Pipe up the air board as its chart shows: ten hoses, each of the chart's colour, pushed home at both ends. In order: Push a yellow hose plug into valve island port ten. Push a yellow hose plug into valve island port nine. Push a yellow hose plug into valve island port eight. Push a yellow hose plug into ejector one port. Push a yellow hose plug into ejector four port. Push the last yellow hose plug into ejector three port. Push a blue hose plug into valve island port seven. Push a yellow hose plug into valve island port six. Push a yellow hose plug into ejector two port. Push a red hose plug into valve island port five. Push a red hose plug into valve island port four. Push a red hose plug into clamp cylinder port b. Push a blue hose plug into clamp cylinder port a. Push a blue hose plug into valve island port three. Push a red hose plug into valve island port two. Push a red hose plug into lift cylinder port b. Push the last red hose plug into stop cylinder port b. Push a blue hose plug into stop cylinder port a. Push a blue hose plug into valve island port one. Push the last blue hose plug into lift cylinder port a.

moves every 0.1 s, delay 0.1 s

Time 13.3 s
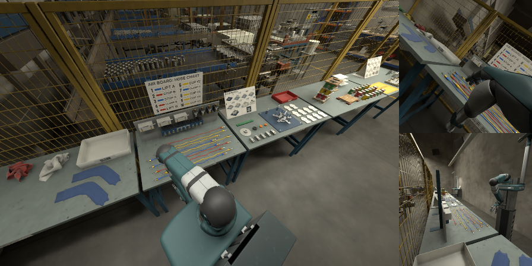C547 R465734331466588533445453569096t515488623i521606624m504606625e460637343 E461547

hold
Rm500498500
Ri498500500m500481499
Ri496500500m500456485
Ri495500500m501445462
Rm502460457
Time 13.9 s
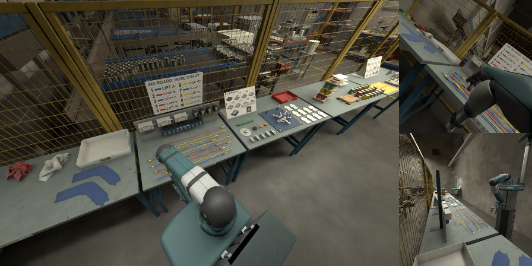C547 R465734331466588533445453569080t515488623i517606624m504560609e460637343 E461547

Ri498500500m502483470
hold
Rm500499493
Rt500501500i500499500m500500495
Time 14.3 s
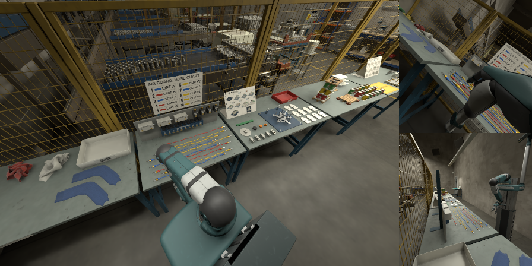C547 R465734331466588533445453569072t515488623i516605624m506543578e460637343 E461547

R500499502498500498500t500512501i500489501
R499498504496500496500t500513501i500487501
R499494515497502493500t500513499i499485495
R498488531500503492500t500511493i500486487
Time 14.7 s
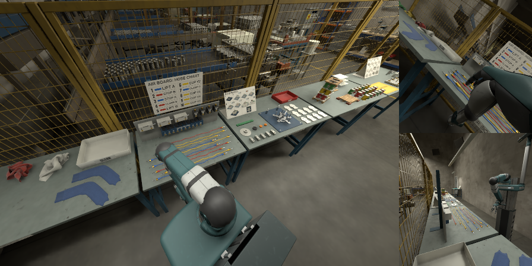C547 R465733333471591531443458571051t515501624i515590624m506544575e461631345 E461547

R500483544503504491500t500513485i500487483
R502480551506504490500t500511484i501490488
R505480553506504490500t501511489i501490495
R507480554505504489500t501511495i501491499
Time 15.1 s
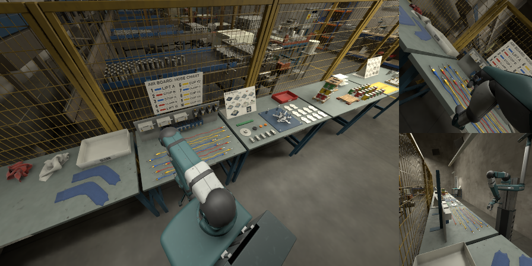C547 R466725353485591538442461571027t516517608i516574608m506544574e469611352 E461547

R511480554503504489500i501495500
R515479554502504488500t500503500i500496500
R519479552501503488500i500498500
R522480550500503488500
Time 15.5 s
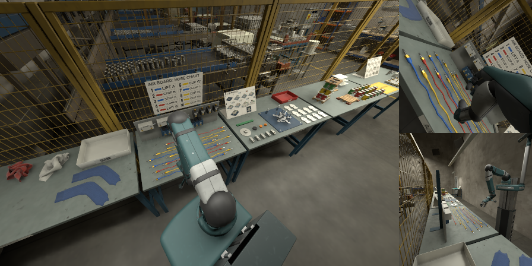C547 R472717375502591541439469573017t516524607i517567608m506544574e482591354 E461547

R526480549499503488500t501503500i500499500
R529480547499503489500t500501499i500498499
R533480545499503489500t501506498i501493498m500500497
R536481542498503489500t500502499i500497499m500500499
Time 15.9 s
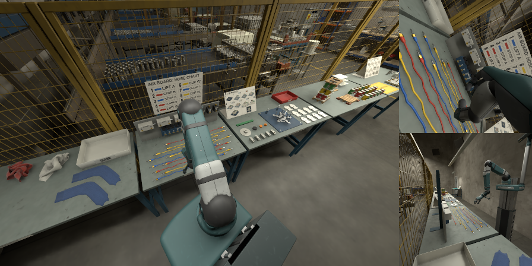C547 R483709394519590540438479576013t517526606i518565607m506544574e495578353 E461547

R539481539497503489500t501506498i501495498m500500498
R542480536497502489500t500499501i499504501m500500502
R544480533497502489500
R544482529497502490500
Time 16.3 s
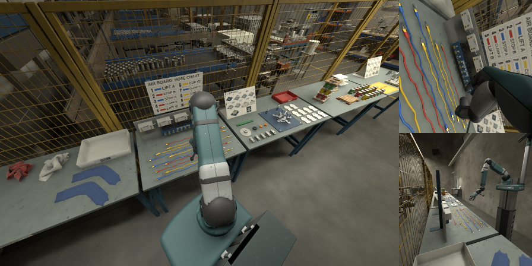C547 R500701409534587535438492578011t517528606i518565607m506543574e506570350 E461547

R538485523497502492500
R529488516498501494500
R518493509
hold
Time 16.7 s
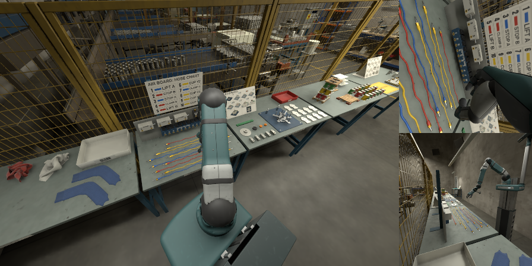C547 R512696417542585532439500579013t517527606i517567607m506544574e512567348 E461547

hold
R501500500500500500500
hold
B500500496
B500500487
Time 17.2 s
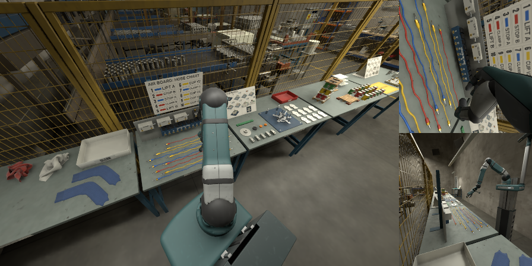C547 R513696417542585532439500580013t517527606i517567607m506544574e512567348 E461547

B500500474
R501500500 B500500461
B500500449
R501500500 B500500438
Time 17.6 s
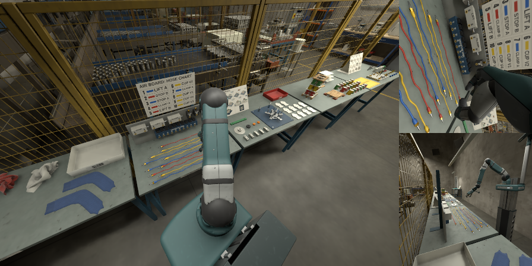C547 R513696417542585532439500580013t517527606i517567607m506544574e513567348 E461547

B500500430
R501500500 B500500425
R501500500500500500500 B500500421
B500500419
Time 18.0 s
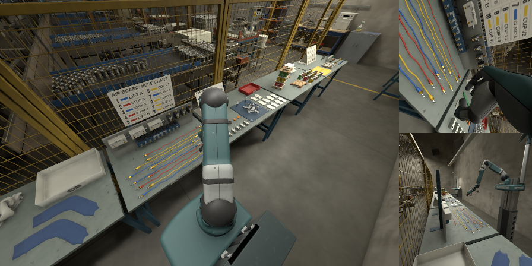C547 R514696417542585532440500580013t517527606i517567607m506544574e513567348 E461547

B500500420
B500500424
B500500430
B500500438
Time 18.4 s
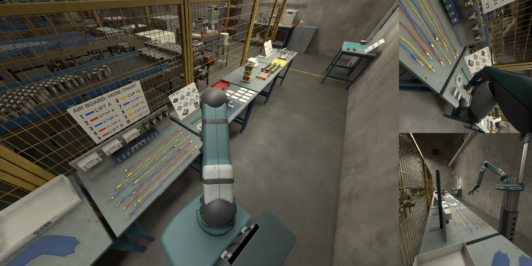C547 R513696417542585532440500580013t517527606i517567607m506544574e513567348 E461547

B500500448
B500500459
R499500499 B500500472
B500500485
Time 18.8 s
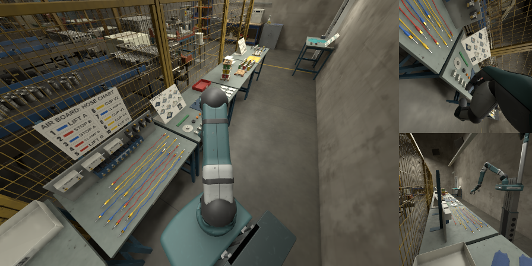C547 R513696417542585532440500580013t517527606i517567607m506544574e512567348 E461547

R498500500 B504500495
R499500500 B514500500
B528500501
B542500500
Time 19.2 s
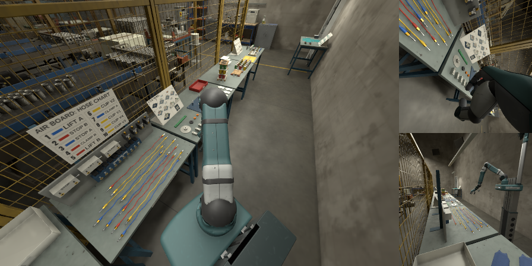C547 R512696417542585532439500579013t517527606i517567607m506544574e511567350 E461547

B553500500
B561500500
B564500499
B564500499
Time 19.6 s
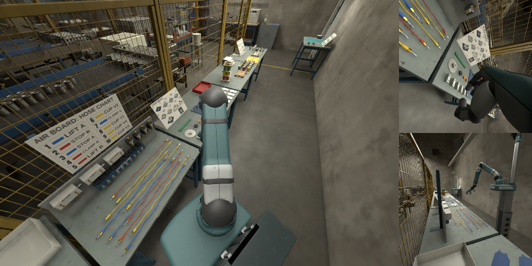C547 R513696417542585532439500580013t517527606i517567607m506544574e512567349 E461547

B559500499
B552500499
B541500499
R501499498500500500500 B528500500
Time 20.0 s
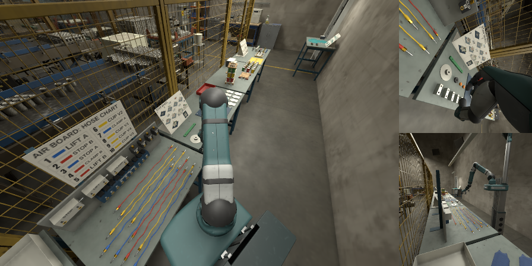C547 R513696416542585532439500580013t517527606i517567607m506544574e513567348 E461547

B513500501
B503500508
R502498498 B499500522
R500499499 B499500539
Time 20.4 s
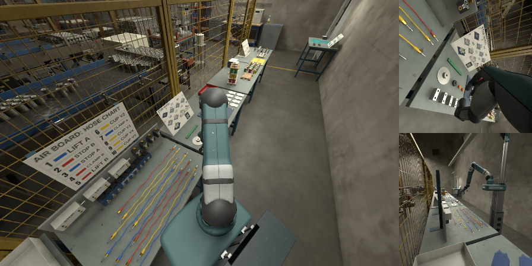C547 R513696417542585532439500580013t517527606i517567607m506544574e512567349 E461547

B499500554
R497501501 B500500565
B500500571
R500499499 B500500571
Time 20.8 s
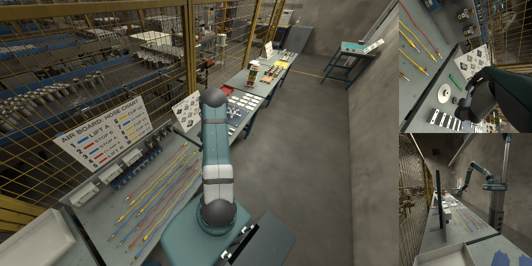C547 R512696417542585532439500579013t517527606i517567607m506544574e512567349 E461547

B500500567
B500500558
B500500544
B500500527
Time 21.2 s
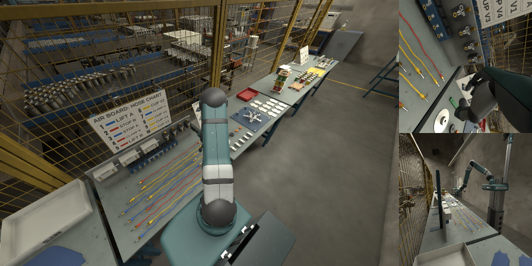C547 R513696417542585532439500579013t517527606i517567607m506544574e512567348 E461547

R501500500
hold
R501500500
hold
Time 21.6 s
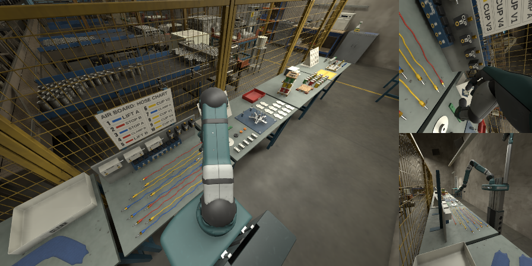C547 R513696417542585532439500579013t517527606i517567607m506544574e512567348 E461547

R500500500
hold
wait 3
R500501500
R500505500e500505500
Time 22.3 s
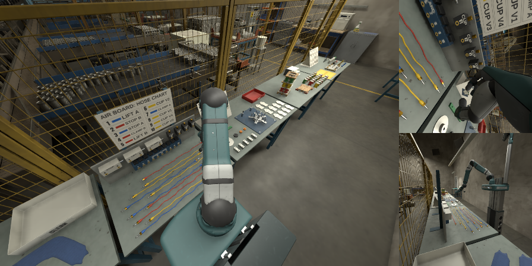C547 R513696417542585532439500580013t517527606i517567607m506544574e512567349 E461547

R500513500e500513500
R500520500e500520500
R500526500e500525502
R500527500e500526503
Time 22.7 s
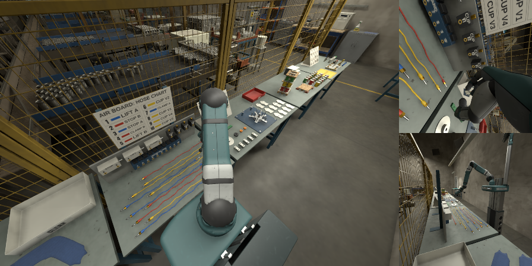C547 R513697417542585532439500580013t517527606i517567607m506544574e512569349 E461547

R500524500e500524502
R500521500e500521500
R500520500e500521499
R500522500e500522500
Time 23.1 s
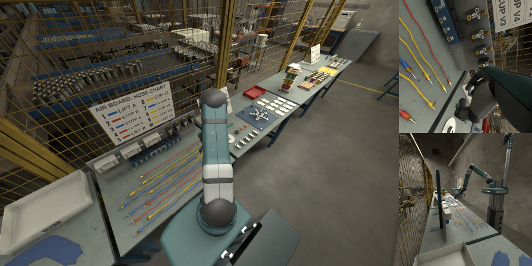C547 R513698417542585532439500580013t517527606i517567607m506544574e512569349 E461547

R500521500e500521500
R500520500e500520499
R500515500e500517496
R500508500e500510496
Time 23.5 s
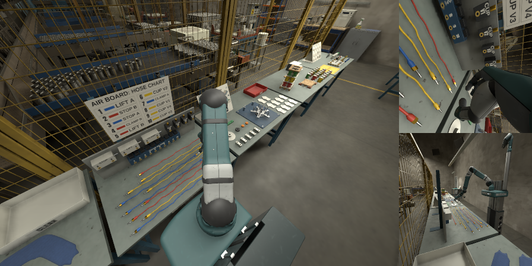C547 R513698417542585532439500580013t517527606i517567607m506544574e512569349 E461547

hold
hold
hold
hold
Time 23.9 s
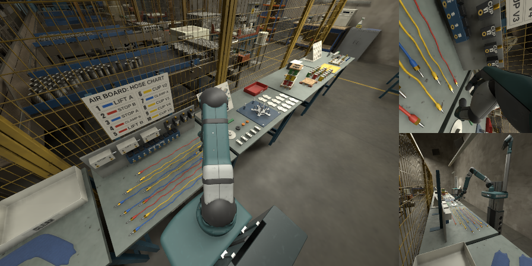C547 R513696417542585532439500580013t517527606i517567607m506544574e512567348 E461547

E501500
E514503
E542509
E576517
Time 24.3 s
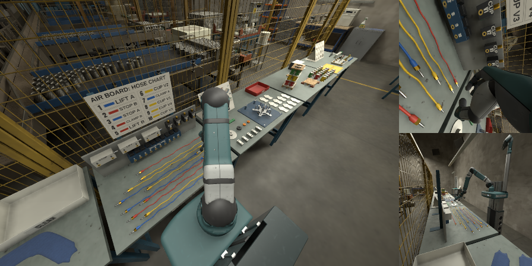C548 R522696416543585529443500582013t517527606i517567607m506544574e518566348 E463547

E601522
E608524
E593520
E561514
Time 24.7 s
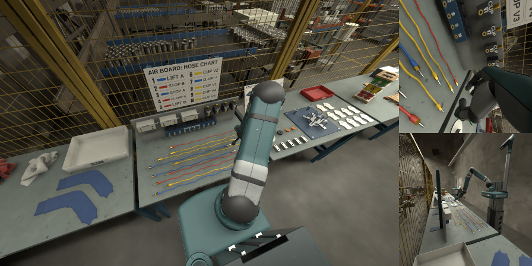C553 R595694393552585509481500598013t517527606i517567607m506544574e564565332 E487553

hold
hold
hold
hold
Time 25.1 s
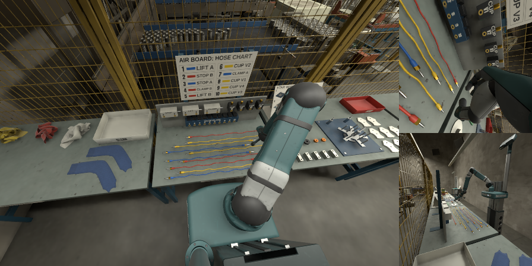C554 R612694382552585504492500600013t517527606i517567607m506544574e575564325 E493554

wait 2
R504505507t500501500
R509510515
R515516526
R519520534
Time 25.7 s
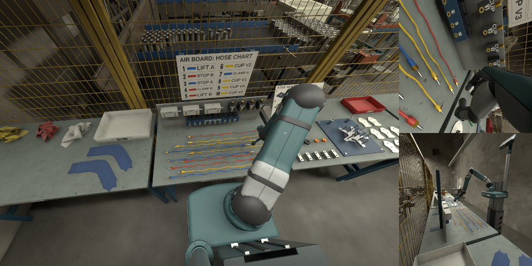C554 R615696386552585504492500600013t517528606i517567607m506544574e577569328 E494554

R522524539
R523526540
R520530535
R514533528
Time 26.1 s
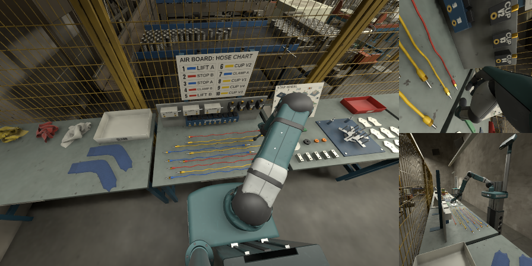C554 R624706402552585503492501600012t517528606i517567607m506544574e581585335 E494554

R507530516
R502523507
R500513502
hold
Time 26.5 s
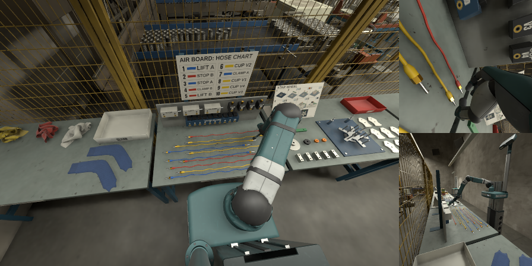C554 R627718407552585503492501600012t517528606i517567607m506544574e582595338 E494554

hold
hold
R502508500
R505516501500501500500
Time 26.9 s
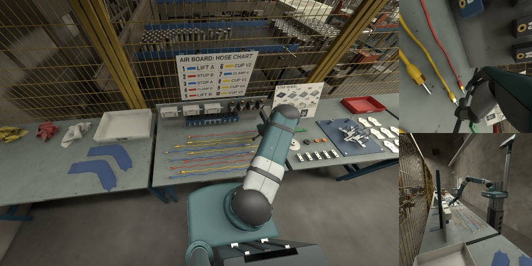C554 R627718408552585504492500600012t517528606i517567607m506544574e583597338 E493554

R506523501
R505524501500501501500
R502522500
R500518500
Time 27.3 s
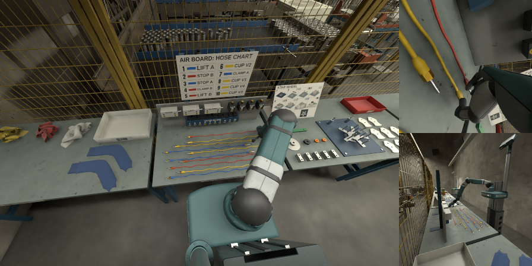C554 R629728408552586503494501600012t517528606i517567607m506544574e584606339 E493554

R499511501
Ri500500501
R499506499t501504501i500497502
hold
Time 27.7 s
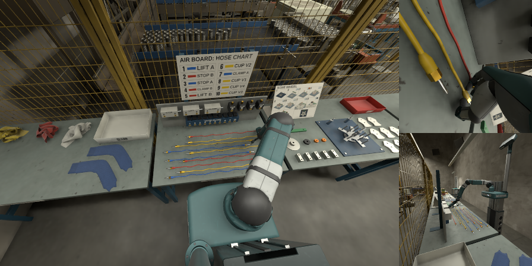C554 R630730409552585503494500600012t516528606i518565606m506544574e584608340 E494554

Ri500497501
Rt501503500i500496501
hold
Rt501498500i500496501
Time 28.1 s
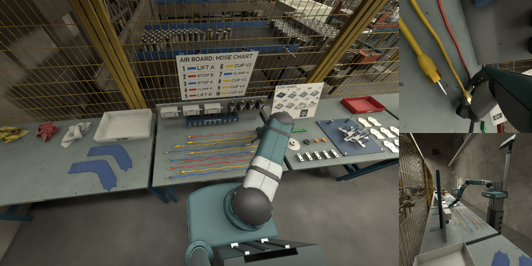C554 R629730409552585504494499600006t517532606i518563607m506544574e584607340 E494554

Rt501496500i500496501
Rt501502499i500497499m500500499
Rt502511495i502491495m500500497
Rt502519491i503485491
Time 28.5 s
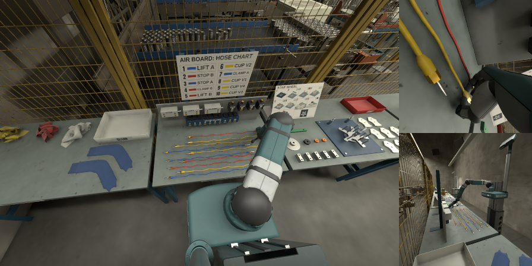C554 R629730409552586503494500600004t517533605i518560606m506544573e584608340 E494554

Rt503518491i503484491m500500497
Ri503483491m500500497
Rt502517491m500500497
Rm500500497
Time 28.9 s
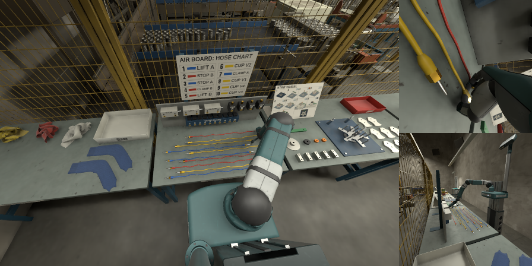C554 R629730409552586504494499600001t518536605i519560606m506544569e584608340 E494554

Rm500500497
hold
R501499498m500500497
R501490498
R499479499499498499500m500501497
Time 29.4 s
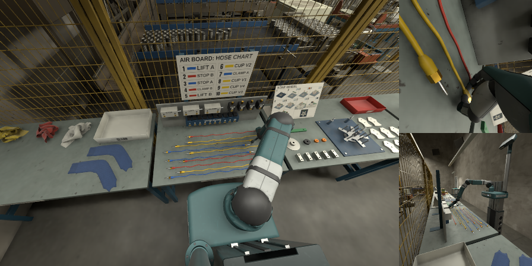C554 R629729408551586503494500600001t518536605i518560606m506544565e584606339 E494554

R494471499497496498500t501512493i503486493
R487475498494492496500t500508495i502490495m500501498
R482483498492488494500t500506497i502492497m500501498
R479490499491486493500t500506497m500501499
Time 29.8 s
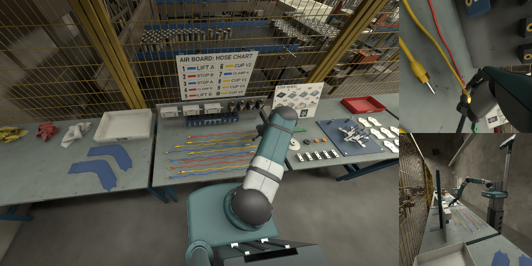C554 R626719408555584503486506599002t518535605i518559607m506545562e581595339 E494554

R478491499491485493500
R477491498490485494500t500509496i501491496m500500501
R476491498490485494500
R477492498491484494500
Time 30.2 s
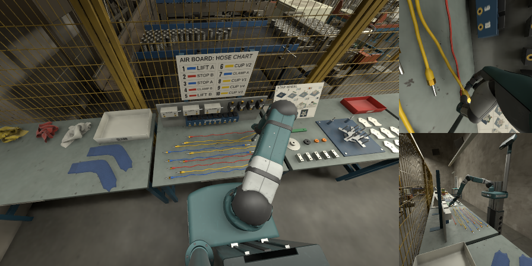C554 R617715407562578505466521592003t518534606i519559607m506546562e576589339 E493554

R477492499492484493500
R478492498492484494500
R478492498491484494500
R478492499492484494500
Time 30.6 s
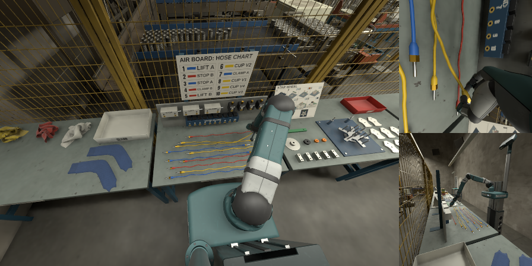C554 R608712406568573511449536579003t518534606i519559607m506545563e571584340 E494554

R478493499492484494500
R479494499492484494500
R479495500492483494500
R479496500492483494500
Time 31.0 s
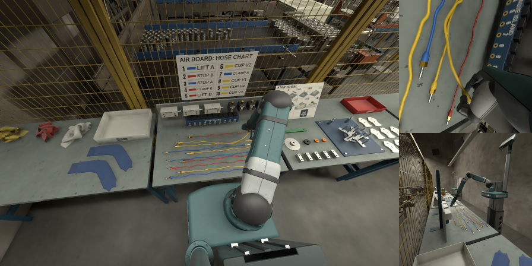C554 R599709406571568519437549560003t518534606i519559607m506545563e566581340 E494554

R480496501493484494500
R481497502493484495500
R482499503493483495500
R482501504493483495500
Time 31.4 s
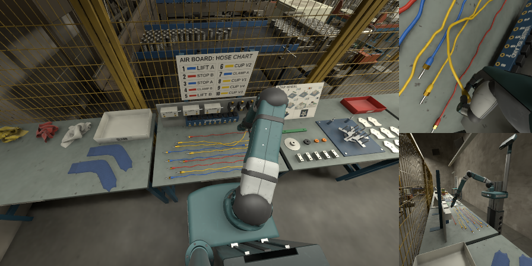C554 R591707407570565529429559538003t518534606i519559607m506545563e562579340 E494554

R483503504493483495500
R483504505493483495500
R484505506494483495500
R485506508494484495500
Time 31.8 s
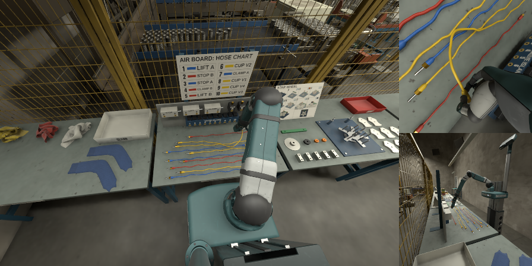C554 R584709409567563540428568514003t518534606i519559607m506545563e558580342 E494554

R486507511495485496500
R488509515496487497500t501510495
R490512519497491498500
R493512521498494499500t501509496
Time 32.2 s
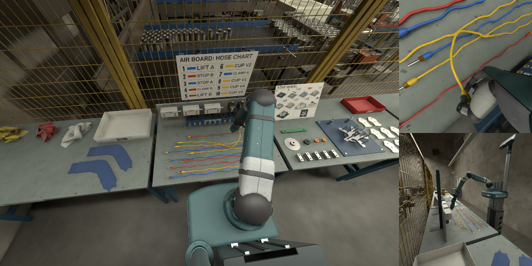C554 R578712415561562549431572495003t518534606i519559607m506545563e555586345 E494554

R496511519t501511495i501490495
R498507513t501512494i501489494
Rt501509496i501491496
hold
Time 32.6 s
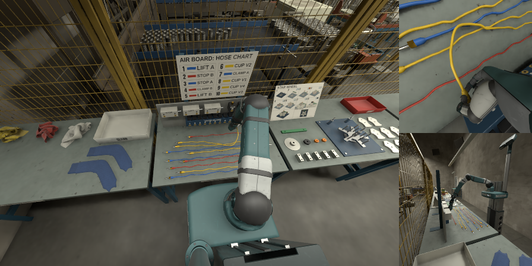C554 R577716421560563550431572492003t518535606i518559607m506545563e555592347 E494554

R499500500
hold
R500501502500499500500
R500502504500498499500
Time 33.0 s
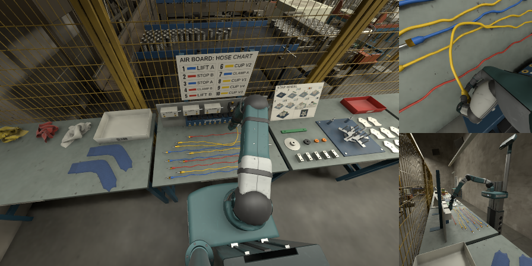C554 R577716422560563550431572492003t518534606i518558607m506545563e555592347 E494554

R500502504500498499500
hold
hold
hold
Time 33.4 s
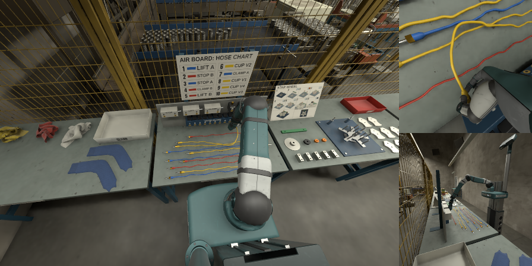C554 R577717423559562551432573490003t518534606i518558607m506545563e555593347 E494554

R500499502
R500499504
R500499506500499500500
R500500507
R499500507
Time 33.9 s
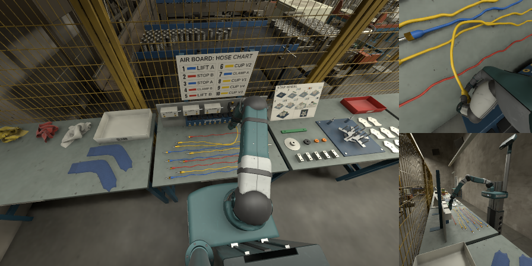C554 R577716425559562552432573490003t518534606i518558607m506545563e554594348 E494554

R499500507
hold
hold
Rt500512494i502489494
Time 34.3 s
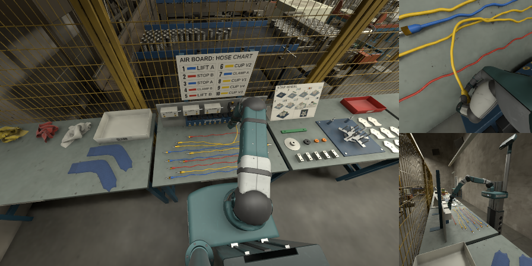C554 R577716427559562552432573490003t519534606i518558607m506545563e554595348 E494554

Rt500514493i503488493
R500500502t500517491i503485491
R500499505t500516491i501486491
R500499509500499500500t500517490i498486491
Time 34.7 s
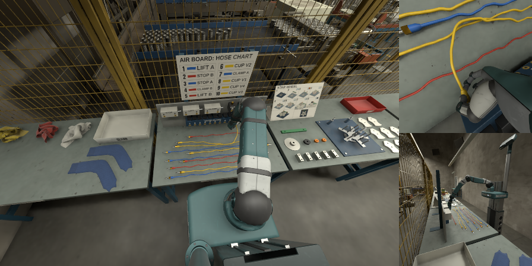C554 R577716427559562552432573490002t519535606i522557607m506545563e554596348 E494554

R500498512t500518489i501484489
R501498513t501520488i503482488
R501497512
R500497515
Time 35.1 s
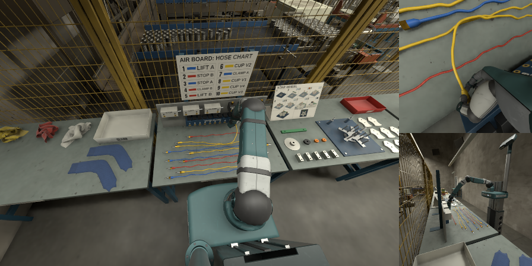C554 R576716430558562552432573489002t519535605i519558607m506545563e554598349 E494554

R500497517t501519489
R500498516
R500498511501500500500
hold
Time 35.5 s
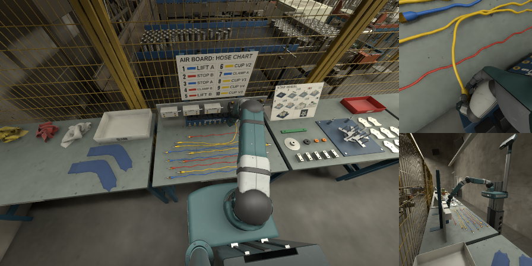C554 R576716433558563552432572488001t520536605i519559608m506545563e554601350 E494554

hold
R501498504t500515492i503485491
R501499499501500500500t500505498i501495498
R501500499500500500500t500499500i500501500
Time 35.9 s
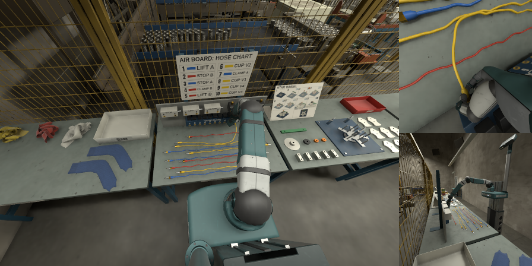C554 R576716433558562553432573489002t520536605i518559608m506545563e554599349 E493554

Rt500497501i500503500
Rt500495500i500505499
R499499499t498493500i499507499m500499505
R495494494t498494502m500498507
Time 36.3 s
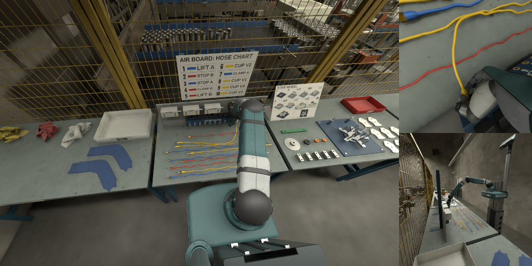C554 R576716432558562553432573488008t520531605i518563607m506545563e554599349 E494554

R491488489501501501500t498497501i499502500m500498507
R490483483502505502500m500500506
R492481478504511504500m500500505
R496481477506515505500
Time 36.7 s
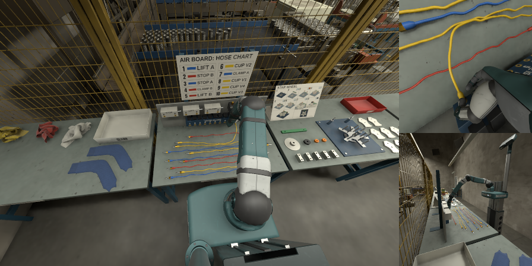C554 R573711427559562551431572493013t518527606i517567607m506543572e552589346 E494554

R499483478506516506500
R500485479506516507500
R501485480506517507500
R502486481506517507500
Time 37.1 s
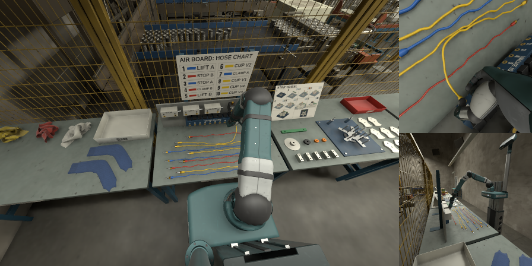C554 R572704418564563543426565516013t518527606i517567607m506543574e552578342 E493554

R504488482506517507500
R506492484506516507500
R508494485506516507500t500501500
R510496487506516507500
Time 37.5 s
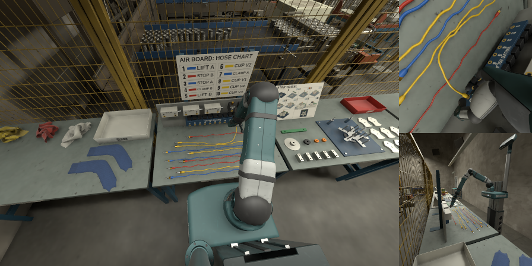C554 R574700410567567533426555539013t518527606i517567607m506543574e553572338 E494554

R512498488506517507500
R515501490506517507500
R516503491506516507500
R518505492506516507500
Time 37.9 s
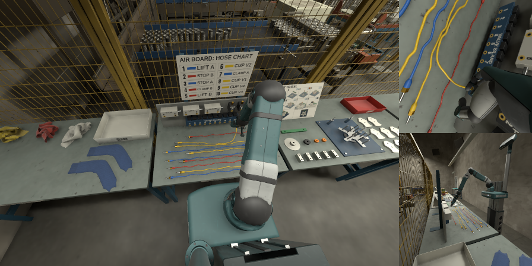C554 R579699405566571523433542561012t518528606i517567607m506543574e557570337 E494554

R519506493506516507500
R520507493506516507500
R520507494507516507500
R520507494507516507500
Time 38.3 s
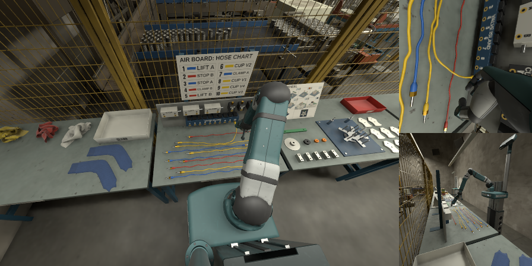C554 R587702402563576515445530578012t518528606i517567607m506543574e562572336 E494554

R520507493507516507500
R521507493507516507500
R521507493508516507500
R521508494508516507500
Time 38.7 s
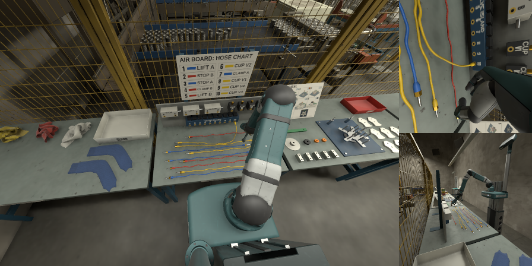C554 R595705399557582509462516591012t518528606i517567607m506543574e567575336 E494554

R520510493508516508500
R520516494507515507500
R517523494507512506500
R511525496504507503500
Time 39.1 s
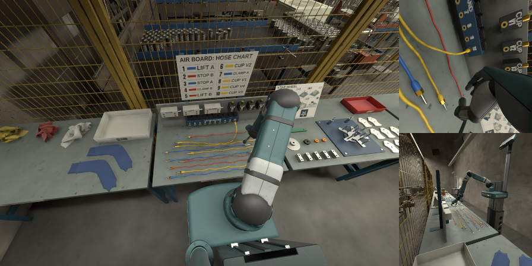C554 R603711397549587506482503598012t518528606i517567607m506543574e573581337 E494554

R505521498502503501500
R501512499
hold
R500500500
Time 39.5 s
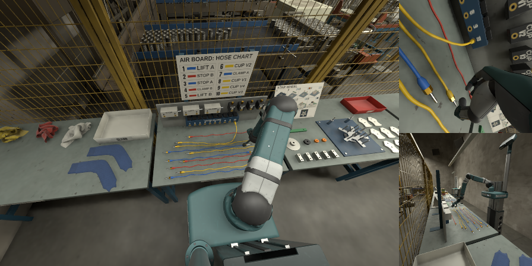C554 R605718396548588506487500599012t518528606i517567607m506543574e575587339 E494554

hold
R500502500
R501509500
R501517500
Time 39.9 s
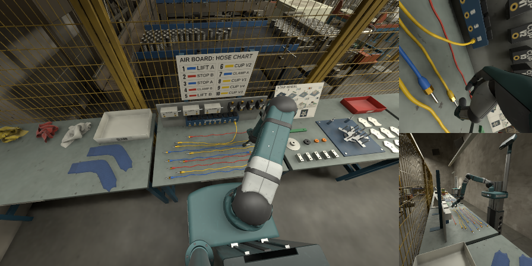C554 R605719396548587506487500599012t518528606i517567607m506543574e575588339 E493554

R501522501
R501524501
R501522500
R500518500
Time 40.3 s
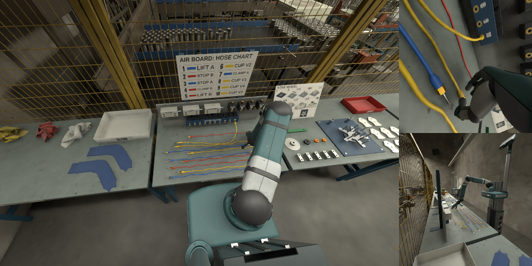C554 R605729396548587506487500599012t518528606i517567607m506543574e576596341 E494554

R499510500
R499507499t500504500i500496501
Rt501504501
hold
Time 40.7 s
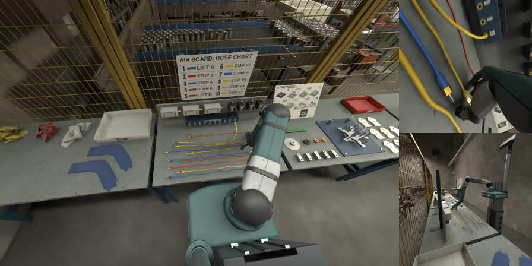C554 R605730397548587507487499599008t516530605i518564606m506543574e576598342 E494554

Ri500497502
Rt501502501i500497502
Ri500496501
Rt501497500
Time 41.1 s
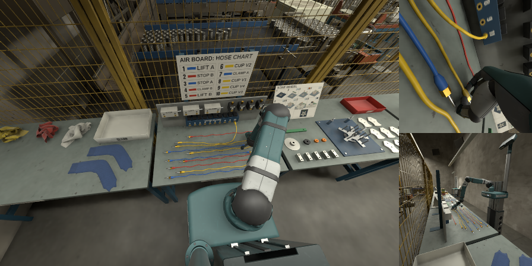C554 R605730397548587507487499599005t516533606i518562607m506543574e576598342 E494554

Ri500498501
Rt502506497i501495498m500500499
Rt502515494i502488494m500500497
Rt503520490i503483491
Rt503517492m500500497
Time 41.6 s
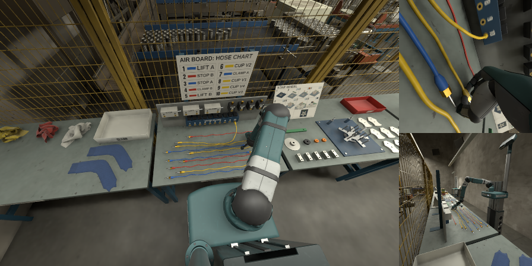C554 R605730397548587507487499599002t517535604i518560605m507543572e576598342 E494554

Rm500500497
Rt502517491m500500497
Rm500500497
R500505496m500500497
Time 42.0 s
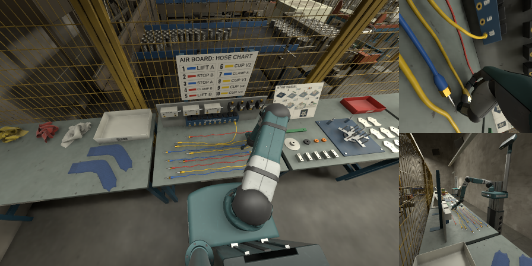C554 R605730397548587507487499599001t518536605i520560606m507543568e576598342 E494554

R500497497
R499487497i502483491m500500497
R497476499498497498500
R494471500496494497500t502513492i502486492m500501497
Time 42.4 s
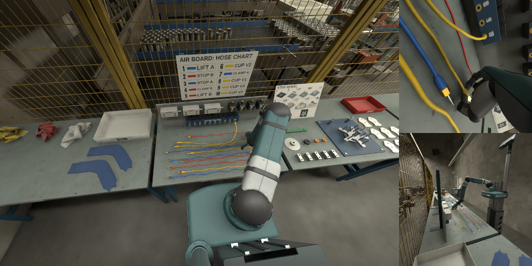C554 R605726396548587507487500599001t518536605i519560606m507543565e575593340 E494554

R489477502493490495500t501509495i502489495
R484485504492486493500t500505497i501493497m500501498
R481489504491484492500m500501499
R481490503491484492500
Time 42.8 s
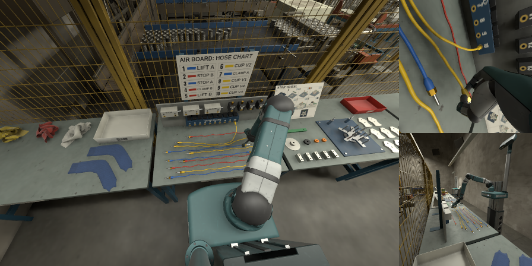C554 R600718397554584507471511595003t518535606i518559606m507545562e570585340 E493554

R481490504491484493500t500509496i501491497
R481491504491484493500
R481490504491483493500
R481491503492483493500
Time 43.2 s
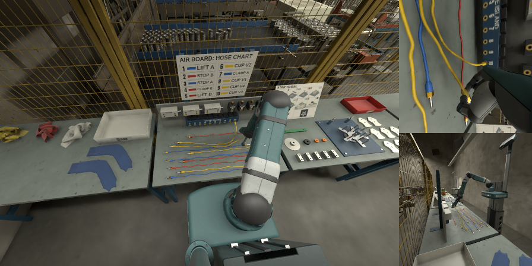C554 R592714399561578510452526584003t518534606i518559607m507545562e565580340 E493554

R481491503492483493500
R482492503492483493500
R482493504492483493500
R483494505493484494500
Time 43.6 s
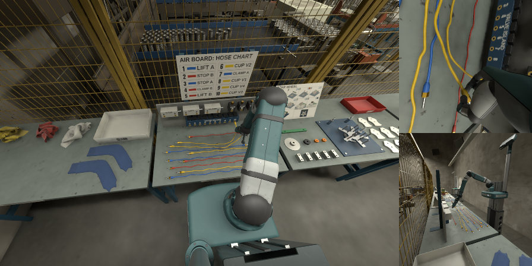C554 R585710400566573517437541566003t518534606i518559607m507545562e560577340 E494554

R483495505493483494500
R484496506493483494500
R485497506493483494500
R486498507493483494500
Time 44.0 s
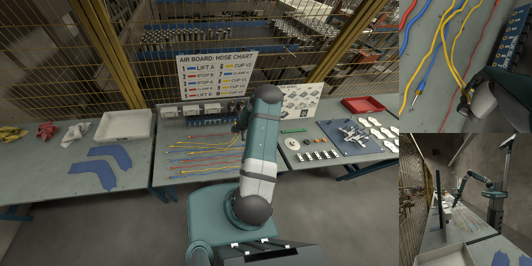C554 R578708403567569526428553545003t518534606i518559607m507545562e556576340 E493554

R486500508493482494500
R486503509493482494500
R488505509493482494500t501512494i502490494m500500501
R488506510493482495500t501514493i502488493
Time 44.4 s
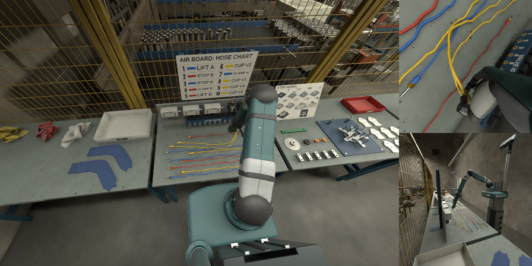C554 R573708406565566537425563520003t518534606i518559607m507545562e553578342 E494554

R489507511494483495500t501512494i502490494
R490507514495485496500t501511495i502490495
R491510518496488497500t500509495i502492495
R493512522497491498500
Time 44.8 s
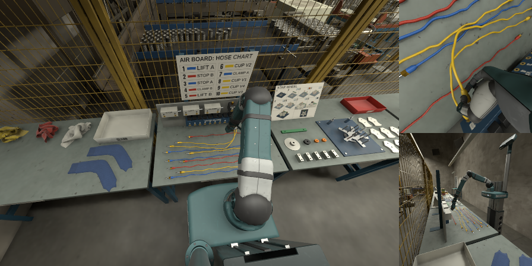C554 R569711412560565546427569497003t518534606i518559607m506545563e550583344 E494554

R495513521t501511494i502490494
R497511519500498500500t501513493i502488493
R498507511i502488494
Rt500509496i502492496m500500499
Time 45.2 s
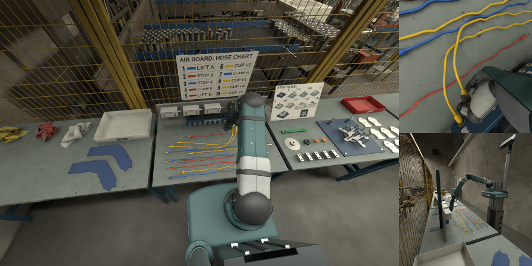C554 R567716420558565548429570492003t518535606i518559607m506545563e549591347 E494554

hold
hold
hold
R500500502501499500500
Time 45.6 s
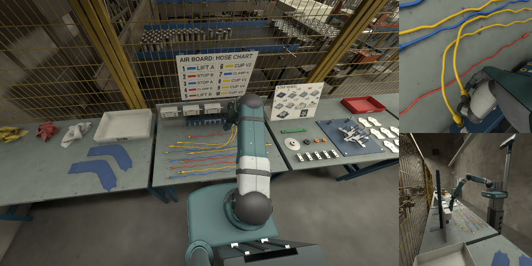C554 R567716421558565548429570492003t517535606i519559607m507545562e549591347 E494554

R500500503503499499500
R500500503504499499500
R500500502504499499500
hold
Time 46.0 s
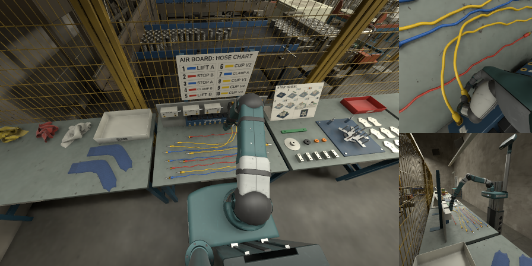C554 R567716422558563552430571494003t517535606i519559607m507545562e549591347 E494554

hold
hold
R500499502501499500500
R500499505
R500500507
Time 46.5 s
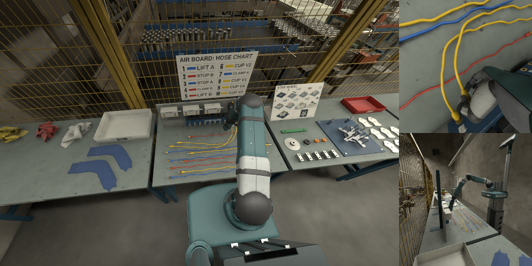C554 R567716423558561554430571495003t517535606i519559607m507545562e549591347 E494554

R500500508
R499500508
R499500507
R499500504
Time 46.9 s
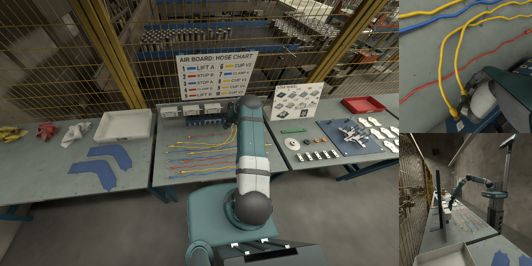C554 R566716426558561554430571494003t517535606i519559607m507545562e549593348 E493554

hold
Rt501511494i501490495m500500501
Rt501513492i501488493
R500500502t502516490i502485491
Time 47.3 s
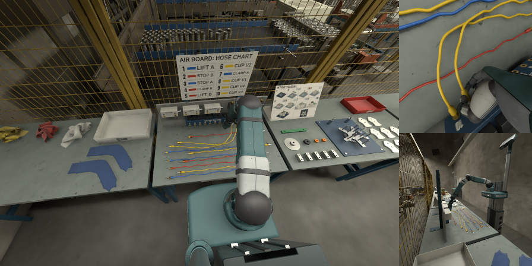C554 R566716426558561554430571494003t517535606i519559607m507545562e549593348 E494554

R501499506t502518489i504483490
R501498510t502520488i504482488
R501497513
R500497513
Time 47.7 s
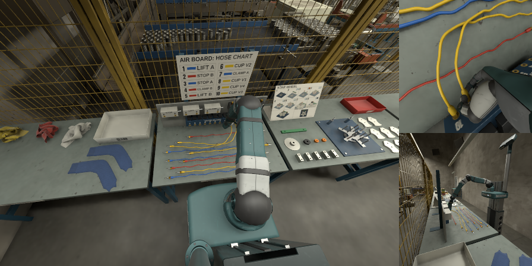C554 R566716428558561554430571494002t517535606i519559607m506545563e549595349 E493554

R500496513501499500500
R500496515
R500497517
R500497517
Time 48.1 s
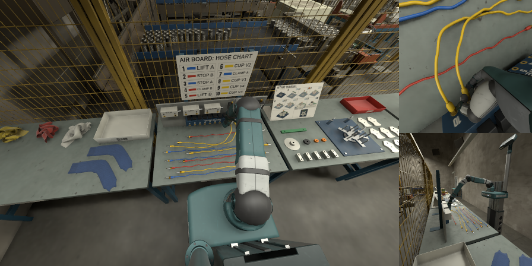C554 R566716431557562554430571493001t519536605i519560607m506545563e549597350 E493554

R500497512
hold
hold
R500498505501500500500t501514493i503485492
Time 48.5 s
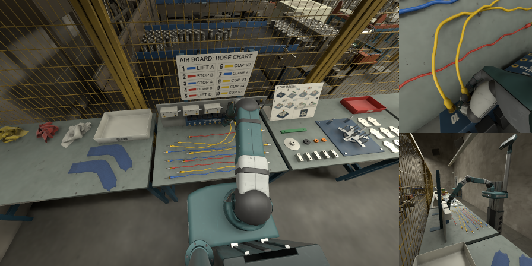C554 R566716433557562554430571493001t519536605i519559607m506545563e548598350 E493554

R501499500500500500500t500505498i501495498
R501499500500500500500t500499500i501501500
Rt500497500i501503500
Rt500495500i500505500
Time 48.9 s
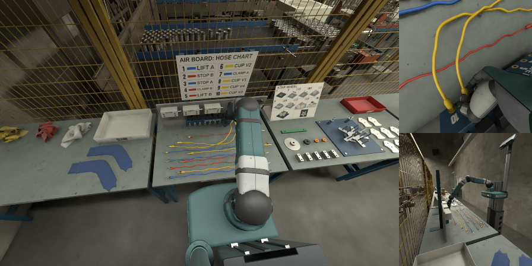C554 R566716432557562554430571492003t519535605i519561608m506545563e549597349 E494554

R500499500t499493501i499506499m500499505
R495494494t498494502m500498507
R491487487i499502500m500498508
R490479476502504502500m500500506
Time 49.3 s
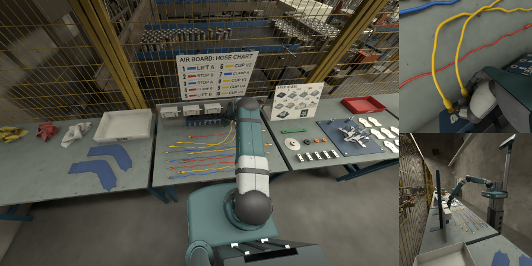C554 R565714430557562554430571493013t518528606i518567607m507543568e548593348 E493554

R493475467504509504500m500500504
R497473462506514506500
R502474462506516507500t500501500m500500502
R508479467506517507500i500499500
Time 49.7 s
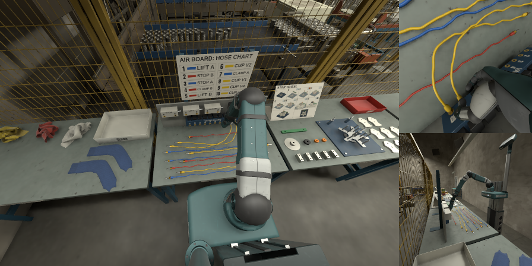C554 R562704417561562550426567508013t517527607i518567608m506543573e547576341 E493554

R514485472506518507500
R520491477506518507500
R524495481506518507500
R528499485505518506500
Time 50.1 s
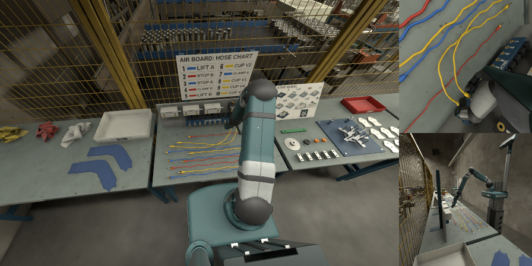C554 R569698405566564540425557532012t517528607i518566608m506543575e551568336 E493554

R530502488505518506500
R532504490505518506500
R534505491506518506500
R535506491506518505500
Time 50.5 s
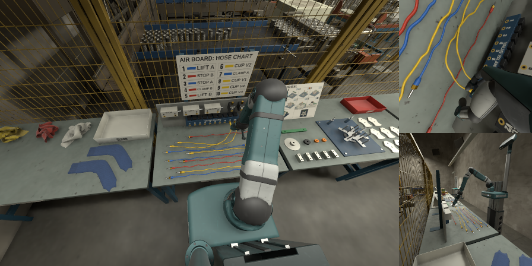C554 R581699400568568527431547555012t517528607i518566608m506543575e558569335 E493554

R535506491506517505500
R534506491507517505500
R534506491507517506500
R535506490507518506500
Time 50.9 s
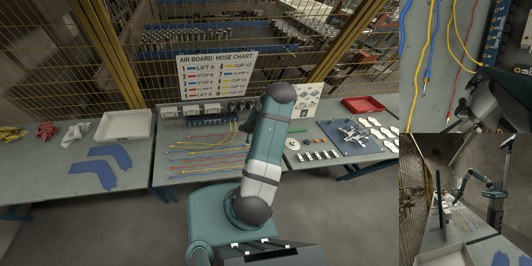C554 R595702396568571517444536575012t517528607i518566608m506543575e566572335 E494554

R536505490507517506500
R535505490507517505500
R535505490508517505500
R535506490508517505500
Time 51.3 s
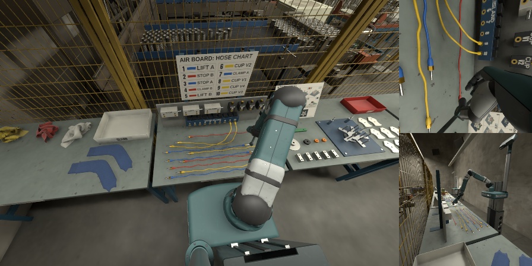C554 R608704392565576507462524590012t517528607i518566608m506543575e574575333 E493554

R536506490508517505500
R536506490509517505500
R536507489509517505500
R533514489508515505500
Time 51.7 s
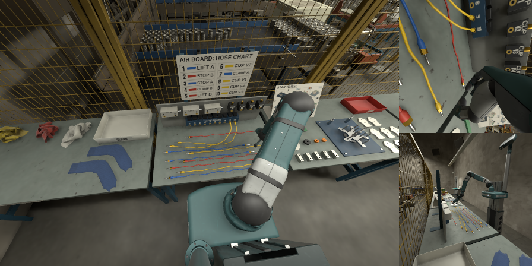C554 R623707388560580501484510598012t517528607i518566608m506543575e582579331 E494554

R530521491507513504500
R519524494505508502500
R508522497
R502513499501501500500
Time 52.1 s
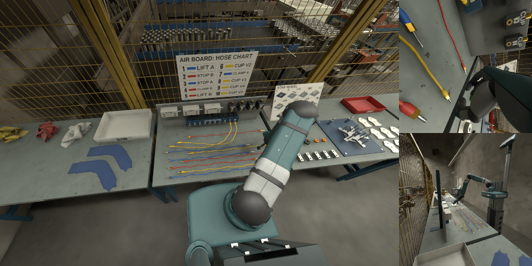C554 R632716385555583499500501600012t517528607i518566608m506543575e588588331 E493554

hold
hold
hold
R500508500
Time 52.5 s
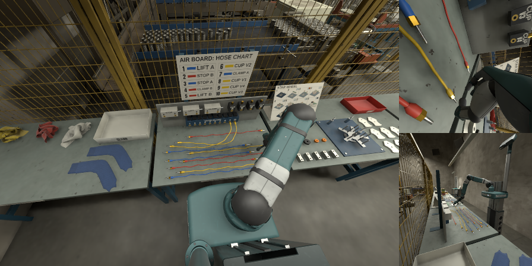C554 R633718385555583499500501600012t517528607i518566608m506543575e589589331 E493554

R500517501
R500524501
R501524501
R500522500
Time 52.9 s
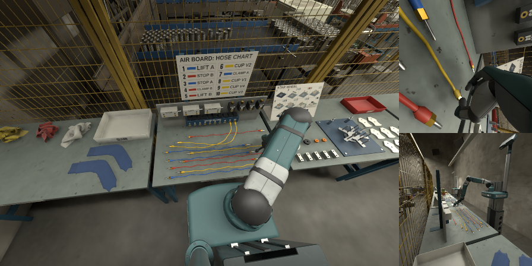C554 R633726385555583499500501600012t517528607i518566608m506543575e590597333 E493554

R500518500
R499511500
Rt501504500i500496501
R499506499499500501500
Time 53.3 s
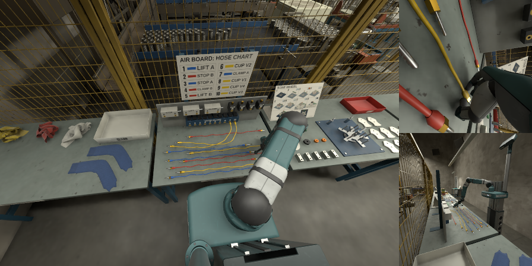C554 R634730386556583500500500600011t516529606i518565606m507543575e591601334 E494554

hold
Rt501503500i500496501
hold
Ri500496501
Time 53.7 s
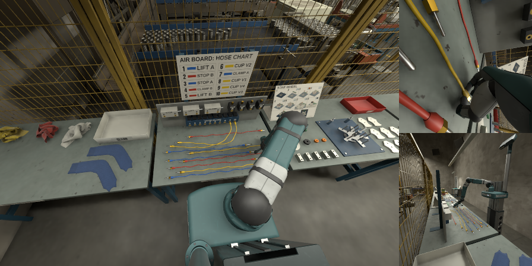C554 R633730386555583500500500600005t517533606i518562607m507543575e590600334 E494554

Ri500498500m500500499
Rt502508496i502491496m500500497
Rt503516492i503485492
Rt503517490i503483491m500500497
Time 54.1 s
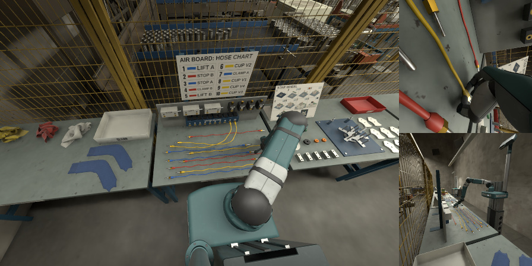C554 R633730386555583500500500600002t518535605i518560606m507543572e590601334 E493554

Rt502517491i503483491m500500497
Rt502517491m500500497
Ri503483491m500500497
Rm500500497
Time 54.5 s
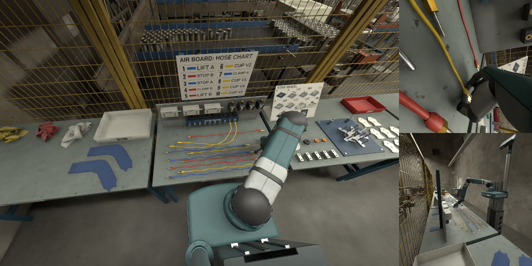C554 R633730386555583500501500600001t518536604i519560606m507543568e590601334 E493554

hold
Rm500500497
R500503497
R500494497
R499484498499499500500i504482490m500501498
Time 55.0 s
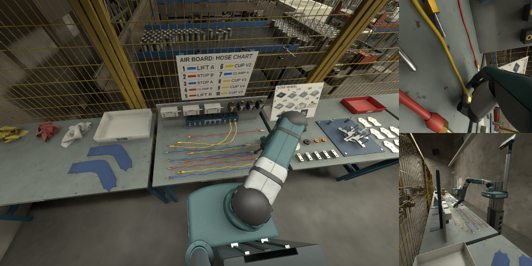C554 R633730386555584499500500600001t518536605i518560606m507543565e590599334 E494554

R495474500498497499500
R487472502496494498500t501512493i503486492m500501498
R477479504493489496500t500508496i502490495m500501498
R469487505491486495500t500506497i502492496
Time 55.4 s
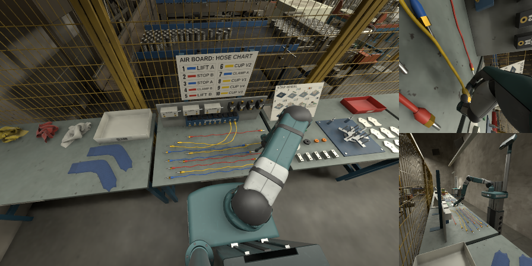C554 R629720386557582500494504600001t518536605i518559607m507545563e586589333 E494554

R466491506490484495500
R465490506491484495500m500500501
R465491505491483495500
R465491506491483495500t500509496i501490496
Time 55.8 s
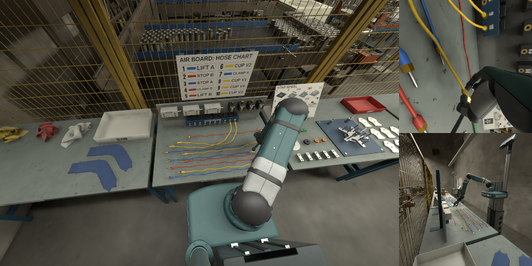C554 R616716388563578503473518594002t518535605i519559607m507545562e578583335 E493554

R466491506491483495500t500508496i501491496
R466491506492483495500t500509496i501490495
R466491506492483495500i501491495
R466492505492483495500
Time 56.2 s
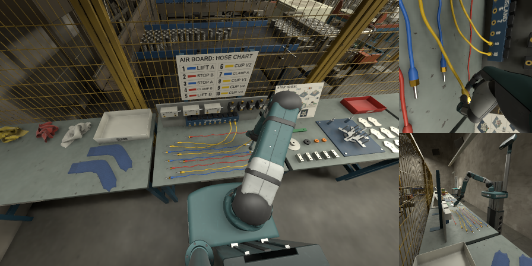C554 R602712390567574510453532582002t518535606i519559607m507545563e570578337 E494554

R467492506493483495500
R468494507493483495500
R469495508493482495500
R470496509493482495500
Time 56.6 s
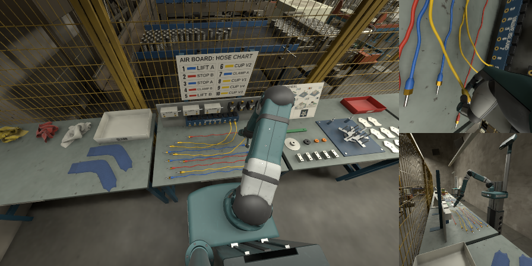C554 R589709393569570519437544564002t518535606i518559607m507545563e562574338 E494554

R470496509493482495500
R471497510493483495500
R473499511493483495500
R474501512494482495500
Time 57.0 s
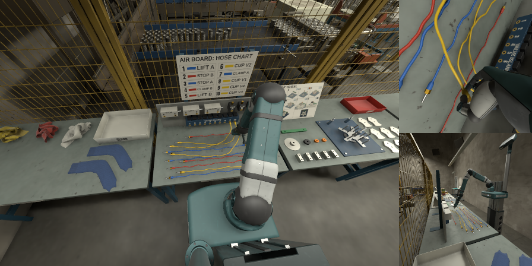C554 R577707397568567530427555542002t518535606i518559607m507545563e555573339 E494554

R474503513494482495500t500511495i502489494
R475504514494482495500t501513493i503487492
R476504515494482495500t501515492i503485491
R477505516494482495500t502517490i504483489
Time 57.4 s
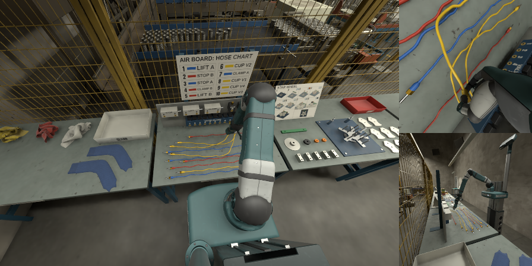C554 R567708403564565541425563517002t518535606i518559607m507545563e549576341 E494554

R478506518495484496500t502519489i504482488
R480508519495486496500
R485510522497489497500
R489512523498493499500
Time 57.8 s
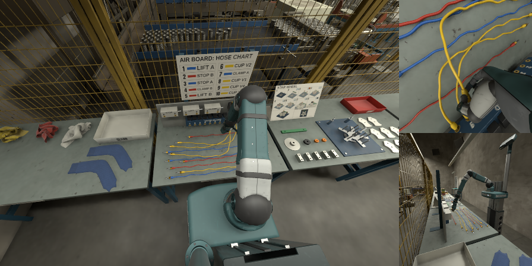C554 R559711411558565550427568495002t518535606i518559607m507545563e545582344 E494554

R494512522499497500500
R496510517
R498505509
R499502503501499500500t500514493i503485491m500500499
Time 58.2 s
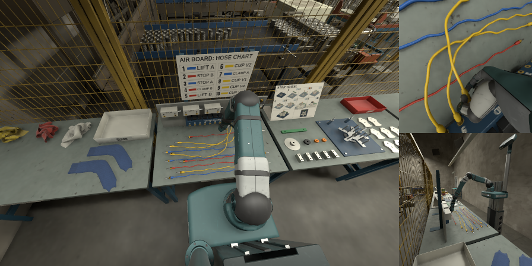C554 R556716419556565551428569491002t518535606i518559607m507545563e544589347 E494554

Rt500510495i502488493
Rt500508497i502491495
hold
hold
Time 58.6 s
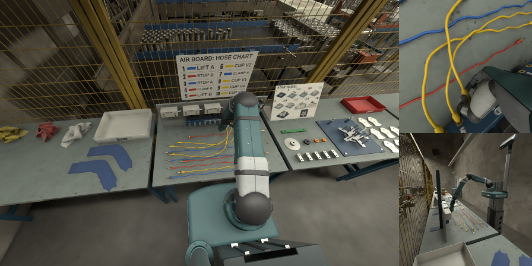C554 R556716419556564552428569491002t518535606i519559607m507545562e544589347 E494554

R500499501499500500500
R501500503497499500500
R501500504497499500500
R501501502
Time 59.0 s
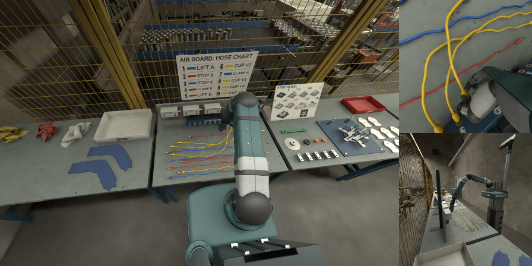C554 R556716420556565551429569489003t518535606i520559607m507545562e544590347 E494554

R500500501499500500500
hold
hold
R500500500501501500500
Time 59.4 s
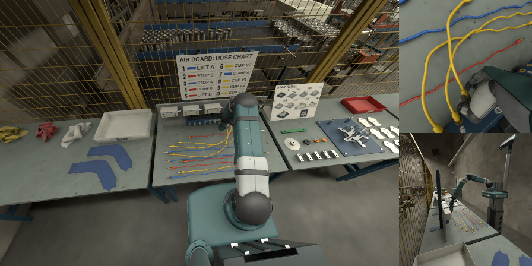C554 R556716421556566550429569488003t518535606i520559607m507545562e544590348 E494554

R500500501503501500500
R500500501504501500500
R500501501504501500500
R500501501504502500500
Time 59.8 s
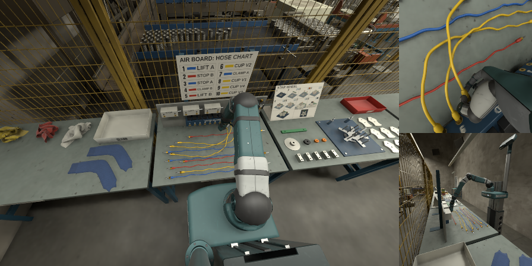C554 R556716421556564552428569492003t518535606i520559607m507545562e544590347 E494554

R500501500504501501500
R500500500
R500499500501500500500
hold
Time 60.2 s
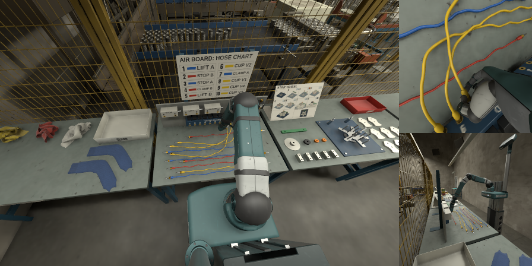C554 R556716421557562554428569496003t518535606i520559607m507545562e544589347 E494554

hold
R499500504
R498500507
R498500509
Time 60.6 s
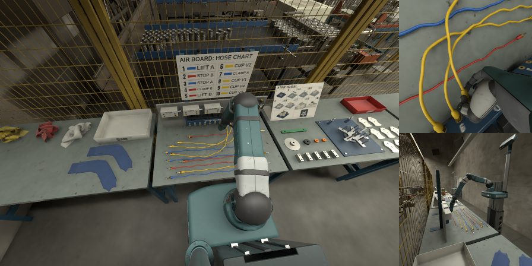C554 R556716423557562554428569496003t518535606i520559607m507545562e544590348 E494554

R499500509
hold
R499500503
Rt501511494i501489494m500500501
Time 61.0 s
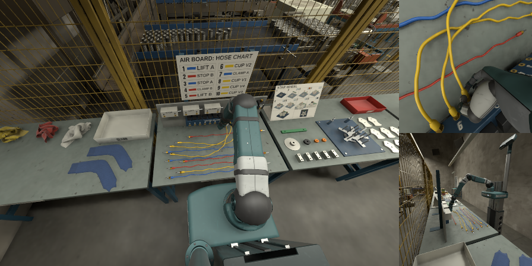C554 R556716425556562554428569496002t518535606i520559607m507545562e544592348 E494554

R500500501t501513493i501488493
R500500502t501516491i502485491
R500499506t501518490i503483489
R500498510t502519489i504482488
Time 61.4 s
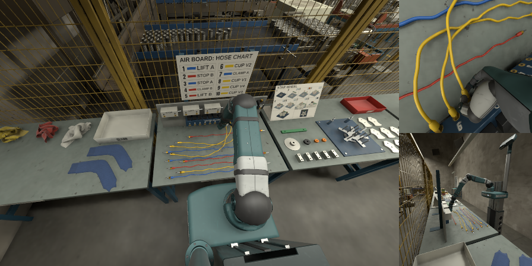C554 R556716426556562554428569496002t518535606i519559607m507545563e543592348 E494554

R501497513
R501497515
R501498514
R500497516
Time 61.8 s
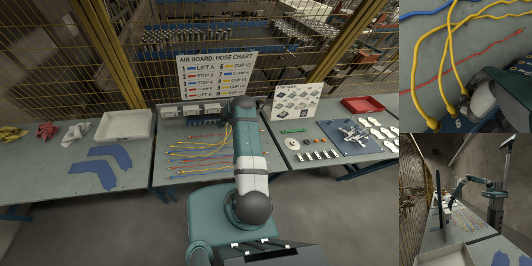C554 R556716429556563554428569495002t519536605i519559607m507545563e543594349 E494554

R500497518
R499497519
hold
hold
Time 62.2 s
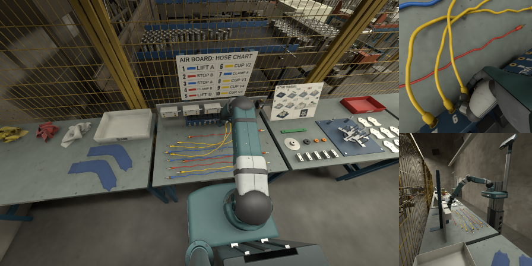C554 R555716432556563554428569495001t521536604i519559608m507545563e543596350 E494554

R501498508
hold
R501498507t500514493i503485491
R500499504500501500500t500505498i501494497
R500500501t500499500i500501500
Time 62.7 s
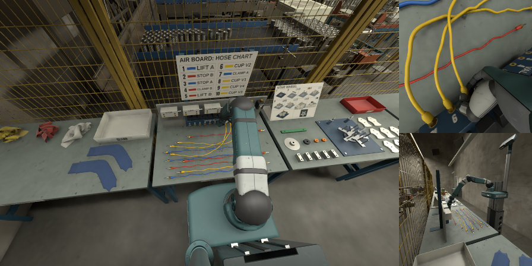C554 R555716432556563554428569495001t521536604i518559608m507545563e543596350 E494554

R500500500t500497502i500503500
R501500500500500500500t500496501i500505500
R501501498499500500500
R502501496498500500500t499498500
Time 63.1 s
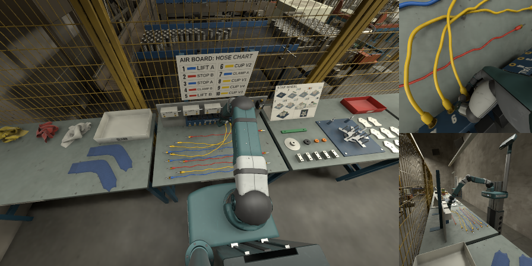C554 R555716431556563554428569494007t522532606i518563608m507545563e543596349 E494554

R502501495497500500500t499500499
R502500495497499500500
R501500497t498500500m500499505
Rt498499501i499500500m500498507
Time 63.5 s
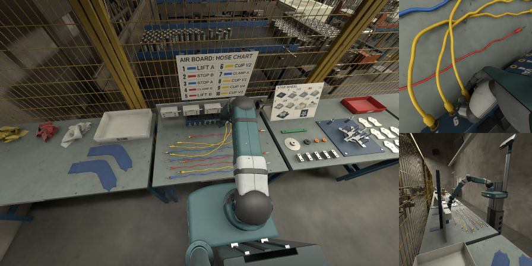C554 R556716429556565552428569492009t521531605i518564608m507545563e543595349 E494554

R500500499t498499501m500498507
Rt498504501i500495500m500500507
hold
Ri501494499
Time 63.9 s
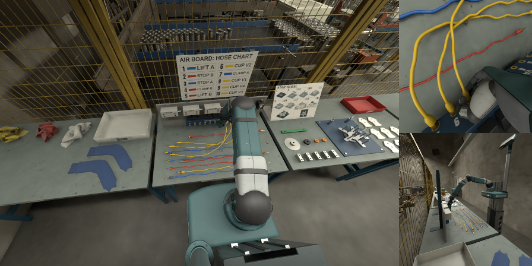C554 R556716429556565552428569491005t518532606i518562608m507543572e543595349 E494554

Rt500498500i501494500
Rt501501498i501496498
Rt501510494i502490493m500500498
Rt502519489i503485488m500500497
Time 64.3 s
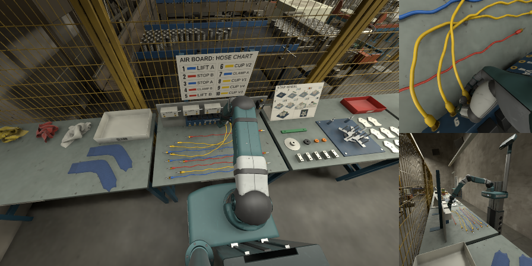C554 R556716429556565552428569491004t518532606i519558608m507544574e544595349 E494554

Rt502519489i503483488m500500497
Rt503520490i504481488m500500497
Rt502519490m500500497
Rm500500497
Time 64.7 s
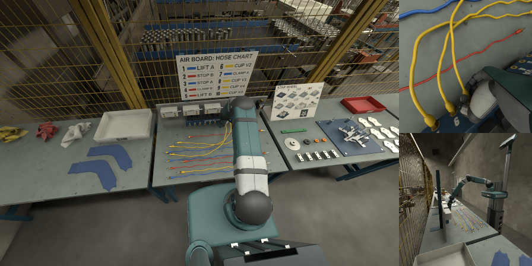C554 R556716429556565552428569491001t518535605i519558608m507544570e543595349 E494554

Ri504481486m500500497
hold
R500499503m500500497
R501498509
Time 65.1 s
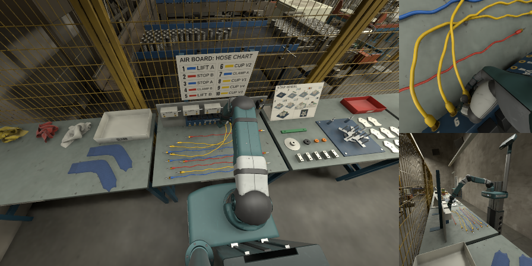C554 R556716429556565552428569491001t517535605i519558608m507544566e543595349 E494554

R501497511500500500500
Rm500501498
hold
hold
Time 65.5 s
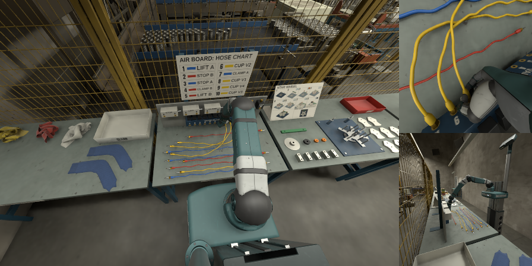C554 R556716430556565551428569490000t518536604i519558607m507545563e543596350 E494554

R500499504t501509496i502489494
R500500500500500500500t500499500i500499500m500499501
Rt500498500i500502500
R501500500t499496500i499504500
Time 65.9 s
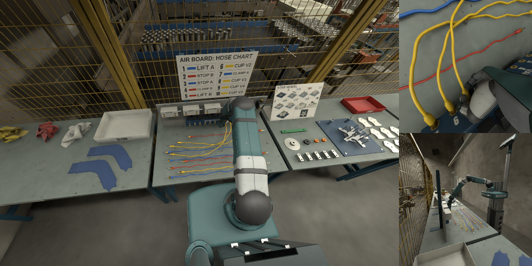C554 R556716430556565552428569490003t519534605i520559608m507544564e544596349 E494554

Rt499493500i499508499m500500503
R500499499t498492501i498508499m500500506
R495494494t499496501i498505500m500500506
R491487489500501501500t500500501i499501500m499500506
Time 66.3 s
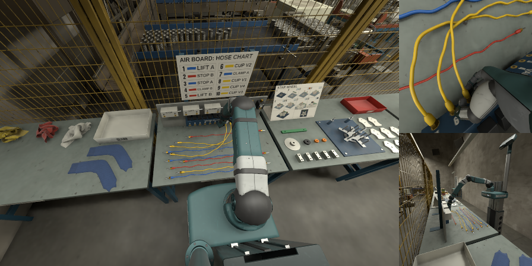C554 R555716428556565551428569490015t517526605i518567607m507544569e543594349 E494554

R490481481502505503500t500501501m499500505
R493478475504510504500i500499500
R496477472506514506500
R499479473506517507500
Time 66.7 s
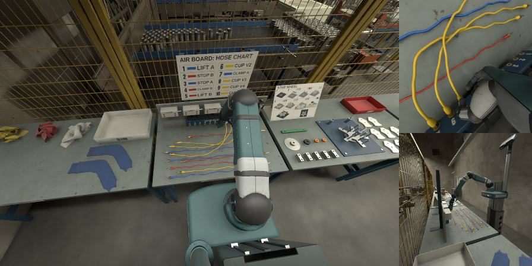C554 R552707419558566548424565503013t517527606i518567607m506544574e542581344 E494554

R501482474506517508500
R504485476506517508500
R507488478505517508500
R510490480505517508500
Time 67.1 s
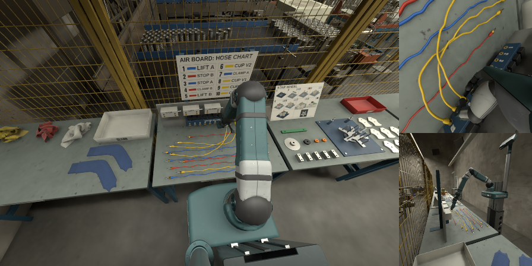C554 R553701409561569539421555528013t517527606i518567607m506544574e543571339 E494554

R513494481505517508500
R515497483506517507500
R517500485506516507500
R519503486506517507500
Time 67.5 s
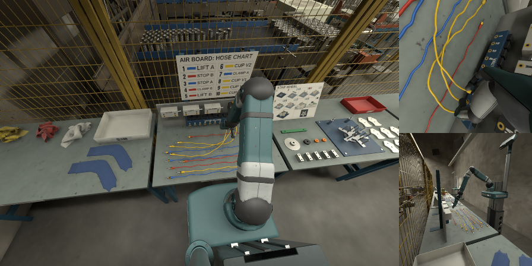C554 R559699401562573530425543550013t517527606i518567607m506544574e546567336 E494554

R521505488505517507500
R522506488505517507500
R522507489506517507500
R523507489506517507500
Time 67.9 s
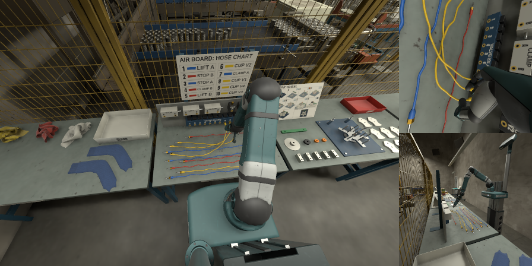C554 R567702396560577521436531570013t517527606i518567607m506544574e551568336 E494554

R524508488506517507500
R523508488506517507500
R523507489507517507500
R523507489507516507500
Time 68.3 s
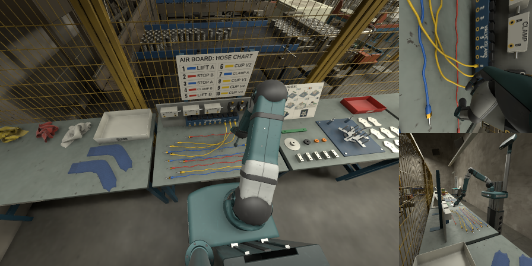C554 R576705391555582514453517586013t517527606i518567607m506544574e558570336 E493554

R523508488507516507500
R523509488507516507500
R522516489507515507500
R520523490506513506500
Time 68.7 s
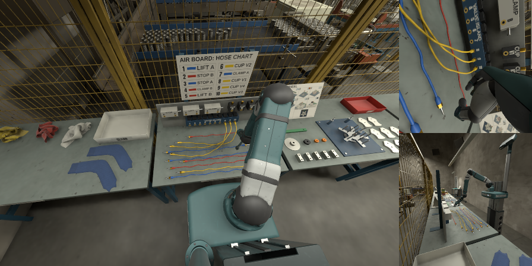C554 R585709387549586510472504596013t517527606i518567607m506544574e565575337 E493554

R513525493504509504500
R506521497
R501512499
R500504500
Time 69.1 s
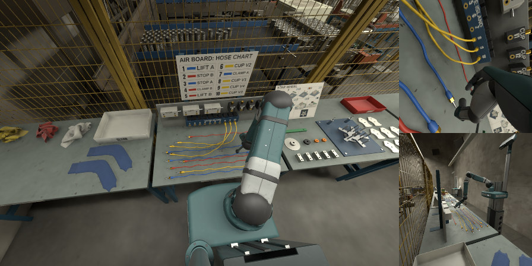C554 R588718385547588510480500598013t517527606i518567607m506544574e568583340 E493554

hold
hold
R501509500
R502518501
R502523501
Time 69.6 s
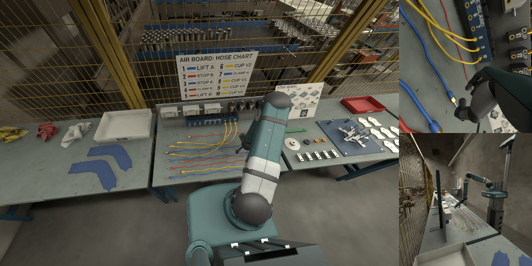C554 R589720385547588510480500598013t517527606i518567607m506544574e569586341 E494554

R501524501
R500522499
R500518499501500499500
R500510500
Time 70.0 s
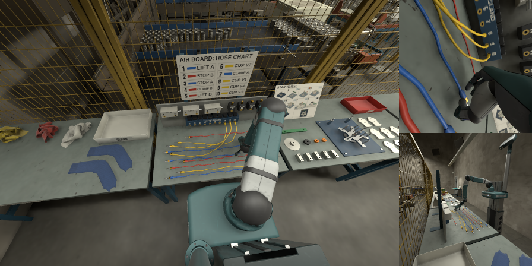C554 R589730385547588510480500598013t517527606i518567607m506544574e570594343 E494554

R499506499500500500500t501504500i500496501
Rt501504501
R500506499
Rt501503501i500496501
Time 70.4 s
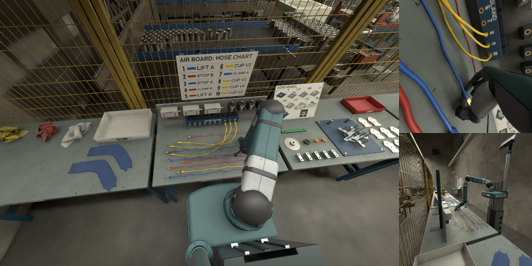C554 R589730386547587511480499598009t516530606i518564606m506544574e570595344 E493554

hold
Ri500496501
Rt501497500
Ri500496502
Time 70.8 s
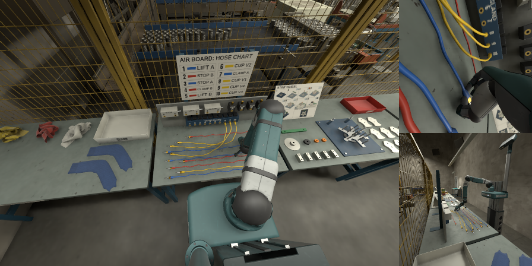C554 R589730386547587511480499598006t516532606i518562606m506544574e570595344 E494554

Rt501497501
Rt501503500i500498500
Rt502512496i502492496m500500498
Rt503519491i503485491m500500497
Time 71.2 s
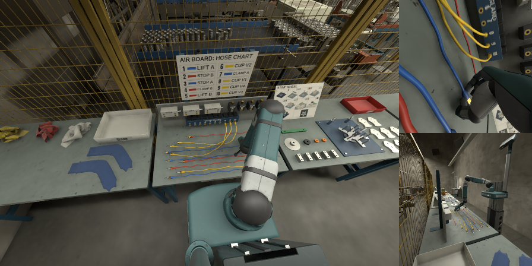C554 R589730386547587511480498598006t517531605i518560606m506544574e570595344 E494554

Rt503518491i503484491m500500497
Ri503483492m500500497
Rm501500497
Rm501500497
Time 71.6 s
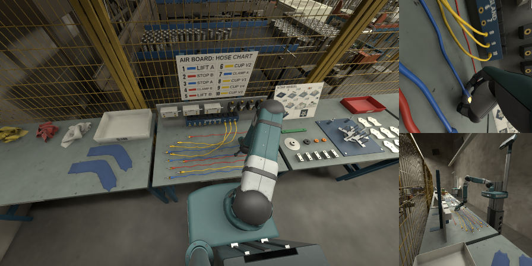C554 R589730386547587511480498598002t517535605i518559606m506544570e570595344 E493554

Rt503517491m500500497
R501504498
R501496498m500500497
R502486497
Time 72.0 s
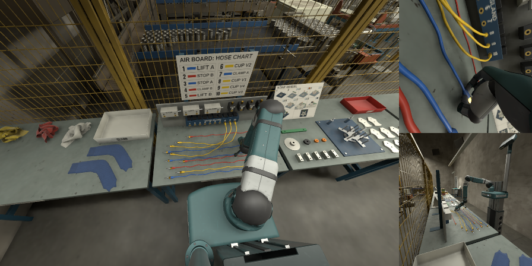C554 R589730385547588510480499598002t517535605i518559606m506544566e570594343 E494554

R511478497500502500500t502515491i503484491m500500497
R523477495500505500500t502512493i503488493
R539486492500508500500t501508496i502492496m500501498
R551496490499510500500t501506497i499494497
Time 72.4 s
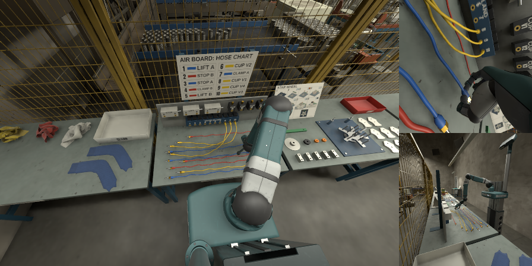C554 R598722383548587507486499599002t517534606i524558606m506544563e574587339 E494554

R556501488499511500500i496494497m500501499
R555502488500511500500t502509495i499492496
R546506490500509499500t501511493i500490494
R534512492500506499500t501513492i502488493m500500501
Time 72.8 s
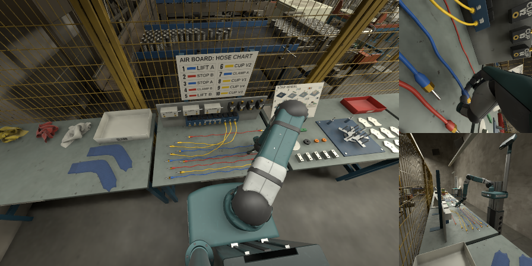C554 R618723379548587499501500600003t518534606i518558606m506545562e585589334 E494554

R519517495500504500500t501515491i503487492
R508518497500502500500t501513493i502488494
R502512499t501509495i500492496m500500499
Rt501506496i500494497
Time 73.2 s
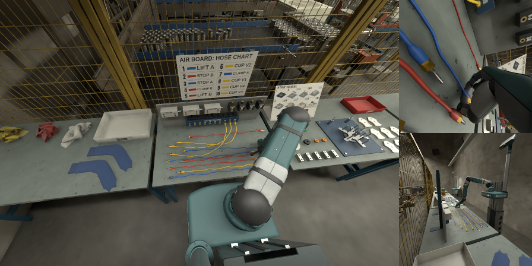C554 R624729378548587498505500600002t518534606i521558606m506545563e589595334 E494554

hold
hold
hold
hold
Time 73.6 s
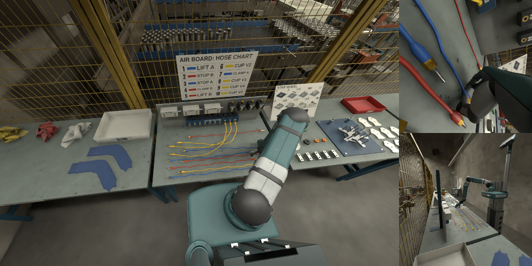C554 R624729378549587498505500600003t519534606i519559606m506545562e589596334 E494554

Rt500504498i501496498
Rt500501500i500499500
Rt500498500i500501500
Rt500496500i500503500
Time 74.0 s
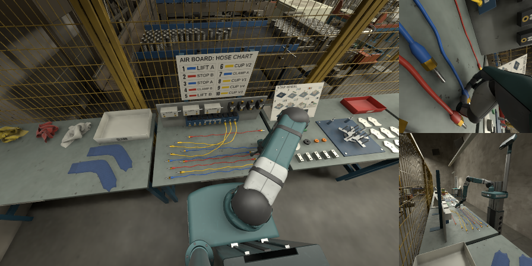C554 R624729378549587498505500600004t519533606i518560607m506545562e589596334 E494554

Rt499494500i499505500m500500501
Rt499494500i499506500m500499506
Rt499497500i499504501m500498507
Rm500498508
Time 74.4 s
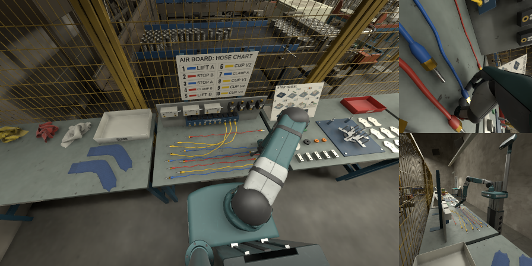C554 R624729378549587498505500600013t518527606i518566607m506544567e589596334 E494554

R500497500m500500506
R500490500m500501505
R501481502t500501500
R501472508500499500500
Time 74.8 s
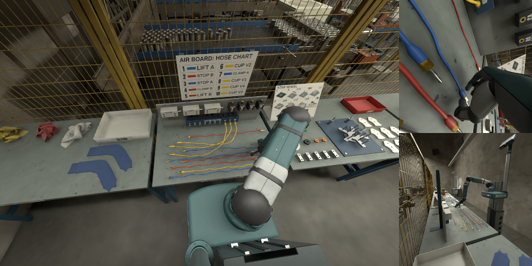C554 R624726378549587498505500600013t518527606i517566608m506544573e588592333 E493554

R503469519500498500500
R505476534500497500500
R506484545500496500500
R507488550500496500500
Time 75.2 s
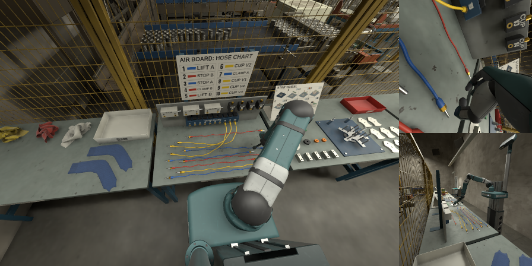C554 R626716390549587500501500600013t518528606i517566608m506544574e585586333 E494554

R507489551500496500500
R506489551500496500500
R505492549500496499500
R504502544501497499500
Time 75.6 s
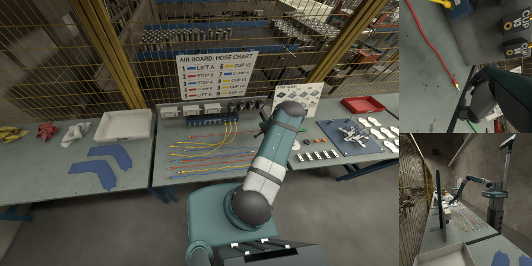C554 R629711411549587502495501600013t518528606i517566608m506544574e582592337 E494554

R504512535501498500500
R501517520
R499516508
R498510501
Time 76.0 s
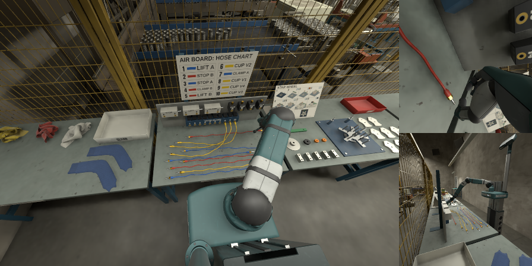C554 R630717420549587503493500600013t518528606i517566608m506544574e581602340 E493554

R499504500
hold
hold
R501508500500499499500
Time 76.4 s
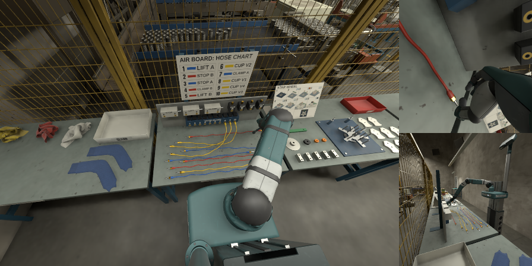C554 R629718421549587503493500600013t518528606i517566608m506544574e581603340 E494554

R501517501
R501523501
R501524500
R500522500
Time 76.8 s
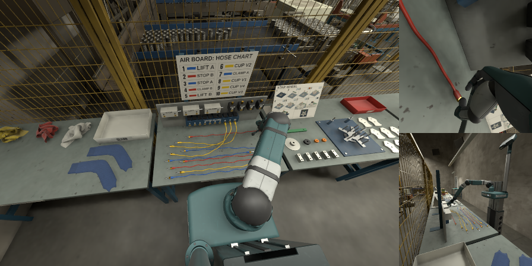C554 R630726421550587504492500600013t518528606i517566608m506544574e582611341 E493554

R500519500
R499511500
Rt500504501i500496501
R499506499
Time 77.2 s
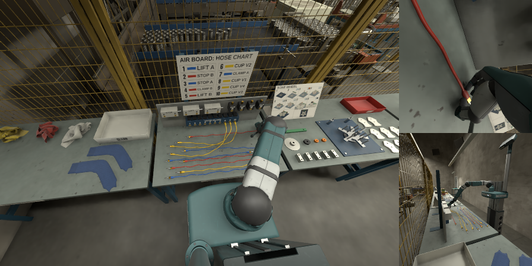C554 R630730422550587504493499600011t517528606i518565607m506544574e582615341 E494554

Rt501504501
Ri500496501
Rt501502500i500496501
Rt501502500i500496501
Rt501498500i500500501
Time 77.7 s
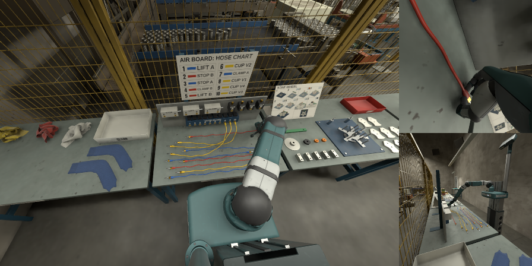C554 R630730422550587505492499600005t517533606i518561607m506544574e582615341 E494554

Rt501505497i501494497m500500499
Rt502513493i502487493m500500497
Rt503519490i504483490
Rm500500497
Ri504483491m500500497
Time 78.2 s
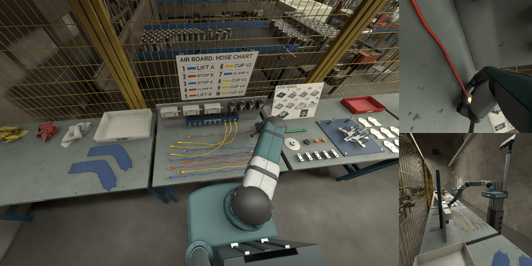C554 R630730422550587504493499600002t517535604i518560606m507544571e582616341 E494554

Rm500500497
Rt502517491m500500497
Rm500500497
R500504497
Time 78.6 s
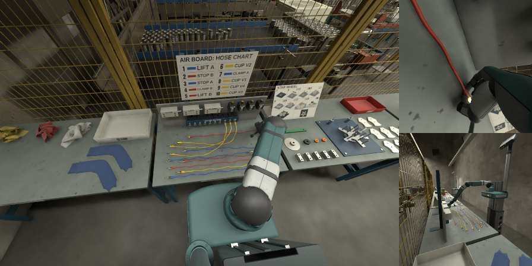C554 R630730422550587504493499600002t518536605i518560606m507544567e582616341 E494554

R500497497i504482490m500500497
R501489497
R504479493500501500500
R506476486500502500500t501514492i503486492m500501498
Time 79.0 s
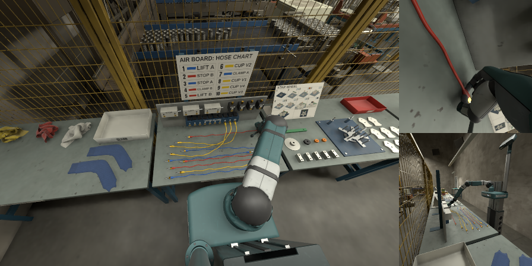C554 R630727421550587504492500600001t518535605i518559607m507544564e582610340 E493554

R510485475500504501500t501509495i502489495m500501498
R513497466500506502500t501508495i502490495
R513508468500506502500t501508496i502491496m500501499
R509513478500504501500t500507497i501493497
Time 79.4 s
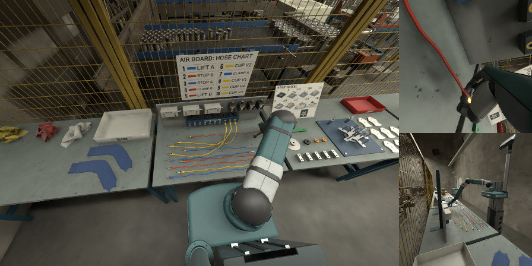C554 R634723410549587501499499600003t518534605i518559607m507545562e586603337 E494554

R505518488
R502517495i501493496m500500501
R501510498
R501503499
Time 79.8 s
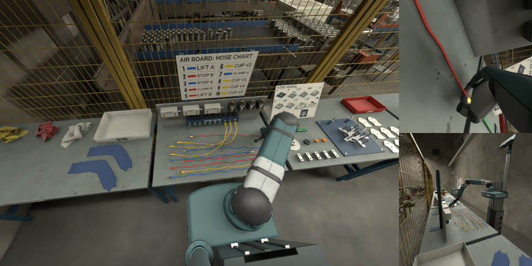C554 R636729405548588499502500600003t518534606i518559607m507546562e587607337 E494554

R500500500500500500500
hold
Rt500506497i501495497
Rt500502499i500498499
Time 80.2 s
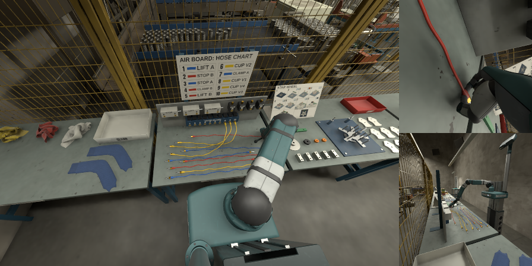C554 R636729405548588499502500600003t518534606i518559607m507546563e587607337 E494554

R500500500t500499500i500501500
Rt500496501i500503500
Rt500495501i500505500
Rt500494500i499506500m500499505
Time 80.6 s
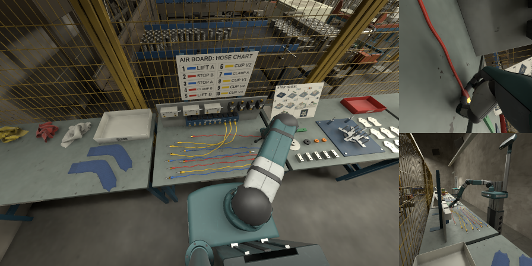C554 R636729405548588499502500600009t518530607i518562607m507546563e587607337 E494554

Rt500495500m500498507
Ri499502501m500498507
R500498500t499500500m500500506
R500490500t500501500m500500505
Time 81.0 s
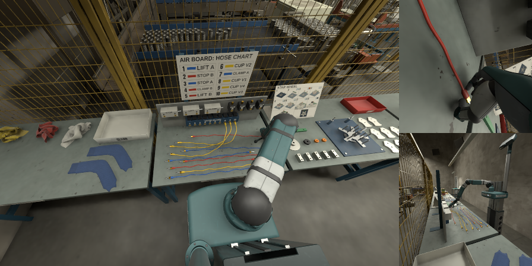C554 R636729405548588499502500600014t517526607i517567608m507543571e587607337 E494554

R498480499
R489471497501501502500
R476469494502502504500
R462476491504502506500
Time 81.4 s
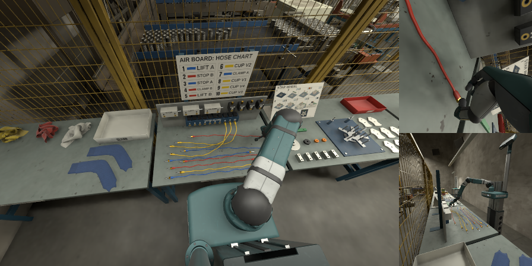C554 R631719404546589501503498600014t518527607i517567608m507543574e585596336 E493554

R451486488504503507500
R446491486505503509500
R445492486505503509500
R445492486504502509500
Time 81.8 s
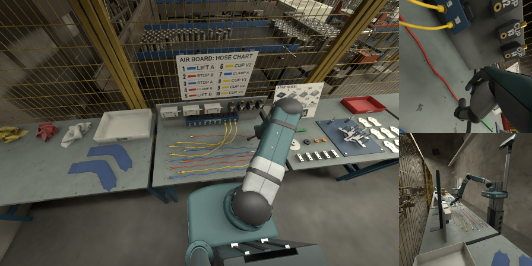C554 R610714399536593506507491599014t518527607i517567608m507543574e577585337 E494554

R444492487504501509500
R444493487504501510500
R444495487503501510500
R444496487503500510500
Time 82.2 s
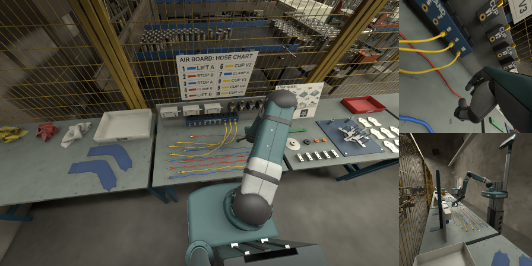C554 R587711393524597510511487599014t518527607i517567608m507543574e567578338 E494554

R443497487503500510500
R443498486503499510500
R443499487502499510500
R443500487502498510500
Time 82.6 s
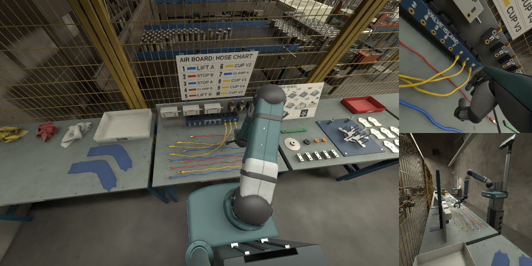C554 R564710388510598514512484598014t518527607i517567608m507543574e556575340 E494554

R443500487501498510500
R442500487501497511500
R442500487501497511500
R442501487500497511500
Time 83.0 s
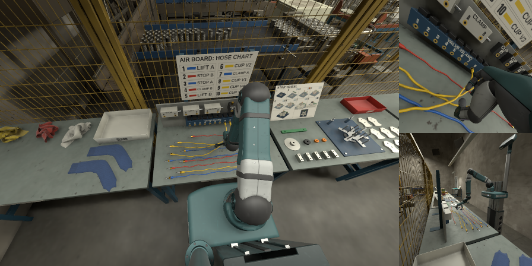C554 R540710382495599516511484598014t518527607i517567608m507543574e543575341 E493554

R443501487500496510500
R443500487500496510500
R442500487499496510500
R442500487498496511500
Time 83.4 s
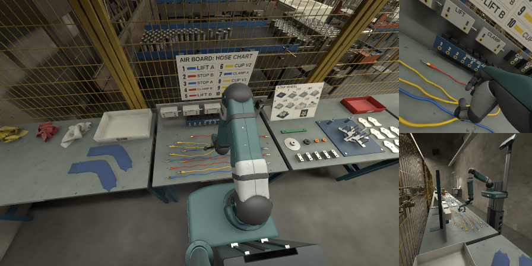C554 R517710377480597515507486599014t518527607i517567608m507543574e529576341 E493554

R442500487498496510500
R442500487497495510500
R442500487497495510500
R443500486497496510500
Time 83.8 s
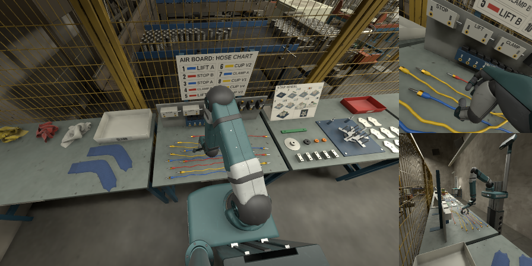C554 R494710371466594510503491600014t518527607i517567608m507543574e514576337 E494554

R443500486496496510500
R442501487495496510500
R443502487495497509500
R448508488495497508500
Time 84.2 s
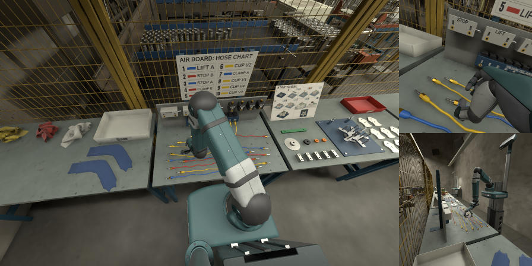C554 R470710366454589502499497600014t518527607i517567608m507543574e501578332 E493554

R457516489496498507500
R473521493
R488521497499499502500
R497513499
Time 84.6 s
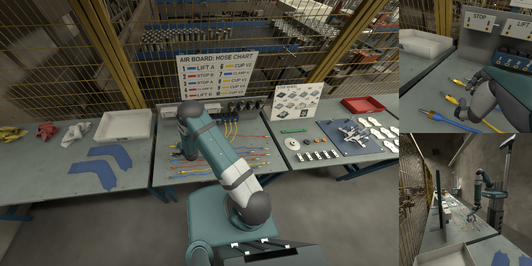C554 R458718363449586497497501600014t518527607i517567608m507543574e493586331 E494554

hold
hold
hold
R496504501
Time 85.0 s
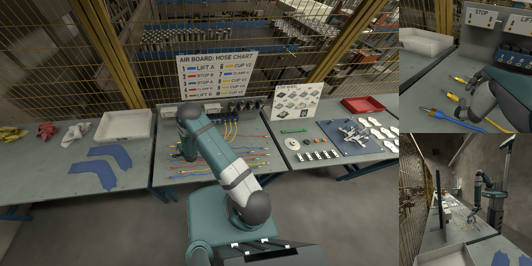C554 R458719363448586497497501600014t518527607i517567608m507543574e492588331 E494554

R490510502500499500500
R485515502500498500500
R483518503500497500500
R488519502
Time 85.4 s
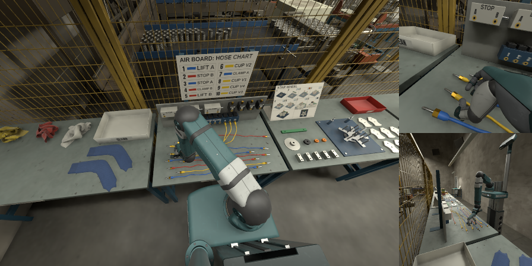C554 R452725364448586496494501600014t518527607i517567608m507543574e489593331 E494554

R494519501
R498517500
R499514500
R500509500
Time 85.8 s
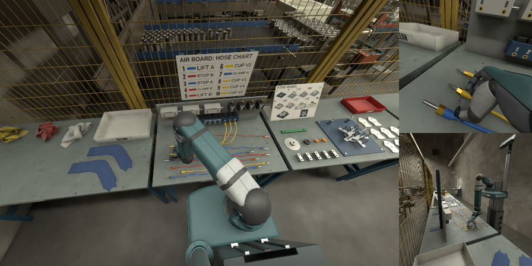C554 R450730364448585495493501600014t518526606i517566607m507543574e487599332 E494554

R501509500500500500500t500505500i501496501
Ri500496501
Ri500496501
Ri500496501
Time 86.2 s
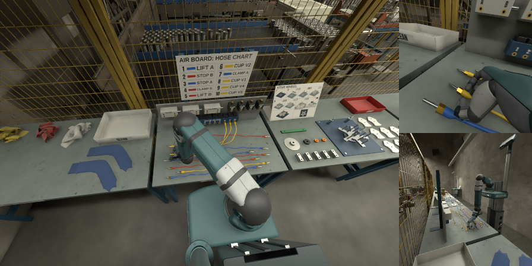C554 R450730364448585495493501600010t519528606i518563607m507543574e487600332 E494554

Rt499504500i500496501
Rt499500500i500496501
Ri500496501
Ri500496501
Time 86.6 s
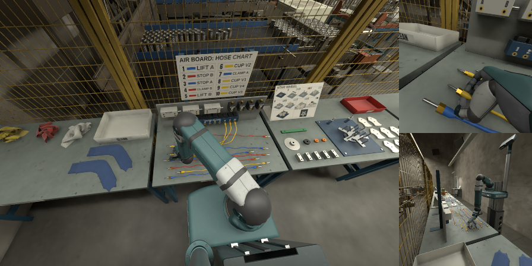C554 R450730364448585495493501600008t519528606i519558607m507543574e487600332 E494554

Ri500499501
Rt499508498i501495498m500500499
Rt500516493i502489493m500500497
R501508501t501522489i504483489
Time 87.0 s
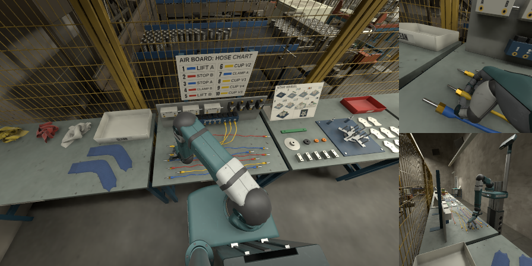C554 R450731364448585495493501600004t519531605i519556606m507544573e487600332 E493554

Rt501520490m500500497
Rm500500497
Rm500500497
Rt501520489i504482490m500500497
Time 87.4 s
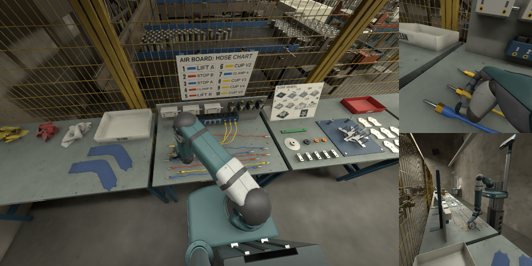C554 R450731365448585496493500600003t520533606i519557606m507544569e488600332 E494554

hold
R501502500m500500497
R500493500
R501482500t500519489m500500497
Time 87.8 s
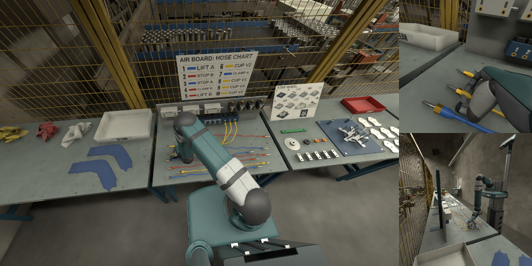C554 R451730364448585496493501600002t520534606i519557607m507544566e488598331 E494554

R503470500499501500500t501518490i504483489m500500497
R512463503498504501500t500514492i503486491
R522459507496508501500t500509494i502489494m500501498
R531458510495511501500t500511493i502488493
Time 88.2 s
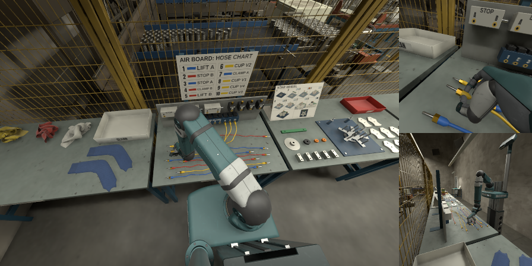C554 R456716366447585496499504600002t519534606i518557608m507544563e493584330 E494554

R535458511495512501500t501513492i503486492
R539460511494513501500t501515491i501484490
R542464512493515502500t503517489i499483488
R546469513493516502500t504519488i503481486
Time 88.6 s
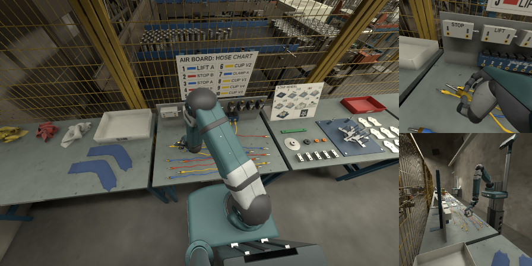C554 R471699370445583500518512598002t518534606i520557608m507545562e506567327 E494554

R549473513493517502500i503481486
R551477513493518502500t503518489
R552482512494519503500
R552485512494519503500
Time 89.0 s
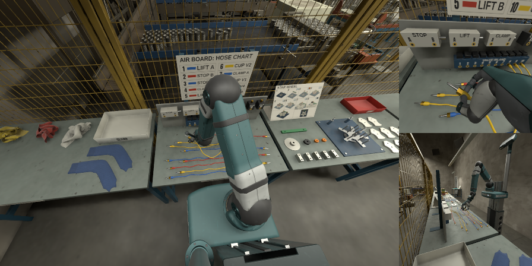C554 R490689375442581506541522589002t519534606i519557608m507545562e519557324 E494554

R551487512494518502500
R551487512494518502500
R552488512494519503500
R552488512494519503500
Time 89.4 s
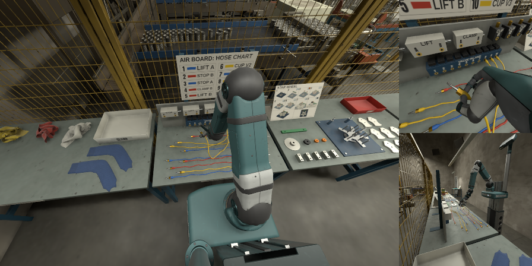C554 R510684380441580515561531573002t519534606i519557608m507545562e530551321 E494554

R551489513494519503500
R551489514495518503500
R551491516495518503500
R551494518495519504500
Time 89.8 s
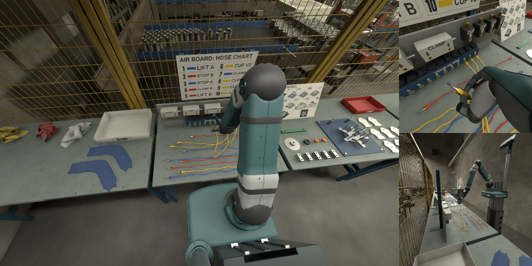C554 R530679386442578524576540552002t519534606i519557608m507545562e540548319 E494554

R550497521494519504500
R549501525494518504500
R548505530495518504500
R545509534495517505500
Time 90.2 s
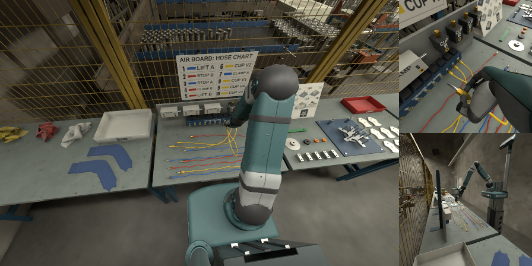C554 R549679397445577533583549527002t519534606i519557608m507545562e548552322 E494554

R541510535495515504500
R533509534496511503500
R521507531498507502500
R511505528499503501500
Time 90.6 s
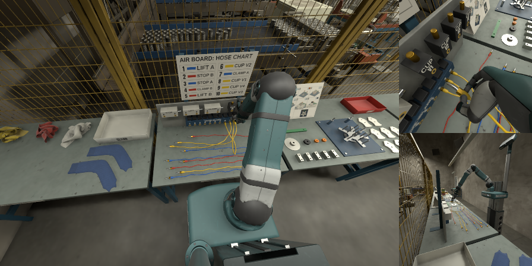C554 R561683411446576537583554510002t519534606i519557608m507545562e553561330 E494554

R504503524
R501502517
R500501508t503518490i504480485
Rt503516491i504482486
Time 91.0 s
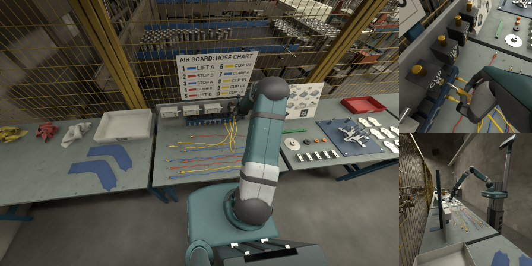C554 R562684419446576537583555509002t519534606i519557608m507545562e554565334 E494554

Rt502512494i503485489m500501500
Rt502508496i502488492m500501499
Rt502506497i502490493
R500500500499499500500i500489492m499500500
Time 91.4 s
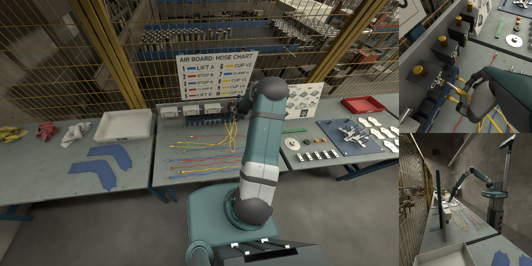C554 R562684419446576537583554510003t520534606i522557608m507546561e554565334 E494554

R500499500498497499500m500500501
R501499501497496499500t501508497i502490494
R501499502497496499500i502491494
R501500502497496499500
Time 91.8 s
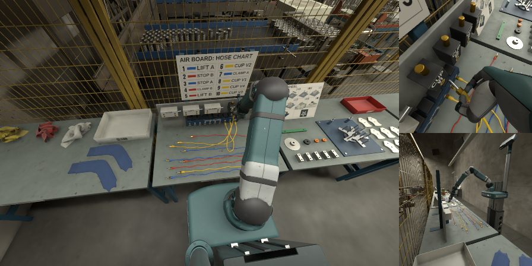C554 R563684419445578532583554512003t520533607i519557608m507546562e554566334 E494554

R500500501497496499500
R500499501497496499500m500499500
R501499501497496499500
R501499501497496499500
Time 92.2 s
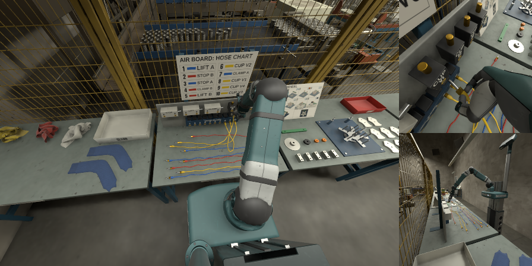C554 R563684419445579525583554514003t520533607i519557607m507545562e555567335 E494554

R501499501496496500500
R500500501497496500500
R500500501497497500500
R500500501498498500500
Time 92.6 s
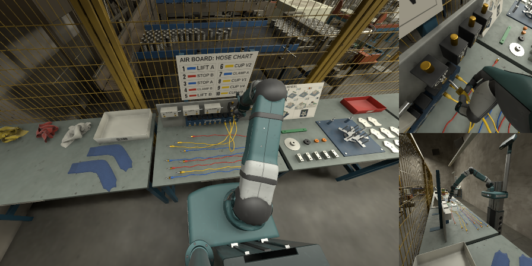C554 R563684419444581518583554516003t520533607i519557607m507545562e555569336 E494554

hold
hold
R501500500499498500500
R501500500499496499500
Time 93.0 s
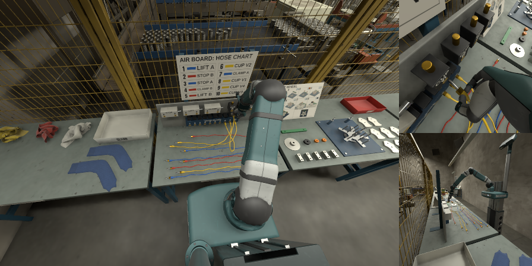C554 R563684419444581517583554517003t520533607i519557607m507545562e555569336 E493554

R501500500498495499500
R501499500498496499500
R501499501498496499500
R500500501498495499500
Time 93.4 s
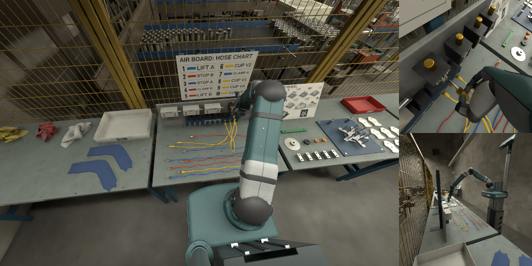C554 R563684419444582511582553521003t520533607i519557607m507545562e555570337 E494554

R500500500498495499500
R500500500498496499500
R501500500499496499500
R501500501499496499500
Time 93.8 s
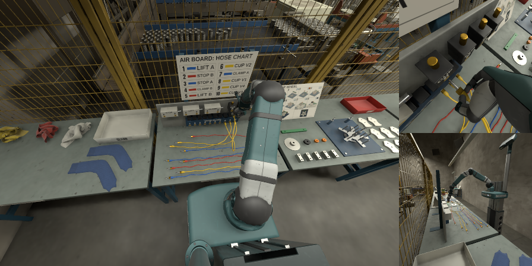C554 R563684419444583505581553525003t520533607i519557607m507545562e556571337 E494554

hold
R500500500499499500500
hold
hold
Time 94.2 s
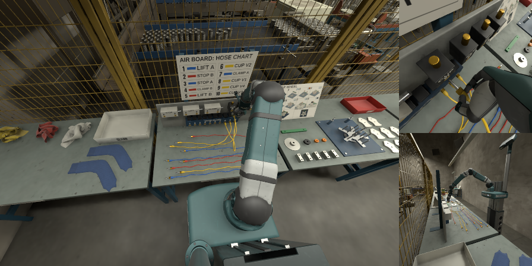C554 R563684419444583503581553526003t520533607i519557607m507545562e556572338 E494554

hold
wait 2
R500499502
R500499505501500500500
R499500507
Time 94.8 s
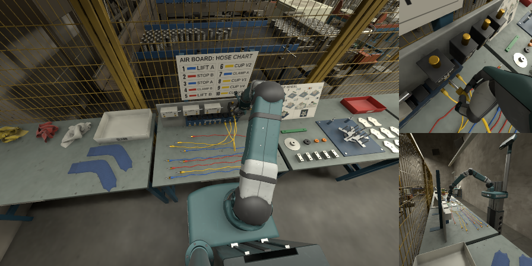C554 R563684420444583503581553526003t520533607i519557607m507545562e556572338 E494554

R499500507
R499500507
R499500506
R499499504
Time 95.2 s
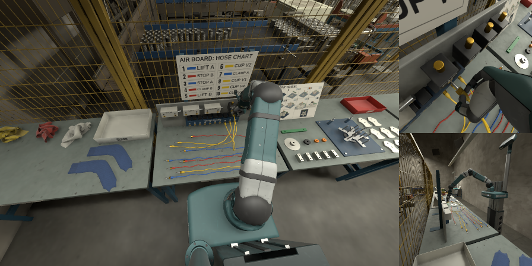C554 R563684422444583504581553526003t520533607i519557607m507545562e555574339 E494554

R500499502
Rt500510495i503489492
Rt500512494i503487491
Rt500514493i503485490
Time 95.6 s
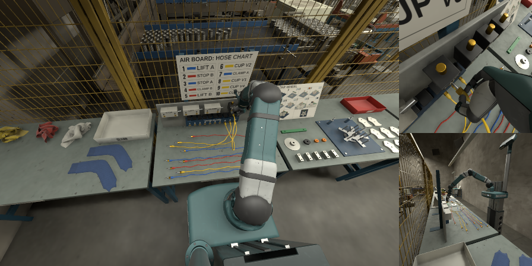C554 R563684423444583504581553526003t520533607i518557607m507545562e555574339 E494554

Rt501516491i504484488
Rt501517490i504483487
Rt501519489i504481486
R499499505
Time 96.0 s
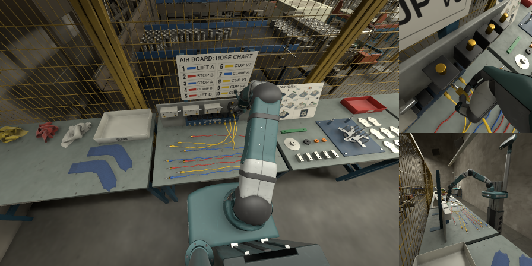C554 R563684423444583504581553526003t520533607i519557608m507545562e555574339 E494554

R498498509
R497497512501499500500
R497498514
R497497515501499500500
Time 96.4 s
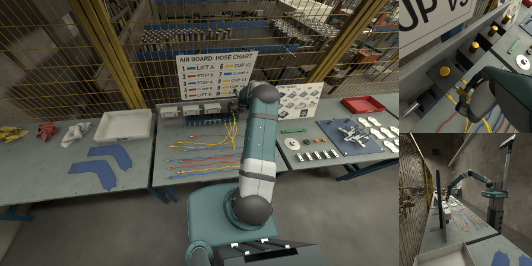C554 R562684426444583503580553526002t519534607i518557608m507545562e555577341 E494554

R497497517
R497498516t502519487i505481486
hold
hold
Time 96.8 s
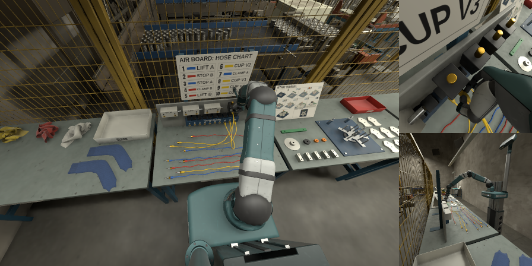C554 R562684429444583503580553526003t518534607i518557608m507545562e555579342 E494554

hold
hold
R499498503t501513493i503487492
R500499500500500500500t500503498i500496498
Rt500498500i500501500
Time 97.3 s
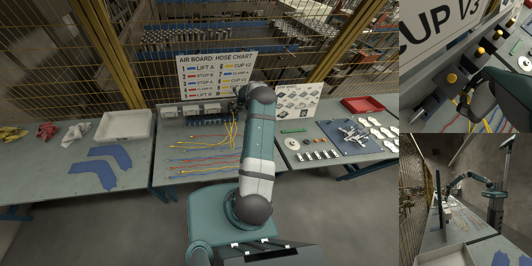C554 R562684429444583504580553526003t518534607i518557608m507545562e555579342 E493554

R500500500t500496500i500503500
Rt500493501i499507500m500500501
R501499499500500500500t500494500i499509499m500499506
R505492498500501500500t499497499m500500507
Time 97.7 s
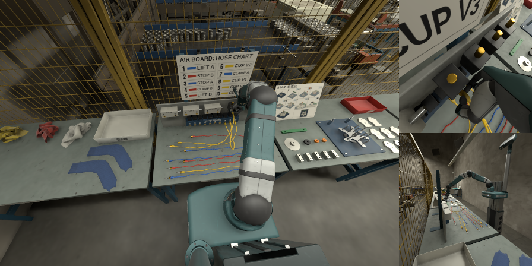C554 R562684429444583504580553526011t518528607i518563608m507545563e555579342 E494554

R510485494501502500500i500502500m500500506
R514479482502501499500m499500506
R513476468504500498500t500501500
R507478456505499498500m500499503
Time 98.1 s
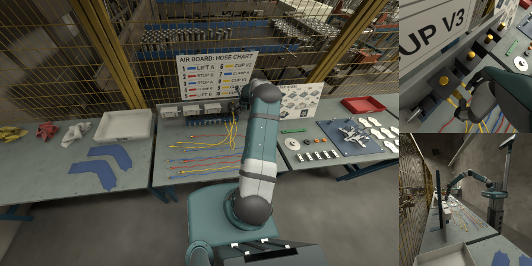C554 R566677424445583506581552526014t517526606i517567608m506544572e556568335 E494554

R497484451506496497500i500499500m500500502
R479496458507492497500
R462506468507488496500
R452514479506486497500
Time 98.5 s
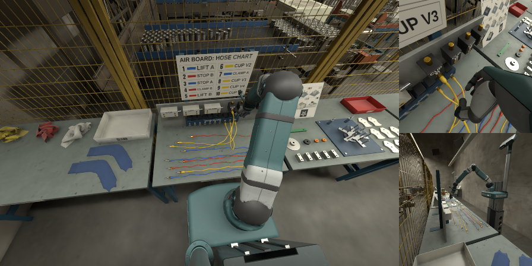C554 R562673407448584511581545537013t517527606i518566608m506544574e552554324 E493554

R449516486505485497500
R448518489505485498500
R446518489506485498500
R446518489507485498500
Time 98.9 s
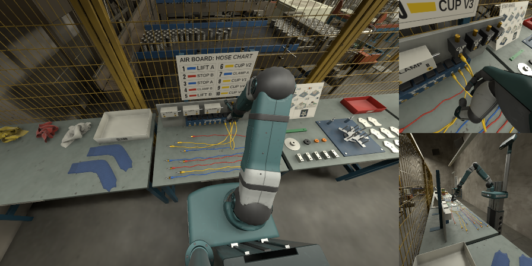C554 R542679400449586507573538557013t517527606i518566608m506544574e544554325 E493554

R446518489507484498500
R446518489506484498500
R446518489506485499500
R446518489507485499500
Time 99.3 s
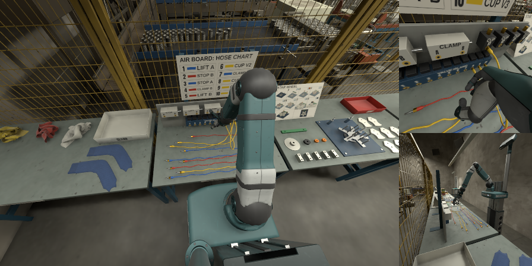C554 R521687395451587504559530575013t517527606i518566608m506544574e534557328 E493554

R446518489507484499500
R445518488507484499500
R445518488507485499500
R446518488507485500500
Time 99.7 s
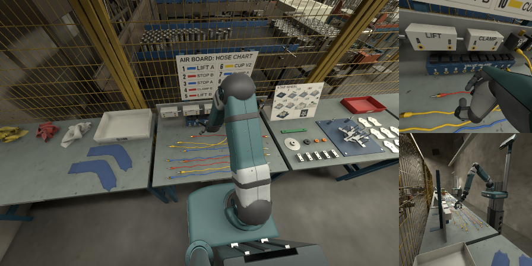C554 R500694391452588501540521589013t517527606i518566608m506544574e523563331 E493554

R446518488507485500500
R446518488507485500500
R446518489507485500500
R447518488507485500500
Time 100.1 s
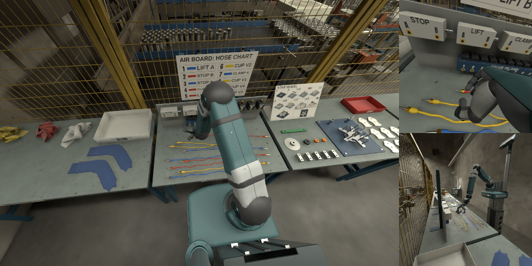C554 R478702386453588499520511597013t517527606i518566608m506544574e510571332 E494554

R448519488507486501500
R455524490506488501500
R464529492505491501500
R479528495503495501500
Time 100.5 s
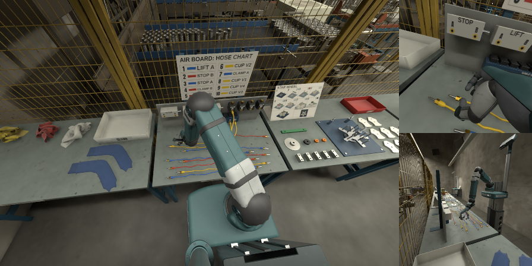C554 R459711382453588499502502600013t517527606i518566608m506544574e498583333 E494554

R491523498
R498513499
hold
R500500500
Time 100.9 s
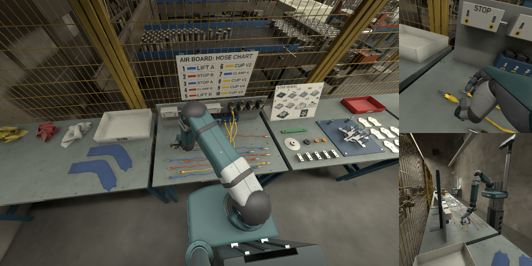C554 R455719381452588499499501600013t517527606i518566608m506544574e496589334 E493554

hold
R499501501t500505500i500495500
R495504501500499500500
R490507501500498500500i501495500
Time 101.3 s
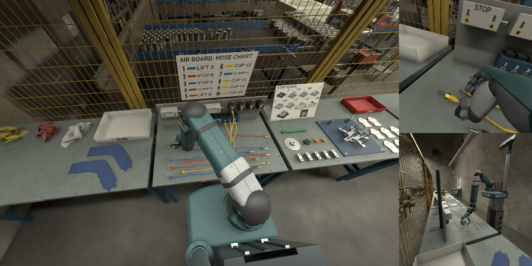C554 R454720381452588499498501600008t517531606i518563608m506544574e495590334 E494554

R487510501500498500500i501495500
R486511501500498500500t501501500i501495500
R489512501t500502500i500495500
R492512501501499500500t500503500i500495500
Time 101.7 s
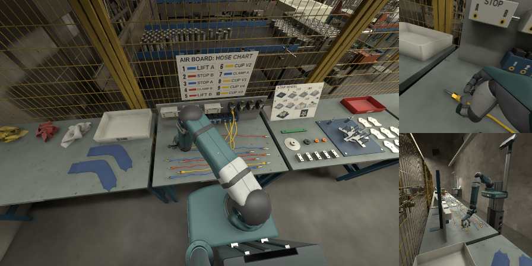C554 R449724381452588497495501600003t518533606i519557608m506544574e493595334 E494554

R496513500t500504500i501495500
R498512500i501495499
R500508500500500500500t500503500
Rt500503498i500498499
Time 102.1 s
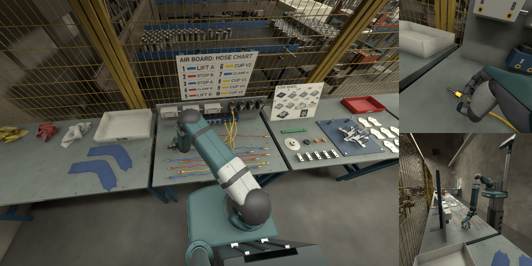C554 R447727382452588498495500600000t518535607i520551607m506544574e491599335 E493554

R500505499m500500498
R500505497
R500504495m500500498
R500504495
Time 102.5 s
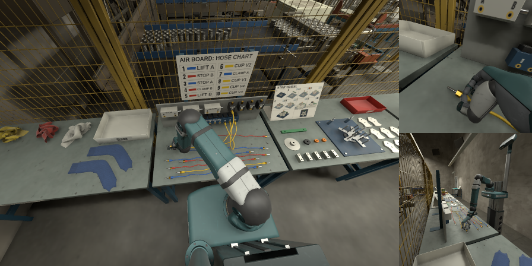C554 R447728381452588497494500600000t518536606i520550605m506544572e491599334 E494554

R500504495t500502499i500499501m500500499
R500504496
R500504496500499500500t500499500i499503502
Rt499495501i498510503m500500502
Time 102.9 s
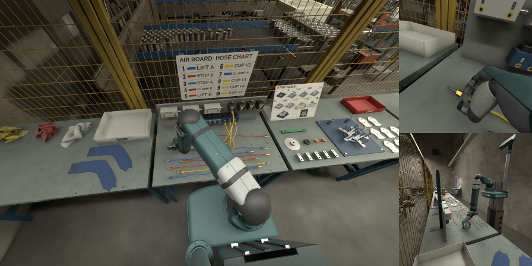C554 R447728380452588497494500600000t518537605i520550605m506544572e491598334 E494554

R500505498t500493501i498514503
R500505499t500493501i498514503
R500508500i498513504m500500501
R500510500i498512505
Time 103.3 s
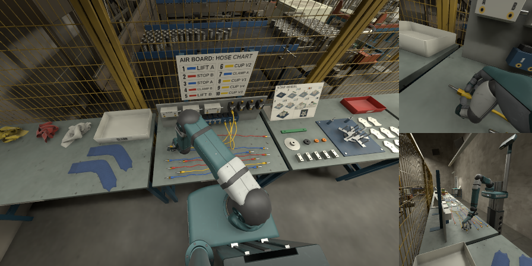C554 R447728380452588498494499600008t518529606i519560603m506544574e491599334 E494554

R500513499i498511506
R500516497t500505500i498507505
Ri499501501
Ri499501501
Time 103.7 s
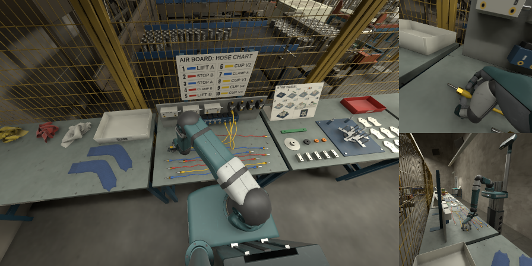C554 R447731380452588498493499600010t519532606i517569607m506544574e490602335 E493554

hold
R500508499t499499500i500497500
Rt499507497i501490497m500500498
Rt500515493i503483493m500500497
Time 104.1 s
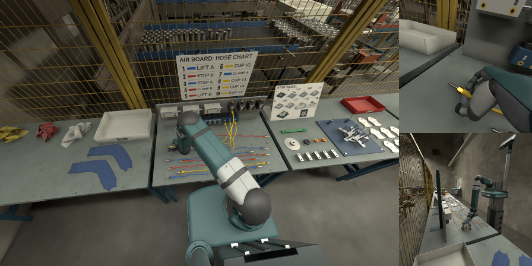C554 R447731380452588498493499600007t519533604i518566606m506544573e490602335 E493554

Rt501517492i503483493m500500497
Rt500515493m500500497
Rt500515493i502487495m500500497
Rt500516493m500500497
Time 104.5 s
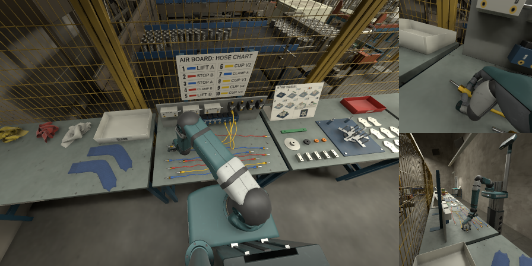C554 R447731380452588498493499600001t520537603i519561604m506545570e491602335 E493554

Rt500516492i502486494m500500497
hold
R500505500i503485494m500500497
R500496500
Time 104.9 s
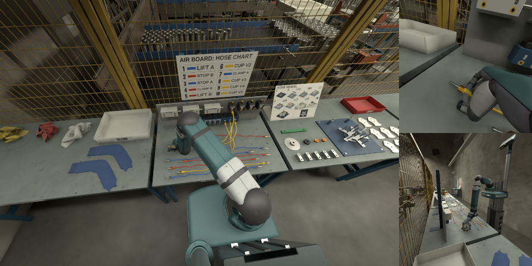C554 R447731380452588498493499600000t519538604i518561604m506545566e491602335 E494554

R501485499t501516491m500500497
R504473497499501500500t502515491i503486493m500500497
R510466492t502511494i502489495
R521464485498503500500t501507496i499493497m500501498
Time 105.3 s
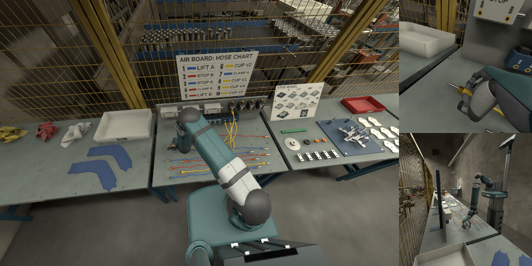C554 R449722378452588497494500600000t517538605i521561606m506545563e493592333 E494554

R530464478497504500500t502508496i498493497
R536464474495505499500t502511494i501491496
R538464473495505498500t503513492i502489495m500500501
R538464473493506497500t503515491i502488494
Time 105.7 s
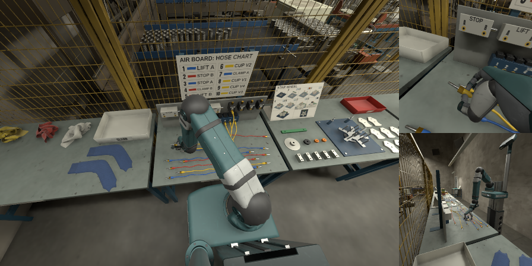C554 R463707369453588496501505600001t518537605i518561606m506546562e500574329 E494554

R538464474492506497500t503517490i503486493
R540465475490507496500t503517489i503485492
R542466476488508495500t503518488i502484491
R545468480486510494500t504518489i500483491
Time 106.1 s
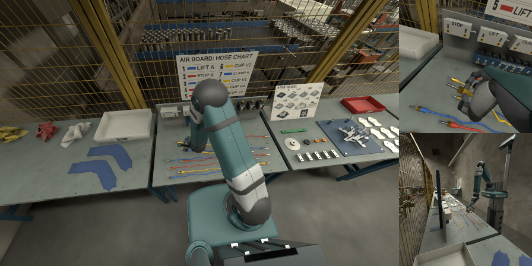C554 R480693358456589489512518598000t517538604i520561606m506545563e511556319 E494554

R548471483486511494500
R551475486486513495500
R552478489487515496500
R553481493488517497500
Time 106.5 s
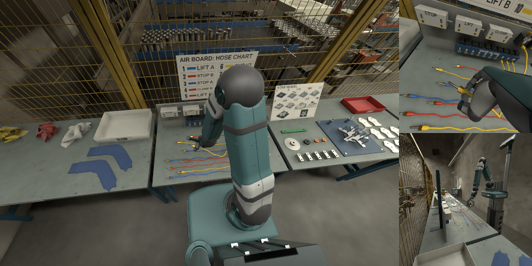C554 R499682351459589480531534589000t518538605i518561606m506545563e525543308 E494554

R554485495489517497500
R555487497491518498500
R556488498493519499500
R557489499495520500500
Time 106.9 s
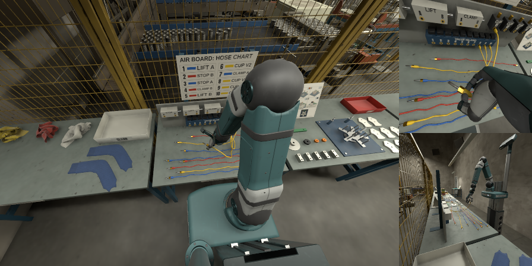C554 R520676350455587480553544573000t518538605i518561606m506545563e536538301 E494554

R557490501496520500500
R557491504497520500500
R558493507499520500500
R559495510502520500500
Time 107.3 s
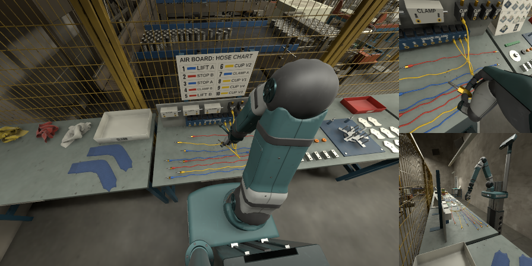C554 R541672351450586490571547553000t518538605i518561606m506545563e544536297 E494554

R559496513504520500500
R559498517506519499500
R559501521508517498500
R558502524509515497500
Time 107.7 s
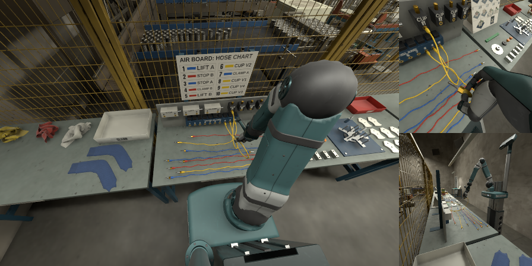C554 R563671359451586510583543536000t518538605i518561606m506545563e552538299 E494554

R557503526509514497500
R557503526509513497500
R557504526508513497500
R556504527507512498500
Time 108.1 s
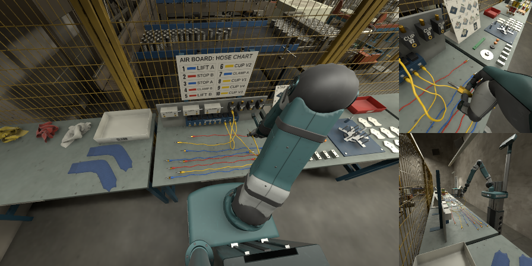C554 R585673371457586529590537525000t518538605i518561606m506545563e561543305 E494554

R555504527505511499500
R555503528503510500500
R554504529501509501500
R552505533501508501500
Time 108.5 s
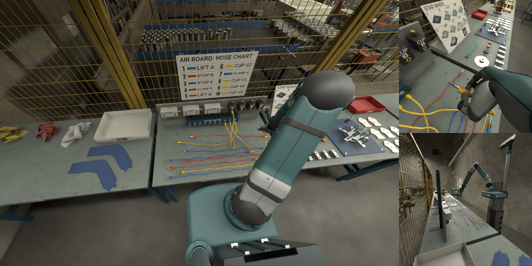C554 R606674383462584538592536513000t518538605i518561606m506545563e570550312 E494554

R547508537500507502500
R537511544499505503500
R525514549499502503500
R510515551499499502500
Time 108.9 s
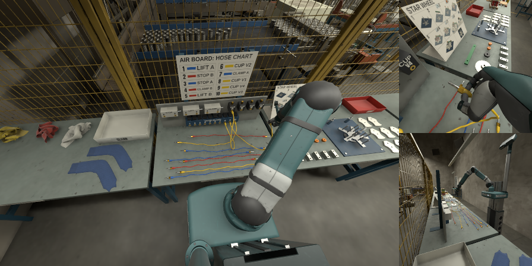C554 R620678401461583539591540506000t518538605i518561606m506545563e578564322 E494554

R499515549499498502500
R494512543500497501500
R495509536500498501500
R497505529500498500500
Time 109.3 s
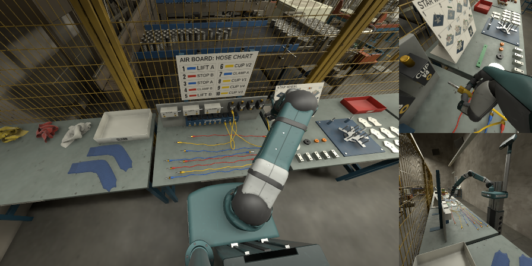C554 R619683419457583536590543509000t518538605i518561606m506545563e579577332 E494554

R498503523501498500500
R498501514
Rt504517490i503485491
Rt503513493i502488494m500500499
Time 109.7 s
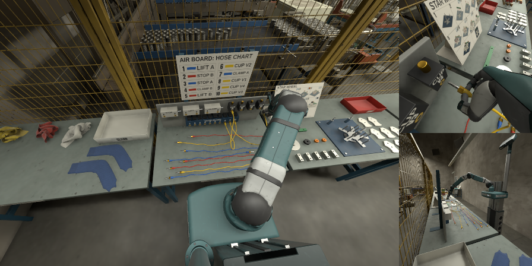C554 R618684425457583536590543511000t518538605i519561606m506545563e579582335 E494554

Rt503509496i501492496m500500498
Rt502507497i500493497m500500499
Rt502508496
Rm500500501
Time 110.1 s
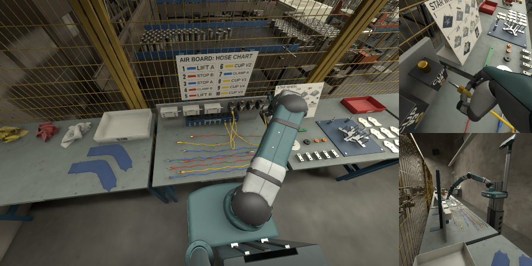C554 R618684425457583536590542511001t520537606i518561607m506545561e579582335 E494554

hold
hold
R500500500500498499500
R500500500500497498500
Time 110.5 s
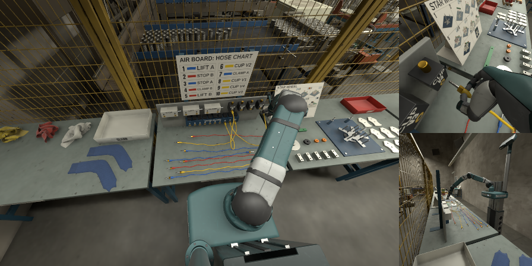C554 R618684425457583536590542512001t520537606i518561607m506545562e578582335 E494554

R500500501500496498500
R500500501500495498500
R500500501500495497500
R500500501500495497500
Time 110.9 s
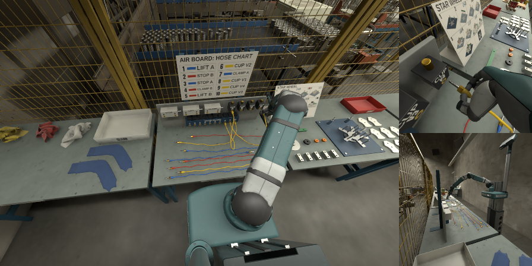C554 R618684425457584533590539517001t520537606i518561607m506545562e578582335 E494554

R500500501500495497500
R500500501500495497500
R500500501500496498500
R500500501500496498500
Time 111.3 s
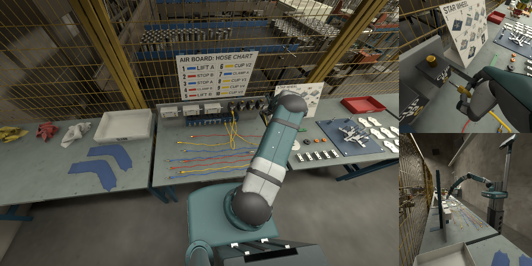C554 R618684426458586530590536524001t520537606i518561607m506545562e578582335 E494554

R500500500500497498500
R500500500
hold
hold
R500500502
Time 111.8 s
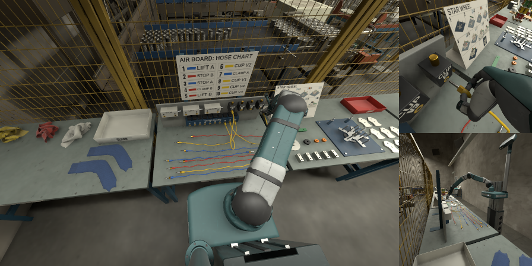C554 R618685426459586529590534526001t520537606i518561607m506545562e578582335 E494554

R499500505500499500500
R499500507
R499499508
R499500507500499500500
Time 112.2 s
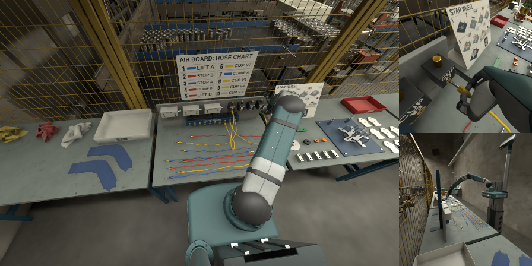C554 R618685428459586528590534527001t520537606i518561607m506545562e578584336 E494554

R499500507
hold
R500499502
hold
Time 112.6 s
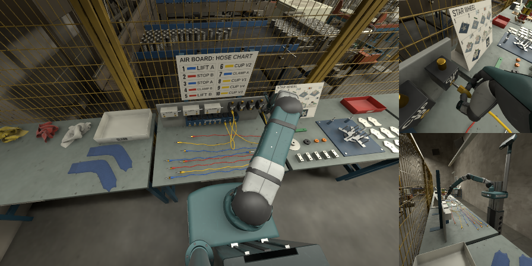C554 R618685430458586528590534528001t520537606i518561607m506545562e578586337 E494554

hold
hold
R499500505
R498499509500499500500t501510495i502491496
R497499512t501513493i502489494
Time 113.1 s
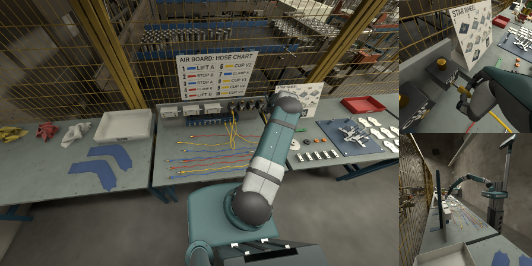C554 R617684431458586528590534528001t519537606i518561607m506545562e578587338 E494554

R497499513500498500500t502514492i503487493
R497499512t502516490i503485492
R497498514t503518489i503484490
R497498516t502518489i502482490
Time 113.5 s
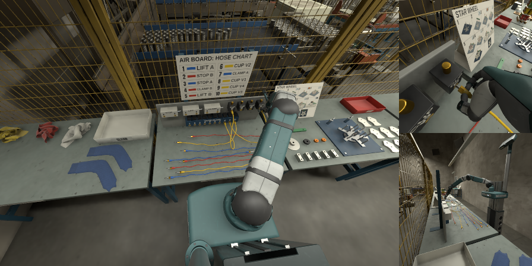C554 R617684434458586527589535528001t518538605i520562607m506545562e577590340 E493554

R496498517501498499500i502482489
R496499512
R498498507
hold
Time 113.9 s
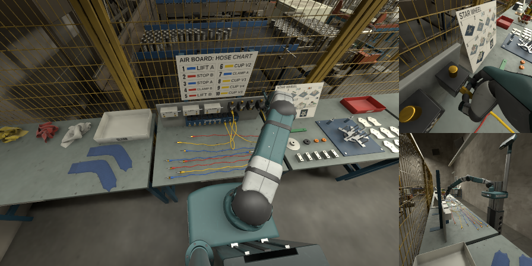C554 R616684437458586528589535529000t516539604i518562607m506545562e577593340 E494554

hold
R499499503t503513493i503486492
R500500500500500500500t501505498i501495498
R500500500t500499500i500501500
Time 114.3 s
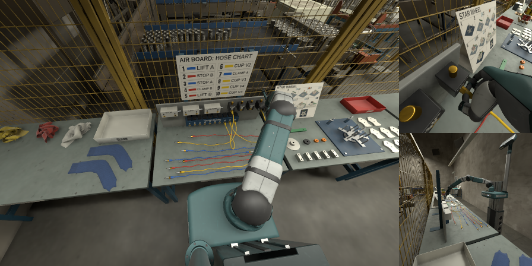C554 R616684437458586528589534529000t516538604i518562607m506545562e577592340 E493554

Rt500497500i500503500
Rt500495502i500504500
R500499500
R505492496500500500500
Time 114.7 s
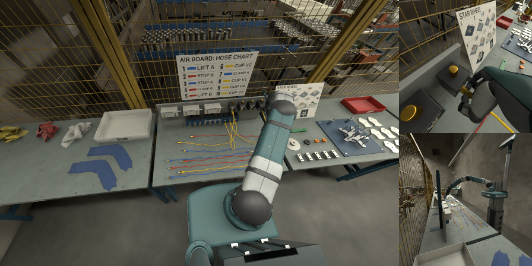C554 R616684436458586528589535529007t516534605i518566608m506545562e577592339 E494554

R509484489500502500500t500497499i499500500m500499504
R512478477501503499500t501496500m500498507
R511476464t501496500m500498507
R503476455501501498500t501497501m500499507
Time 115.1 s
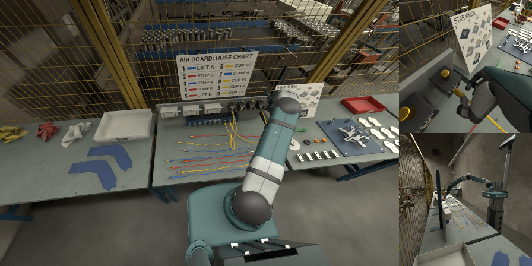C554 R620678430459586530590533527010t516530606i517567608m506544567e578580334 E493554

R493479452502500497500m500500505
R475486460502497497500t500498500
R458492471501494497500m500501502
R447497482501491498500t500499500
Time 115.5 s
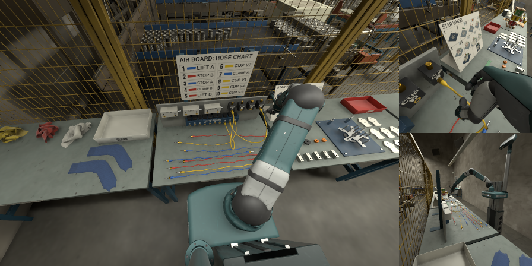C554 R615670413462587532591529529012t517528606i517567608m506543573e573562324 E493554

R443500489501489498500m500500501
R442501492501488498500
R442501493501488498500
R442500494502488498500
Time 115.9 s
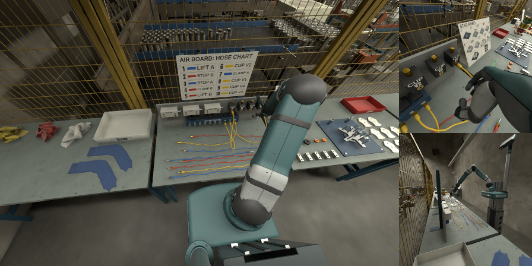C554 R592670407461588528587525543013t517527606i517567608m506543574e563554321 E493554

R441501494502488498500
R441503493502488499500
R441504493502488499500i500499500
R441507493502487498500
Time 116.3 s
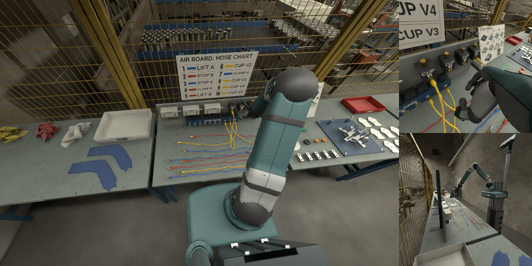C554 R569671404459588524579521558013t517527606i517567608m506543574e554550319 E494554

R442511493502486498500
R443516493502487498500
R444519494502487499500
R444521494503487499500
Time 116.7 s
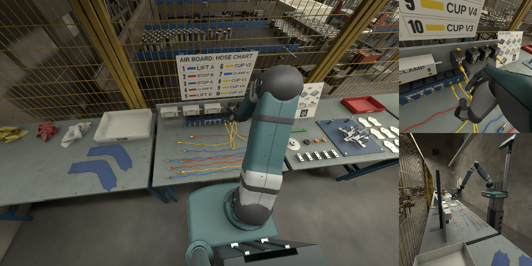C554 R546676401458589519567516573013t517527606i517566608m506543574e545552322 E494554

R445522493503487499500
R445523492503487499500
R446523493503487499500
R446523493503487499500
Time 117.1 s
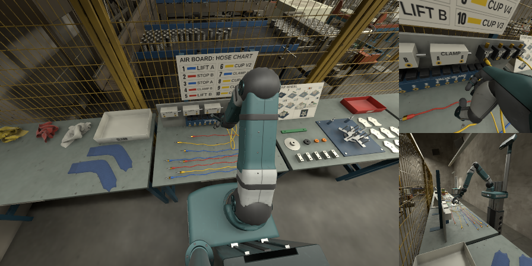C554 R525685398457589514552512585013t517527606i517566608m506543574e536557328 E494554

R446523493503487499500
R445523493503487499500
R445523492503487499500
R446523492503487500500
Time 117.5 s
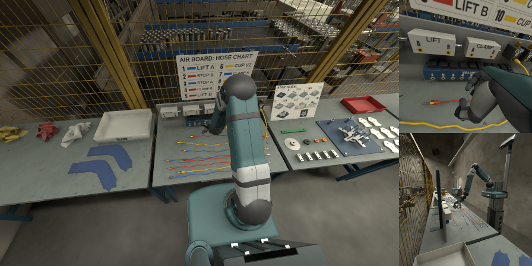C554 R503695395456589509535508593013t517527606i517566608m506543574e524565333 E494554

R446523492504487500500
R447523493504487500500
R448524493503488500500
R454528493503490500500
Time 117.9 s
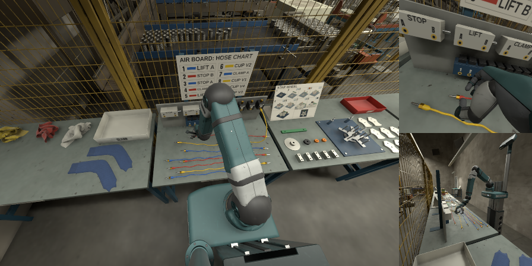C554 R482705391456589505517503598013t517527606i517566608m506543574e512575336 E494554

R463532494502492500500
R478530496501495500500
R491523499
R498513499
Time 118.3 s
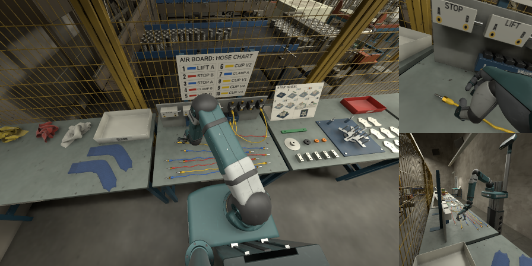C554 R469717389455590503507501600013t517527606i517566608m506543574e505587338 E494554

hold
hold
hold
R496504501501499500500
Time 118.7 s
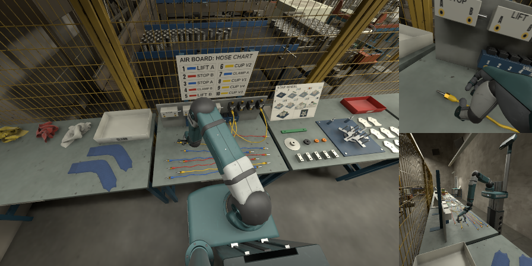C554 R469719389455589503507501600013t517527606i517566608m506543574e504588338 E494554

R490510502501498500500
R485515503500497500500
R484518503500497500500
R487520501
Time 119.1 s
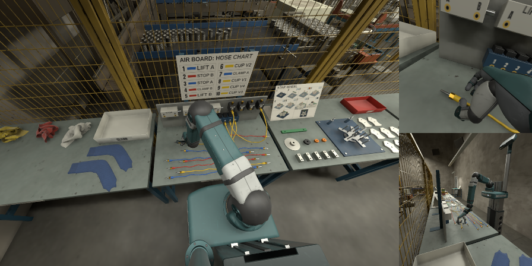C554 R464724390455589502504500600013t517527606i517566608m506543574e501594339 E494554

R493520500500499500500
R498517500
R500514500
R500509500
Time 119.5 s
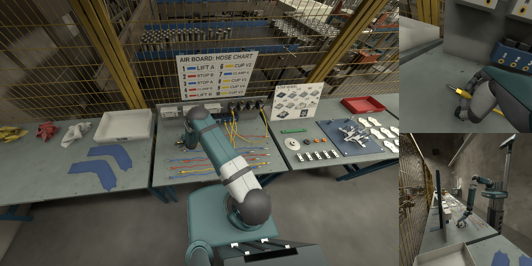C554 R461731391455589502503500600012t518527606i518566607m506543574e499601340 E494554

Rt500504501i501496501
Ri500496501
Ri500496501
Rt499503501i500496501
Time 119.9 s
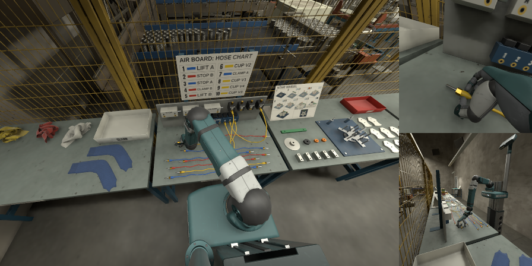C554 R461731391455589502503499600008t519530606i518563607m506543574e499601340 E494554

Ri500496501
Rt498499501i500496501
Ri499500501
Rt499507497i501494497m500500498
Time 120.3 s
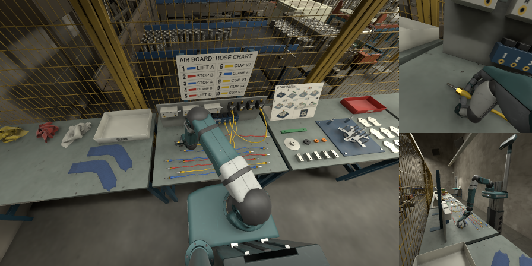C554 R461731391455589502503499600006t519531606i518559607m506543574e499601340 E494554

Rt500516493i502487493m500500497
Rt501520490i504483490m500500497
Rm500500497
Rt500519491i503484492m500500497
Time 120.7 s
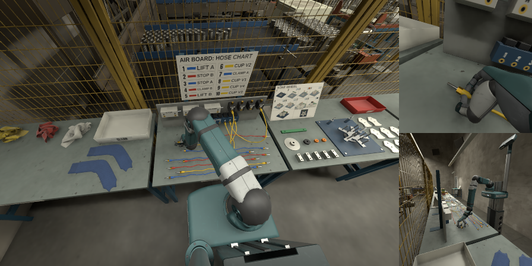C554 R461731391455589502503499600002t520534604i519558605m506544571e499601340 E494554

Rm500500497
Rm500500497
hold
R500501499i503483491m500500497
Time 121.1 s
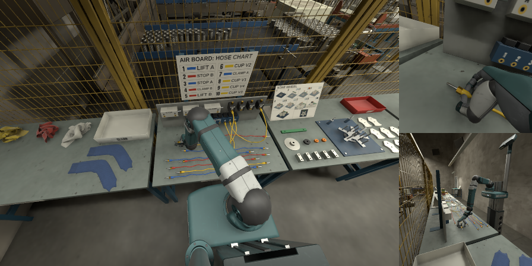C554 R462731391455589502503499600001t520535605i519558606m506544567e499601340 E494554

R500492499
R501479497t501518490i503483490m500500497
R502468493t502517490i503484490
R506463483499500500500t502513493i502488493m500501497
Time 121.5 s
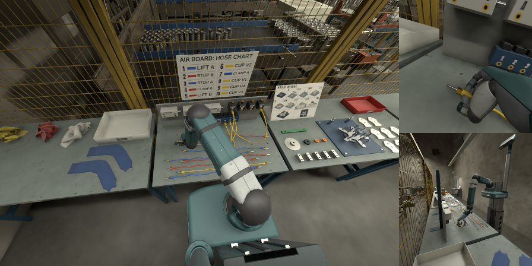C554 R462723389455589501503500600001t518535605i519558607m506544564e500593338 E494554

R510462471497500500500t502512494i502489494
R513462463496500500500t502514492i500487493m500501499
R514461459495501500500t504516491i498486492
R514461458494501499500t505518489i501484490
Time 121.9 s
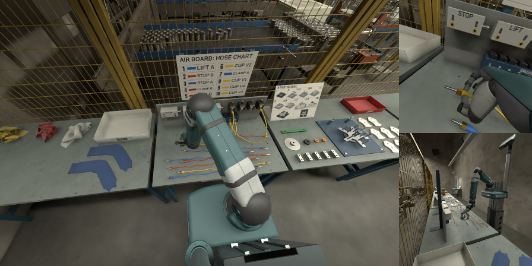C554 R468708376455589498504504600002t517535606i519558607m506545562e503575331 E494554

R515461458493501498500i503483489
R518461460491502497500
R523462462489503496500
R530464467487506495500
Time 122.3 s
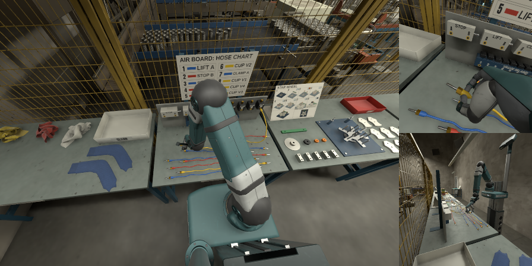C554 R476692359458590489507515599002t519535606i519558607m506545562e510556319 E494554

R538467472485509495500
R544472478485512494500
R547477484486514495500
R550481490487515496500
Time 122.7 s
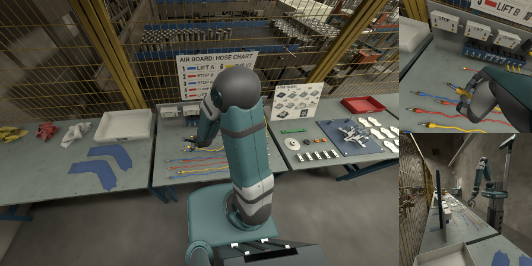C554 R492680350461589478523533591002t519535606i519558607m506545562e522542306 E494554

R552484494489517497500
R553487497490518498500
R553489501492519499500
R553491504494520499500
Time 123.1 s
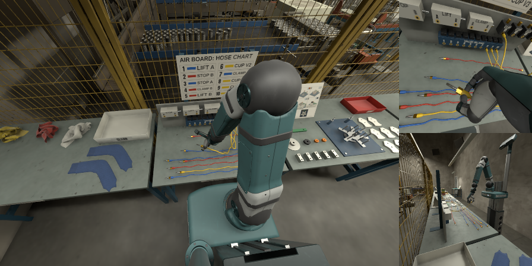C554 R512674348457587476546544577002t519535606i519558607m506545562e533537298 E493554

R553492506496520500500
R553494508498520500500
R554496511499520501500
R555497515501521501500
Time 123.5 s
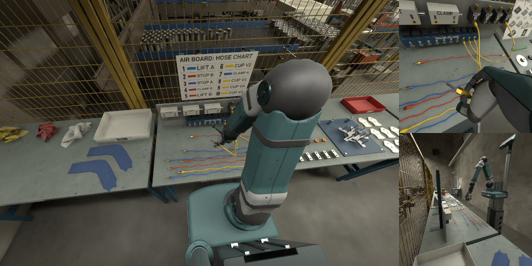C554 R532672351451586486565547560002t519535606i519558607m506545562e541536296 E494554

R556499519504520500500
R556501523506519500500
R556503525507519500500
R557503527508518499500
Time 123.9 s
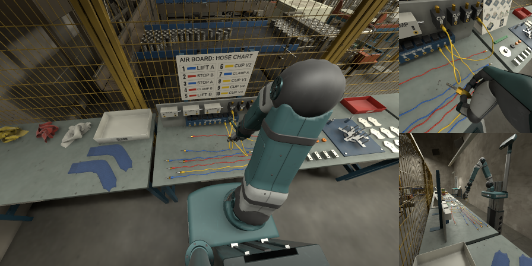C554 R552672361449586506579544543002t519535606i519558607m506545562e548538300 E494554

R557504526509517499500
R557504526508516499500
R557504527507515499500
R557504528505514500500
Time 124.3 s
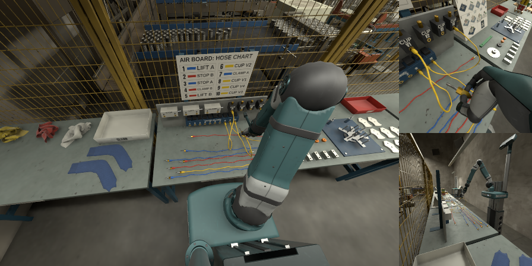C554 R573673373453585526587540528002t519535606i519558607m506545562e557542307 E494554

R556504528503513500500
R554504530502512501500
R551506534500511502500
R543509540499509503500
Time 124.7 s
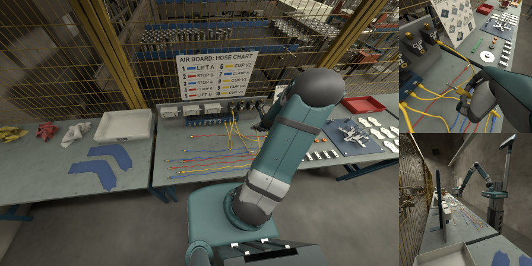C554 R594675387457583535590541514002t519535606i519558607m506545562e566550314 E494554

R532513547499507503500
R518515550499504503500
R504516550498501503500
R497514546498499502500
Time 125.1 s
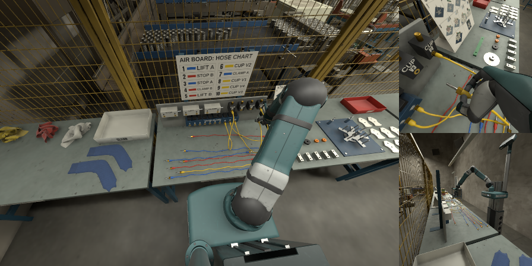C554 R602681406454582535588546508002t519535606i519558607m506545562e571564326 E494554

R495510539500498501500
R496506531500498500500
R497504526501498500500
R498502519
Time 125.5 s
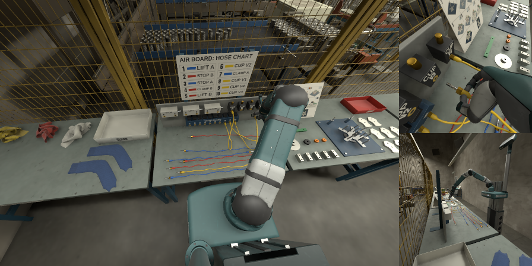C554 R600684420452581533588547510002t519535606i519558607m506545562e571573334 E494554

hold
R499500502500500500500t502517490i503485491
Rt501513493i502488494m500500499
Rt501509495i501492496m500501499
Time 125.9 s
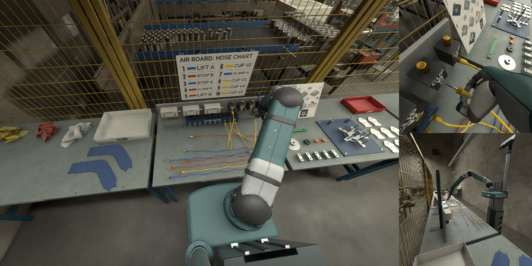C554 R600684423452581533587547510002t519535606i519558607m506545562e571575335 E494554

R500500501501499499500t501508496i501493497
R501500501502498498500
R501501502502497498500m500499501
R501501503502497498500
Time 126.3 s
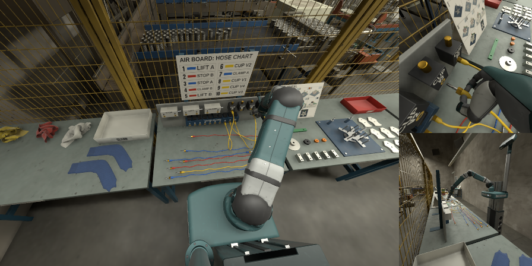C554 R600684423453582534588545513003t519534606i518558607m506546562e571575335 E494554

R500501503501497498500
hold
R500500500
hold
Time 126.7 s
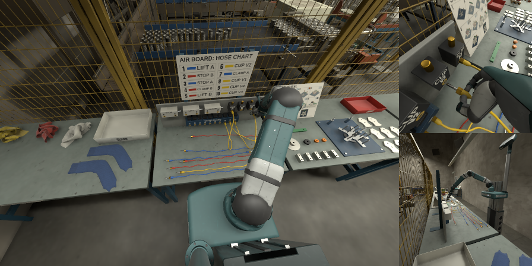C554 R600685424453582533588544516003t519534606i518558607m506545562e571575335 E494554

hold
R501500501501501500500
R501499503
R500500505501500500500
R499500508
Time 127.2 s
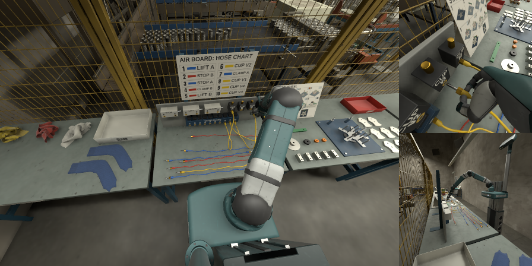C554 R600685425454582534589544516003t519534606i518558607m506545562e571576335 E494554

R499500509
R499500508500499500500
R500500505
hold
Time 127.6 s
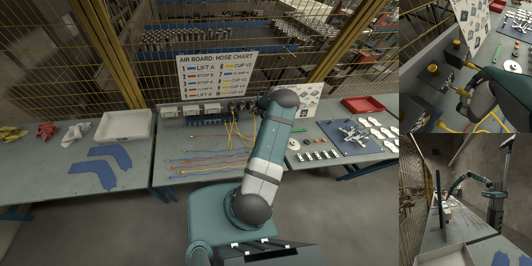C554 R600685428453582534588544517003t519534606i518558607m506545562e571578337 E494554

Rt502509495i502492496
hold
hold
R499499505t502513493i502489494
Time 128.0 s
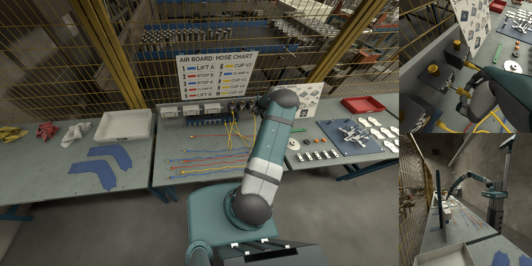C554 R600685428453582534588544517003t519534606i519558607m506545562e571578337 E494554

R498499509t502515492i502487492
R497498512500499500500t502516491i501485491
R497499513t502518489i501483489
R498499513t503519489i504483490
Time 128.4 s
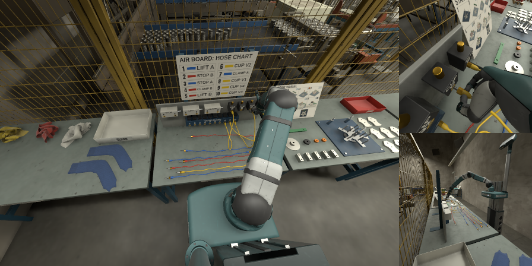C554 R599685431453582533588544517002t518535605i519558607m506545562e570580338 E494554

R498498514501499499500
R497498516501498499500t503518490
R497499517
R498499513
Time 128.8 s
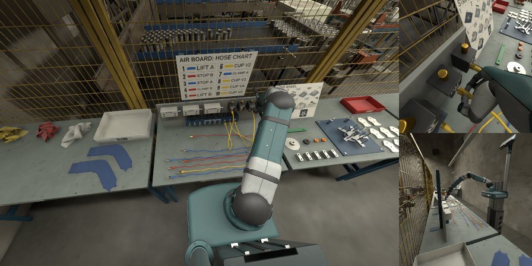C554 R598685435453581533588544518001t516535605i518558607m506545562e570583340 E494554

R499498508
hold
hold
R500499504t502509496i502490495
R500500500500500500500t501500500i500499500
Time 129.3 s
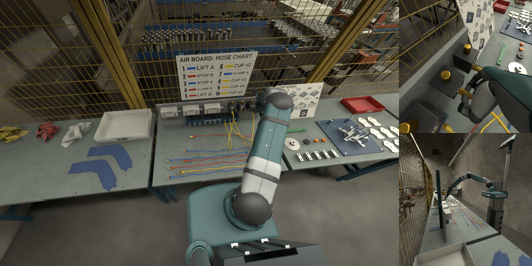C554 R598685435453581534588544518001t516535605i518558607m506545562e570583340 E494554

R500500500t500498500i500502500
Rt500496500i500504500
Rt500493501i499506499m500499503
R500500499500500500500t501492502i499507500m500499507
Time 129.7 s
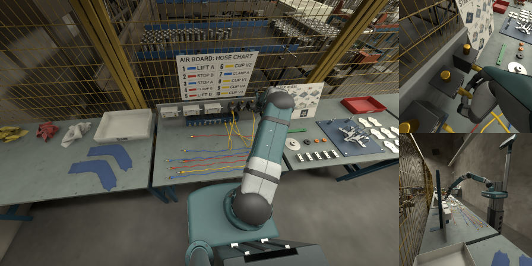C554 R599684434453581534588544518007t516532605i518562608m506545562e570582339 E494554

R505492495t501496501i499504500m500498507
R510484490500500499500t501500500m500500506
R512478482500495496500m500500505
R510476475500489493500
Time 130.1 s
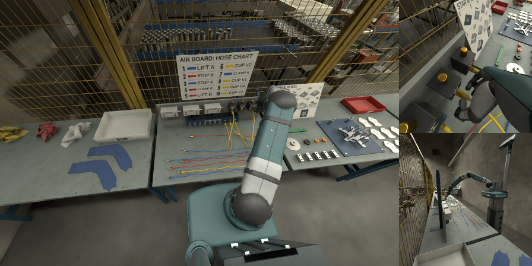C554 R601680431454582534589543518013t517527606i517567607m506543571e571577336 E494554

R508477472500485491500m500500503
R506480471499484490500
R506485471499484489500
R506489472499484489500
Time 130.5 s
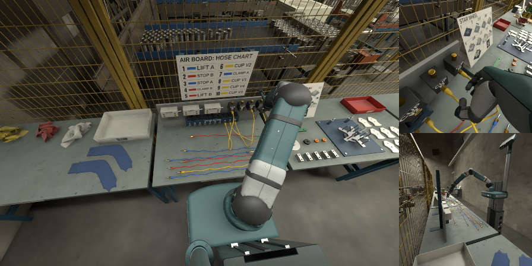C554 R605672419459588525588531536013t517528606i517567607m506543574e571565328 E494554

R506495472498483489500t500502499i500498499m500500499
R507500472498484488500t500499500i500500501m500501500
R508506473498484488500t500502500i500498500m500500499
R508511473498485488500t500499501i500500501m500500501
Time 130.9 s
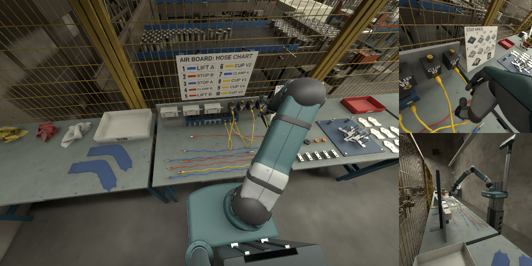C554 R608670408470594515581517556012t517528606i517567608m506544574e571559322 E494554

R509516473497485488500
R509519474497485487500
R509520474497485487500
R509521473497485487500
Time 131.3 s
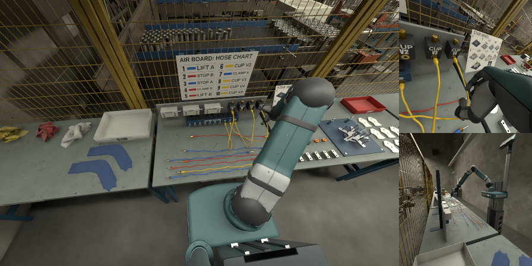C554 R612677396485599506569506572012t517528607i517566608m506543575e573558320 E494554

R509521473496486487500
R509521473496486487500
R509521473496486487500
R509521473496486486500
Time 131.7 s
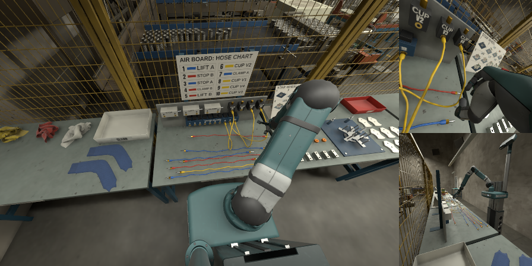C554 R616686385503600500553498585012t517528607i517566608m506543575e577560319 E494554

R509521473495487486500
R509521473495487486500
R509522473494487486500
R509522473494488486500
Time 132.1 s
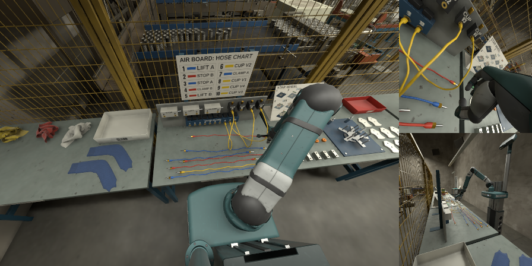C554 R621695374524597496535495594012t517528607i517566608m506543575e581564320 E494554

R509523472494488486500
R509525473494489486500
R507533479495491488500
R505538487496493492500
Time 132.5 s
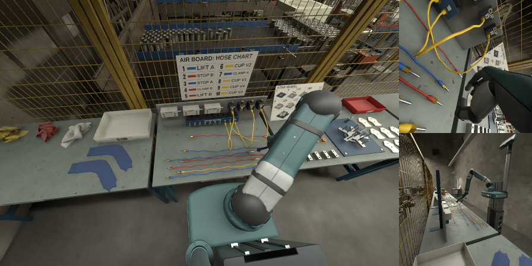C554 R625704363543590494518498598012t517528607i517566608m506543575e588572322 E494554

R502535502498495496500
R499526517499496498500
R496514528500495500500
R495505532500495500500
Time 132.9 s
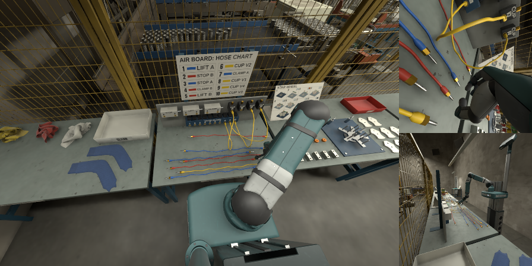C554 R626717366549587495511500599012t517528607i517566608m506543575e590583328 E493554

R496500530500496500500
R496499525500496500500
R497499515
R498500506
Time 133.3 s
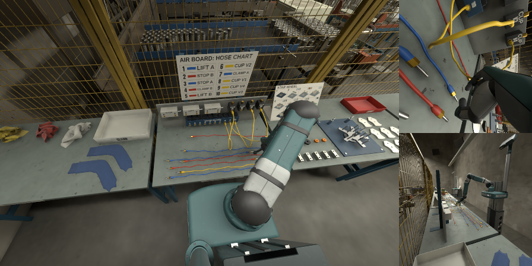C554 R624718377549587497505501600012t517528607i517566608m506543575e587585331 E493554

hold
hold
R499508500
R498517500501500500500
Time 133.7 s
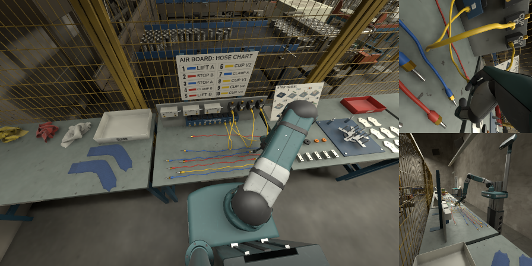C554 R624719378549587497505500600012t517528607i517566608m506543575e587586331 E493554

R498524501
R499525501
R499523500
R499518500
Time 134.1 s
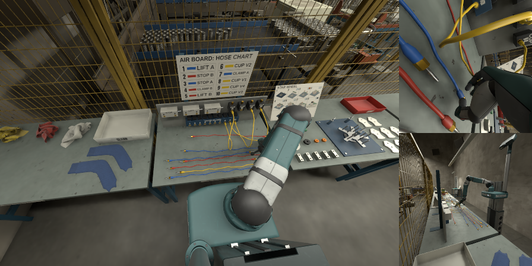C554 R623729378549587498505500600012t517528607i517566608m506543575e588595334 E494554

R499510500
R499506499t501505500i501496500
hold
R499506499499500501500
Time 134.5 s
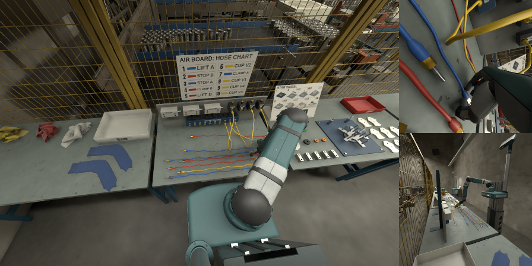C554 R624730379549587499505499600008t516531606i518564607m506543575e589597334 E494554

Ri500496501
hold
Rt501502501i500497502
Rt501498500i500501501
Rt502506498i501494498m500500498
Rt503514493i503487493m500500497
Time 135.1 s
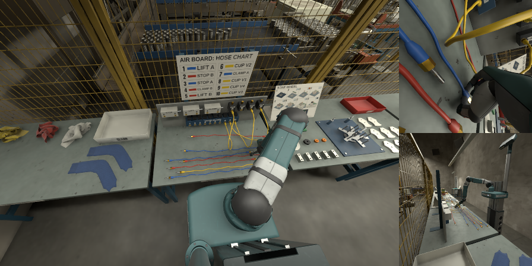C554 R624730379548587499505499600005t516533606i518562606m507543575e589597334 E494554

Rt504519490i504482491m500500497
Rm500500497
Rm500500497
Rt503517491m500500497
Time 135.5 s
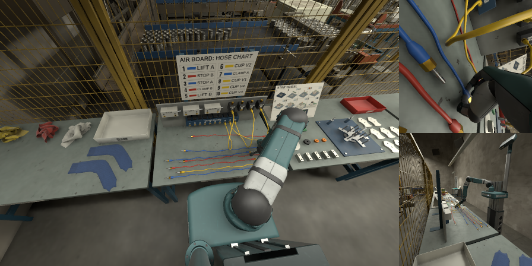C554 R623730379548587499505499600001t517535604i518560606m507543571e589597335 E494554

Ri504482491m500500497
Rt503517490m500500497
R501503498
R501495498t503518490m500500497
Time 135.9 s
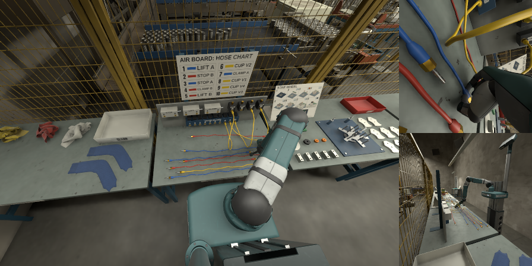C554 R623730379548588498505499600001t518536605i518560606m507543566e589596334 E494554

R500485497
R500473497t502517490m500501497
R497465494499499499500t501514492i503486493
R493459488497497498500t500510495i502490496m500501498
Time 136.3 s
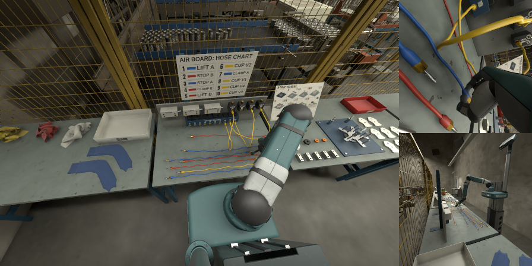C554 R623720377549587498504500600001t518535606i518559607m507544563e587587332 E494554

R488457480495496498500m500501498
R480467471494494498500t501512494i503488494m500501499
R471481464493492497500t501514492i502486492
R461491466492489497500t502516491i502484491m500500501
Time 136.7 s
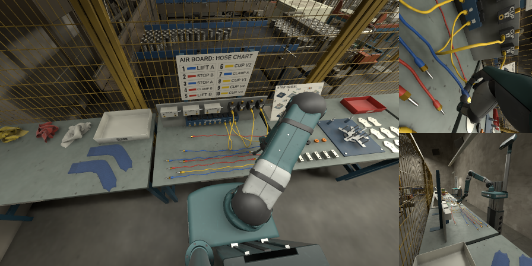C554 R615707366552585496496507600002t517535606i524558607m507545562e582571326 E494554

R453494471492486497500t503518489i498484490
R450493477492484497500t504520488i498483489
R449492482492483497500i503481488
R452492486492482497500
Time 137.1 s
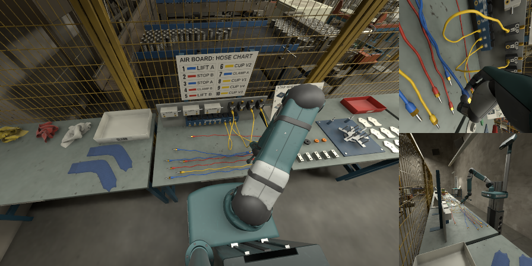C554 R595704356557582499475519595002t518536606i519559607m507545562e573565326 E494554

R454493489492482498500
R457494492491482498500
R458494495491482498500
R459495496492482498500
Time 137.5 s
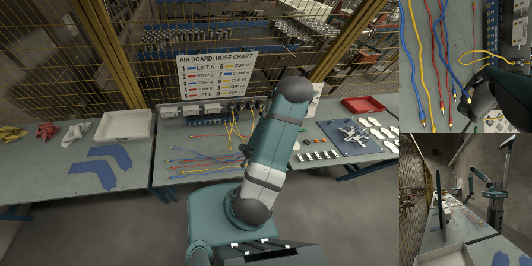C554 R578701352560580504453531583002t518536606i519559607m507545562e562560327 E494554

R460495498493482498500
R462496500494482498500t502518489i503483489
R464496504495481497500t502519488i503482488
R465497508496481497500t502517490i503484490
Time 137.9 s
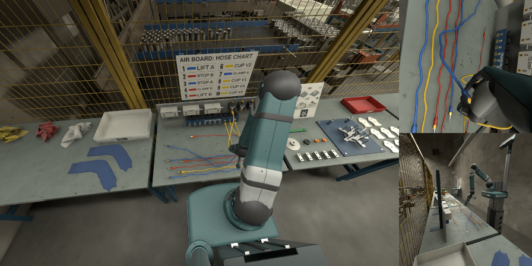C554 R563699352561578514435539565002t517535606i519559607m507545562e551556326 E494554

R467497514497481496500t502516490
R469498522497481496500t501514492i502486492
R472498531498481495500t501511494i502489494m500500499
R476498540499482495500t501513493i502487493
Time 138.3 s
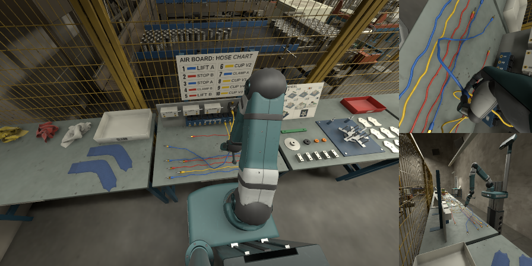C554 R551698361560575527423546543002t517535606i520559608m507545562e542555327 E494554

R479496548499483494500t502515491i502485491
R484490552498484494500t502517490i503484490m500500501
R490485552497485493500t502519488i504482488
R497489551496485493500t502520487i504481487
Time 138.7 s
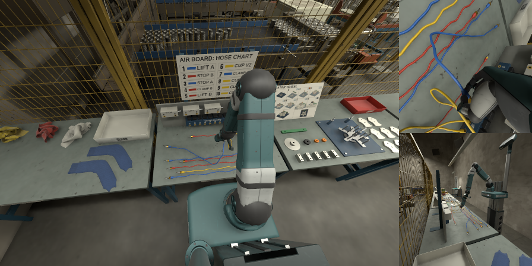C554 R545694382559571539419554523002t517535606i519558607m507545562e538557328 E494554

R503500549494485493500
R505519544494486493500
R505535538495487494500
R504540532496489495500
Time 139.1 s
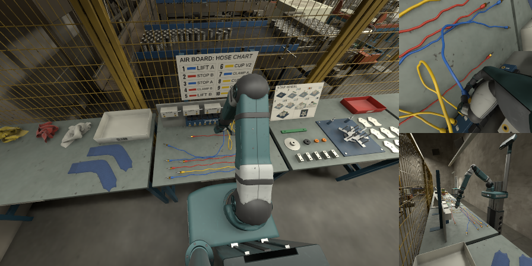C554 R546700401557569545423563502002t517535606i519559607m507545563e539568337 E493554

R503537529496491496500
R500529526498494498500
R498522524499496499500
R497515521
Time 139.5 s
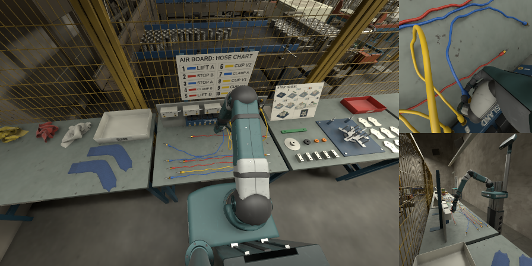C554 R547713412555568547425566492002t517535606i519559607m507545563e539583345 E493554

R497511518
R498506511t501518489i503482488
Rt501514492i503486491m500500499
Rt500510495i502489494m500500498
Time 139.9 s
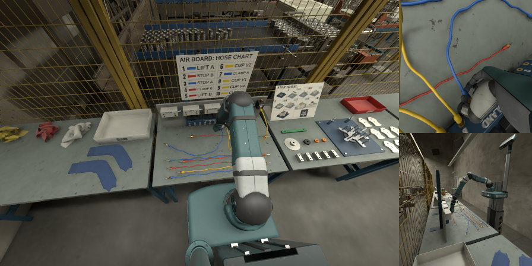C554 R546716417555568548426566491002t517535606i519559607m507545563e538588347 E494554

Rt500508496i502491495m500500499
hold
Ri500491495m500500501
hold
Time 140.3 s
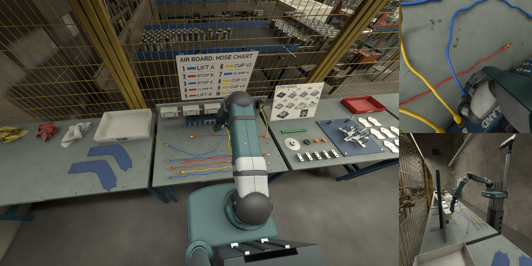C554 R546716417555568548426566491002t516535606i520558607m507545562e538588347 E494554

hold
hold
R500500501501501500500
R501500501502502501500
R501501502503503501500
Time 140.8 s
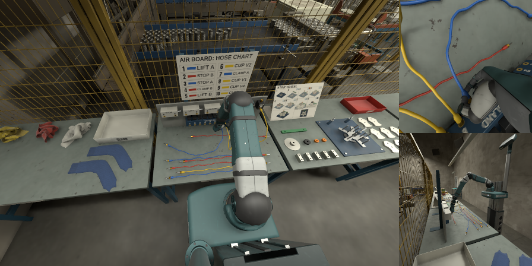C554 R546716418555568548425566493003t516534606i518558607m507545562e539588347 E494554

R500500502503503501500
R500500502502503501500
R500500502502503501500
hold
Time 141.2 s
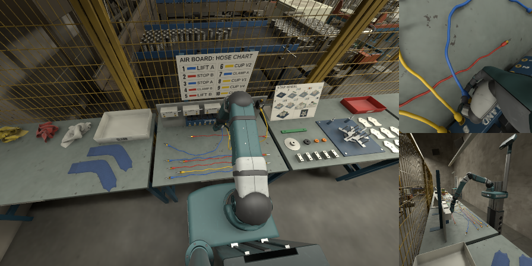C554 R546716419556567548424565498003t516534606i518558607m507545562e539588347 E494554

R500500500501501500500
hold
hold
R500500500498500500500
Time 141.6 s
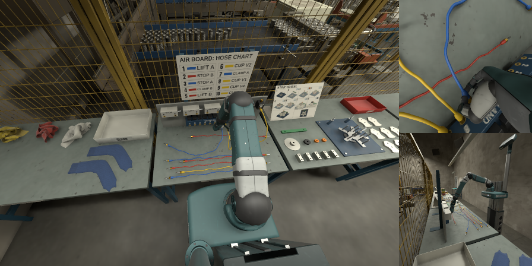C554 R546716419557567548424564500003t516534606i518558607m507545562e539588347 E494554

R500500500496499500500
R500500500495499500500
R500500500496499500500
hold
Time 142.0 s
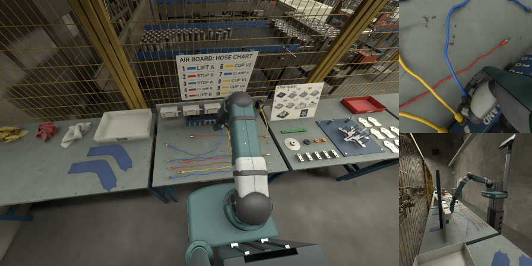C554 R546716419556569545424565496003t516534606i518558607m507545562e539589347 E494554

R500500499499500500500
hold
hold
R500499502
R499499504499501500500
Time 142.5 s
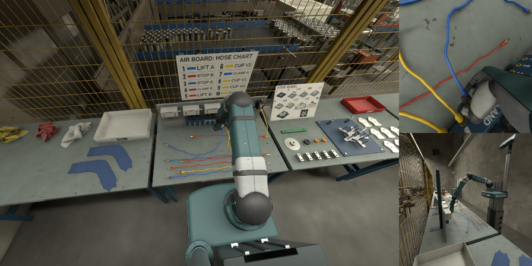C554 R546716418556570544424565495003t516534606i518558607m507545562e539589347 E494554

R499500505
R499500506
R499500508t500510495
R499500508
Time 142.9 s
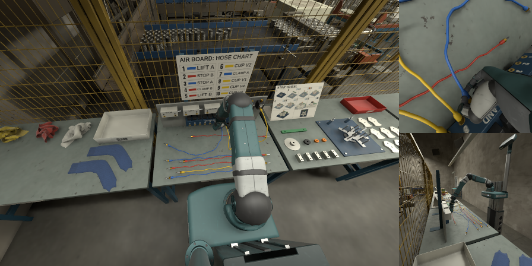C554 R546716421557570543424564495003t516534606i518558607m507545562e538591348 E494554

hold
hold
hold
R500500505500500500500
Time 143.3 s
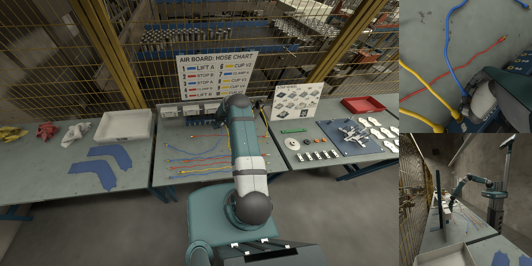C554 R546716422557570543424564495003t515534606i518558607m507545562e538591348 E494554

R500499509
R500498512i502490494
R500498513t500513493i502488493
R500498514t501515492i503486491
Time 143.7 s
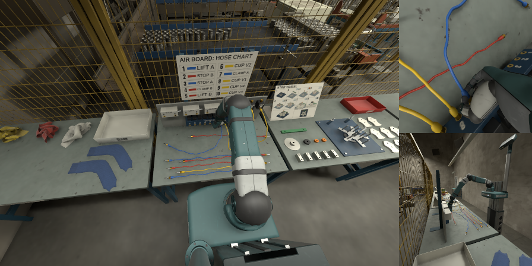C554 R546716425557571543424564495002t516535606i518558607m507545562e538594349 E494554

R500496515t501516491i503484490
R499497517t501518490i504482489
R499497518t503519489i503481488
hold
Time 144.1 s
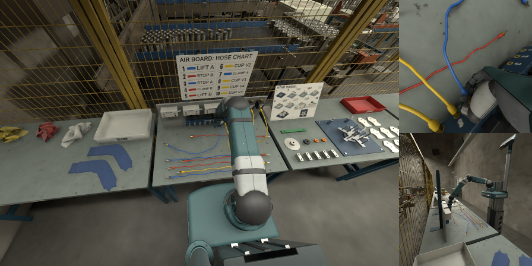C554 R545716429556571543424564495001t517536605i519559608m507545562e538596350 E493554

hold
hold
hold
R500498503t501510495i501489494
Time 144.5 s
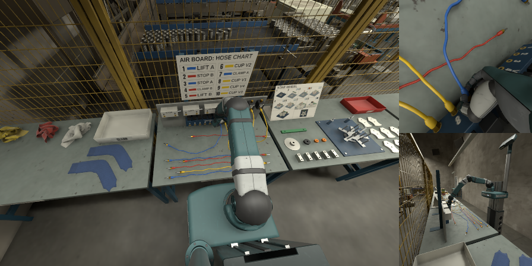C554 R545716429556571543424564494001t518536605i519559608m507545562e538597350 E494554

R500499501500500500500t500499500i500499500
R500499500t500498501i500502500
Rt500496501i500504500
R500500501t500494501i500507500m500499503
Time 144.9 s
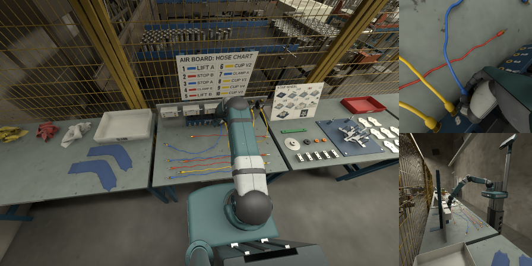C554 R545716429556571543424564494005t518534606i519562608m507545562e538596349 E494554

R499499500t499492501i499506499m500499506
R495493495t499496500
R490485491500501501500i499500500m500500506
R490478486501506503500m500500506
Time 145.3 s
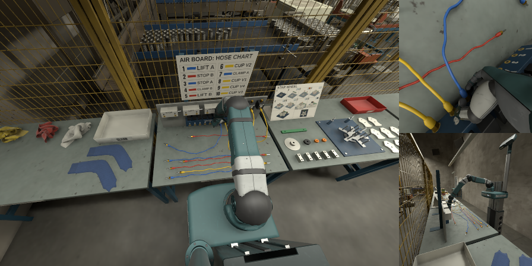C554 R543713427556571543423564495014t517527606i518567608m507544569e537593348 E493554

R493474484502512504500m500499505
R496474484503516506500
R499475485503518507500
R500477485502518507500
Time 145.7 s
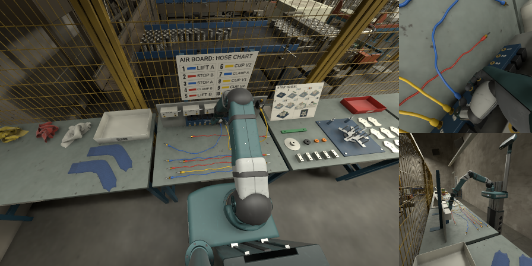C554 R541703420558574534419558514012t517528606i518566608m507543574e537580344 E493554

R501477486502518507500m500500501
R501477486503518507500
R501477487503518507500
R501477486502518508500
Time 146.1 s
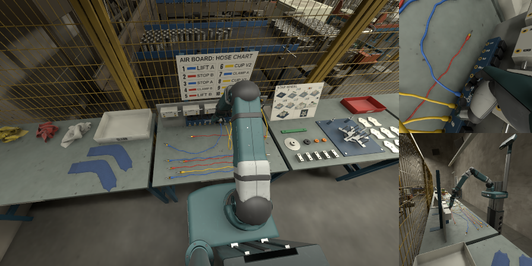C554 R541693414558579522420548536012t517528606i518566608m507543574e537570338 E494554

R501478486502518508500
R501479486503518508500
R500481487503518508500
R497484489503517508500
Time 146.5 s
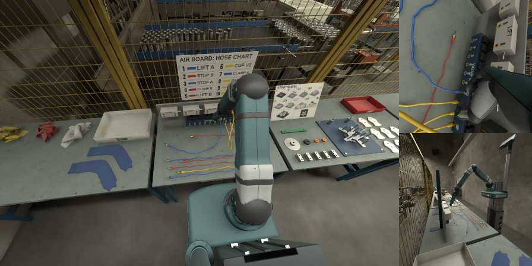C554 R541685408553584511428537558012t517528606i518566608m507543574e538561332 E494554

R495488491502517509500
R491493493502517509500
R488498494503517510500
R484504497503516510500
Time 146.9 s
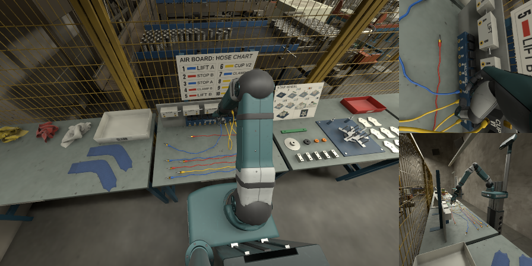C554 R538682404543590503440526576012t517528606i518566608m507543574e538557328 E493554

R481509498503516511500
R478514500503516511500
R476517501503516512500
R474518502503515512500
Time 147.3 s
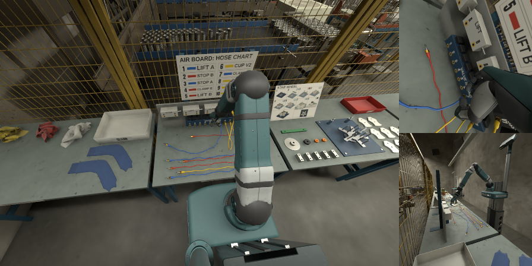C554 R529687404527596498456514589012t517528606i518566608m507543574e535560330 E494554

R474518502503515512500
R475518502503515513500
R475518501502515513500
R475518501502514513500
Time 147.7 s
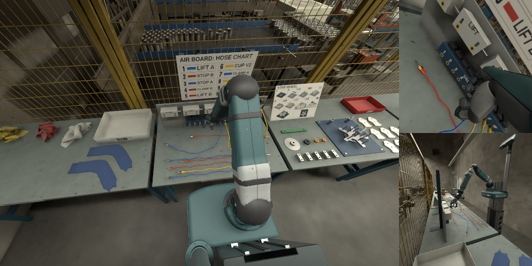C554 R518695405509600497474505597012t517528606i518566608m507543574e531565334 E494554

R474518501502514513500
R475518501502514514500
R475518501502514514500
R476518501501514514500
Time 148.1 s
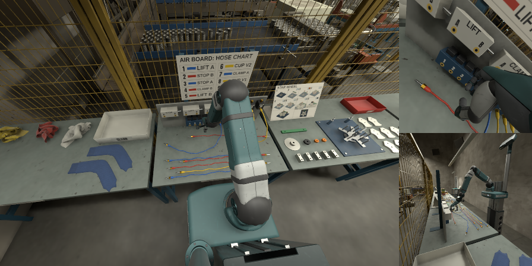C554 R507702405489599500494499600012t517528606i518566608m507543574e526572338 E494554

R476520500501513514500
R477526500501512513500
R481531501501510512500
R488531500500507508500
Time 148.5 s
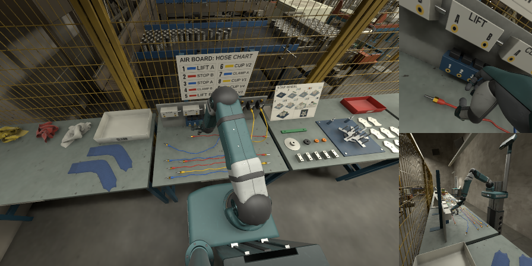C554 R497712406471596504511499599012t517528606i518566608m507543574e521582342 E494554

R495524500
R499513500
hold
R500501500
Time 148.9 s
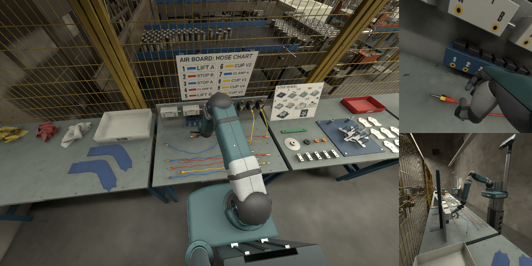C554 R496719406468595505514500599012t517528606i518566608m507543574e520588344 E493554

R500500500
R499501500
R496504499500499500500
R491509499500498500500
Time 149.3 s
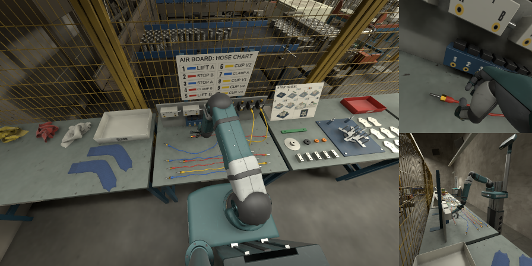C554 R495720406468595504513500599012t517528606i518566608m507543574e519589344 E494554

R485514499501498500500
R483519498501497501500
R487520499
R493520499
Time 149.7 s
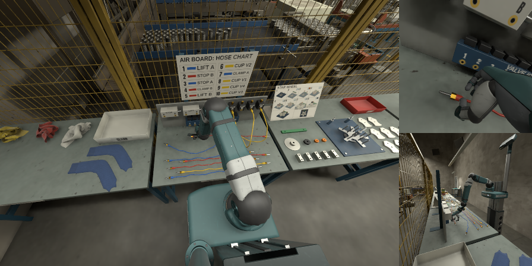C554 R489727405468595504510499599012t517528606i518566608m507543574e516596345 E494554

R497517500
R499514499
R500509499
Rt500504501i500495500
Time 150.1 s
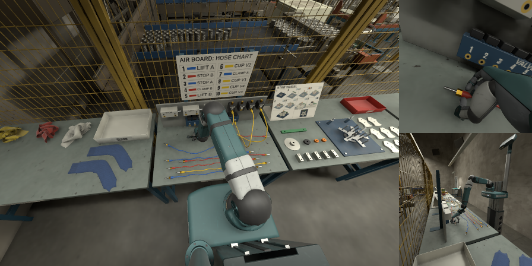C554 R488731406467594505510499600011t518528605i518566607m507543574e515600347 E493554

Ri500496501
Ri500496501
Ri500496501
Rt499502502i500496501
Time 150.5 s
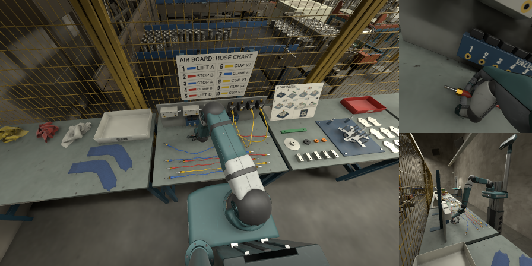C554 R488731406467594505510498600006t518531605i518562607m507543574e515600347 E494554

Rt499502502i500496501
Rt499502500i500497499m500500499
Rt500510496i502490495m500500497
Rt501517492i503484491
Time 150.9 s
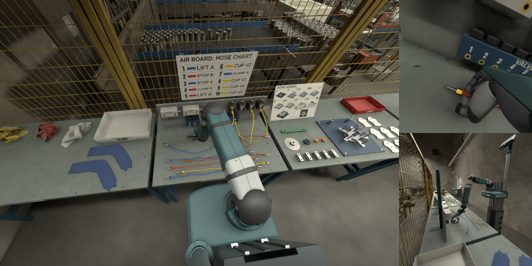C554 R488731406467594505510499600003t519533604i518559606m507543573e515600347 E494554

Rt502519491i504482490m500500497
Rt501519491m500500497
Rm500500497
Rm500500497
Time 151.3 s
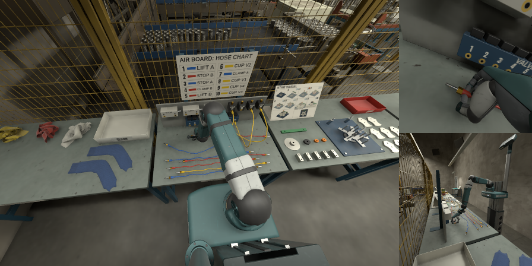C554 R488731406467594504510499600001t519535604i519558605m507543569e515600347 E494554

hold
Rm500500497
R500505500
R500498501m500500497
R501489499
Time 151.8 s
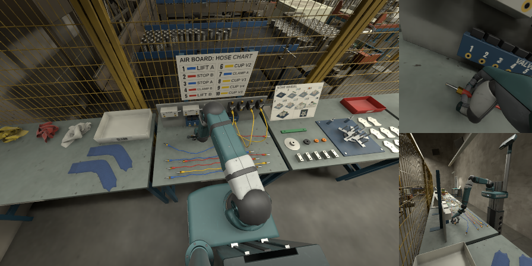C554 R488731405467594504510499600001t519535605i519558606m507543566e515599347 E493554

R502479493500500500500t501517491i503484491m500501498
R504475483t501513493i502488494m500501498
R507484468t501509495i502491496m500501498
R510494455500499500500m500501498
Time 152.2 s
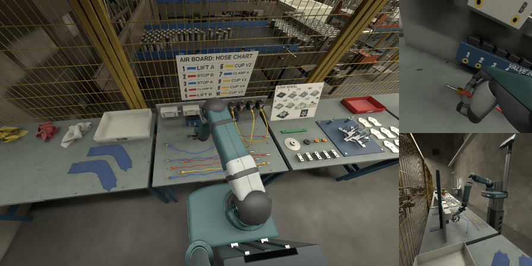C554 R489723401467594504510499600002t518535606i519558606m507544563e515590344 E493554

R511500449t501512493i502489494m500501499
R511502451499499500500t501514492i502487493
R508507461t501516490i502485491m500500501
R505512472t502518489i504484490
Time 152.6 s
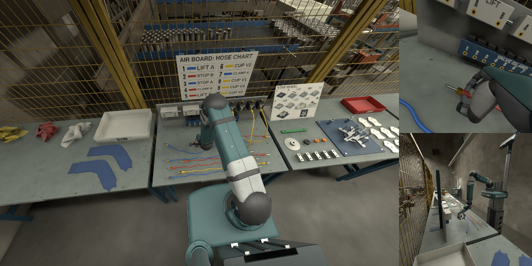C554 R494723381467594504509499600002t518534606i518558607m507545562e515587343 E494554

R503517484t502517490
R501517494t501513493i502488494m500500499
R500512499t501509495i502492496
Rt501508496i501493497
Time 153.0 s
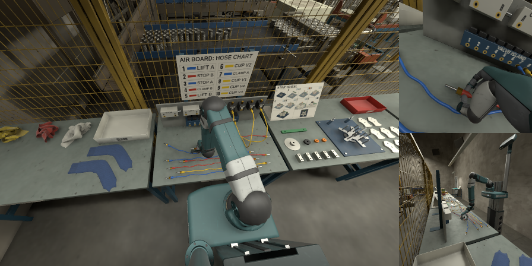C554 R495729375467594503508500600002t518534606i519558607m507545562e514593344 E494554

hold
Rt500509496i501491496m500500501
hold
hold
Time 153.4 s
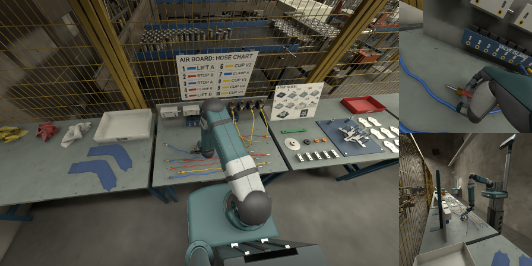C554 R495730375467594503508500600003t518534606i518558607m507545562e514593344 E494554

Rt501505498i501496498m500499503
Rt500499500i499504500m500499506
Rt500494500i499508501m500498508
Rt500493500i499508501m500500506
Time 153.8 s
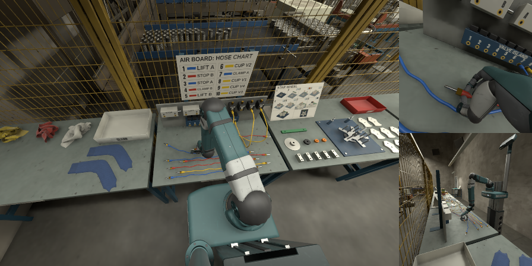C554 R495730375467594503508500600005t518533607i518560607m507544567e514593344 E494554

Rt499494500i499506500m499500506
Rt500496500i500502500
hold
R500498499t500499500m500500501
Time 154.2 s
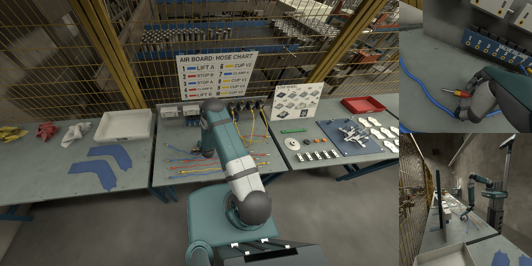C554 R495730375467594503508500600015t517526606i517567608m506543574e514593344 E494554

R500490499
R502481499t500501500
R510472498501499498500t500502500
R521469495502499496500
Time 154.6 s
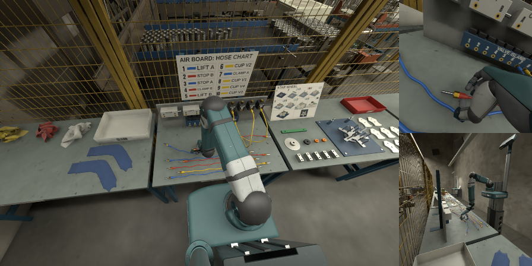C554 R496724375467595503508500600015t518526606i518567608m506543574e516586342 E494554

R535475491503499493500
R545484488504498490500
R551489487504499489500
R552490487504499489500
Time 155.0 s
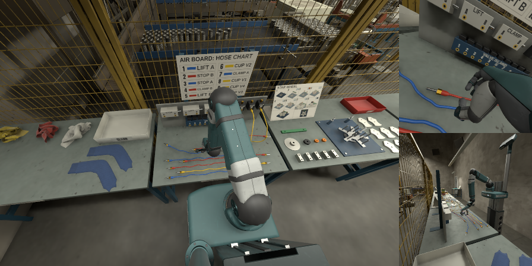C554 R511715371478597507506494600013t518527606i518567608m506543574e526578341 E494554

R552490487503500488500
R552490487502500488500
R553490488502501488500
R553490488501502488500
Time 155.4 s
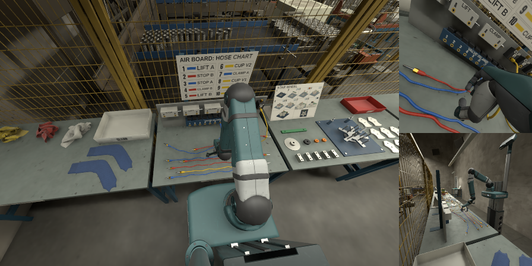C554 R533711366494599512504489599013t518527606i518567608m506543574e540574341 E494554

R553491487501502487500
R554491487500502487500
R554494487499502487500
R554496487499503487500
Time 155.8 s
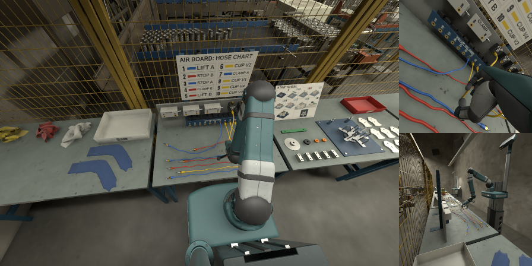C554 R555707361512599512505487599013t518527606i518567608m506543574e555571337 E494554

R554498487498503487500
R555500487497503487500
R555502487497503487500
R554503487496502487500
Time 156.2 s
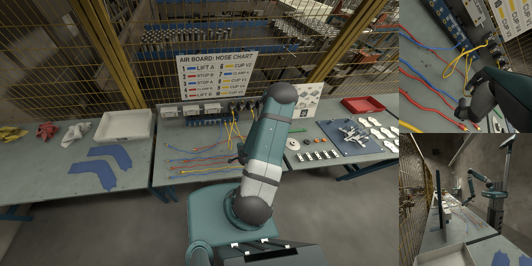C554 R577706356529595509506489599013t518527606i518567608m506543574e570571333 E494554

R554503487495502488500
R554503487495502488500
R555503487494502488500
R553505487494501488500
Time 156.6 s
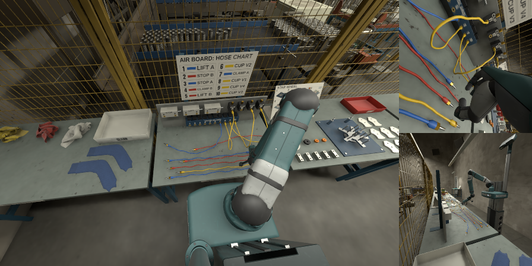C554 R599708351545589502507494600013t518527606i518567608m506543574e582573327 E494554

R546513488494501490500
R537520490495500492500
R522523494497500495500
R509520497
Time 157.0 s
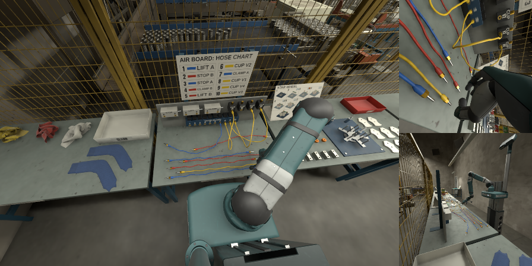C554 R616713347556582495507501600013t518527606i518567608m506543574e592581324 E494554

R502512499
hold
hold
R500501500
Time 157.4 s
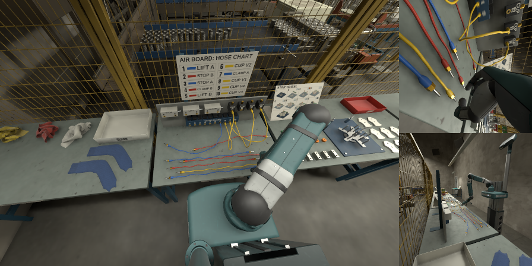C554 R618718346557582495508501600013t518527606i518567608m506543574e593584325 E494554

R500508500
R501517500
R501523500
R501524501
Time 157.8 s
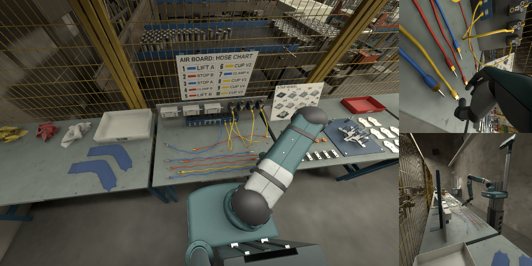C554 R618723346557582495508501600013t518527606i518567608m506543574e595590327 E494554

R500522501
R500518500500500500500
R500511500
hold
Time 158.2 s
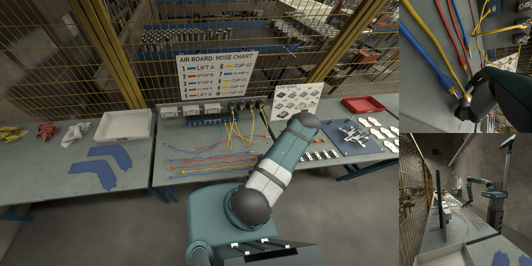C554 R619730347558582495508500600013t517527606i517567607m506543574e596597328 E494554

Rt501504500i501496501
R499505499i500496501
Rt501503501
Rt500502501i500496501
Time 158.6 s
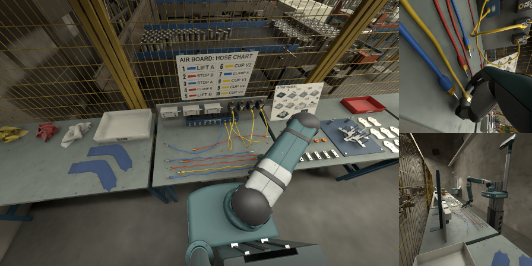C554 R618730347557582495508500600009t517531606i518564607m506543574e596597328 E494554

Rt501502501
Rt501498500
Ri500496501
hold
Ri500499501
Rt501507498i501495498m500500499
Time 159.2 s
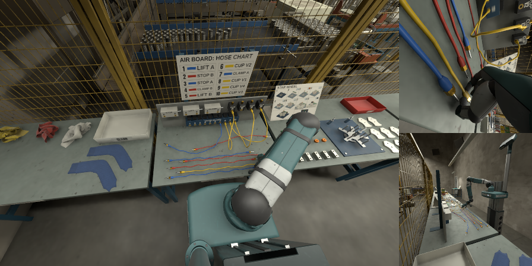C554 R618730347557582496508500600008t517530605i518562607m506543574e596597328 E494554

Rt502515494i503488494m500500497
Rt503520491i504483491
Rt502516492i503484492m500500497
Rt502515493i503483492m500500497
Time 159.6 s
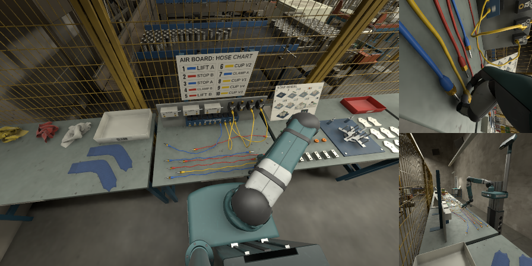C554 R618730347557582495508500600001t518536604i518560605m506543571e596597328 E494554

Rm500500497
Rt502515492m500500497
Rm500500497
hold
Rm500500497
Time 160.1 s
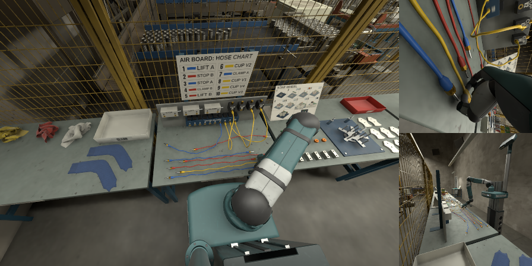C554 R618730347557582496508500600000t519536605i519560606m506543566e596597329 E494554

R500498498
R500488498
R496477500498498500500i503483489m500501498
R489469501498496499500t500511494i502487492
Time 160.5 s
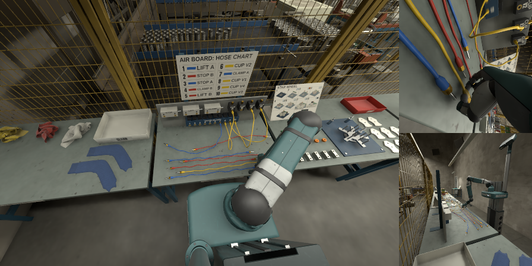C554 R617725347557582495507501600000t519536605i519559607m506544564e594591327 E493554

R476470505496491498500t499507496i501490494m500501498
R463475509494485498500t499504497i501493496m500501499
R456479512493482497500t500507496i502491495
R454480512493481497500t500510495i502489494
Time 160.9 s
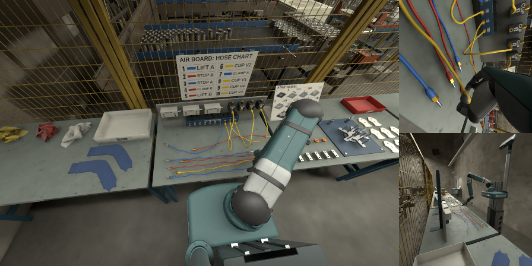C554 R604714350560580500489509599002t518535605i519559606m506545562e584579330 E493554

R454481511493481497500t501512494i503487493
R455482510494481497500t501514492i503486491m500500501
R456485510494481497500t501516491i501484490
R456486509494481497500t502516491
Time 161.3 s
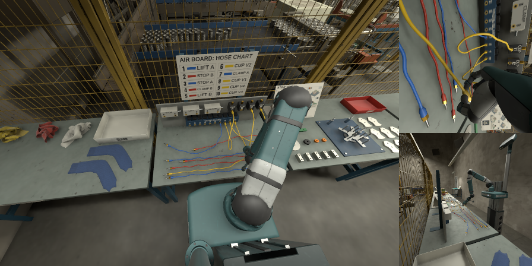C554 R586706354563577509463519591002t517535605i519558606m506545562e570570332 E494554

R457488508494481497500t502519490i503482488
R458489506495481496500
R459491506495481496500
R459493505495481496500
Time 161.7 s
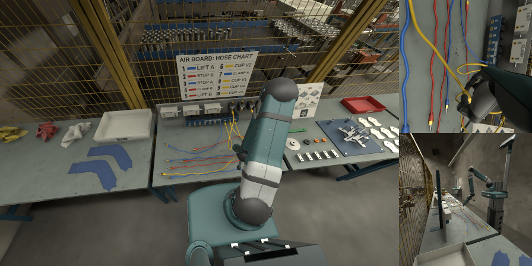C554 R570702357563575521442528576001t517536605i519559607m506545563e557564332 E494554

R459494505495481496500t503517491i503482489
R460494504495481496500t502515492i502483489
R461495505495481495500t502516492i503483489
R462496507495481495500t502515493i503484490
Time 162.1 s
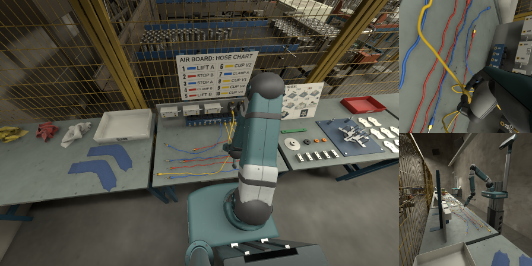C554 R554699359561572533426538555001t518536605i520558607m506545563e545560331 E494554

R463497511495481495500t502516492i502483489
R465497516496481494500t502515492i503484490
R468498526495481494500t502517491i504482488
R472500537495482493500t502519490i503481487
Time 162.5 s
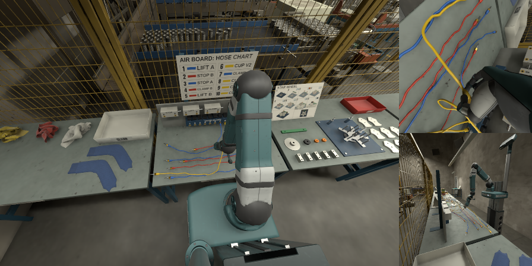C554 R540698367557570544418547531001t518536605i519558607m506545563e535558329 E494554

R479506547494483492500i504481487
R487512553494485492500
R495517555494487492500
R501520554494488492500
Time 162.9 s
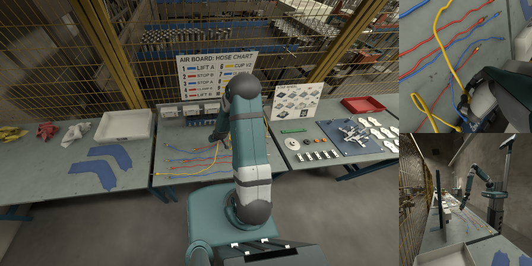C554 R535702388554567551419559508001t518536606i518559607m506545563e532565334 E494554

R504521550494489493500
R504520546495490494500
R503518539497493496500
R500516532498496498500
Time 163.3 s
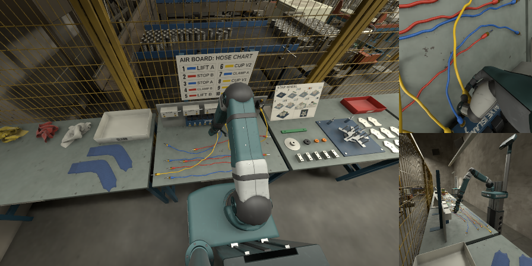C554 R536711407552567553425565492001t518536606i518559607m506545563e533578342 E494554

R498513526
R497511521
R498508514t502518490
Rt501514493i503484489m500500499
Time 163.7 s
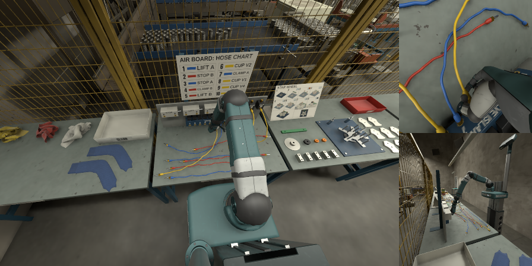C554 R536716416552567553425566491001t518536606i518559607m506545563e533586346 E494554

Rt501509496i503488492
Rt500507497i501490494
Ri499490494
hold
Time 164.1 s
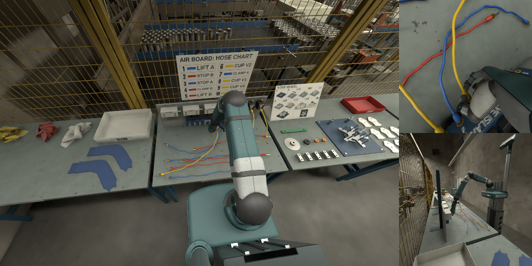C554 R536716416552567553425566491002t517535606i518558607m506545562e533586346 E494554

hold
R500500501501501501500
R501501503501503501500
R501502503500504502500
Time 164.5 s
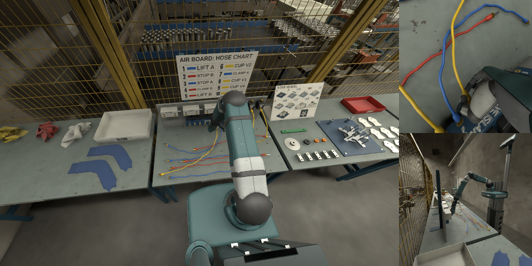C554 R536716417553567553424565493003t518534606i518558607m506545562e533587346 E494554

R501502503500504502500
hold
hold
hold
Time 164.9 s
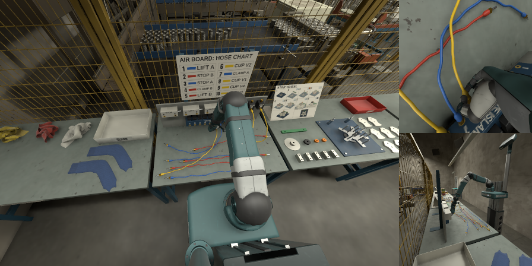C554 R536716418554568551423564496003t518534606i518558607m506545562e533588347 E494554

R500499500499500500500
R500499500497499499500
R499500500496498499500
R499500500496498499500
R500500500496499499500
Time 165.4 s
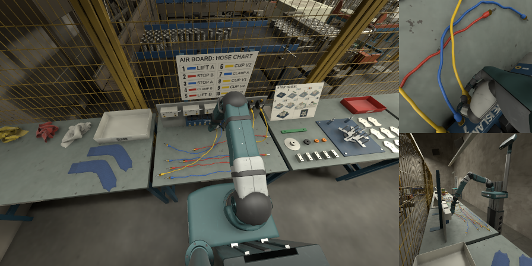C554 R536716417553569549424564492003t518534606i518558607m506545562e533588347 E493554

R500500501496499499500
R500500500
R500500500499500500500
hold
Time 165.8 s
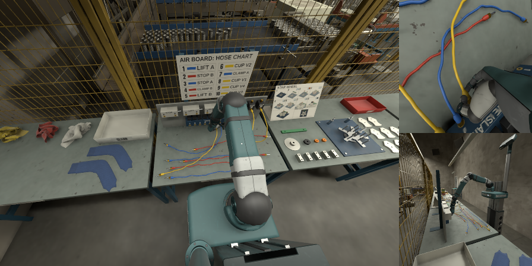C554 R536716418553571546425565488003t518534606i518558607m506545562e533589347 E494554

hold
R500500501
R500500503499500500500
R499500505
R499501506
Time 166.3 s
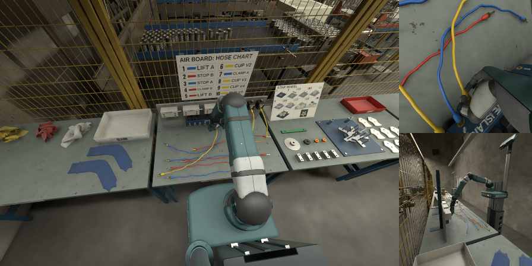C554 R536716419554571546425565488003t518534606i518558607m506545562e533590347 E494554

R499500508
R499500507
R500499505
hold
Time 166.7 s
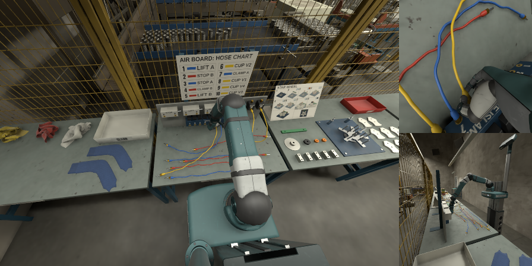C554 R535717421553571545425564488003t518534606i518558607m506545562e533592348 E494554

R500500501t501510496i502490494m500500501
Rt501512494i503488492
R500500501t501515492i503485490
R500499505t501513494i503487492
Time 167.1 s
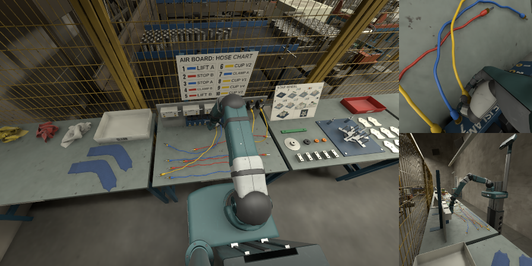C554 R535717421553571546425565488002t518535606i519558607m506545563e533592348 E494554

R500499509t501512494i502488492
R500499512t500509496i502490494m500500499
R501498512t500511495i502488493
R501498512t500513493i502486491
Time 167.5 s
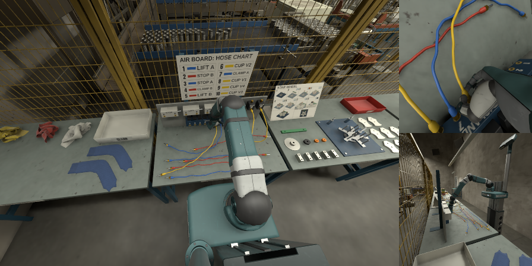C554 R535716424554571545425565487002t519535606i518558607m506545562e533594349 E494554

R500497514t500515492i503484490m500500501
R499498517t500517491i504482488
R499499515t501518490i503481488
R500498513
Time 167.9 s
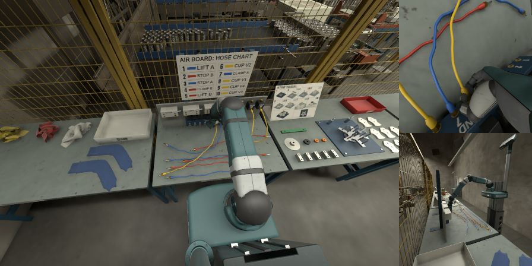C554 R535716428553571545425565487001t520536604i519559608m506545563e533596349 E493554

hold
hold
hold
R500499503t500512494i502487492
R500500500500500500500t500503499i500496499
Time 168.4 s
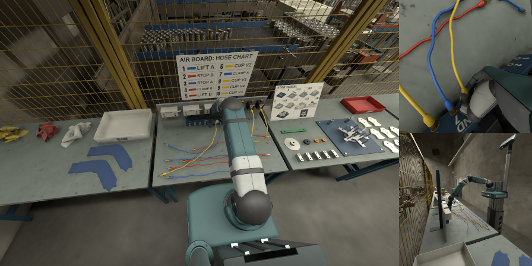C554 R535716428553571545425565487001t520537605i519559608m506545563e533597350 E494554

R500500500t500498500i500501500
R500500500t500496501i500503500
Rt500493500i500507499m500500501
R500499500t499493501i500507499m500499505
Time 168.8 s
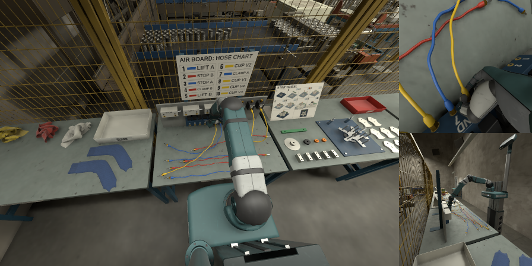C554 R535716428553571545425565487005t519533605i518562608m506545563e533596349 E494554

R495493495t498495501i499504500m500500506
R491486489500500501500m500500506
R491479480501505502500m500500505
R493476474502511504500m500499505
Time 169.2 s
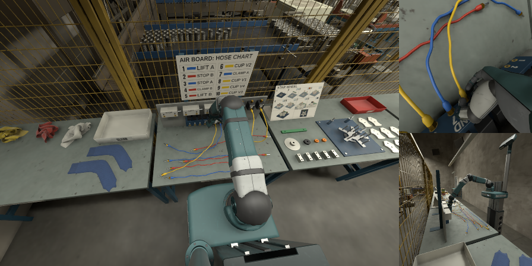C554 R533712425553572545424564488014t518527606i517567608m506545570e532589347 E493554

R496476471503515506500
R499478471502517506500
R499480471502518507500
R497482471502518507500i500499500
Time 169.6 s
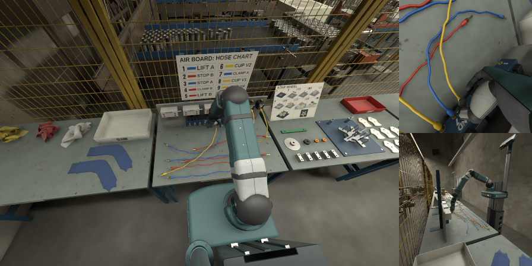C554 R531703413556574536419558507013t517527606i517567608m506544574e531575341 E494554

R492486471503518508500t500501500
R488489471503517508500
R482493470502517509500
R476497470502516510500
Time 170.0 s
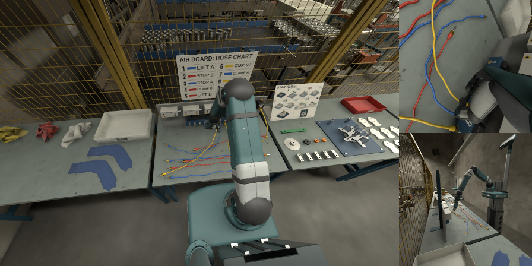C554 R528698400555579526417547530012t518528606i517567608m506544574e530565334 E494554

R470501470502516511500
R465504470502515512500
R463506469502515512500
R463506469501514513500
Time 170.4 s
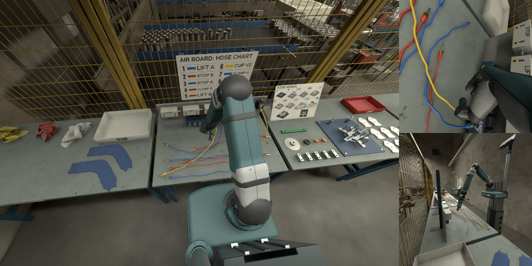C554 R515699387547587517420533550012t518528606i517567608m506544574e523562330 E493554

R463505468501514513500
R463505468500514514500
R462506468500513514500
R462507467499513515500
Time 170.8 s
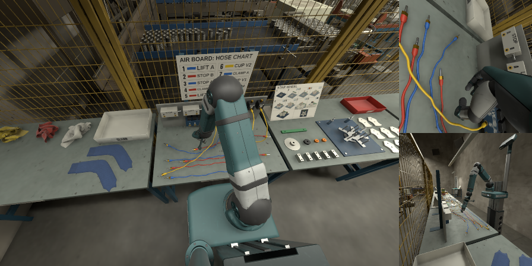C554 R500701374532594510427518566012t518528606i517567608m506544574e515561327 E494554

R462507467498512515500
R462506467498512515500
R462506468497511516500
R463506467496511516500
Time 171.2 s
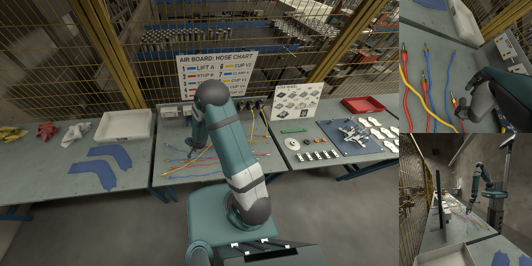C554 R484704361512599503437505577012t518528606i517567608m506544574e506563324 E494554

R463507467495510516500
R463506468495510516500
R463507468494509516500
R463507467493509516500
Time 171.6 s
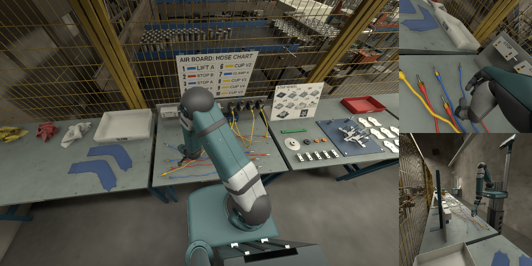C554 R469706348490599496449498586012t518528606i517567608m506544574e495568321 E494554

R463507467492509516500
R465508469491508516500
R468515472492507514500
R473522476492505512500
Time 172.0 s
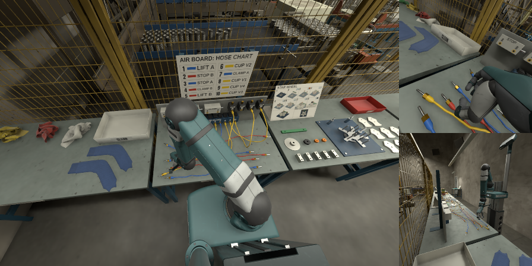C554 R454709335467594488460498592012t518528606i517567608m506544574e484575316 E494554

R483525485495503507500
R493522493498501503500
R499513498
hold
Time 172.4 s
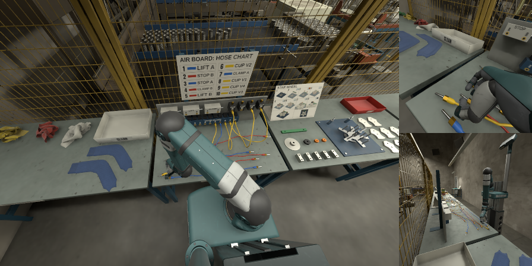C554 R447719329459590484464500593012t518528606i517567608m506544574e478585316 E494554

hold
hold
R495503498t500504500i501495500
R490507496500498501500
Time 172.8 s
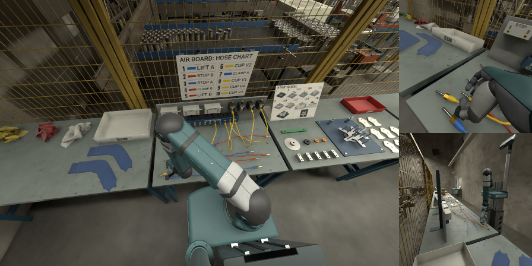C554 R447719329459590484463500593011t518529606i517565608m506544574e477586315 E494554

R487510495500497500500i501495500
R487510495500497500500t500502500i500495500
R489511495t500502500i500495500
R492513497500499501500t500502500i500495500
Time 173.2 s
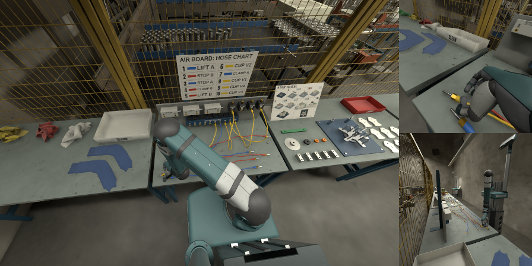C554 R442724327459589482460500592004t518533606i518559608m506544574e474590314 E494554

R496514498500499500500t500503500i501495500
R499512499t500503500i501495500
R500507500t500503500i501495499
Rt500502498i500498499
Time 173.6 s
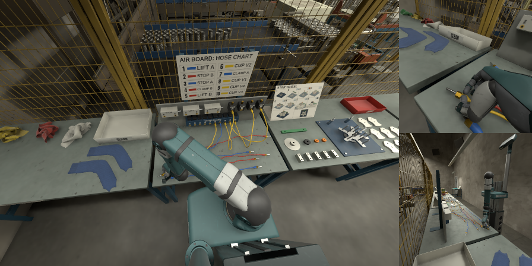C554 R440728327459589482459500591000t518535607i520553607m506544574e473594314 E494554

R500504501m500500499
R499504503m500500498
R499503504500501500500
R499503504
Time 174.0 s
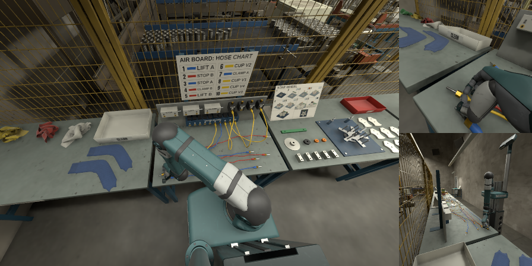C554 R440728328459589482460500591000t519536605i520551605m506544572e473594315 E494554

R499503503
R499503503m500500499
R499504502t498499501i499504502m500499500
R499504501t498495503i498509502m500500501
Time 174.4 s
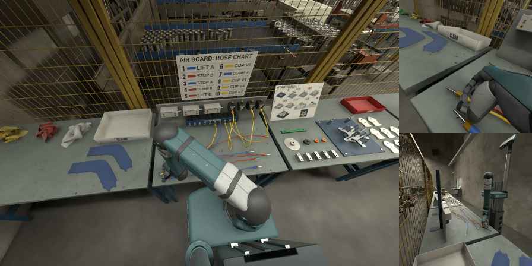C554 R440728329459589482460500592000t519536604i519552605m506544572e473594315 E494554

R499504500t498493503i498512502m500500502
R499505500t498492504i498511502m500500502
R499507500t498494503i499506501
R500507500t500498500i500502500m500500501
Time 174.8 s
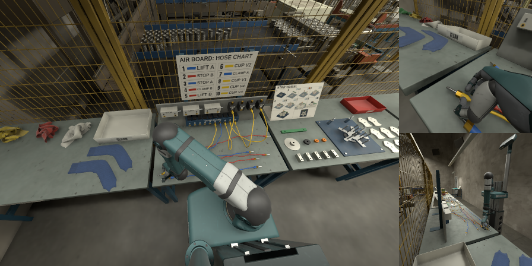C554 R439729328459589482460500592011t518528607i517565608m506543574e473595314 E494554

R501508499t499500499
R502511499t499505500i500495500
R502511500i500495500
Rt498503501i501495500
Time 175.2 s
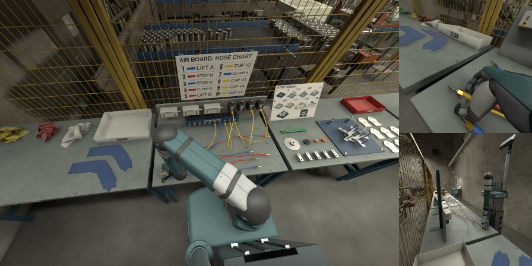C554 R438730328459589481460501592004t521533606i518562608m506543574e472596314 E493554

Rt497501501i501495500
Rt497499500i501496499
Rt499508495i502489495m500500497
Rt500517490i503483490
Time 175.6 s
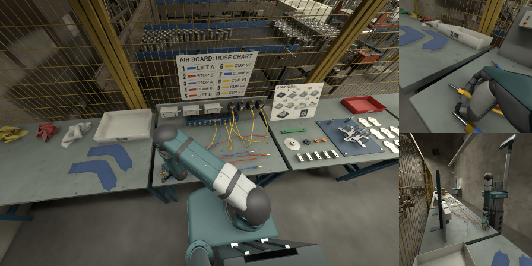C554 R439731329459589482460500592003t520534605i519559606m506543573e473597315 E494554

Rt500519490i503482490m500500497
R502506499m500500497
Rm500500497
Rm500500497
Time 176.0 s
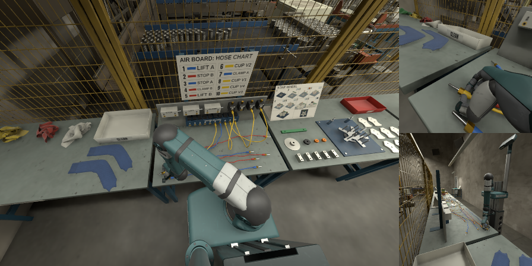C554 R439731329459589483460499592002t520534605i519558605m506544569e473598315 E494554

hold
Rm500500497
hold
Rm500500497
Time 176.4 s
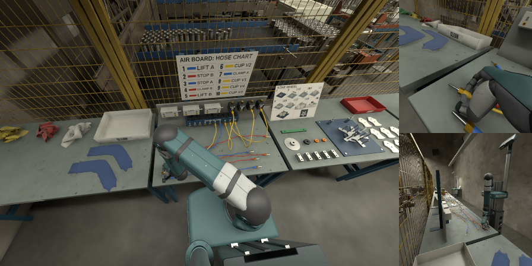C554 R439731329459589483460499592002t520534605i519558605m506544566e473598315 E494554

hold
hold
Rm500501498
R502502499
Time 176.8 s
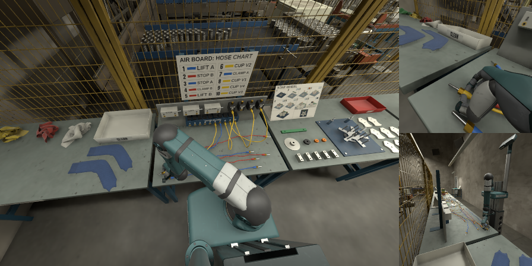C554 R439731329459589483460499592002t520534605i519558605m506544564e473598315 E494554

R501493499
R501481499
R502469499499501500500
R506460500498502499500t501514492i503487493m500501499
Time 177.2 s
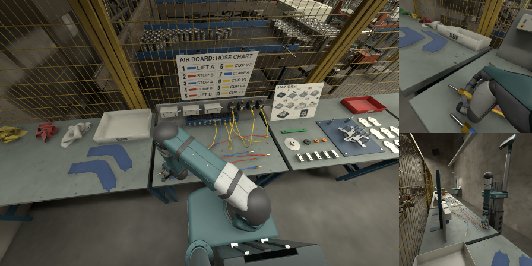C554 R440724328459589482460500592002t519535606i519558606m506545563e475590314 E494554

R511453501497504499500t501510494i502490495
R516448502496505498500t501509495i502492496
R520446502495506497500t501511494i502490495
R523447503493507495500t501514492i502488493m500499501
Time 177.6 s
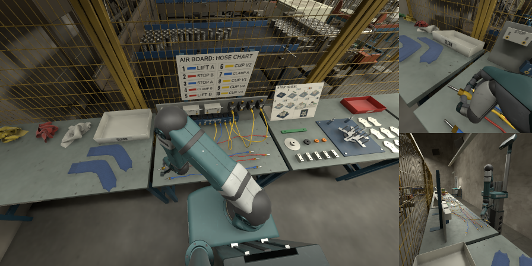C554 R446703329460589480467506594003t519534606i519558606m506546562e485568310 E494554

R529450506491509494500t501516491i502486492
R536455508490512493500t502518489i503484491
R542463510489514492500t503519488i503483490
R545471511489515492500
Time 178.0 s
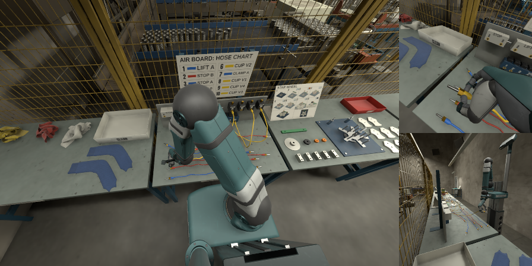C554 R460685332464590474483521596002t518534606i519557606m506545563e503548302 E494554

R546478513489515492500
R548483513489516493500
R549486514490517494500
R550489514491518495500
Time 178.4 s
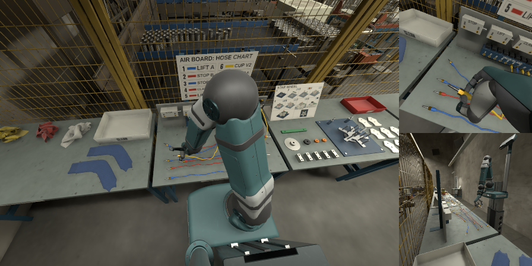C554 R479677336466589469508536593002t519534606i519557607m506545563e518540298 E494554

R550490514492519496500
R550491515493519497500
R550492516495519498500
R550493517496520499500
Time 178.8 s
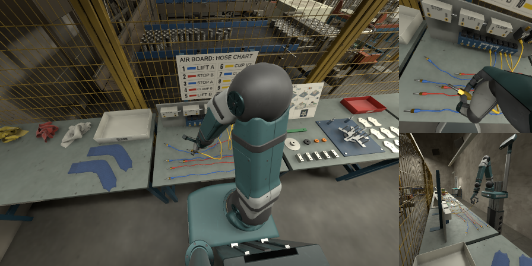C554 R497673341460587470533544584002t519534606i519558607m506545563e528537295 E494554

R550495518496520500500
R550496519497520500500
R550498520499521501500
R550499521501521501500
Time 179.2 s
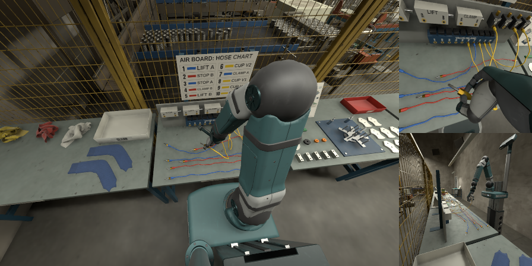C554 R515671349452586480555547569002t519534606i519558607m506545563e535536296 E494554

R550501522502520501500
R551502523504520501500
R553503524505520501500
R554503525506520501500
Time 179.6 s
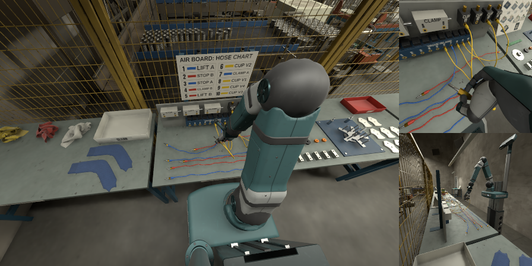C554 R534672358447585498572546553002t519535606i518558607m506545563e541537299 E494554

R554504526507519501500
R555504526508519500500
R556504527507518500500
R556504528506518501500
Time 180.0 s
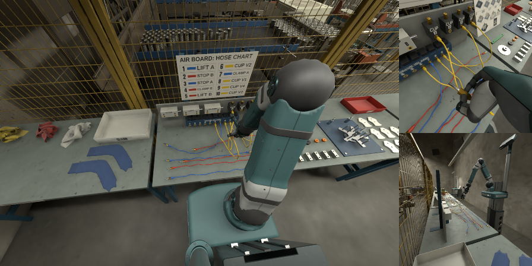C554 R554673370448583520583543536001t520535605i518558607m506545563e549540305 E494554

R556505529504517501500
R555505531502515501500
R552506534500514502500
R545509539499512503500t502518490i504482488
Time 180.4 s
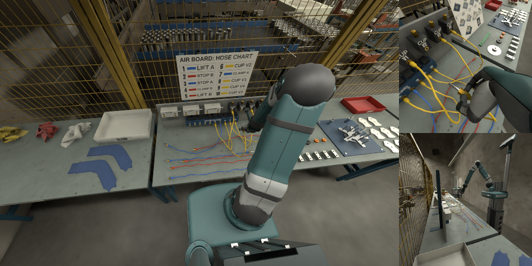C554 R575675384452581533588544519001t520535605i518558607m506545563e558547313 E494554

R533512546498509504500
R520515550498506504500
R506516551498503503500
R497515547499501502500
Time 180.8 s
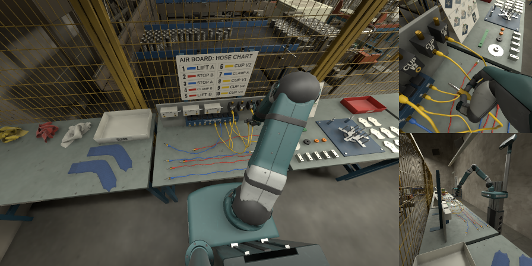C554 R583680404451580534586550509001t520535606i518558608m506545563e563559325 E494554

R495511540499499501500
R496507533500499501500
R497504527500499500500
R497502520
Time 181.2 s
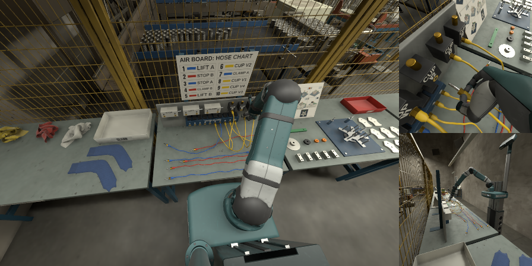C554 R581684418449579533585551509001t520535606i518558608m506545563e563568334 E494554

R498501510501499500500
R500500503t502517490i504483487
Rt501513493i503486490m500501499
R501500500500500500500t501509496i502490493m500501498
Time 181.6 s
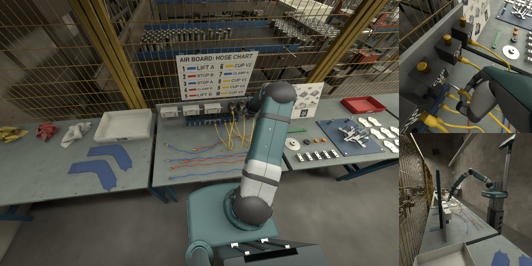C554 R581684421449579533585551510002t520535606i519558608m506545562e562570335 E494554

R500500500t501506497i502492494m500501499
Ri502492495
Rm500499501
hold
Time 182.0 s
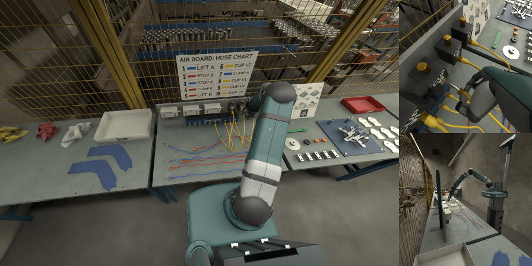C554 R581684421449579533585551510003t520534606i519558607m506546562e562570335 E494554

hold
R501500500499499500500
R501499501497497500500
R501499501496496500500
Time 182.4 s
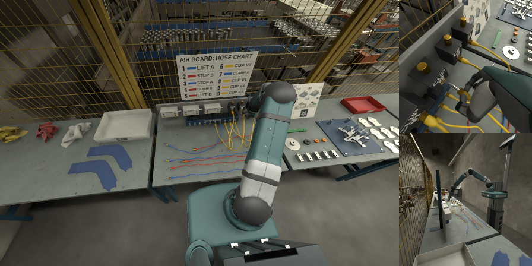C554 R581684421448580530585551511002t520534606i519558607m506545562e563570335 E494554

R501500501496496500500
R501500501496496500500
R502499502497496500500
R502499502497496500500
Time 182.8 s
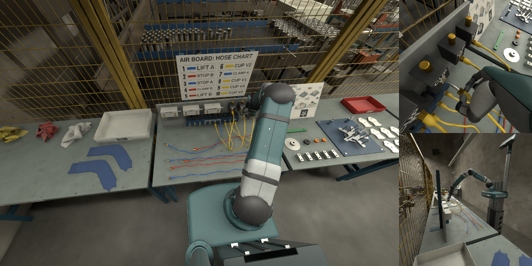C554 R581684421447582523585552513002t520534606i519558607m506545562e563572336 E494554

R501500502496496500500
R501500501496496500500
R501499501497497500500
hold
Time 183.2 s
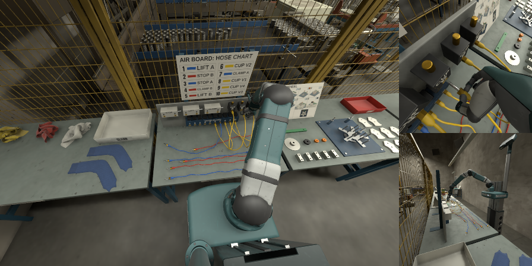C554 R582684422446582516584552515002t520534606i520558607m506545562e564574337 E494554

R500500500
hold
hold
R500500501498499500500
R500500502497498501500
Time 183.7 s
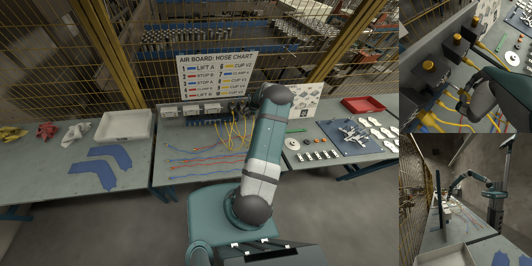C554 R582684422445583515584553515002t520534606i520558607m506545562e564575338 E494554

R500500502496498501500
R500500502497499501500t501507498i501491494
hold
hold
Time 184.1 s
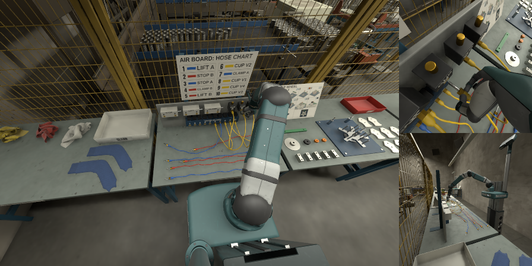C554 R581684422444582510583554514002t520534606i519558607m506545562e564577339 E494554

R500500500
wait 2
R500500500500499500500
R500500501500498499500
R500500501501498499500
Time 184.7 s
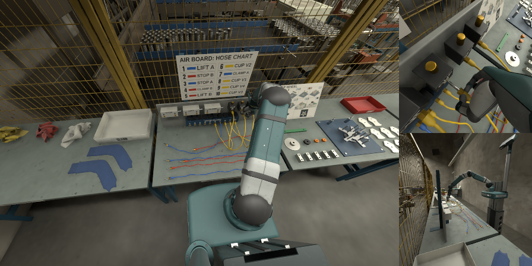C554 R581684422444583510583554515002t520534606i519558607m506545562e564577339 E494554

R500500502501498499500
R500499504
R500499506
R499500508500499500500
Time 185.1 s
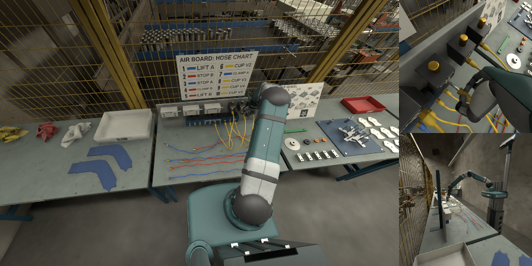C554 R581684424445583509583553517002t520534606i519558607m506545562e564578339 E494554

R499500509
hold
R500500502
Rt501509496i502490493
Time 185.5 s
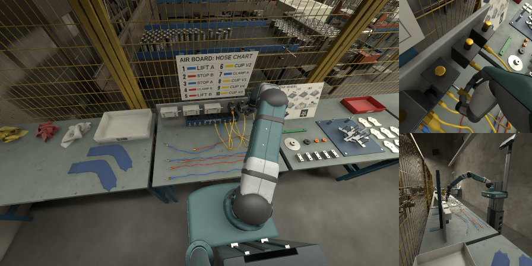C554 R581684426445583509583553518002t520534606i519558607m506545562e564580340 E494554

Rt501508497
R500500502t501511495i502488492
R499499505t501513494i502486490
R498498509500499500500t502515492i503484488
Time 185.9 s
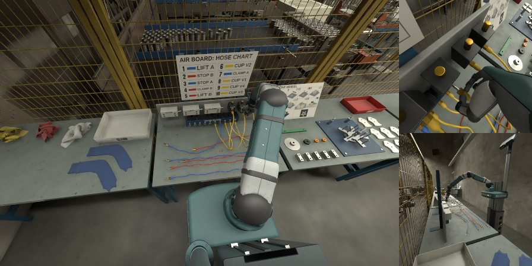C554 R581684426445583509583553518002t520534606i519558607m506545562e564581341 E493554

R498498512500498500500t502517491i504483488
R497499514t502518490i504482487
R497498515
R497499517500499500500
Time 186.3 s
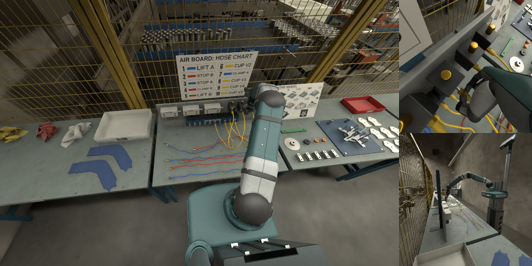C554 R580684430444583508582554519002t519535606i518558607m506545562e563584343 E493554

R497499515t502518488i504482488
R498499509
hold
hold
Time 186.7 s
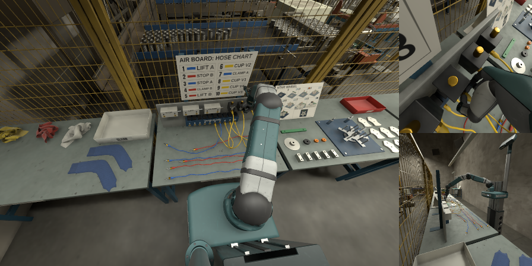C554 R580684433444583507582554519002t518535606i518558607m506545562e563587344 E494554

R499500503t502517490i504484490
R500500500t501508496i502492496
R500500500499500500500t500499500i500501500
Rt500497500i500502500
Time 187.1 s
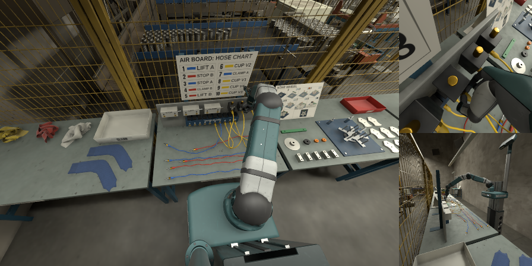C554 R580684432445583508582553519002t519535606i519558608m506545562e563586343 E494554

Rt500495500i499504500
R500500500t500492500i499508500m500499504
R505493498t499495501i499508500m500499506
R511484494501499499500t499498500i499504500m500500506
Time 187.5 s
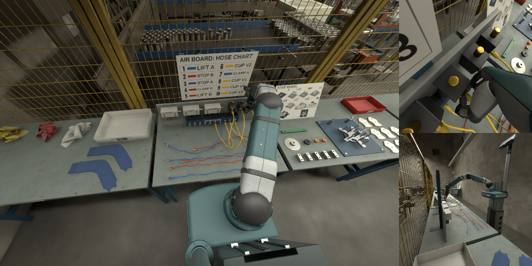C554 R580684432444583507582554518012t518528606i518565608m506544564e564586343 E494554

R513479484502495498500m500500506
R515478474503490496500m500500506
R512481468504485494500
R508484467505483493500m500500503
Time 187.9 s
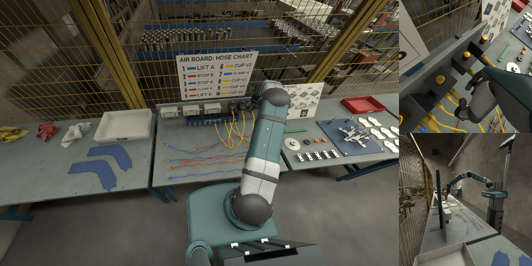C554 R586676424447585505582550528013t517527606i517567608m506544572e565573336 E493554

R510487469504483492500
R516490472504483492500
R523493478504483491500
R528496483503484490500
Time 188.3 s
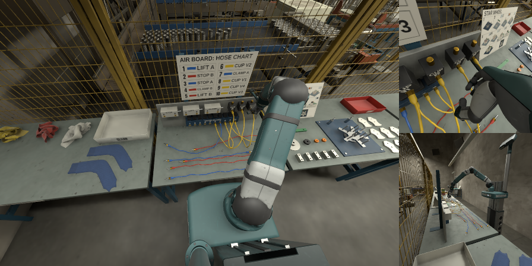C554 R591671412457590499577537551013t517527606i517567608m506544574e566562327 E494554

R534498489503484489500
R538501494503484488500
R541502496502485488500
R541503497501486488500
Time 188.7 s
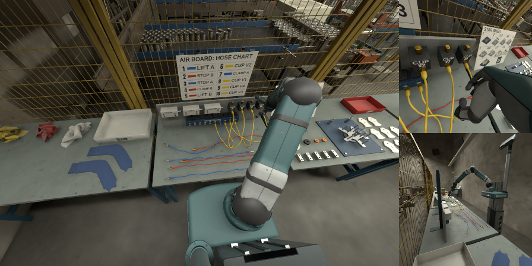C554 R606671408473596495568523569013t517527606i517567608m506544574e571562325 E494554

R538506497501486487500
R535508498501485487500
R529513497501485487500i500499500
R525517498500486487500
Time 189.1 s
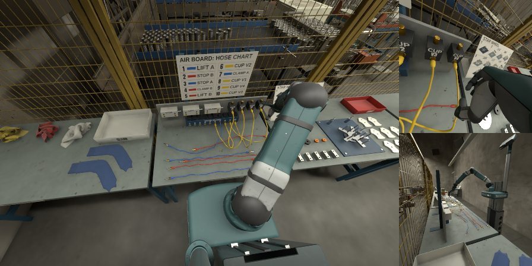C554 R622673407492599492555511583013t517527606i517567608m506544574e577566325 E494554

R519522498500486487500
R515526499500485487500
R511530498499485487500
R508532499499486487500
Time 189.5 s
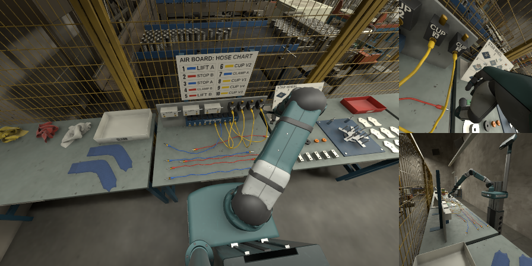C554 R630683406512599492538503593013t517527606i517566608m506544574e581572328 E493554

R506533499499486487500
R506534499499486486500
R506535499499486486500
R505536499499487486500
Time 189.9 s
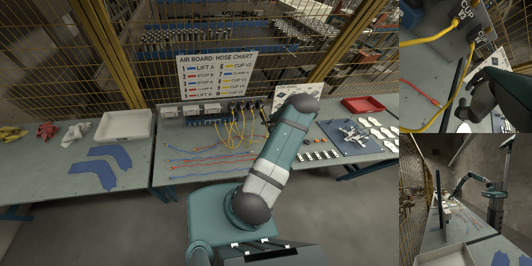C554 R634697406532595495518499598013t517527606i517566608m506544574e583581331 E494554

R505540499499488488500
R504542499498490490500
R502536499499494493500
R501526499
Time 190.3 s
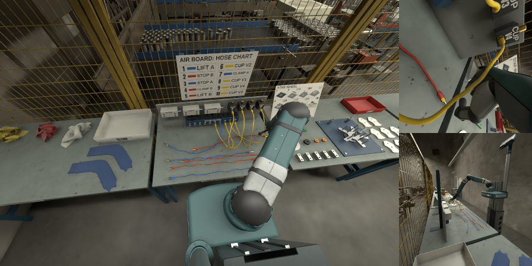C554 R636713406547588499503500600013t517527606i517566608m506544574e586594335 E494554

R500513500
hold
hold
hold
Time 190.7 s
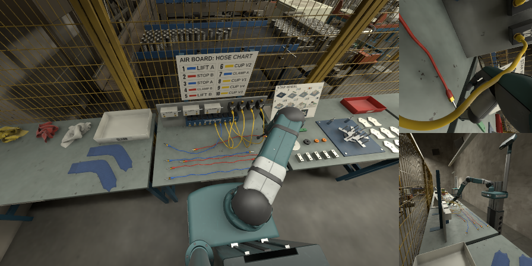C554 R636718406548588500502500600013t517527606i517566608m506544574e586597336 E494554

R500509500
R501518500
R501525500
R501525500
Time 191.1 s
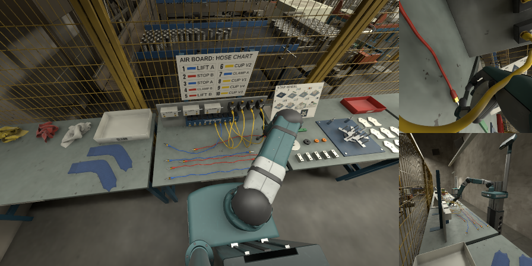C554 R636724406548588499502500600013t517527606i517566608m506544574e587603337 E494554

R500522500
R500518500500500500500
R500511500
hold
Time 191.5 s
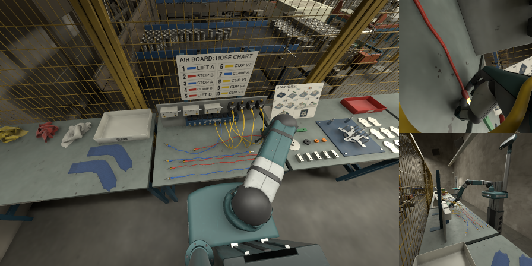C554 R637730407548588500502499600012t517528605i518566606m506544574e588609338 E494554

Rt501504501i500496501
hold
R499506498
Rt501503500i500496501
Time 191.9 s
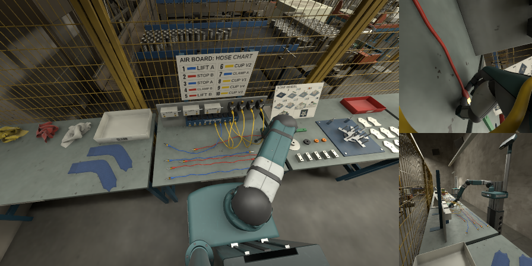C554 R637730407548588500502499600008t517531606i518563607m506544574e588609338 E494554

hold
Rt501498500i500496501
Ri500501501
Rt501506498i501494498m500500498
Rt502515494i502488494m500500497
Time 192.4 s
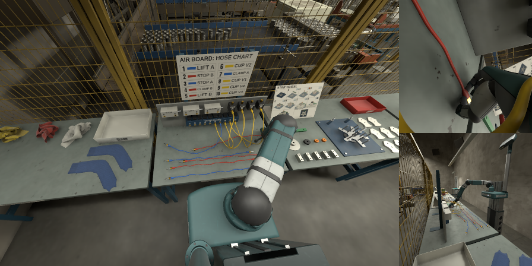C554 R637730407548588500502499600007t517531605i518561606m506544574e587609338 E494554

Rt503520490i504483490m500500497
Rt503517491i503484491m500500497
Rt503517491i504483491m500500497
Rm500500497
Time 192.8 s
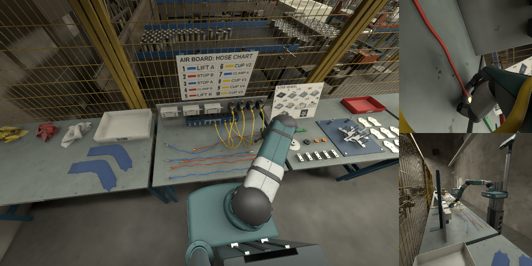C554 R637730407548588500502499600002t517535605i519560605m507544570e587609338 E494554

Rm500500497
hold
R500500498m500500497
R500491498
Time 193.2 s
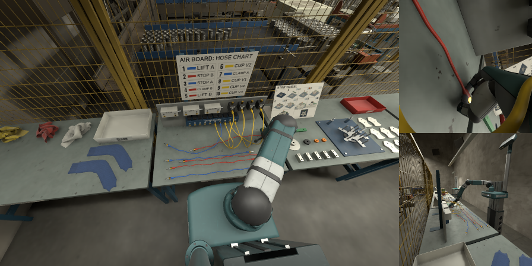C554 R636730407548588500502499600001t517535605i518560606m507544567e587608338 E494554

R501479498m500500497
R501468497t501514492i503487493
R500460494498499499500t500510495i502490496m500501498
R499453491497498499500t500507496i502493497m500501498
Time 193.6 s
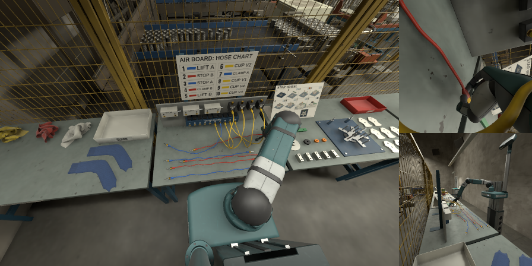C554 R636721406548588499502500600001t519535606i518559606m507544564e586597336 E494554

R499448487496498499500m500501499
R499446483496498499500t500510494i501491495
R497453475495497498500t501513492i501489494
R495467463494497498500t501515491i502487493
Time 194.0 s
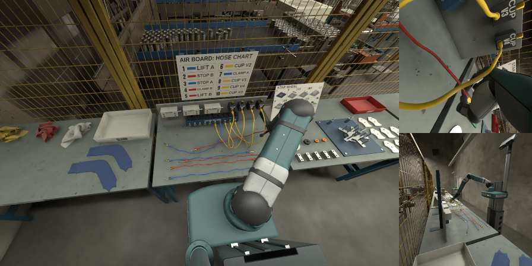C554 R635700400550586497498504600003t518534606i519559606m507545562e583577329 E494554

R493488453493498498500t502516490i503486492
R493509449494498498500t502518489i504484491
R489522450494498498500i503484491
R483526452494497499500t501518490
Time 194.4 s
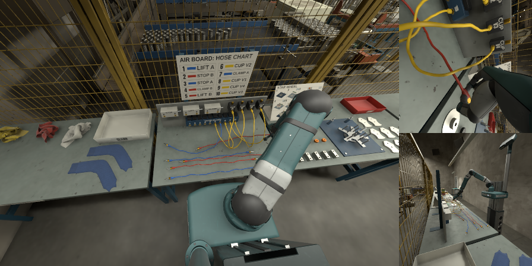C554 R632697381554584492495513599002t519535605i518558606m507545562e584570324 E494554

R473522456493495499500t501519489i503483491
R463516461493492498500t501519488i503482489
R455508468494489498500i503482489
R449502475494487498500
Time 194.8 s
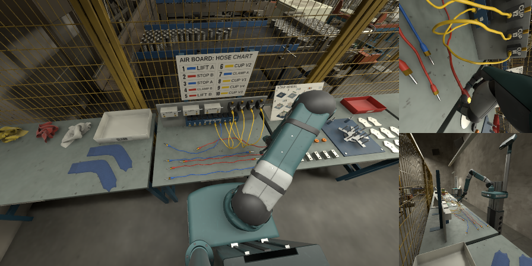C554 R620705364556582490487522597002t518535606i519558607m507545562e582568324 E494554

R446498481494485498500
R444496485494484498500
R444495487494483499500
R445495489493482499500
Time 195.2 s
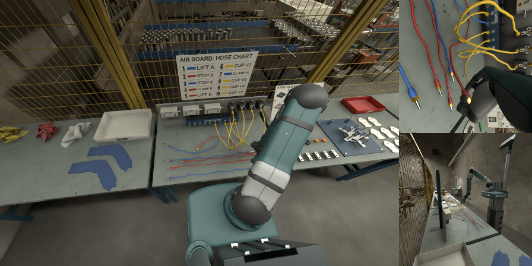C554 R598704356561579496467530590002t518535606i518558607m507545562e572563326 E494554

R448495490493481499500
R450495492493481499500
R452496494493482500500
R454496495493482500500
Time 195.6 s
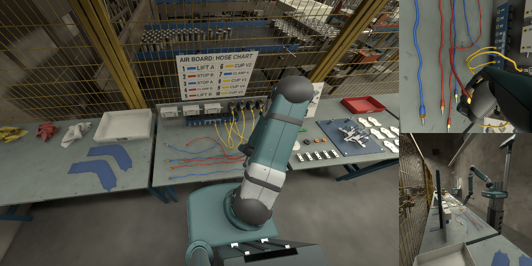C554 R577702352562578505446538575002t518535606i518558607m507545562e560559327 E494554

R455496495493482499500
R456496496493481499500
R457497497493481499500
R457497498494481499500
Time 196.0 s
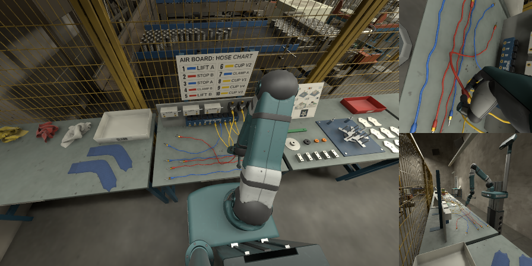C554 R560700350561578514429546554002t518535606i518558607m507545562e548556326 E494554

R458497499496481498500
R458497501497481498500
R458497505498481498500
R459497511499481498500
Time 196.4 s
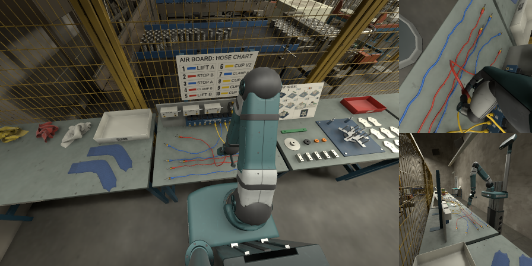C554 R544699350558577526419551530002t518535606i518558607m507545562e536554325 E494554

R461498521500482497500
R465498534501483497500
R471501544502485497500
R478503550502489497500
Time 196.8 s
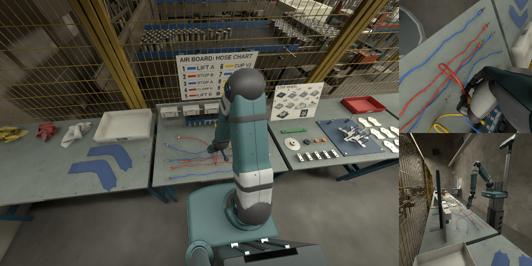C554 R529698362553575540417554509002t518535606i518558607m507545562e528555325 E494554

R486508553500491497500
R493512555499493496500
R499516554498494496500
R503519553498495496500
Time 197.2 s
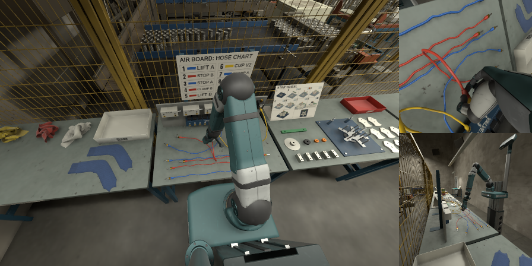C554 R524702384551572546419559499002t518535606i518558607m507545562e527565333 E494554

R504520550498495497500
R504520545498496497500
R503518538
R501516531500499499500
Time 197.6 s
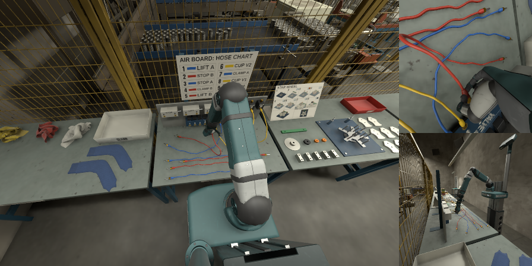C554 R526710404552572547422562491002t518535606i518558607m507545562e528578342 E494554

R499513526
R498511522
R498508515
R499504507
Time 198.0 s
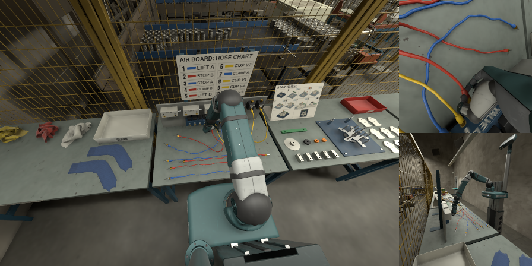C554 R526715414552571547422563491002t518535606i518558607m507545562e528587346 E494554

R500501501t501518490i504483490
Rt500516491i503485491
Rt500512494i502488494m500501499
Rt500508496i502491496
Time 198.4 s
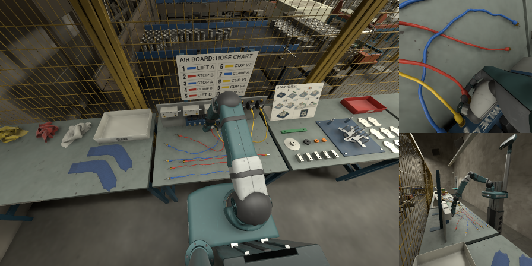C554 R526716415552571547422563491002t517535606i518558607m507545562e528587346 E494554

hold
Rt501509495i502491495m500499501
hold
R500500500
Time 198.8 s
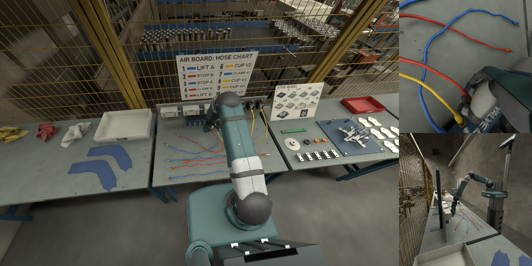C554 R525716415552571547422563491003t516534606i519558607m507545562e528587346 E494554

R500500501499500500500
R499501502498501500500
R499501503497502500500
R499501504
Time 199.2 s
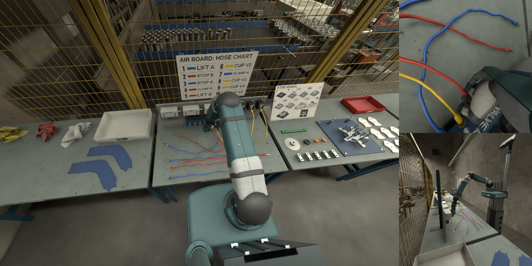C554 R525716416552572546422562490003t516534606i519558607m507545562e527588346 E494554

R500500502499501500500
hold
hold
hold
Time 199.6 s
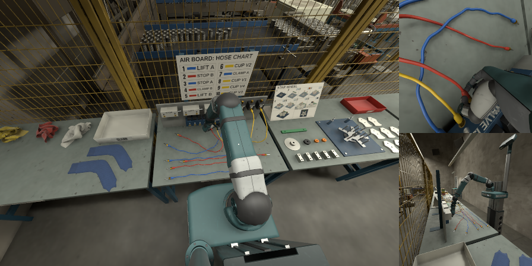C554 R525716416553573544422562490003t516534606i519558607m507545562e527589346 E494554

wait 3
R500500500501501500500
R500500500502502501500
R500500500503502501500t503509495i501492496
R500500501504503501500
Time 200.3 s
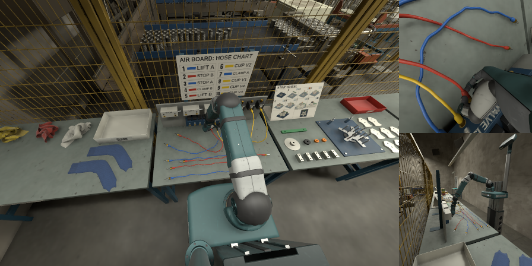C554 R525716416553572545421561493003t516534606i519558607m507545562e527589346 E494554

R500500501503503502500
R500500500503502501500
R500500500502501501500
hold
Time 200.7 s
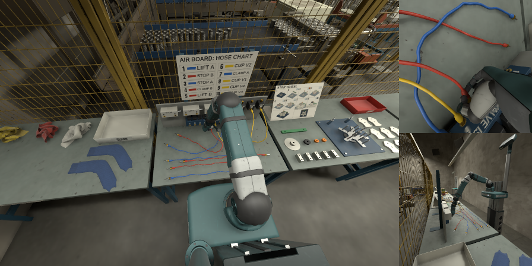C554 R525716416553571546420560498003t517534606i519558607m507545562e528588346 E494554

hold
hold
hold
hold
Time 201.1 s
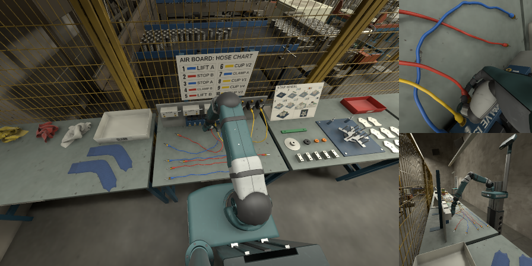C554 R525716417553571546420560498003t517534606i519558607m507545562e528588346 E494554

R500500500499498499500
R500500500499496498500
R500500500498496498500
R500499500498496498500
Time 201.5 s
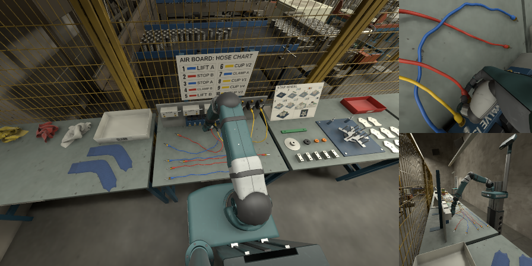C554 R525716417552571547421562494003t517534606i519558607m507545562e527588346 E494554

hold
hold
hold
hold
R501500500499500500500
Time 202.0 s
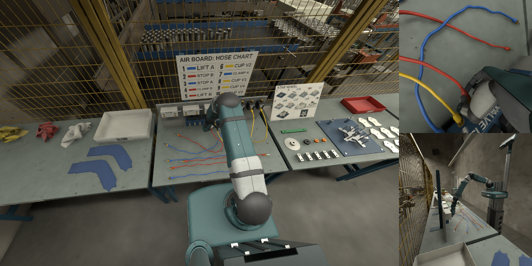C554 R525716417552571547422562492003t518534606i519558607m507545562e527588346 E494554

R500501501
R500501504499500500500
R499500507499499500500
R500500509
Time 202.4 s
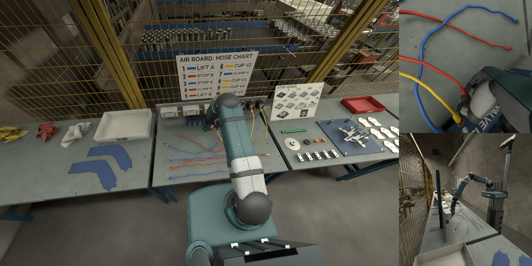C554 R525716418552572546423562490003t518534606i519558607m507545562e527590347 E494554

R499500509500500500500
hold
Rt501510495
hold
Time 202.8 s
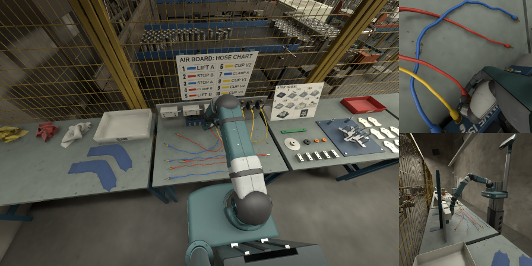C554 R525716420552572546423563490003t518534606i519558607m507545562e527591347 E494554

hold
R500500505
R500499510
R500499512t501511494i502491496
R501498513t501513493i502489494
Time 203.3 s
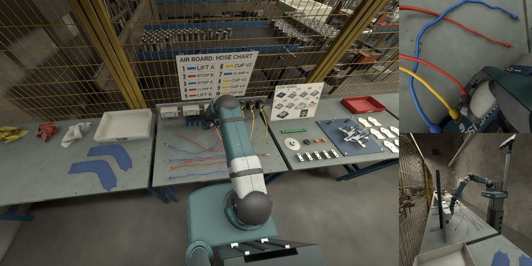C554 R524716423552572546423563490003t518534606i519558607m507545562e527593348 E494554

R501498512500501500500t501515492i502487493
R500497514t500516491i502485491
R499498516t500517491i503483490
R499499517t500518490i501482488
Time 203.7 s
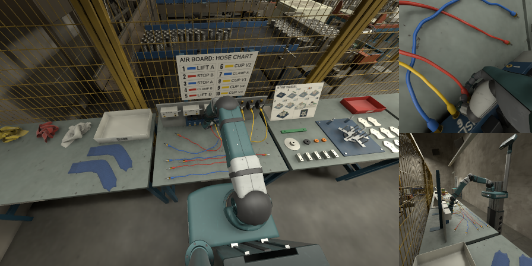C554 R525716425552572545423563490001t520536604i521559607m507545562e527595349 E494554

Ri502481488
R500498508
hold
hold
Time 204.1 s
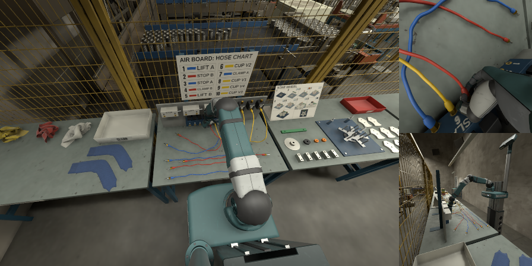C554 R524716427552572545423563490001t520536604i519559608m507545562e527596349 E494554

hold
hold
hold
hold
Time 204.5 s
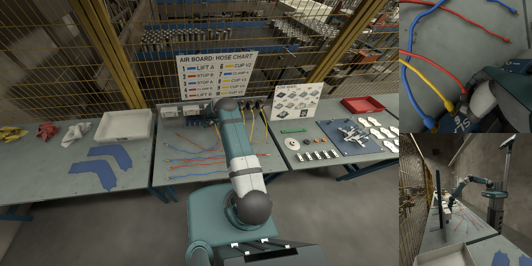C554 R524716427552572545423563490001t520536604i519559608m507545562e527596349 E494554

R500499504t500510495i501489494
R500500500500500500500t500501500i500498500
R501500500t500498500i500502500
Rt500496502i500504500
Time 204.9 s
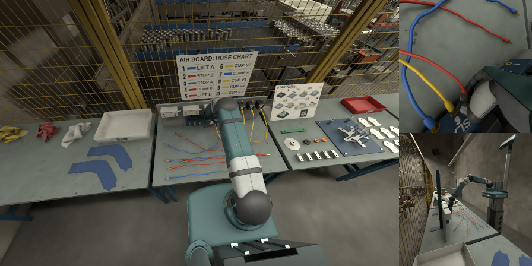C554 R524716426552572546423563490002t519535605i518559608m507545562e527596348 E493554

Rt500494500i500507499m500499502
R499499499t498492501i499507499m500499506
R495493494t498496501i499504500
R491485488500499500500m500500506
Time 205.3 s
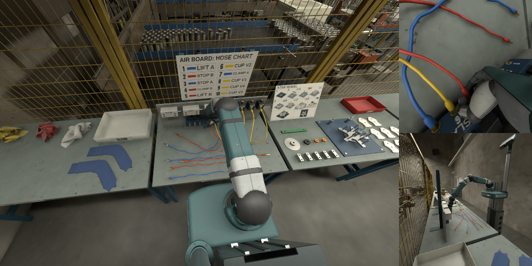C554 R524716426552572546423563490013t519528606i518567607m507544566e527594348 E493554

R491477476502501501500i499499500m500500506
R494471465503504503500i500499500
R500468457504508504500m500500503
R506467455504511505500
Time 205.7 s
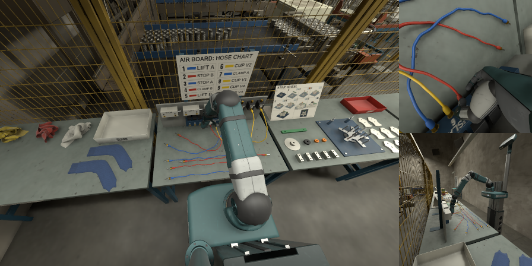C554 R521706415552572546421561494013t518527607i517567607m507544573e526577341 E494554

R517469458505514506500
R528471464505516506500
R537475472505518506500
R542479478504518505500
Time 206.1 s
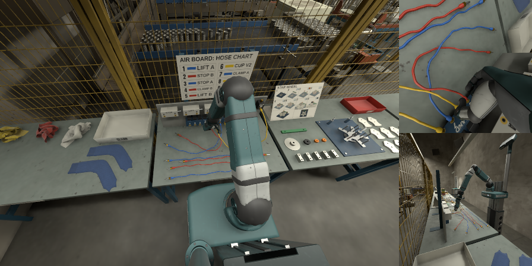C554 R529693399555573541417554515013t518527607i518567608m507544574e532561331 E494554

R544482482504518505500
R545483485504519505500
R546484486505519505500
R546485485505519504500
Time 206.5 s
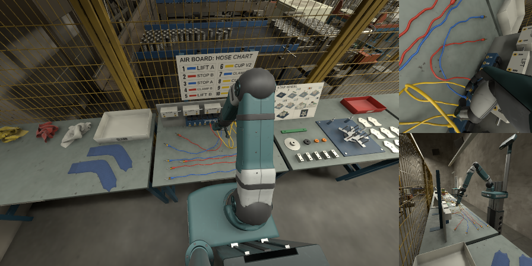C554 R546686391559575531421546541013t518527607i518567608m507544574e541553324 E494554

R546489485505519504500
R545494485505519504500
R544500486505518504500
R544505486505518504500
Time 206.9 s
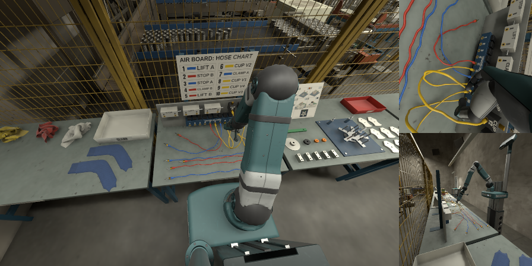C554 R564682385561577520432537564013t518527607i518567608m507544574e549550320 E494554

R544511486506519504500
R544515485506519504500
R544519485506518503500
R543521485506518503500
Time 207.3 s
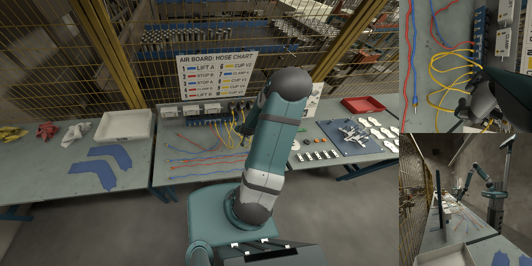C554 R581687379560579510450527582013t518527607i518567608m507544574e559554322 E494554

R543521485507518503500
R543521485507518503500
R544521484507518503500
R544522484508518503500
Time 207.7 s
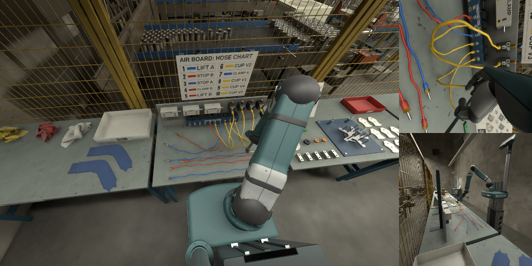C554 R598696372557582503472517594013t518527607i518567608m507544574e571562325 E494554

R544522484508518503500
R543523484508518502500
R539528485507516502500
R533533487506513501500
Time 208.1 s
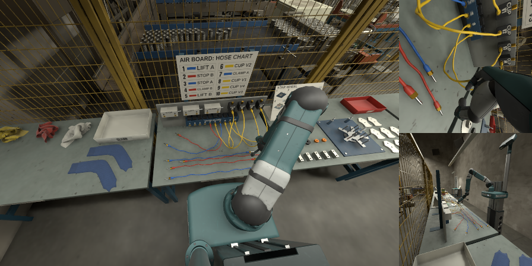C554 R615705366554584498497505600013t518527607i518567608m507544574e584573326 E494554

R521531493504507500500
R509524497502503500500
R502513499
R500505499
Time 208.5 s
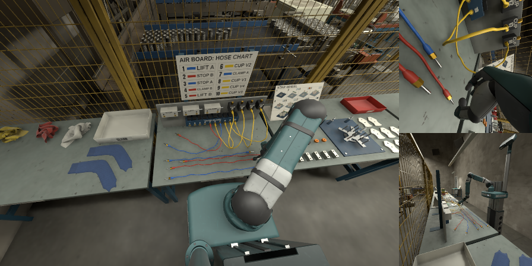C554 R622717363552585496507500600013t518527607i518567608m507544574e589583328 E493554

hold
hold
hold
R500508501
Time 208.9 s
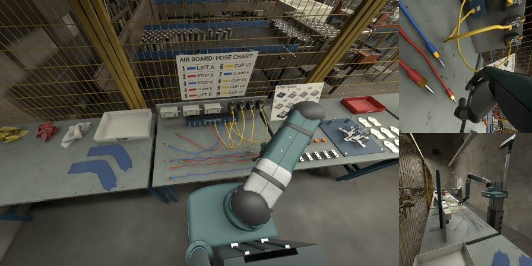C554 R622718363553585496506500600013t518527607i518567608m507544574e590583328 E493554

R501517501
R501524501
R501525502
R500523501
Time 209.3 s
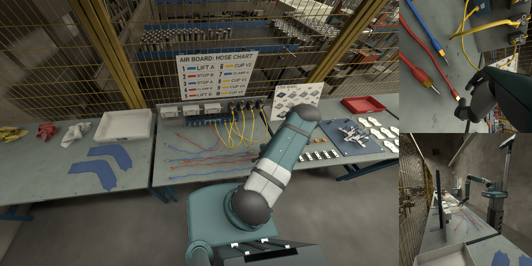C554 R623725364553585496506500600013t518527607i518567608m507544574e591591330 E493554

R500518500
R500510500
R499506499499500500500t500504500i500496501
hold
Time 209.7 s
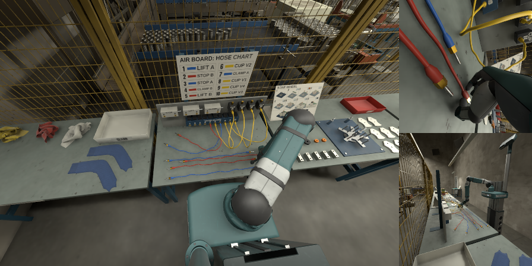C554 R623730365553585497506500600012t517528606i517566607m507544574e592595331 E494554

hold
Rt501502500i500496501
hold
Rt501502500i500496501
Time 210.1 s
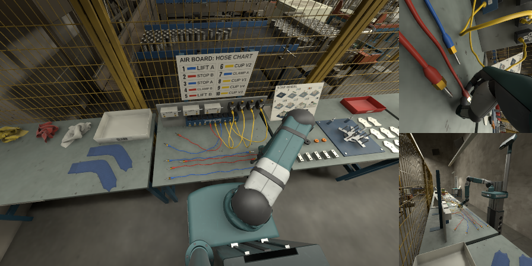C554 R623730365553585497506500600006t517532606i518563606m507544574e592595331 E494554

Rt501497501
Ri500497502
Ri500496502
Rt501502500i500498500
Rt502511496i502491496m500500498
Rt503519491i503485491m500500497
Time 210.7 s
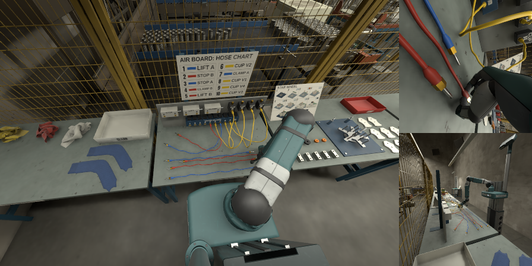C554 R623730365553585497506500600006t517532606i518560606m507544574e592595331 E494554

R500505498t503519490i503484491m500500497
Ri503483491m500500497
Rt502517491m500500497
Rm500500497
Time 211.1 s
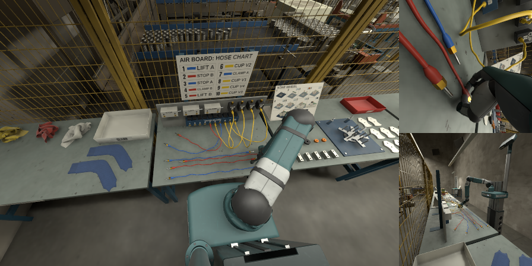C554 R623730365553585497506500600001t518536605i519560606m507544570e592595331 E493554

Rm500500497
R501503498
R501495498m500500497
R500485498
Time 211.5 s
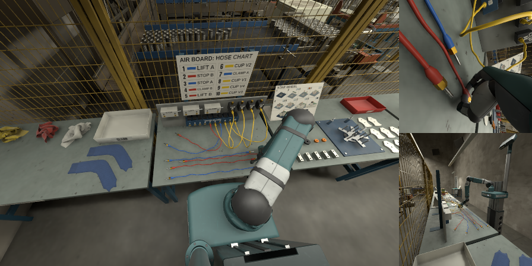C554 R623729364552585496506501600001t518536605i518559606m507544566e592594331 E494554

R497473498499499499500t501515492i503484491m500500497
R491467497499498499500t500511494i502488493
R479465496498495499500t499507496i501491495m500501498
R466467494496492499500i502491495
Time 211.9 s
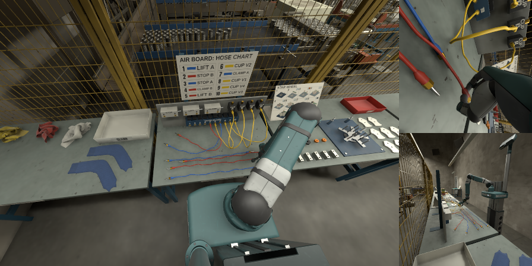C554 R618717363553585497502502600002t518535606i518559607m507544563e588582329 E494554

R456470492495489499500t500510494i502489494m500501499
R450475491494486499500t501513493i503488493
R448478491493485499500t501515492i503486492
R448480491492484500500t501516491i502484490m500500501
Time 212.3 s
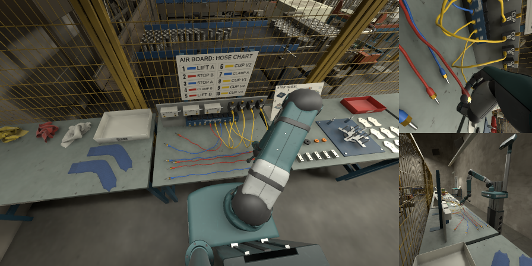C554 R599706360555583501484510598002t517535605i522559607m507545562e576569328 E494554

R449480492490484500500t502517490
R450481493489483501500t503519489i503481488
R452481494489483501500
R455480495489484501500
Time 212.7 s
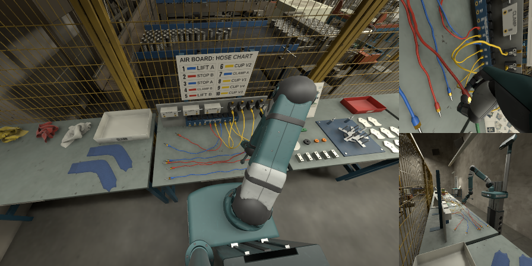C554 R580698356555584502462523589002t518535605i519559607m507545563e562557324 E494554

R457478496489483501500
R458477497489483500500
R459475497491482499500
R459473498492482499500
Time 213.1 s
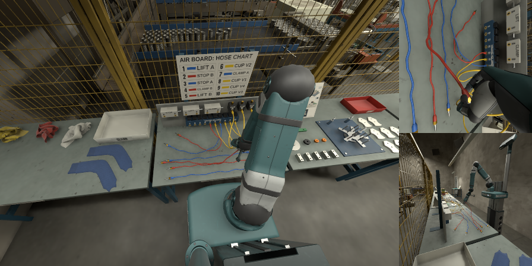C554 R563688354555583503442535573002t518535605i519558607m507545563e550546315 E494554

R459470499494482498500
R460468500495481498500
R460470502496481498500
R460473504496481498500
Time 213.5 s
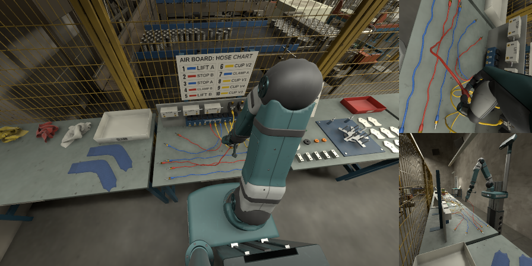C554 R548676354556582512427542553002t518535605i519558607m507545563e541538301 E494554

R459478506497481497500
R457482507499481497500
R456489510501481498500
R455495513502481498500
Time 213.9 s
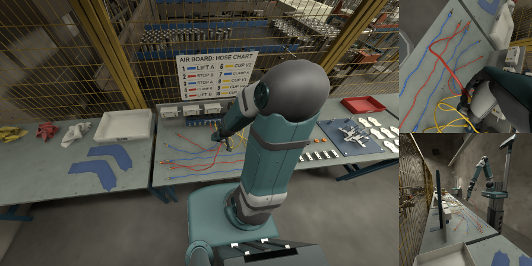C554 R532668358554580526417546531002t518535605i519558607m507545563e536535295 E494554

R455504519503481498500
R458513525504481497500
R467524532504484497500
R477533537504487497500
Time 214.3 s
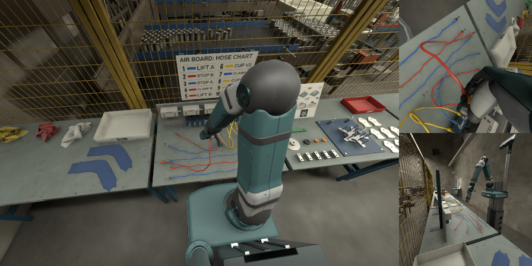C554 R517673368549576543414549511002t518535605i519558607m507545563e529540304 E494554

R487539540502491496500
R495541540501493496500
R500542539500494496500
R501542539499494495500
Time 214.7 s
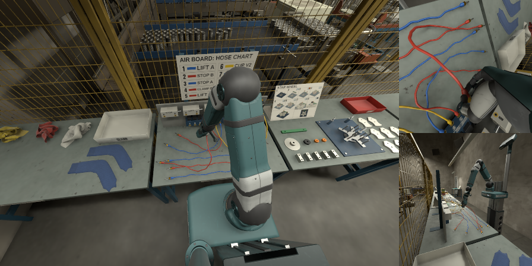C554 R514689384548573549416554502002t518535605i519558607m507545563e523555323 E494554

R503542540497494495500
R504541539497494495500
R504538537498495496500
R503533533498496497500
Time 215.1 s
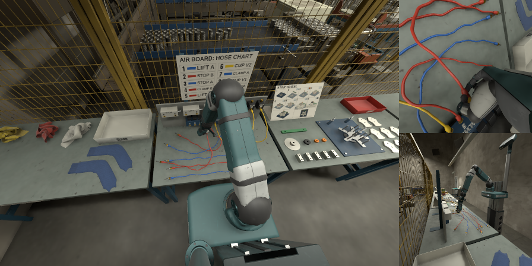C554 R515705400549572550420559493002t518535605i519558607m507545563e522572337 E494554

R501526530499497498500
R500520526
R498515523500500500500
R498511518
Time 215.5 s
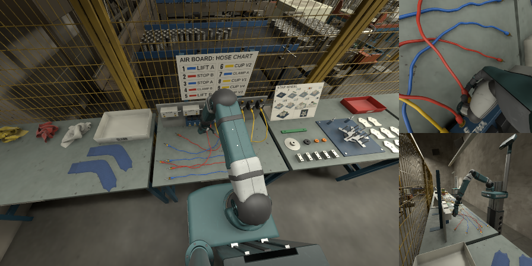C554 R515714411549571550421561490002t518535605i519558607m507545563e522584343 E494554

R498506511
R499502504t501517491i504483488
Rt500513494i503486491m500501499
Rt500509496i502489494m500501498
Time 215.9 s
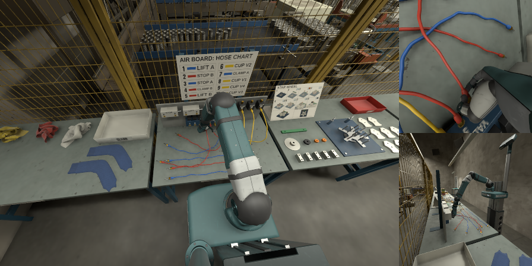C554 R515716414549571550421561491002t518535606i518558607m507545563e522587345 E494554

Rt500508497i502491495m500500499
hold
hold
R500500502498500500500
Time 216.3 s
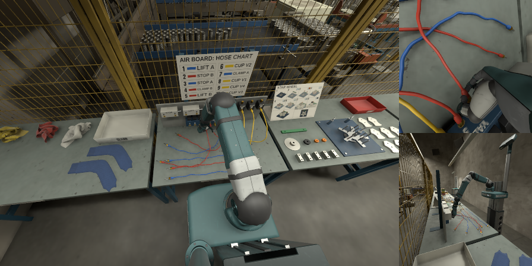C554 R515716414549571550421561491003t517534606i519558607m507545562e522587345 E494554

R500501503496501499500
R500501503495501499500
R500501503496501500500
R500500502498501500500
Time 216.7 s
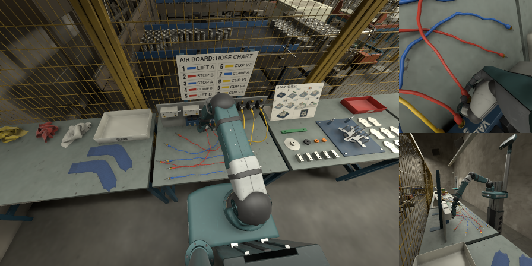C554 R515716415551574545422561488003t517534607i519558607m507545562e522589345 E494554

hold
hold
R500500500501501501500
R500500501502502501500
R500500501502503501500
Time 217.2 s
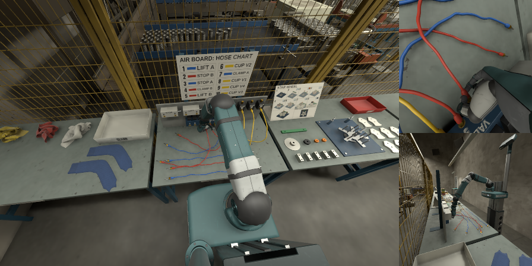C554 R515716415551574545421561489003t517534607i519558607m507545562e522589345 E494554

R500500501502503501500
hold
hold
R500500500500500500500
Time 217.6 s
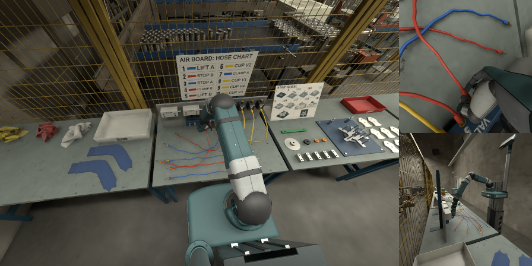C554 R515716416551573545420560493003t517534607i519558607m507545562e522589345 E494554

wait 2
R499500503
R498499507
R498499509501501500500
R499500509
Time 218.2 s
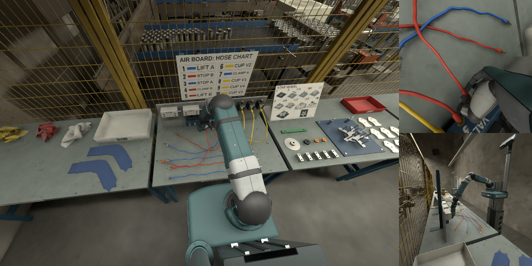C554 R514716418551573545420560493003t517534607i519558607m507545562e522591346 E494554

R499500506
R500499503500500500500
R500499501t501510495i502490494m500500501
Rt501512494i502488493
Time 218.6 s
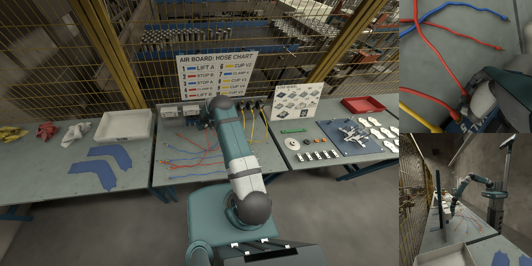C554 R514716420551573545420560494003t517534606i519558607m507545562e522592346 E494554

Rt501514493i502486492
R500500501t500510495i500491494
R500500506t500509496i500491495
R500499511t501512494i502489493
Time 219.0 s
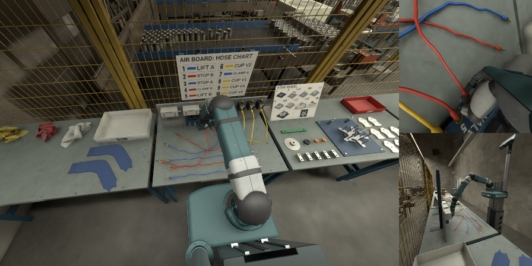C554 R514716420551573545420560494003t517534606i518558607m507545563e522592346 E494554

R500498513501501500500t502514493i503487492
R500498512t501516491i503485490
R500497513t502518490i504483489
R500497515t501519489i504482487
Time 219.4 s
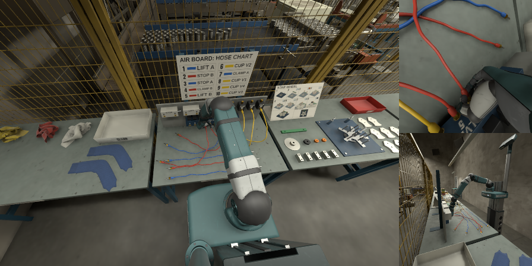C554 R514716423551573544420560494002t519535605i519559607m507545563e522594348 E494554

R499497517i503481487
R499498516t501519489i503481488
R499498511
hold
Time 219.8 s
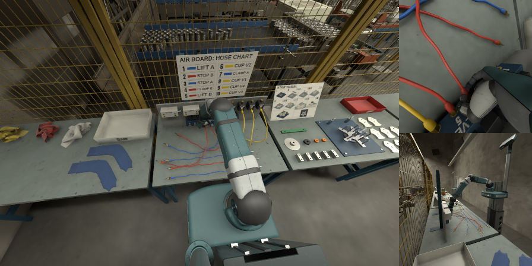C554 R514716426551573545420560494001t520536605i520559608m507545563e522596348 E494554

hold
R500499504t500513494i501487493
R500499500500500500500t500503499i500496499
R500500500t500498500i500501500
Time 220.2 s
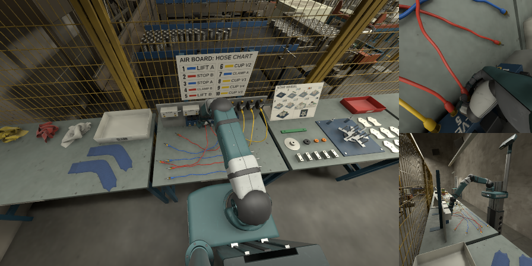C554 R514716425551573545420560494002t520536605i519559608m507545563e522596347 E494554

Rt500496500i500503499
R500500501t500494500i500507499m500500501
R499499499t498493502i499507500m500499505
R495493495t498496501
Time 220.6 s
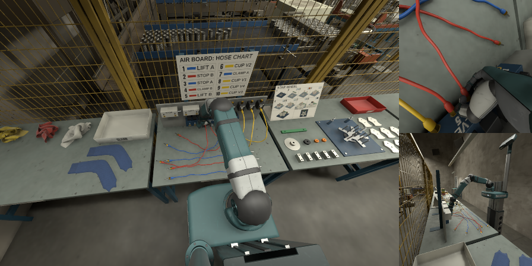C554 R513716425551573545420560494011t519529606i519566607m507545564e522596347 E494554

R492485490500501501500i499501500m500498509
R491479482501505503500m500499507
R494477476502511505500i499499500
R497479474502515507500
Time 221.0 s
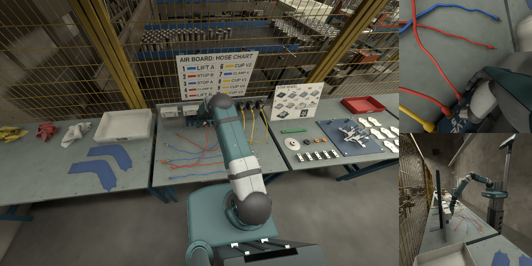C554 R510709419551575542417556501013t518528606i518567608m507543573e521585343 E494554

R500481474502517508500
R500482475501518508500m500500501
R500483475501518509500
R497485476501518509500
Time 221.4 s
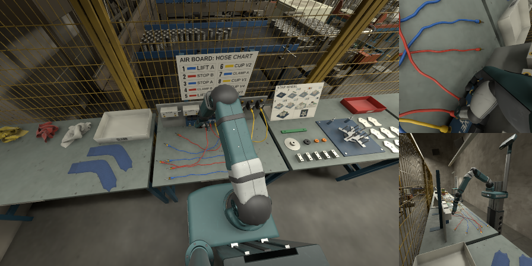C554 R510701408552580531414546523013t518527606i517566608m507543574e521573338 E494554

R494487476502517509500t500498500i500502500
R490490477502517510500
R486494476501516511500t499499500i500501500
R481497477500516511500
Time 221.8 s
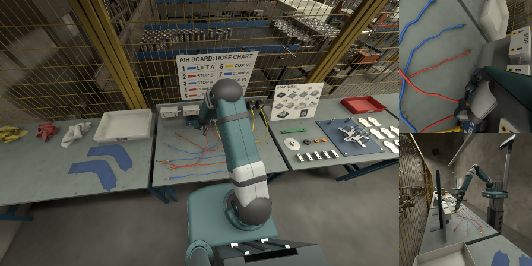C554 R506697397546586522417533545015t518526606i517568608m507543574e521566332 E494554

R477500477500515512500
R473503478501515513500
R472505478500515513500
R471506478500514513500
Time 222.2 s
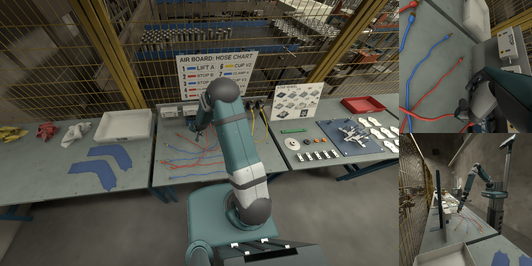C554 R496698388534593513424518563015t517526606i517568608m507543574e516564329 E494554

R470506477499514514500
R470506477499513514500
R470505477499513514500
R470505477498513515500
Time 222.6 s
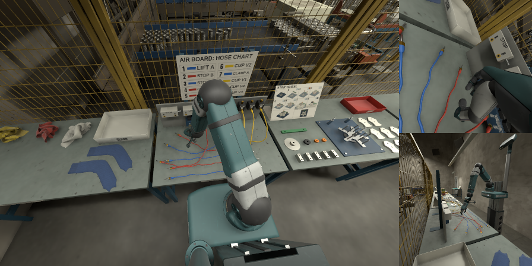C554 R483701379517598507435505576015t517526606i517568608m507543574e510564327 E494554

R470506477497513515500
R470506477497512515500
R470506478497512516500
R471506477496511516500
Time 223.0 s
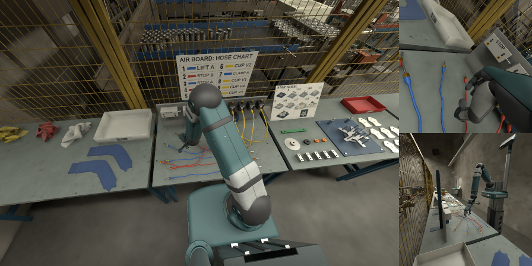C554 R471703369495600502450496587015t517526606i517568608m507543574e503567325 E494554

R471506477495511516500
R471507477495510516500
R471507477494510516500
R471507477493510516500
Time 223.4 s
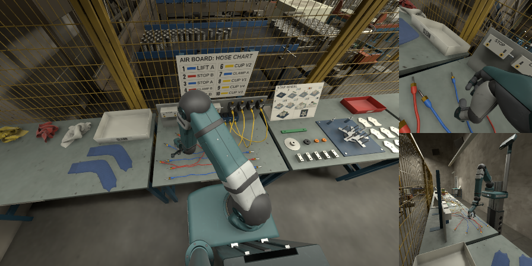C554 R458706360473596497465493593015t517526606i517568608m507543574e495571323 E494554

R471506478493510516500
R472507478493509516500
R472508478492508515500
R474515479492507514500
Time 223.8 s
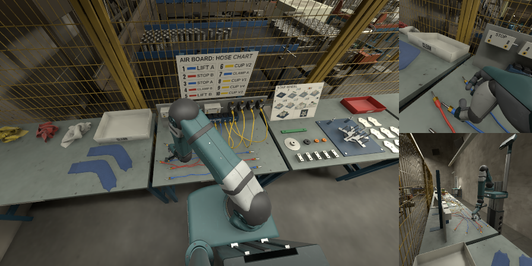C554 R446708351452587492479498598015t517526606i517568608m507543574e487577321 E493554

R477522482493506513500
R486525489495504508500
R494522495
R499513498
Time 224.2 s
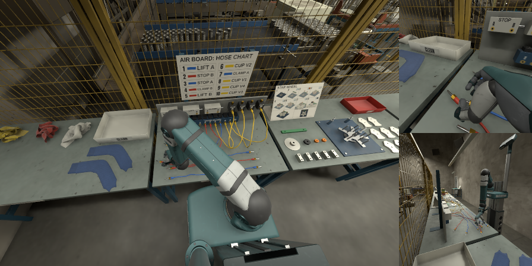C554 R439717346442580489485503599015t517526606i517568608m507543574e481588320 E494554

R500505499500500501500
hold
hold
R496504502
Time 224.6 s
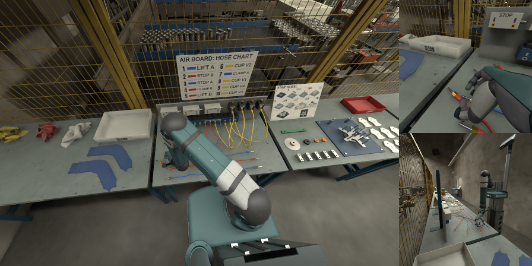C554 R439719346441580489485503599015t517526606i517568608m507543574e480590321 E494554

R491510503500499500500
R486515505
R485518506500498500500
R489520504
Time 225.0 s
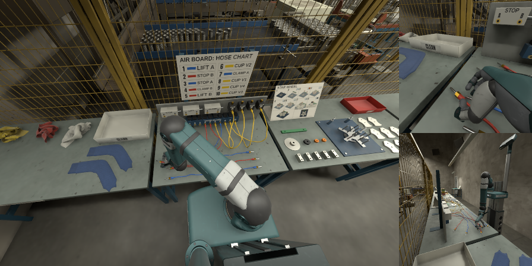C554 R434724347441580488483503599015t517526606i517568608m507543574e478595321 E494554

R494520502
R498517501
R500514501
R501509500m499501501
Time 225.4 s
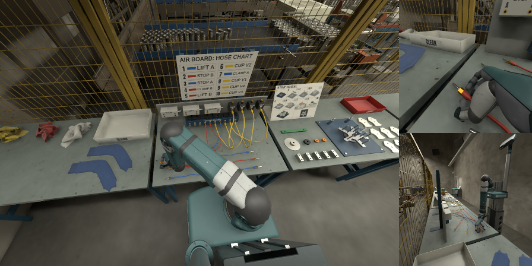C554 R432730349441580488483502598014t517526606i518567607m507543572e477602322 E494554

Rt501505501i500496501
Rt500505500
R501508498499500500500i500496501
Ri500496501
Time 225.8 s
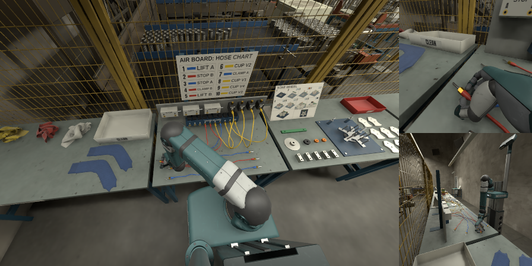C554 R432730349441580488482501598009t518530606i518563607m506543571e477602322 E494554

Rt499497500i500496501
Ri500496501
Ri500496501
R500508495i500496501
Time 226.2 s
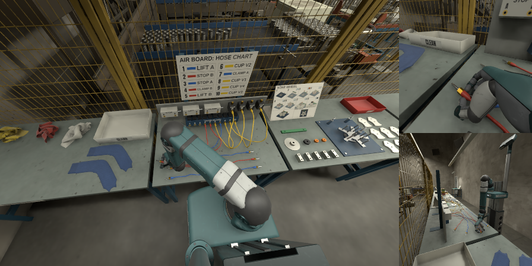C554 R432730349441580489482501598009t518527606i519559607m506543571e477602322 E494554

Rt499500500i499500500
Rt500508498i501494497m500500501
Rt501516494i503488493m500500499
Rt502521490i504483489m500500497
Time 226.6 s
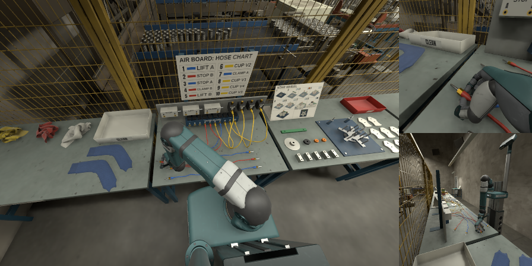C554 R432730349442580488482502598004t518531605i521556606m506544570e477602322 E493554

Rt502520490i501483489m500500497
Ri499483489m500500497
Ri502482489m500500497
Rt502519490i504481489
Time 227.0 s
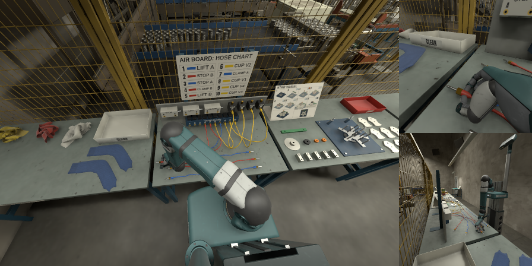C554 R432730349441580488482501598002t518534605i519557607m506545566e477602322 E494554

Rm500500497
hold
hold
hold
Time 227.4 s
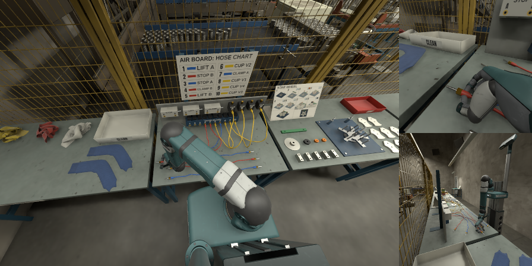C554 R432730349441580489482501598002t518534606i519557607m506545564e477602322 E494554

R502498498
R502487498
R503474501498501500500
R507465503498503500500t502516491i504483489m500501499
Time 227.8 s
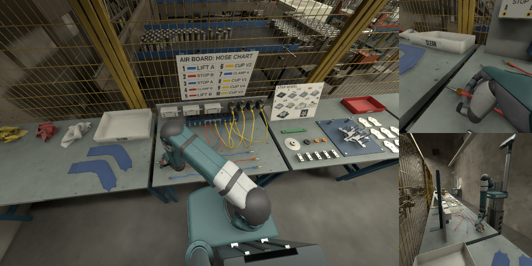C554 R433725348442580488483503599002t518534606i518557608m506545563e478596321 E494554

R518461508496507501500t501511493i503487492m500501498
R527459512495510501500t501508495i502490494
R533458515493512501500t501510494i503488493
R536458516493513501500t501512493i503486491
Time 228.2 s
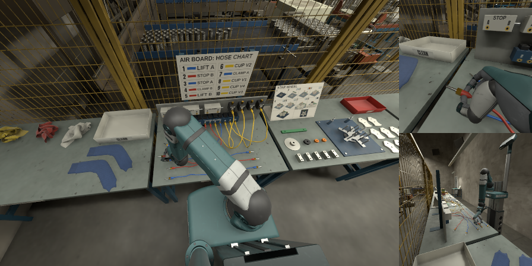C554 R442709353439579490496509599003t518534606i518557608m506546562e486579321 E494554

R540461518492515501500t501514492i503484490m500500501
R543466519492516501500t502516490i504483488
R545471520492517502500t502518489i504481487
R546475520492518502500t502519489i504480486
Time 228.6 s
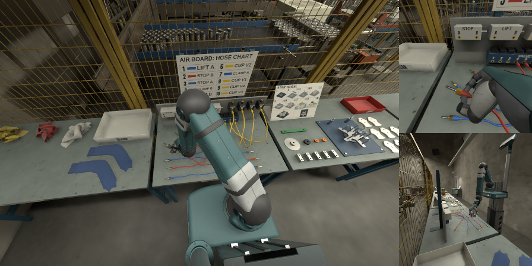C554 R459694360436576496518520596002t518534606i519557608m506546562e500564320 E494554

R546480520492518502500
R546484520492518502500
R546486520492519502500
R546487519492519502500
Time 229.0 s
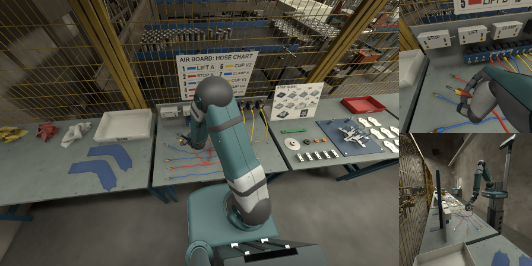C554 R477686368433574505541532586002t518534606i518557608m506546562e513555320 E494554

R546487519493519503500
R546487519494519503500
R546488520494519503500
R545490520493518503500
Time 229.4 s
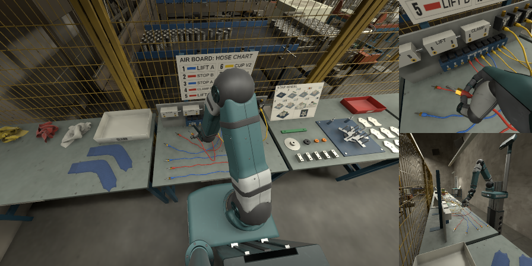C554 R495681376432572516560541568002t517534606i518557608m506546562e523550318 E494554

R545492521493518503500
R544493523494518503500
R544496525494519503500
R543499527494519504500
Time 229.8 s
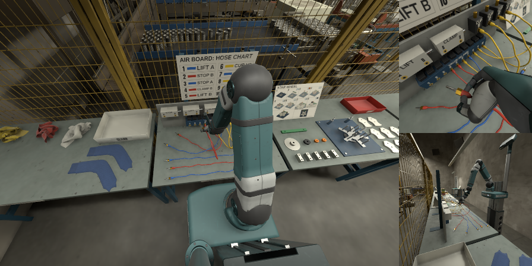C554 R512678386435571527573550546002t517534606i518557608m506546562e532549318 E493554

R542504529493519504500
R541507531493518504500
R539510533494517504500
R535510534495516504500
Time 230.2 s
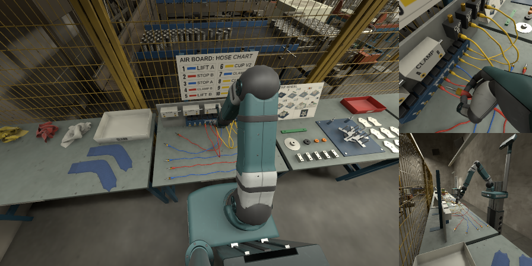C554 R527681399439570537579558521002t517534606i518557608m506546562e538553324 E494554

R526509533496511503500
R516506531498506501500
R508504527499503501500
R503502522
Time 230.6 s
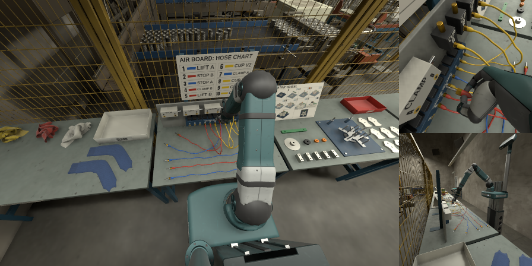C554 R534684412441570541579561509002t517534606i518557608m506546562e541560331 E494554

R501501513
Rt502517490i504481487
Rt502513493i503485490m500500499
R500500499t502509496i503488493
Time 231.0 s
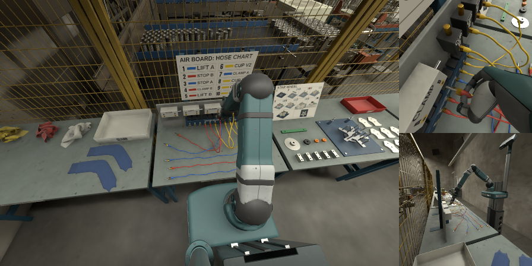C554 R534684415441570541579561509002t518534606i519557608m506546562e541562333 E494554

Rt502507496i502490493
hold
Rt501508496i502490494m500500501
hold
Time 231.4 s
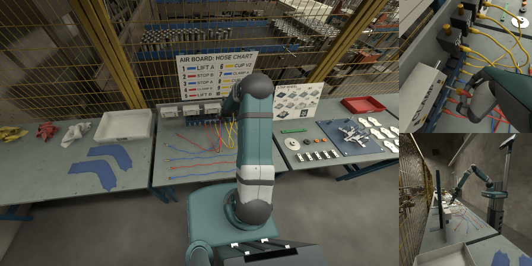C554 R534684415441570541579561509003t518534606i519557608m506546562e541562333 E494554

hold
R501500501502500500500
R501500502503500500500
R501501502504501500500
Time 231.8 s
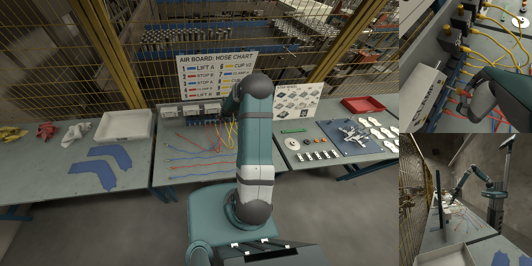C554 R535684415441569542579561510003t518534606i518557608m506546562e541562333 E494554

R501501502505501500500
R502501502505501500500
R502501501504501500500
hold
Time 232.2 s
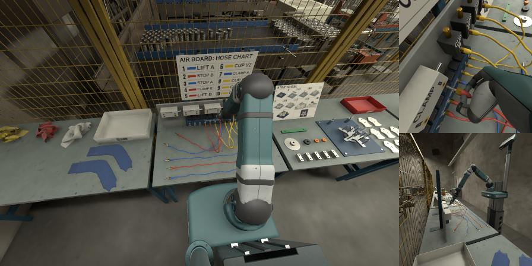C554 R535684416442566547579560513003t518534606i518557608m506546562e541562333 E494554

hold
hold
R500499503
R499499506501499500500
R499500507
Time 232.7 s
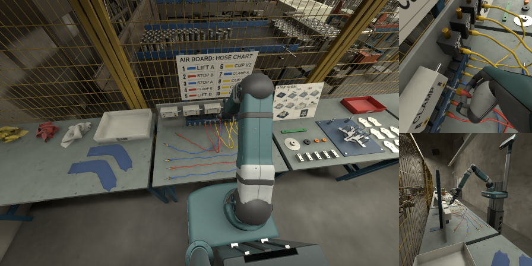C554 R535684417442565548579560514003t518534606i518557608m506546562e541563333 E494554

R499501507
R499500508
R499500508
R500500505
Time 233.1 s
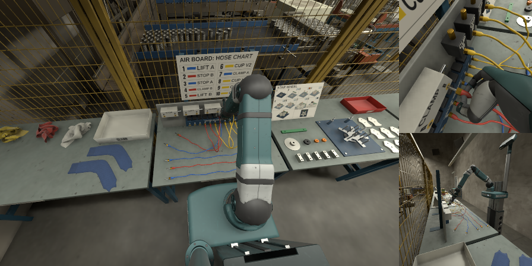C554 R535684420441565548579560515003t518534606i518557608m506546562e541564334 E494554

Ri503488493
Rt501511495i503486492
Rt501513493i503485490
R500499502t502516491i504482487
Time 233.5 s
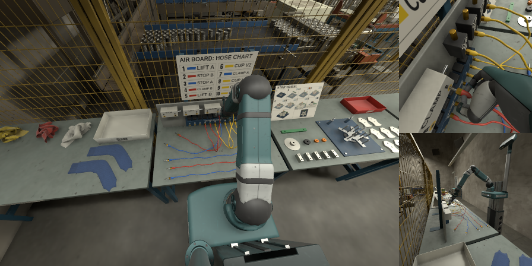C554 R535684421441565548579560514003t518534606i518557608m506546562e541565335 E494554

R499498506t502518490i504481486
R498497510t502518489i504480485
R497497513
R497497513
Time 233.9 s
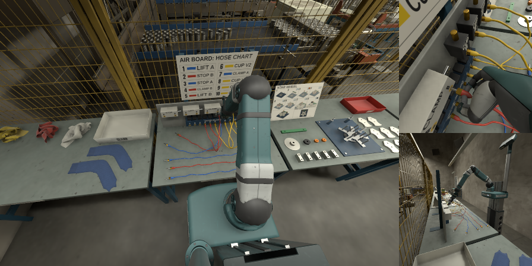C554 R534684423441565548579560514002t517534606i519557608m506546562e541566336 E494554

R497497513
R497497516
R497497518t503518489i504480486
R498497517
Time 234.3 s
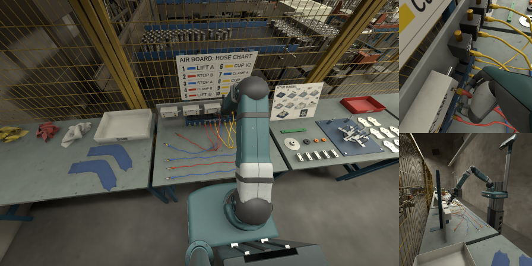C554 R534684426441565548578561514002t517535605i518557608m506546562e541567337 E493554

R498497511
R498497511
hold
hold
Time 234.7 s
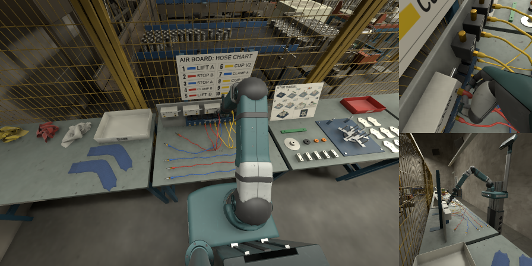C554 R534684428441565548578561513002t516535605i519558608m506546562e541568338 E494554

R499498505t504515492i504482489
R500499501500500500500t502507497i502492496
R499500500t500499500i500501500
Rt500497500i500503500
R499500502t499495500i499504500
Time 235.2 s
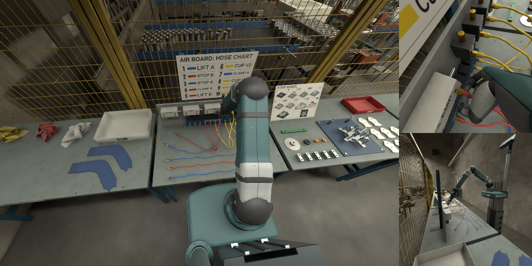C554 R534684426441565548578561513004t516534606i519559609m506546562e541567337 E494554

R501499501t500492501i499508499m500499504
R505494495500501500500t501494501m500499506
R510487487t501498500i499504499m500500506
R514481475501500498500t501501500m500500506
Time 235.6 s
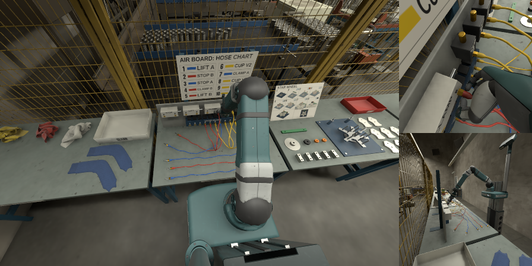C554 R535683425442565549578561513015t516526606i518567608m506544567e542565334 E494554

R514479463502497497500t501501500i500499500m500499505
R510478454504494495500m500499504
R501479452505491494500
R484486461505487494500
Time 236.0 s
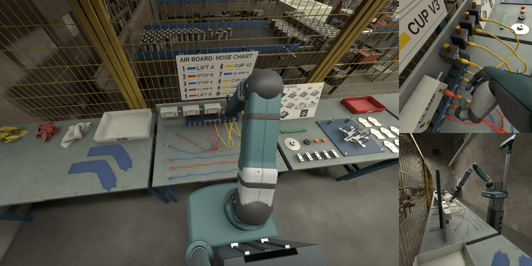C554 R540674410443566548581556520013t517527606i517567608m506544573e543552323 E494554

R466495473504484494500t500499500i500501500m500500501
R455506483504482494500
R452512489504482495500
R451517490504482495500
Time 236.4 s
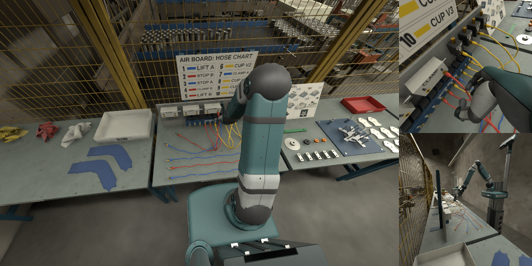C554 R527673399438568539578547541014t517526606i517567608m506543574e538550320 E494554

R451519490505482495500
R451521489505482495500
R451521489505482495500
R451521490506482495500
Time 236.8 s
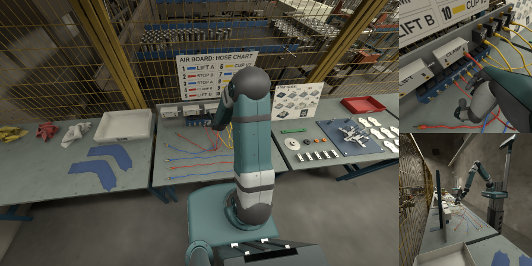C554 R507681394435571527568538563014t517526606i517568608m506544574e528555325 E494554

R451521490506482496500
R451521489506482496500
R451521489506482496500
R450522489507482496500
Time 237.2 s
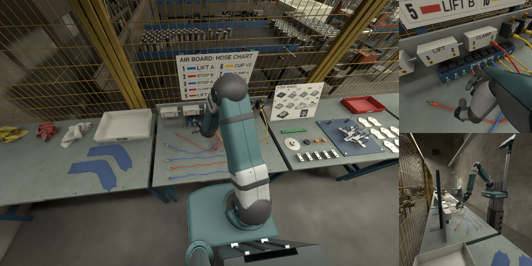C554 R488690390434574517551527581014t517526606i517568608m506544574e517563329 E494554

R450522489507482496500
R450522489507482496500
R449522489507483496500
R449522488508483496500
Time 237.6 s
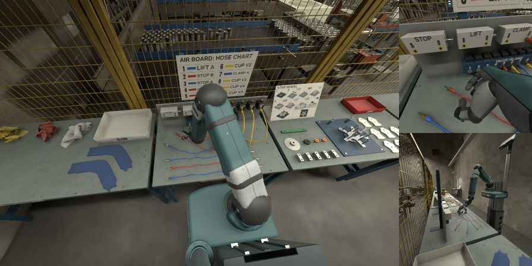C554 R468699385436577507530516594014t517526606i517568608m506544574e505573331 E494554

R450523488508483496500
R456528489507485497500
R465532492506489498500
R479530495504494499500
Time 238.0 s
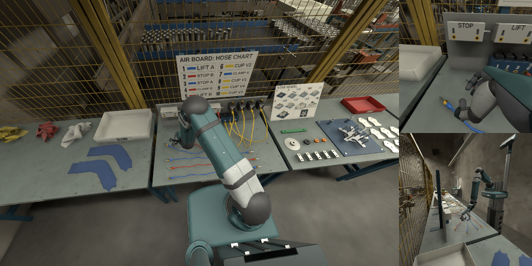C554 R449710380440580501509505599014t517526606i517568608m506544574e494586331 E493554

R491524498
R498513499
R500504500500500500500
hold
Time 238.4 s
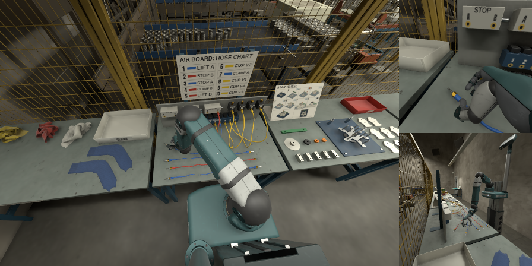C554 R446718379440580501505503600014t517526606i517568608m506544574e492592332 E493554

hold
R496505502
R492510505500499500500
R487516507
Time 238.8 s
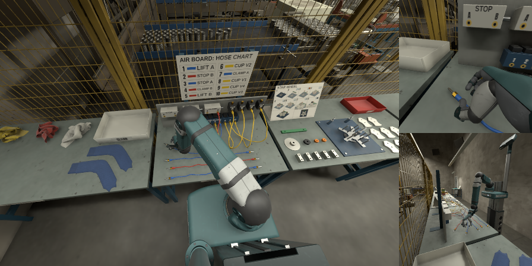C554 R444720380440580500504503600014t517526606i517568608m506544574e491595333 E493554

R486519509500499500500
R489520507500499500500
R495519504
R498517502
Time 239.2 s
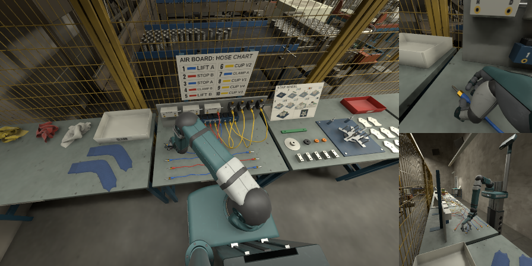C554 R439728383440580499503503600014t517526606i517568608m506544574e489603333 E494554

R500514501
R501509500
Rt500505500i500497501
hold
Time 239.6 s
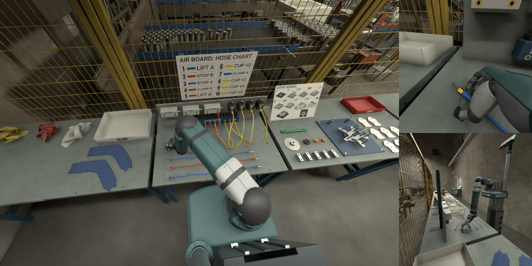C554 R439731384440580500503502600013t518527606i518566606m506544574e488606334 E493554

hold
Ri500497502
hold
Rt498502501i499497502
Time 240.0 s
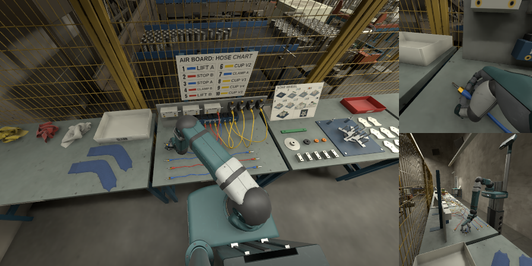C554 R439730384440580501503501600008t519531606i519563606m506544574e489606334 E494554

Rt498503500i499497501
Rt499499500i499501501
Rt499506497i500495498m500500499
Rt500513493i502488494m500500497
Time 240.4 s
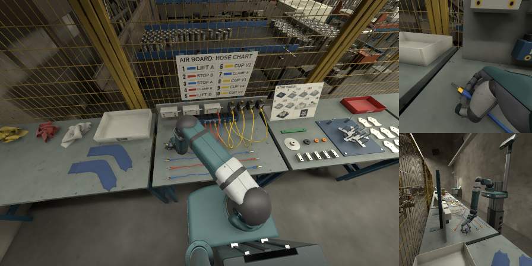C554 R439730384440580501503501600006t519532606i518562606m506544574e489606334 E494554

Rt501519490i503483491
Rt501518491i503484493m500500497
R500506497m500500497
Rt501518491m500500497
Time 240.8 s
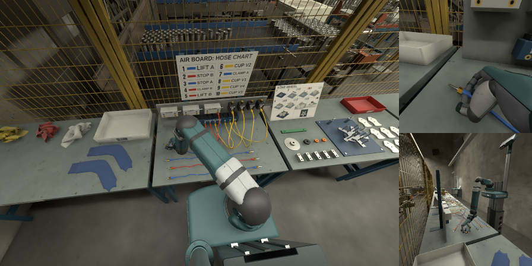C554 R439731384440580500503502600002t519535604i519559605m506545572e489606334 E494554

Ri503484492m500500497
hold
R500503497
R500494497t502519490m500500497
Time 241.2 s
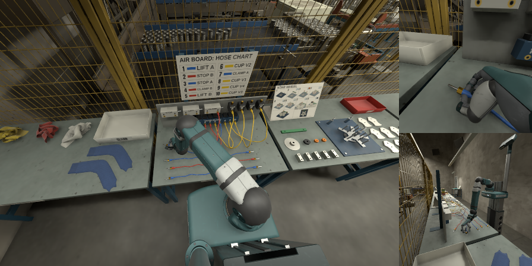C554 R439731384440580500503502600002t519535605i519559606m506545570e489606334 E493554

R501482498
R504469499499502501500t502519489i503483490m500500497
R512462500497505502500t502515492i502486493m500500497
R523459500493509503500t502510495i502490495m500500497
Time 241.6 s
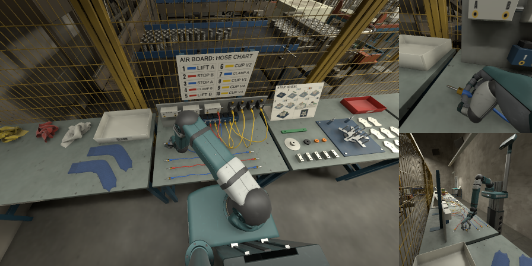C554 R442720383439579500506504600002t517536605i519559607m506545567e491595333 E493554

R532456500491512503500t502511495i501489495m500500497
R537455500490514504500t503514493i501487493m500500497
R539456499490515504500t503516491i502485492
R541460499489516504500t503518489i504484490
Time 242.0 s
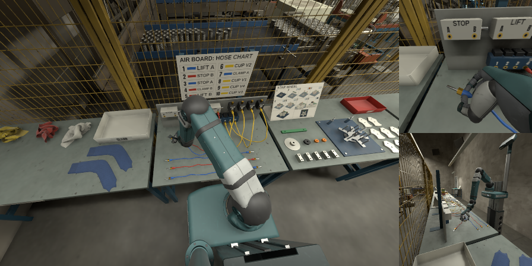C554 R456702383435576502524518595002t517535606i518559607m506545563e500575330 E493554

R542463499489517504500t503519488i504482489
R542467499489517504500
R541471498490518504500
R541475498490518505500
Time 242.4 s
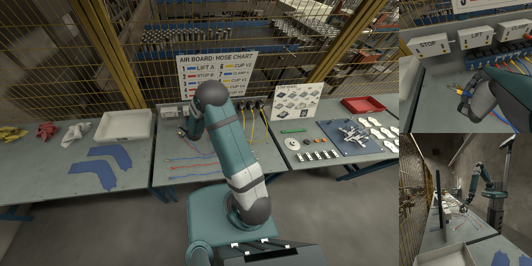C554 R472688383431572508545533583002t517536606i518558607m506545563e512560324 E493554

R540479500491518504500
R539482503491518504500
R538486505491518504500
R536490509492518504500
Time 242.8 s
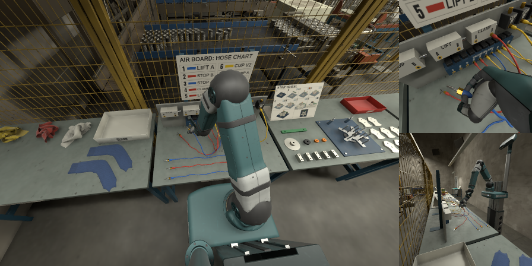C554 R488680384430569517561546564002t517536606i518559607m506545563e521552319 E494554

R534494512492518504500
R533498516492518504500t503517490i504484490
R532502520492519504500t503519488i504482488
R532505523493519504500
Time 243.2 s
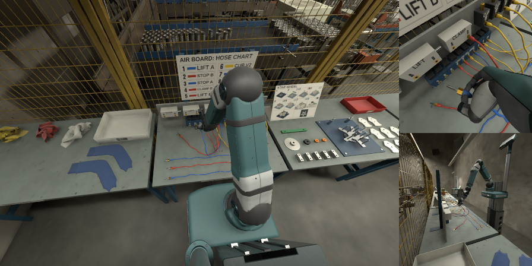C554 R501679390431567527572557541002t516536606i518559607m506545563e527551320 E494554

R531507526493518504500
R530508527493518504500
R526508528494516504500
R519507529496512503500
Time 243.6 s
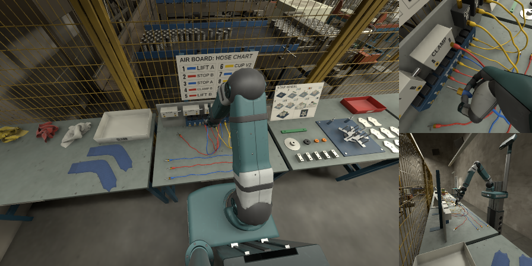C554 R512682401435567538575564516001t516536605i518559607m506545563e531556326 E494554

R512506529497507501500
R505504527498504501500
R502502521
R501501511
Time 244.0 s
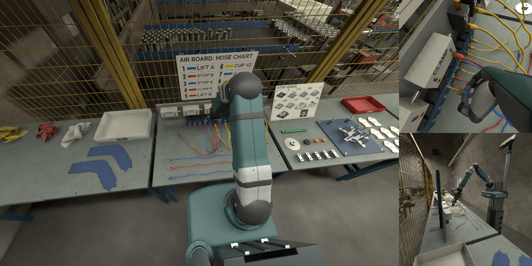C554 R515684412437567540575565508001t516536605i518559607m506545563e532561331 E494554

R501500503t503518489i504482489
Rt502514492i503486491m500500499
Rt502510495i502489494
R500500501t502508496i502491495
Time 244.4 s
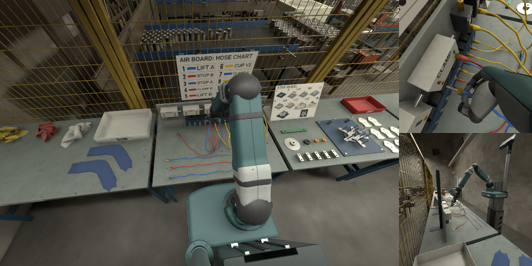C554 R515684413437567540575565509002t516535606i518558607m506545562e532562332 E494554

R500500503500502501500
R500501504500503501500
hold
hold
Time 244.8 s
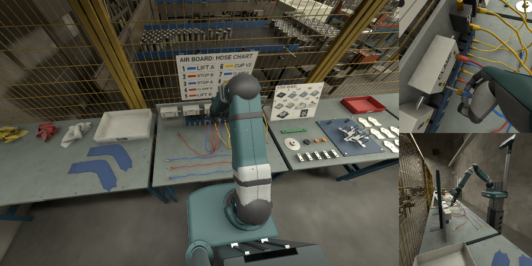C554 R515684414438566542575566507002t516535606i519558607m506545562e532562332 E494554

hold
R501499501499501500500
R501500503497502500500
hold
hold
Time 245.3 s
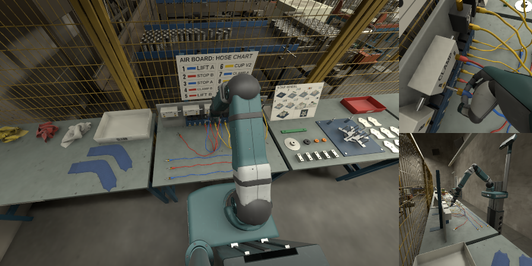C554 R515684415438567541575567504002t516535606i519558607m506545562e532563333 E494554

hold
R500499503
R499500507
R499500510
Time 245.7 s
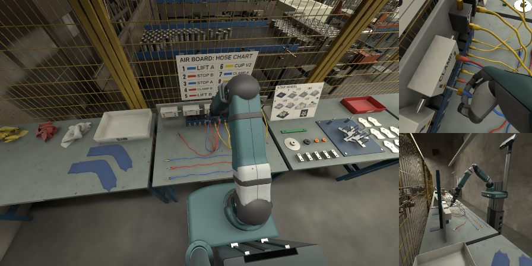C554 R515684416438567541575567504002t516535606i519558607m506545562e532564333 E494554

R499500509
R499499505
R500499502
hold
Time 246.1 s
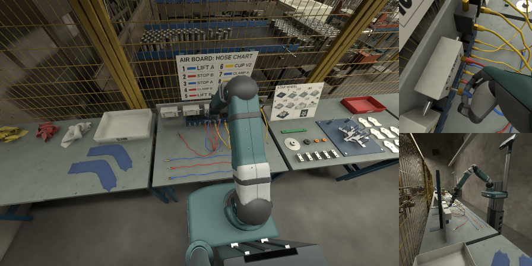C554 R514684419438567541575567504002t516535606i519558607m506545562e532565334 E494554

hold
hold
R499499505
R498498509
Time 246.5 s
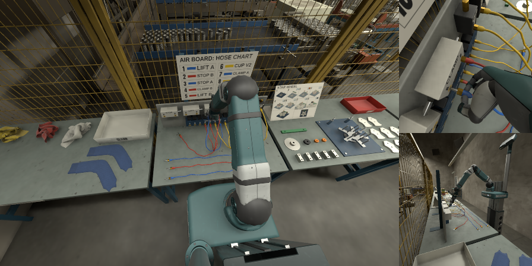C554 R514684419438567541575567504002t516535606i519558607m506545562e532565335 E494554

R498498512t502510495m500500501
R498498514t503512494i502489494
R497498515t503514493i502486492
R497497515t504515492i502485491
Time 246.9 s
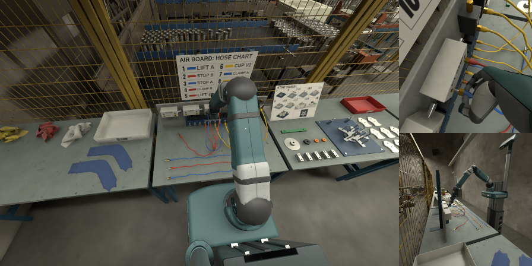C554 R514684422438567541575567503001t514536605i521559607m506545563e532567336 E494554

R498497516t506517491i501483490
R498497517t507518490i501481488
hold
hold
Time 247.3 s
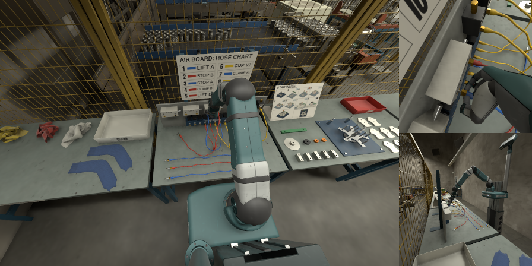C554 R514684426438567541575567503001t512537604i518559608m506545563e532569337 E494554

R499498506
hold
R499498504t506514493i503485491
R500499502t502505498i501494498
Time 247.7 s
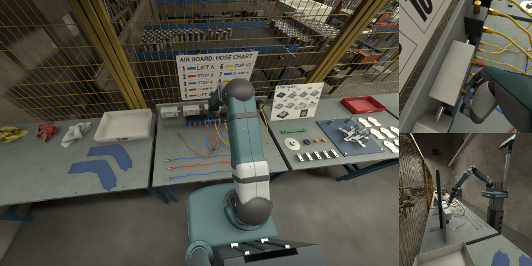C554 R513684426438567541575567503001t512537604i518559608m506545563e531569337 E494554

R500499499500500500500t500499500i500501500
Rt500497501i499503500
R500500499t499496500i499504499
R501501498500498499500t500496500
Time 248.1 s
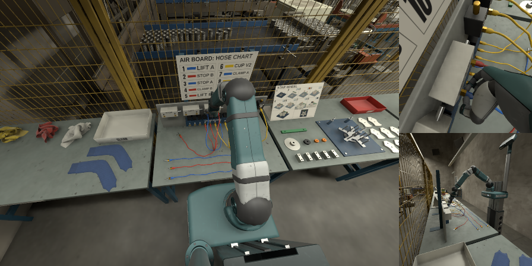C554 R513684425438567541574567503006t512534605i518563608m506545563e531569337 E494554

R501501496500497499500t500498500
R501501496501497499500t503498501i500501500m500499505
R500501495501497499500t504498501m500498507
R500502495501497499500t504498501m500498507
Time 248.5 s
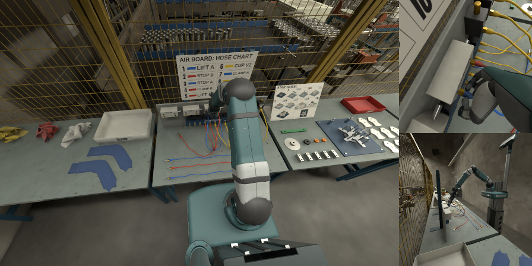C554 R514684424438568539575565507009t514531605i518564608m506544567e532568336 E494554

R500501496501497499500t503499501m500500506
Rm500500505
R501500499
hold
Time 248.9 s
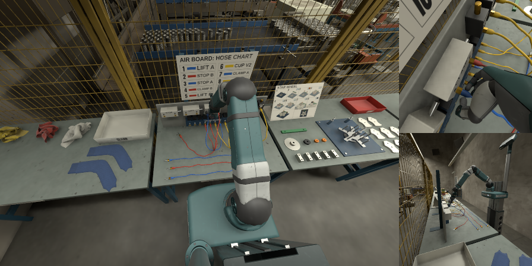C554 R514684423437568538576565510010t517529606i518565608m506543573e532567336 E494554

Rt501505500i501495500
Ri500495500
Ri500495500
Rt500498500i500495500
Ri500499500
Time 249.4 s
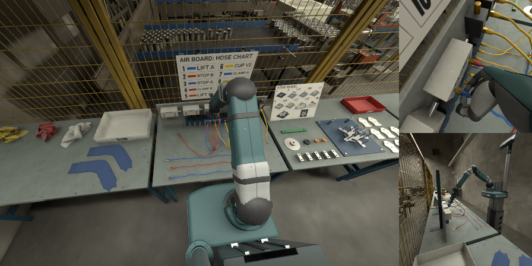C554 R514684423437568538576565509004t518532607i518559608m506543574e532567336 E494554

Rt500506496i501493496m500500499
R499500500t501516492i503486491m500500497
Rt502521489i504481488m500500497
Rm500500497
Rm500500497
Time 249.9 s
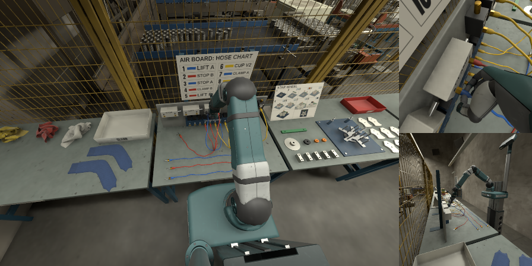C554 R514684422437568538576565509001t518535606i519558607m506543571e532567336 E494554

Rt503519489m500500497
Ri504481488m500500497
Rm500500497
R500499502
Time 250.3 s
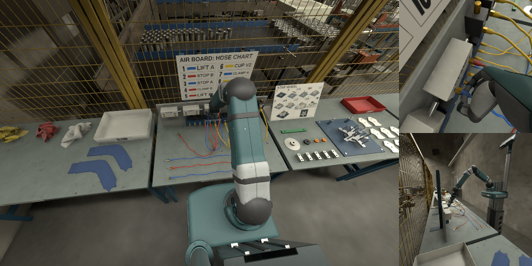C554 R514684423437568538576565509000t518535606i518558608m506543567e532567336 E494554

R499497506m500500497
R498497508
R498497508
Rt503518489i504481487m500501499
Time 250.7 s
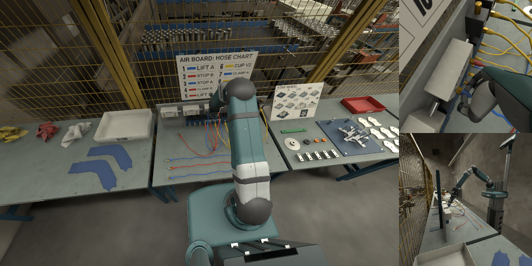C554 R514684424437568538576565509000t517536606i518558608m506543564e531568337 E494554

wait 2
R499498503t502509495i502489494
R500499499500500500500t501500500i500499500m500499500
Rt500498500i500502500
R500500500t499496500i499504500
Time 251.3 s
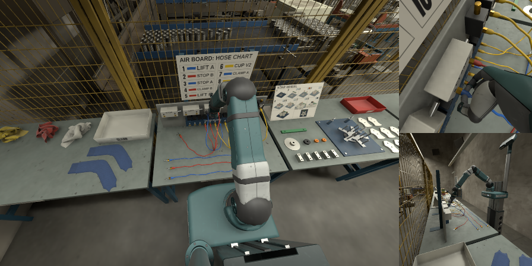C554 R514684423437568538576565508002t517534606i518559608m506544563e532567336 E494554

R500500500t499493500i499508499m500500503
R501499499t500492501i499507499m500500506
R506493495t501496501i500504500m500500506
R512487490501499499500m500500506
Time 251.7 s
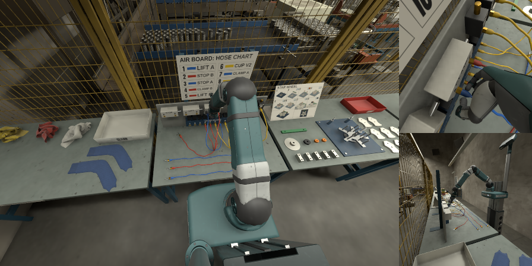C554 R514684422437568538576565509014t517527606i517567607m506543567e532566335 E494554

R514482482502494497500i500499500m500500505
R513481475503489495500t500501500m500500504
R510483472503485493500
R508486471504483492500
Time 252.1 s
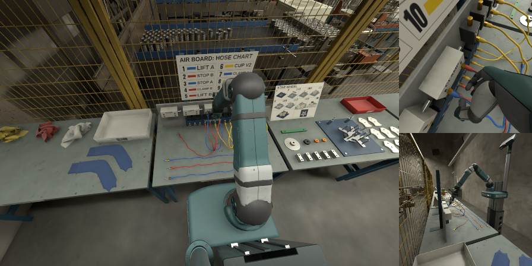C554 R519677414437570534578560519013t517527607i517567608m506543573e535557328 E493554

R509488472504482491500
R511490473504482491500
R515492475504483490500
R519495476504483490500
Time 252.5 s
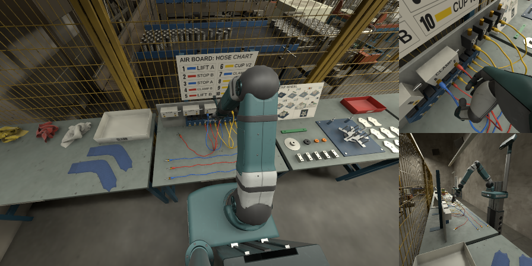C554 R524672402439576523577549542013t517527607i517567608m506543574e538549320 E494554

R523498477503484489500
R527501478503484488500
R529505479504485488500
R530508480504485487500
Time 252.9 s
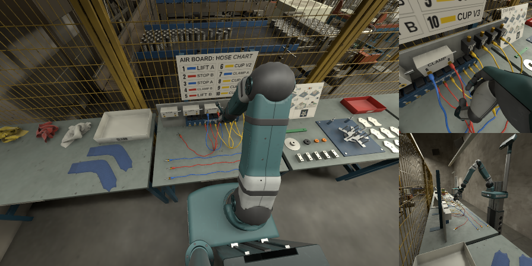C554 R534672393448584514571534562013t517527607i517567608m506543574e542546315 E494554

R530510481503486487500
R530512481503486487500
R529514481502486486500
R529515481502486486500
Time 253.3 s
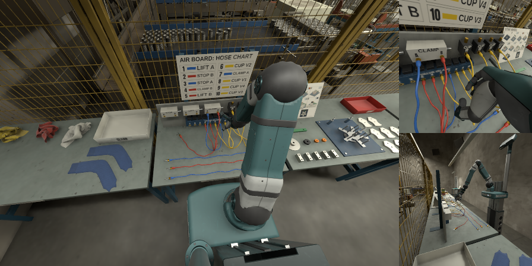C554 R546677384462592509562518577013t517527607i517567608m506543574e547546315 E494554

R528516481502486485500
R528516480501486485500
R528516481501487485500
R528516481500487485500
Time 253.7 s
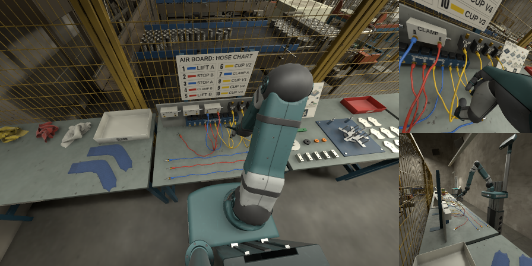C554 R558683376480598505547505588013t517527607i517567608m506543574e552549318 E494554

R528517481500487485500
R528516480500488484500
R527516480499488484500
R527516480498488484500
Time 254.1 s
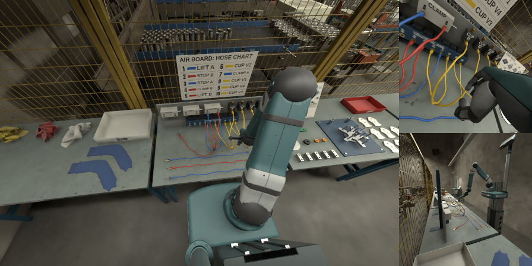C554 R570690369502600504531496595013t517527607i517567608m506543574e559553321 E494554

R527517481498489484500
R527517481498489483500
R527517481497489483500
R527517481496490483500
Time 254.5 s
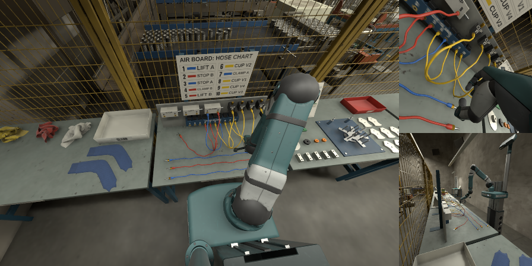C554 R581697361524597503513494599013t517527607i517567608m506543574e567560325 E494554

R527518480496490483500
R526520481496491483500
R522528485496492486500
R516536491497495490500
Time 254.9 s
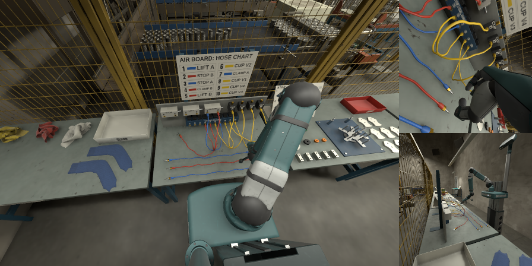C554 R593704354546589503498498600013t517527607i517567608m506543574e577570329 E494554

R507535504498496495500
R501526517499496498500
R497514528500495500500
R495505532500495500500
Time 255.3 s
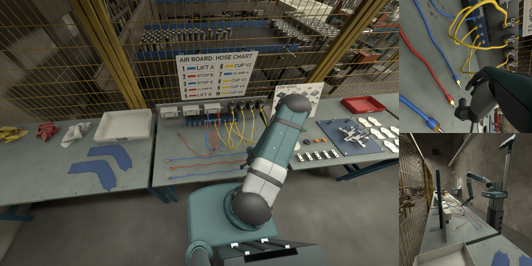C554 R596717357551586504491501600013t517527607i517567608m506543574e578582335 E493554

R495500530500495500500
R496499525
R498500515500498500500
hold
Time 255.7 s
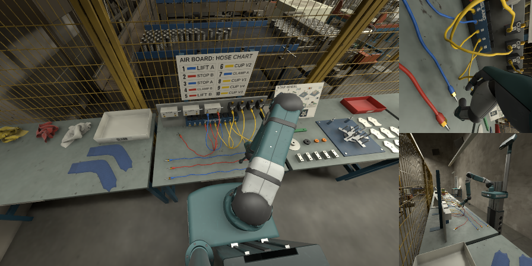C554 R594717368551586507486500599013t517527607i517566608m506543574e575582337 E494554

R499500501500500500500i500499500
hold
R500501500
R500508500500501501500
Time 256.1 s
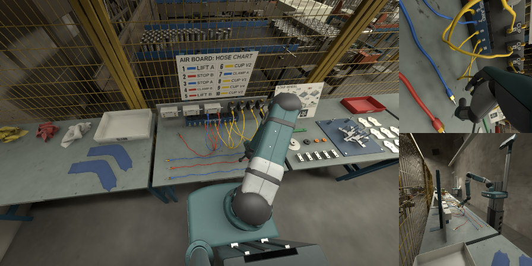C554 R594718369551586507485500599012t517528607i517566608m506543574e575582337 E494554

R500517501500502502500
R500523502500502502500
R500525501
R500523500500501501500
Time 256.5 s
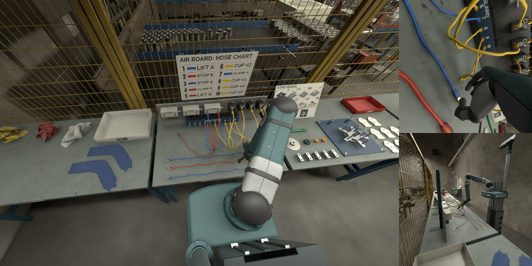C554 R594726369549587507487500599012t517528607i517566608m506543574e576590339 E494554

R501520500
R501511500
Ri500501501
Rt501504500i500496501
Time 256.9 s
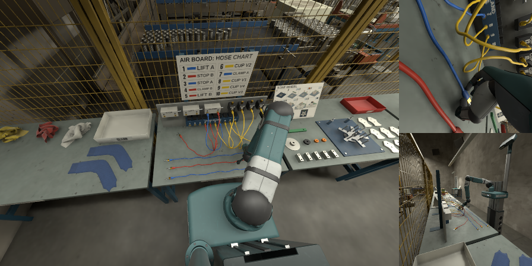C554 R594730370549587507488499599011t516528606i518565606m506543574e577594341 E494554

R500505499t501504501
hold
Rt501503501i500496502
hold
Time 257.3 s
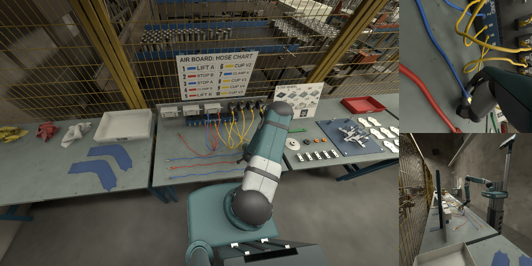C554 R594730370549587507488499599006t516532606i518562607m506543574e577594341 E494554

Rt501498500i500496501
Ri500500501
Rt502506497i501494498m500500499
Rt502514494i502488494m500500497
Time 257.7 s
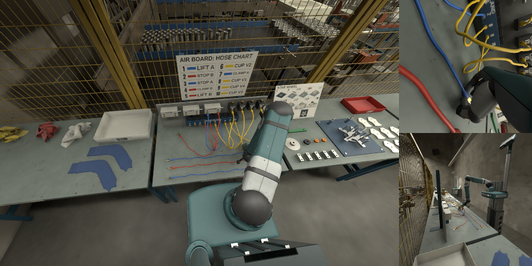C554 R594730370549587507488499599005t517532605i518561606m506543574e576594341 E494554

Rt503519490i503483490
Rt503517491i503484491m500500497
Rt503517491i504483491m500500497
Rm500500497
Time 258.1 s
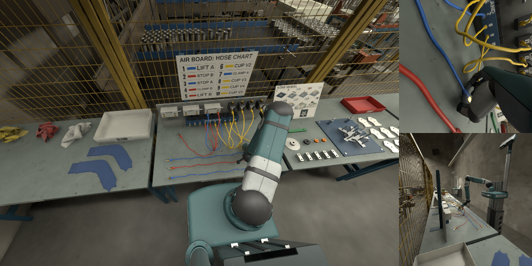C554 R594730370548587507488499599001t518536604i519560605m506543570e576594341 E493554

Rm500500497
Rm500500497
R501499498
R501490498498500500500m500500497
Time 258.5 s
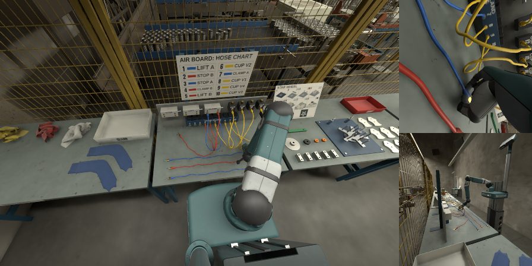C554 R594730370548587506488499599001t518536605i518560606m506543566e576594341 E494554

R500478498498499500500
R497468495498499500500t501513493i503486493m500501498
R491463490496498500500t500509495i502490495m500501498
R483460483494496501500t499506496i501492496
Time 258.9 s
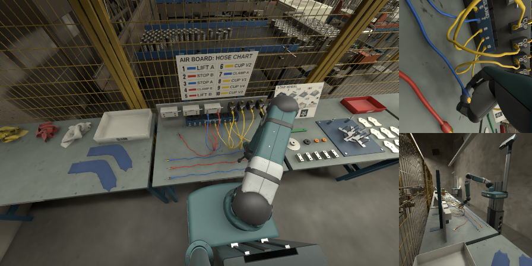C554 R592718367548588504486503599001t519535605i518559606m506544563e574581337 E494554

R474460478491493501500t500509495i502490495m500501499
R467463476489490501500t500512494i502488494
R462468479487488501500t501514492i503487493
R460474482487486502500t501516491i503485491
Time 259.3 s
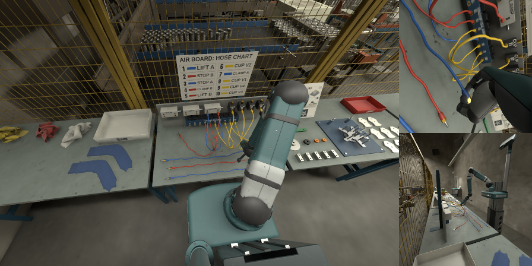C554 R579703358547588498473516595002t518535605i518559606m506545562e564562329 E494554

R459477485487485501500t501518490i503484490
R458478488487484501500
R459476490488484501500t501519489i503482489
R460473492489483500500t502519489
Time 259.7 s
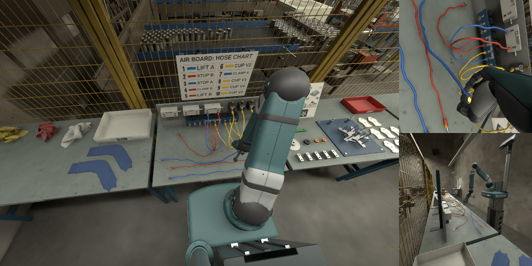C554 R563694353547588493453531583002t517535605i520559607m506545562e552550319 E494554

R461469494491482499500
R461465495492482499500
R461461495494482498500
R461458496495481498500
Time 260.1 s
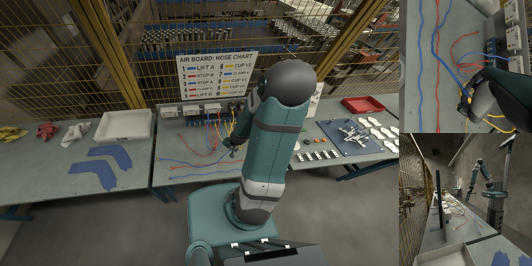C554 R549679350551586497435541564002t517535606i519559607m506545562e542539304 E494554

R461459498496480498500
R461462500497481498500
R461467502499481498500
R460472504501480498500
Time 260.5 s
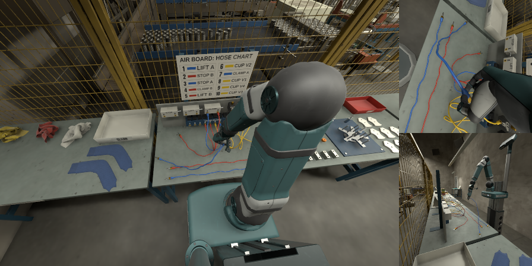C554 R534664350553584508422545543002t517535606i519559607m506545562e537533287 E494554

R457479506502480498500
R455486509503481499500
R454495514504481499500
R453504521506481499500
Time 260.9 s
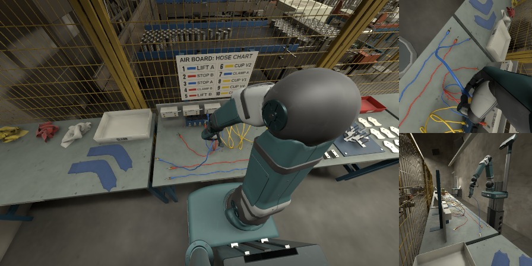C554 R517657354550582526414546522002t517535606i519559607m506545562e535533284 E494554

R458514529506483499500
R467524536506487499500
R478532540506490498500
R488537541505493498500
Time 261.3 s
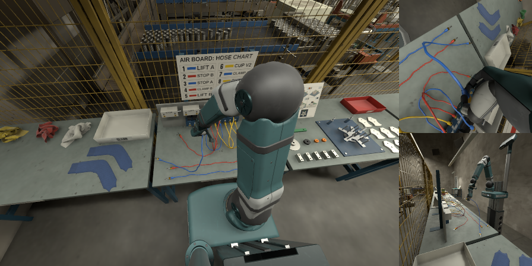C554 R505666369546578542412547508002t517535606i519559607m506545562e526539300 E494554

R495540541503494497500
R498542539501495496500
R500545537500495496500
R502547535499495496500
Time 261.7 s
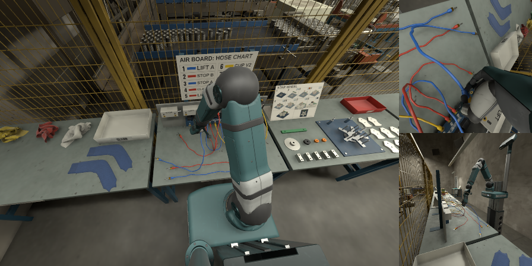C554 R504683385546575547414551502002t517535606i519559607m506545562e520552319 E494554

R503548534498494495500
R504549532498494495500
R503547530498494496500
R502543528498495496500
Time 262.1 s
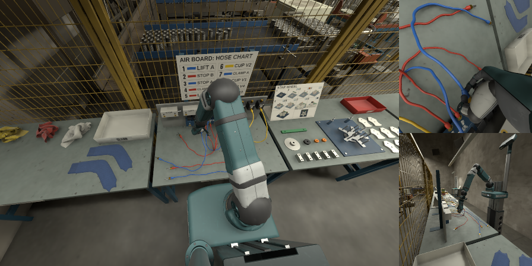C554 R505702398548574547418557493002t517535606i519559607m506545562e518570334 E494554

R501535527
R500527526499498499500
R498519523500499499500
R497514520500500500500
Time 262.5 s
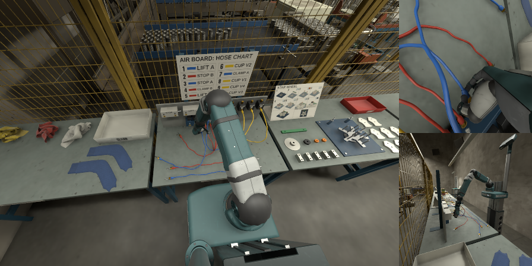C554 R505714408548574547420559490002t517535606i519559607m506545562e517584342 E493554

R498509515
hold
Rt501515492i503484490
Rt501511495i502487493m500501499
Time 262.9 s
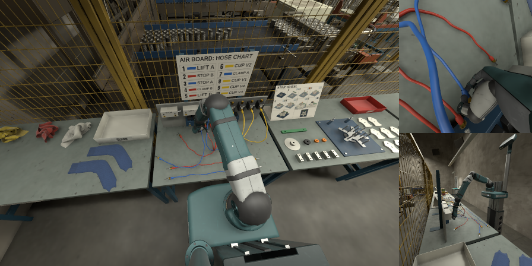C554 R505716412548574547420559490002t517535606i519559607m506545562e517588343 E494554

Rt500508496i501491495
hold
Rm500500501
R500500500
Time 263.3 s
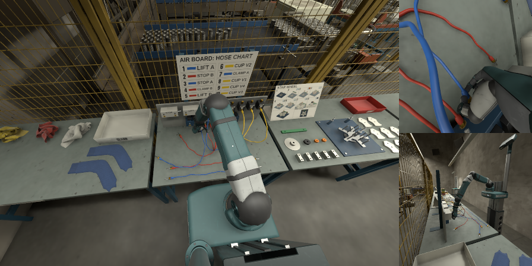C554 R505716412548574548420559490003t517534606i518558607m506546561e517588343 E494554

hold
hold
R500500501501502501500
R500500501502503502500
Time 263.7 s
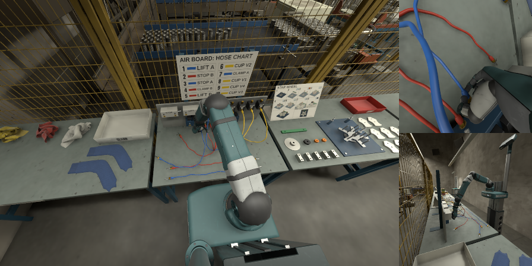C554 R505716413548574547419559491003t517534606i518558607m506546562e517588344 E494554

R499500502503504502500
R499500502503504503500
R499500502503504503500
R500499502503503502500
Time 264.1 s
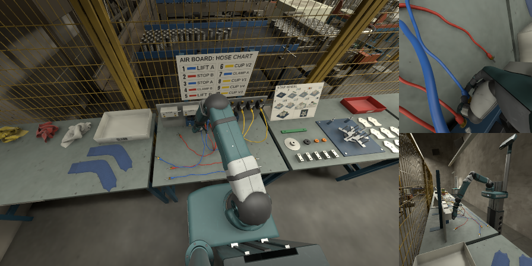C554 R504716413548573548417556498003t517534606i518558607m506546562e517588343 E494554

R500499501502502501500
hold
hold
R500500500498500499500
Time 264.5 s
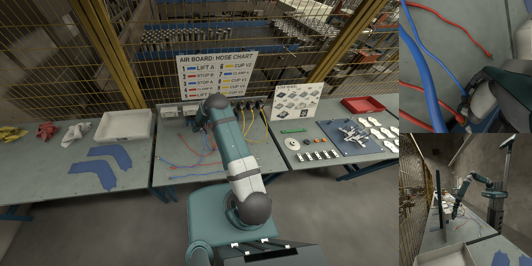C554 R504716414548573548416555500003t517534606i518558607m506546562e517588343 E494554

R500500500497499499500
R500500500496499498500
R499500500496499498500
R499500500496499498500
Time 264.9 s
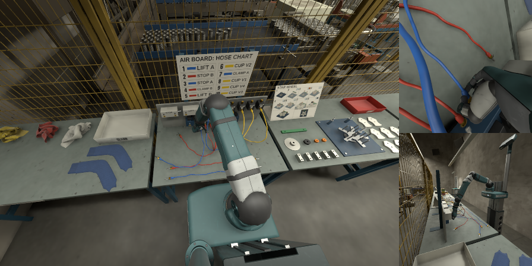C554 R504716414549575545418557496003t517534606i518558607m506546562e517589344 E494554

R500500501496499498500
R500500501496499499500
R500500500496499499500
hold
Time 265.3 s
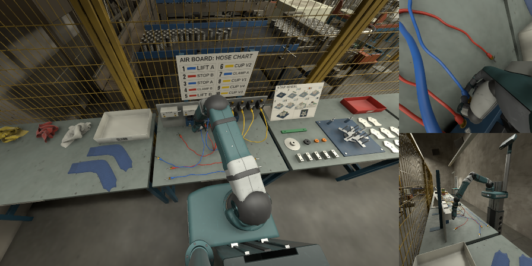C554 R504716414550576541419558492003t517534606i518558607m506546562e517590344 E493554

hold
hold
R501499503500501500500
R501499505
R500499506
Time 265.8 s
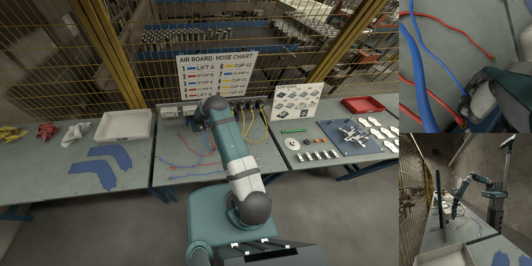C554 R504716414551576541419558492003t517534606i518558607m506546562e517591344 E494554

R499500507
R499500507
R499500507
Rt502509496m500499500
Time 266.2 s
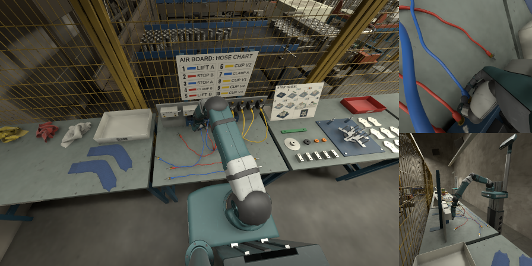C554 R504716417551576540419558492003t516534606i518558607m506546562e517593345 E494554

hold
hold
R500500505
R500499509500501500500
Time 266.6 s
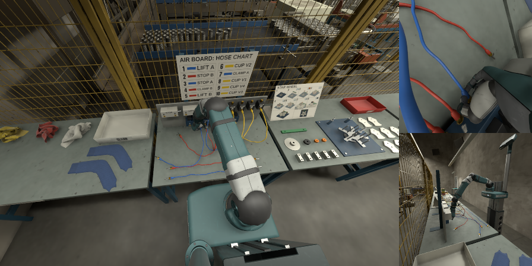C554 R504716418551576541419558492003t517534606i518558607m506545562e517594345 E494554

R500498512t501511495i502490495
R500498513t500513494i502488494
R500498514t500514493i503486492
R500497514t501516491i504484490
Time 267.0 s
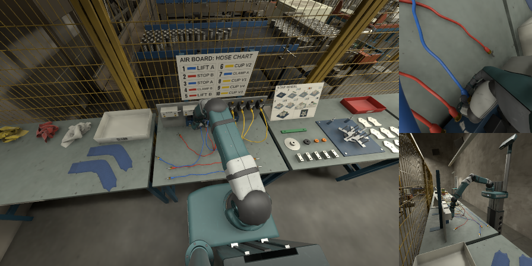C554 R504716421551576540419558492002t518535606i518559607m506545562e517596346 E494554

R500497516t501517490i504482488
R499497517t501519489i504481488
R499497515
hold
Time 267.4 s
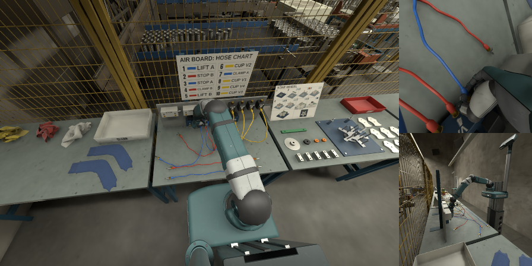C554 R504716424551576540419558492000t520537604i519559608m506545562e517599347 E494554

hold
hold
R500498503t500509496i502489494
R500499500t499500500i500499500
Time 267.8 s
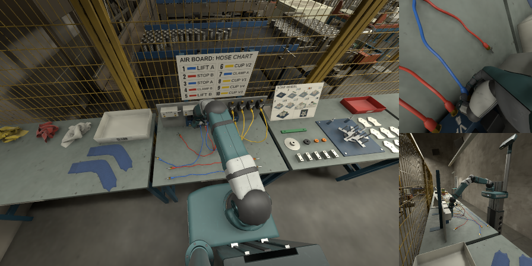C554 R504716425551576540419558492000t520537605i519560608m506545562e517598347 E494554

R500499500500500500500t500498500i500502500
Rt500496500i499504500
R501500501t499494500i499506499m500499503
R500499500t498492501i499506498m500499505
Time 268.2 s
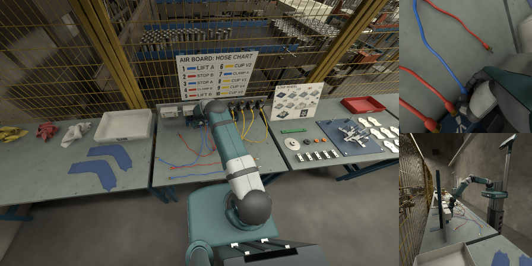C554 R503716424551576541419558492006t520534605i519563609m506545562e517598347 E494554

R496493496t498495501i499503499m500498507
R492484491500499500500i499500500m500500509
R491472484501500501500t499499501m500500508
R493461479502502502500i500499500m500501504
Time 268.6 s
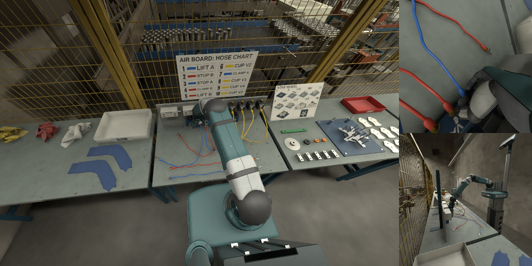C554 R502712422550576541419558491012t518528606i517567608m506543572e516591344 E493554

R497454475503504503500
R500452474503506504500
R501451473503506504500
R502451473503506504500
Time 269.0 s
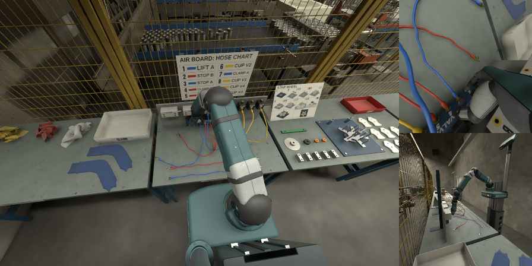C554 R500693412549576542416555499013t518527606i517567608m506544574e517569334 E494554

R505451472504507505500
R510455471504509505500
R522465469504511506500
R534478470504514506500
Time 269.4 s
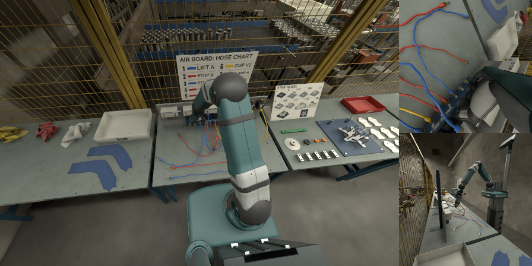C554 R503674400548577542413548512013t518527606i517567608m506544574e523551320 E493554

R544494474504516505500
R549507478504517505500
R551515480504517505500
R551518480504517504500
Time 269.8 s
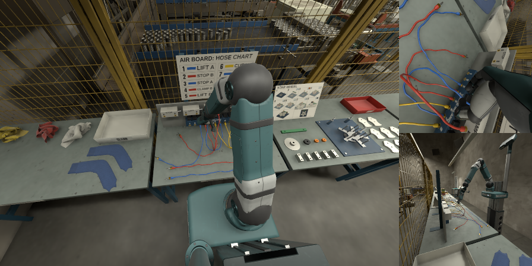C554 R520672389551579535415539534013t518527606i517567608m506544574e531546314 E493554

R550519480504517504500
R550520480504518504500
R550521481505518504500
R549521481505518504500
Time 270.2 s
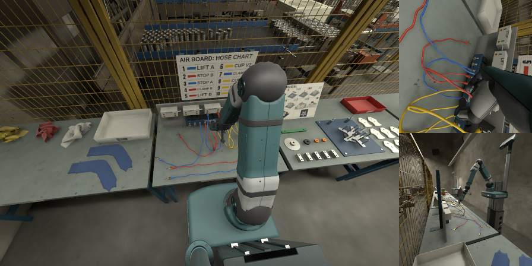C554 R540680380553580527424531557013t518527606i517567608m506544574e539547317 E494554

R548521481505518504500
R547521481505518504500
R547520481505518503500
R547520482505518503500
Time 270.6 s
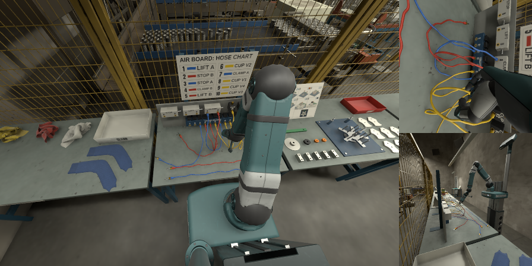C554 R559689372555582519440522577013t518527606i517567608m506544574e549553323 E494554

R546520482506518503500
R545520481506518503500
R545519481506518502500
R545519481506518502500
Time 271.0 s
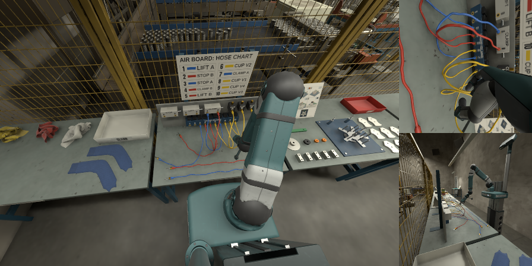C554 R576697365554583511461513591013t518527606i517567608m506544574e562561328 E494554

R545520482506518502500
R545521482506518502500
R540526484506516501500
R533531486505513501500
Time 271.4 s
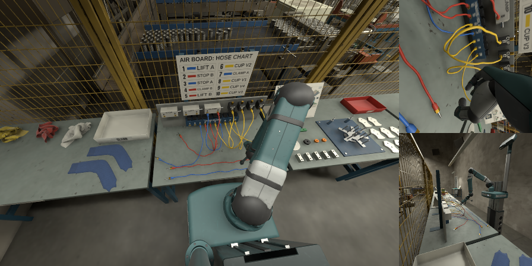C554 R594706357553584504486504599013t518527606i517567608m506544574e576572330 E494554

R520530491503508500500
R509524496
R502513499
hold
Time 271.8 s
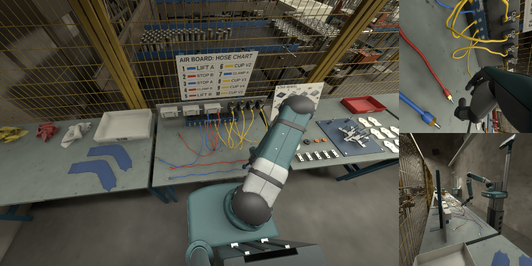C554 R601717354553585502495500600013t518527606i517567608m506544574e583583333 E493554

R500500500
hold
R500502500
R501509501500501501500
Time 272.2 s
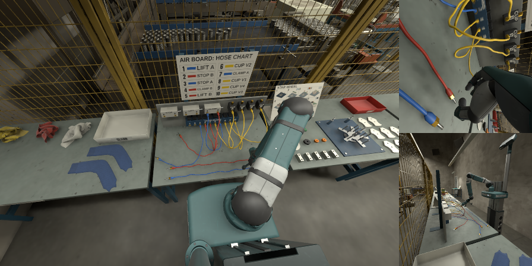C554 R601718354553584502495500600013t518527606i517567608m506544574e583583333 E493554

R501517501
R501523501499501501500
R501525502
R500523501
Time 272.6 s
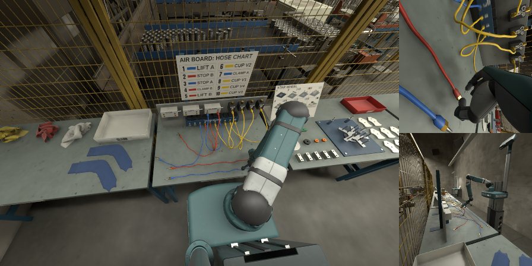C554 R601726355552585501496501600013t518527606i517567608m506544574e585591335 E493554

R499518500
R499510500
Rt500505500i500496501
R499506499
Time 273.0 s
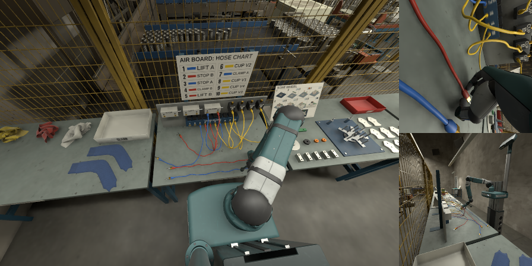C554 R601730356552585502496500600012t516528606i518566606m506544574e585596337 E494554

hold
Rt501502501i500496502
hold
Rt501502501
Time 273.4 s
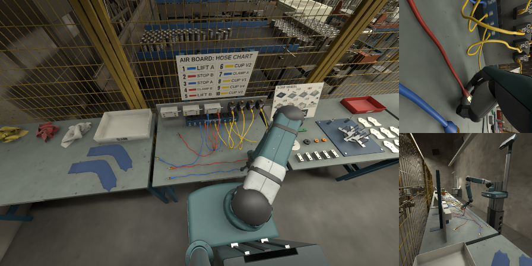C554 R601730356552585502496500600006t516532606i518563607m506544574e585595336 E494554

Ri500496501
Rt501502500
R500506497499500500500t501498500i500501501
Rt502505497i501494498m500500499
Rt503513493i502487494m500500497
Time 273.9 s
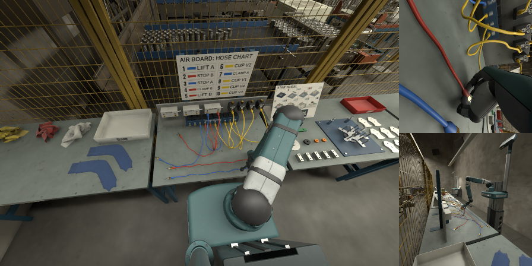C554 R601730356552585502496500600005t516533606i518562606m506544574e585596336 E494554

Rt504519490i504482491
Rt503517492m500500497
Rt502517491m500500497
Rm500500497
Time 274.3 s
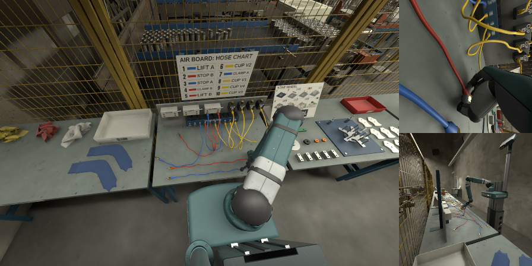C554 R601730356552585502496499600001t517536604i518561606m506544570e585596337 E494554

Rm500500497
Rm500500497
R501504498
R501495498m500500497
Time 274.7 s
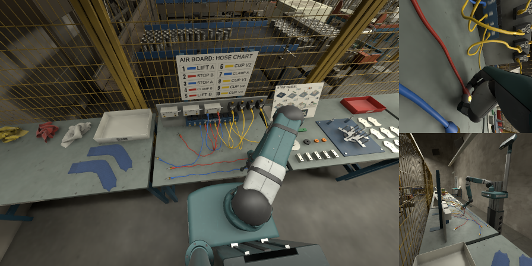C554 R601730356552585502496500600001t517537604i518561606m507544566e585596337 E494554

R500485498
R497473499499498500500t502514492m500501497
R490467500498496500500t501510494i502487493
R477465502497492499500t500506497i502491496m500501498
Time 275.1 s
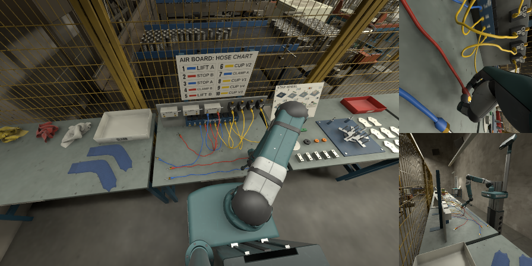C554 R599721355552585502494502600001t518536605i518560606m507545563e582585334 E493554

R466464504496488499500t500505497i502493497
R459463505495486499500t500508496i502491496
R456463505493485500500t501511494i502490494
R456463505491484500500t501513493i502488493
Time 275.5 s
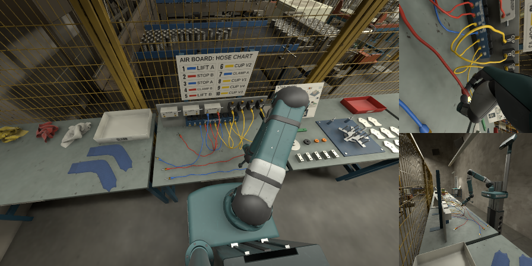C554 R584706357552585506475509597002t518535605i519559606m507545562e569568331 E494554

R456464505490483500500t501515492i502486492m500500501
R455465505490483500500t501516491i502485491
R455465505490483500500t502517490i501484490
R456465504491483499500t502519489i502482489
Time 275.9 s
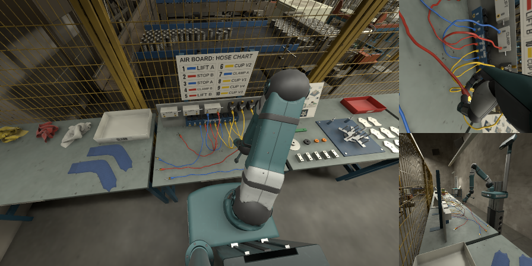C554 R567691358552585507453522586002t517536605i519559606m507545563e553551320 E493554

R456465504492482499500
R454466504493481498500
R453466504495481498500
R453468503497481498500
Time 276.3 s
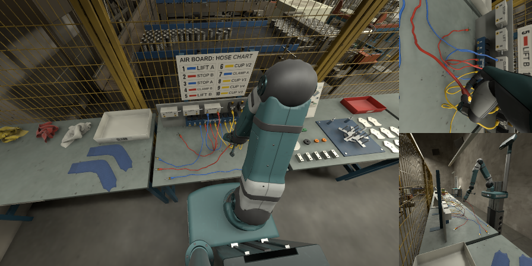C554 R549677360552584512434531568001t517536605i519560607m507545563e542540305 E493554

R453471503499481497500
R452475504500480497500
R451478505501480497500
R450483505501481498500
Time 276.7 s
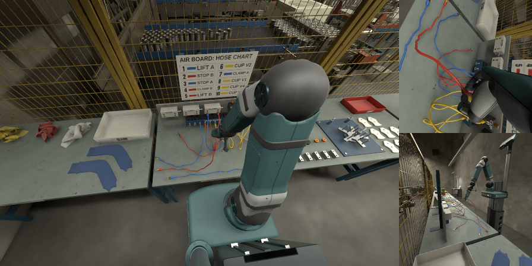C554 R531666362551582527419535548001t517536605i519560607m507545563e536535293 E493554

R448487506502481498500
R446493507502480498500
R445498509502480497500
R445506512501480496500
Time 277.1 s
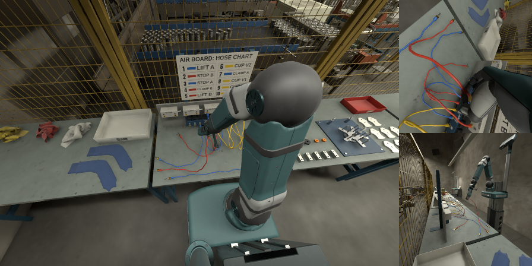C554 R511662365545579542411537525001t517536605i519560607m507545563e530535293 E493554

R447514517500482496500
R457526523499485495500
R469537528498488494500
R483544530498491494500
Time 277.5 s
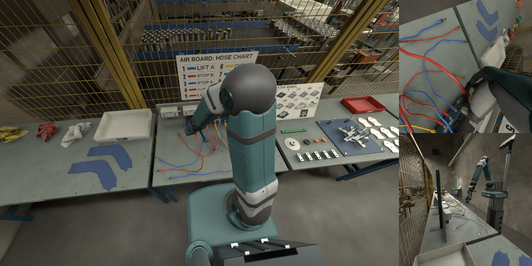C554 R494672375541576550411545504001t517536605i519560607m507545563e520543307 E494554

R493547531498494495500
R499549532498495495500
R502549533498496495500
R504548534497496495500
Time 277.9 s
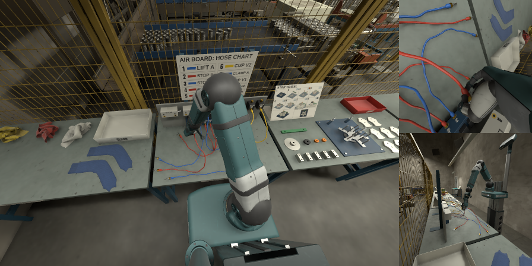C554 R493691388543575550414551496001t517536605i519560607m507545563e514560325 E493554

R505546534497496495500t502518490i503481488
R505542533498497496500
R504537531499498497500
R502529528
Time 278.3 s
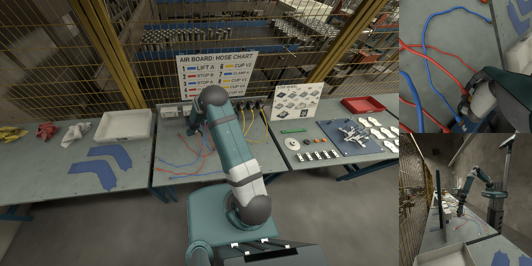C554 R495708401545574549418556490001t517536605i519559607m507545563e512577337 E494554

R500522525500499499500
R498516522
R498512519500500500500
R499506512
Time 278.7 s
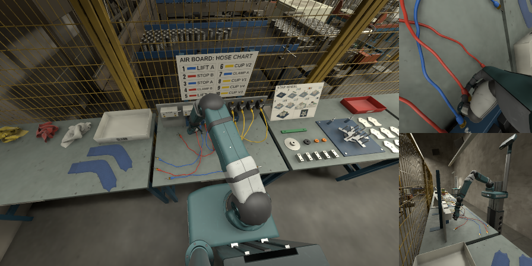C554 R495715411546574549419557489001t517536606i519559607m507545563e512588342 E493554

R499502504t502514493i503484490m500500499
Rt501510495i502488492m500501498
R500500499t501507497i502491494
Ri502491495m500500499
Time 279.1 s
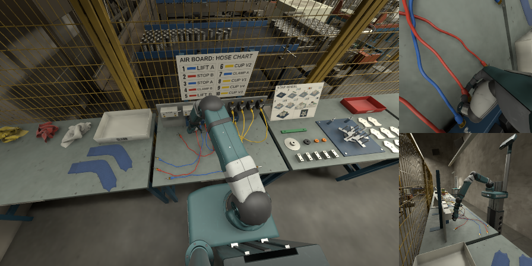C554 R494716412546574549419557490002t517535606i518559607m507546561e512589342 E494554

R500500500500501500500m500499501
R500500501498502500500
R499501502496502499500
R499501503496502499500
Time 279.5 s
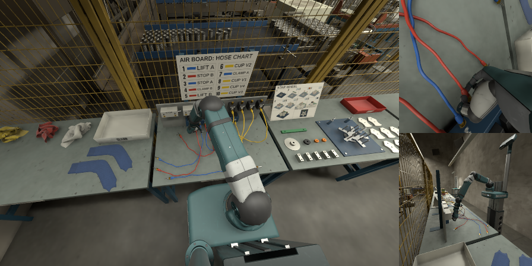C554 R494716412547575546419557490002t517535606i519559607m507545562e512590343 E494554

R499501503496502499500
R500500502498502500500
R500500500499501500500
hold
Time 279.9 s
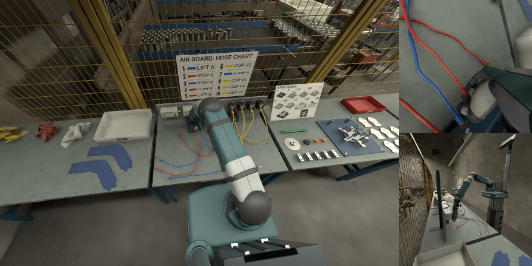C554 R494716413548577543419557489002t517535606i519559607m507545562e512592343 E494554

hold
R499500503501501501500
R499500506502503502500
R499500507
R499500506
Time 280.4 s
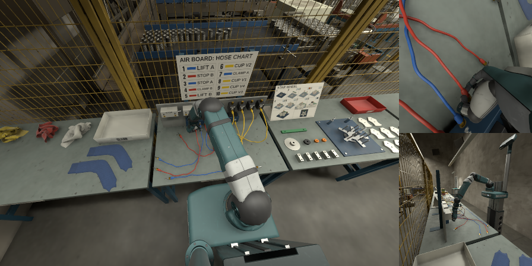C554 R494716414548577543418556493002t517535606i519559607m507545562e512592343 E494554

R499500507
R499500510
R499500511500501500500
R499499512
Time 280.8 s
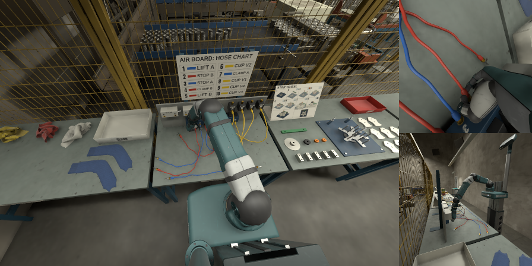C554 R493717417548577542418556493002t518535606i519559607m507545562e512595344 E494554

R500497513t500511495i502490494
R500497513t500513494i502488493
R500498512t500515492i502486491
R500497514501501500500t500517491i502484491
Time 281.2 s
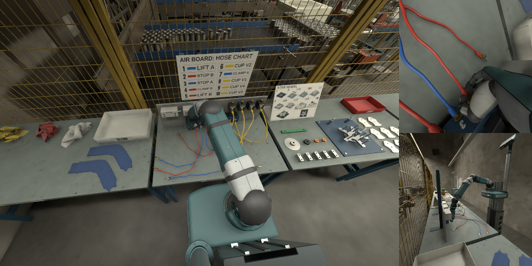C554 R493716421549577542418556493002t519535606i519559607m507545562e512597345 E494554

R500498517t500518490i503483489
R499498517t501519489i503482489
R499498512
hold
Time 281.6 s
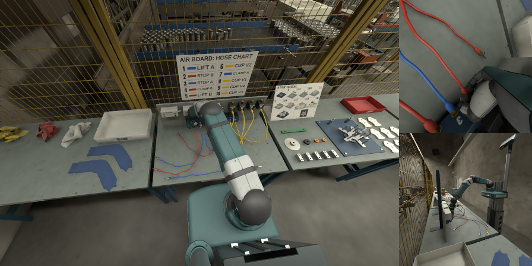C554 R493716424549577542418556493001t519537605i518560607m506545562e512600346 E494554

hold
hold
R500499505t501512494i503487493
R500500501500500500500t500503499i501497499
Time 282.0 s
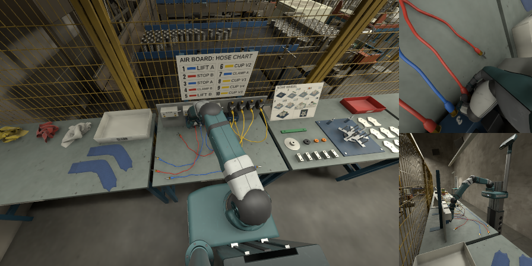C554 R493716424549576542418557493001t519537605i518560608m506545562e512600346 E494554

R500500500t499498500i499501500
Rt499496500i497504500
Rt499494500i499506499m500500501
R500499500t499493501i499506499m500499505
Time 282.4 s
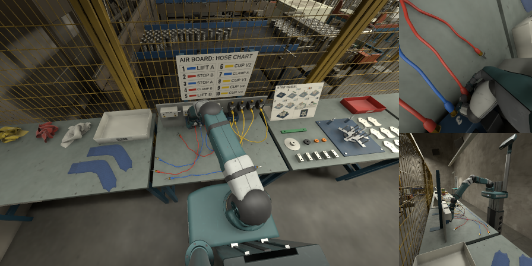C554 R493716423549576542418557492006t519533605i518562608m506545562e512599345 E494554

R496493496t499495501i499504500m500497508
R492485491500501501500t499498501i499501501m500499510
R492480487501506503500m500501510
R494479485501513506500m500501505
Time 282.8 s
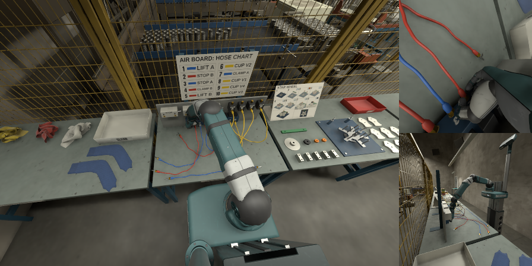C554 R491712421548577542417556493012t518528606i517567608m506543572e511593343 E493554

R497482486501517507500m500501501
R499485488501518508500
R500486488502518508500
R501486488502518508500
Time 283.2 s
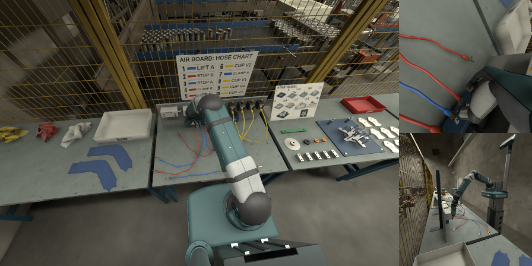C554 R490705415549581532413547515013t518528606i517567608m506544574e512583340 E494554

R501486488501518509500
R501487489501518509500
R501487489501517509500
R502486489501517509500
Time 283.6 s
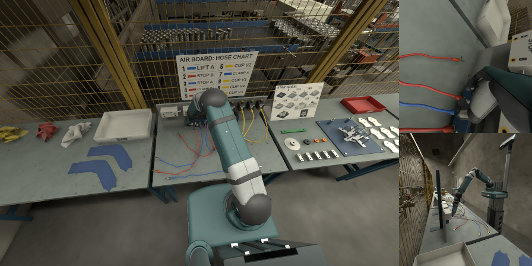C554 R490700410545587522414535538013t518528606i517567608m506544574e513575336 E493554

R502486488501517509500
R502487488500517510500
R501487488500517510500
R501487489501517510500
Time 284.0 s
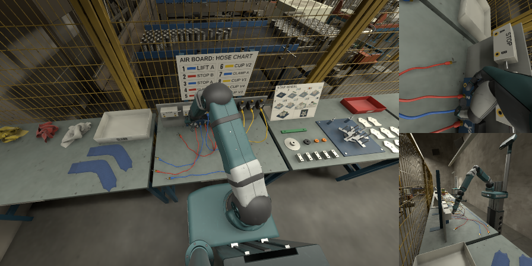C554 R490695405537592512422523559013t518528606i517567608m506544574e515568332 E494554

R501488489501517511500
R500490490500517511500t499494501i499505500
R498493492500516511500
R497496493500516511500t499495500
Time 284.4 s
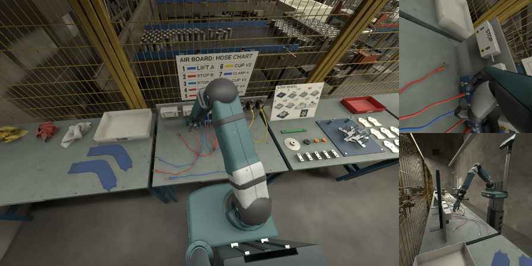C554 R490690400524597506436511576017t517525607i517569608m506544574e517563329 E493554

R496499494500516512500
R494501496500515512500
R492504497500515512500
R491507498500515513500
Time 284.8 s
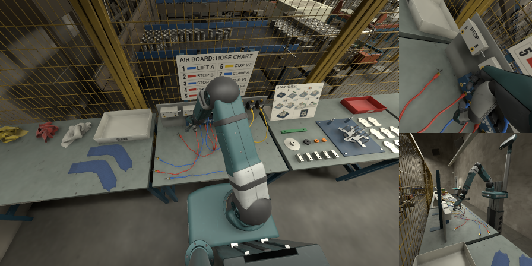C554 R487690398508600502454502589022t517522607i517572608m506544574e516563329 E493554

R489509500500515513500
R488511501500514514500
R487512501500514514500
R487513501500514514500
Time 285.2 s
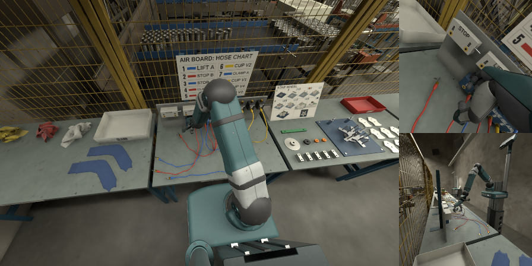C554 R482694398489599502474495596022t517521607i517572608m506544574e514567331 E493554

R487513501499514514500
R488513501499513515500
R488513501499513515500
R488514500499513515500
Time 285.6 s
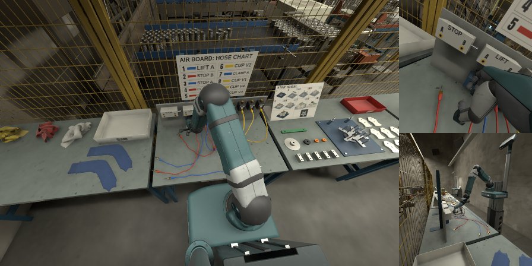C554 R476699398470595505494493600022t516521607i517572608m506544574e511573334 E494554

R487514501498512515500
R487513501498512516500
R487513501498512516500
R488516500498512516500
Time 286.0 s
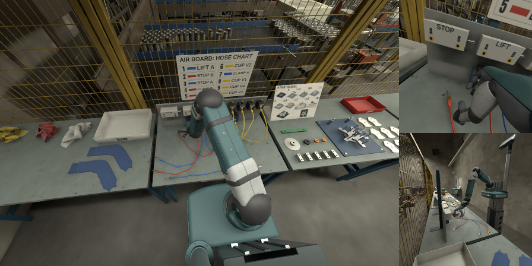C554 R470704399451587509514497599022t516521607i517572608m506544574e508580336 E494554

R489522500498511515500
R490528501498509514500
R493528500499506509500
R497524500
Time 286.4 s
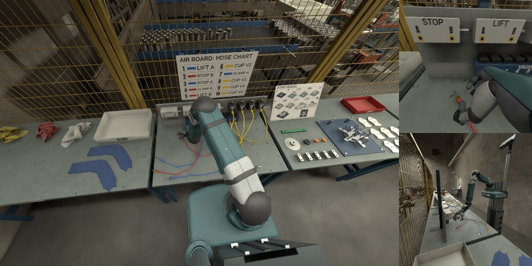C554 R464713399436575515528505596022t516521607i517572608m506544574e504592340 E493554

R500513500
hold
hold
R496505508
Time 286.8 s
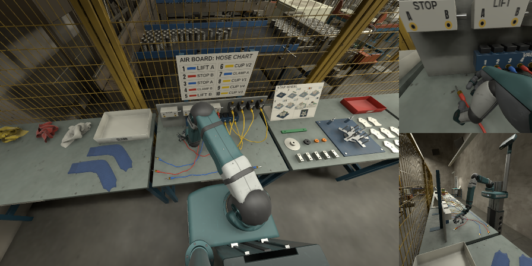C554 R464718399435574515528505596022t516521607i517572608m506544574e503595340 E494554

R492512515
R490518517
R492521514
R493522506500499499500
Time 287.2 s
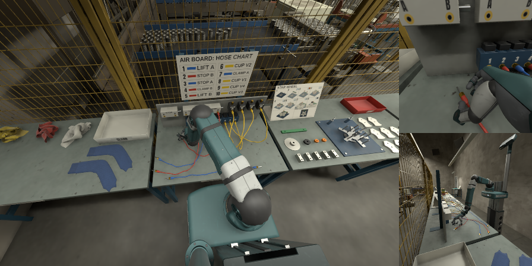C554 R461724404435574515528505596022t516521607i517572608m506544574e502604342 E494554

R493519497500497499500
R487511487500495498500
R481504480501493497500
R478502475500491496500
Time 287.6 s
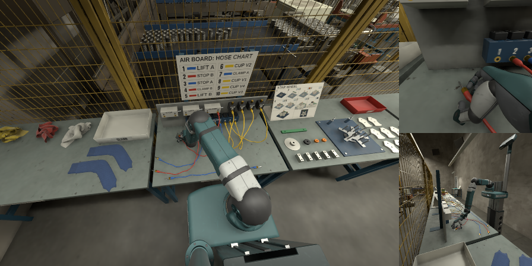C554 R456730402436576512523504597022t516521607i517572608m506544574e499608341 E494554

R479501473500491495500t501505500i501496500
R482498473500491495500t501506498i501495498m500500499
R486492475500492496500t501513496i502488496m500500497
R497481482t502518493i503483492
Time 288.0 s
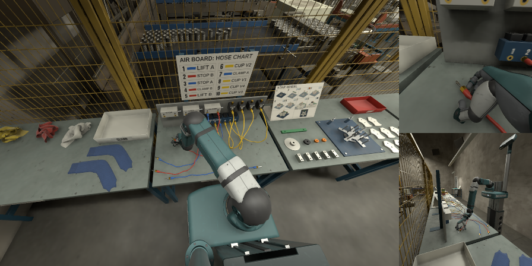C554 R449729392440580505511502599015t517526606i518568606m506544574e494604337 E494554

R509472488500500499500t501515494m500500497
R516474492t499492503i498508504m500500502
R516482494500502500500
R510492496
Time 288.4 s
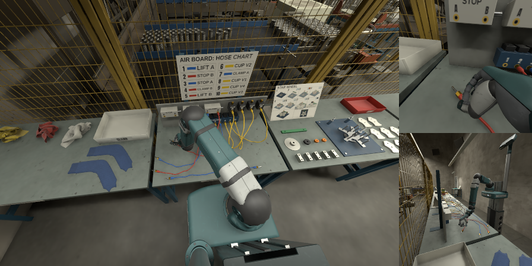C554 R453720387441581505510502599002t518535603i519560605m506544572e496593336 E493554

Rm500500501
hold
R500500500
R500501501t500499500i500501500
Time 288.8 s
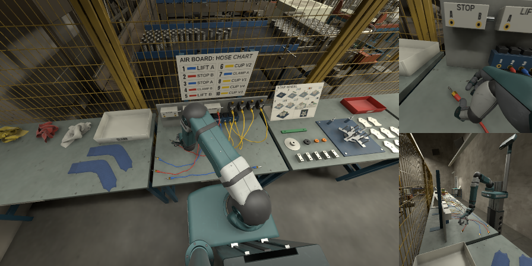C554 R455718386441581505511502599014t517527606i517567607m506544574e497592336 E494554

R496504503
R492510506499500501500
R487515508
R486519509499500502500
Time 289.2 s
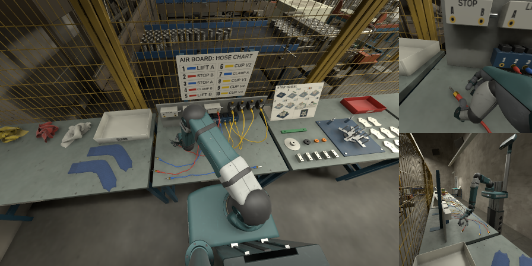C554 R451722389440580505511503599015t517526606i517568607m506544574e496597336 E494554

R490519507
R495519504
R498517502
R500515501
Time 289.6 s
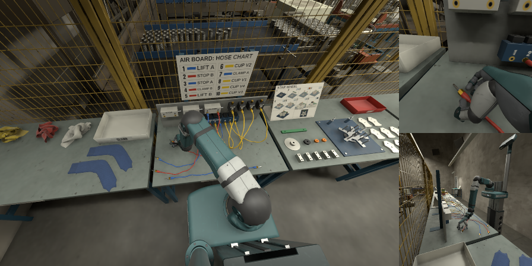C554 R448730391439580504511503599015t517526606i517568607m506544574e494605337 E494554

R501509500
Rt500505501i500497502
hold
hold
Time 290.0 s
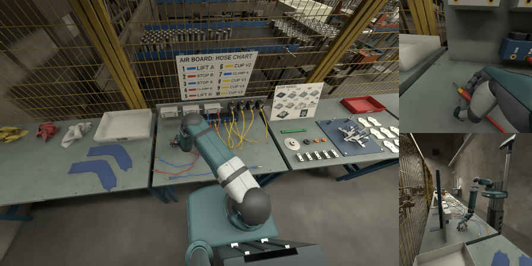C554 R448730392439579505511502599011t519528606i518565606m506544574e494606338 E494554

Rt499503500i500497502
Ri500497502
Rt499503500i500497501
Rt499502499i499498500
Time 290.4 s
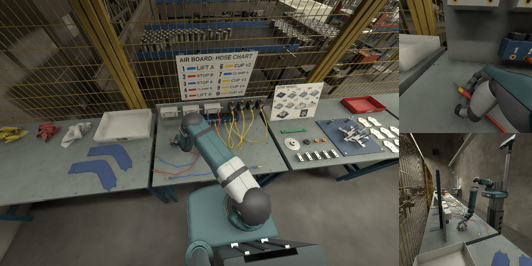C554 R448730392439579505512502599008t519531606i519563607m506544574e494606338 E494554

Rt500509495i501491496m500500498
Rt500516491i502485492m500500497
Rt501519491i503483492m500500497
Rm500500497
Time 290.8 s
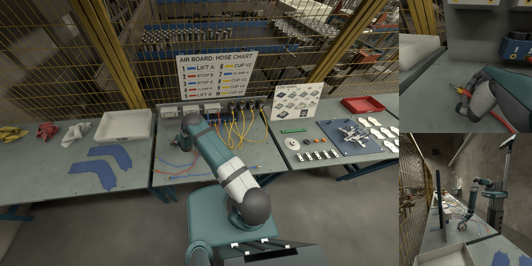C554 R448731392439579505511502599003t519534604i519559604m506544572e494607338 E494554

Rm500500497
Rt501518490i503484492m500500497
Rm500500497
hold
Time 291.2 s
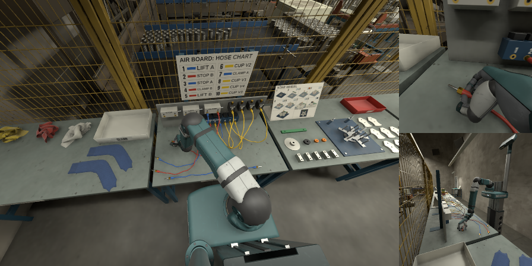C554 R448731392439579505511502599003t519535605i519559605m506546570e494606338 E494554

R499505498
R499497498t502519489i503483491m500500497
R499487498499500500500
R500475498499501501500
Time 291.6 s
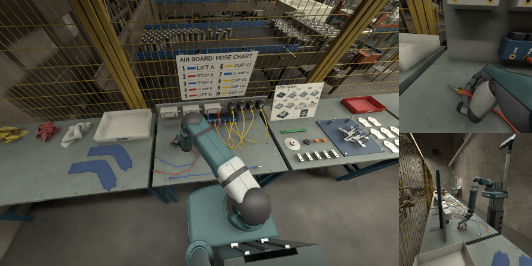C554 R449729391440580505512503599002t518535605i518559607m506546567e495604337 E494554

R505466496497503502500t502516491i503485492m500500497
R513461493494507504500t501513494i502488494
R520459491491511505500t501510496i502491496m500500497
R525458489489513506500t501512494i502489494m500500498
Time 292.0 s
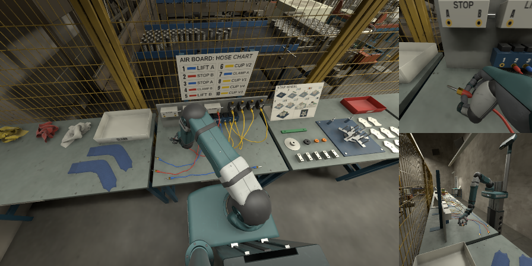C554 R453713388436577505520511597002t517535606i518558607m506546564e498588335 E494554

R526457489488514506500t502514492i502487493m500499498
R526459489488514506500t503517491i503485492
R526462490489515506500t503518490i501484490
R527466491489515506500t505520488i498483489
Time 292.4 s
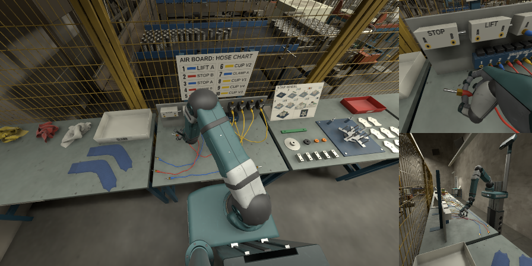C554 R464696384430572507538528588001t515536605i521558607m506545562e505569329 E494554

R527469492489515505500
R526471494489516505500
R526474496490516505500
R525478499491516505500
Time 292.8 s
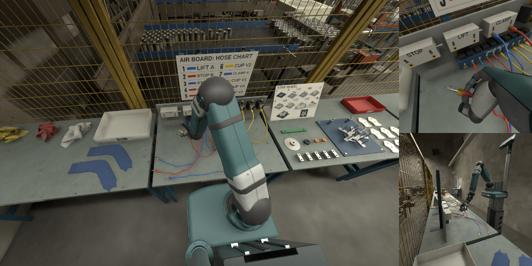C554 R474684382427567513553544572000t515536605i519558607m506545562e514557322 E494554

R524483502491516505500
R523488506491517505500
R522493510491517504500t506517490i503484490
R520497515491517504500t506514493i502487493
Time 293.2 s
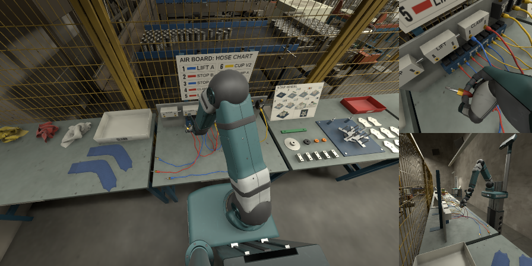C554 R484679384426564522564556552001t515536605i519558607m506545562e519552318 E494554

R519501518492517504500t505510495i501491495m500501499
R519504521492517504500t504512494i502489494
R518507523492517504500t503510495i502491495
R517508526493516504500t502512494i502489494m500499501
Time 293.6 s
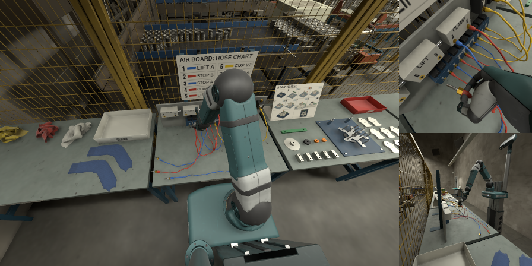C554 R491680393429563532570565528002t518535606i518558607m506546561e522554322 E494554

R515508527493515503500t503514492i503487492
R511507529495512502500t503516491i503485491
R507505528497508502500t504518490i504484490
R503504526499505501500t504520488i504482488
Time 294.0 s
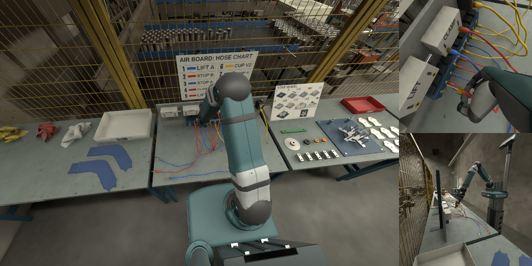C554 R495683404433563539571570511001t518535606i518558607m506545562e523559328 E493554

R501502522t503516491i503485491
R500501513t502512494i502489493m500501499
Rt502508496i501492495
R501500500500500500500
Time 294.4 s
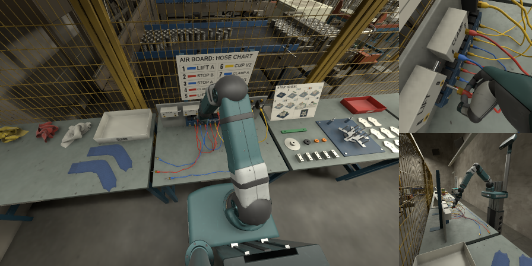C554 R495684410433563541571570509002t517535606i518558607m506546562e523562330 E494554

hold
hold
hold
hold
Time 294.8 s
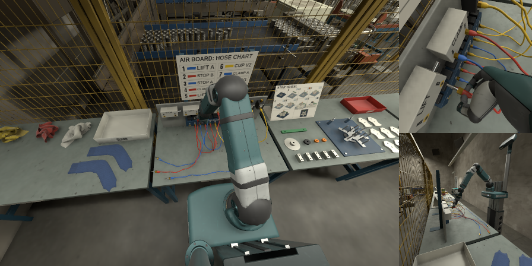C554 R495684410433563541571570509002t518535606i518558607m506546562e523562331 E494554

hold
hold
R500500501499499499500
R500500501498498498500
R500500502498497498500
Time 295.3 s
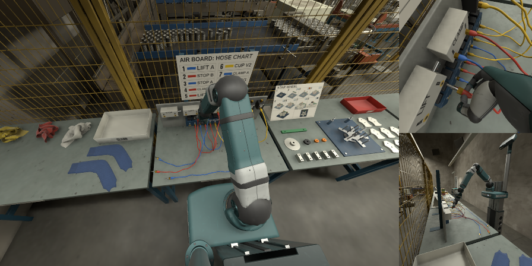C554 R495684410434564539572569509002t518535606i518558607m506546562e523563331 E494554

R499500502498497498500
R499500502498497498500
R500500502498497498500
R500500501
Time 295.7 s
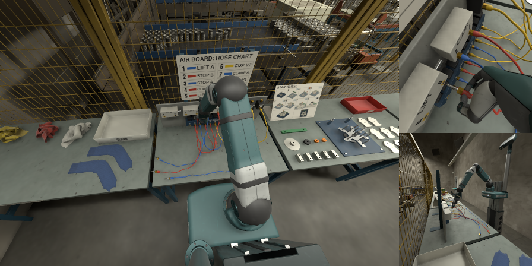C554 R495684411434567534573568510002t518535606i518558607m506546562e523564331 E494554

hold
hold
hold
hold
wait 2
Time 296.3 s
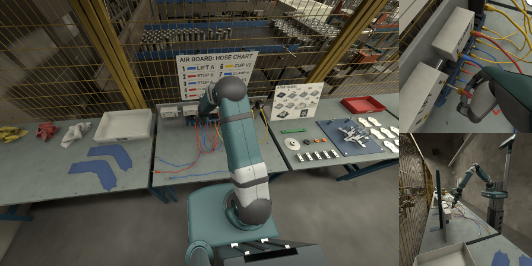C554 R495684411434567534573567511002t518535606i518558607m506546562e523564331 E494554

R500500503500499500500
R500501505
R500501507500499500500
R500500509
R499499509
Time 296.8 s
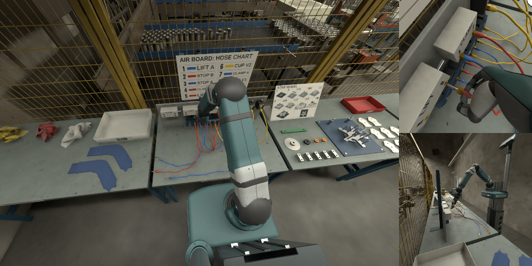C554 R495684413434567533573567511002t518535606i518558607m506546562e523565333 E494554

R499500508500500500500
R500500505
hold
hold
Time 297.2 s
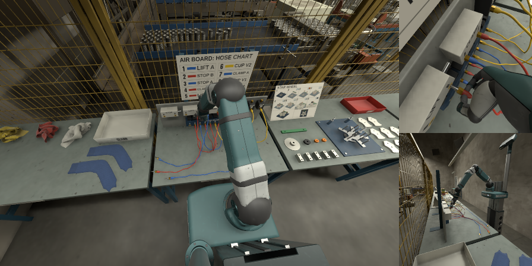C554 R494684416434567533573567511002t518535606i518558607m506546562e523566334 E494554

hold
R499499505
R498498510t501510495i502491495m500499501
R497497513t502512494i502489494
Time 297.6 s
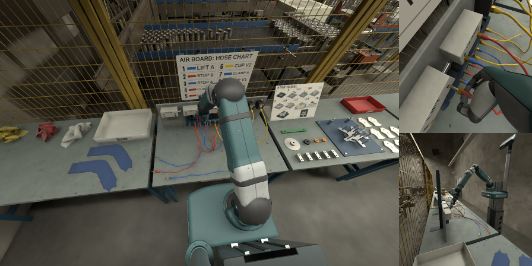C554 R494684417434567533573567511002t517535606i518558607m506546562e523567334 E494554

R497498513t503514493i503487493
R498498513t503516492i503485492
R498498514t504518490i504483490
R497498516t504519489i504481489
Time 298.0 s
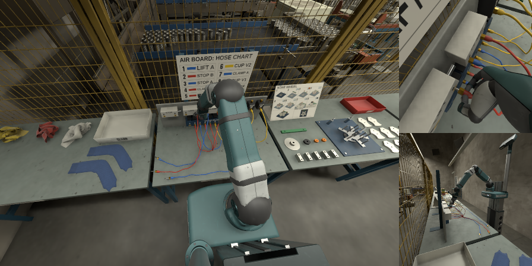C554 R494684420434567533574567511001t515536605i518559607m506545562e522569336 E494554

R497498517i504481488
hold
R498498508
hold
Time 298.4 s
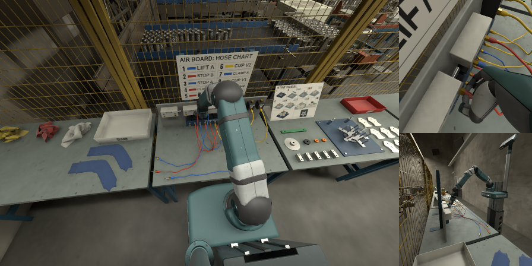C554 R494684423434567533574567511000t515537605i518559608m506545562e523570337 E494554

hold
R499499504500500500500t503510496i502490495
R500500500t500500499i500499500
Rt500498501i500502500
Rt500496500i500504500
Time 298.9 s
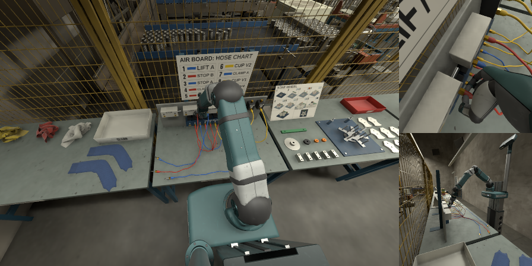C554 R494684422434567534573567510002t514535605i518560608m506545562e523570336 E494554

Rt500493501i499507500m500499503
R501500499t502492501i499506499m500499507
R506494495t502496501i499503500m500498507
R512486488t502499500m500500506
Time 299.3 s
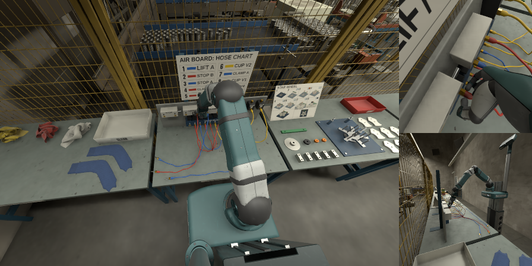C554 R494684422434567533574567511013t515527606i517567607m506544567e523569335 E493554

R516479475502497499500m500500505
R515478462505493498500t501500500
R511479453507489497500
R504482449507486496500m500500501
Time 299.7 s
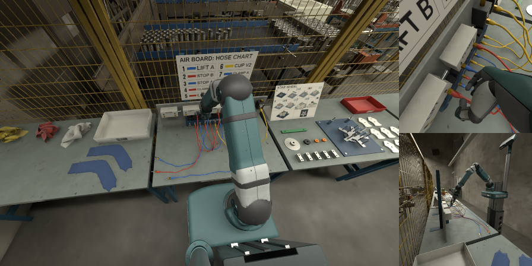C554 R500676410433567533574565518013t517527606i517567608m506543573e527556325 E493554

R492489452507484496500
R481497457507482496500t500499500i500501500
R472505463506482496500
R468511467506481496500
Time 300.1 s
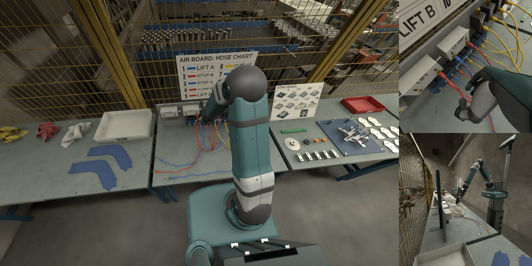C554 R496672391431568524571557542014t517527606i517567608m506543574e525548316 E493554

R466515469507481497500
R467517469507481497500
R467519469507482497500
R467519470507482497500
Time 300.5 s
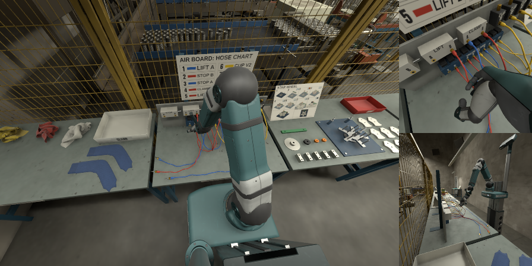C554 R484678378430570512559548565014t517526606i517568608m506543574e518550316 E494554

R468519470507481497500
R468519470508481497500
R468519470508482498500
R469519470508482498500
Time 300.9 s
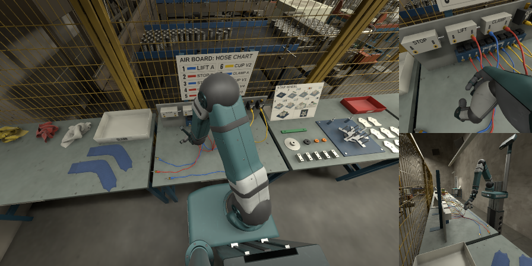C554 R471687365431573501541538583014t517526606i517568608m506543574e509556318 E494554

R469519470508482497500
R469519470508482498500
R468518470508482498500
R468518470508482498500
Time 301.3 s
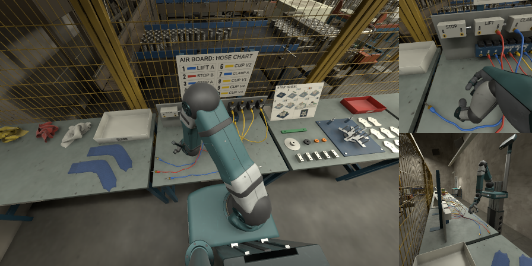C554 R459695353435575492519526595014t517526606i517568608m506543574e497563318 E493554

R469519469509482498500
R469519469509482499500
R469518470509482499500
R469520470509482499500
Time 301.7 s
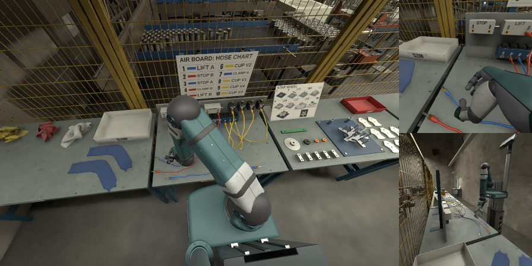C554 R447702341440579485494514599014t517526606i517568608m506543574e486572315 E494554

R472526472508484499500
R476531475507486500500
R484530484505491500500
R493524492
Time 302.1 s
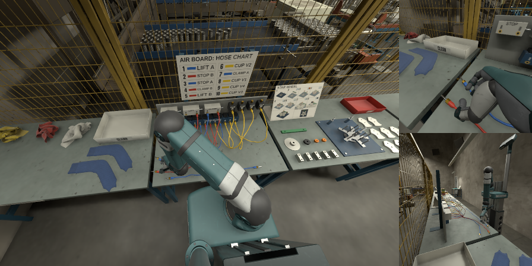C554 R436714330445581482473503596014t517526606i517568608m506543574e476585313 E493554

R499513498
hold
R500500500
hold
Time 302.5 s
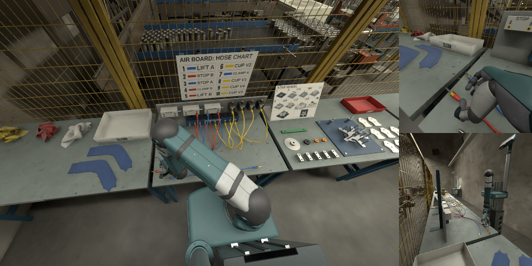C554 R435718329445581482471502596014t517526606i517568608m506543574e474589313 E493554

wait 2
R495505501
R489510501500499500500
R485515502
R483518502500499500500
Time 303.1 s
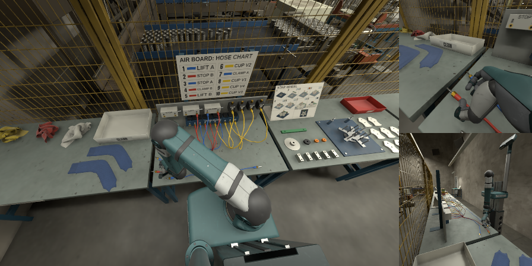C554 R432721330445581481470502595014t517526606i517568608m506543574e473592313 E493554

R488520502500499500500
R493519501
R498517501
R500515500
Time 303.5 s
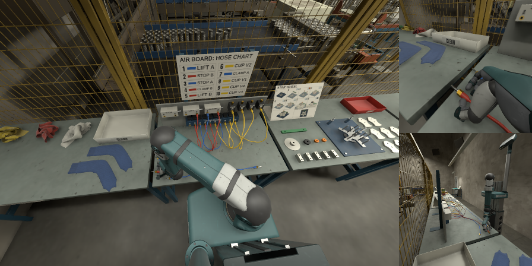C554 R428729330445581480469502595014t517526606i517568608m506543574e471600313 E494554

R501509500
R501508499t500505500i500496501
Ri499497502
Ri499497502
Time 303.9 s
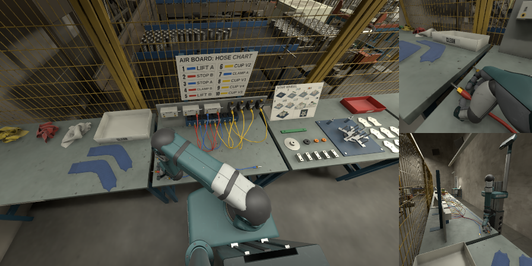C554 R427731331445581481469501595012t519528606i518566606m506543574e470602313 E493554

Ri500497502
Rt499502501i500497502
Rt499498501
Rt498497501i499497502
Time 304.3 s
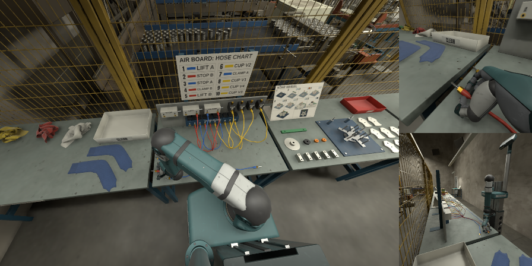C554 R427730331444581481469501595007t519531606i519563606m506543574e470602313 E494554

Rt498502499i499499500
Rt500510496i501492497m500500498
Rt500518492i502486493m500500497
Rt501519490i503484492m500500497
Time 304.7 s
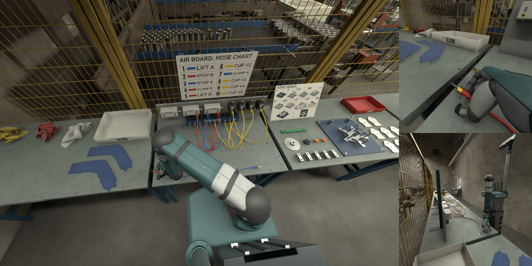C554 R427731331445581481469501595004t519533605i519560605m506543573e470602313 E494554

Rt501518491i503485493m500500497
Rt501518491m500500497
Ri503485493m500500497
Ri503484493m500500497
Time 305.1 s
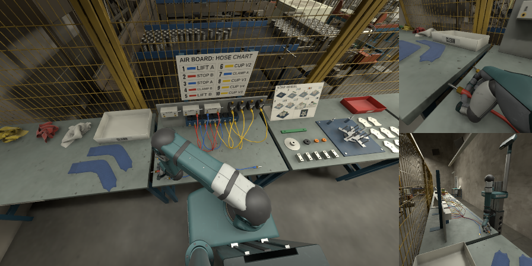C554 R427731331445581481469501595002t519535605i519559605m506544571e470602313 E494554

R501501498
R501491498t501519490i503484492m500500497
R501479499498501500500i504483490m500500497
R502468502497503501500i503484491m500500497
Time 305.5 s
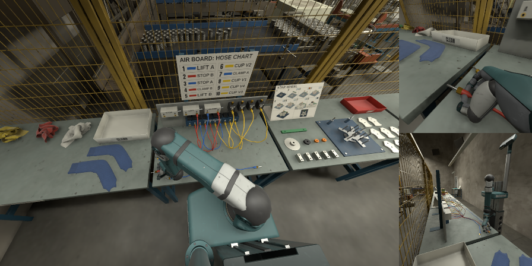C554 R428728330445581480469502595001t517535605i519559606m506545568e472597312 E494554

R506463507495507502500t502514493i502487494m500500497
R510463513491511502500t502510495i502491496m500500497
R513463516489514502500t502508496i502492496m500500497
R514464517488516503500t502511495i502490495
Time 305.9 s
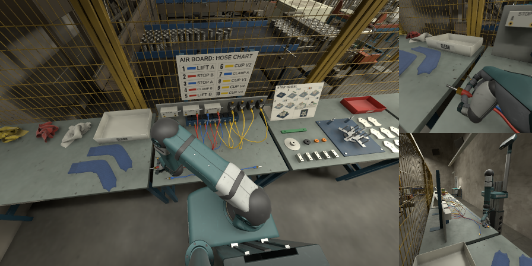C554 R431714334441578480481511598002t517535606i519559607m506545564e478582313 E494554

R514467519488516503500
R513471520489516503500t502511494
R513475522489517503500
R513479523489517503500t502509495i501492496
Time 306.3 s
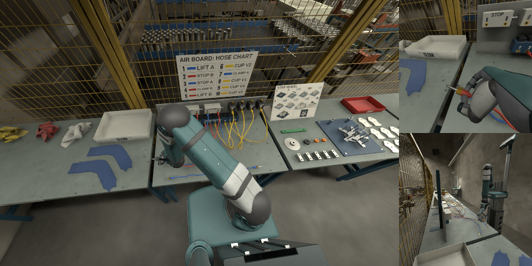C554 R436700342433572482502526596002t517535606i519559607m506545563e486569313 E493554

R513483524489517503500
R512486525490517503500t502511494i502490495
R512488525490517503500t502513493i502488494
R511490526490517503500i502489494
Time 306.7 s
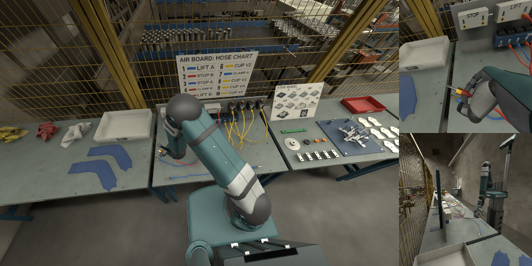C554 R441693352426566489524541588002t517535606i518559607m506545563e493563314 E493554

R511492527490517503500
R511493527491517503500t503515492i503487493
R512494528491518504500t503517490i503485491
R512494528491518504500t503519489i504483490
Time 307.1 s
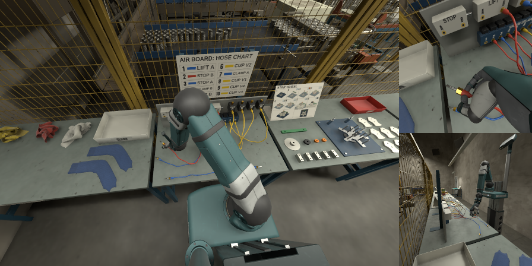C554 R444690363421562499541554573002t517535606i518558607m506545563e497561316 E494554

R511494528491518503500t503520488i504483489
R511495528491517503500
R511495528491518503500
R512494528491518504500
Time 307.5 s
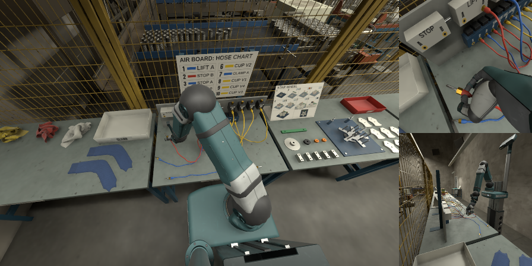C554 R448687375419558511555565553001t517536606i518559607m506545563e501561319 E494554

R511494528492518504500
R511494528492518503500
R511494529492518503500
R510494529493517503500
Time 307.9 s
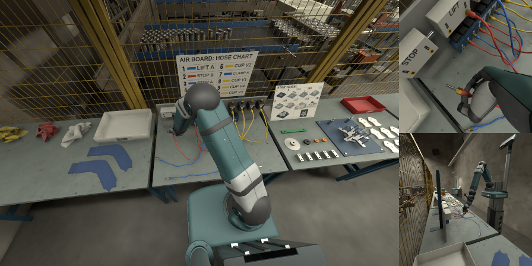C554 R452685386421556525562573529001t517536606i518559607m506545563e504562321 E493554

R508495530494515502500
R505497531495512502500
R502500529497509501500
R500502526499505500500
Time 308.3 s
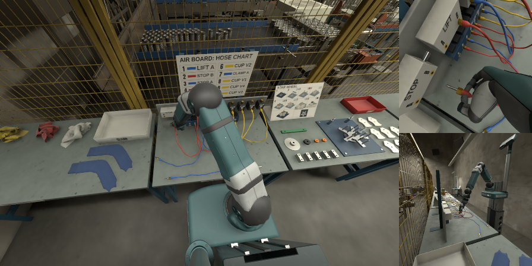C554 R455683399426556536563577510001t517536606i518559607m506545563e505566326 E494554

R500501518500502500500t503518489i503484490
R501500509t503516491i503485492
R501500502t502512494i502489495m500501499
Rt502508496i500492496
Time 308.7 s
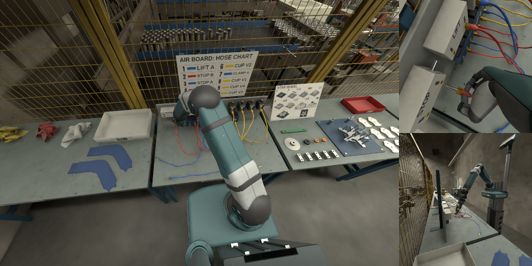C554 R455684405427557538563577508001t517536606i519559607m506545562e505568328 E494554

Ri501492496
hold
hold
R500500501500501500500
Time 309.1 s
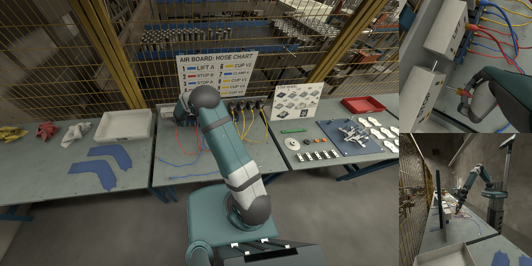C554 R455684405427556538563577508002t517535606i519559607m506546562e505568328 E494554

R500500502500502501500
R501500503500503501500
R501499503500503501500
hold
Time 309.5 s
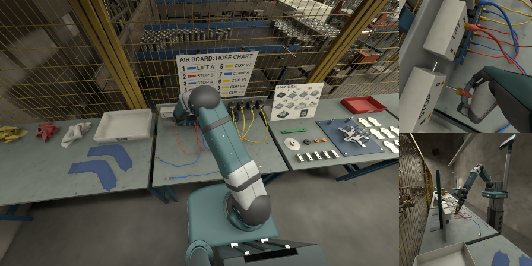C554 R455684406427555540562578506002t517535606i519559607m506546562e505569328 E494554

hold
R500500500
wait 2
R500500502499500499500
R500501505
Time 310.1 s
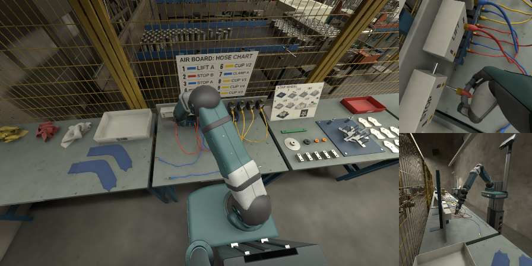C554 R455684407427556540562578505002t517535606i519559607m506546562e505569328 E494554

R499501507499501499500
R499500508
R499500508
R499500508
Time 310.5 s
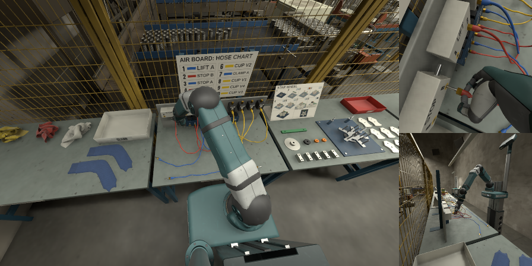C554 R455684410428557540563578504002t517535606i519559607m506546562e504571329 E494554

R500500505
hold
Rt503510495i501491495m500499501
Ri501492496
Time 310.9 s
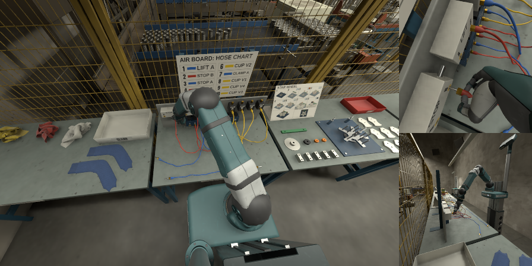C554 R455684411428557540563578504002t516535606i518559607m506545562e504572330 E494554

R500500501
R500499502t503511495i502491496
R499498506t503513493i502489494
R498498510t504515492i503487493
R498498513500501500500t504517491i503485492
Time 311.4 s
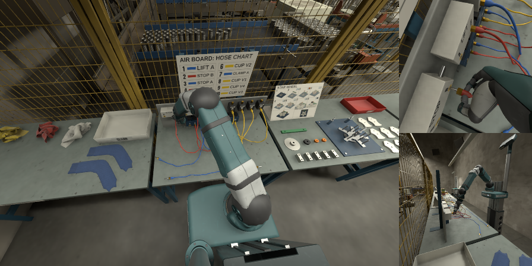C554 R454683412428557540563577504002t516535605i518559607m506545563e504573331 E494554

R498499514t505519489i504484490
R498498513t505520488i504482489
R497498515
R497498517t505519489
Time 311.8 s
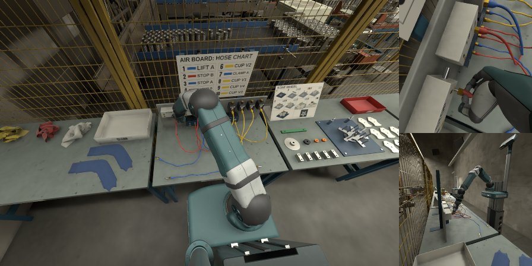C554 R454683416429557541563577503001t515536605i518559607m506545563e504575333 E493554

R497498515
R498498510
hold
hold
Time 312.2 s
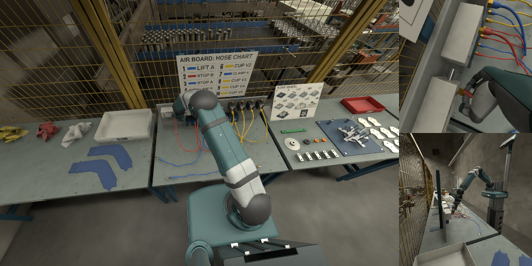C554 R454684418429557541564577502000t514536605i518559607m506545563e504576334 E494554

R499499504500500500500t506517491i504483490
R500500500t503508496i502492496
Rt500499500i500500499
R500500501t500497501i500502500
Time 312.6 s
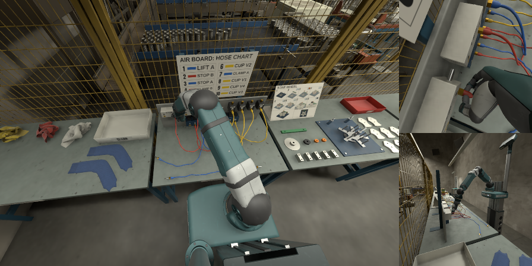C554 R454684417429557541563577502001t514536605i519559608m506545563e505575332 E494554

Rt500496501i499504500
R501500500t501493501i499506500m500499504
R506495495t503492502i499506500m500498507
R512489489t503496500i500503500m500499508
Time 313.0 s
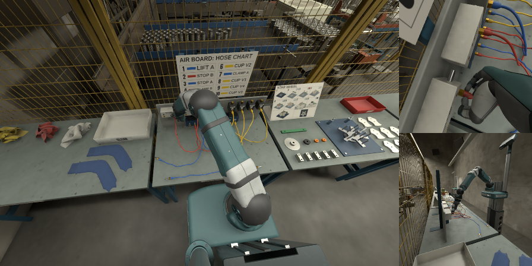C554 R454684417429557541563577502010t514529606i518565608m506544565e505574332 E493554

R515484480503495499500i500501500m500500506
R515483472506490498500m500501504
R512483467507486497500m500500503
R509485465508484496500m500500502
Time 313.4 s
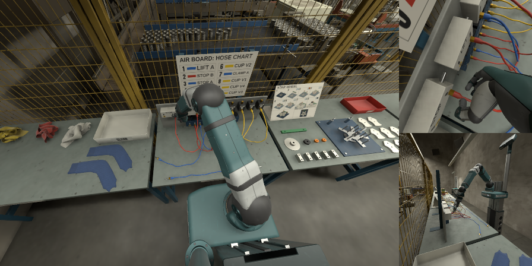C554 R460677408426556538564576513013t517527606i517567608m506543573e509563325 E493554

R504487466508483496500
R501490467509483496500
R495493469508484496500
R490497471508484496500
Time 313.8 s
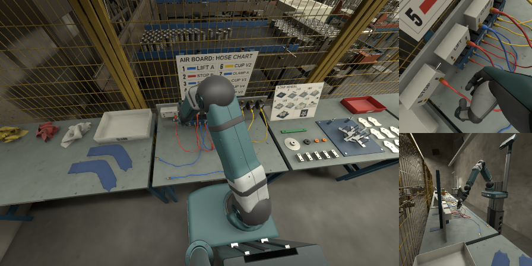C554 R462672394422557527563569537013t517527606i517567608m506543574e511554318 E494554

R485503474508483496500
R483509476508483496500t500497500i499503500
R482513478508483496500
R483516479509484496500
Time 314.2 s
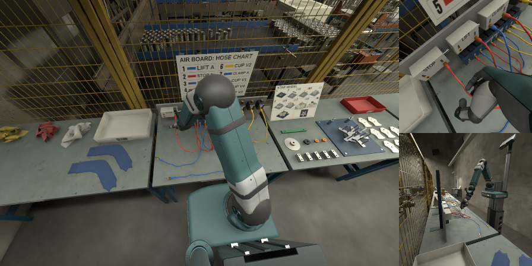C554 R456674383420559515555560558016t517525606i517568608m506543574e508554315 E494554

R484519479509484496500i500501500
R484521479509484496500
R484522480510484496500
R484522480510484496500
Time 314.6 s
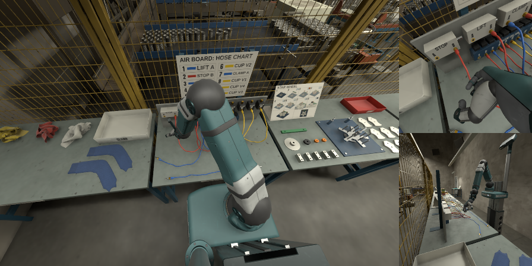C554 R450682374422562504542548577018t517524606i517570608m506543574e502559317 E493554

R484522480510484496500
R484522480510485496500
R484522480510485496500
R484522480510485496500
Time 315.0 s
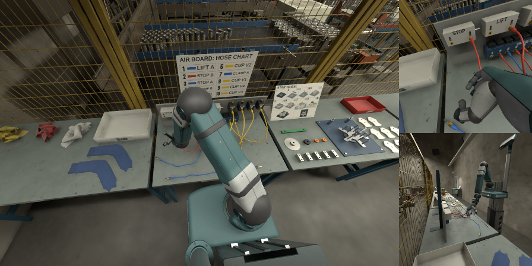C554 R444692366426567496526534591018t517524606i517570608m506543574e495566319 E493554

R484522479511485496500
R485523479511485496500
R485523480511485497500
R485524480511486497500
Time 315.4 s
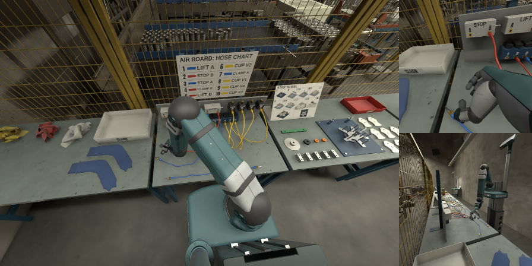C554 R438701358431572491506518598018t517524606i517570608m506543574e487575320 E494554

R486529482510487497500
R488534484508489497500
R493531490505493498500
R497524495
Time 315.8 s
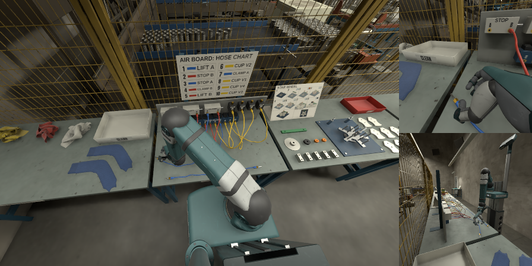C554 R433714351437577489489505599018t517524606i517570608m506543574e480588320 E493554

R500513499
hold
hold
hold
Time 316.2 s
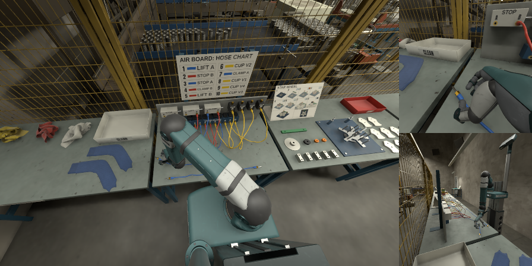C554 R432718350437577489488504599018t517524606i517570608m506543574e479591321 E494554

R493505504
R485511508500499501500
R483518509
R486521507
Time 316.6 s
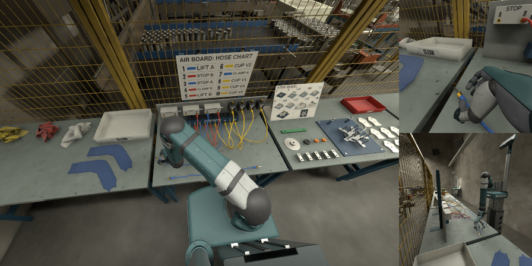C554 R427723352436576489488504599018t517524606i517570608m506543574e478596321 E493554

R492521500500499500500
R496518492501497499500
R498511481502495498500
R497504473502493497500i500499500
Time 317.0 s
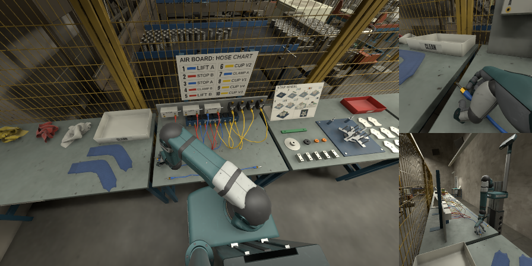C554 R425730349438577487483503599018t517524606i517570607m506543574e475603320 E494554

R498497471501492497500t500504499i500496499m500500499
R499491473501493497500t501508498i501492497m500500497
R506481484501496498500t501513496i502489495
R514473493500500499500t500499501i499502501m500500502
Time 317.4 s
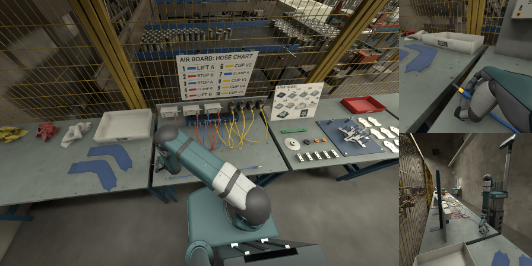C554 R426726340442580484475502597007t517531604i518562605m506543571e474598316 E494554

R518475499500502500500i499506503m500500502
R517483500500502500500m500500502
R510492500
R504497500
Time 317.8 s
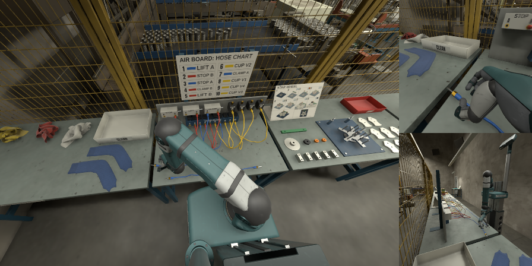C554 R432719340442580485477502597014t517527606i517568607m506543574e476590316 E494554

Rt500499500
hold
R499501500
R495505501
R490509503500499499500
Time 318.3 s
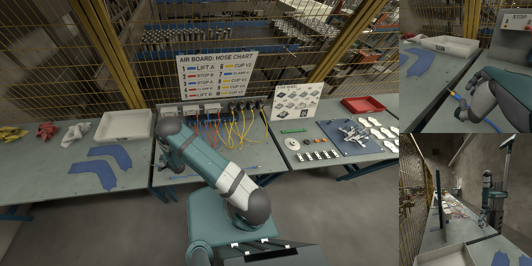C554 R432719340442580485477502597015t517526606i517568608m506543574e476591316 E494554

R485514504500498499500
R483518505500498499500
R487520504500498499500
R493519502
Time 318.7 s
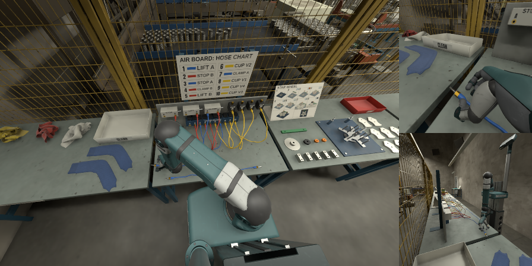C554 R426725341444581483475502597015t517526606i517568608m506543574e474597316 E493554

R497518501
R500515500
R501509500
Rt500505501i500497502
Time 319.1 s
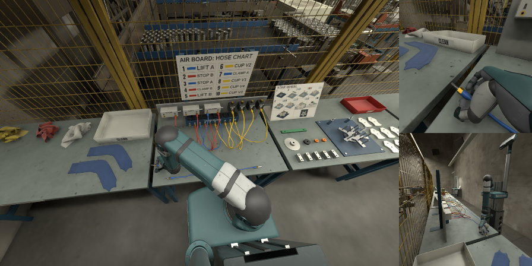C554 R424731342443581484474501597014t518526606i518567606m506543574e472602317 E494554

hold
hold
Ri499496501
Rt498502500
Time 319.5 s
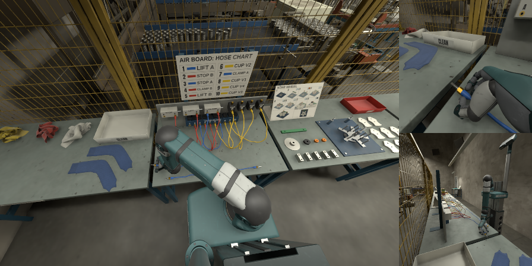C554 R424730342443581484474501597010t519530606i519565607m506543574e473602317 E494554

Rt498498500i500496501
Rt498497500i500497502
Ri500497502
Ri500497502
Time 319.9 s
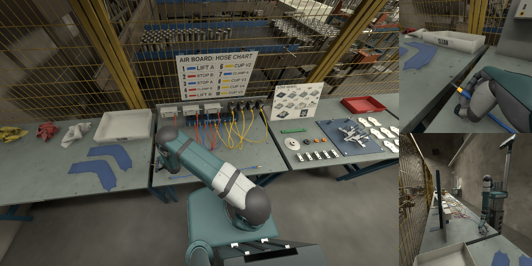C554 R424730343443581484474501597008t519529606i519561606m507543574e473602317 E494554

Ri500497502
Rt498502499i499499500
Rt499511496i501493496m500500498
Rt500518492i502486492m500500497
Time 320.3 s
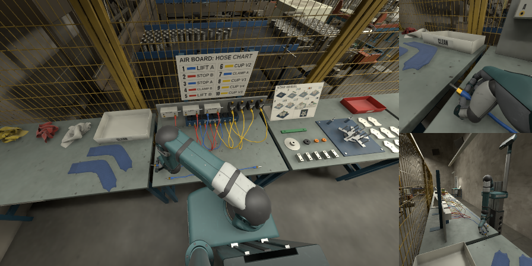C554 R424731342443581484474501597007t519529605i519559606m507543574e473602317 E493554

Rt501519492i503485492m500500497
Rt500518492i502484492m500500497
Rt500519491m500500497
Ri503483492m500500497
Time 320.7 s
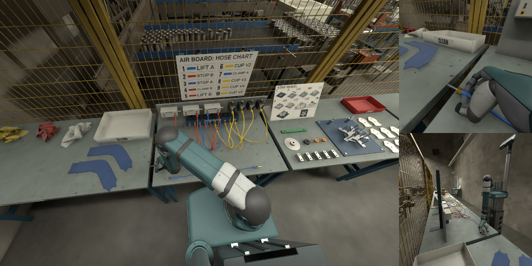C554 R424731342444581484474502597003t519533605i519558605m506544571e473602317 E494554

hold
Rt501519489i503482490m500500497
hold
R501501498m500500497
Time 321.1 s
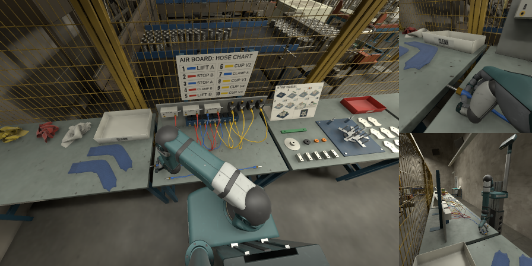C554 R424731342444581484474501597002t519534605i519557606m506544568e473602317 E494554

R500491498
R500479500498501500500t502519489i503481489m500500497
R501468502497503501500t503517490i503483490m500500497
R504464505494507502500t502513493i502486492
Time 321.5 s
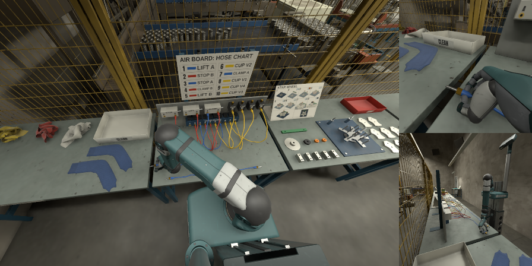C554 R425725342444581483476503597002t517535606i519557607m506544565e475594316 E494554

R505465508490511503500t502509495i502490495m500500497
R506467511488513504500m500501498
R506467512488514504500t501508496i501491496
R507469513488515504500i500491495
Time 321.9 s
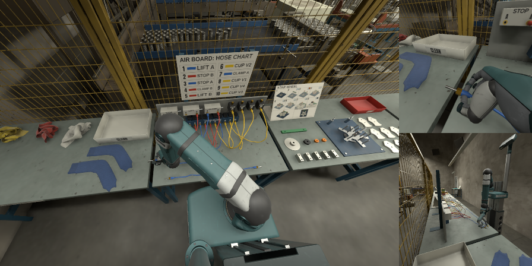C554 R427711345437576482491516598002t517534606i520557608m506545562e480580315 E494554

R507472514488515504500t501510495i500490495m500500501
R506476515488516504500t502510495
R506479517488516504500t502509495i502491495
R506482518489516504500t502510495i502490495
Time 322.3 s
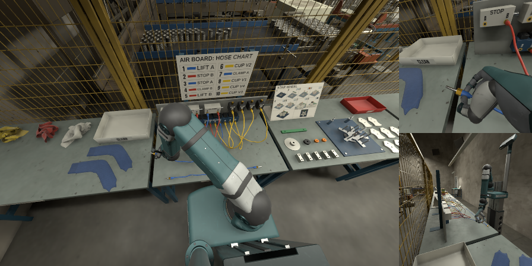C554 R429699351429569484511533594003t517534606i518557608m506545562e486571314 E494554

R506484519489516504500t502509495i502491495
R506487520489516504500t502510495i502490495
R505488521490516504500t502509495i502491495
R505490522490516504500t502511494i502489494
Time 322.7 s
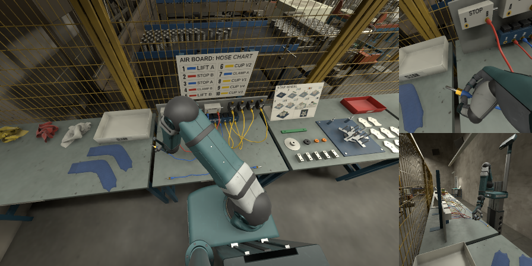C554 R431693359422562491529548583003t517534606i519557608m506545563e490567315 E494554

R505491522490516504500t502509495i501491495
R506493523490517504500t502511494i500489494
R506494523490517504500t503513493i499487493
R505494523490517503500t503515491i501486491
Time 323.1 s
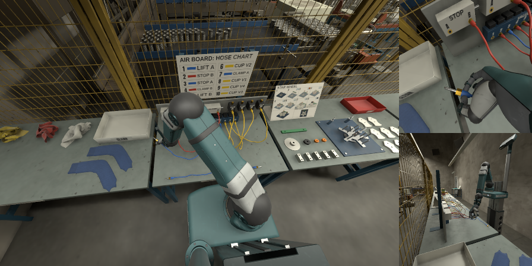C554 R432689369418557502544561566002t517534606i521557607m506545563e493566316 E494554

R505494523491517503500t504517490i501484490
R505494524491517504500t504519488i502483488
R505494523491517504500t504520488i504482488
R505494523491517503500
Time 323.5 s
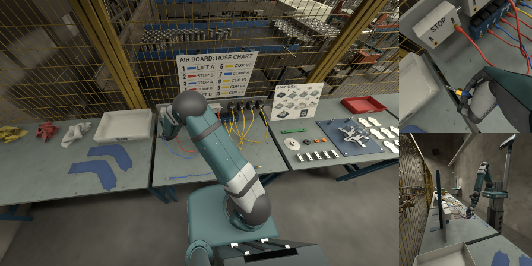C554 R434687378417553515554571545002t517534606i519557607m506545563e495566318 E494554

R504494523491517503500
R504494524492517503500
R504494525492517503500
R503495527494515502500t504518489i504483489
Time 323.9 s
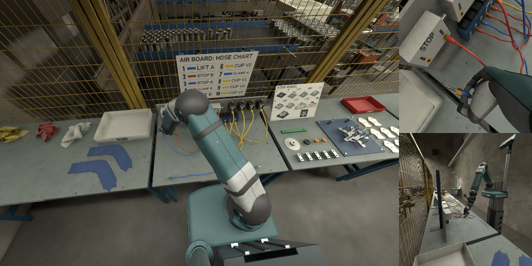C554 R435684388419552528558578522002t517534606i519557607m506545563e496567321 E494554

R501498528495512502500t504519489
R499500527497508501500t504518489
R498501524499505500500t503514492i503487492m500500499
R499501517t502510495i502491495
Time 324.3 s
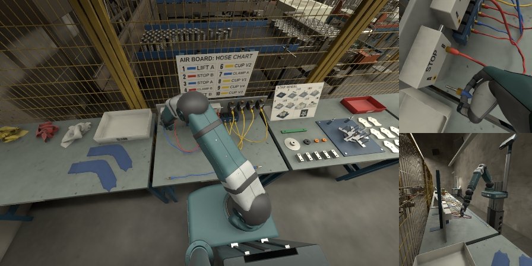C554 R435683400423553537559580508002t517534606i519557607m506545563e496573325 E494554

Rt502509496i502491496
R501499502
Rt502509495
hold
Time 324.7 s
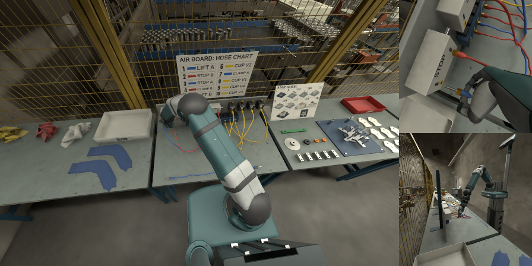C554 R435684403424553537559580507003t517534606i520557608m506545562e496574326 E494554

hold
R500500501499501500500
R500500502498503500500
R500501503497504500500
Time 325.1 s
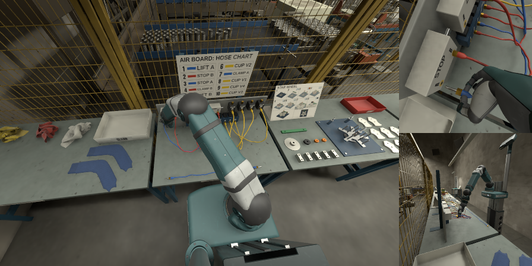C554 R435684403424553538559581505003t517534606i520557608m506545562e496574326 E494554

R500501503497503500500
R501501502498502500500
hold
hold
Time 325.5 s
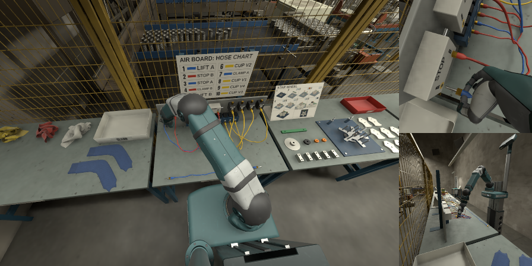C554 R435684404426554539559581501003t517534606i520557608m506545562e496575326 E493554

R500499500
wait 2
R500500502
R499500505499500499500
R499500507
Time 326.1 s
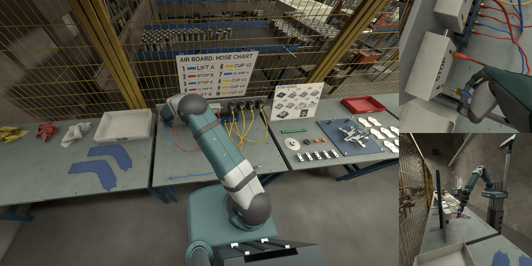C554 R435684405426555539560580501003t517534606i520557608m506545562e496576327 E494554

R499499508
R500499508500501500500
R500500508
hold
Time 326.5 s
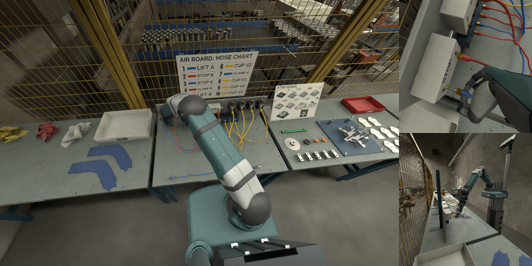C554 R435684408426555539560580500003t517534606i520557608m506545562e496578328 E494554

hold
hold
hold
R499499505
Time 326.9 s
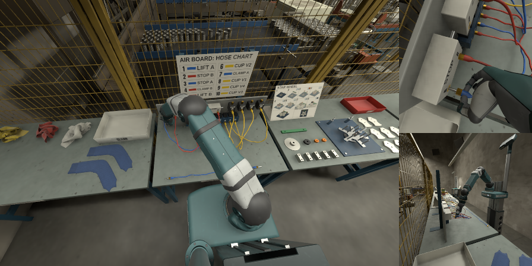C554 R435684409426555539560580500002t517534606i520557608m506545562e496578328 E493554

R498498509
R498497512500501500500t503510495i501490495m500500501
R497498513t503512494i501488493
R497498513t504514493i502486492
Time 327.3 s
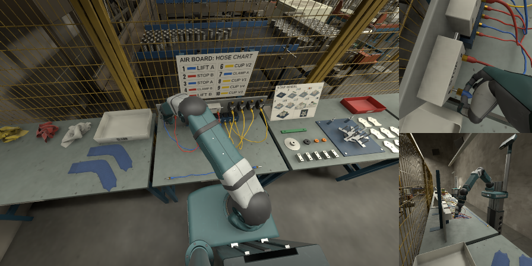C554 R434684412427556540560580499002t516534606i519558608m506545562e495580330 E494554

R497498514t505516491i503484491
R497498516501501501500t505517490i504482489
R497498516t505518489i504481487
R498498512500501500500
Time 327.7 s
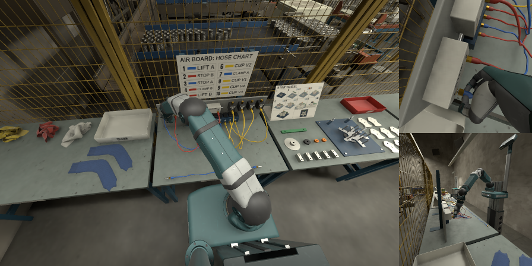C554 R434684415427555541560580498001t514535605i518558608m506545563e496583331 E494554

R499497507500500500500
R498497507
hold
R498498506t504514493i503485491
R499499503t502505498i501494498
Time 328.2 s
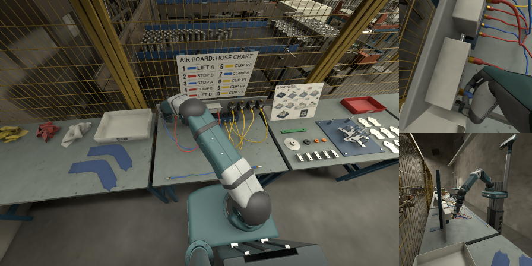C554 R434684416428556541560580498001t514536605i519558608m506545563e495583332 E493554

R500500500500500500500t500499500i500501500
R500500499t500497500i500503500
Rt500495500i500504499
Rt502492501i499508500m500499505
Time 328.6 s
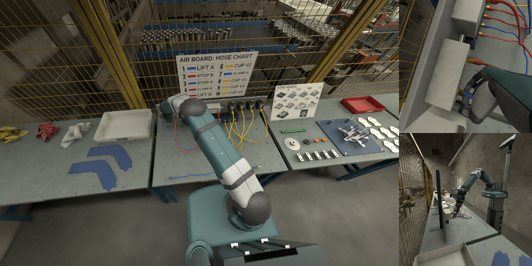C554 R434684415427555541560580498005t514533605i518561608m506545563e496582331 E494554

R500500499t503493501i499506500m500498507
R505495494t503497501i499503500m500498507
R512489488501499499500t502500500m500500506
R516484479503494499500m500500505
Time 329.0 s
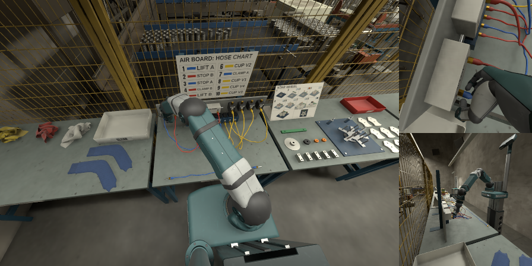C554 R436682413427556541560580498014t517526606i517567608m506543570e497578329 E494554

R517482471505488498500
R514483467507484497500
R510486466507483496500
R508491466508482496500
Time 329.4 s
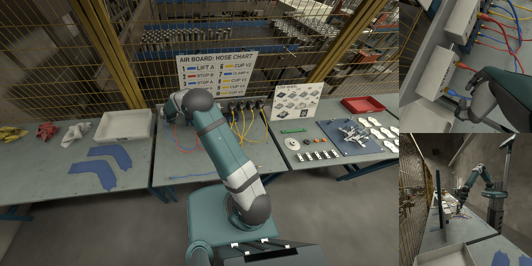C554 R441676401423555532562577515013t517527606i517567608m506543574e501565322 E494554

R507496466508482496500
R507502466508482496500
R508506467508483496500
R508511467508483495500
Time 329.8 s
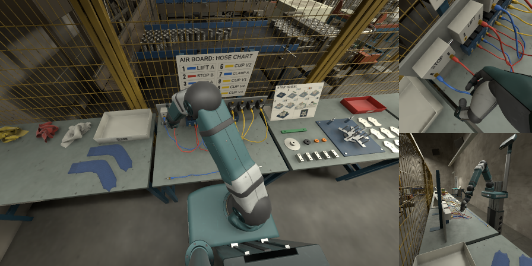C554 R445675387420557519559570539013t517527606i517567608m506543574e503558317 E493554

R507514467509483495500
R507517468509483495500
R507517468509483495500
R507517468509483495500
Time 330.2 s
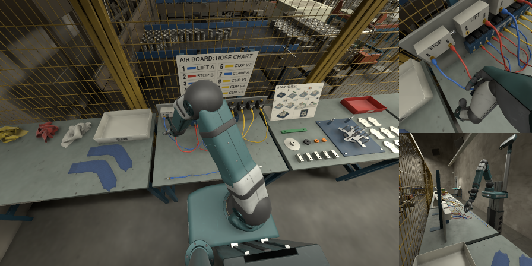C554 R448681373421560507551560561013t517527606i517567608m506543574e503557315 E494554

R507517468509483495500
R507518468510483495500
R507518468510484495500
R506517468510484495500
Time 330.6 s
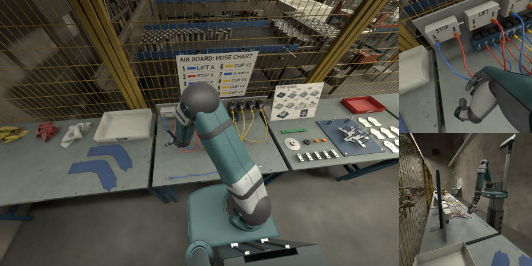C554 R452688360425566496537547580013t517527606i517567608m506543574e500559315 E493554

R506516468510484495500
R506516468510484495500
R506516469510484495500
R506517469510484495500
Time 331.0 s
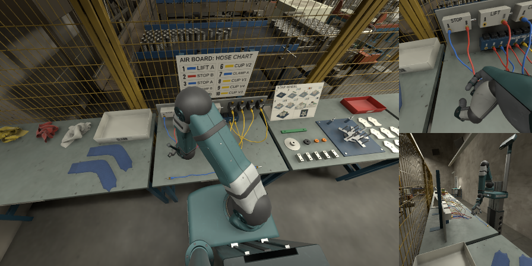C554 R455695347431572489520533592013t517527606i517567608m506543574e495563316 E494554

R505516468510484495500
R505516469510484496500
R505516469510484496500
R506516469510484495500
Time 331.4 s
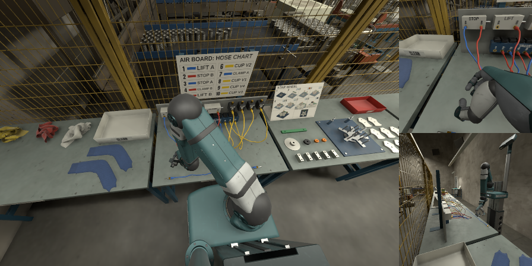C554 R458702334440578486499518598013t517527606i517567608m506543574e488571317 E494554

R505517470510484496500
R505523472510485496500
R504529476509487497500
R502529485506492498500
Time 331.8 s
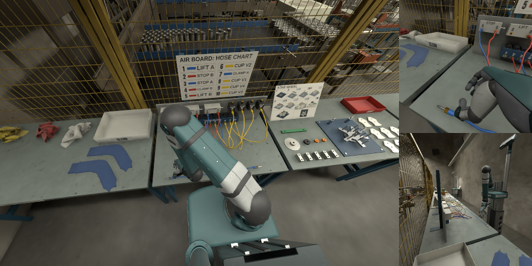C554 R461711323448584485478504597013t517527606i517567608m506543574e480584317 E493554

R501524492502496499500
R500513497
R500505499
R500500500
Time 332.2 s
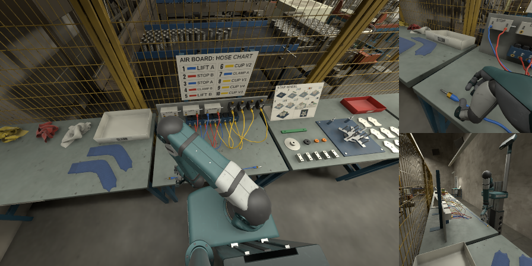C554 R461719320450585485473501596013t517527606i517567608m506543574e477591318 E494554

hold
hold
hold
R495505500500499500500
R490510500500498500500
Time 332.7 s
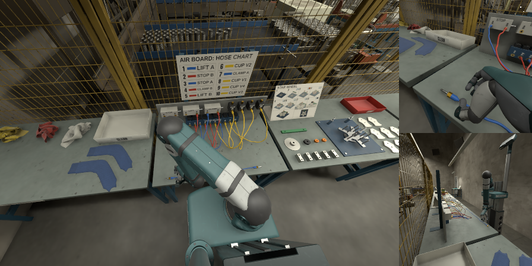C554 R460719320450585485472501596013t517527606i517567608m506543574e477592318 E494554

R485515500500497500500
R483518500500497500500
R487520500500497500500
R493519500
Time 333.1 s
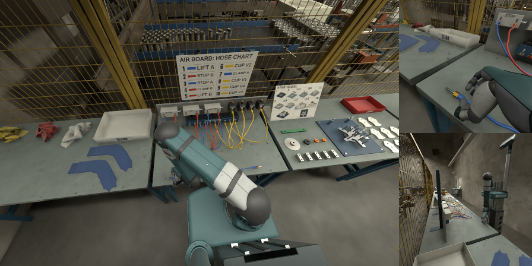C554 R454727320451585483469501595013t517527606i517567608m506543574e474598316 E493554

R498517500
R500514500
R500509500
Rt499504501i500497501
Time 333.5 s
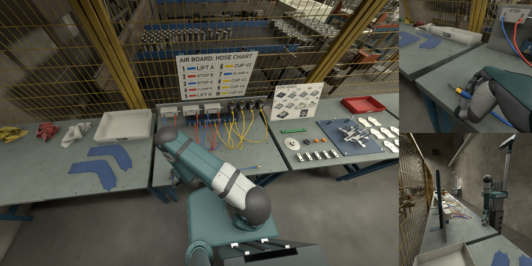C554 R453731320450585483468500595013t519527605i518566606m506543574e472603317 E493554

hold
hold
Rt499503501i500497502
Rt498503501i500497502
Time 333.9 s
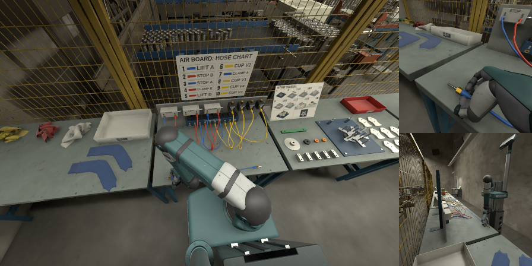C554 R453731320450585483468500595009t519530605i518564606m506543574e472602317 E494554

Rt498499501i500497502
Rt498497501i500497502
Ri500497502
Ri500497502
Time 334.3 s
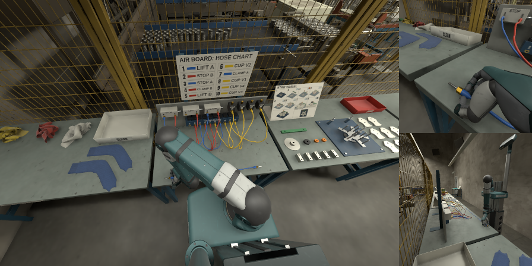C554 R453731320450585483468500595007t520529605i519560606m506543574e472602317 E494554

Rt498503500i500499500
Rt499511497i501493497m500500498
Rt500518493i502487493m500500497
Rt500519491i503484492m500500497
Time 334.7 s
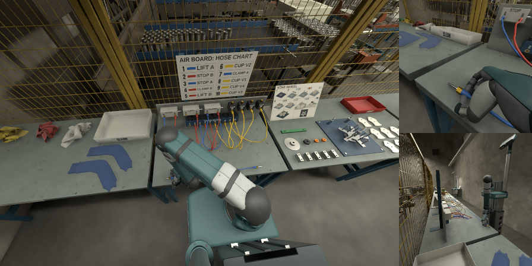C554 R453731320451585483468500595003t520533604i519558605m506543573e472603317 E494554

Rt500519491m500500497
Rm500500497
Ri503484492m500500497
hold
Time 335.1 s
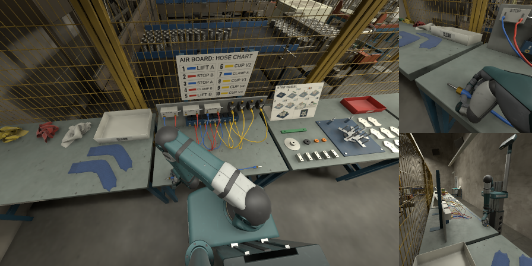C554 R453731320451585483468500595002t520534605i519558605m506544570e472603317 E494554

Rt500519490i503483491m500500497
hold
R500504499m500500497
R500497499
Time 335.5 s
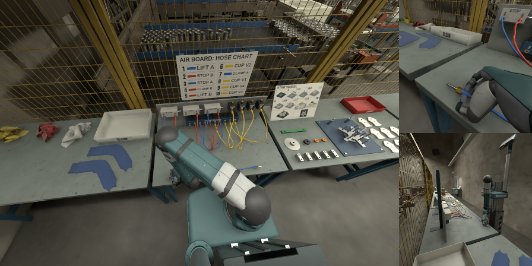C554 R454731320451585483468500595002t520534605i520558606m507544566e473602317 E493554

R499488501m500500497
R499479504500501500500t502518490
R499478511500502500500t503514492i502487493m500501498
R500486522500505500500t502510495i501490496m500501498
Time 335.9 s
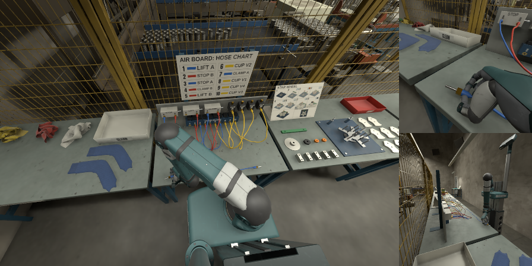C554 R454724322451586484469501595002t517534606i519558606m507544563e475595317 E494554

R499497529500506500500t502508496i502492497
R499507525500505500500
R500514516500503500500i501492496
R501516508
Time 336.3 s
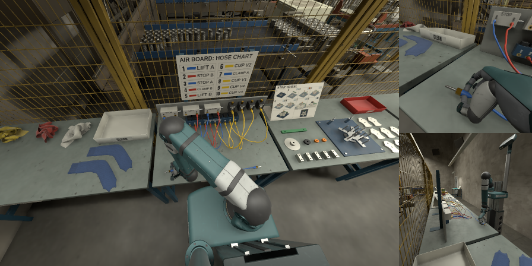C554 R453726331450585487476501597003t518534606i520558607m507545562e478595321 E493554

R502514504
R501508502
Rm500500501
R501500500500500500500
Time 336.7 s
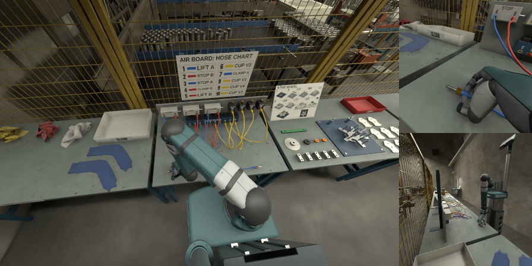C554 R453730332450586487476501597003t518534606i519558607m507545562e478599322 E494554

hold
hold
Rt501507497i501493497
Rt500503499i500497499
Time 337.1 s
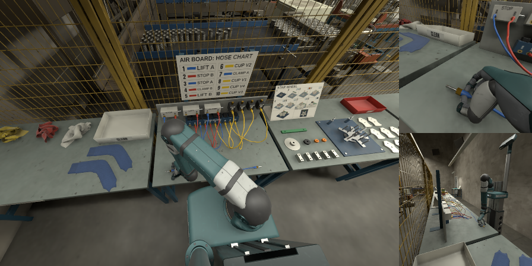C554 R453730332450586487477501597003t518534606i519558607m506545563e478599322 E494554

Rt500499500i500501500
Rt500497501i500503500
Rt500495500i500504499
Rt500493500i499507500m500499504
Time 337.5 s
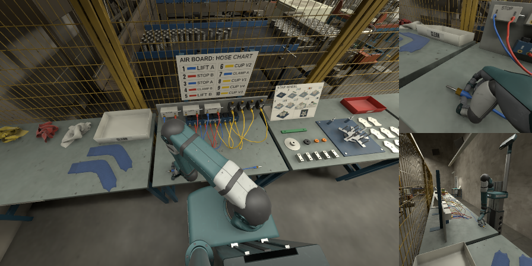C554 R453730332450586487477501597008t517530607i519561607m506545563e478599322 E494554

Rt500496499m500499506
Rt500499499m500500506
R500499500m500500506
R500492500t500501500m500500505
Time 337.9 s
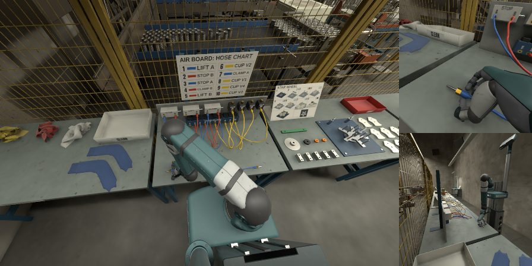C554 R453729332450586487477501597014t517527606i518567607m507544570e478599322 E494554

R500482500
R508474501502500499500m500500502
R520471502503500497500
R535477505505500494500
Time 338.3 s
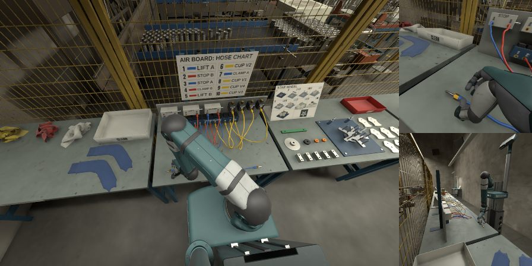C554 R457720333451587489476499597013t517527606i518567607m506544574e481590322 E494554

R547487507507500491500
R553495508507500489500
R554496508505501487500
R554496509502501486500
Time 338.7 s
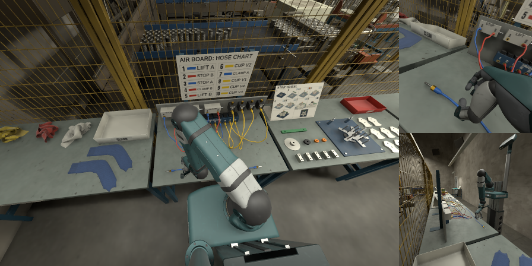C554 R478716336465594497476494597013t517527606i518567607m506544574e492585330 E494554

R554496509500502485500
R555496510498502485500
R555496510496503485500
R556496510495503486500
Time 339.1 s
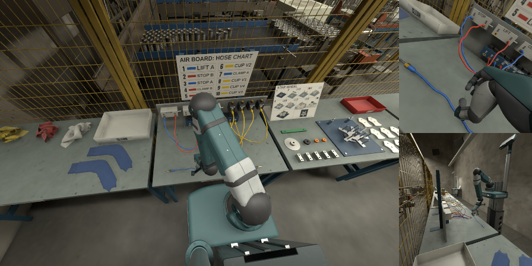C554 R500715340485599496478501598013t517527606i518567607m506544574e509578336 E494554

R556496511495503487500
R557496510496503488500
R557496509496503489500
R558496507496503489500
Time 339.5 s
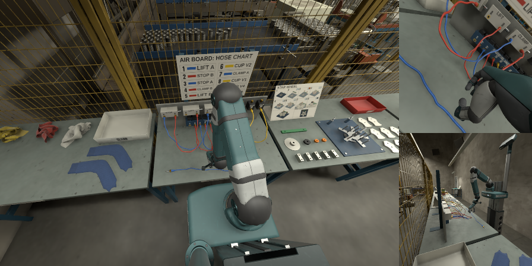C554 R523713343501600490484510598013t517527606i518567607m506544574e528572338 E494554

R559496504497503490500
R559496501498503490500
R559497499497503491500
R559497497498503491500
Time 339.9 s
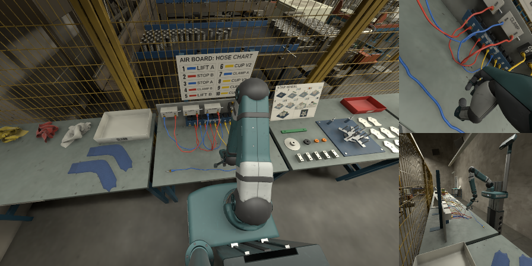C554 R546712344514598486489516598013t517527606i518567607m506544574e547568337 E493554

R559497495499503491500
R559496493500502490500
R558496493501502489500
R558497493503502488500
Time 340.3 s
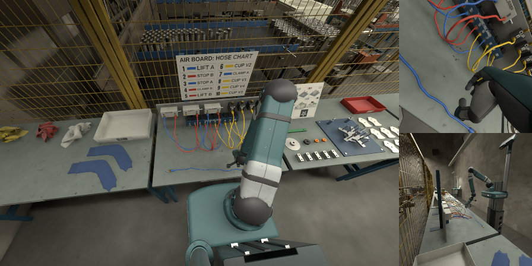C554 R569710342526595485495517598013t517527606i518567607m506544574e565567332 E494554

R558497493503502487500
R558498493504501486500
R557501493504500485500
R545511494505500485500
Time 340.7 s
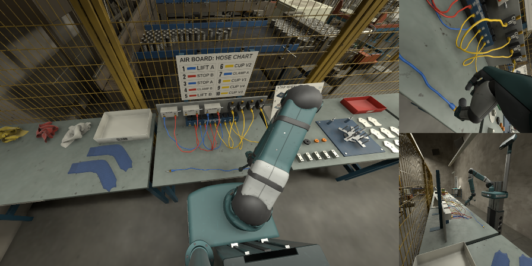C554 R592710339543590489499513599013t517527606i518567607m506544574e580570326 E494554

R530522495507500487500
R515522497508500489500
R505515498507500492500
R501507499505500496500
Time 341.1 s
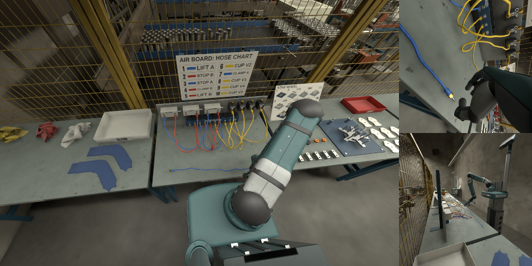C554 R600717338556583497500503600013t517527606i518567607m506544574e589584329 E493554

R500503499
hold
hold
hold
hold
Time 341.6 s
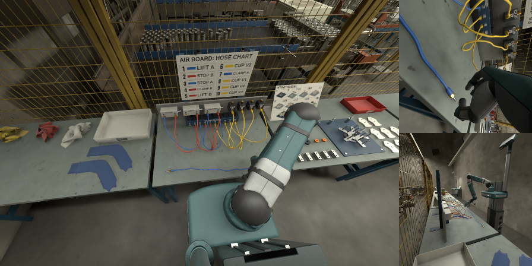C554 R601717338557582499500501600013t517527606i518567607m506544574e589587330 E494554

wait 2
R501509501i500499500
R502518502500501501500
R502524502
R501525502
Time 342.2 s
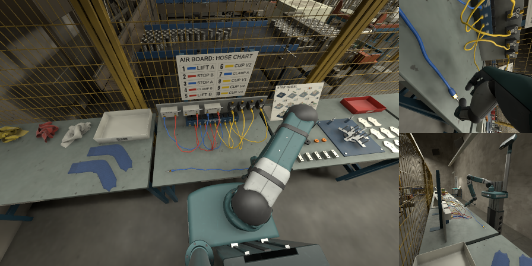C554 R601722339556583498501501600013t517527606i518566607m506544574e591593331 E494554

R500523501
R499518500
R499511500
Rt501505500i500496501
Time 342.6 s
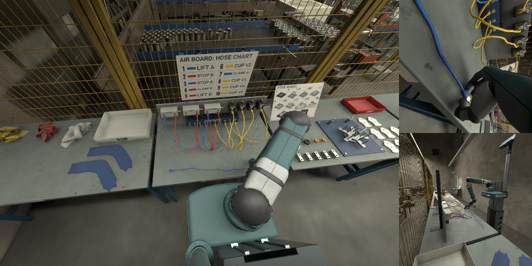C554 R602730339556583499501501600012t516527606i518566606m507544574e592600333 E494554

Ri500497502
Ri500497502
Ri500497502
Rt501502501i500497502
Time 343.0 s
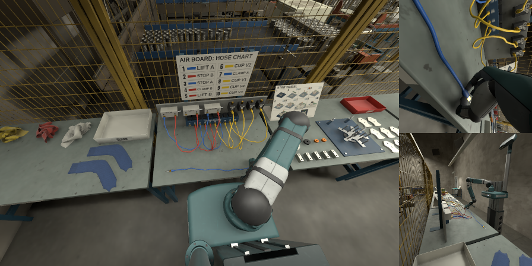C554 R601730340556583499502500600007t517532606i518563606m507544574e591600333 E494554

Rt501502501
Rt501502501i500496502
Rt501498500i500496501
Rt502505497i501494498m500500499
Rt503513493i503488494m500500497
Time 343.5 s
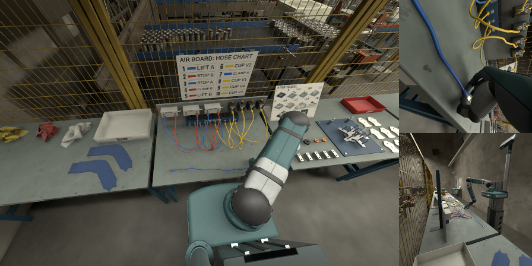C554 R601730340556583499502500600005t517533606i518562607m507544574e591600333 E494554

Rt503519490i503483491
Rm500500497
Rt502517491i502483492m500500497
Rm500500497
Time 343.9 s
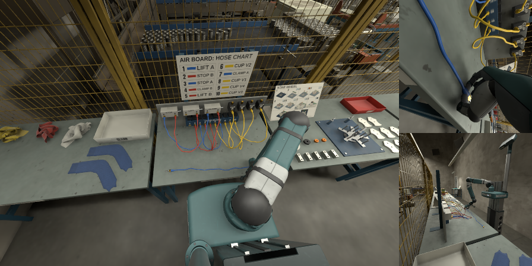C554 R601730340556583500502499600001t518536604i520561605m507544570e591600333 E494554

Rm500500497
Rm500500497
hold
R501504497m500500497
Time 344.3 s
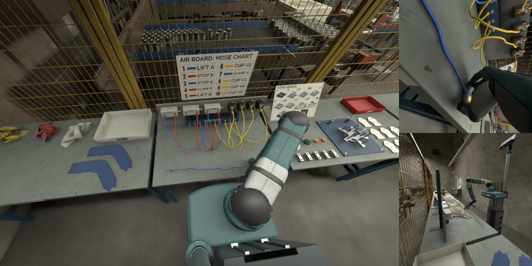C554 R601730340556583500502500600001t518537604i519561606m507544566e591600333 E494554

R501498498497500501500
R501490498495500503500
R499478500495499503500t502516490i503483490m500501498
R494468501495497503500t501512492i502486492
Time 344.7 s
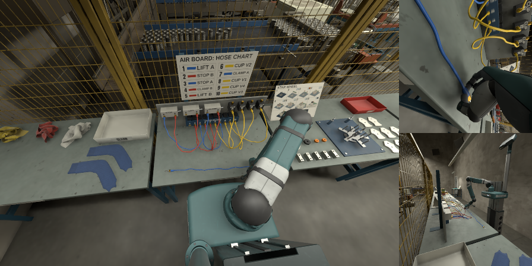C554 R601726339553585496501505600000t518537605i519560607m507544563e590592331 E494554

R483465505493493503500t500508495i501490495m500501498
R472464509491489504500t500505497i502493497
R465465512489486504500t500508496i502491496
R462465513489484504500t501511494i502489494
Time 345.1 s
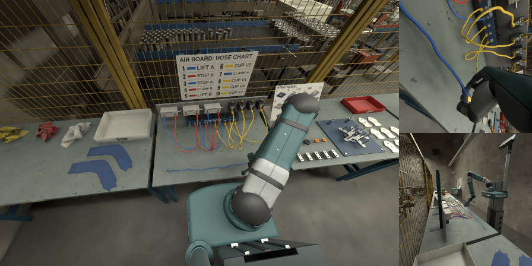C554 R591711342550586493487516598002t518536605i519560607m507545562e578572329 E493554

R461466513489484504500t501513493i502488493m500500501
R460466513489483503500t501515492i502486492
R458467513491483502500t501516490i503484490
R456468514492482501500t502517490
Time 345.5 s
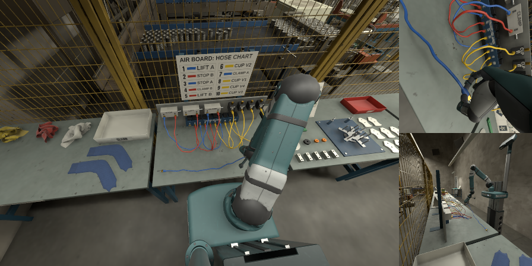C554 R575697347549587492464529588000t517537605i524559607m507545562e561554321 E493554

R455469514494481500500t504518489i498483489
R454469514495481499500t504518490
R453470514496481499500
R453470515498481499500
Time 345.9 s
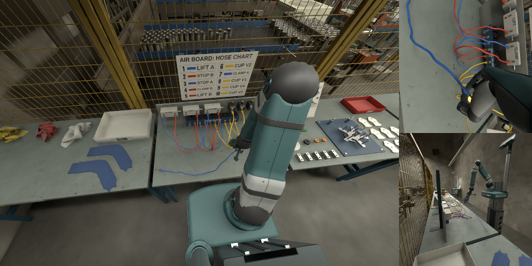C554 R558684353552586499442536573001t519537605i518560607m507545563e547543310 E493554

R452471514500481498500
R451472513502480498500
R450474513503480498500
R450476512504481498500
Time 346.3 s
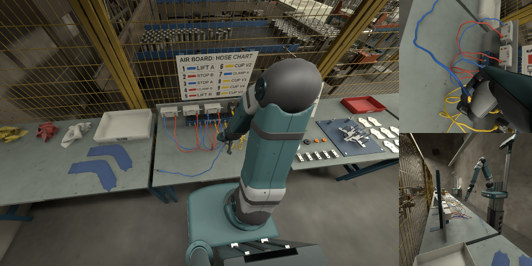C554 R540673359552584515425537555001t519537605i518560607m507545563e538537299 E494554

R449479512505481499500
R447482511506481499500
R445486509505481499500
R443490508505481499500
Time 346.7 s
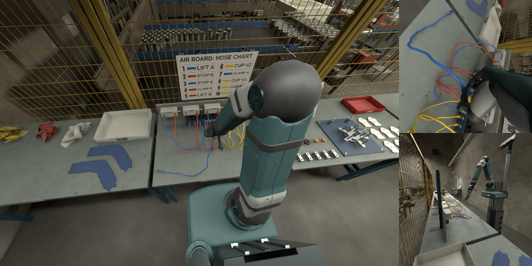C554 R519665364548581535414536536001t519537605i518560607m507545563e533535294 E493554

R442494508504481499500
R441499509503481498500
R441505510501481497500
R443513513500482496500
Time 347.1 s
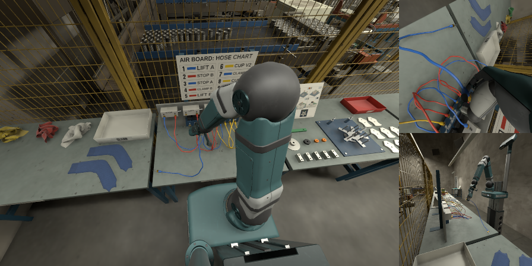C554 R497664368539578549408538513001t519537605i518560607m507545563e525538297 E493554

R452524519499485495500
R464535523498488495500
R479544527498492495500
R491548529498495495500
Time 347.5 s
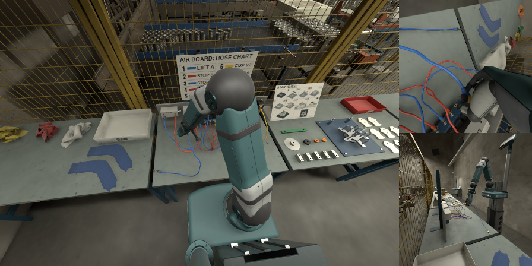C554 R483677378537576554411545496001t519537605i518560607m507545563e514549311 E493554

R499549530498497496500
R503549531498498496500
R504549532498498496500
R505547533498498496500
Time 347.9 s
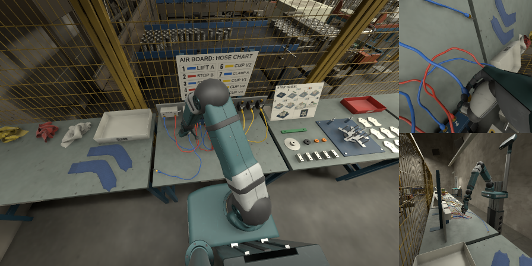C554 R483696390540575552414551492001t519537605i518560607m507545563e508566327 E494554

R505542532499498497500
R504536530499498497500
R502528527
R499521525500500499500
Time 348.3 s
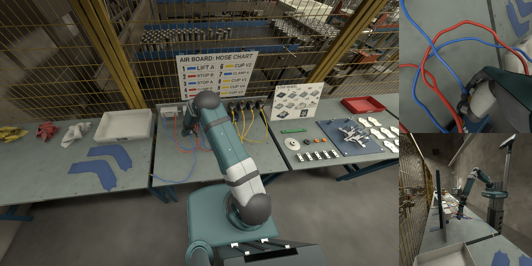C554 R485711402542575551417555488001t519537605i518560607m507545563e507582337 E493554

R498515522501501500500
R498511518
R499506510500501500500
hold
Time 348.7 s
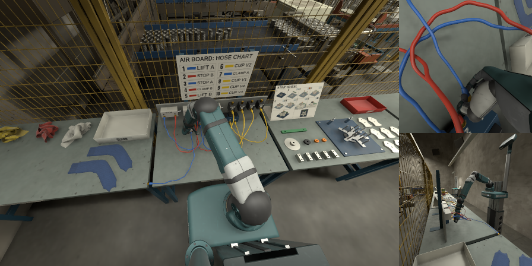C554 R484716410543575551417555489001t519537605i518560607m507545563e507590340 E494554

Rt500514493i503485491
Rt499510495i502488493m500500499
R500500500501500500500t499507497i502491495
hold
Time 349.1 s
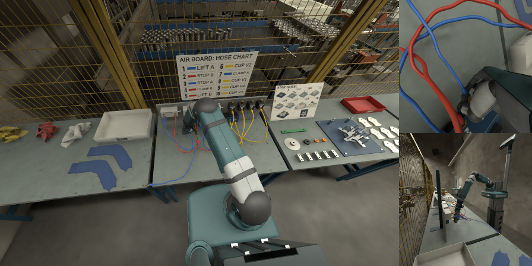C554 R484716410543575551417555490002t518536606i518560607m507545562e507590340 E494554

R500500501499500500500
R499500501497500499500
R499500502496501498500
R499500502495501498500
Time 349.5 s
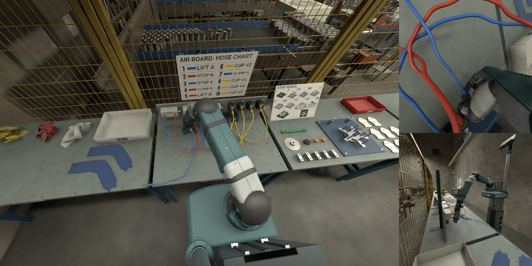C554 R484716410544576548418556488002t517536606i519560607m507545562e507591341 E493554

R499500502495501498500
R499500502495501498500
hold
R500500501498500499500
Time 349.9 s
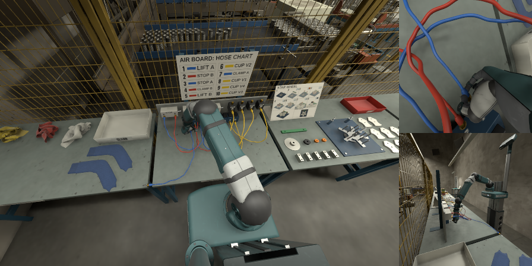C554 R484716411546577543419557486002t517536606i519560607m507545562e506593341 E494554

hold
hold
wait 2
R500500500502502501500
R500500501503503502500
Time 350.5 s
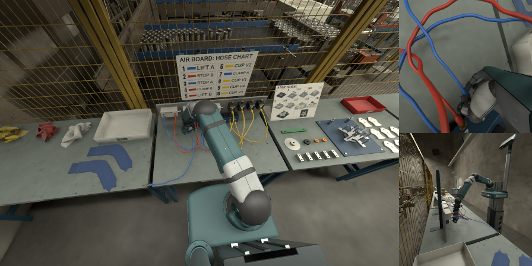C554 R484716411547578543419557485002t517536606i519560607m507545562e506594341 E494554

R500499502503503503500
R499499502503503503500
R499500502503504503500
R500500502503503503500
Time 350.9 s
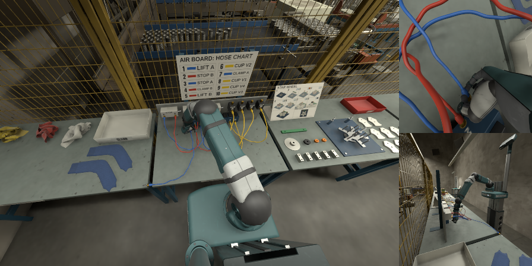C554 R484716412546577544416554492002t517536606i519560607m507545562e507593341 E494554

R500500501502502502500t502509496m500500501
hold
hold
hold
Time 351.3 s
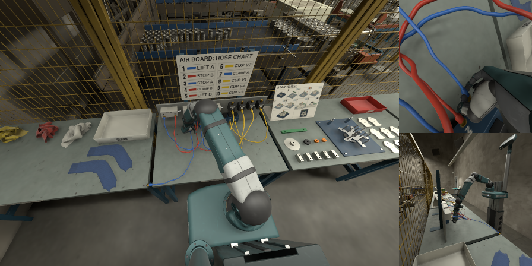C554 R483716412546577544415553495002t518536606i519559607m507545562e507592341 E493554

R500500501500499499500
R500499503500498499500
R500500505
R500500506
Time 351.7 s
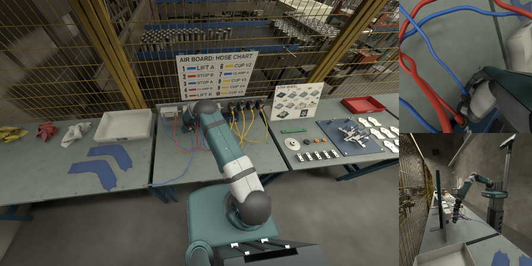C554 R483716413545577545416553494002t518536606i519559607m507545563e507593341 E494554

R500500508
R499499509
R499499511500501500500
R500499511
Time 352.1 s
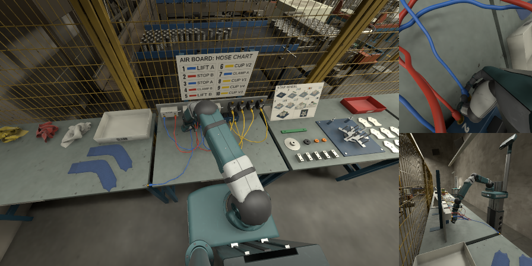C554 R483716416546577545416554494002t518536606i519560607m507545563e507596342 E494554

R500498513t501510495
R500497514t501512493i501489494
R500498512500501500500t501514492i501487493
R500497513t501515492i502485492
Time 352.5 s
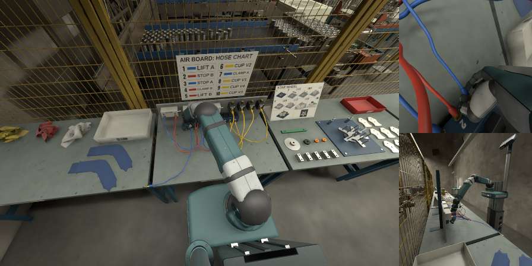C554 R483716420546577544416554494002t520536605i519560607m507545563e507598343 E494554

R499497516t500516491i504482489
R499497517501501501500t500518490i504481488
R499498513
hold
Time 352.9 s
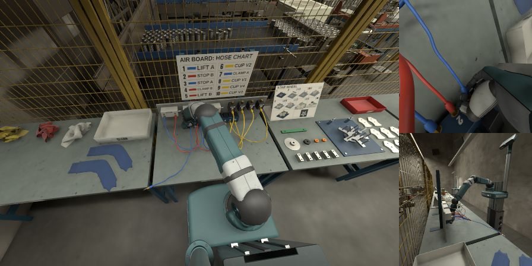C554 R483716423547577544416554494000t521538604i518561608m506545562e508601344 E494554

Ri504480487
R500498509501502501500
hold
hold
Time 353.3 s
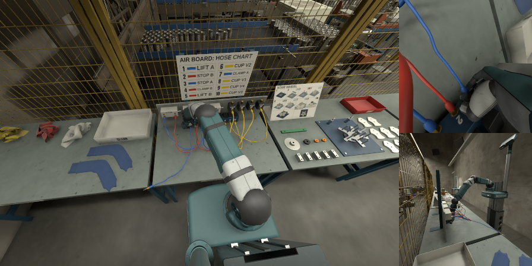C554 R482716423546577544416554494000t521538604i518561608m506545562e507601344 E494554

R500499504500501500500t500513493i503484491
R500499500500500500500t500505498i501494498
R501500499500500500500t500499500i499501500
R501500500t500497500i499503500
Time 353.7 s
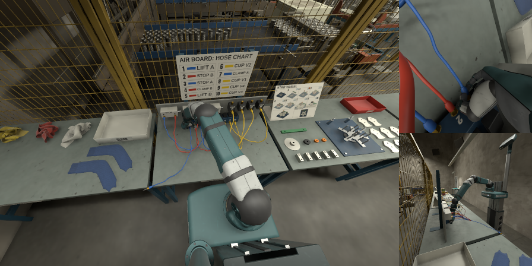C554 R482716422546577545416554493002t521537605i518561609m506545562e507600343 E493554

Rt500495500i499505499
R500499500t498493501i499505499m500498504
R496492496500500500500t497493502m500499505
R492483490500500501500i500501500m500499510
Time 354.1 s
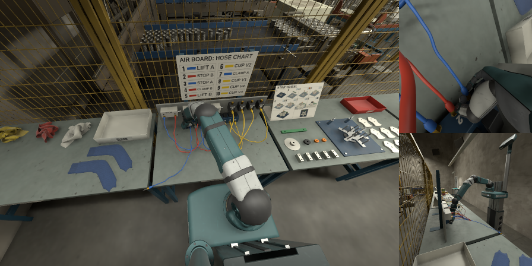C554 R482715421546577545416554494011t519530606i517567608m507544566e507599343 E494554

R492470483500505503500m500500508
R495461478500511505500m500500506
R498455477500515508500
R500454476500517509500
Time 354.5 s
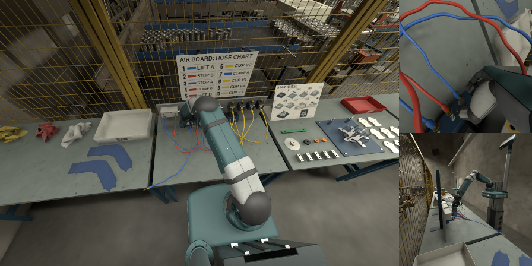C554 R480701413546580540412548505013t518528606i517567608m507543574e507582337 E494554

R501454476500518509500
R501455476499518509500
R501457476499518510500
R500460475499518510500
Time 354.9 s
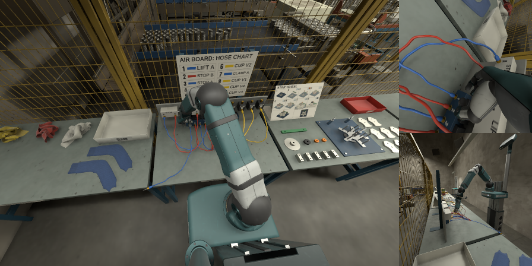C554 R480682403543586528411536528013t518528606i517567608m507544574e511564327 E494554

R497467471499518511500
R492476467499517511500
R485491462498516512500
R479503458498515513500
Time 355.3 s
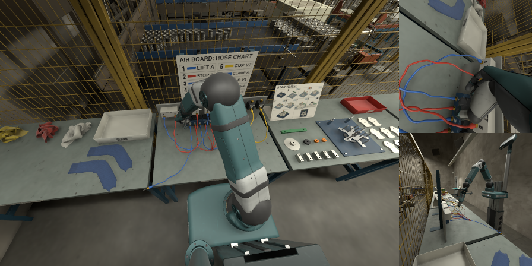C554 R476673389534592518415522549013t518528606i517567608m507544574e513552316 E494554

R475513455497513513500
R473518454497512513500
R472521453496511513500
R472522453496510514500
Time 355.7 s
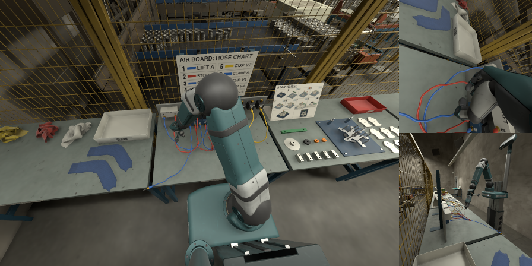C554 R466679370518598509422509563013t518528606i517567608m507544574e508551311 E494554

R472521453495510514500
R472521452494509514500
R472522452494508514500
R472522452493508514500
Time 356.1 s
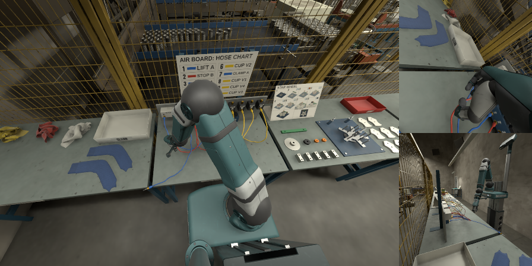C554 R454688351500600501431499572013t518528606i517567608m507544574e500554309 E493554

R472522452492508514500
R471522453491507514500
R471522453491506514500
R472522453490506514500
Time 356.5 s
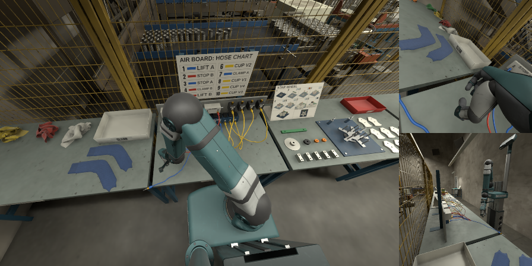C554 R442697332480597490439496579013t518528606i517567608m507544574e488562306 E493554

R473522452489506514500
R473523453488505513500
R476527459489504511500
R480532467491503509500
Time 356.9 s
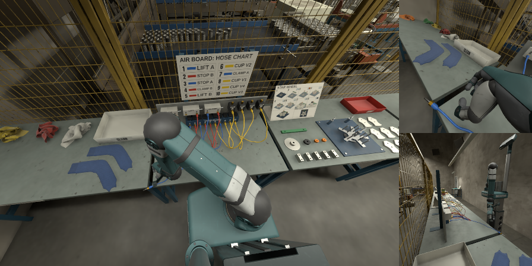C554 R431707313462590477446499584013t518528606i517567608m507544574e475574300 E493554

R488531479494502505500
R495525490497501502500
R499513497
R500505499
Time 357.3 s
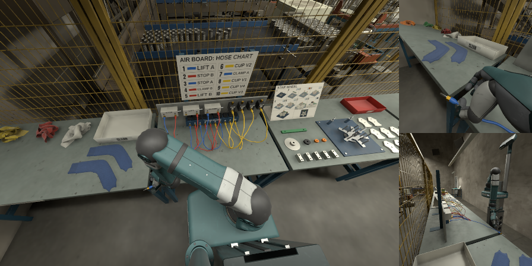C554 R428717307457586473447501585013t518528606i517567608m507544574e468585299 E494554

R500500500
hold
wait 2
R496505498501498500500
R490511497501496499500
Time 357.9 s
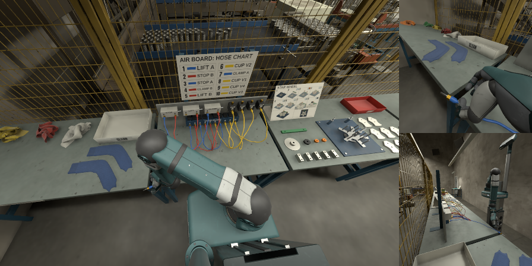C554 R427717307457586473447501585013t518528606i517567608m507544574e467586299 E494554

R485517495502495497500
R484520495502494496500
R488521496502495497500
R493520498
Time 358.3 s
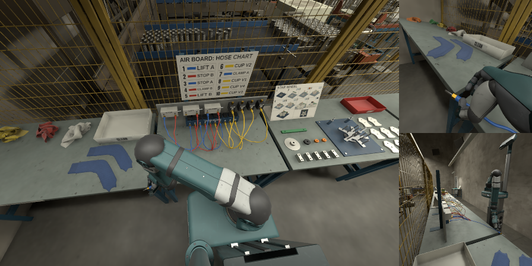C554 R422725305463589472441501581013t518528606i517567608m507544574e464592297 E494554

R497518499
R499515500
R501509500
hold
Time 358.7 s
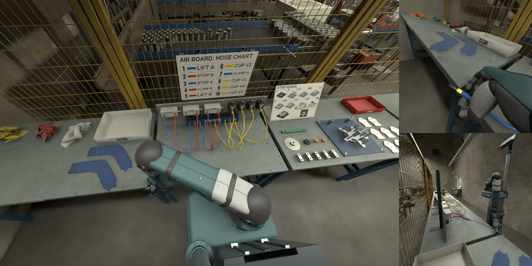C554 R420732305464589472440501580013t518528606i517567608m507544574e463598297 E493554

hold
Rt500505500i501495500
hold
Ri500495500
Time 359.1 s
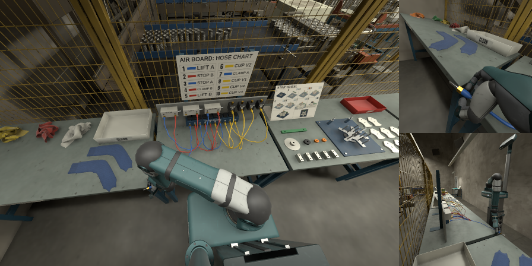C554 R421732305464589472440501580009t518530606i518564608m507544574e463598297 E494554

Ri500495500
R500500500t500501500i500495500
Rt500501499i501496498
Rt501511494i502488493m500500497
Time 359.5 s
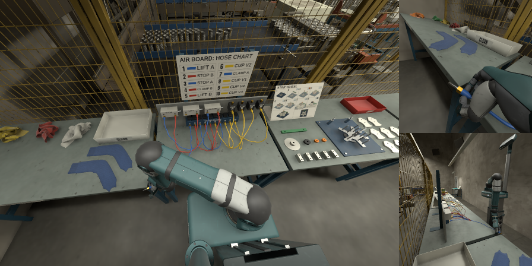C554 R421732305464589472440501580005t518532607i518560609m507544574e463598297 E494554

Rt502519489i504482488
Rt502520489i504481488m500500497
Rm500500497
Rm500500497
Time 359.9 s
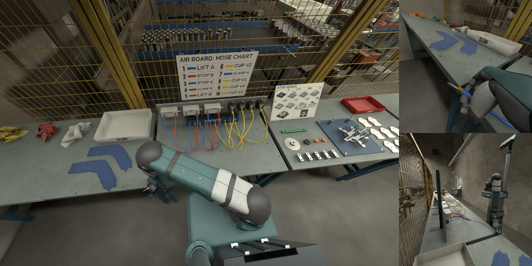C554 R421732305464589472440501580001t518534605i519557607m507544572e463598297 E494554

Rt502519489i504481488m500500497
Rm500500497
hold
Rt503519489m500500497
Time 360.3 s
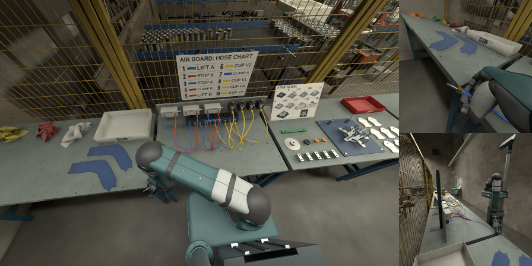C554 R421732305464589472440501580000t518535605i518558608m507544568e463598297 E494554

R500497500
R500488500m500500497
R500478500
R502470500499501500500
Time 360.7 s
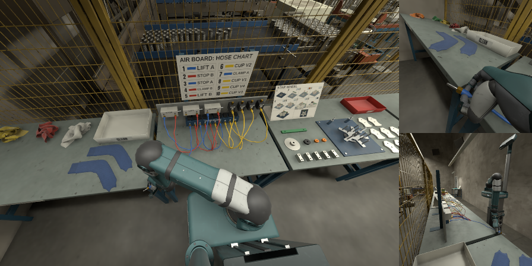C554 R421729305464589472440501580000t518536605i518558608m507544564e464594297 E494554

R504464500498502500500i505480486m500501498
R508457501496505500500
R512451501494507500500
R514448502492509499500
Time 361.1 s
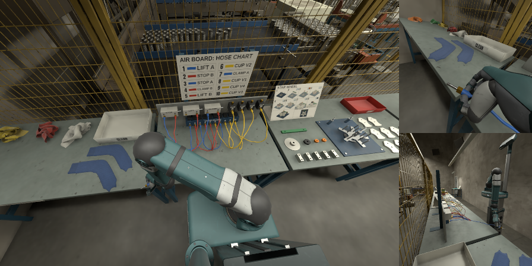C554 R423713306462588470444504583001t518536605i518558608m507545562e471577296 E494554

R516447504491511499500
R518449509491513499500
R521453515491515500500
R522460520491516500500
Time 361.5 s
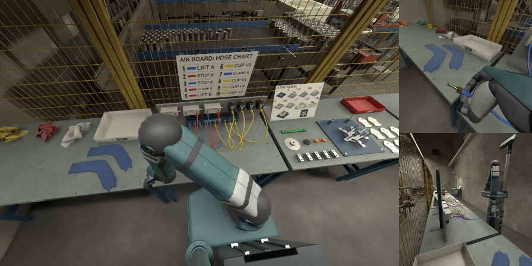C554 R430691308457584467459515590001t518536605i518558608m507545562e485556293 E494554

R522467524491517500500
R522475528491518500500
R522480531492518500500
R522485532493518500500
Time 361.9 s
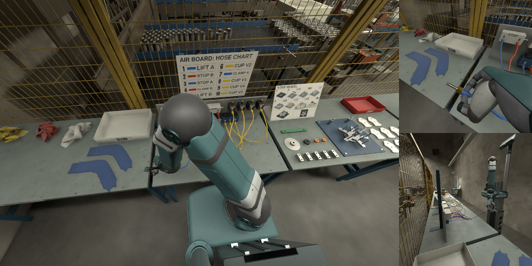C554 R438679318449580468482526595001t518536605i518558608m507545562e498547293 E494554

R523487532493518500500
R523490532493518501500
R524492532493518501500
R524494532494518501500
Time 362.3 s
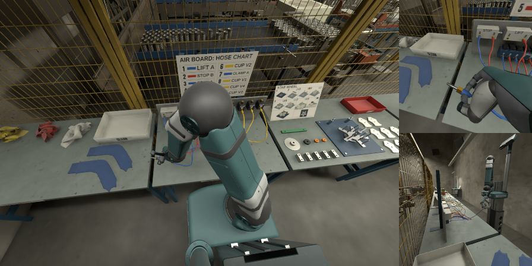C554 R447673331440576475506536593001t518536605i518558608m507545562e506543295 E494554

R524496532494518501500
R525498531494518501500
R526499530493519501500
R526500530494519502500
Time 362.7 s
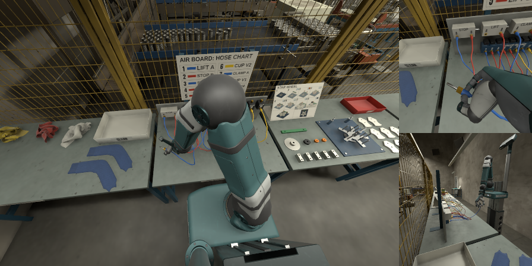C554 R456672343434573484528545585001t518536605i518558608m507545562e511543299 E494554

R526502530494519502500
R526504529494518502500
R526504529494518502500
R526504530494518502500
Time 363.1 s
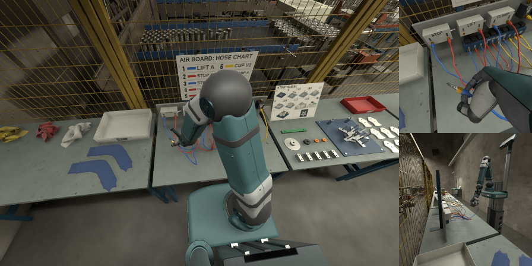C554 R465673355429570496548553570001t518536605i518558608m507545562e514544303 E494554

R525504531494518502500
R524505531494518502500
R522506532494518503500
R519507534494519503500
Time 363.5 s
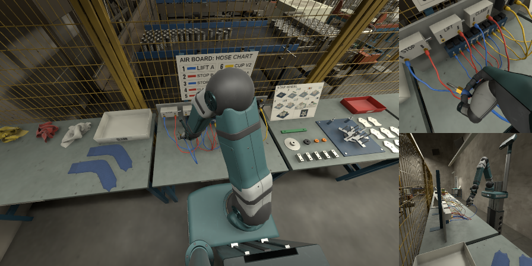C554 R474674368427568509562560551001t518536605i518558608m507545562e517546309 E494554

R515508537494518503500
R509511540494518503500
R503513543493517503500
R498514545494516503500
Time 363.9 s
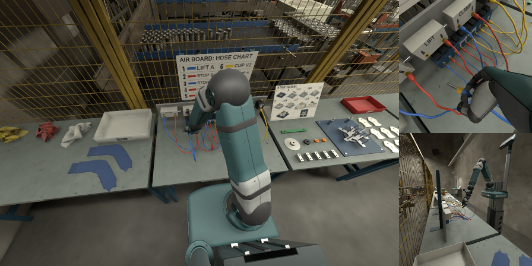C554 R478678383428566522569567528001t518536605i518558608m507545562e516553319 E493554

R495513543495514502500
R495510537496510502500
R497507531498506501500
R498504526500503501500
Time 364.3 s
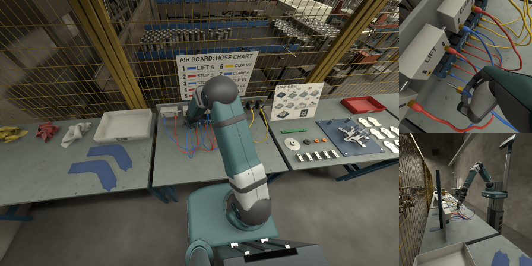C554 R476683400431566529571570510001t518536605i518558608m507545562e514562327 E494554

R499502520
R500501510500501500500
R500500503
hold
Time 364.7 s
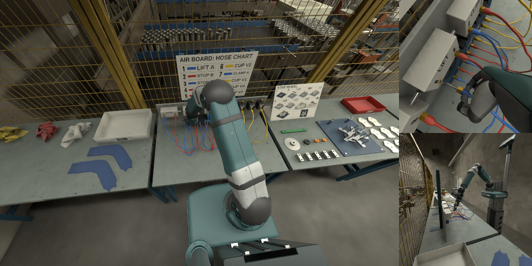C554 R476684407431566531571570508001t518536605i518558608m507545562e514565330 E494554

hold
R500500501502500501500
R499500502503500501500
R499500502504499501500
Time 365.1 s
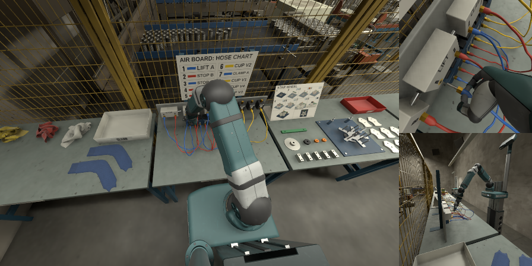C554 R476684407431565532570571509001t518536605i518558608m507545562e514565330 E494554

R499500501504499501500
R499500501505500502500
R499500501504500502500
R499500501
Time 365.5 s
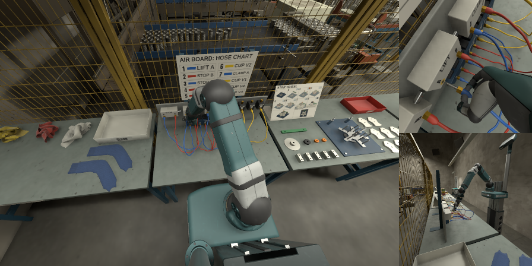C554 R475684408429561535569571514001t518536605i518558608m507545562e514565330 E494554

hold
hold
hold
R500499503
R500499506
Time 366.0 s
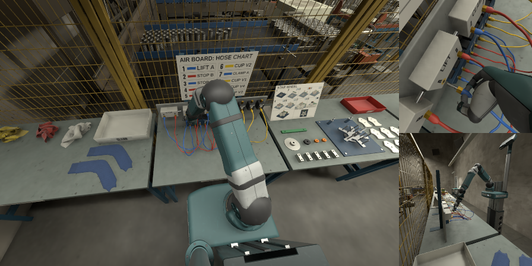C554 R475684409429561536568572515001t518536605i518558608m507545562e514566330 E494554

R500500508
R500500508
R499500508500500500500
R499499508
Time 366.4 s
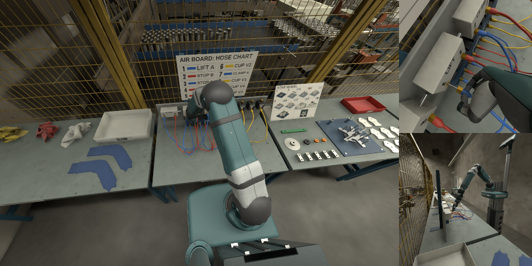C554 R474684412429561536568571515001t518536605i518558608m507545562e514567331 E494554

R500500505
hold
R500500501
hold
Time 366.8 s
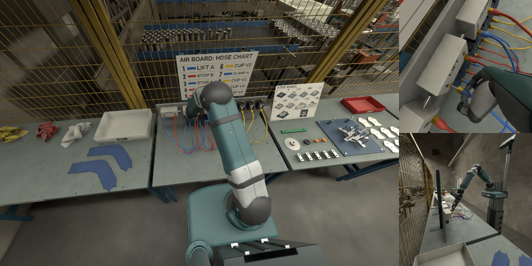C554 R474684413429561536569571515001t518536605i518558608m507545562e514568332 E494554

R500500502
R499499505
R498498509
R498497512
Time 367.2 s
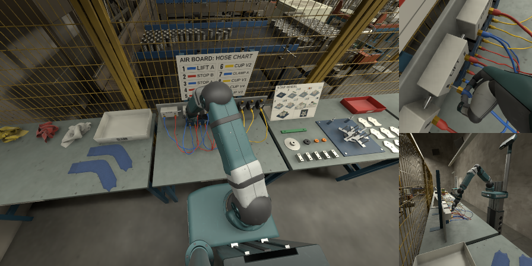C554 R474684415429561536569571515001t518536605i518558608m507545562e514569333 E493554

R498497513
R498497513501500500500
R497498515
R497498517501501501500
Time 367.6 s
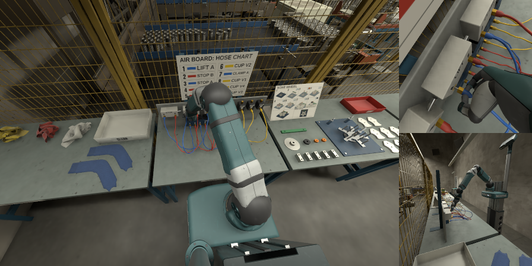C554 R474684418429561536569571514001t517536605i518558608m507545562e513570334 E493554

R497498517
hold
hold
R499498505t503514493i503484491
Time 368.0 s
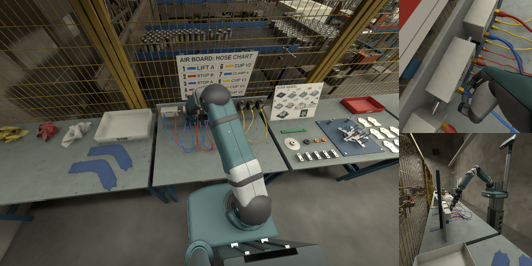C554 R474684420430561537569571513001t516536604i518558608m507545562e513572335 E494554

R500499500500500500500t501505498i501494497
R500500500t500499500i500501500
Rt499497500i499503500
R499500501t500495499i500504499
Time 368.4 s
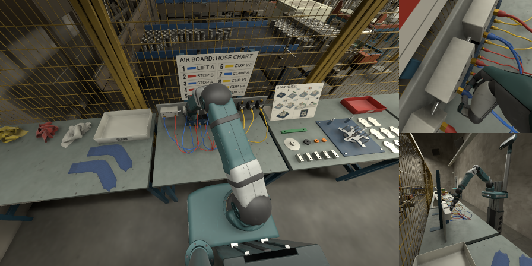C554 R474684419430561537569572513004t516534605i518560609m507545562e514571334 E494554

R500499500t500492502i499508499m500499505
R506494496t501493502i499506499m500498507
R512488490t501497501m500499508
R515483479500496498500t501500500m500500506
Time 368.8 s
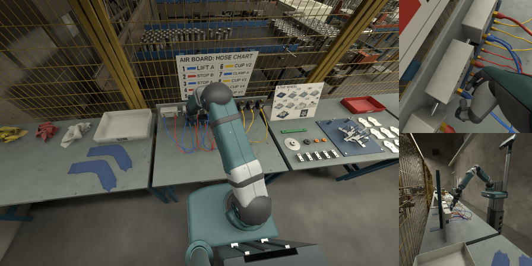C554 R476682417430561537569571513014t516526606i517567608m507543569e515568332 E494554

R515480470500491495500m500500505
R513479463500486493500t501501500i500499500
R511480460500483493500
R511479460501482492500
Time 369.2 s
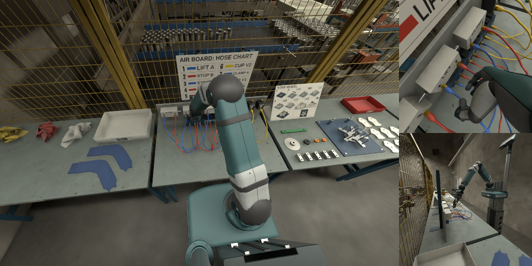C554 R482674403430566525571565526013t517527606i517567608m507543574e519556323 E494554

R512477460500482492500
R514475461500482492500
R515474461500482492500
R516473461500483492500
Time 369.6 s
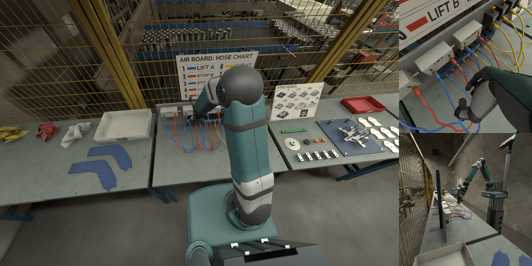C554 R488664386433574509569557545013t517527606i517566608m507543574e525544310 E494554

R516473462499483493500
R516473464499483493500
R514475467499484493500
R511481474499487495500
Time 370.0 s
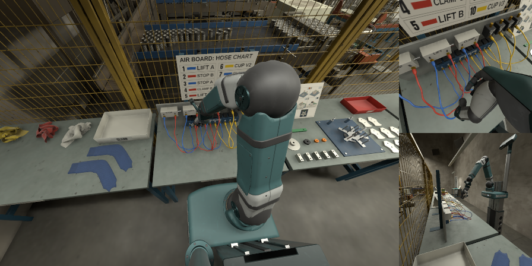C554 R495653371440580494562551560013t517527606i517566608m507543574e531536294 E494554

R507487482499491496500
R503494491
hold
R500500500
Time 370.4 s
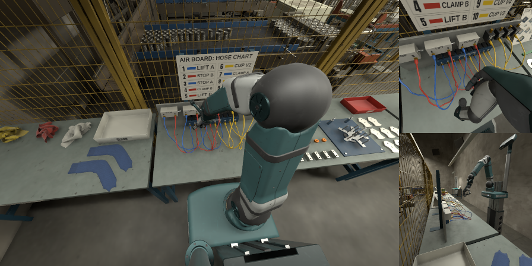C554 R497650366443582489559550564013t517527606i517566608m507543574e533534289 E494554

hold
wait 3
R499500501
hold
hold
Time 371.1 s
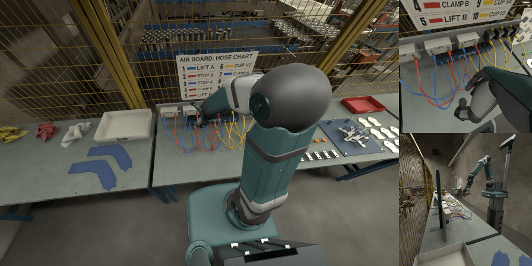C554 R497650366443582488559550564013t517527606i517566608m507543574e533534289 E494554

hold
hold
hold
hold
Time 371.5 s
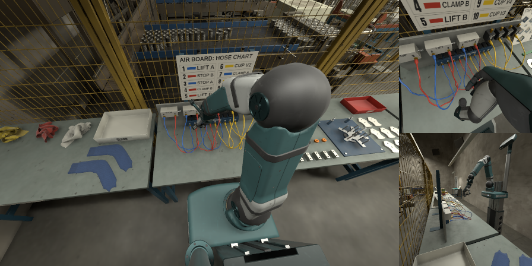C554 R497650366443582488559550564013t517527606i517566608m507543574e533534289 E494554

hold
hold
hold
hold
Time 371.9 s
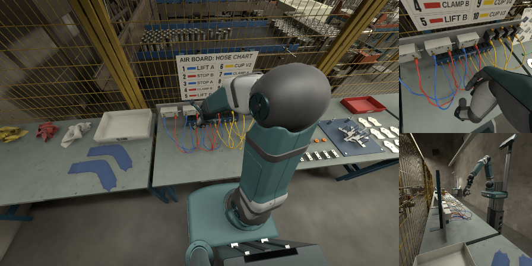C554 R497650366443582488559550564013t517527606i517566608m507543574e533534289 E494554

done
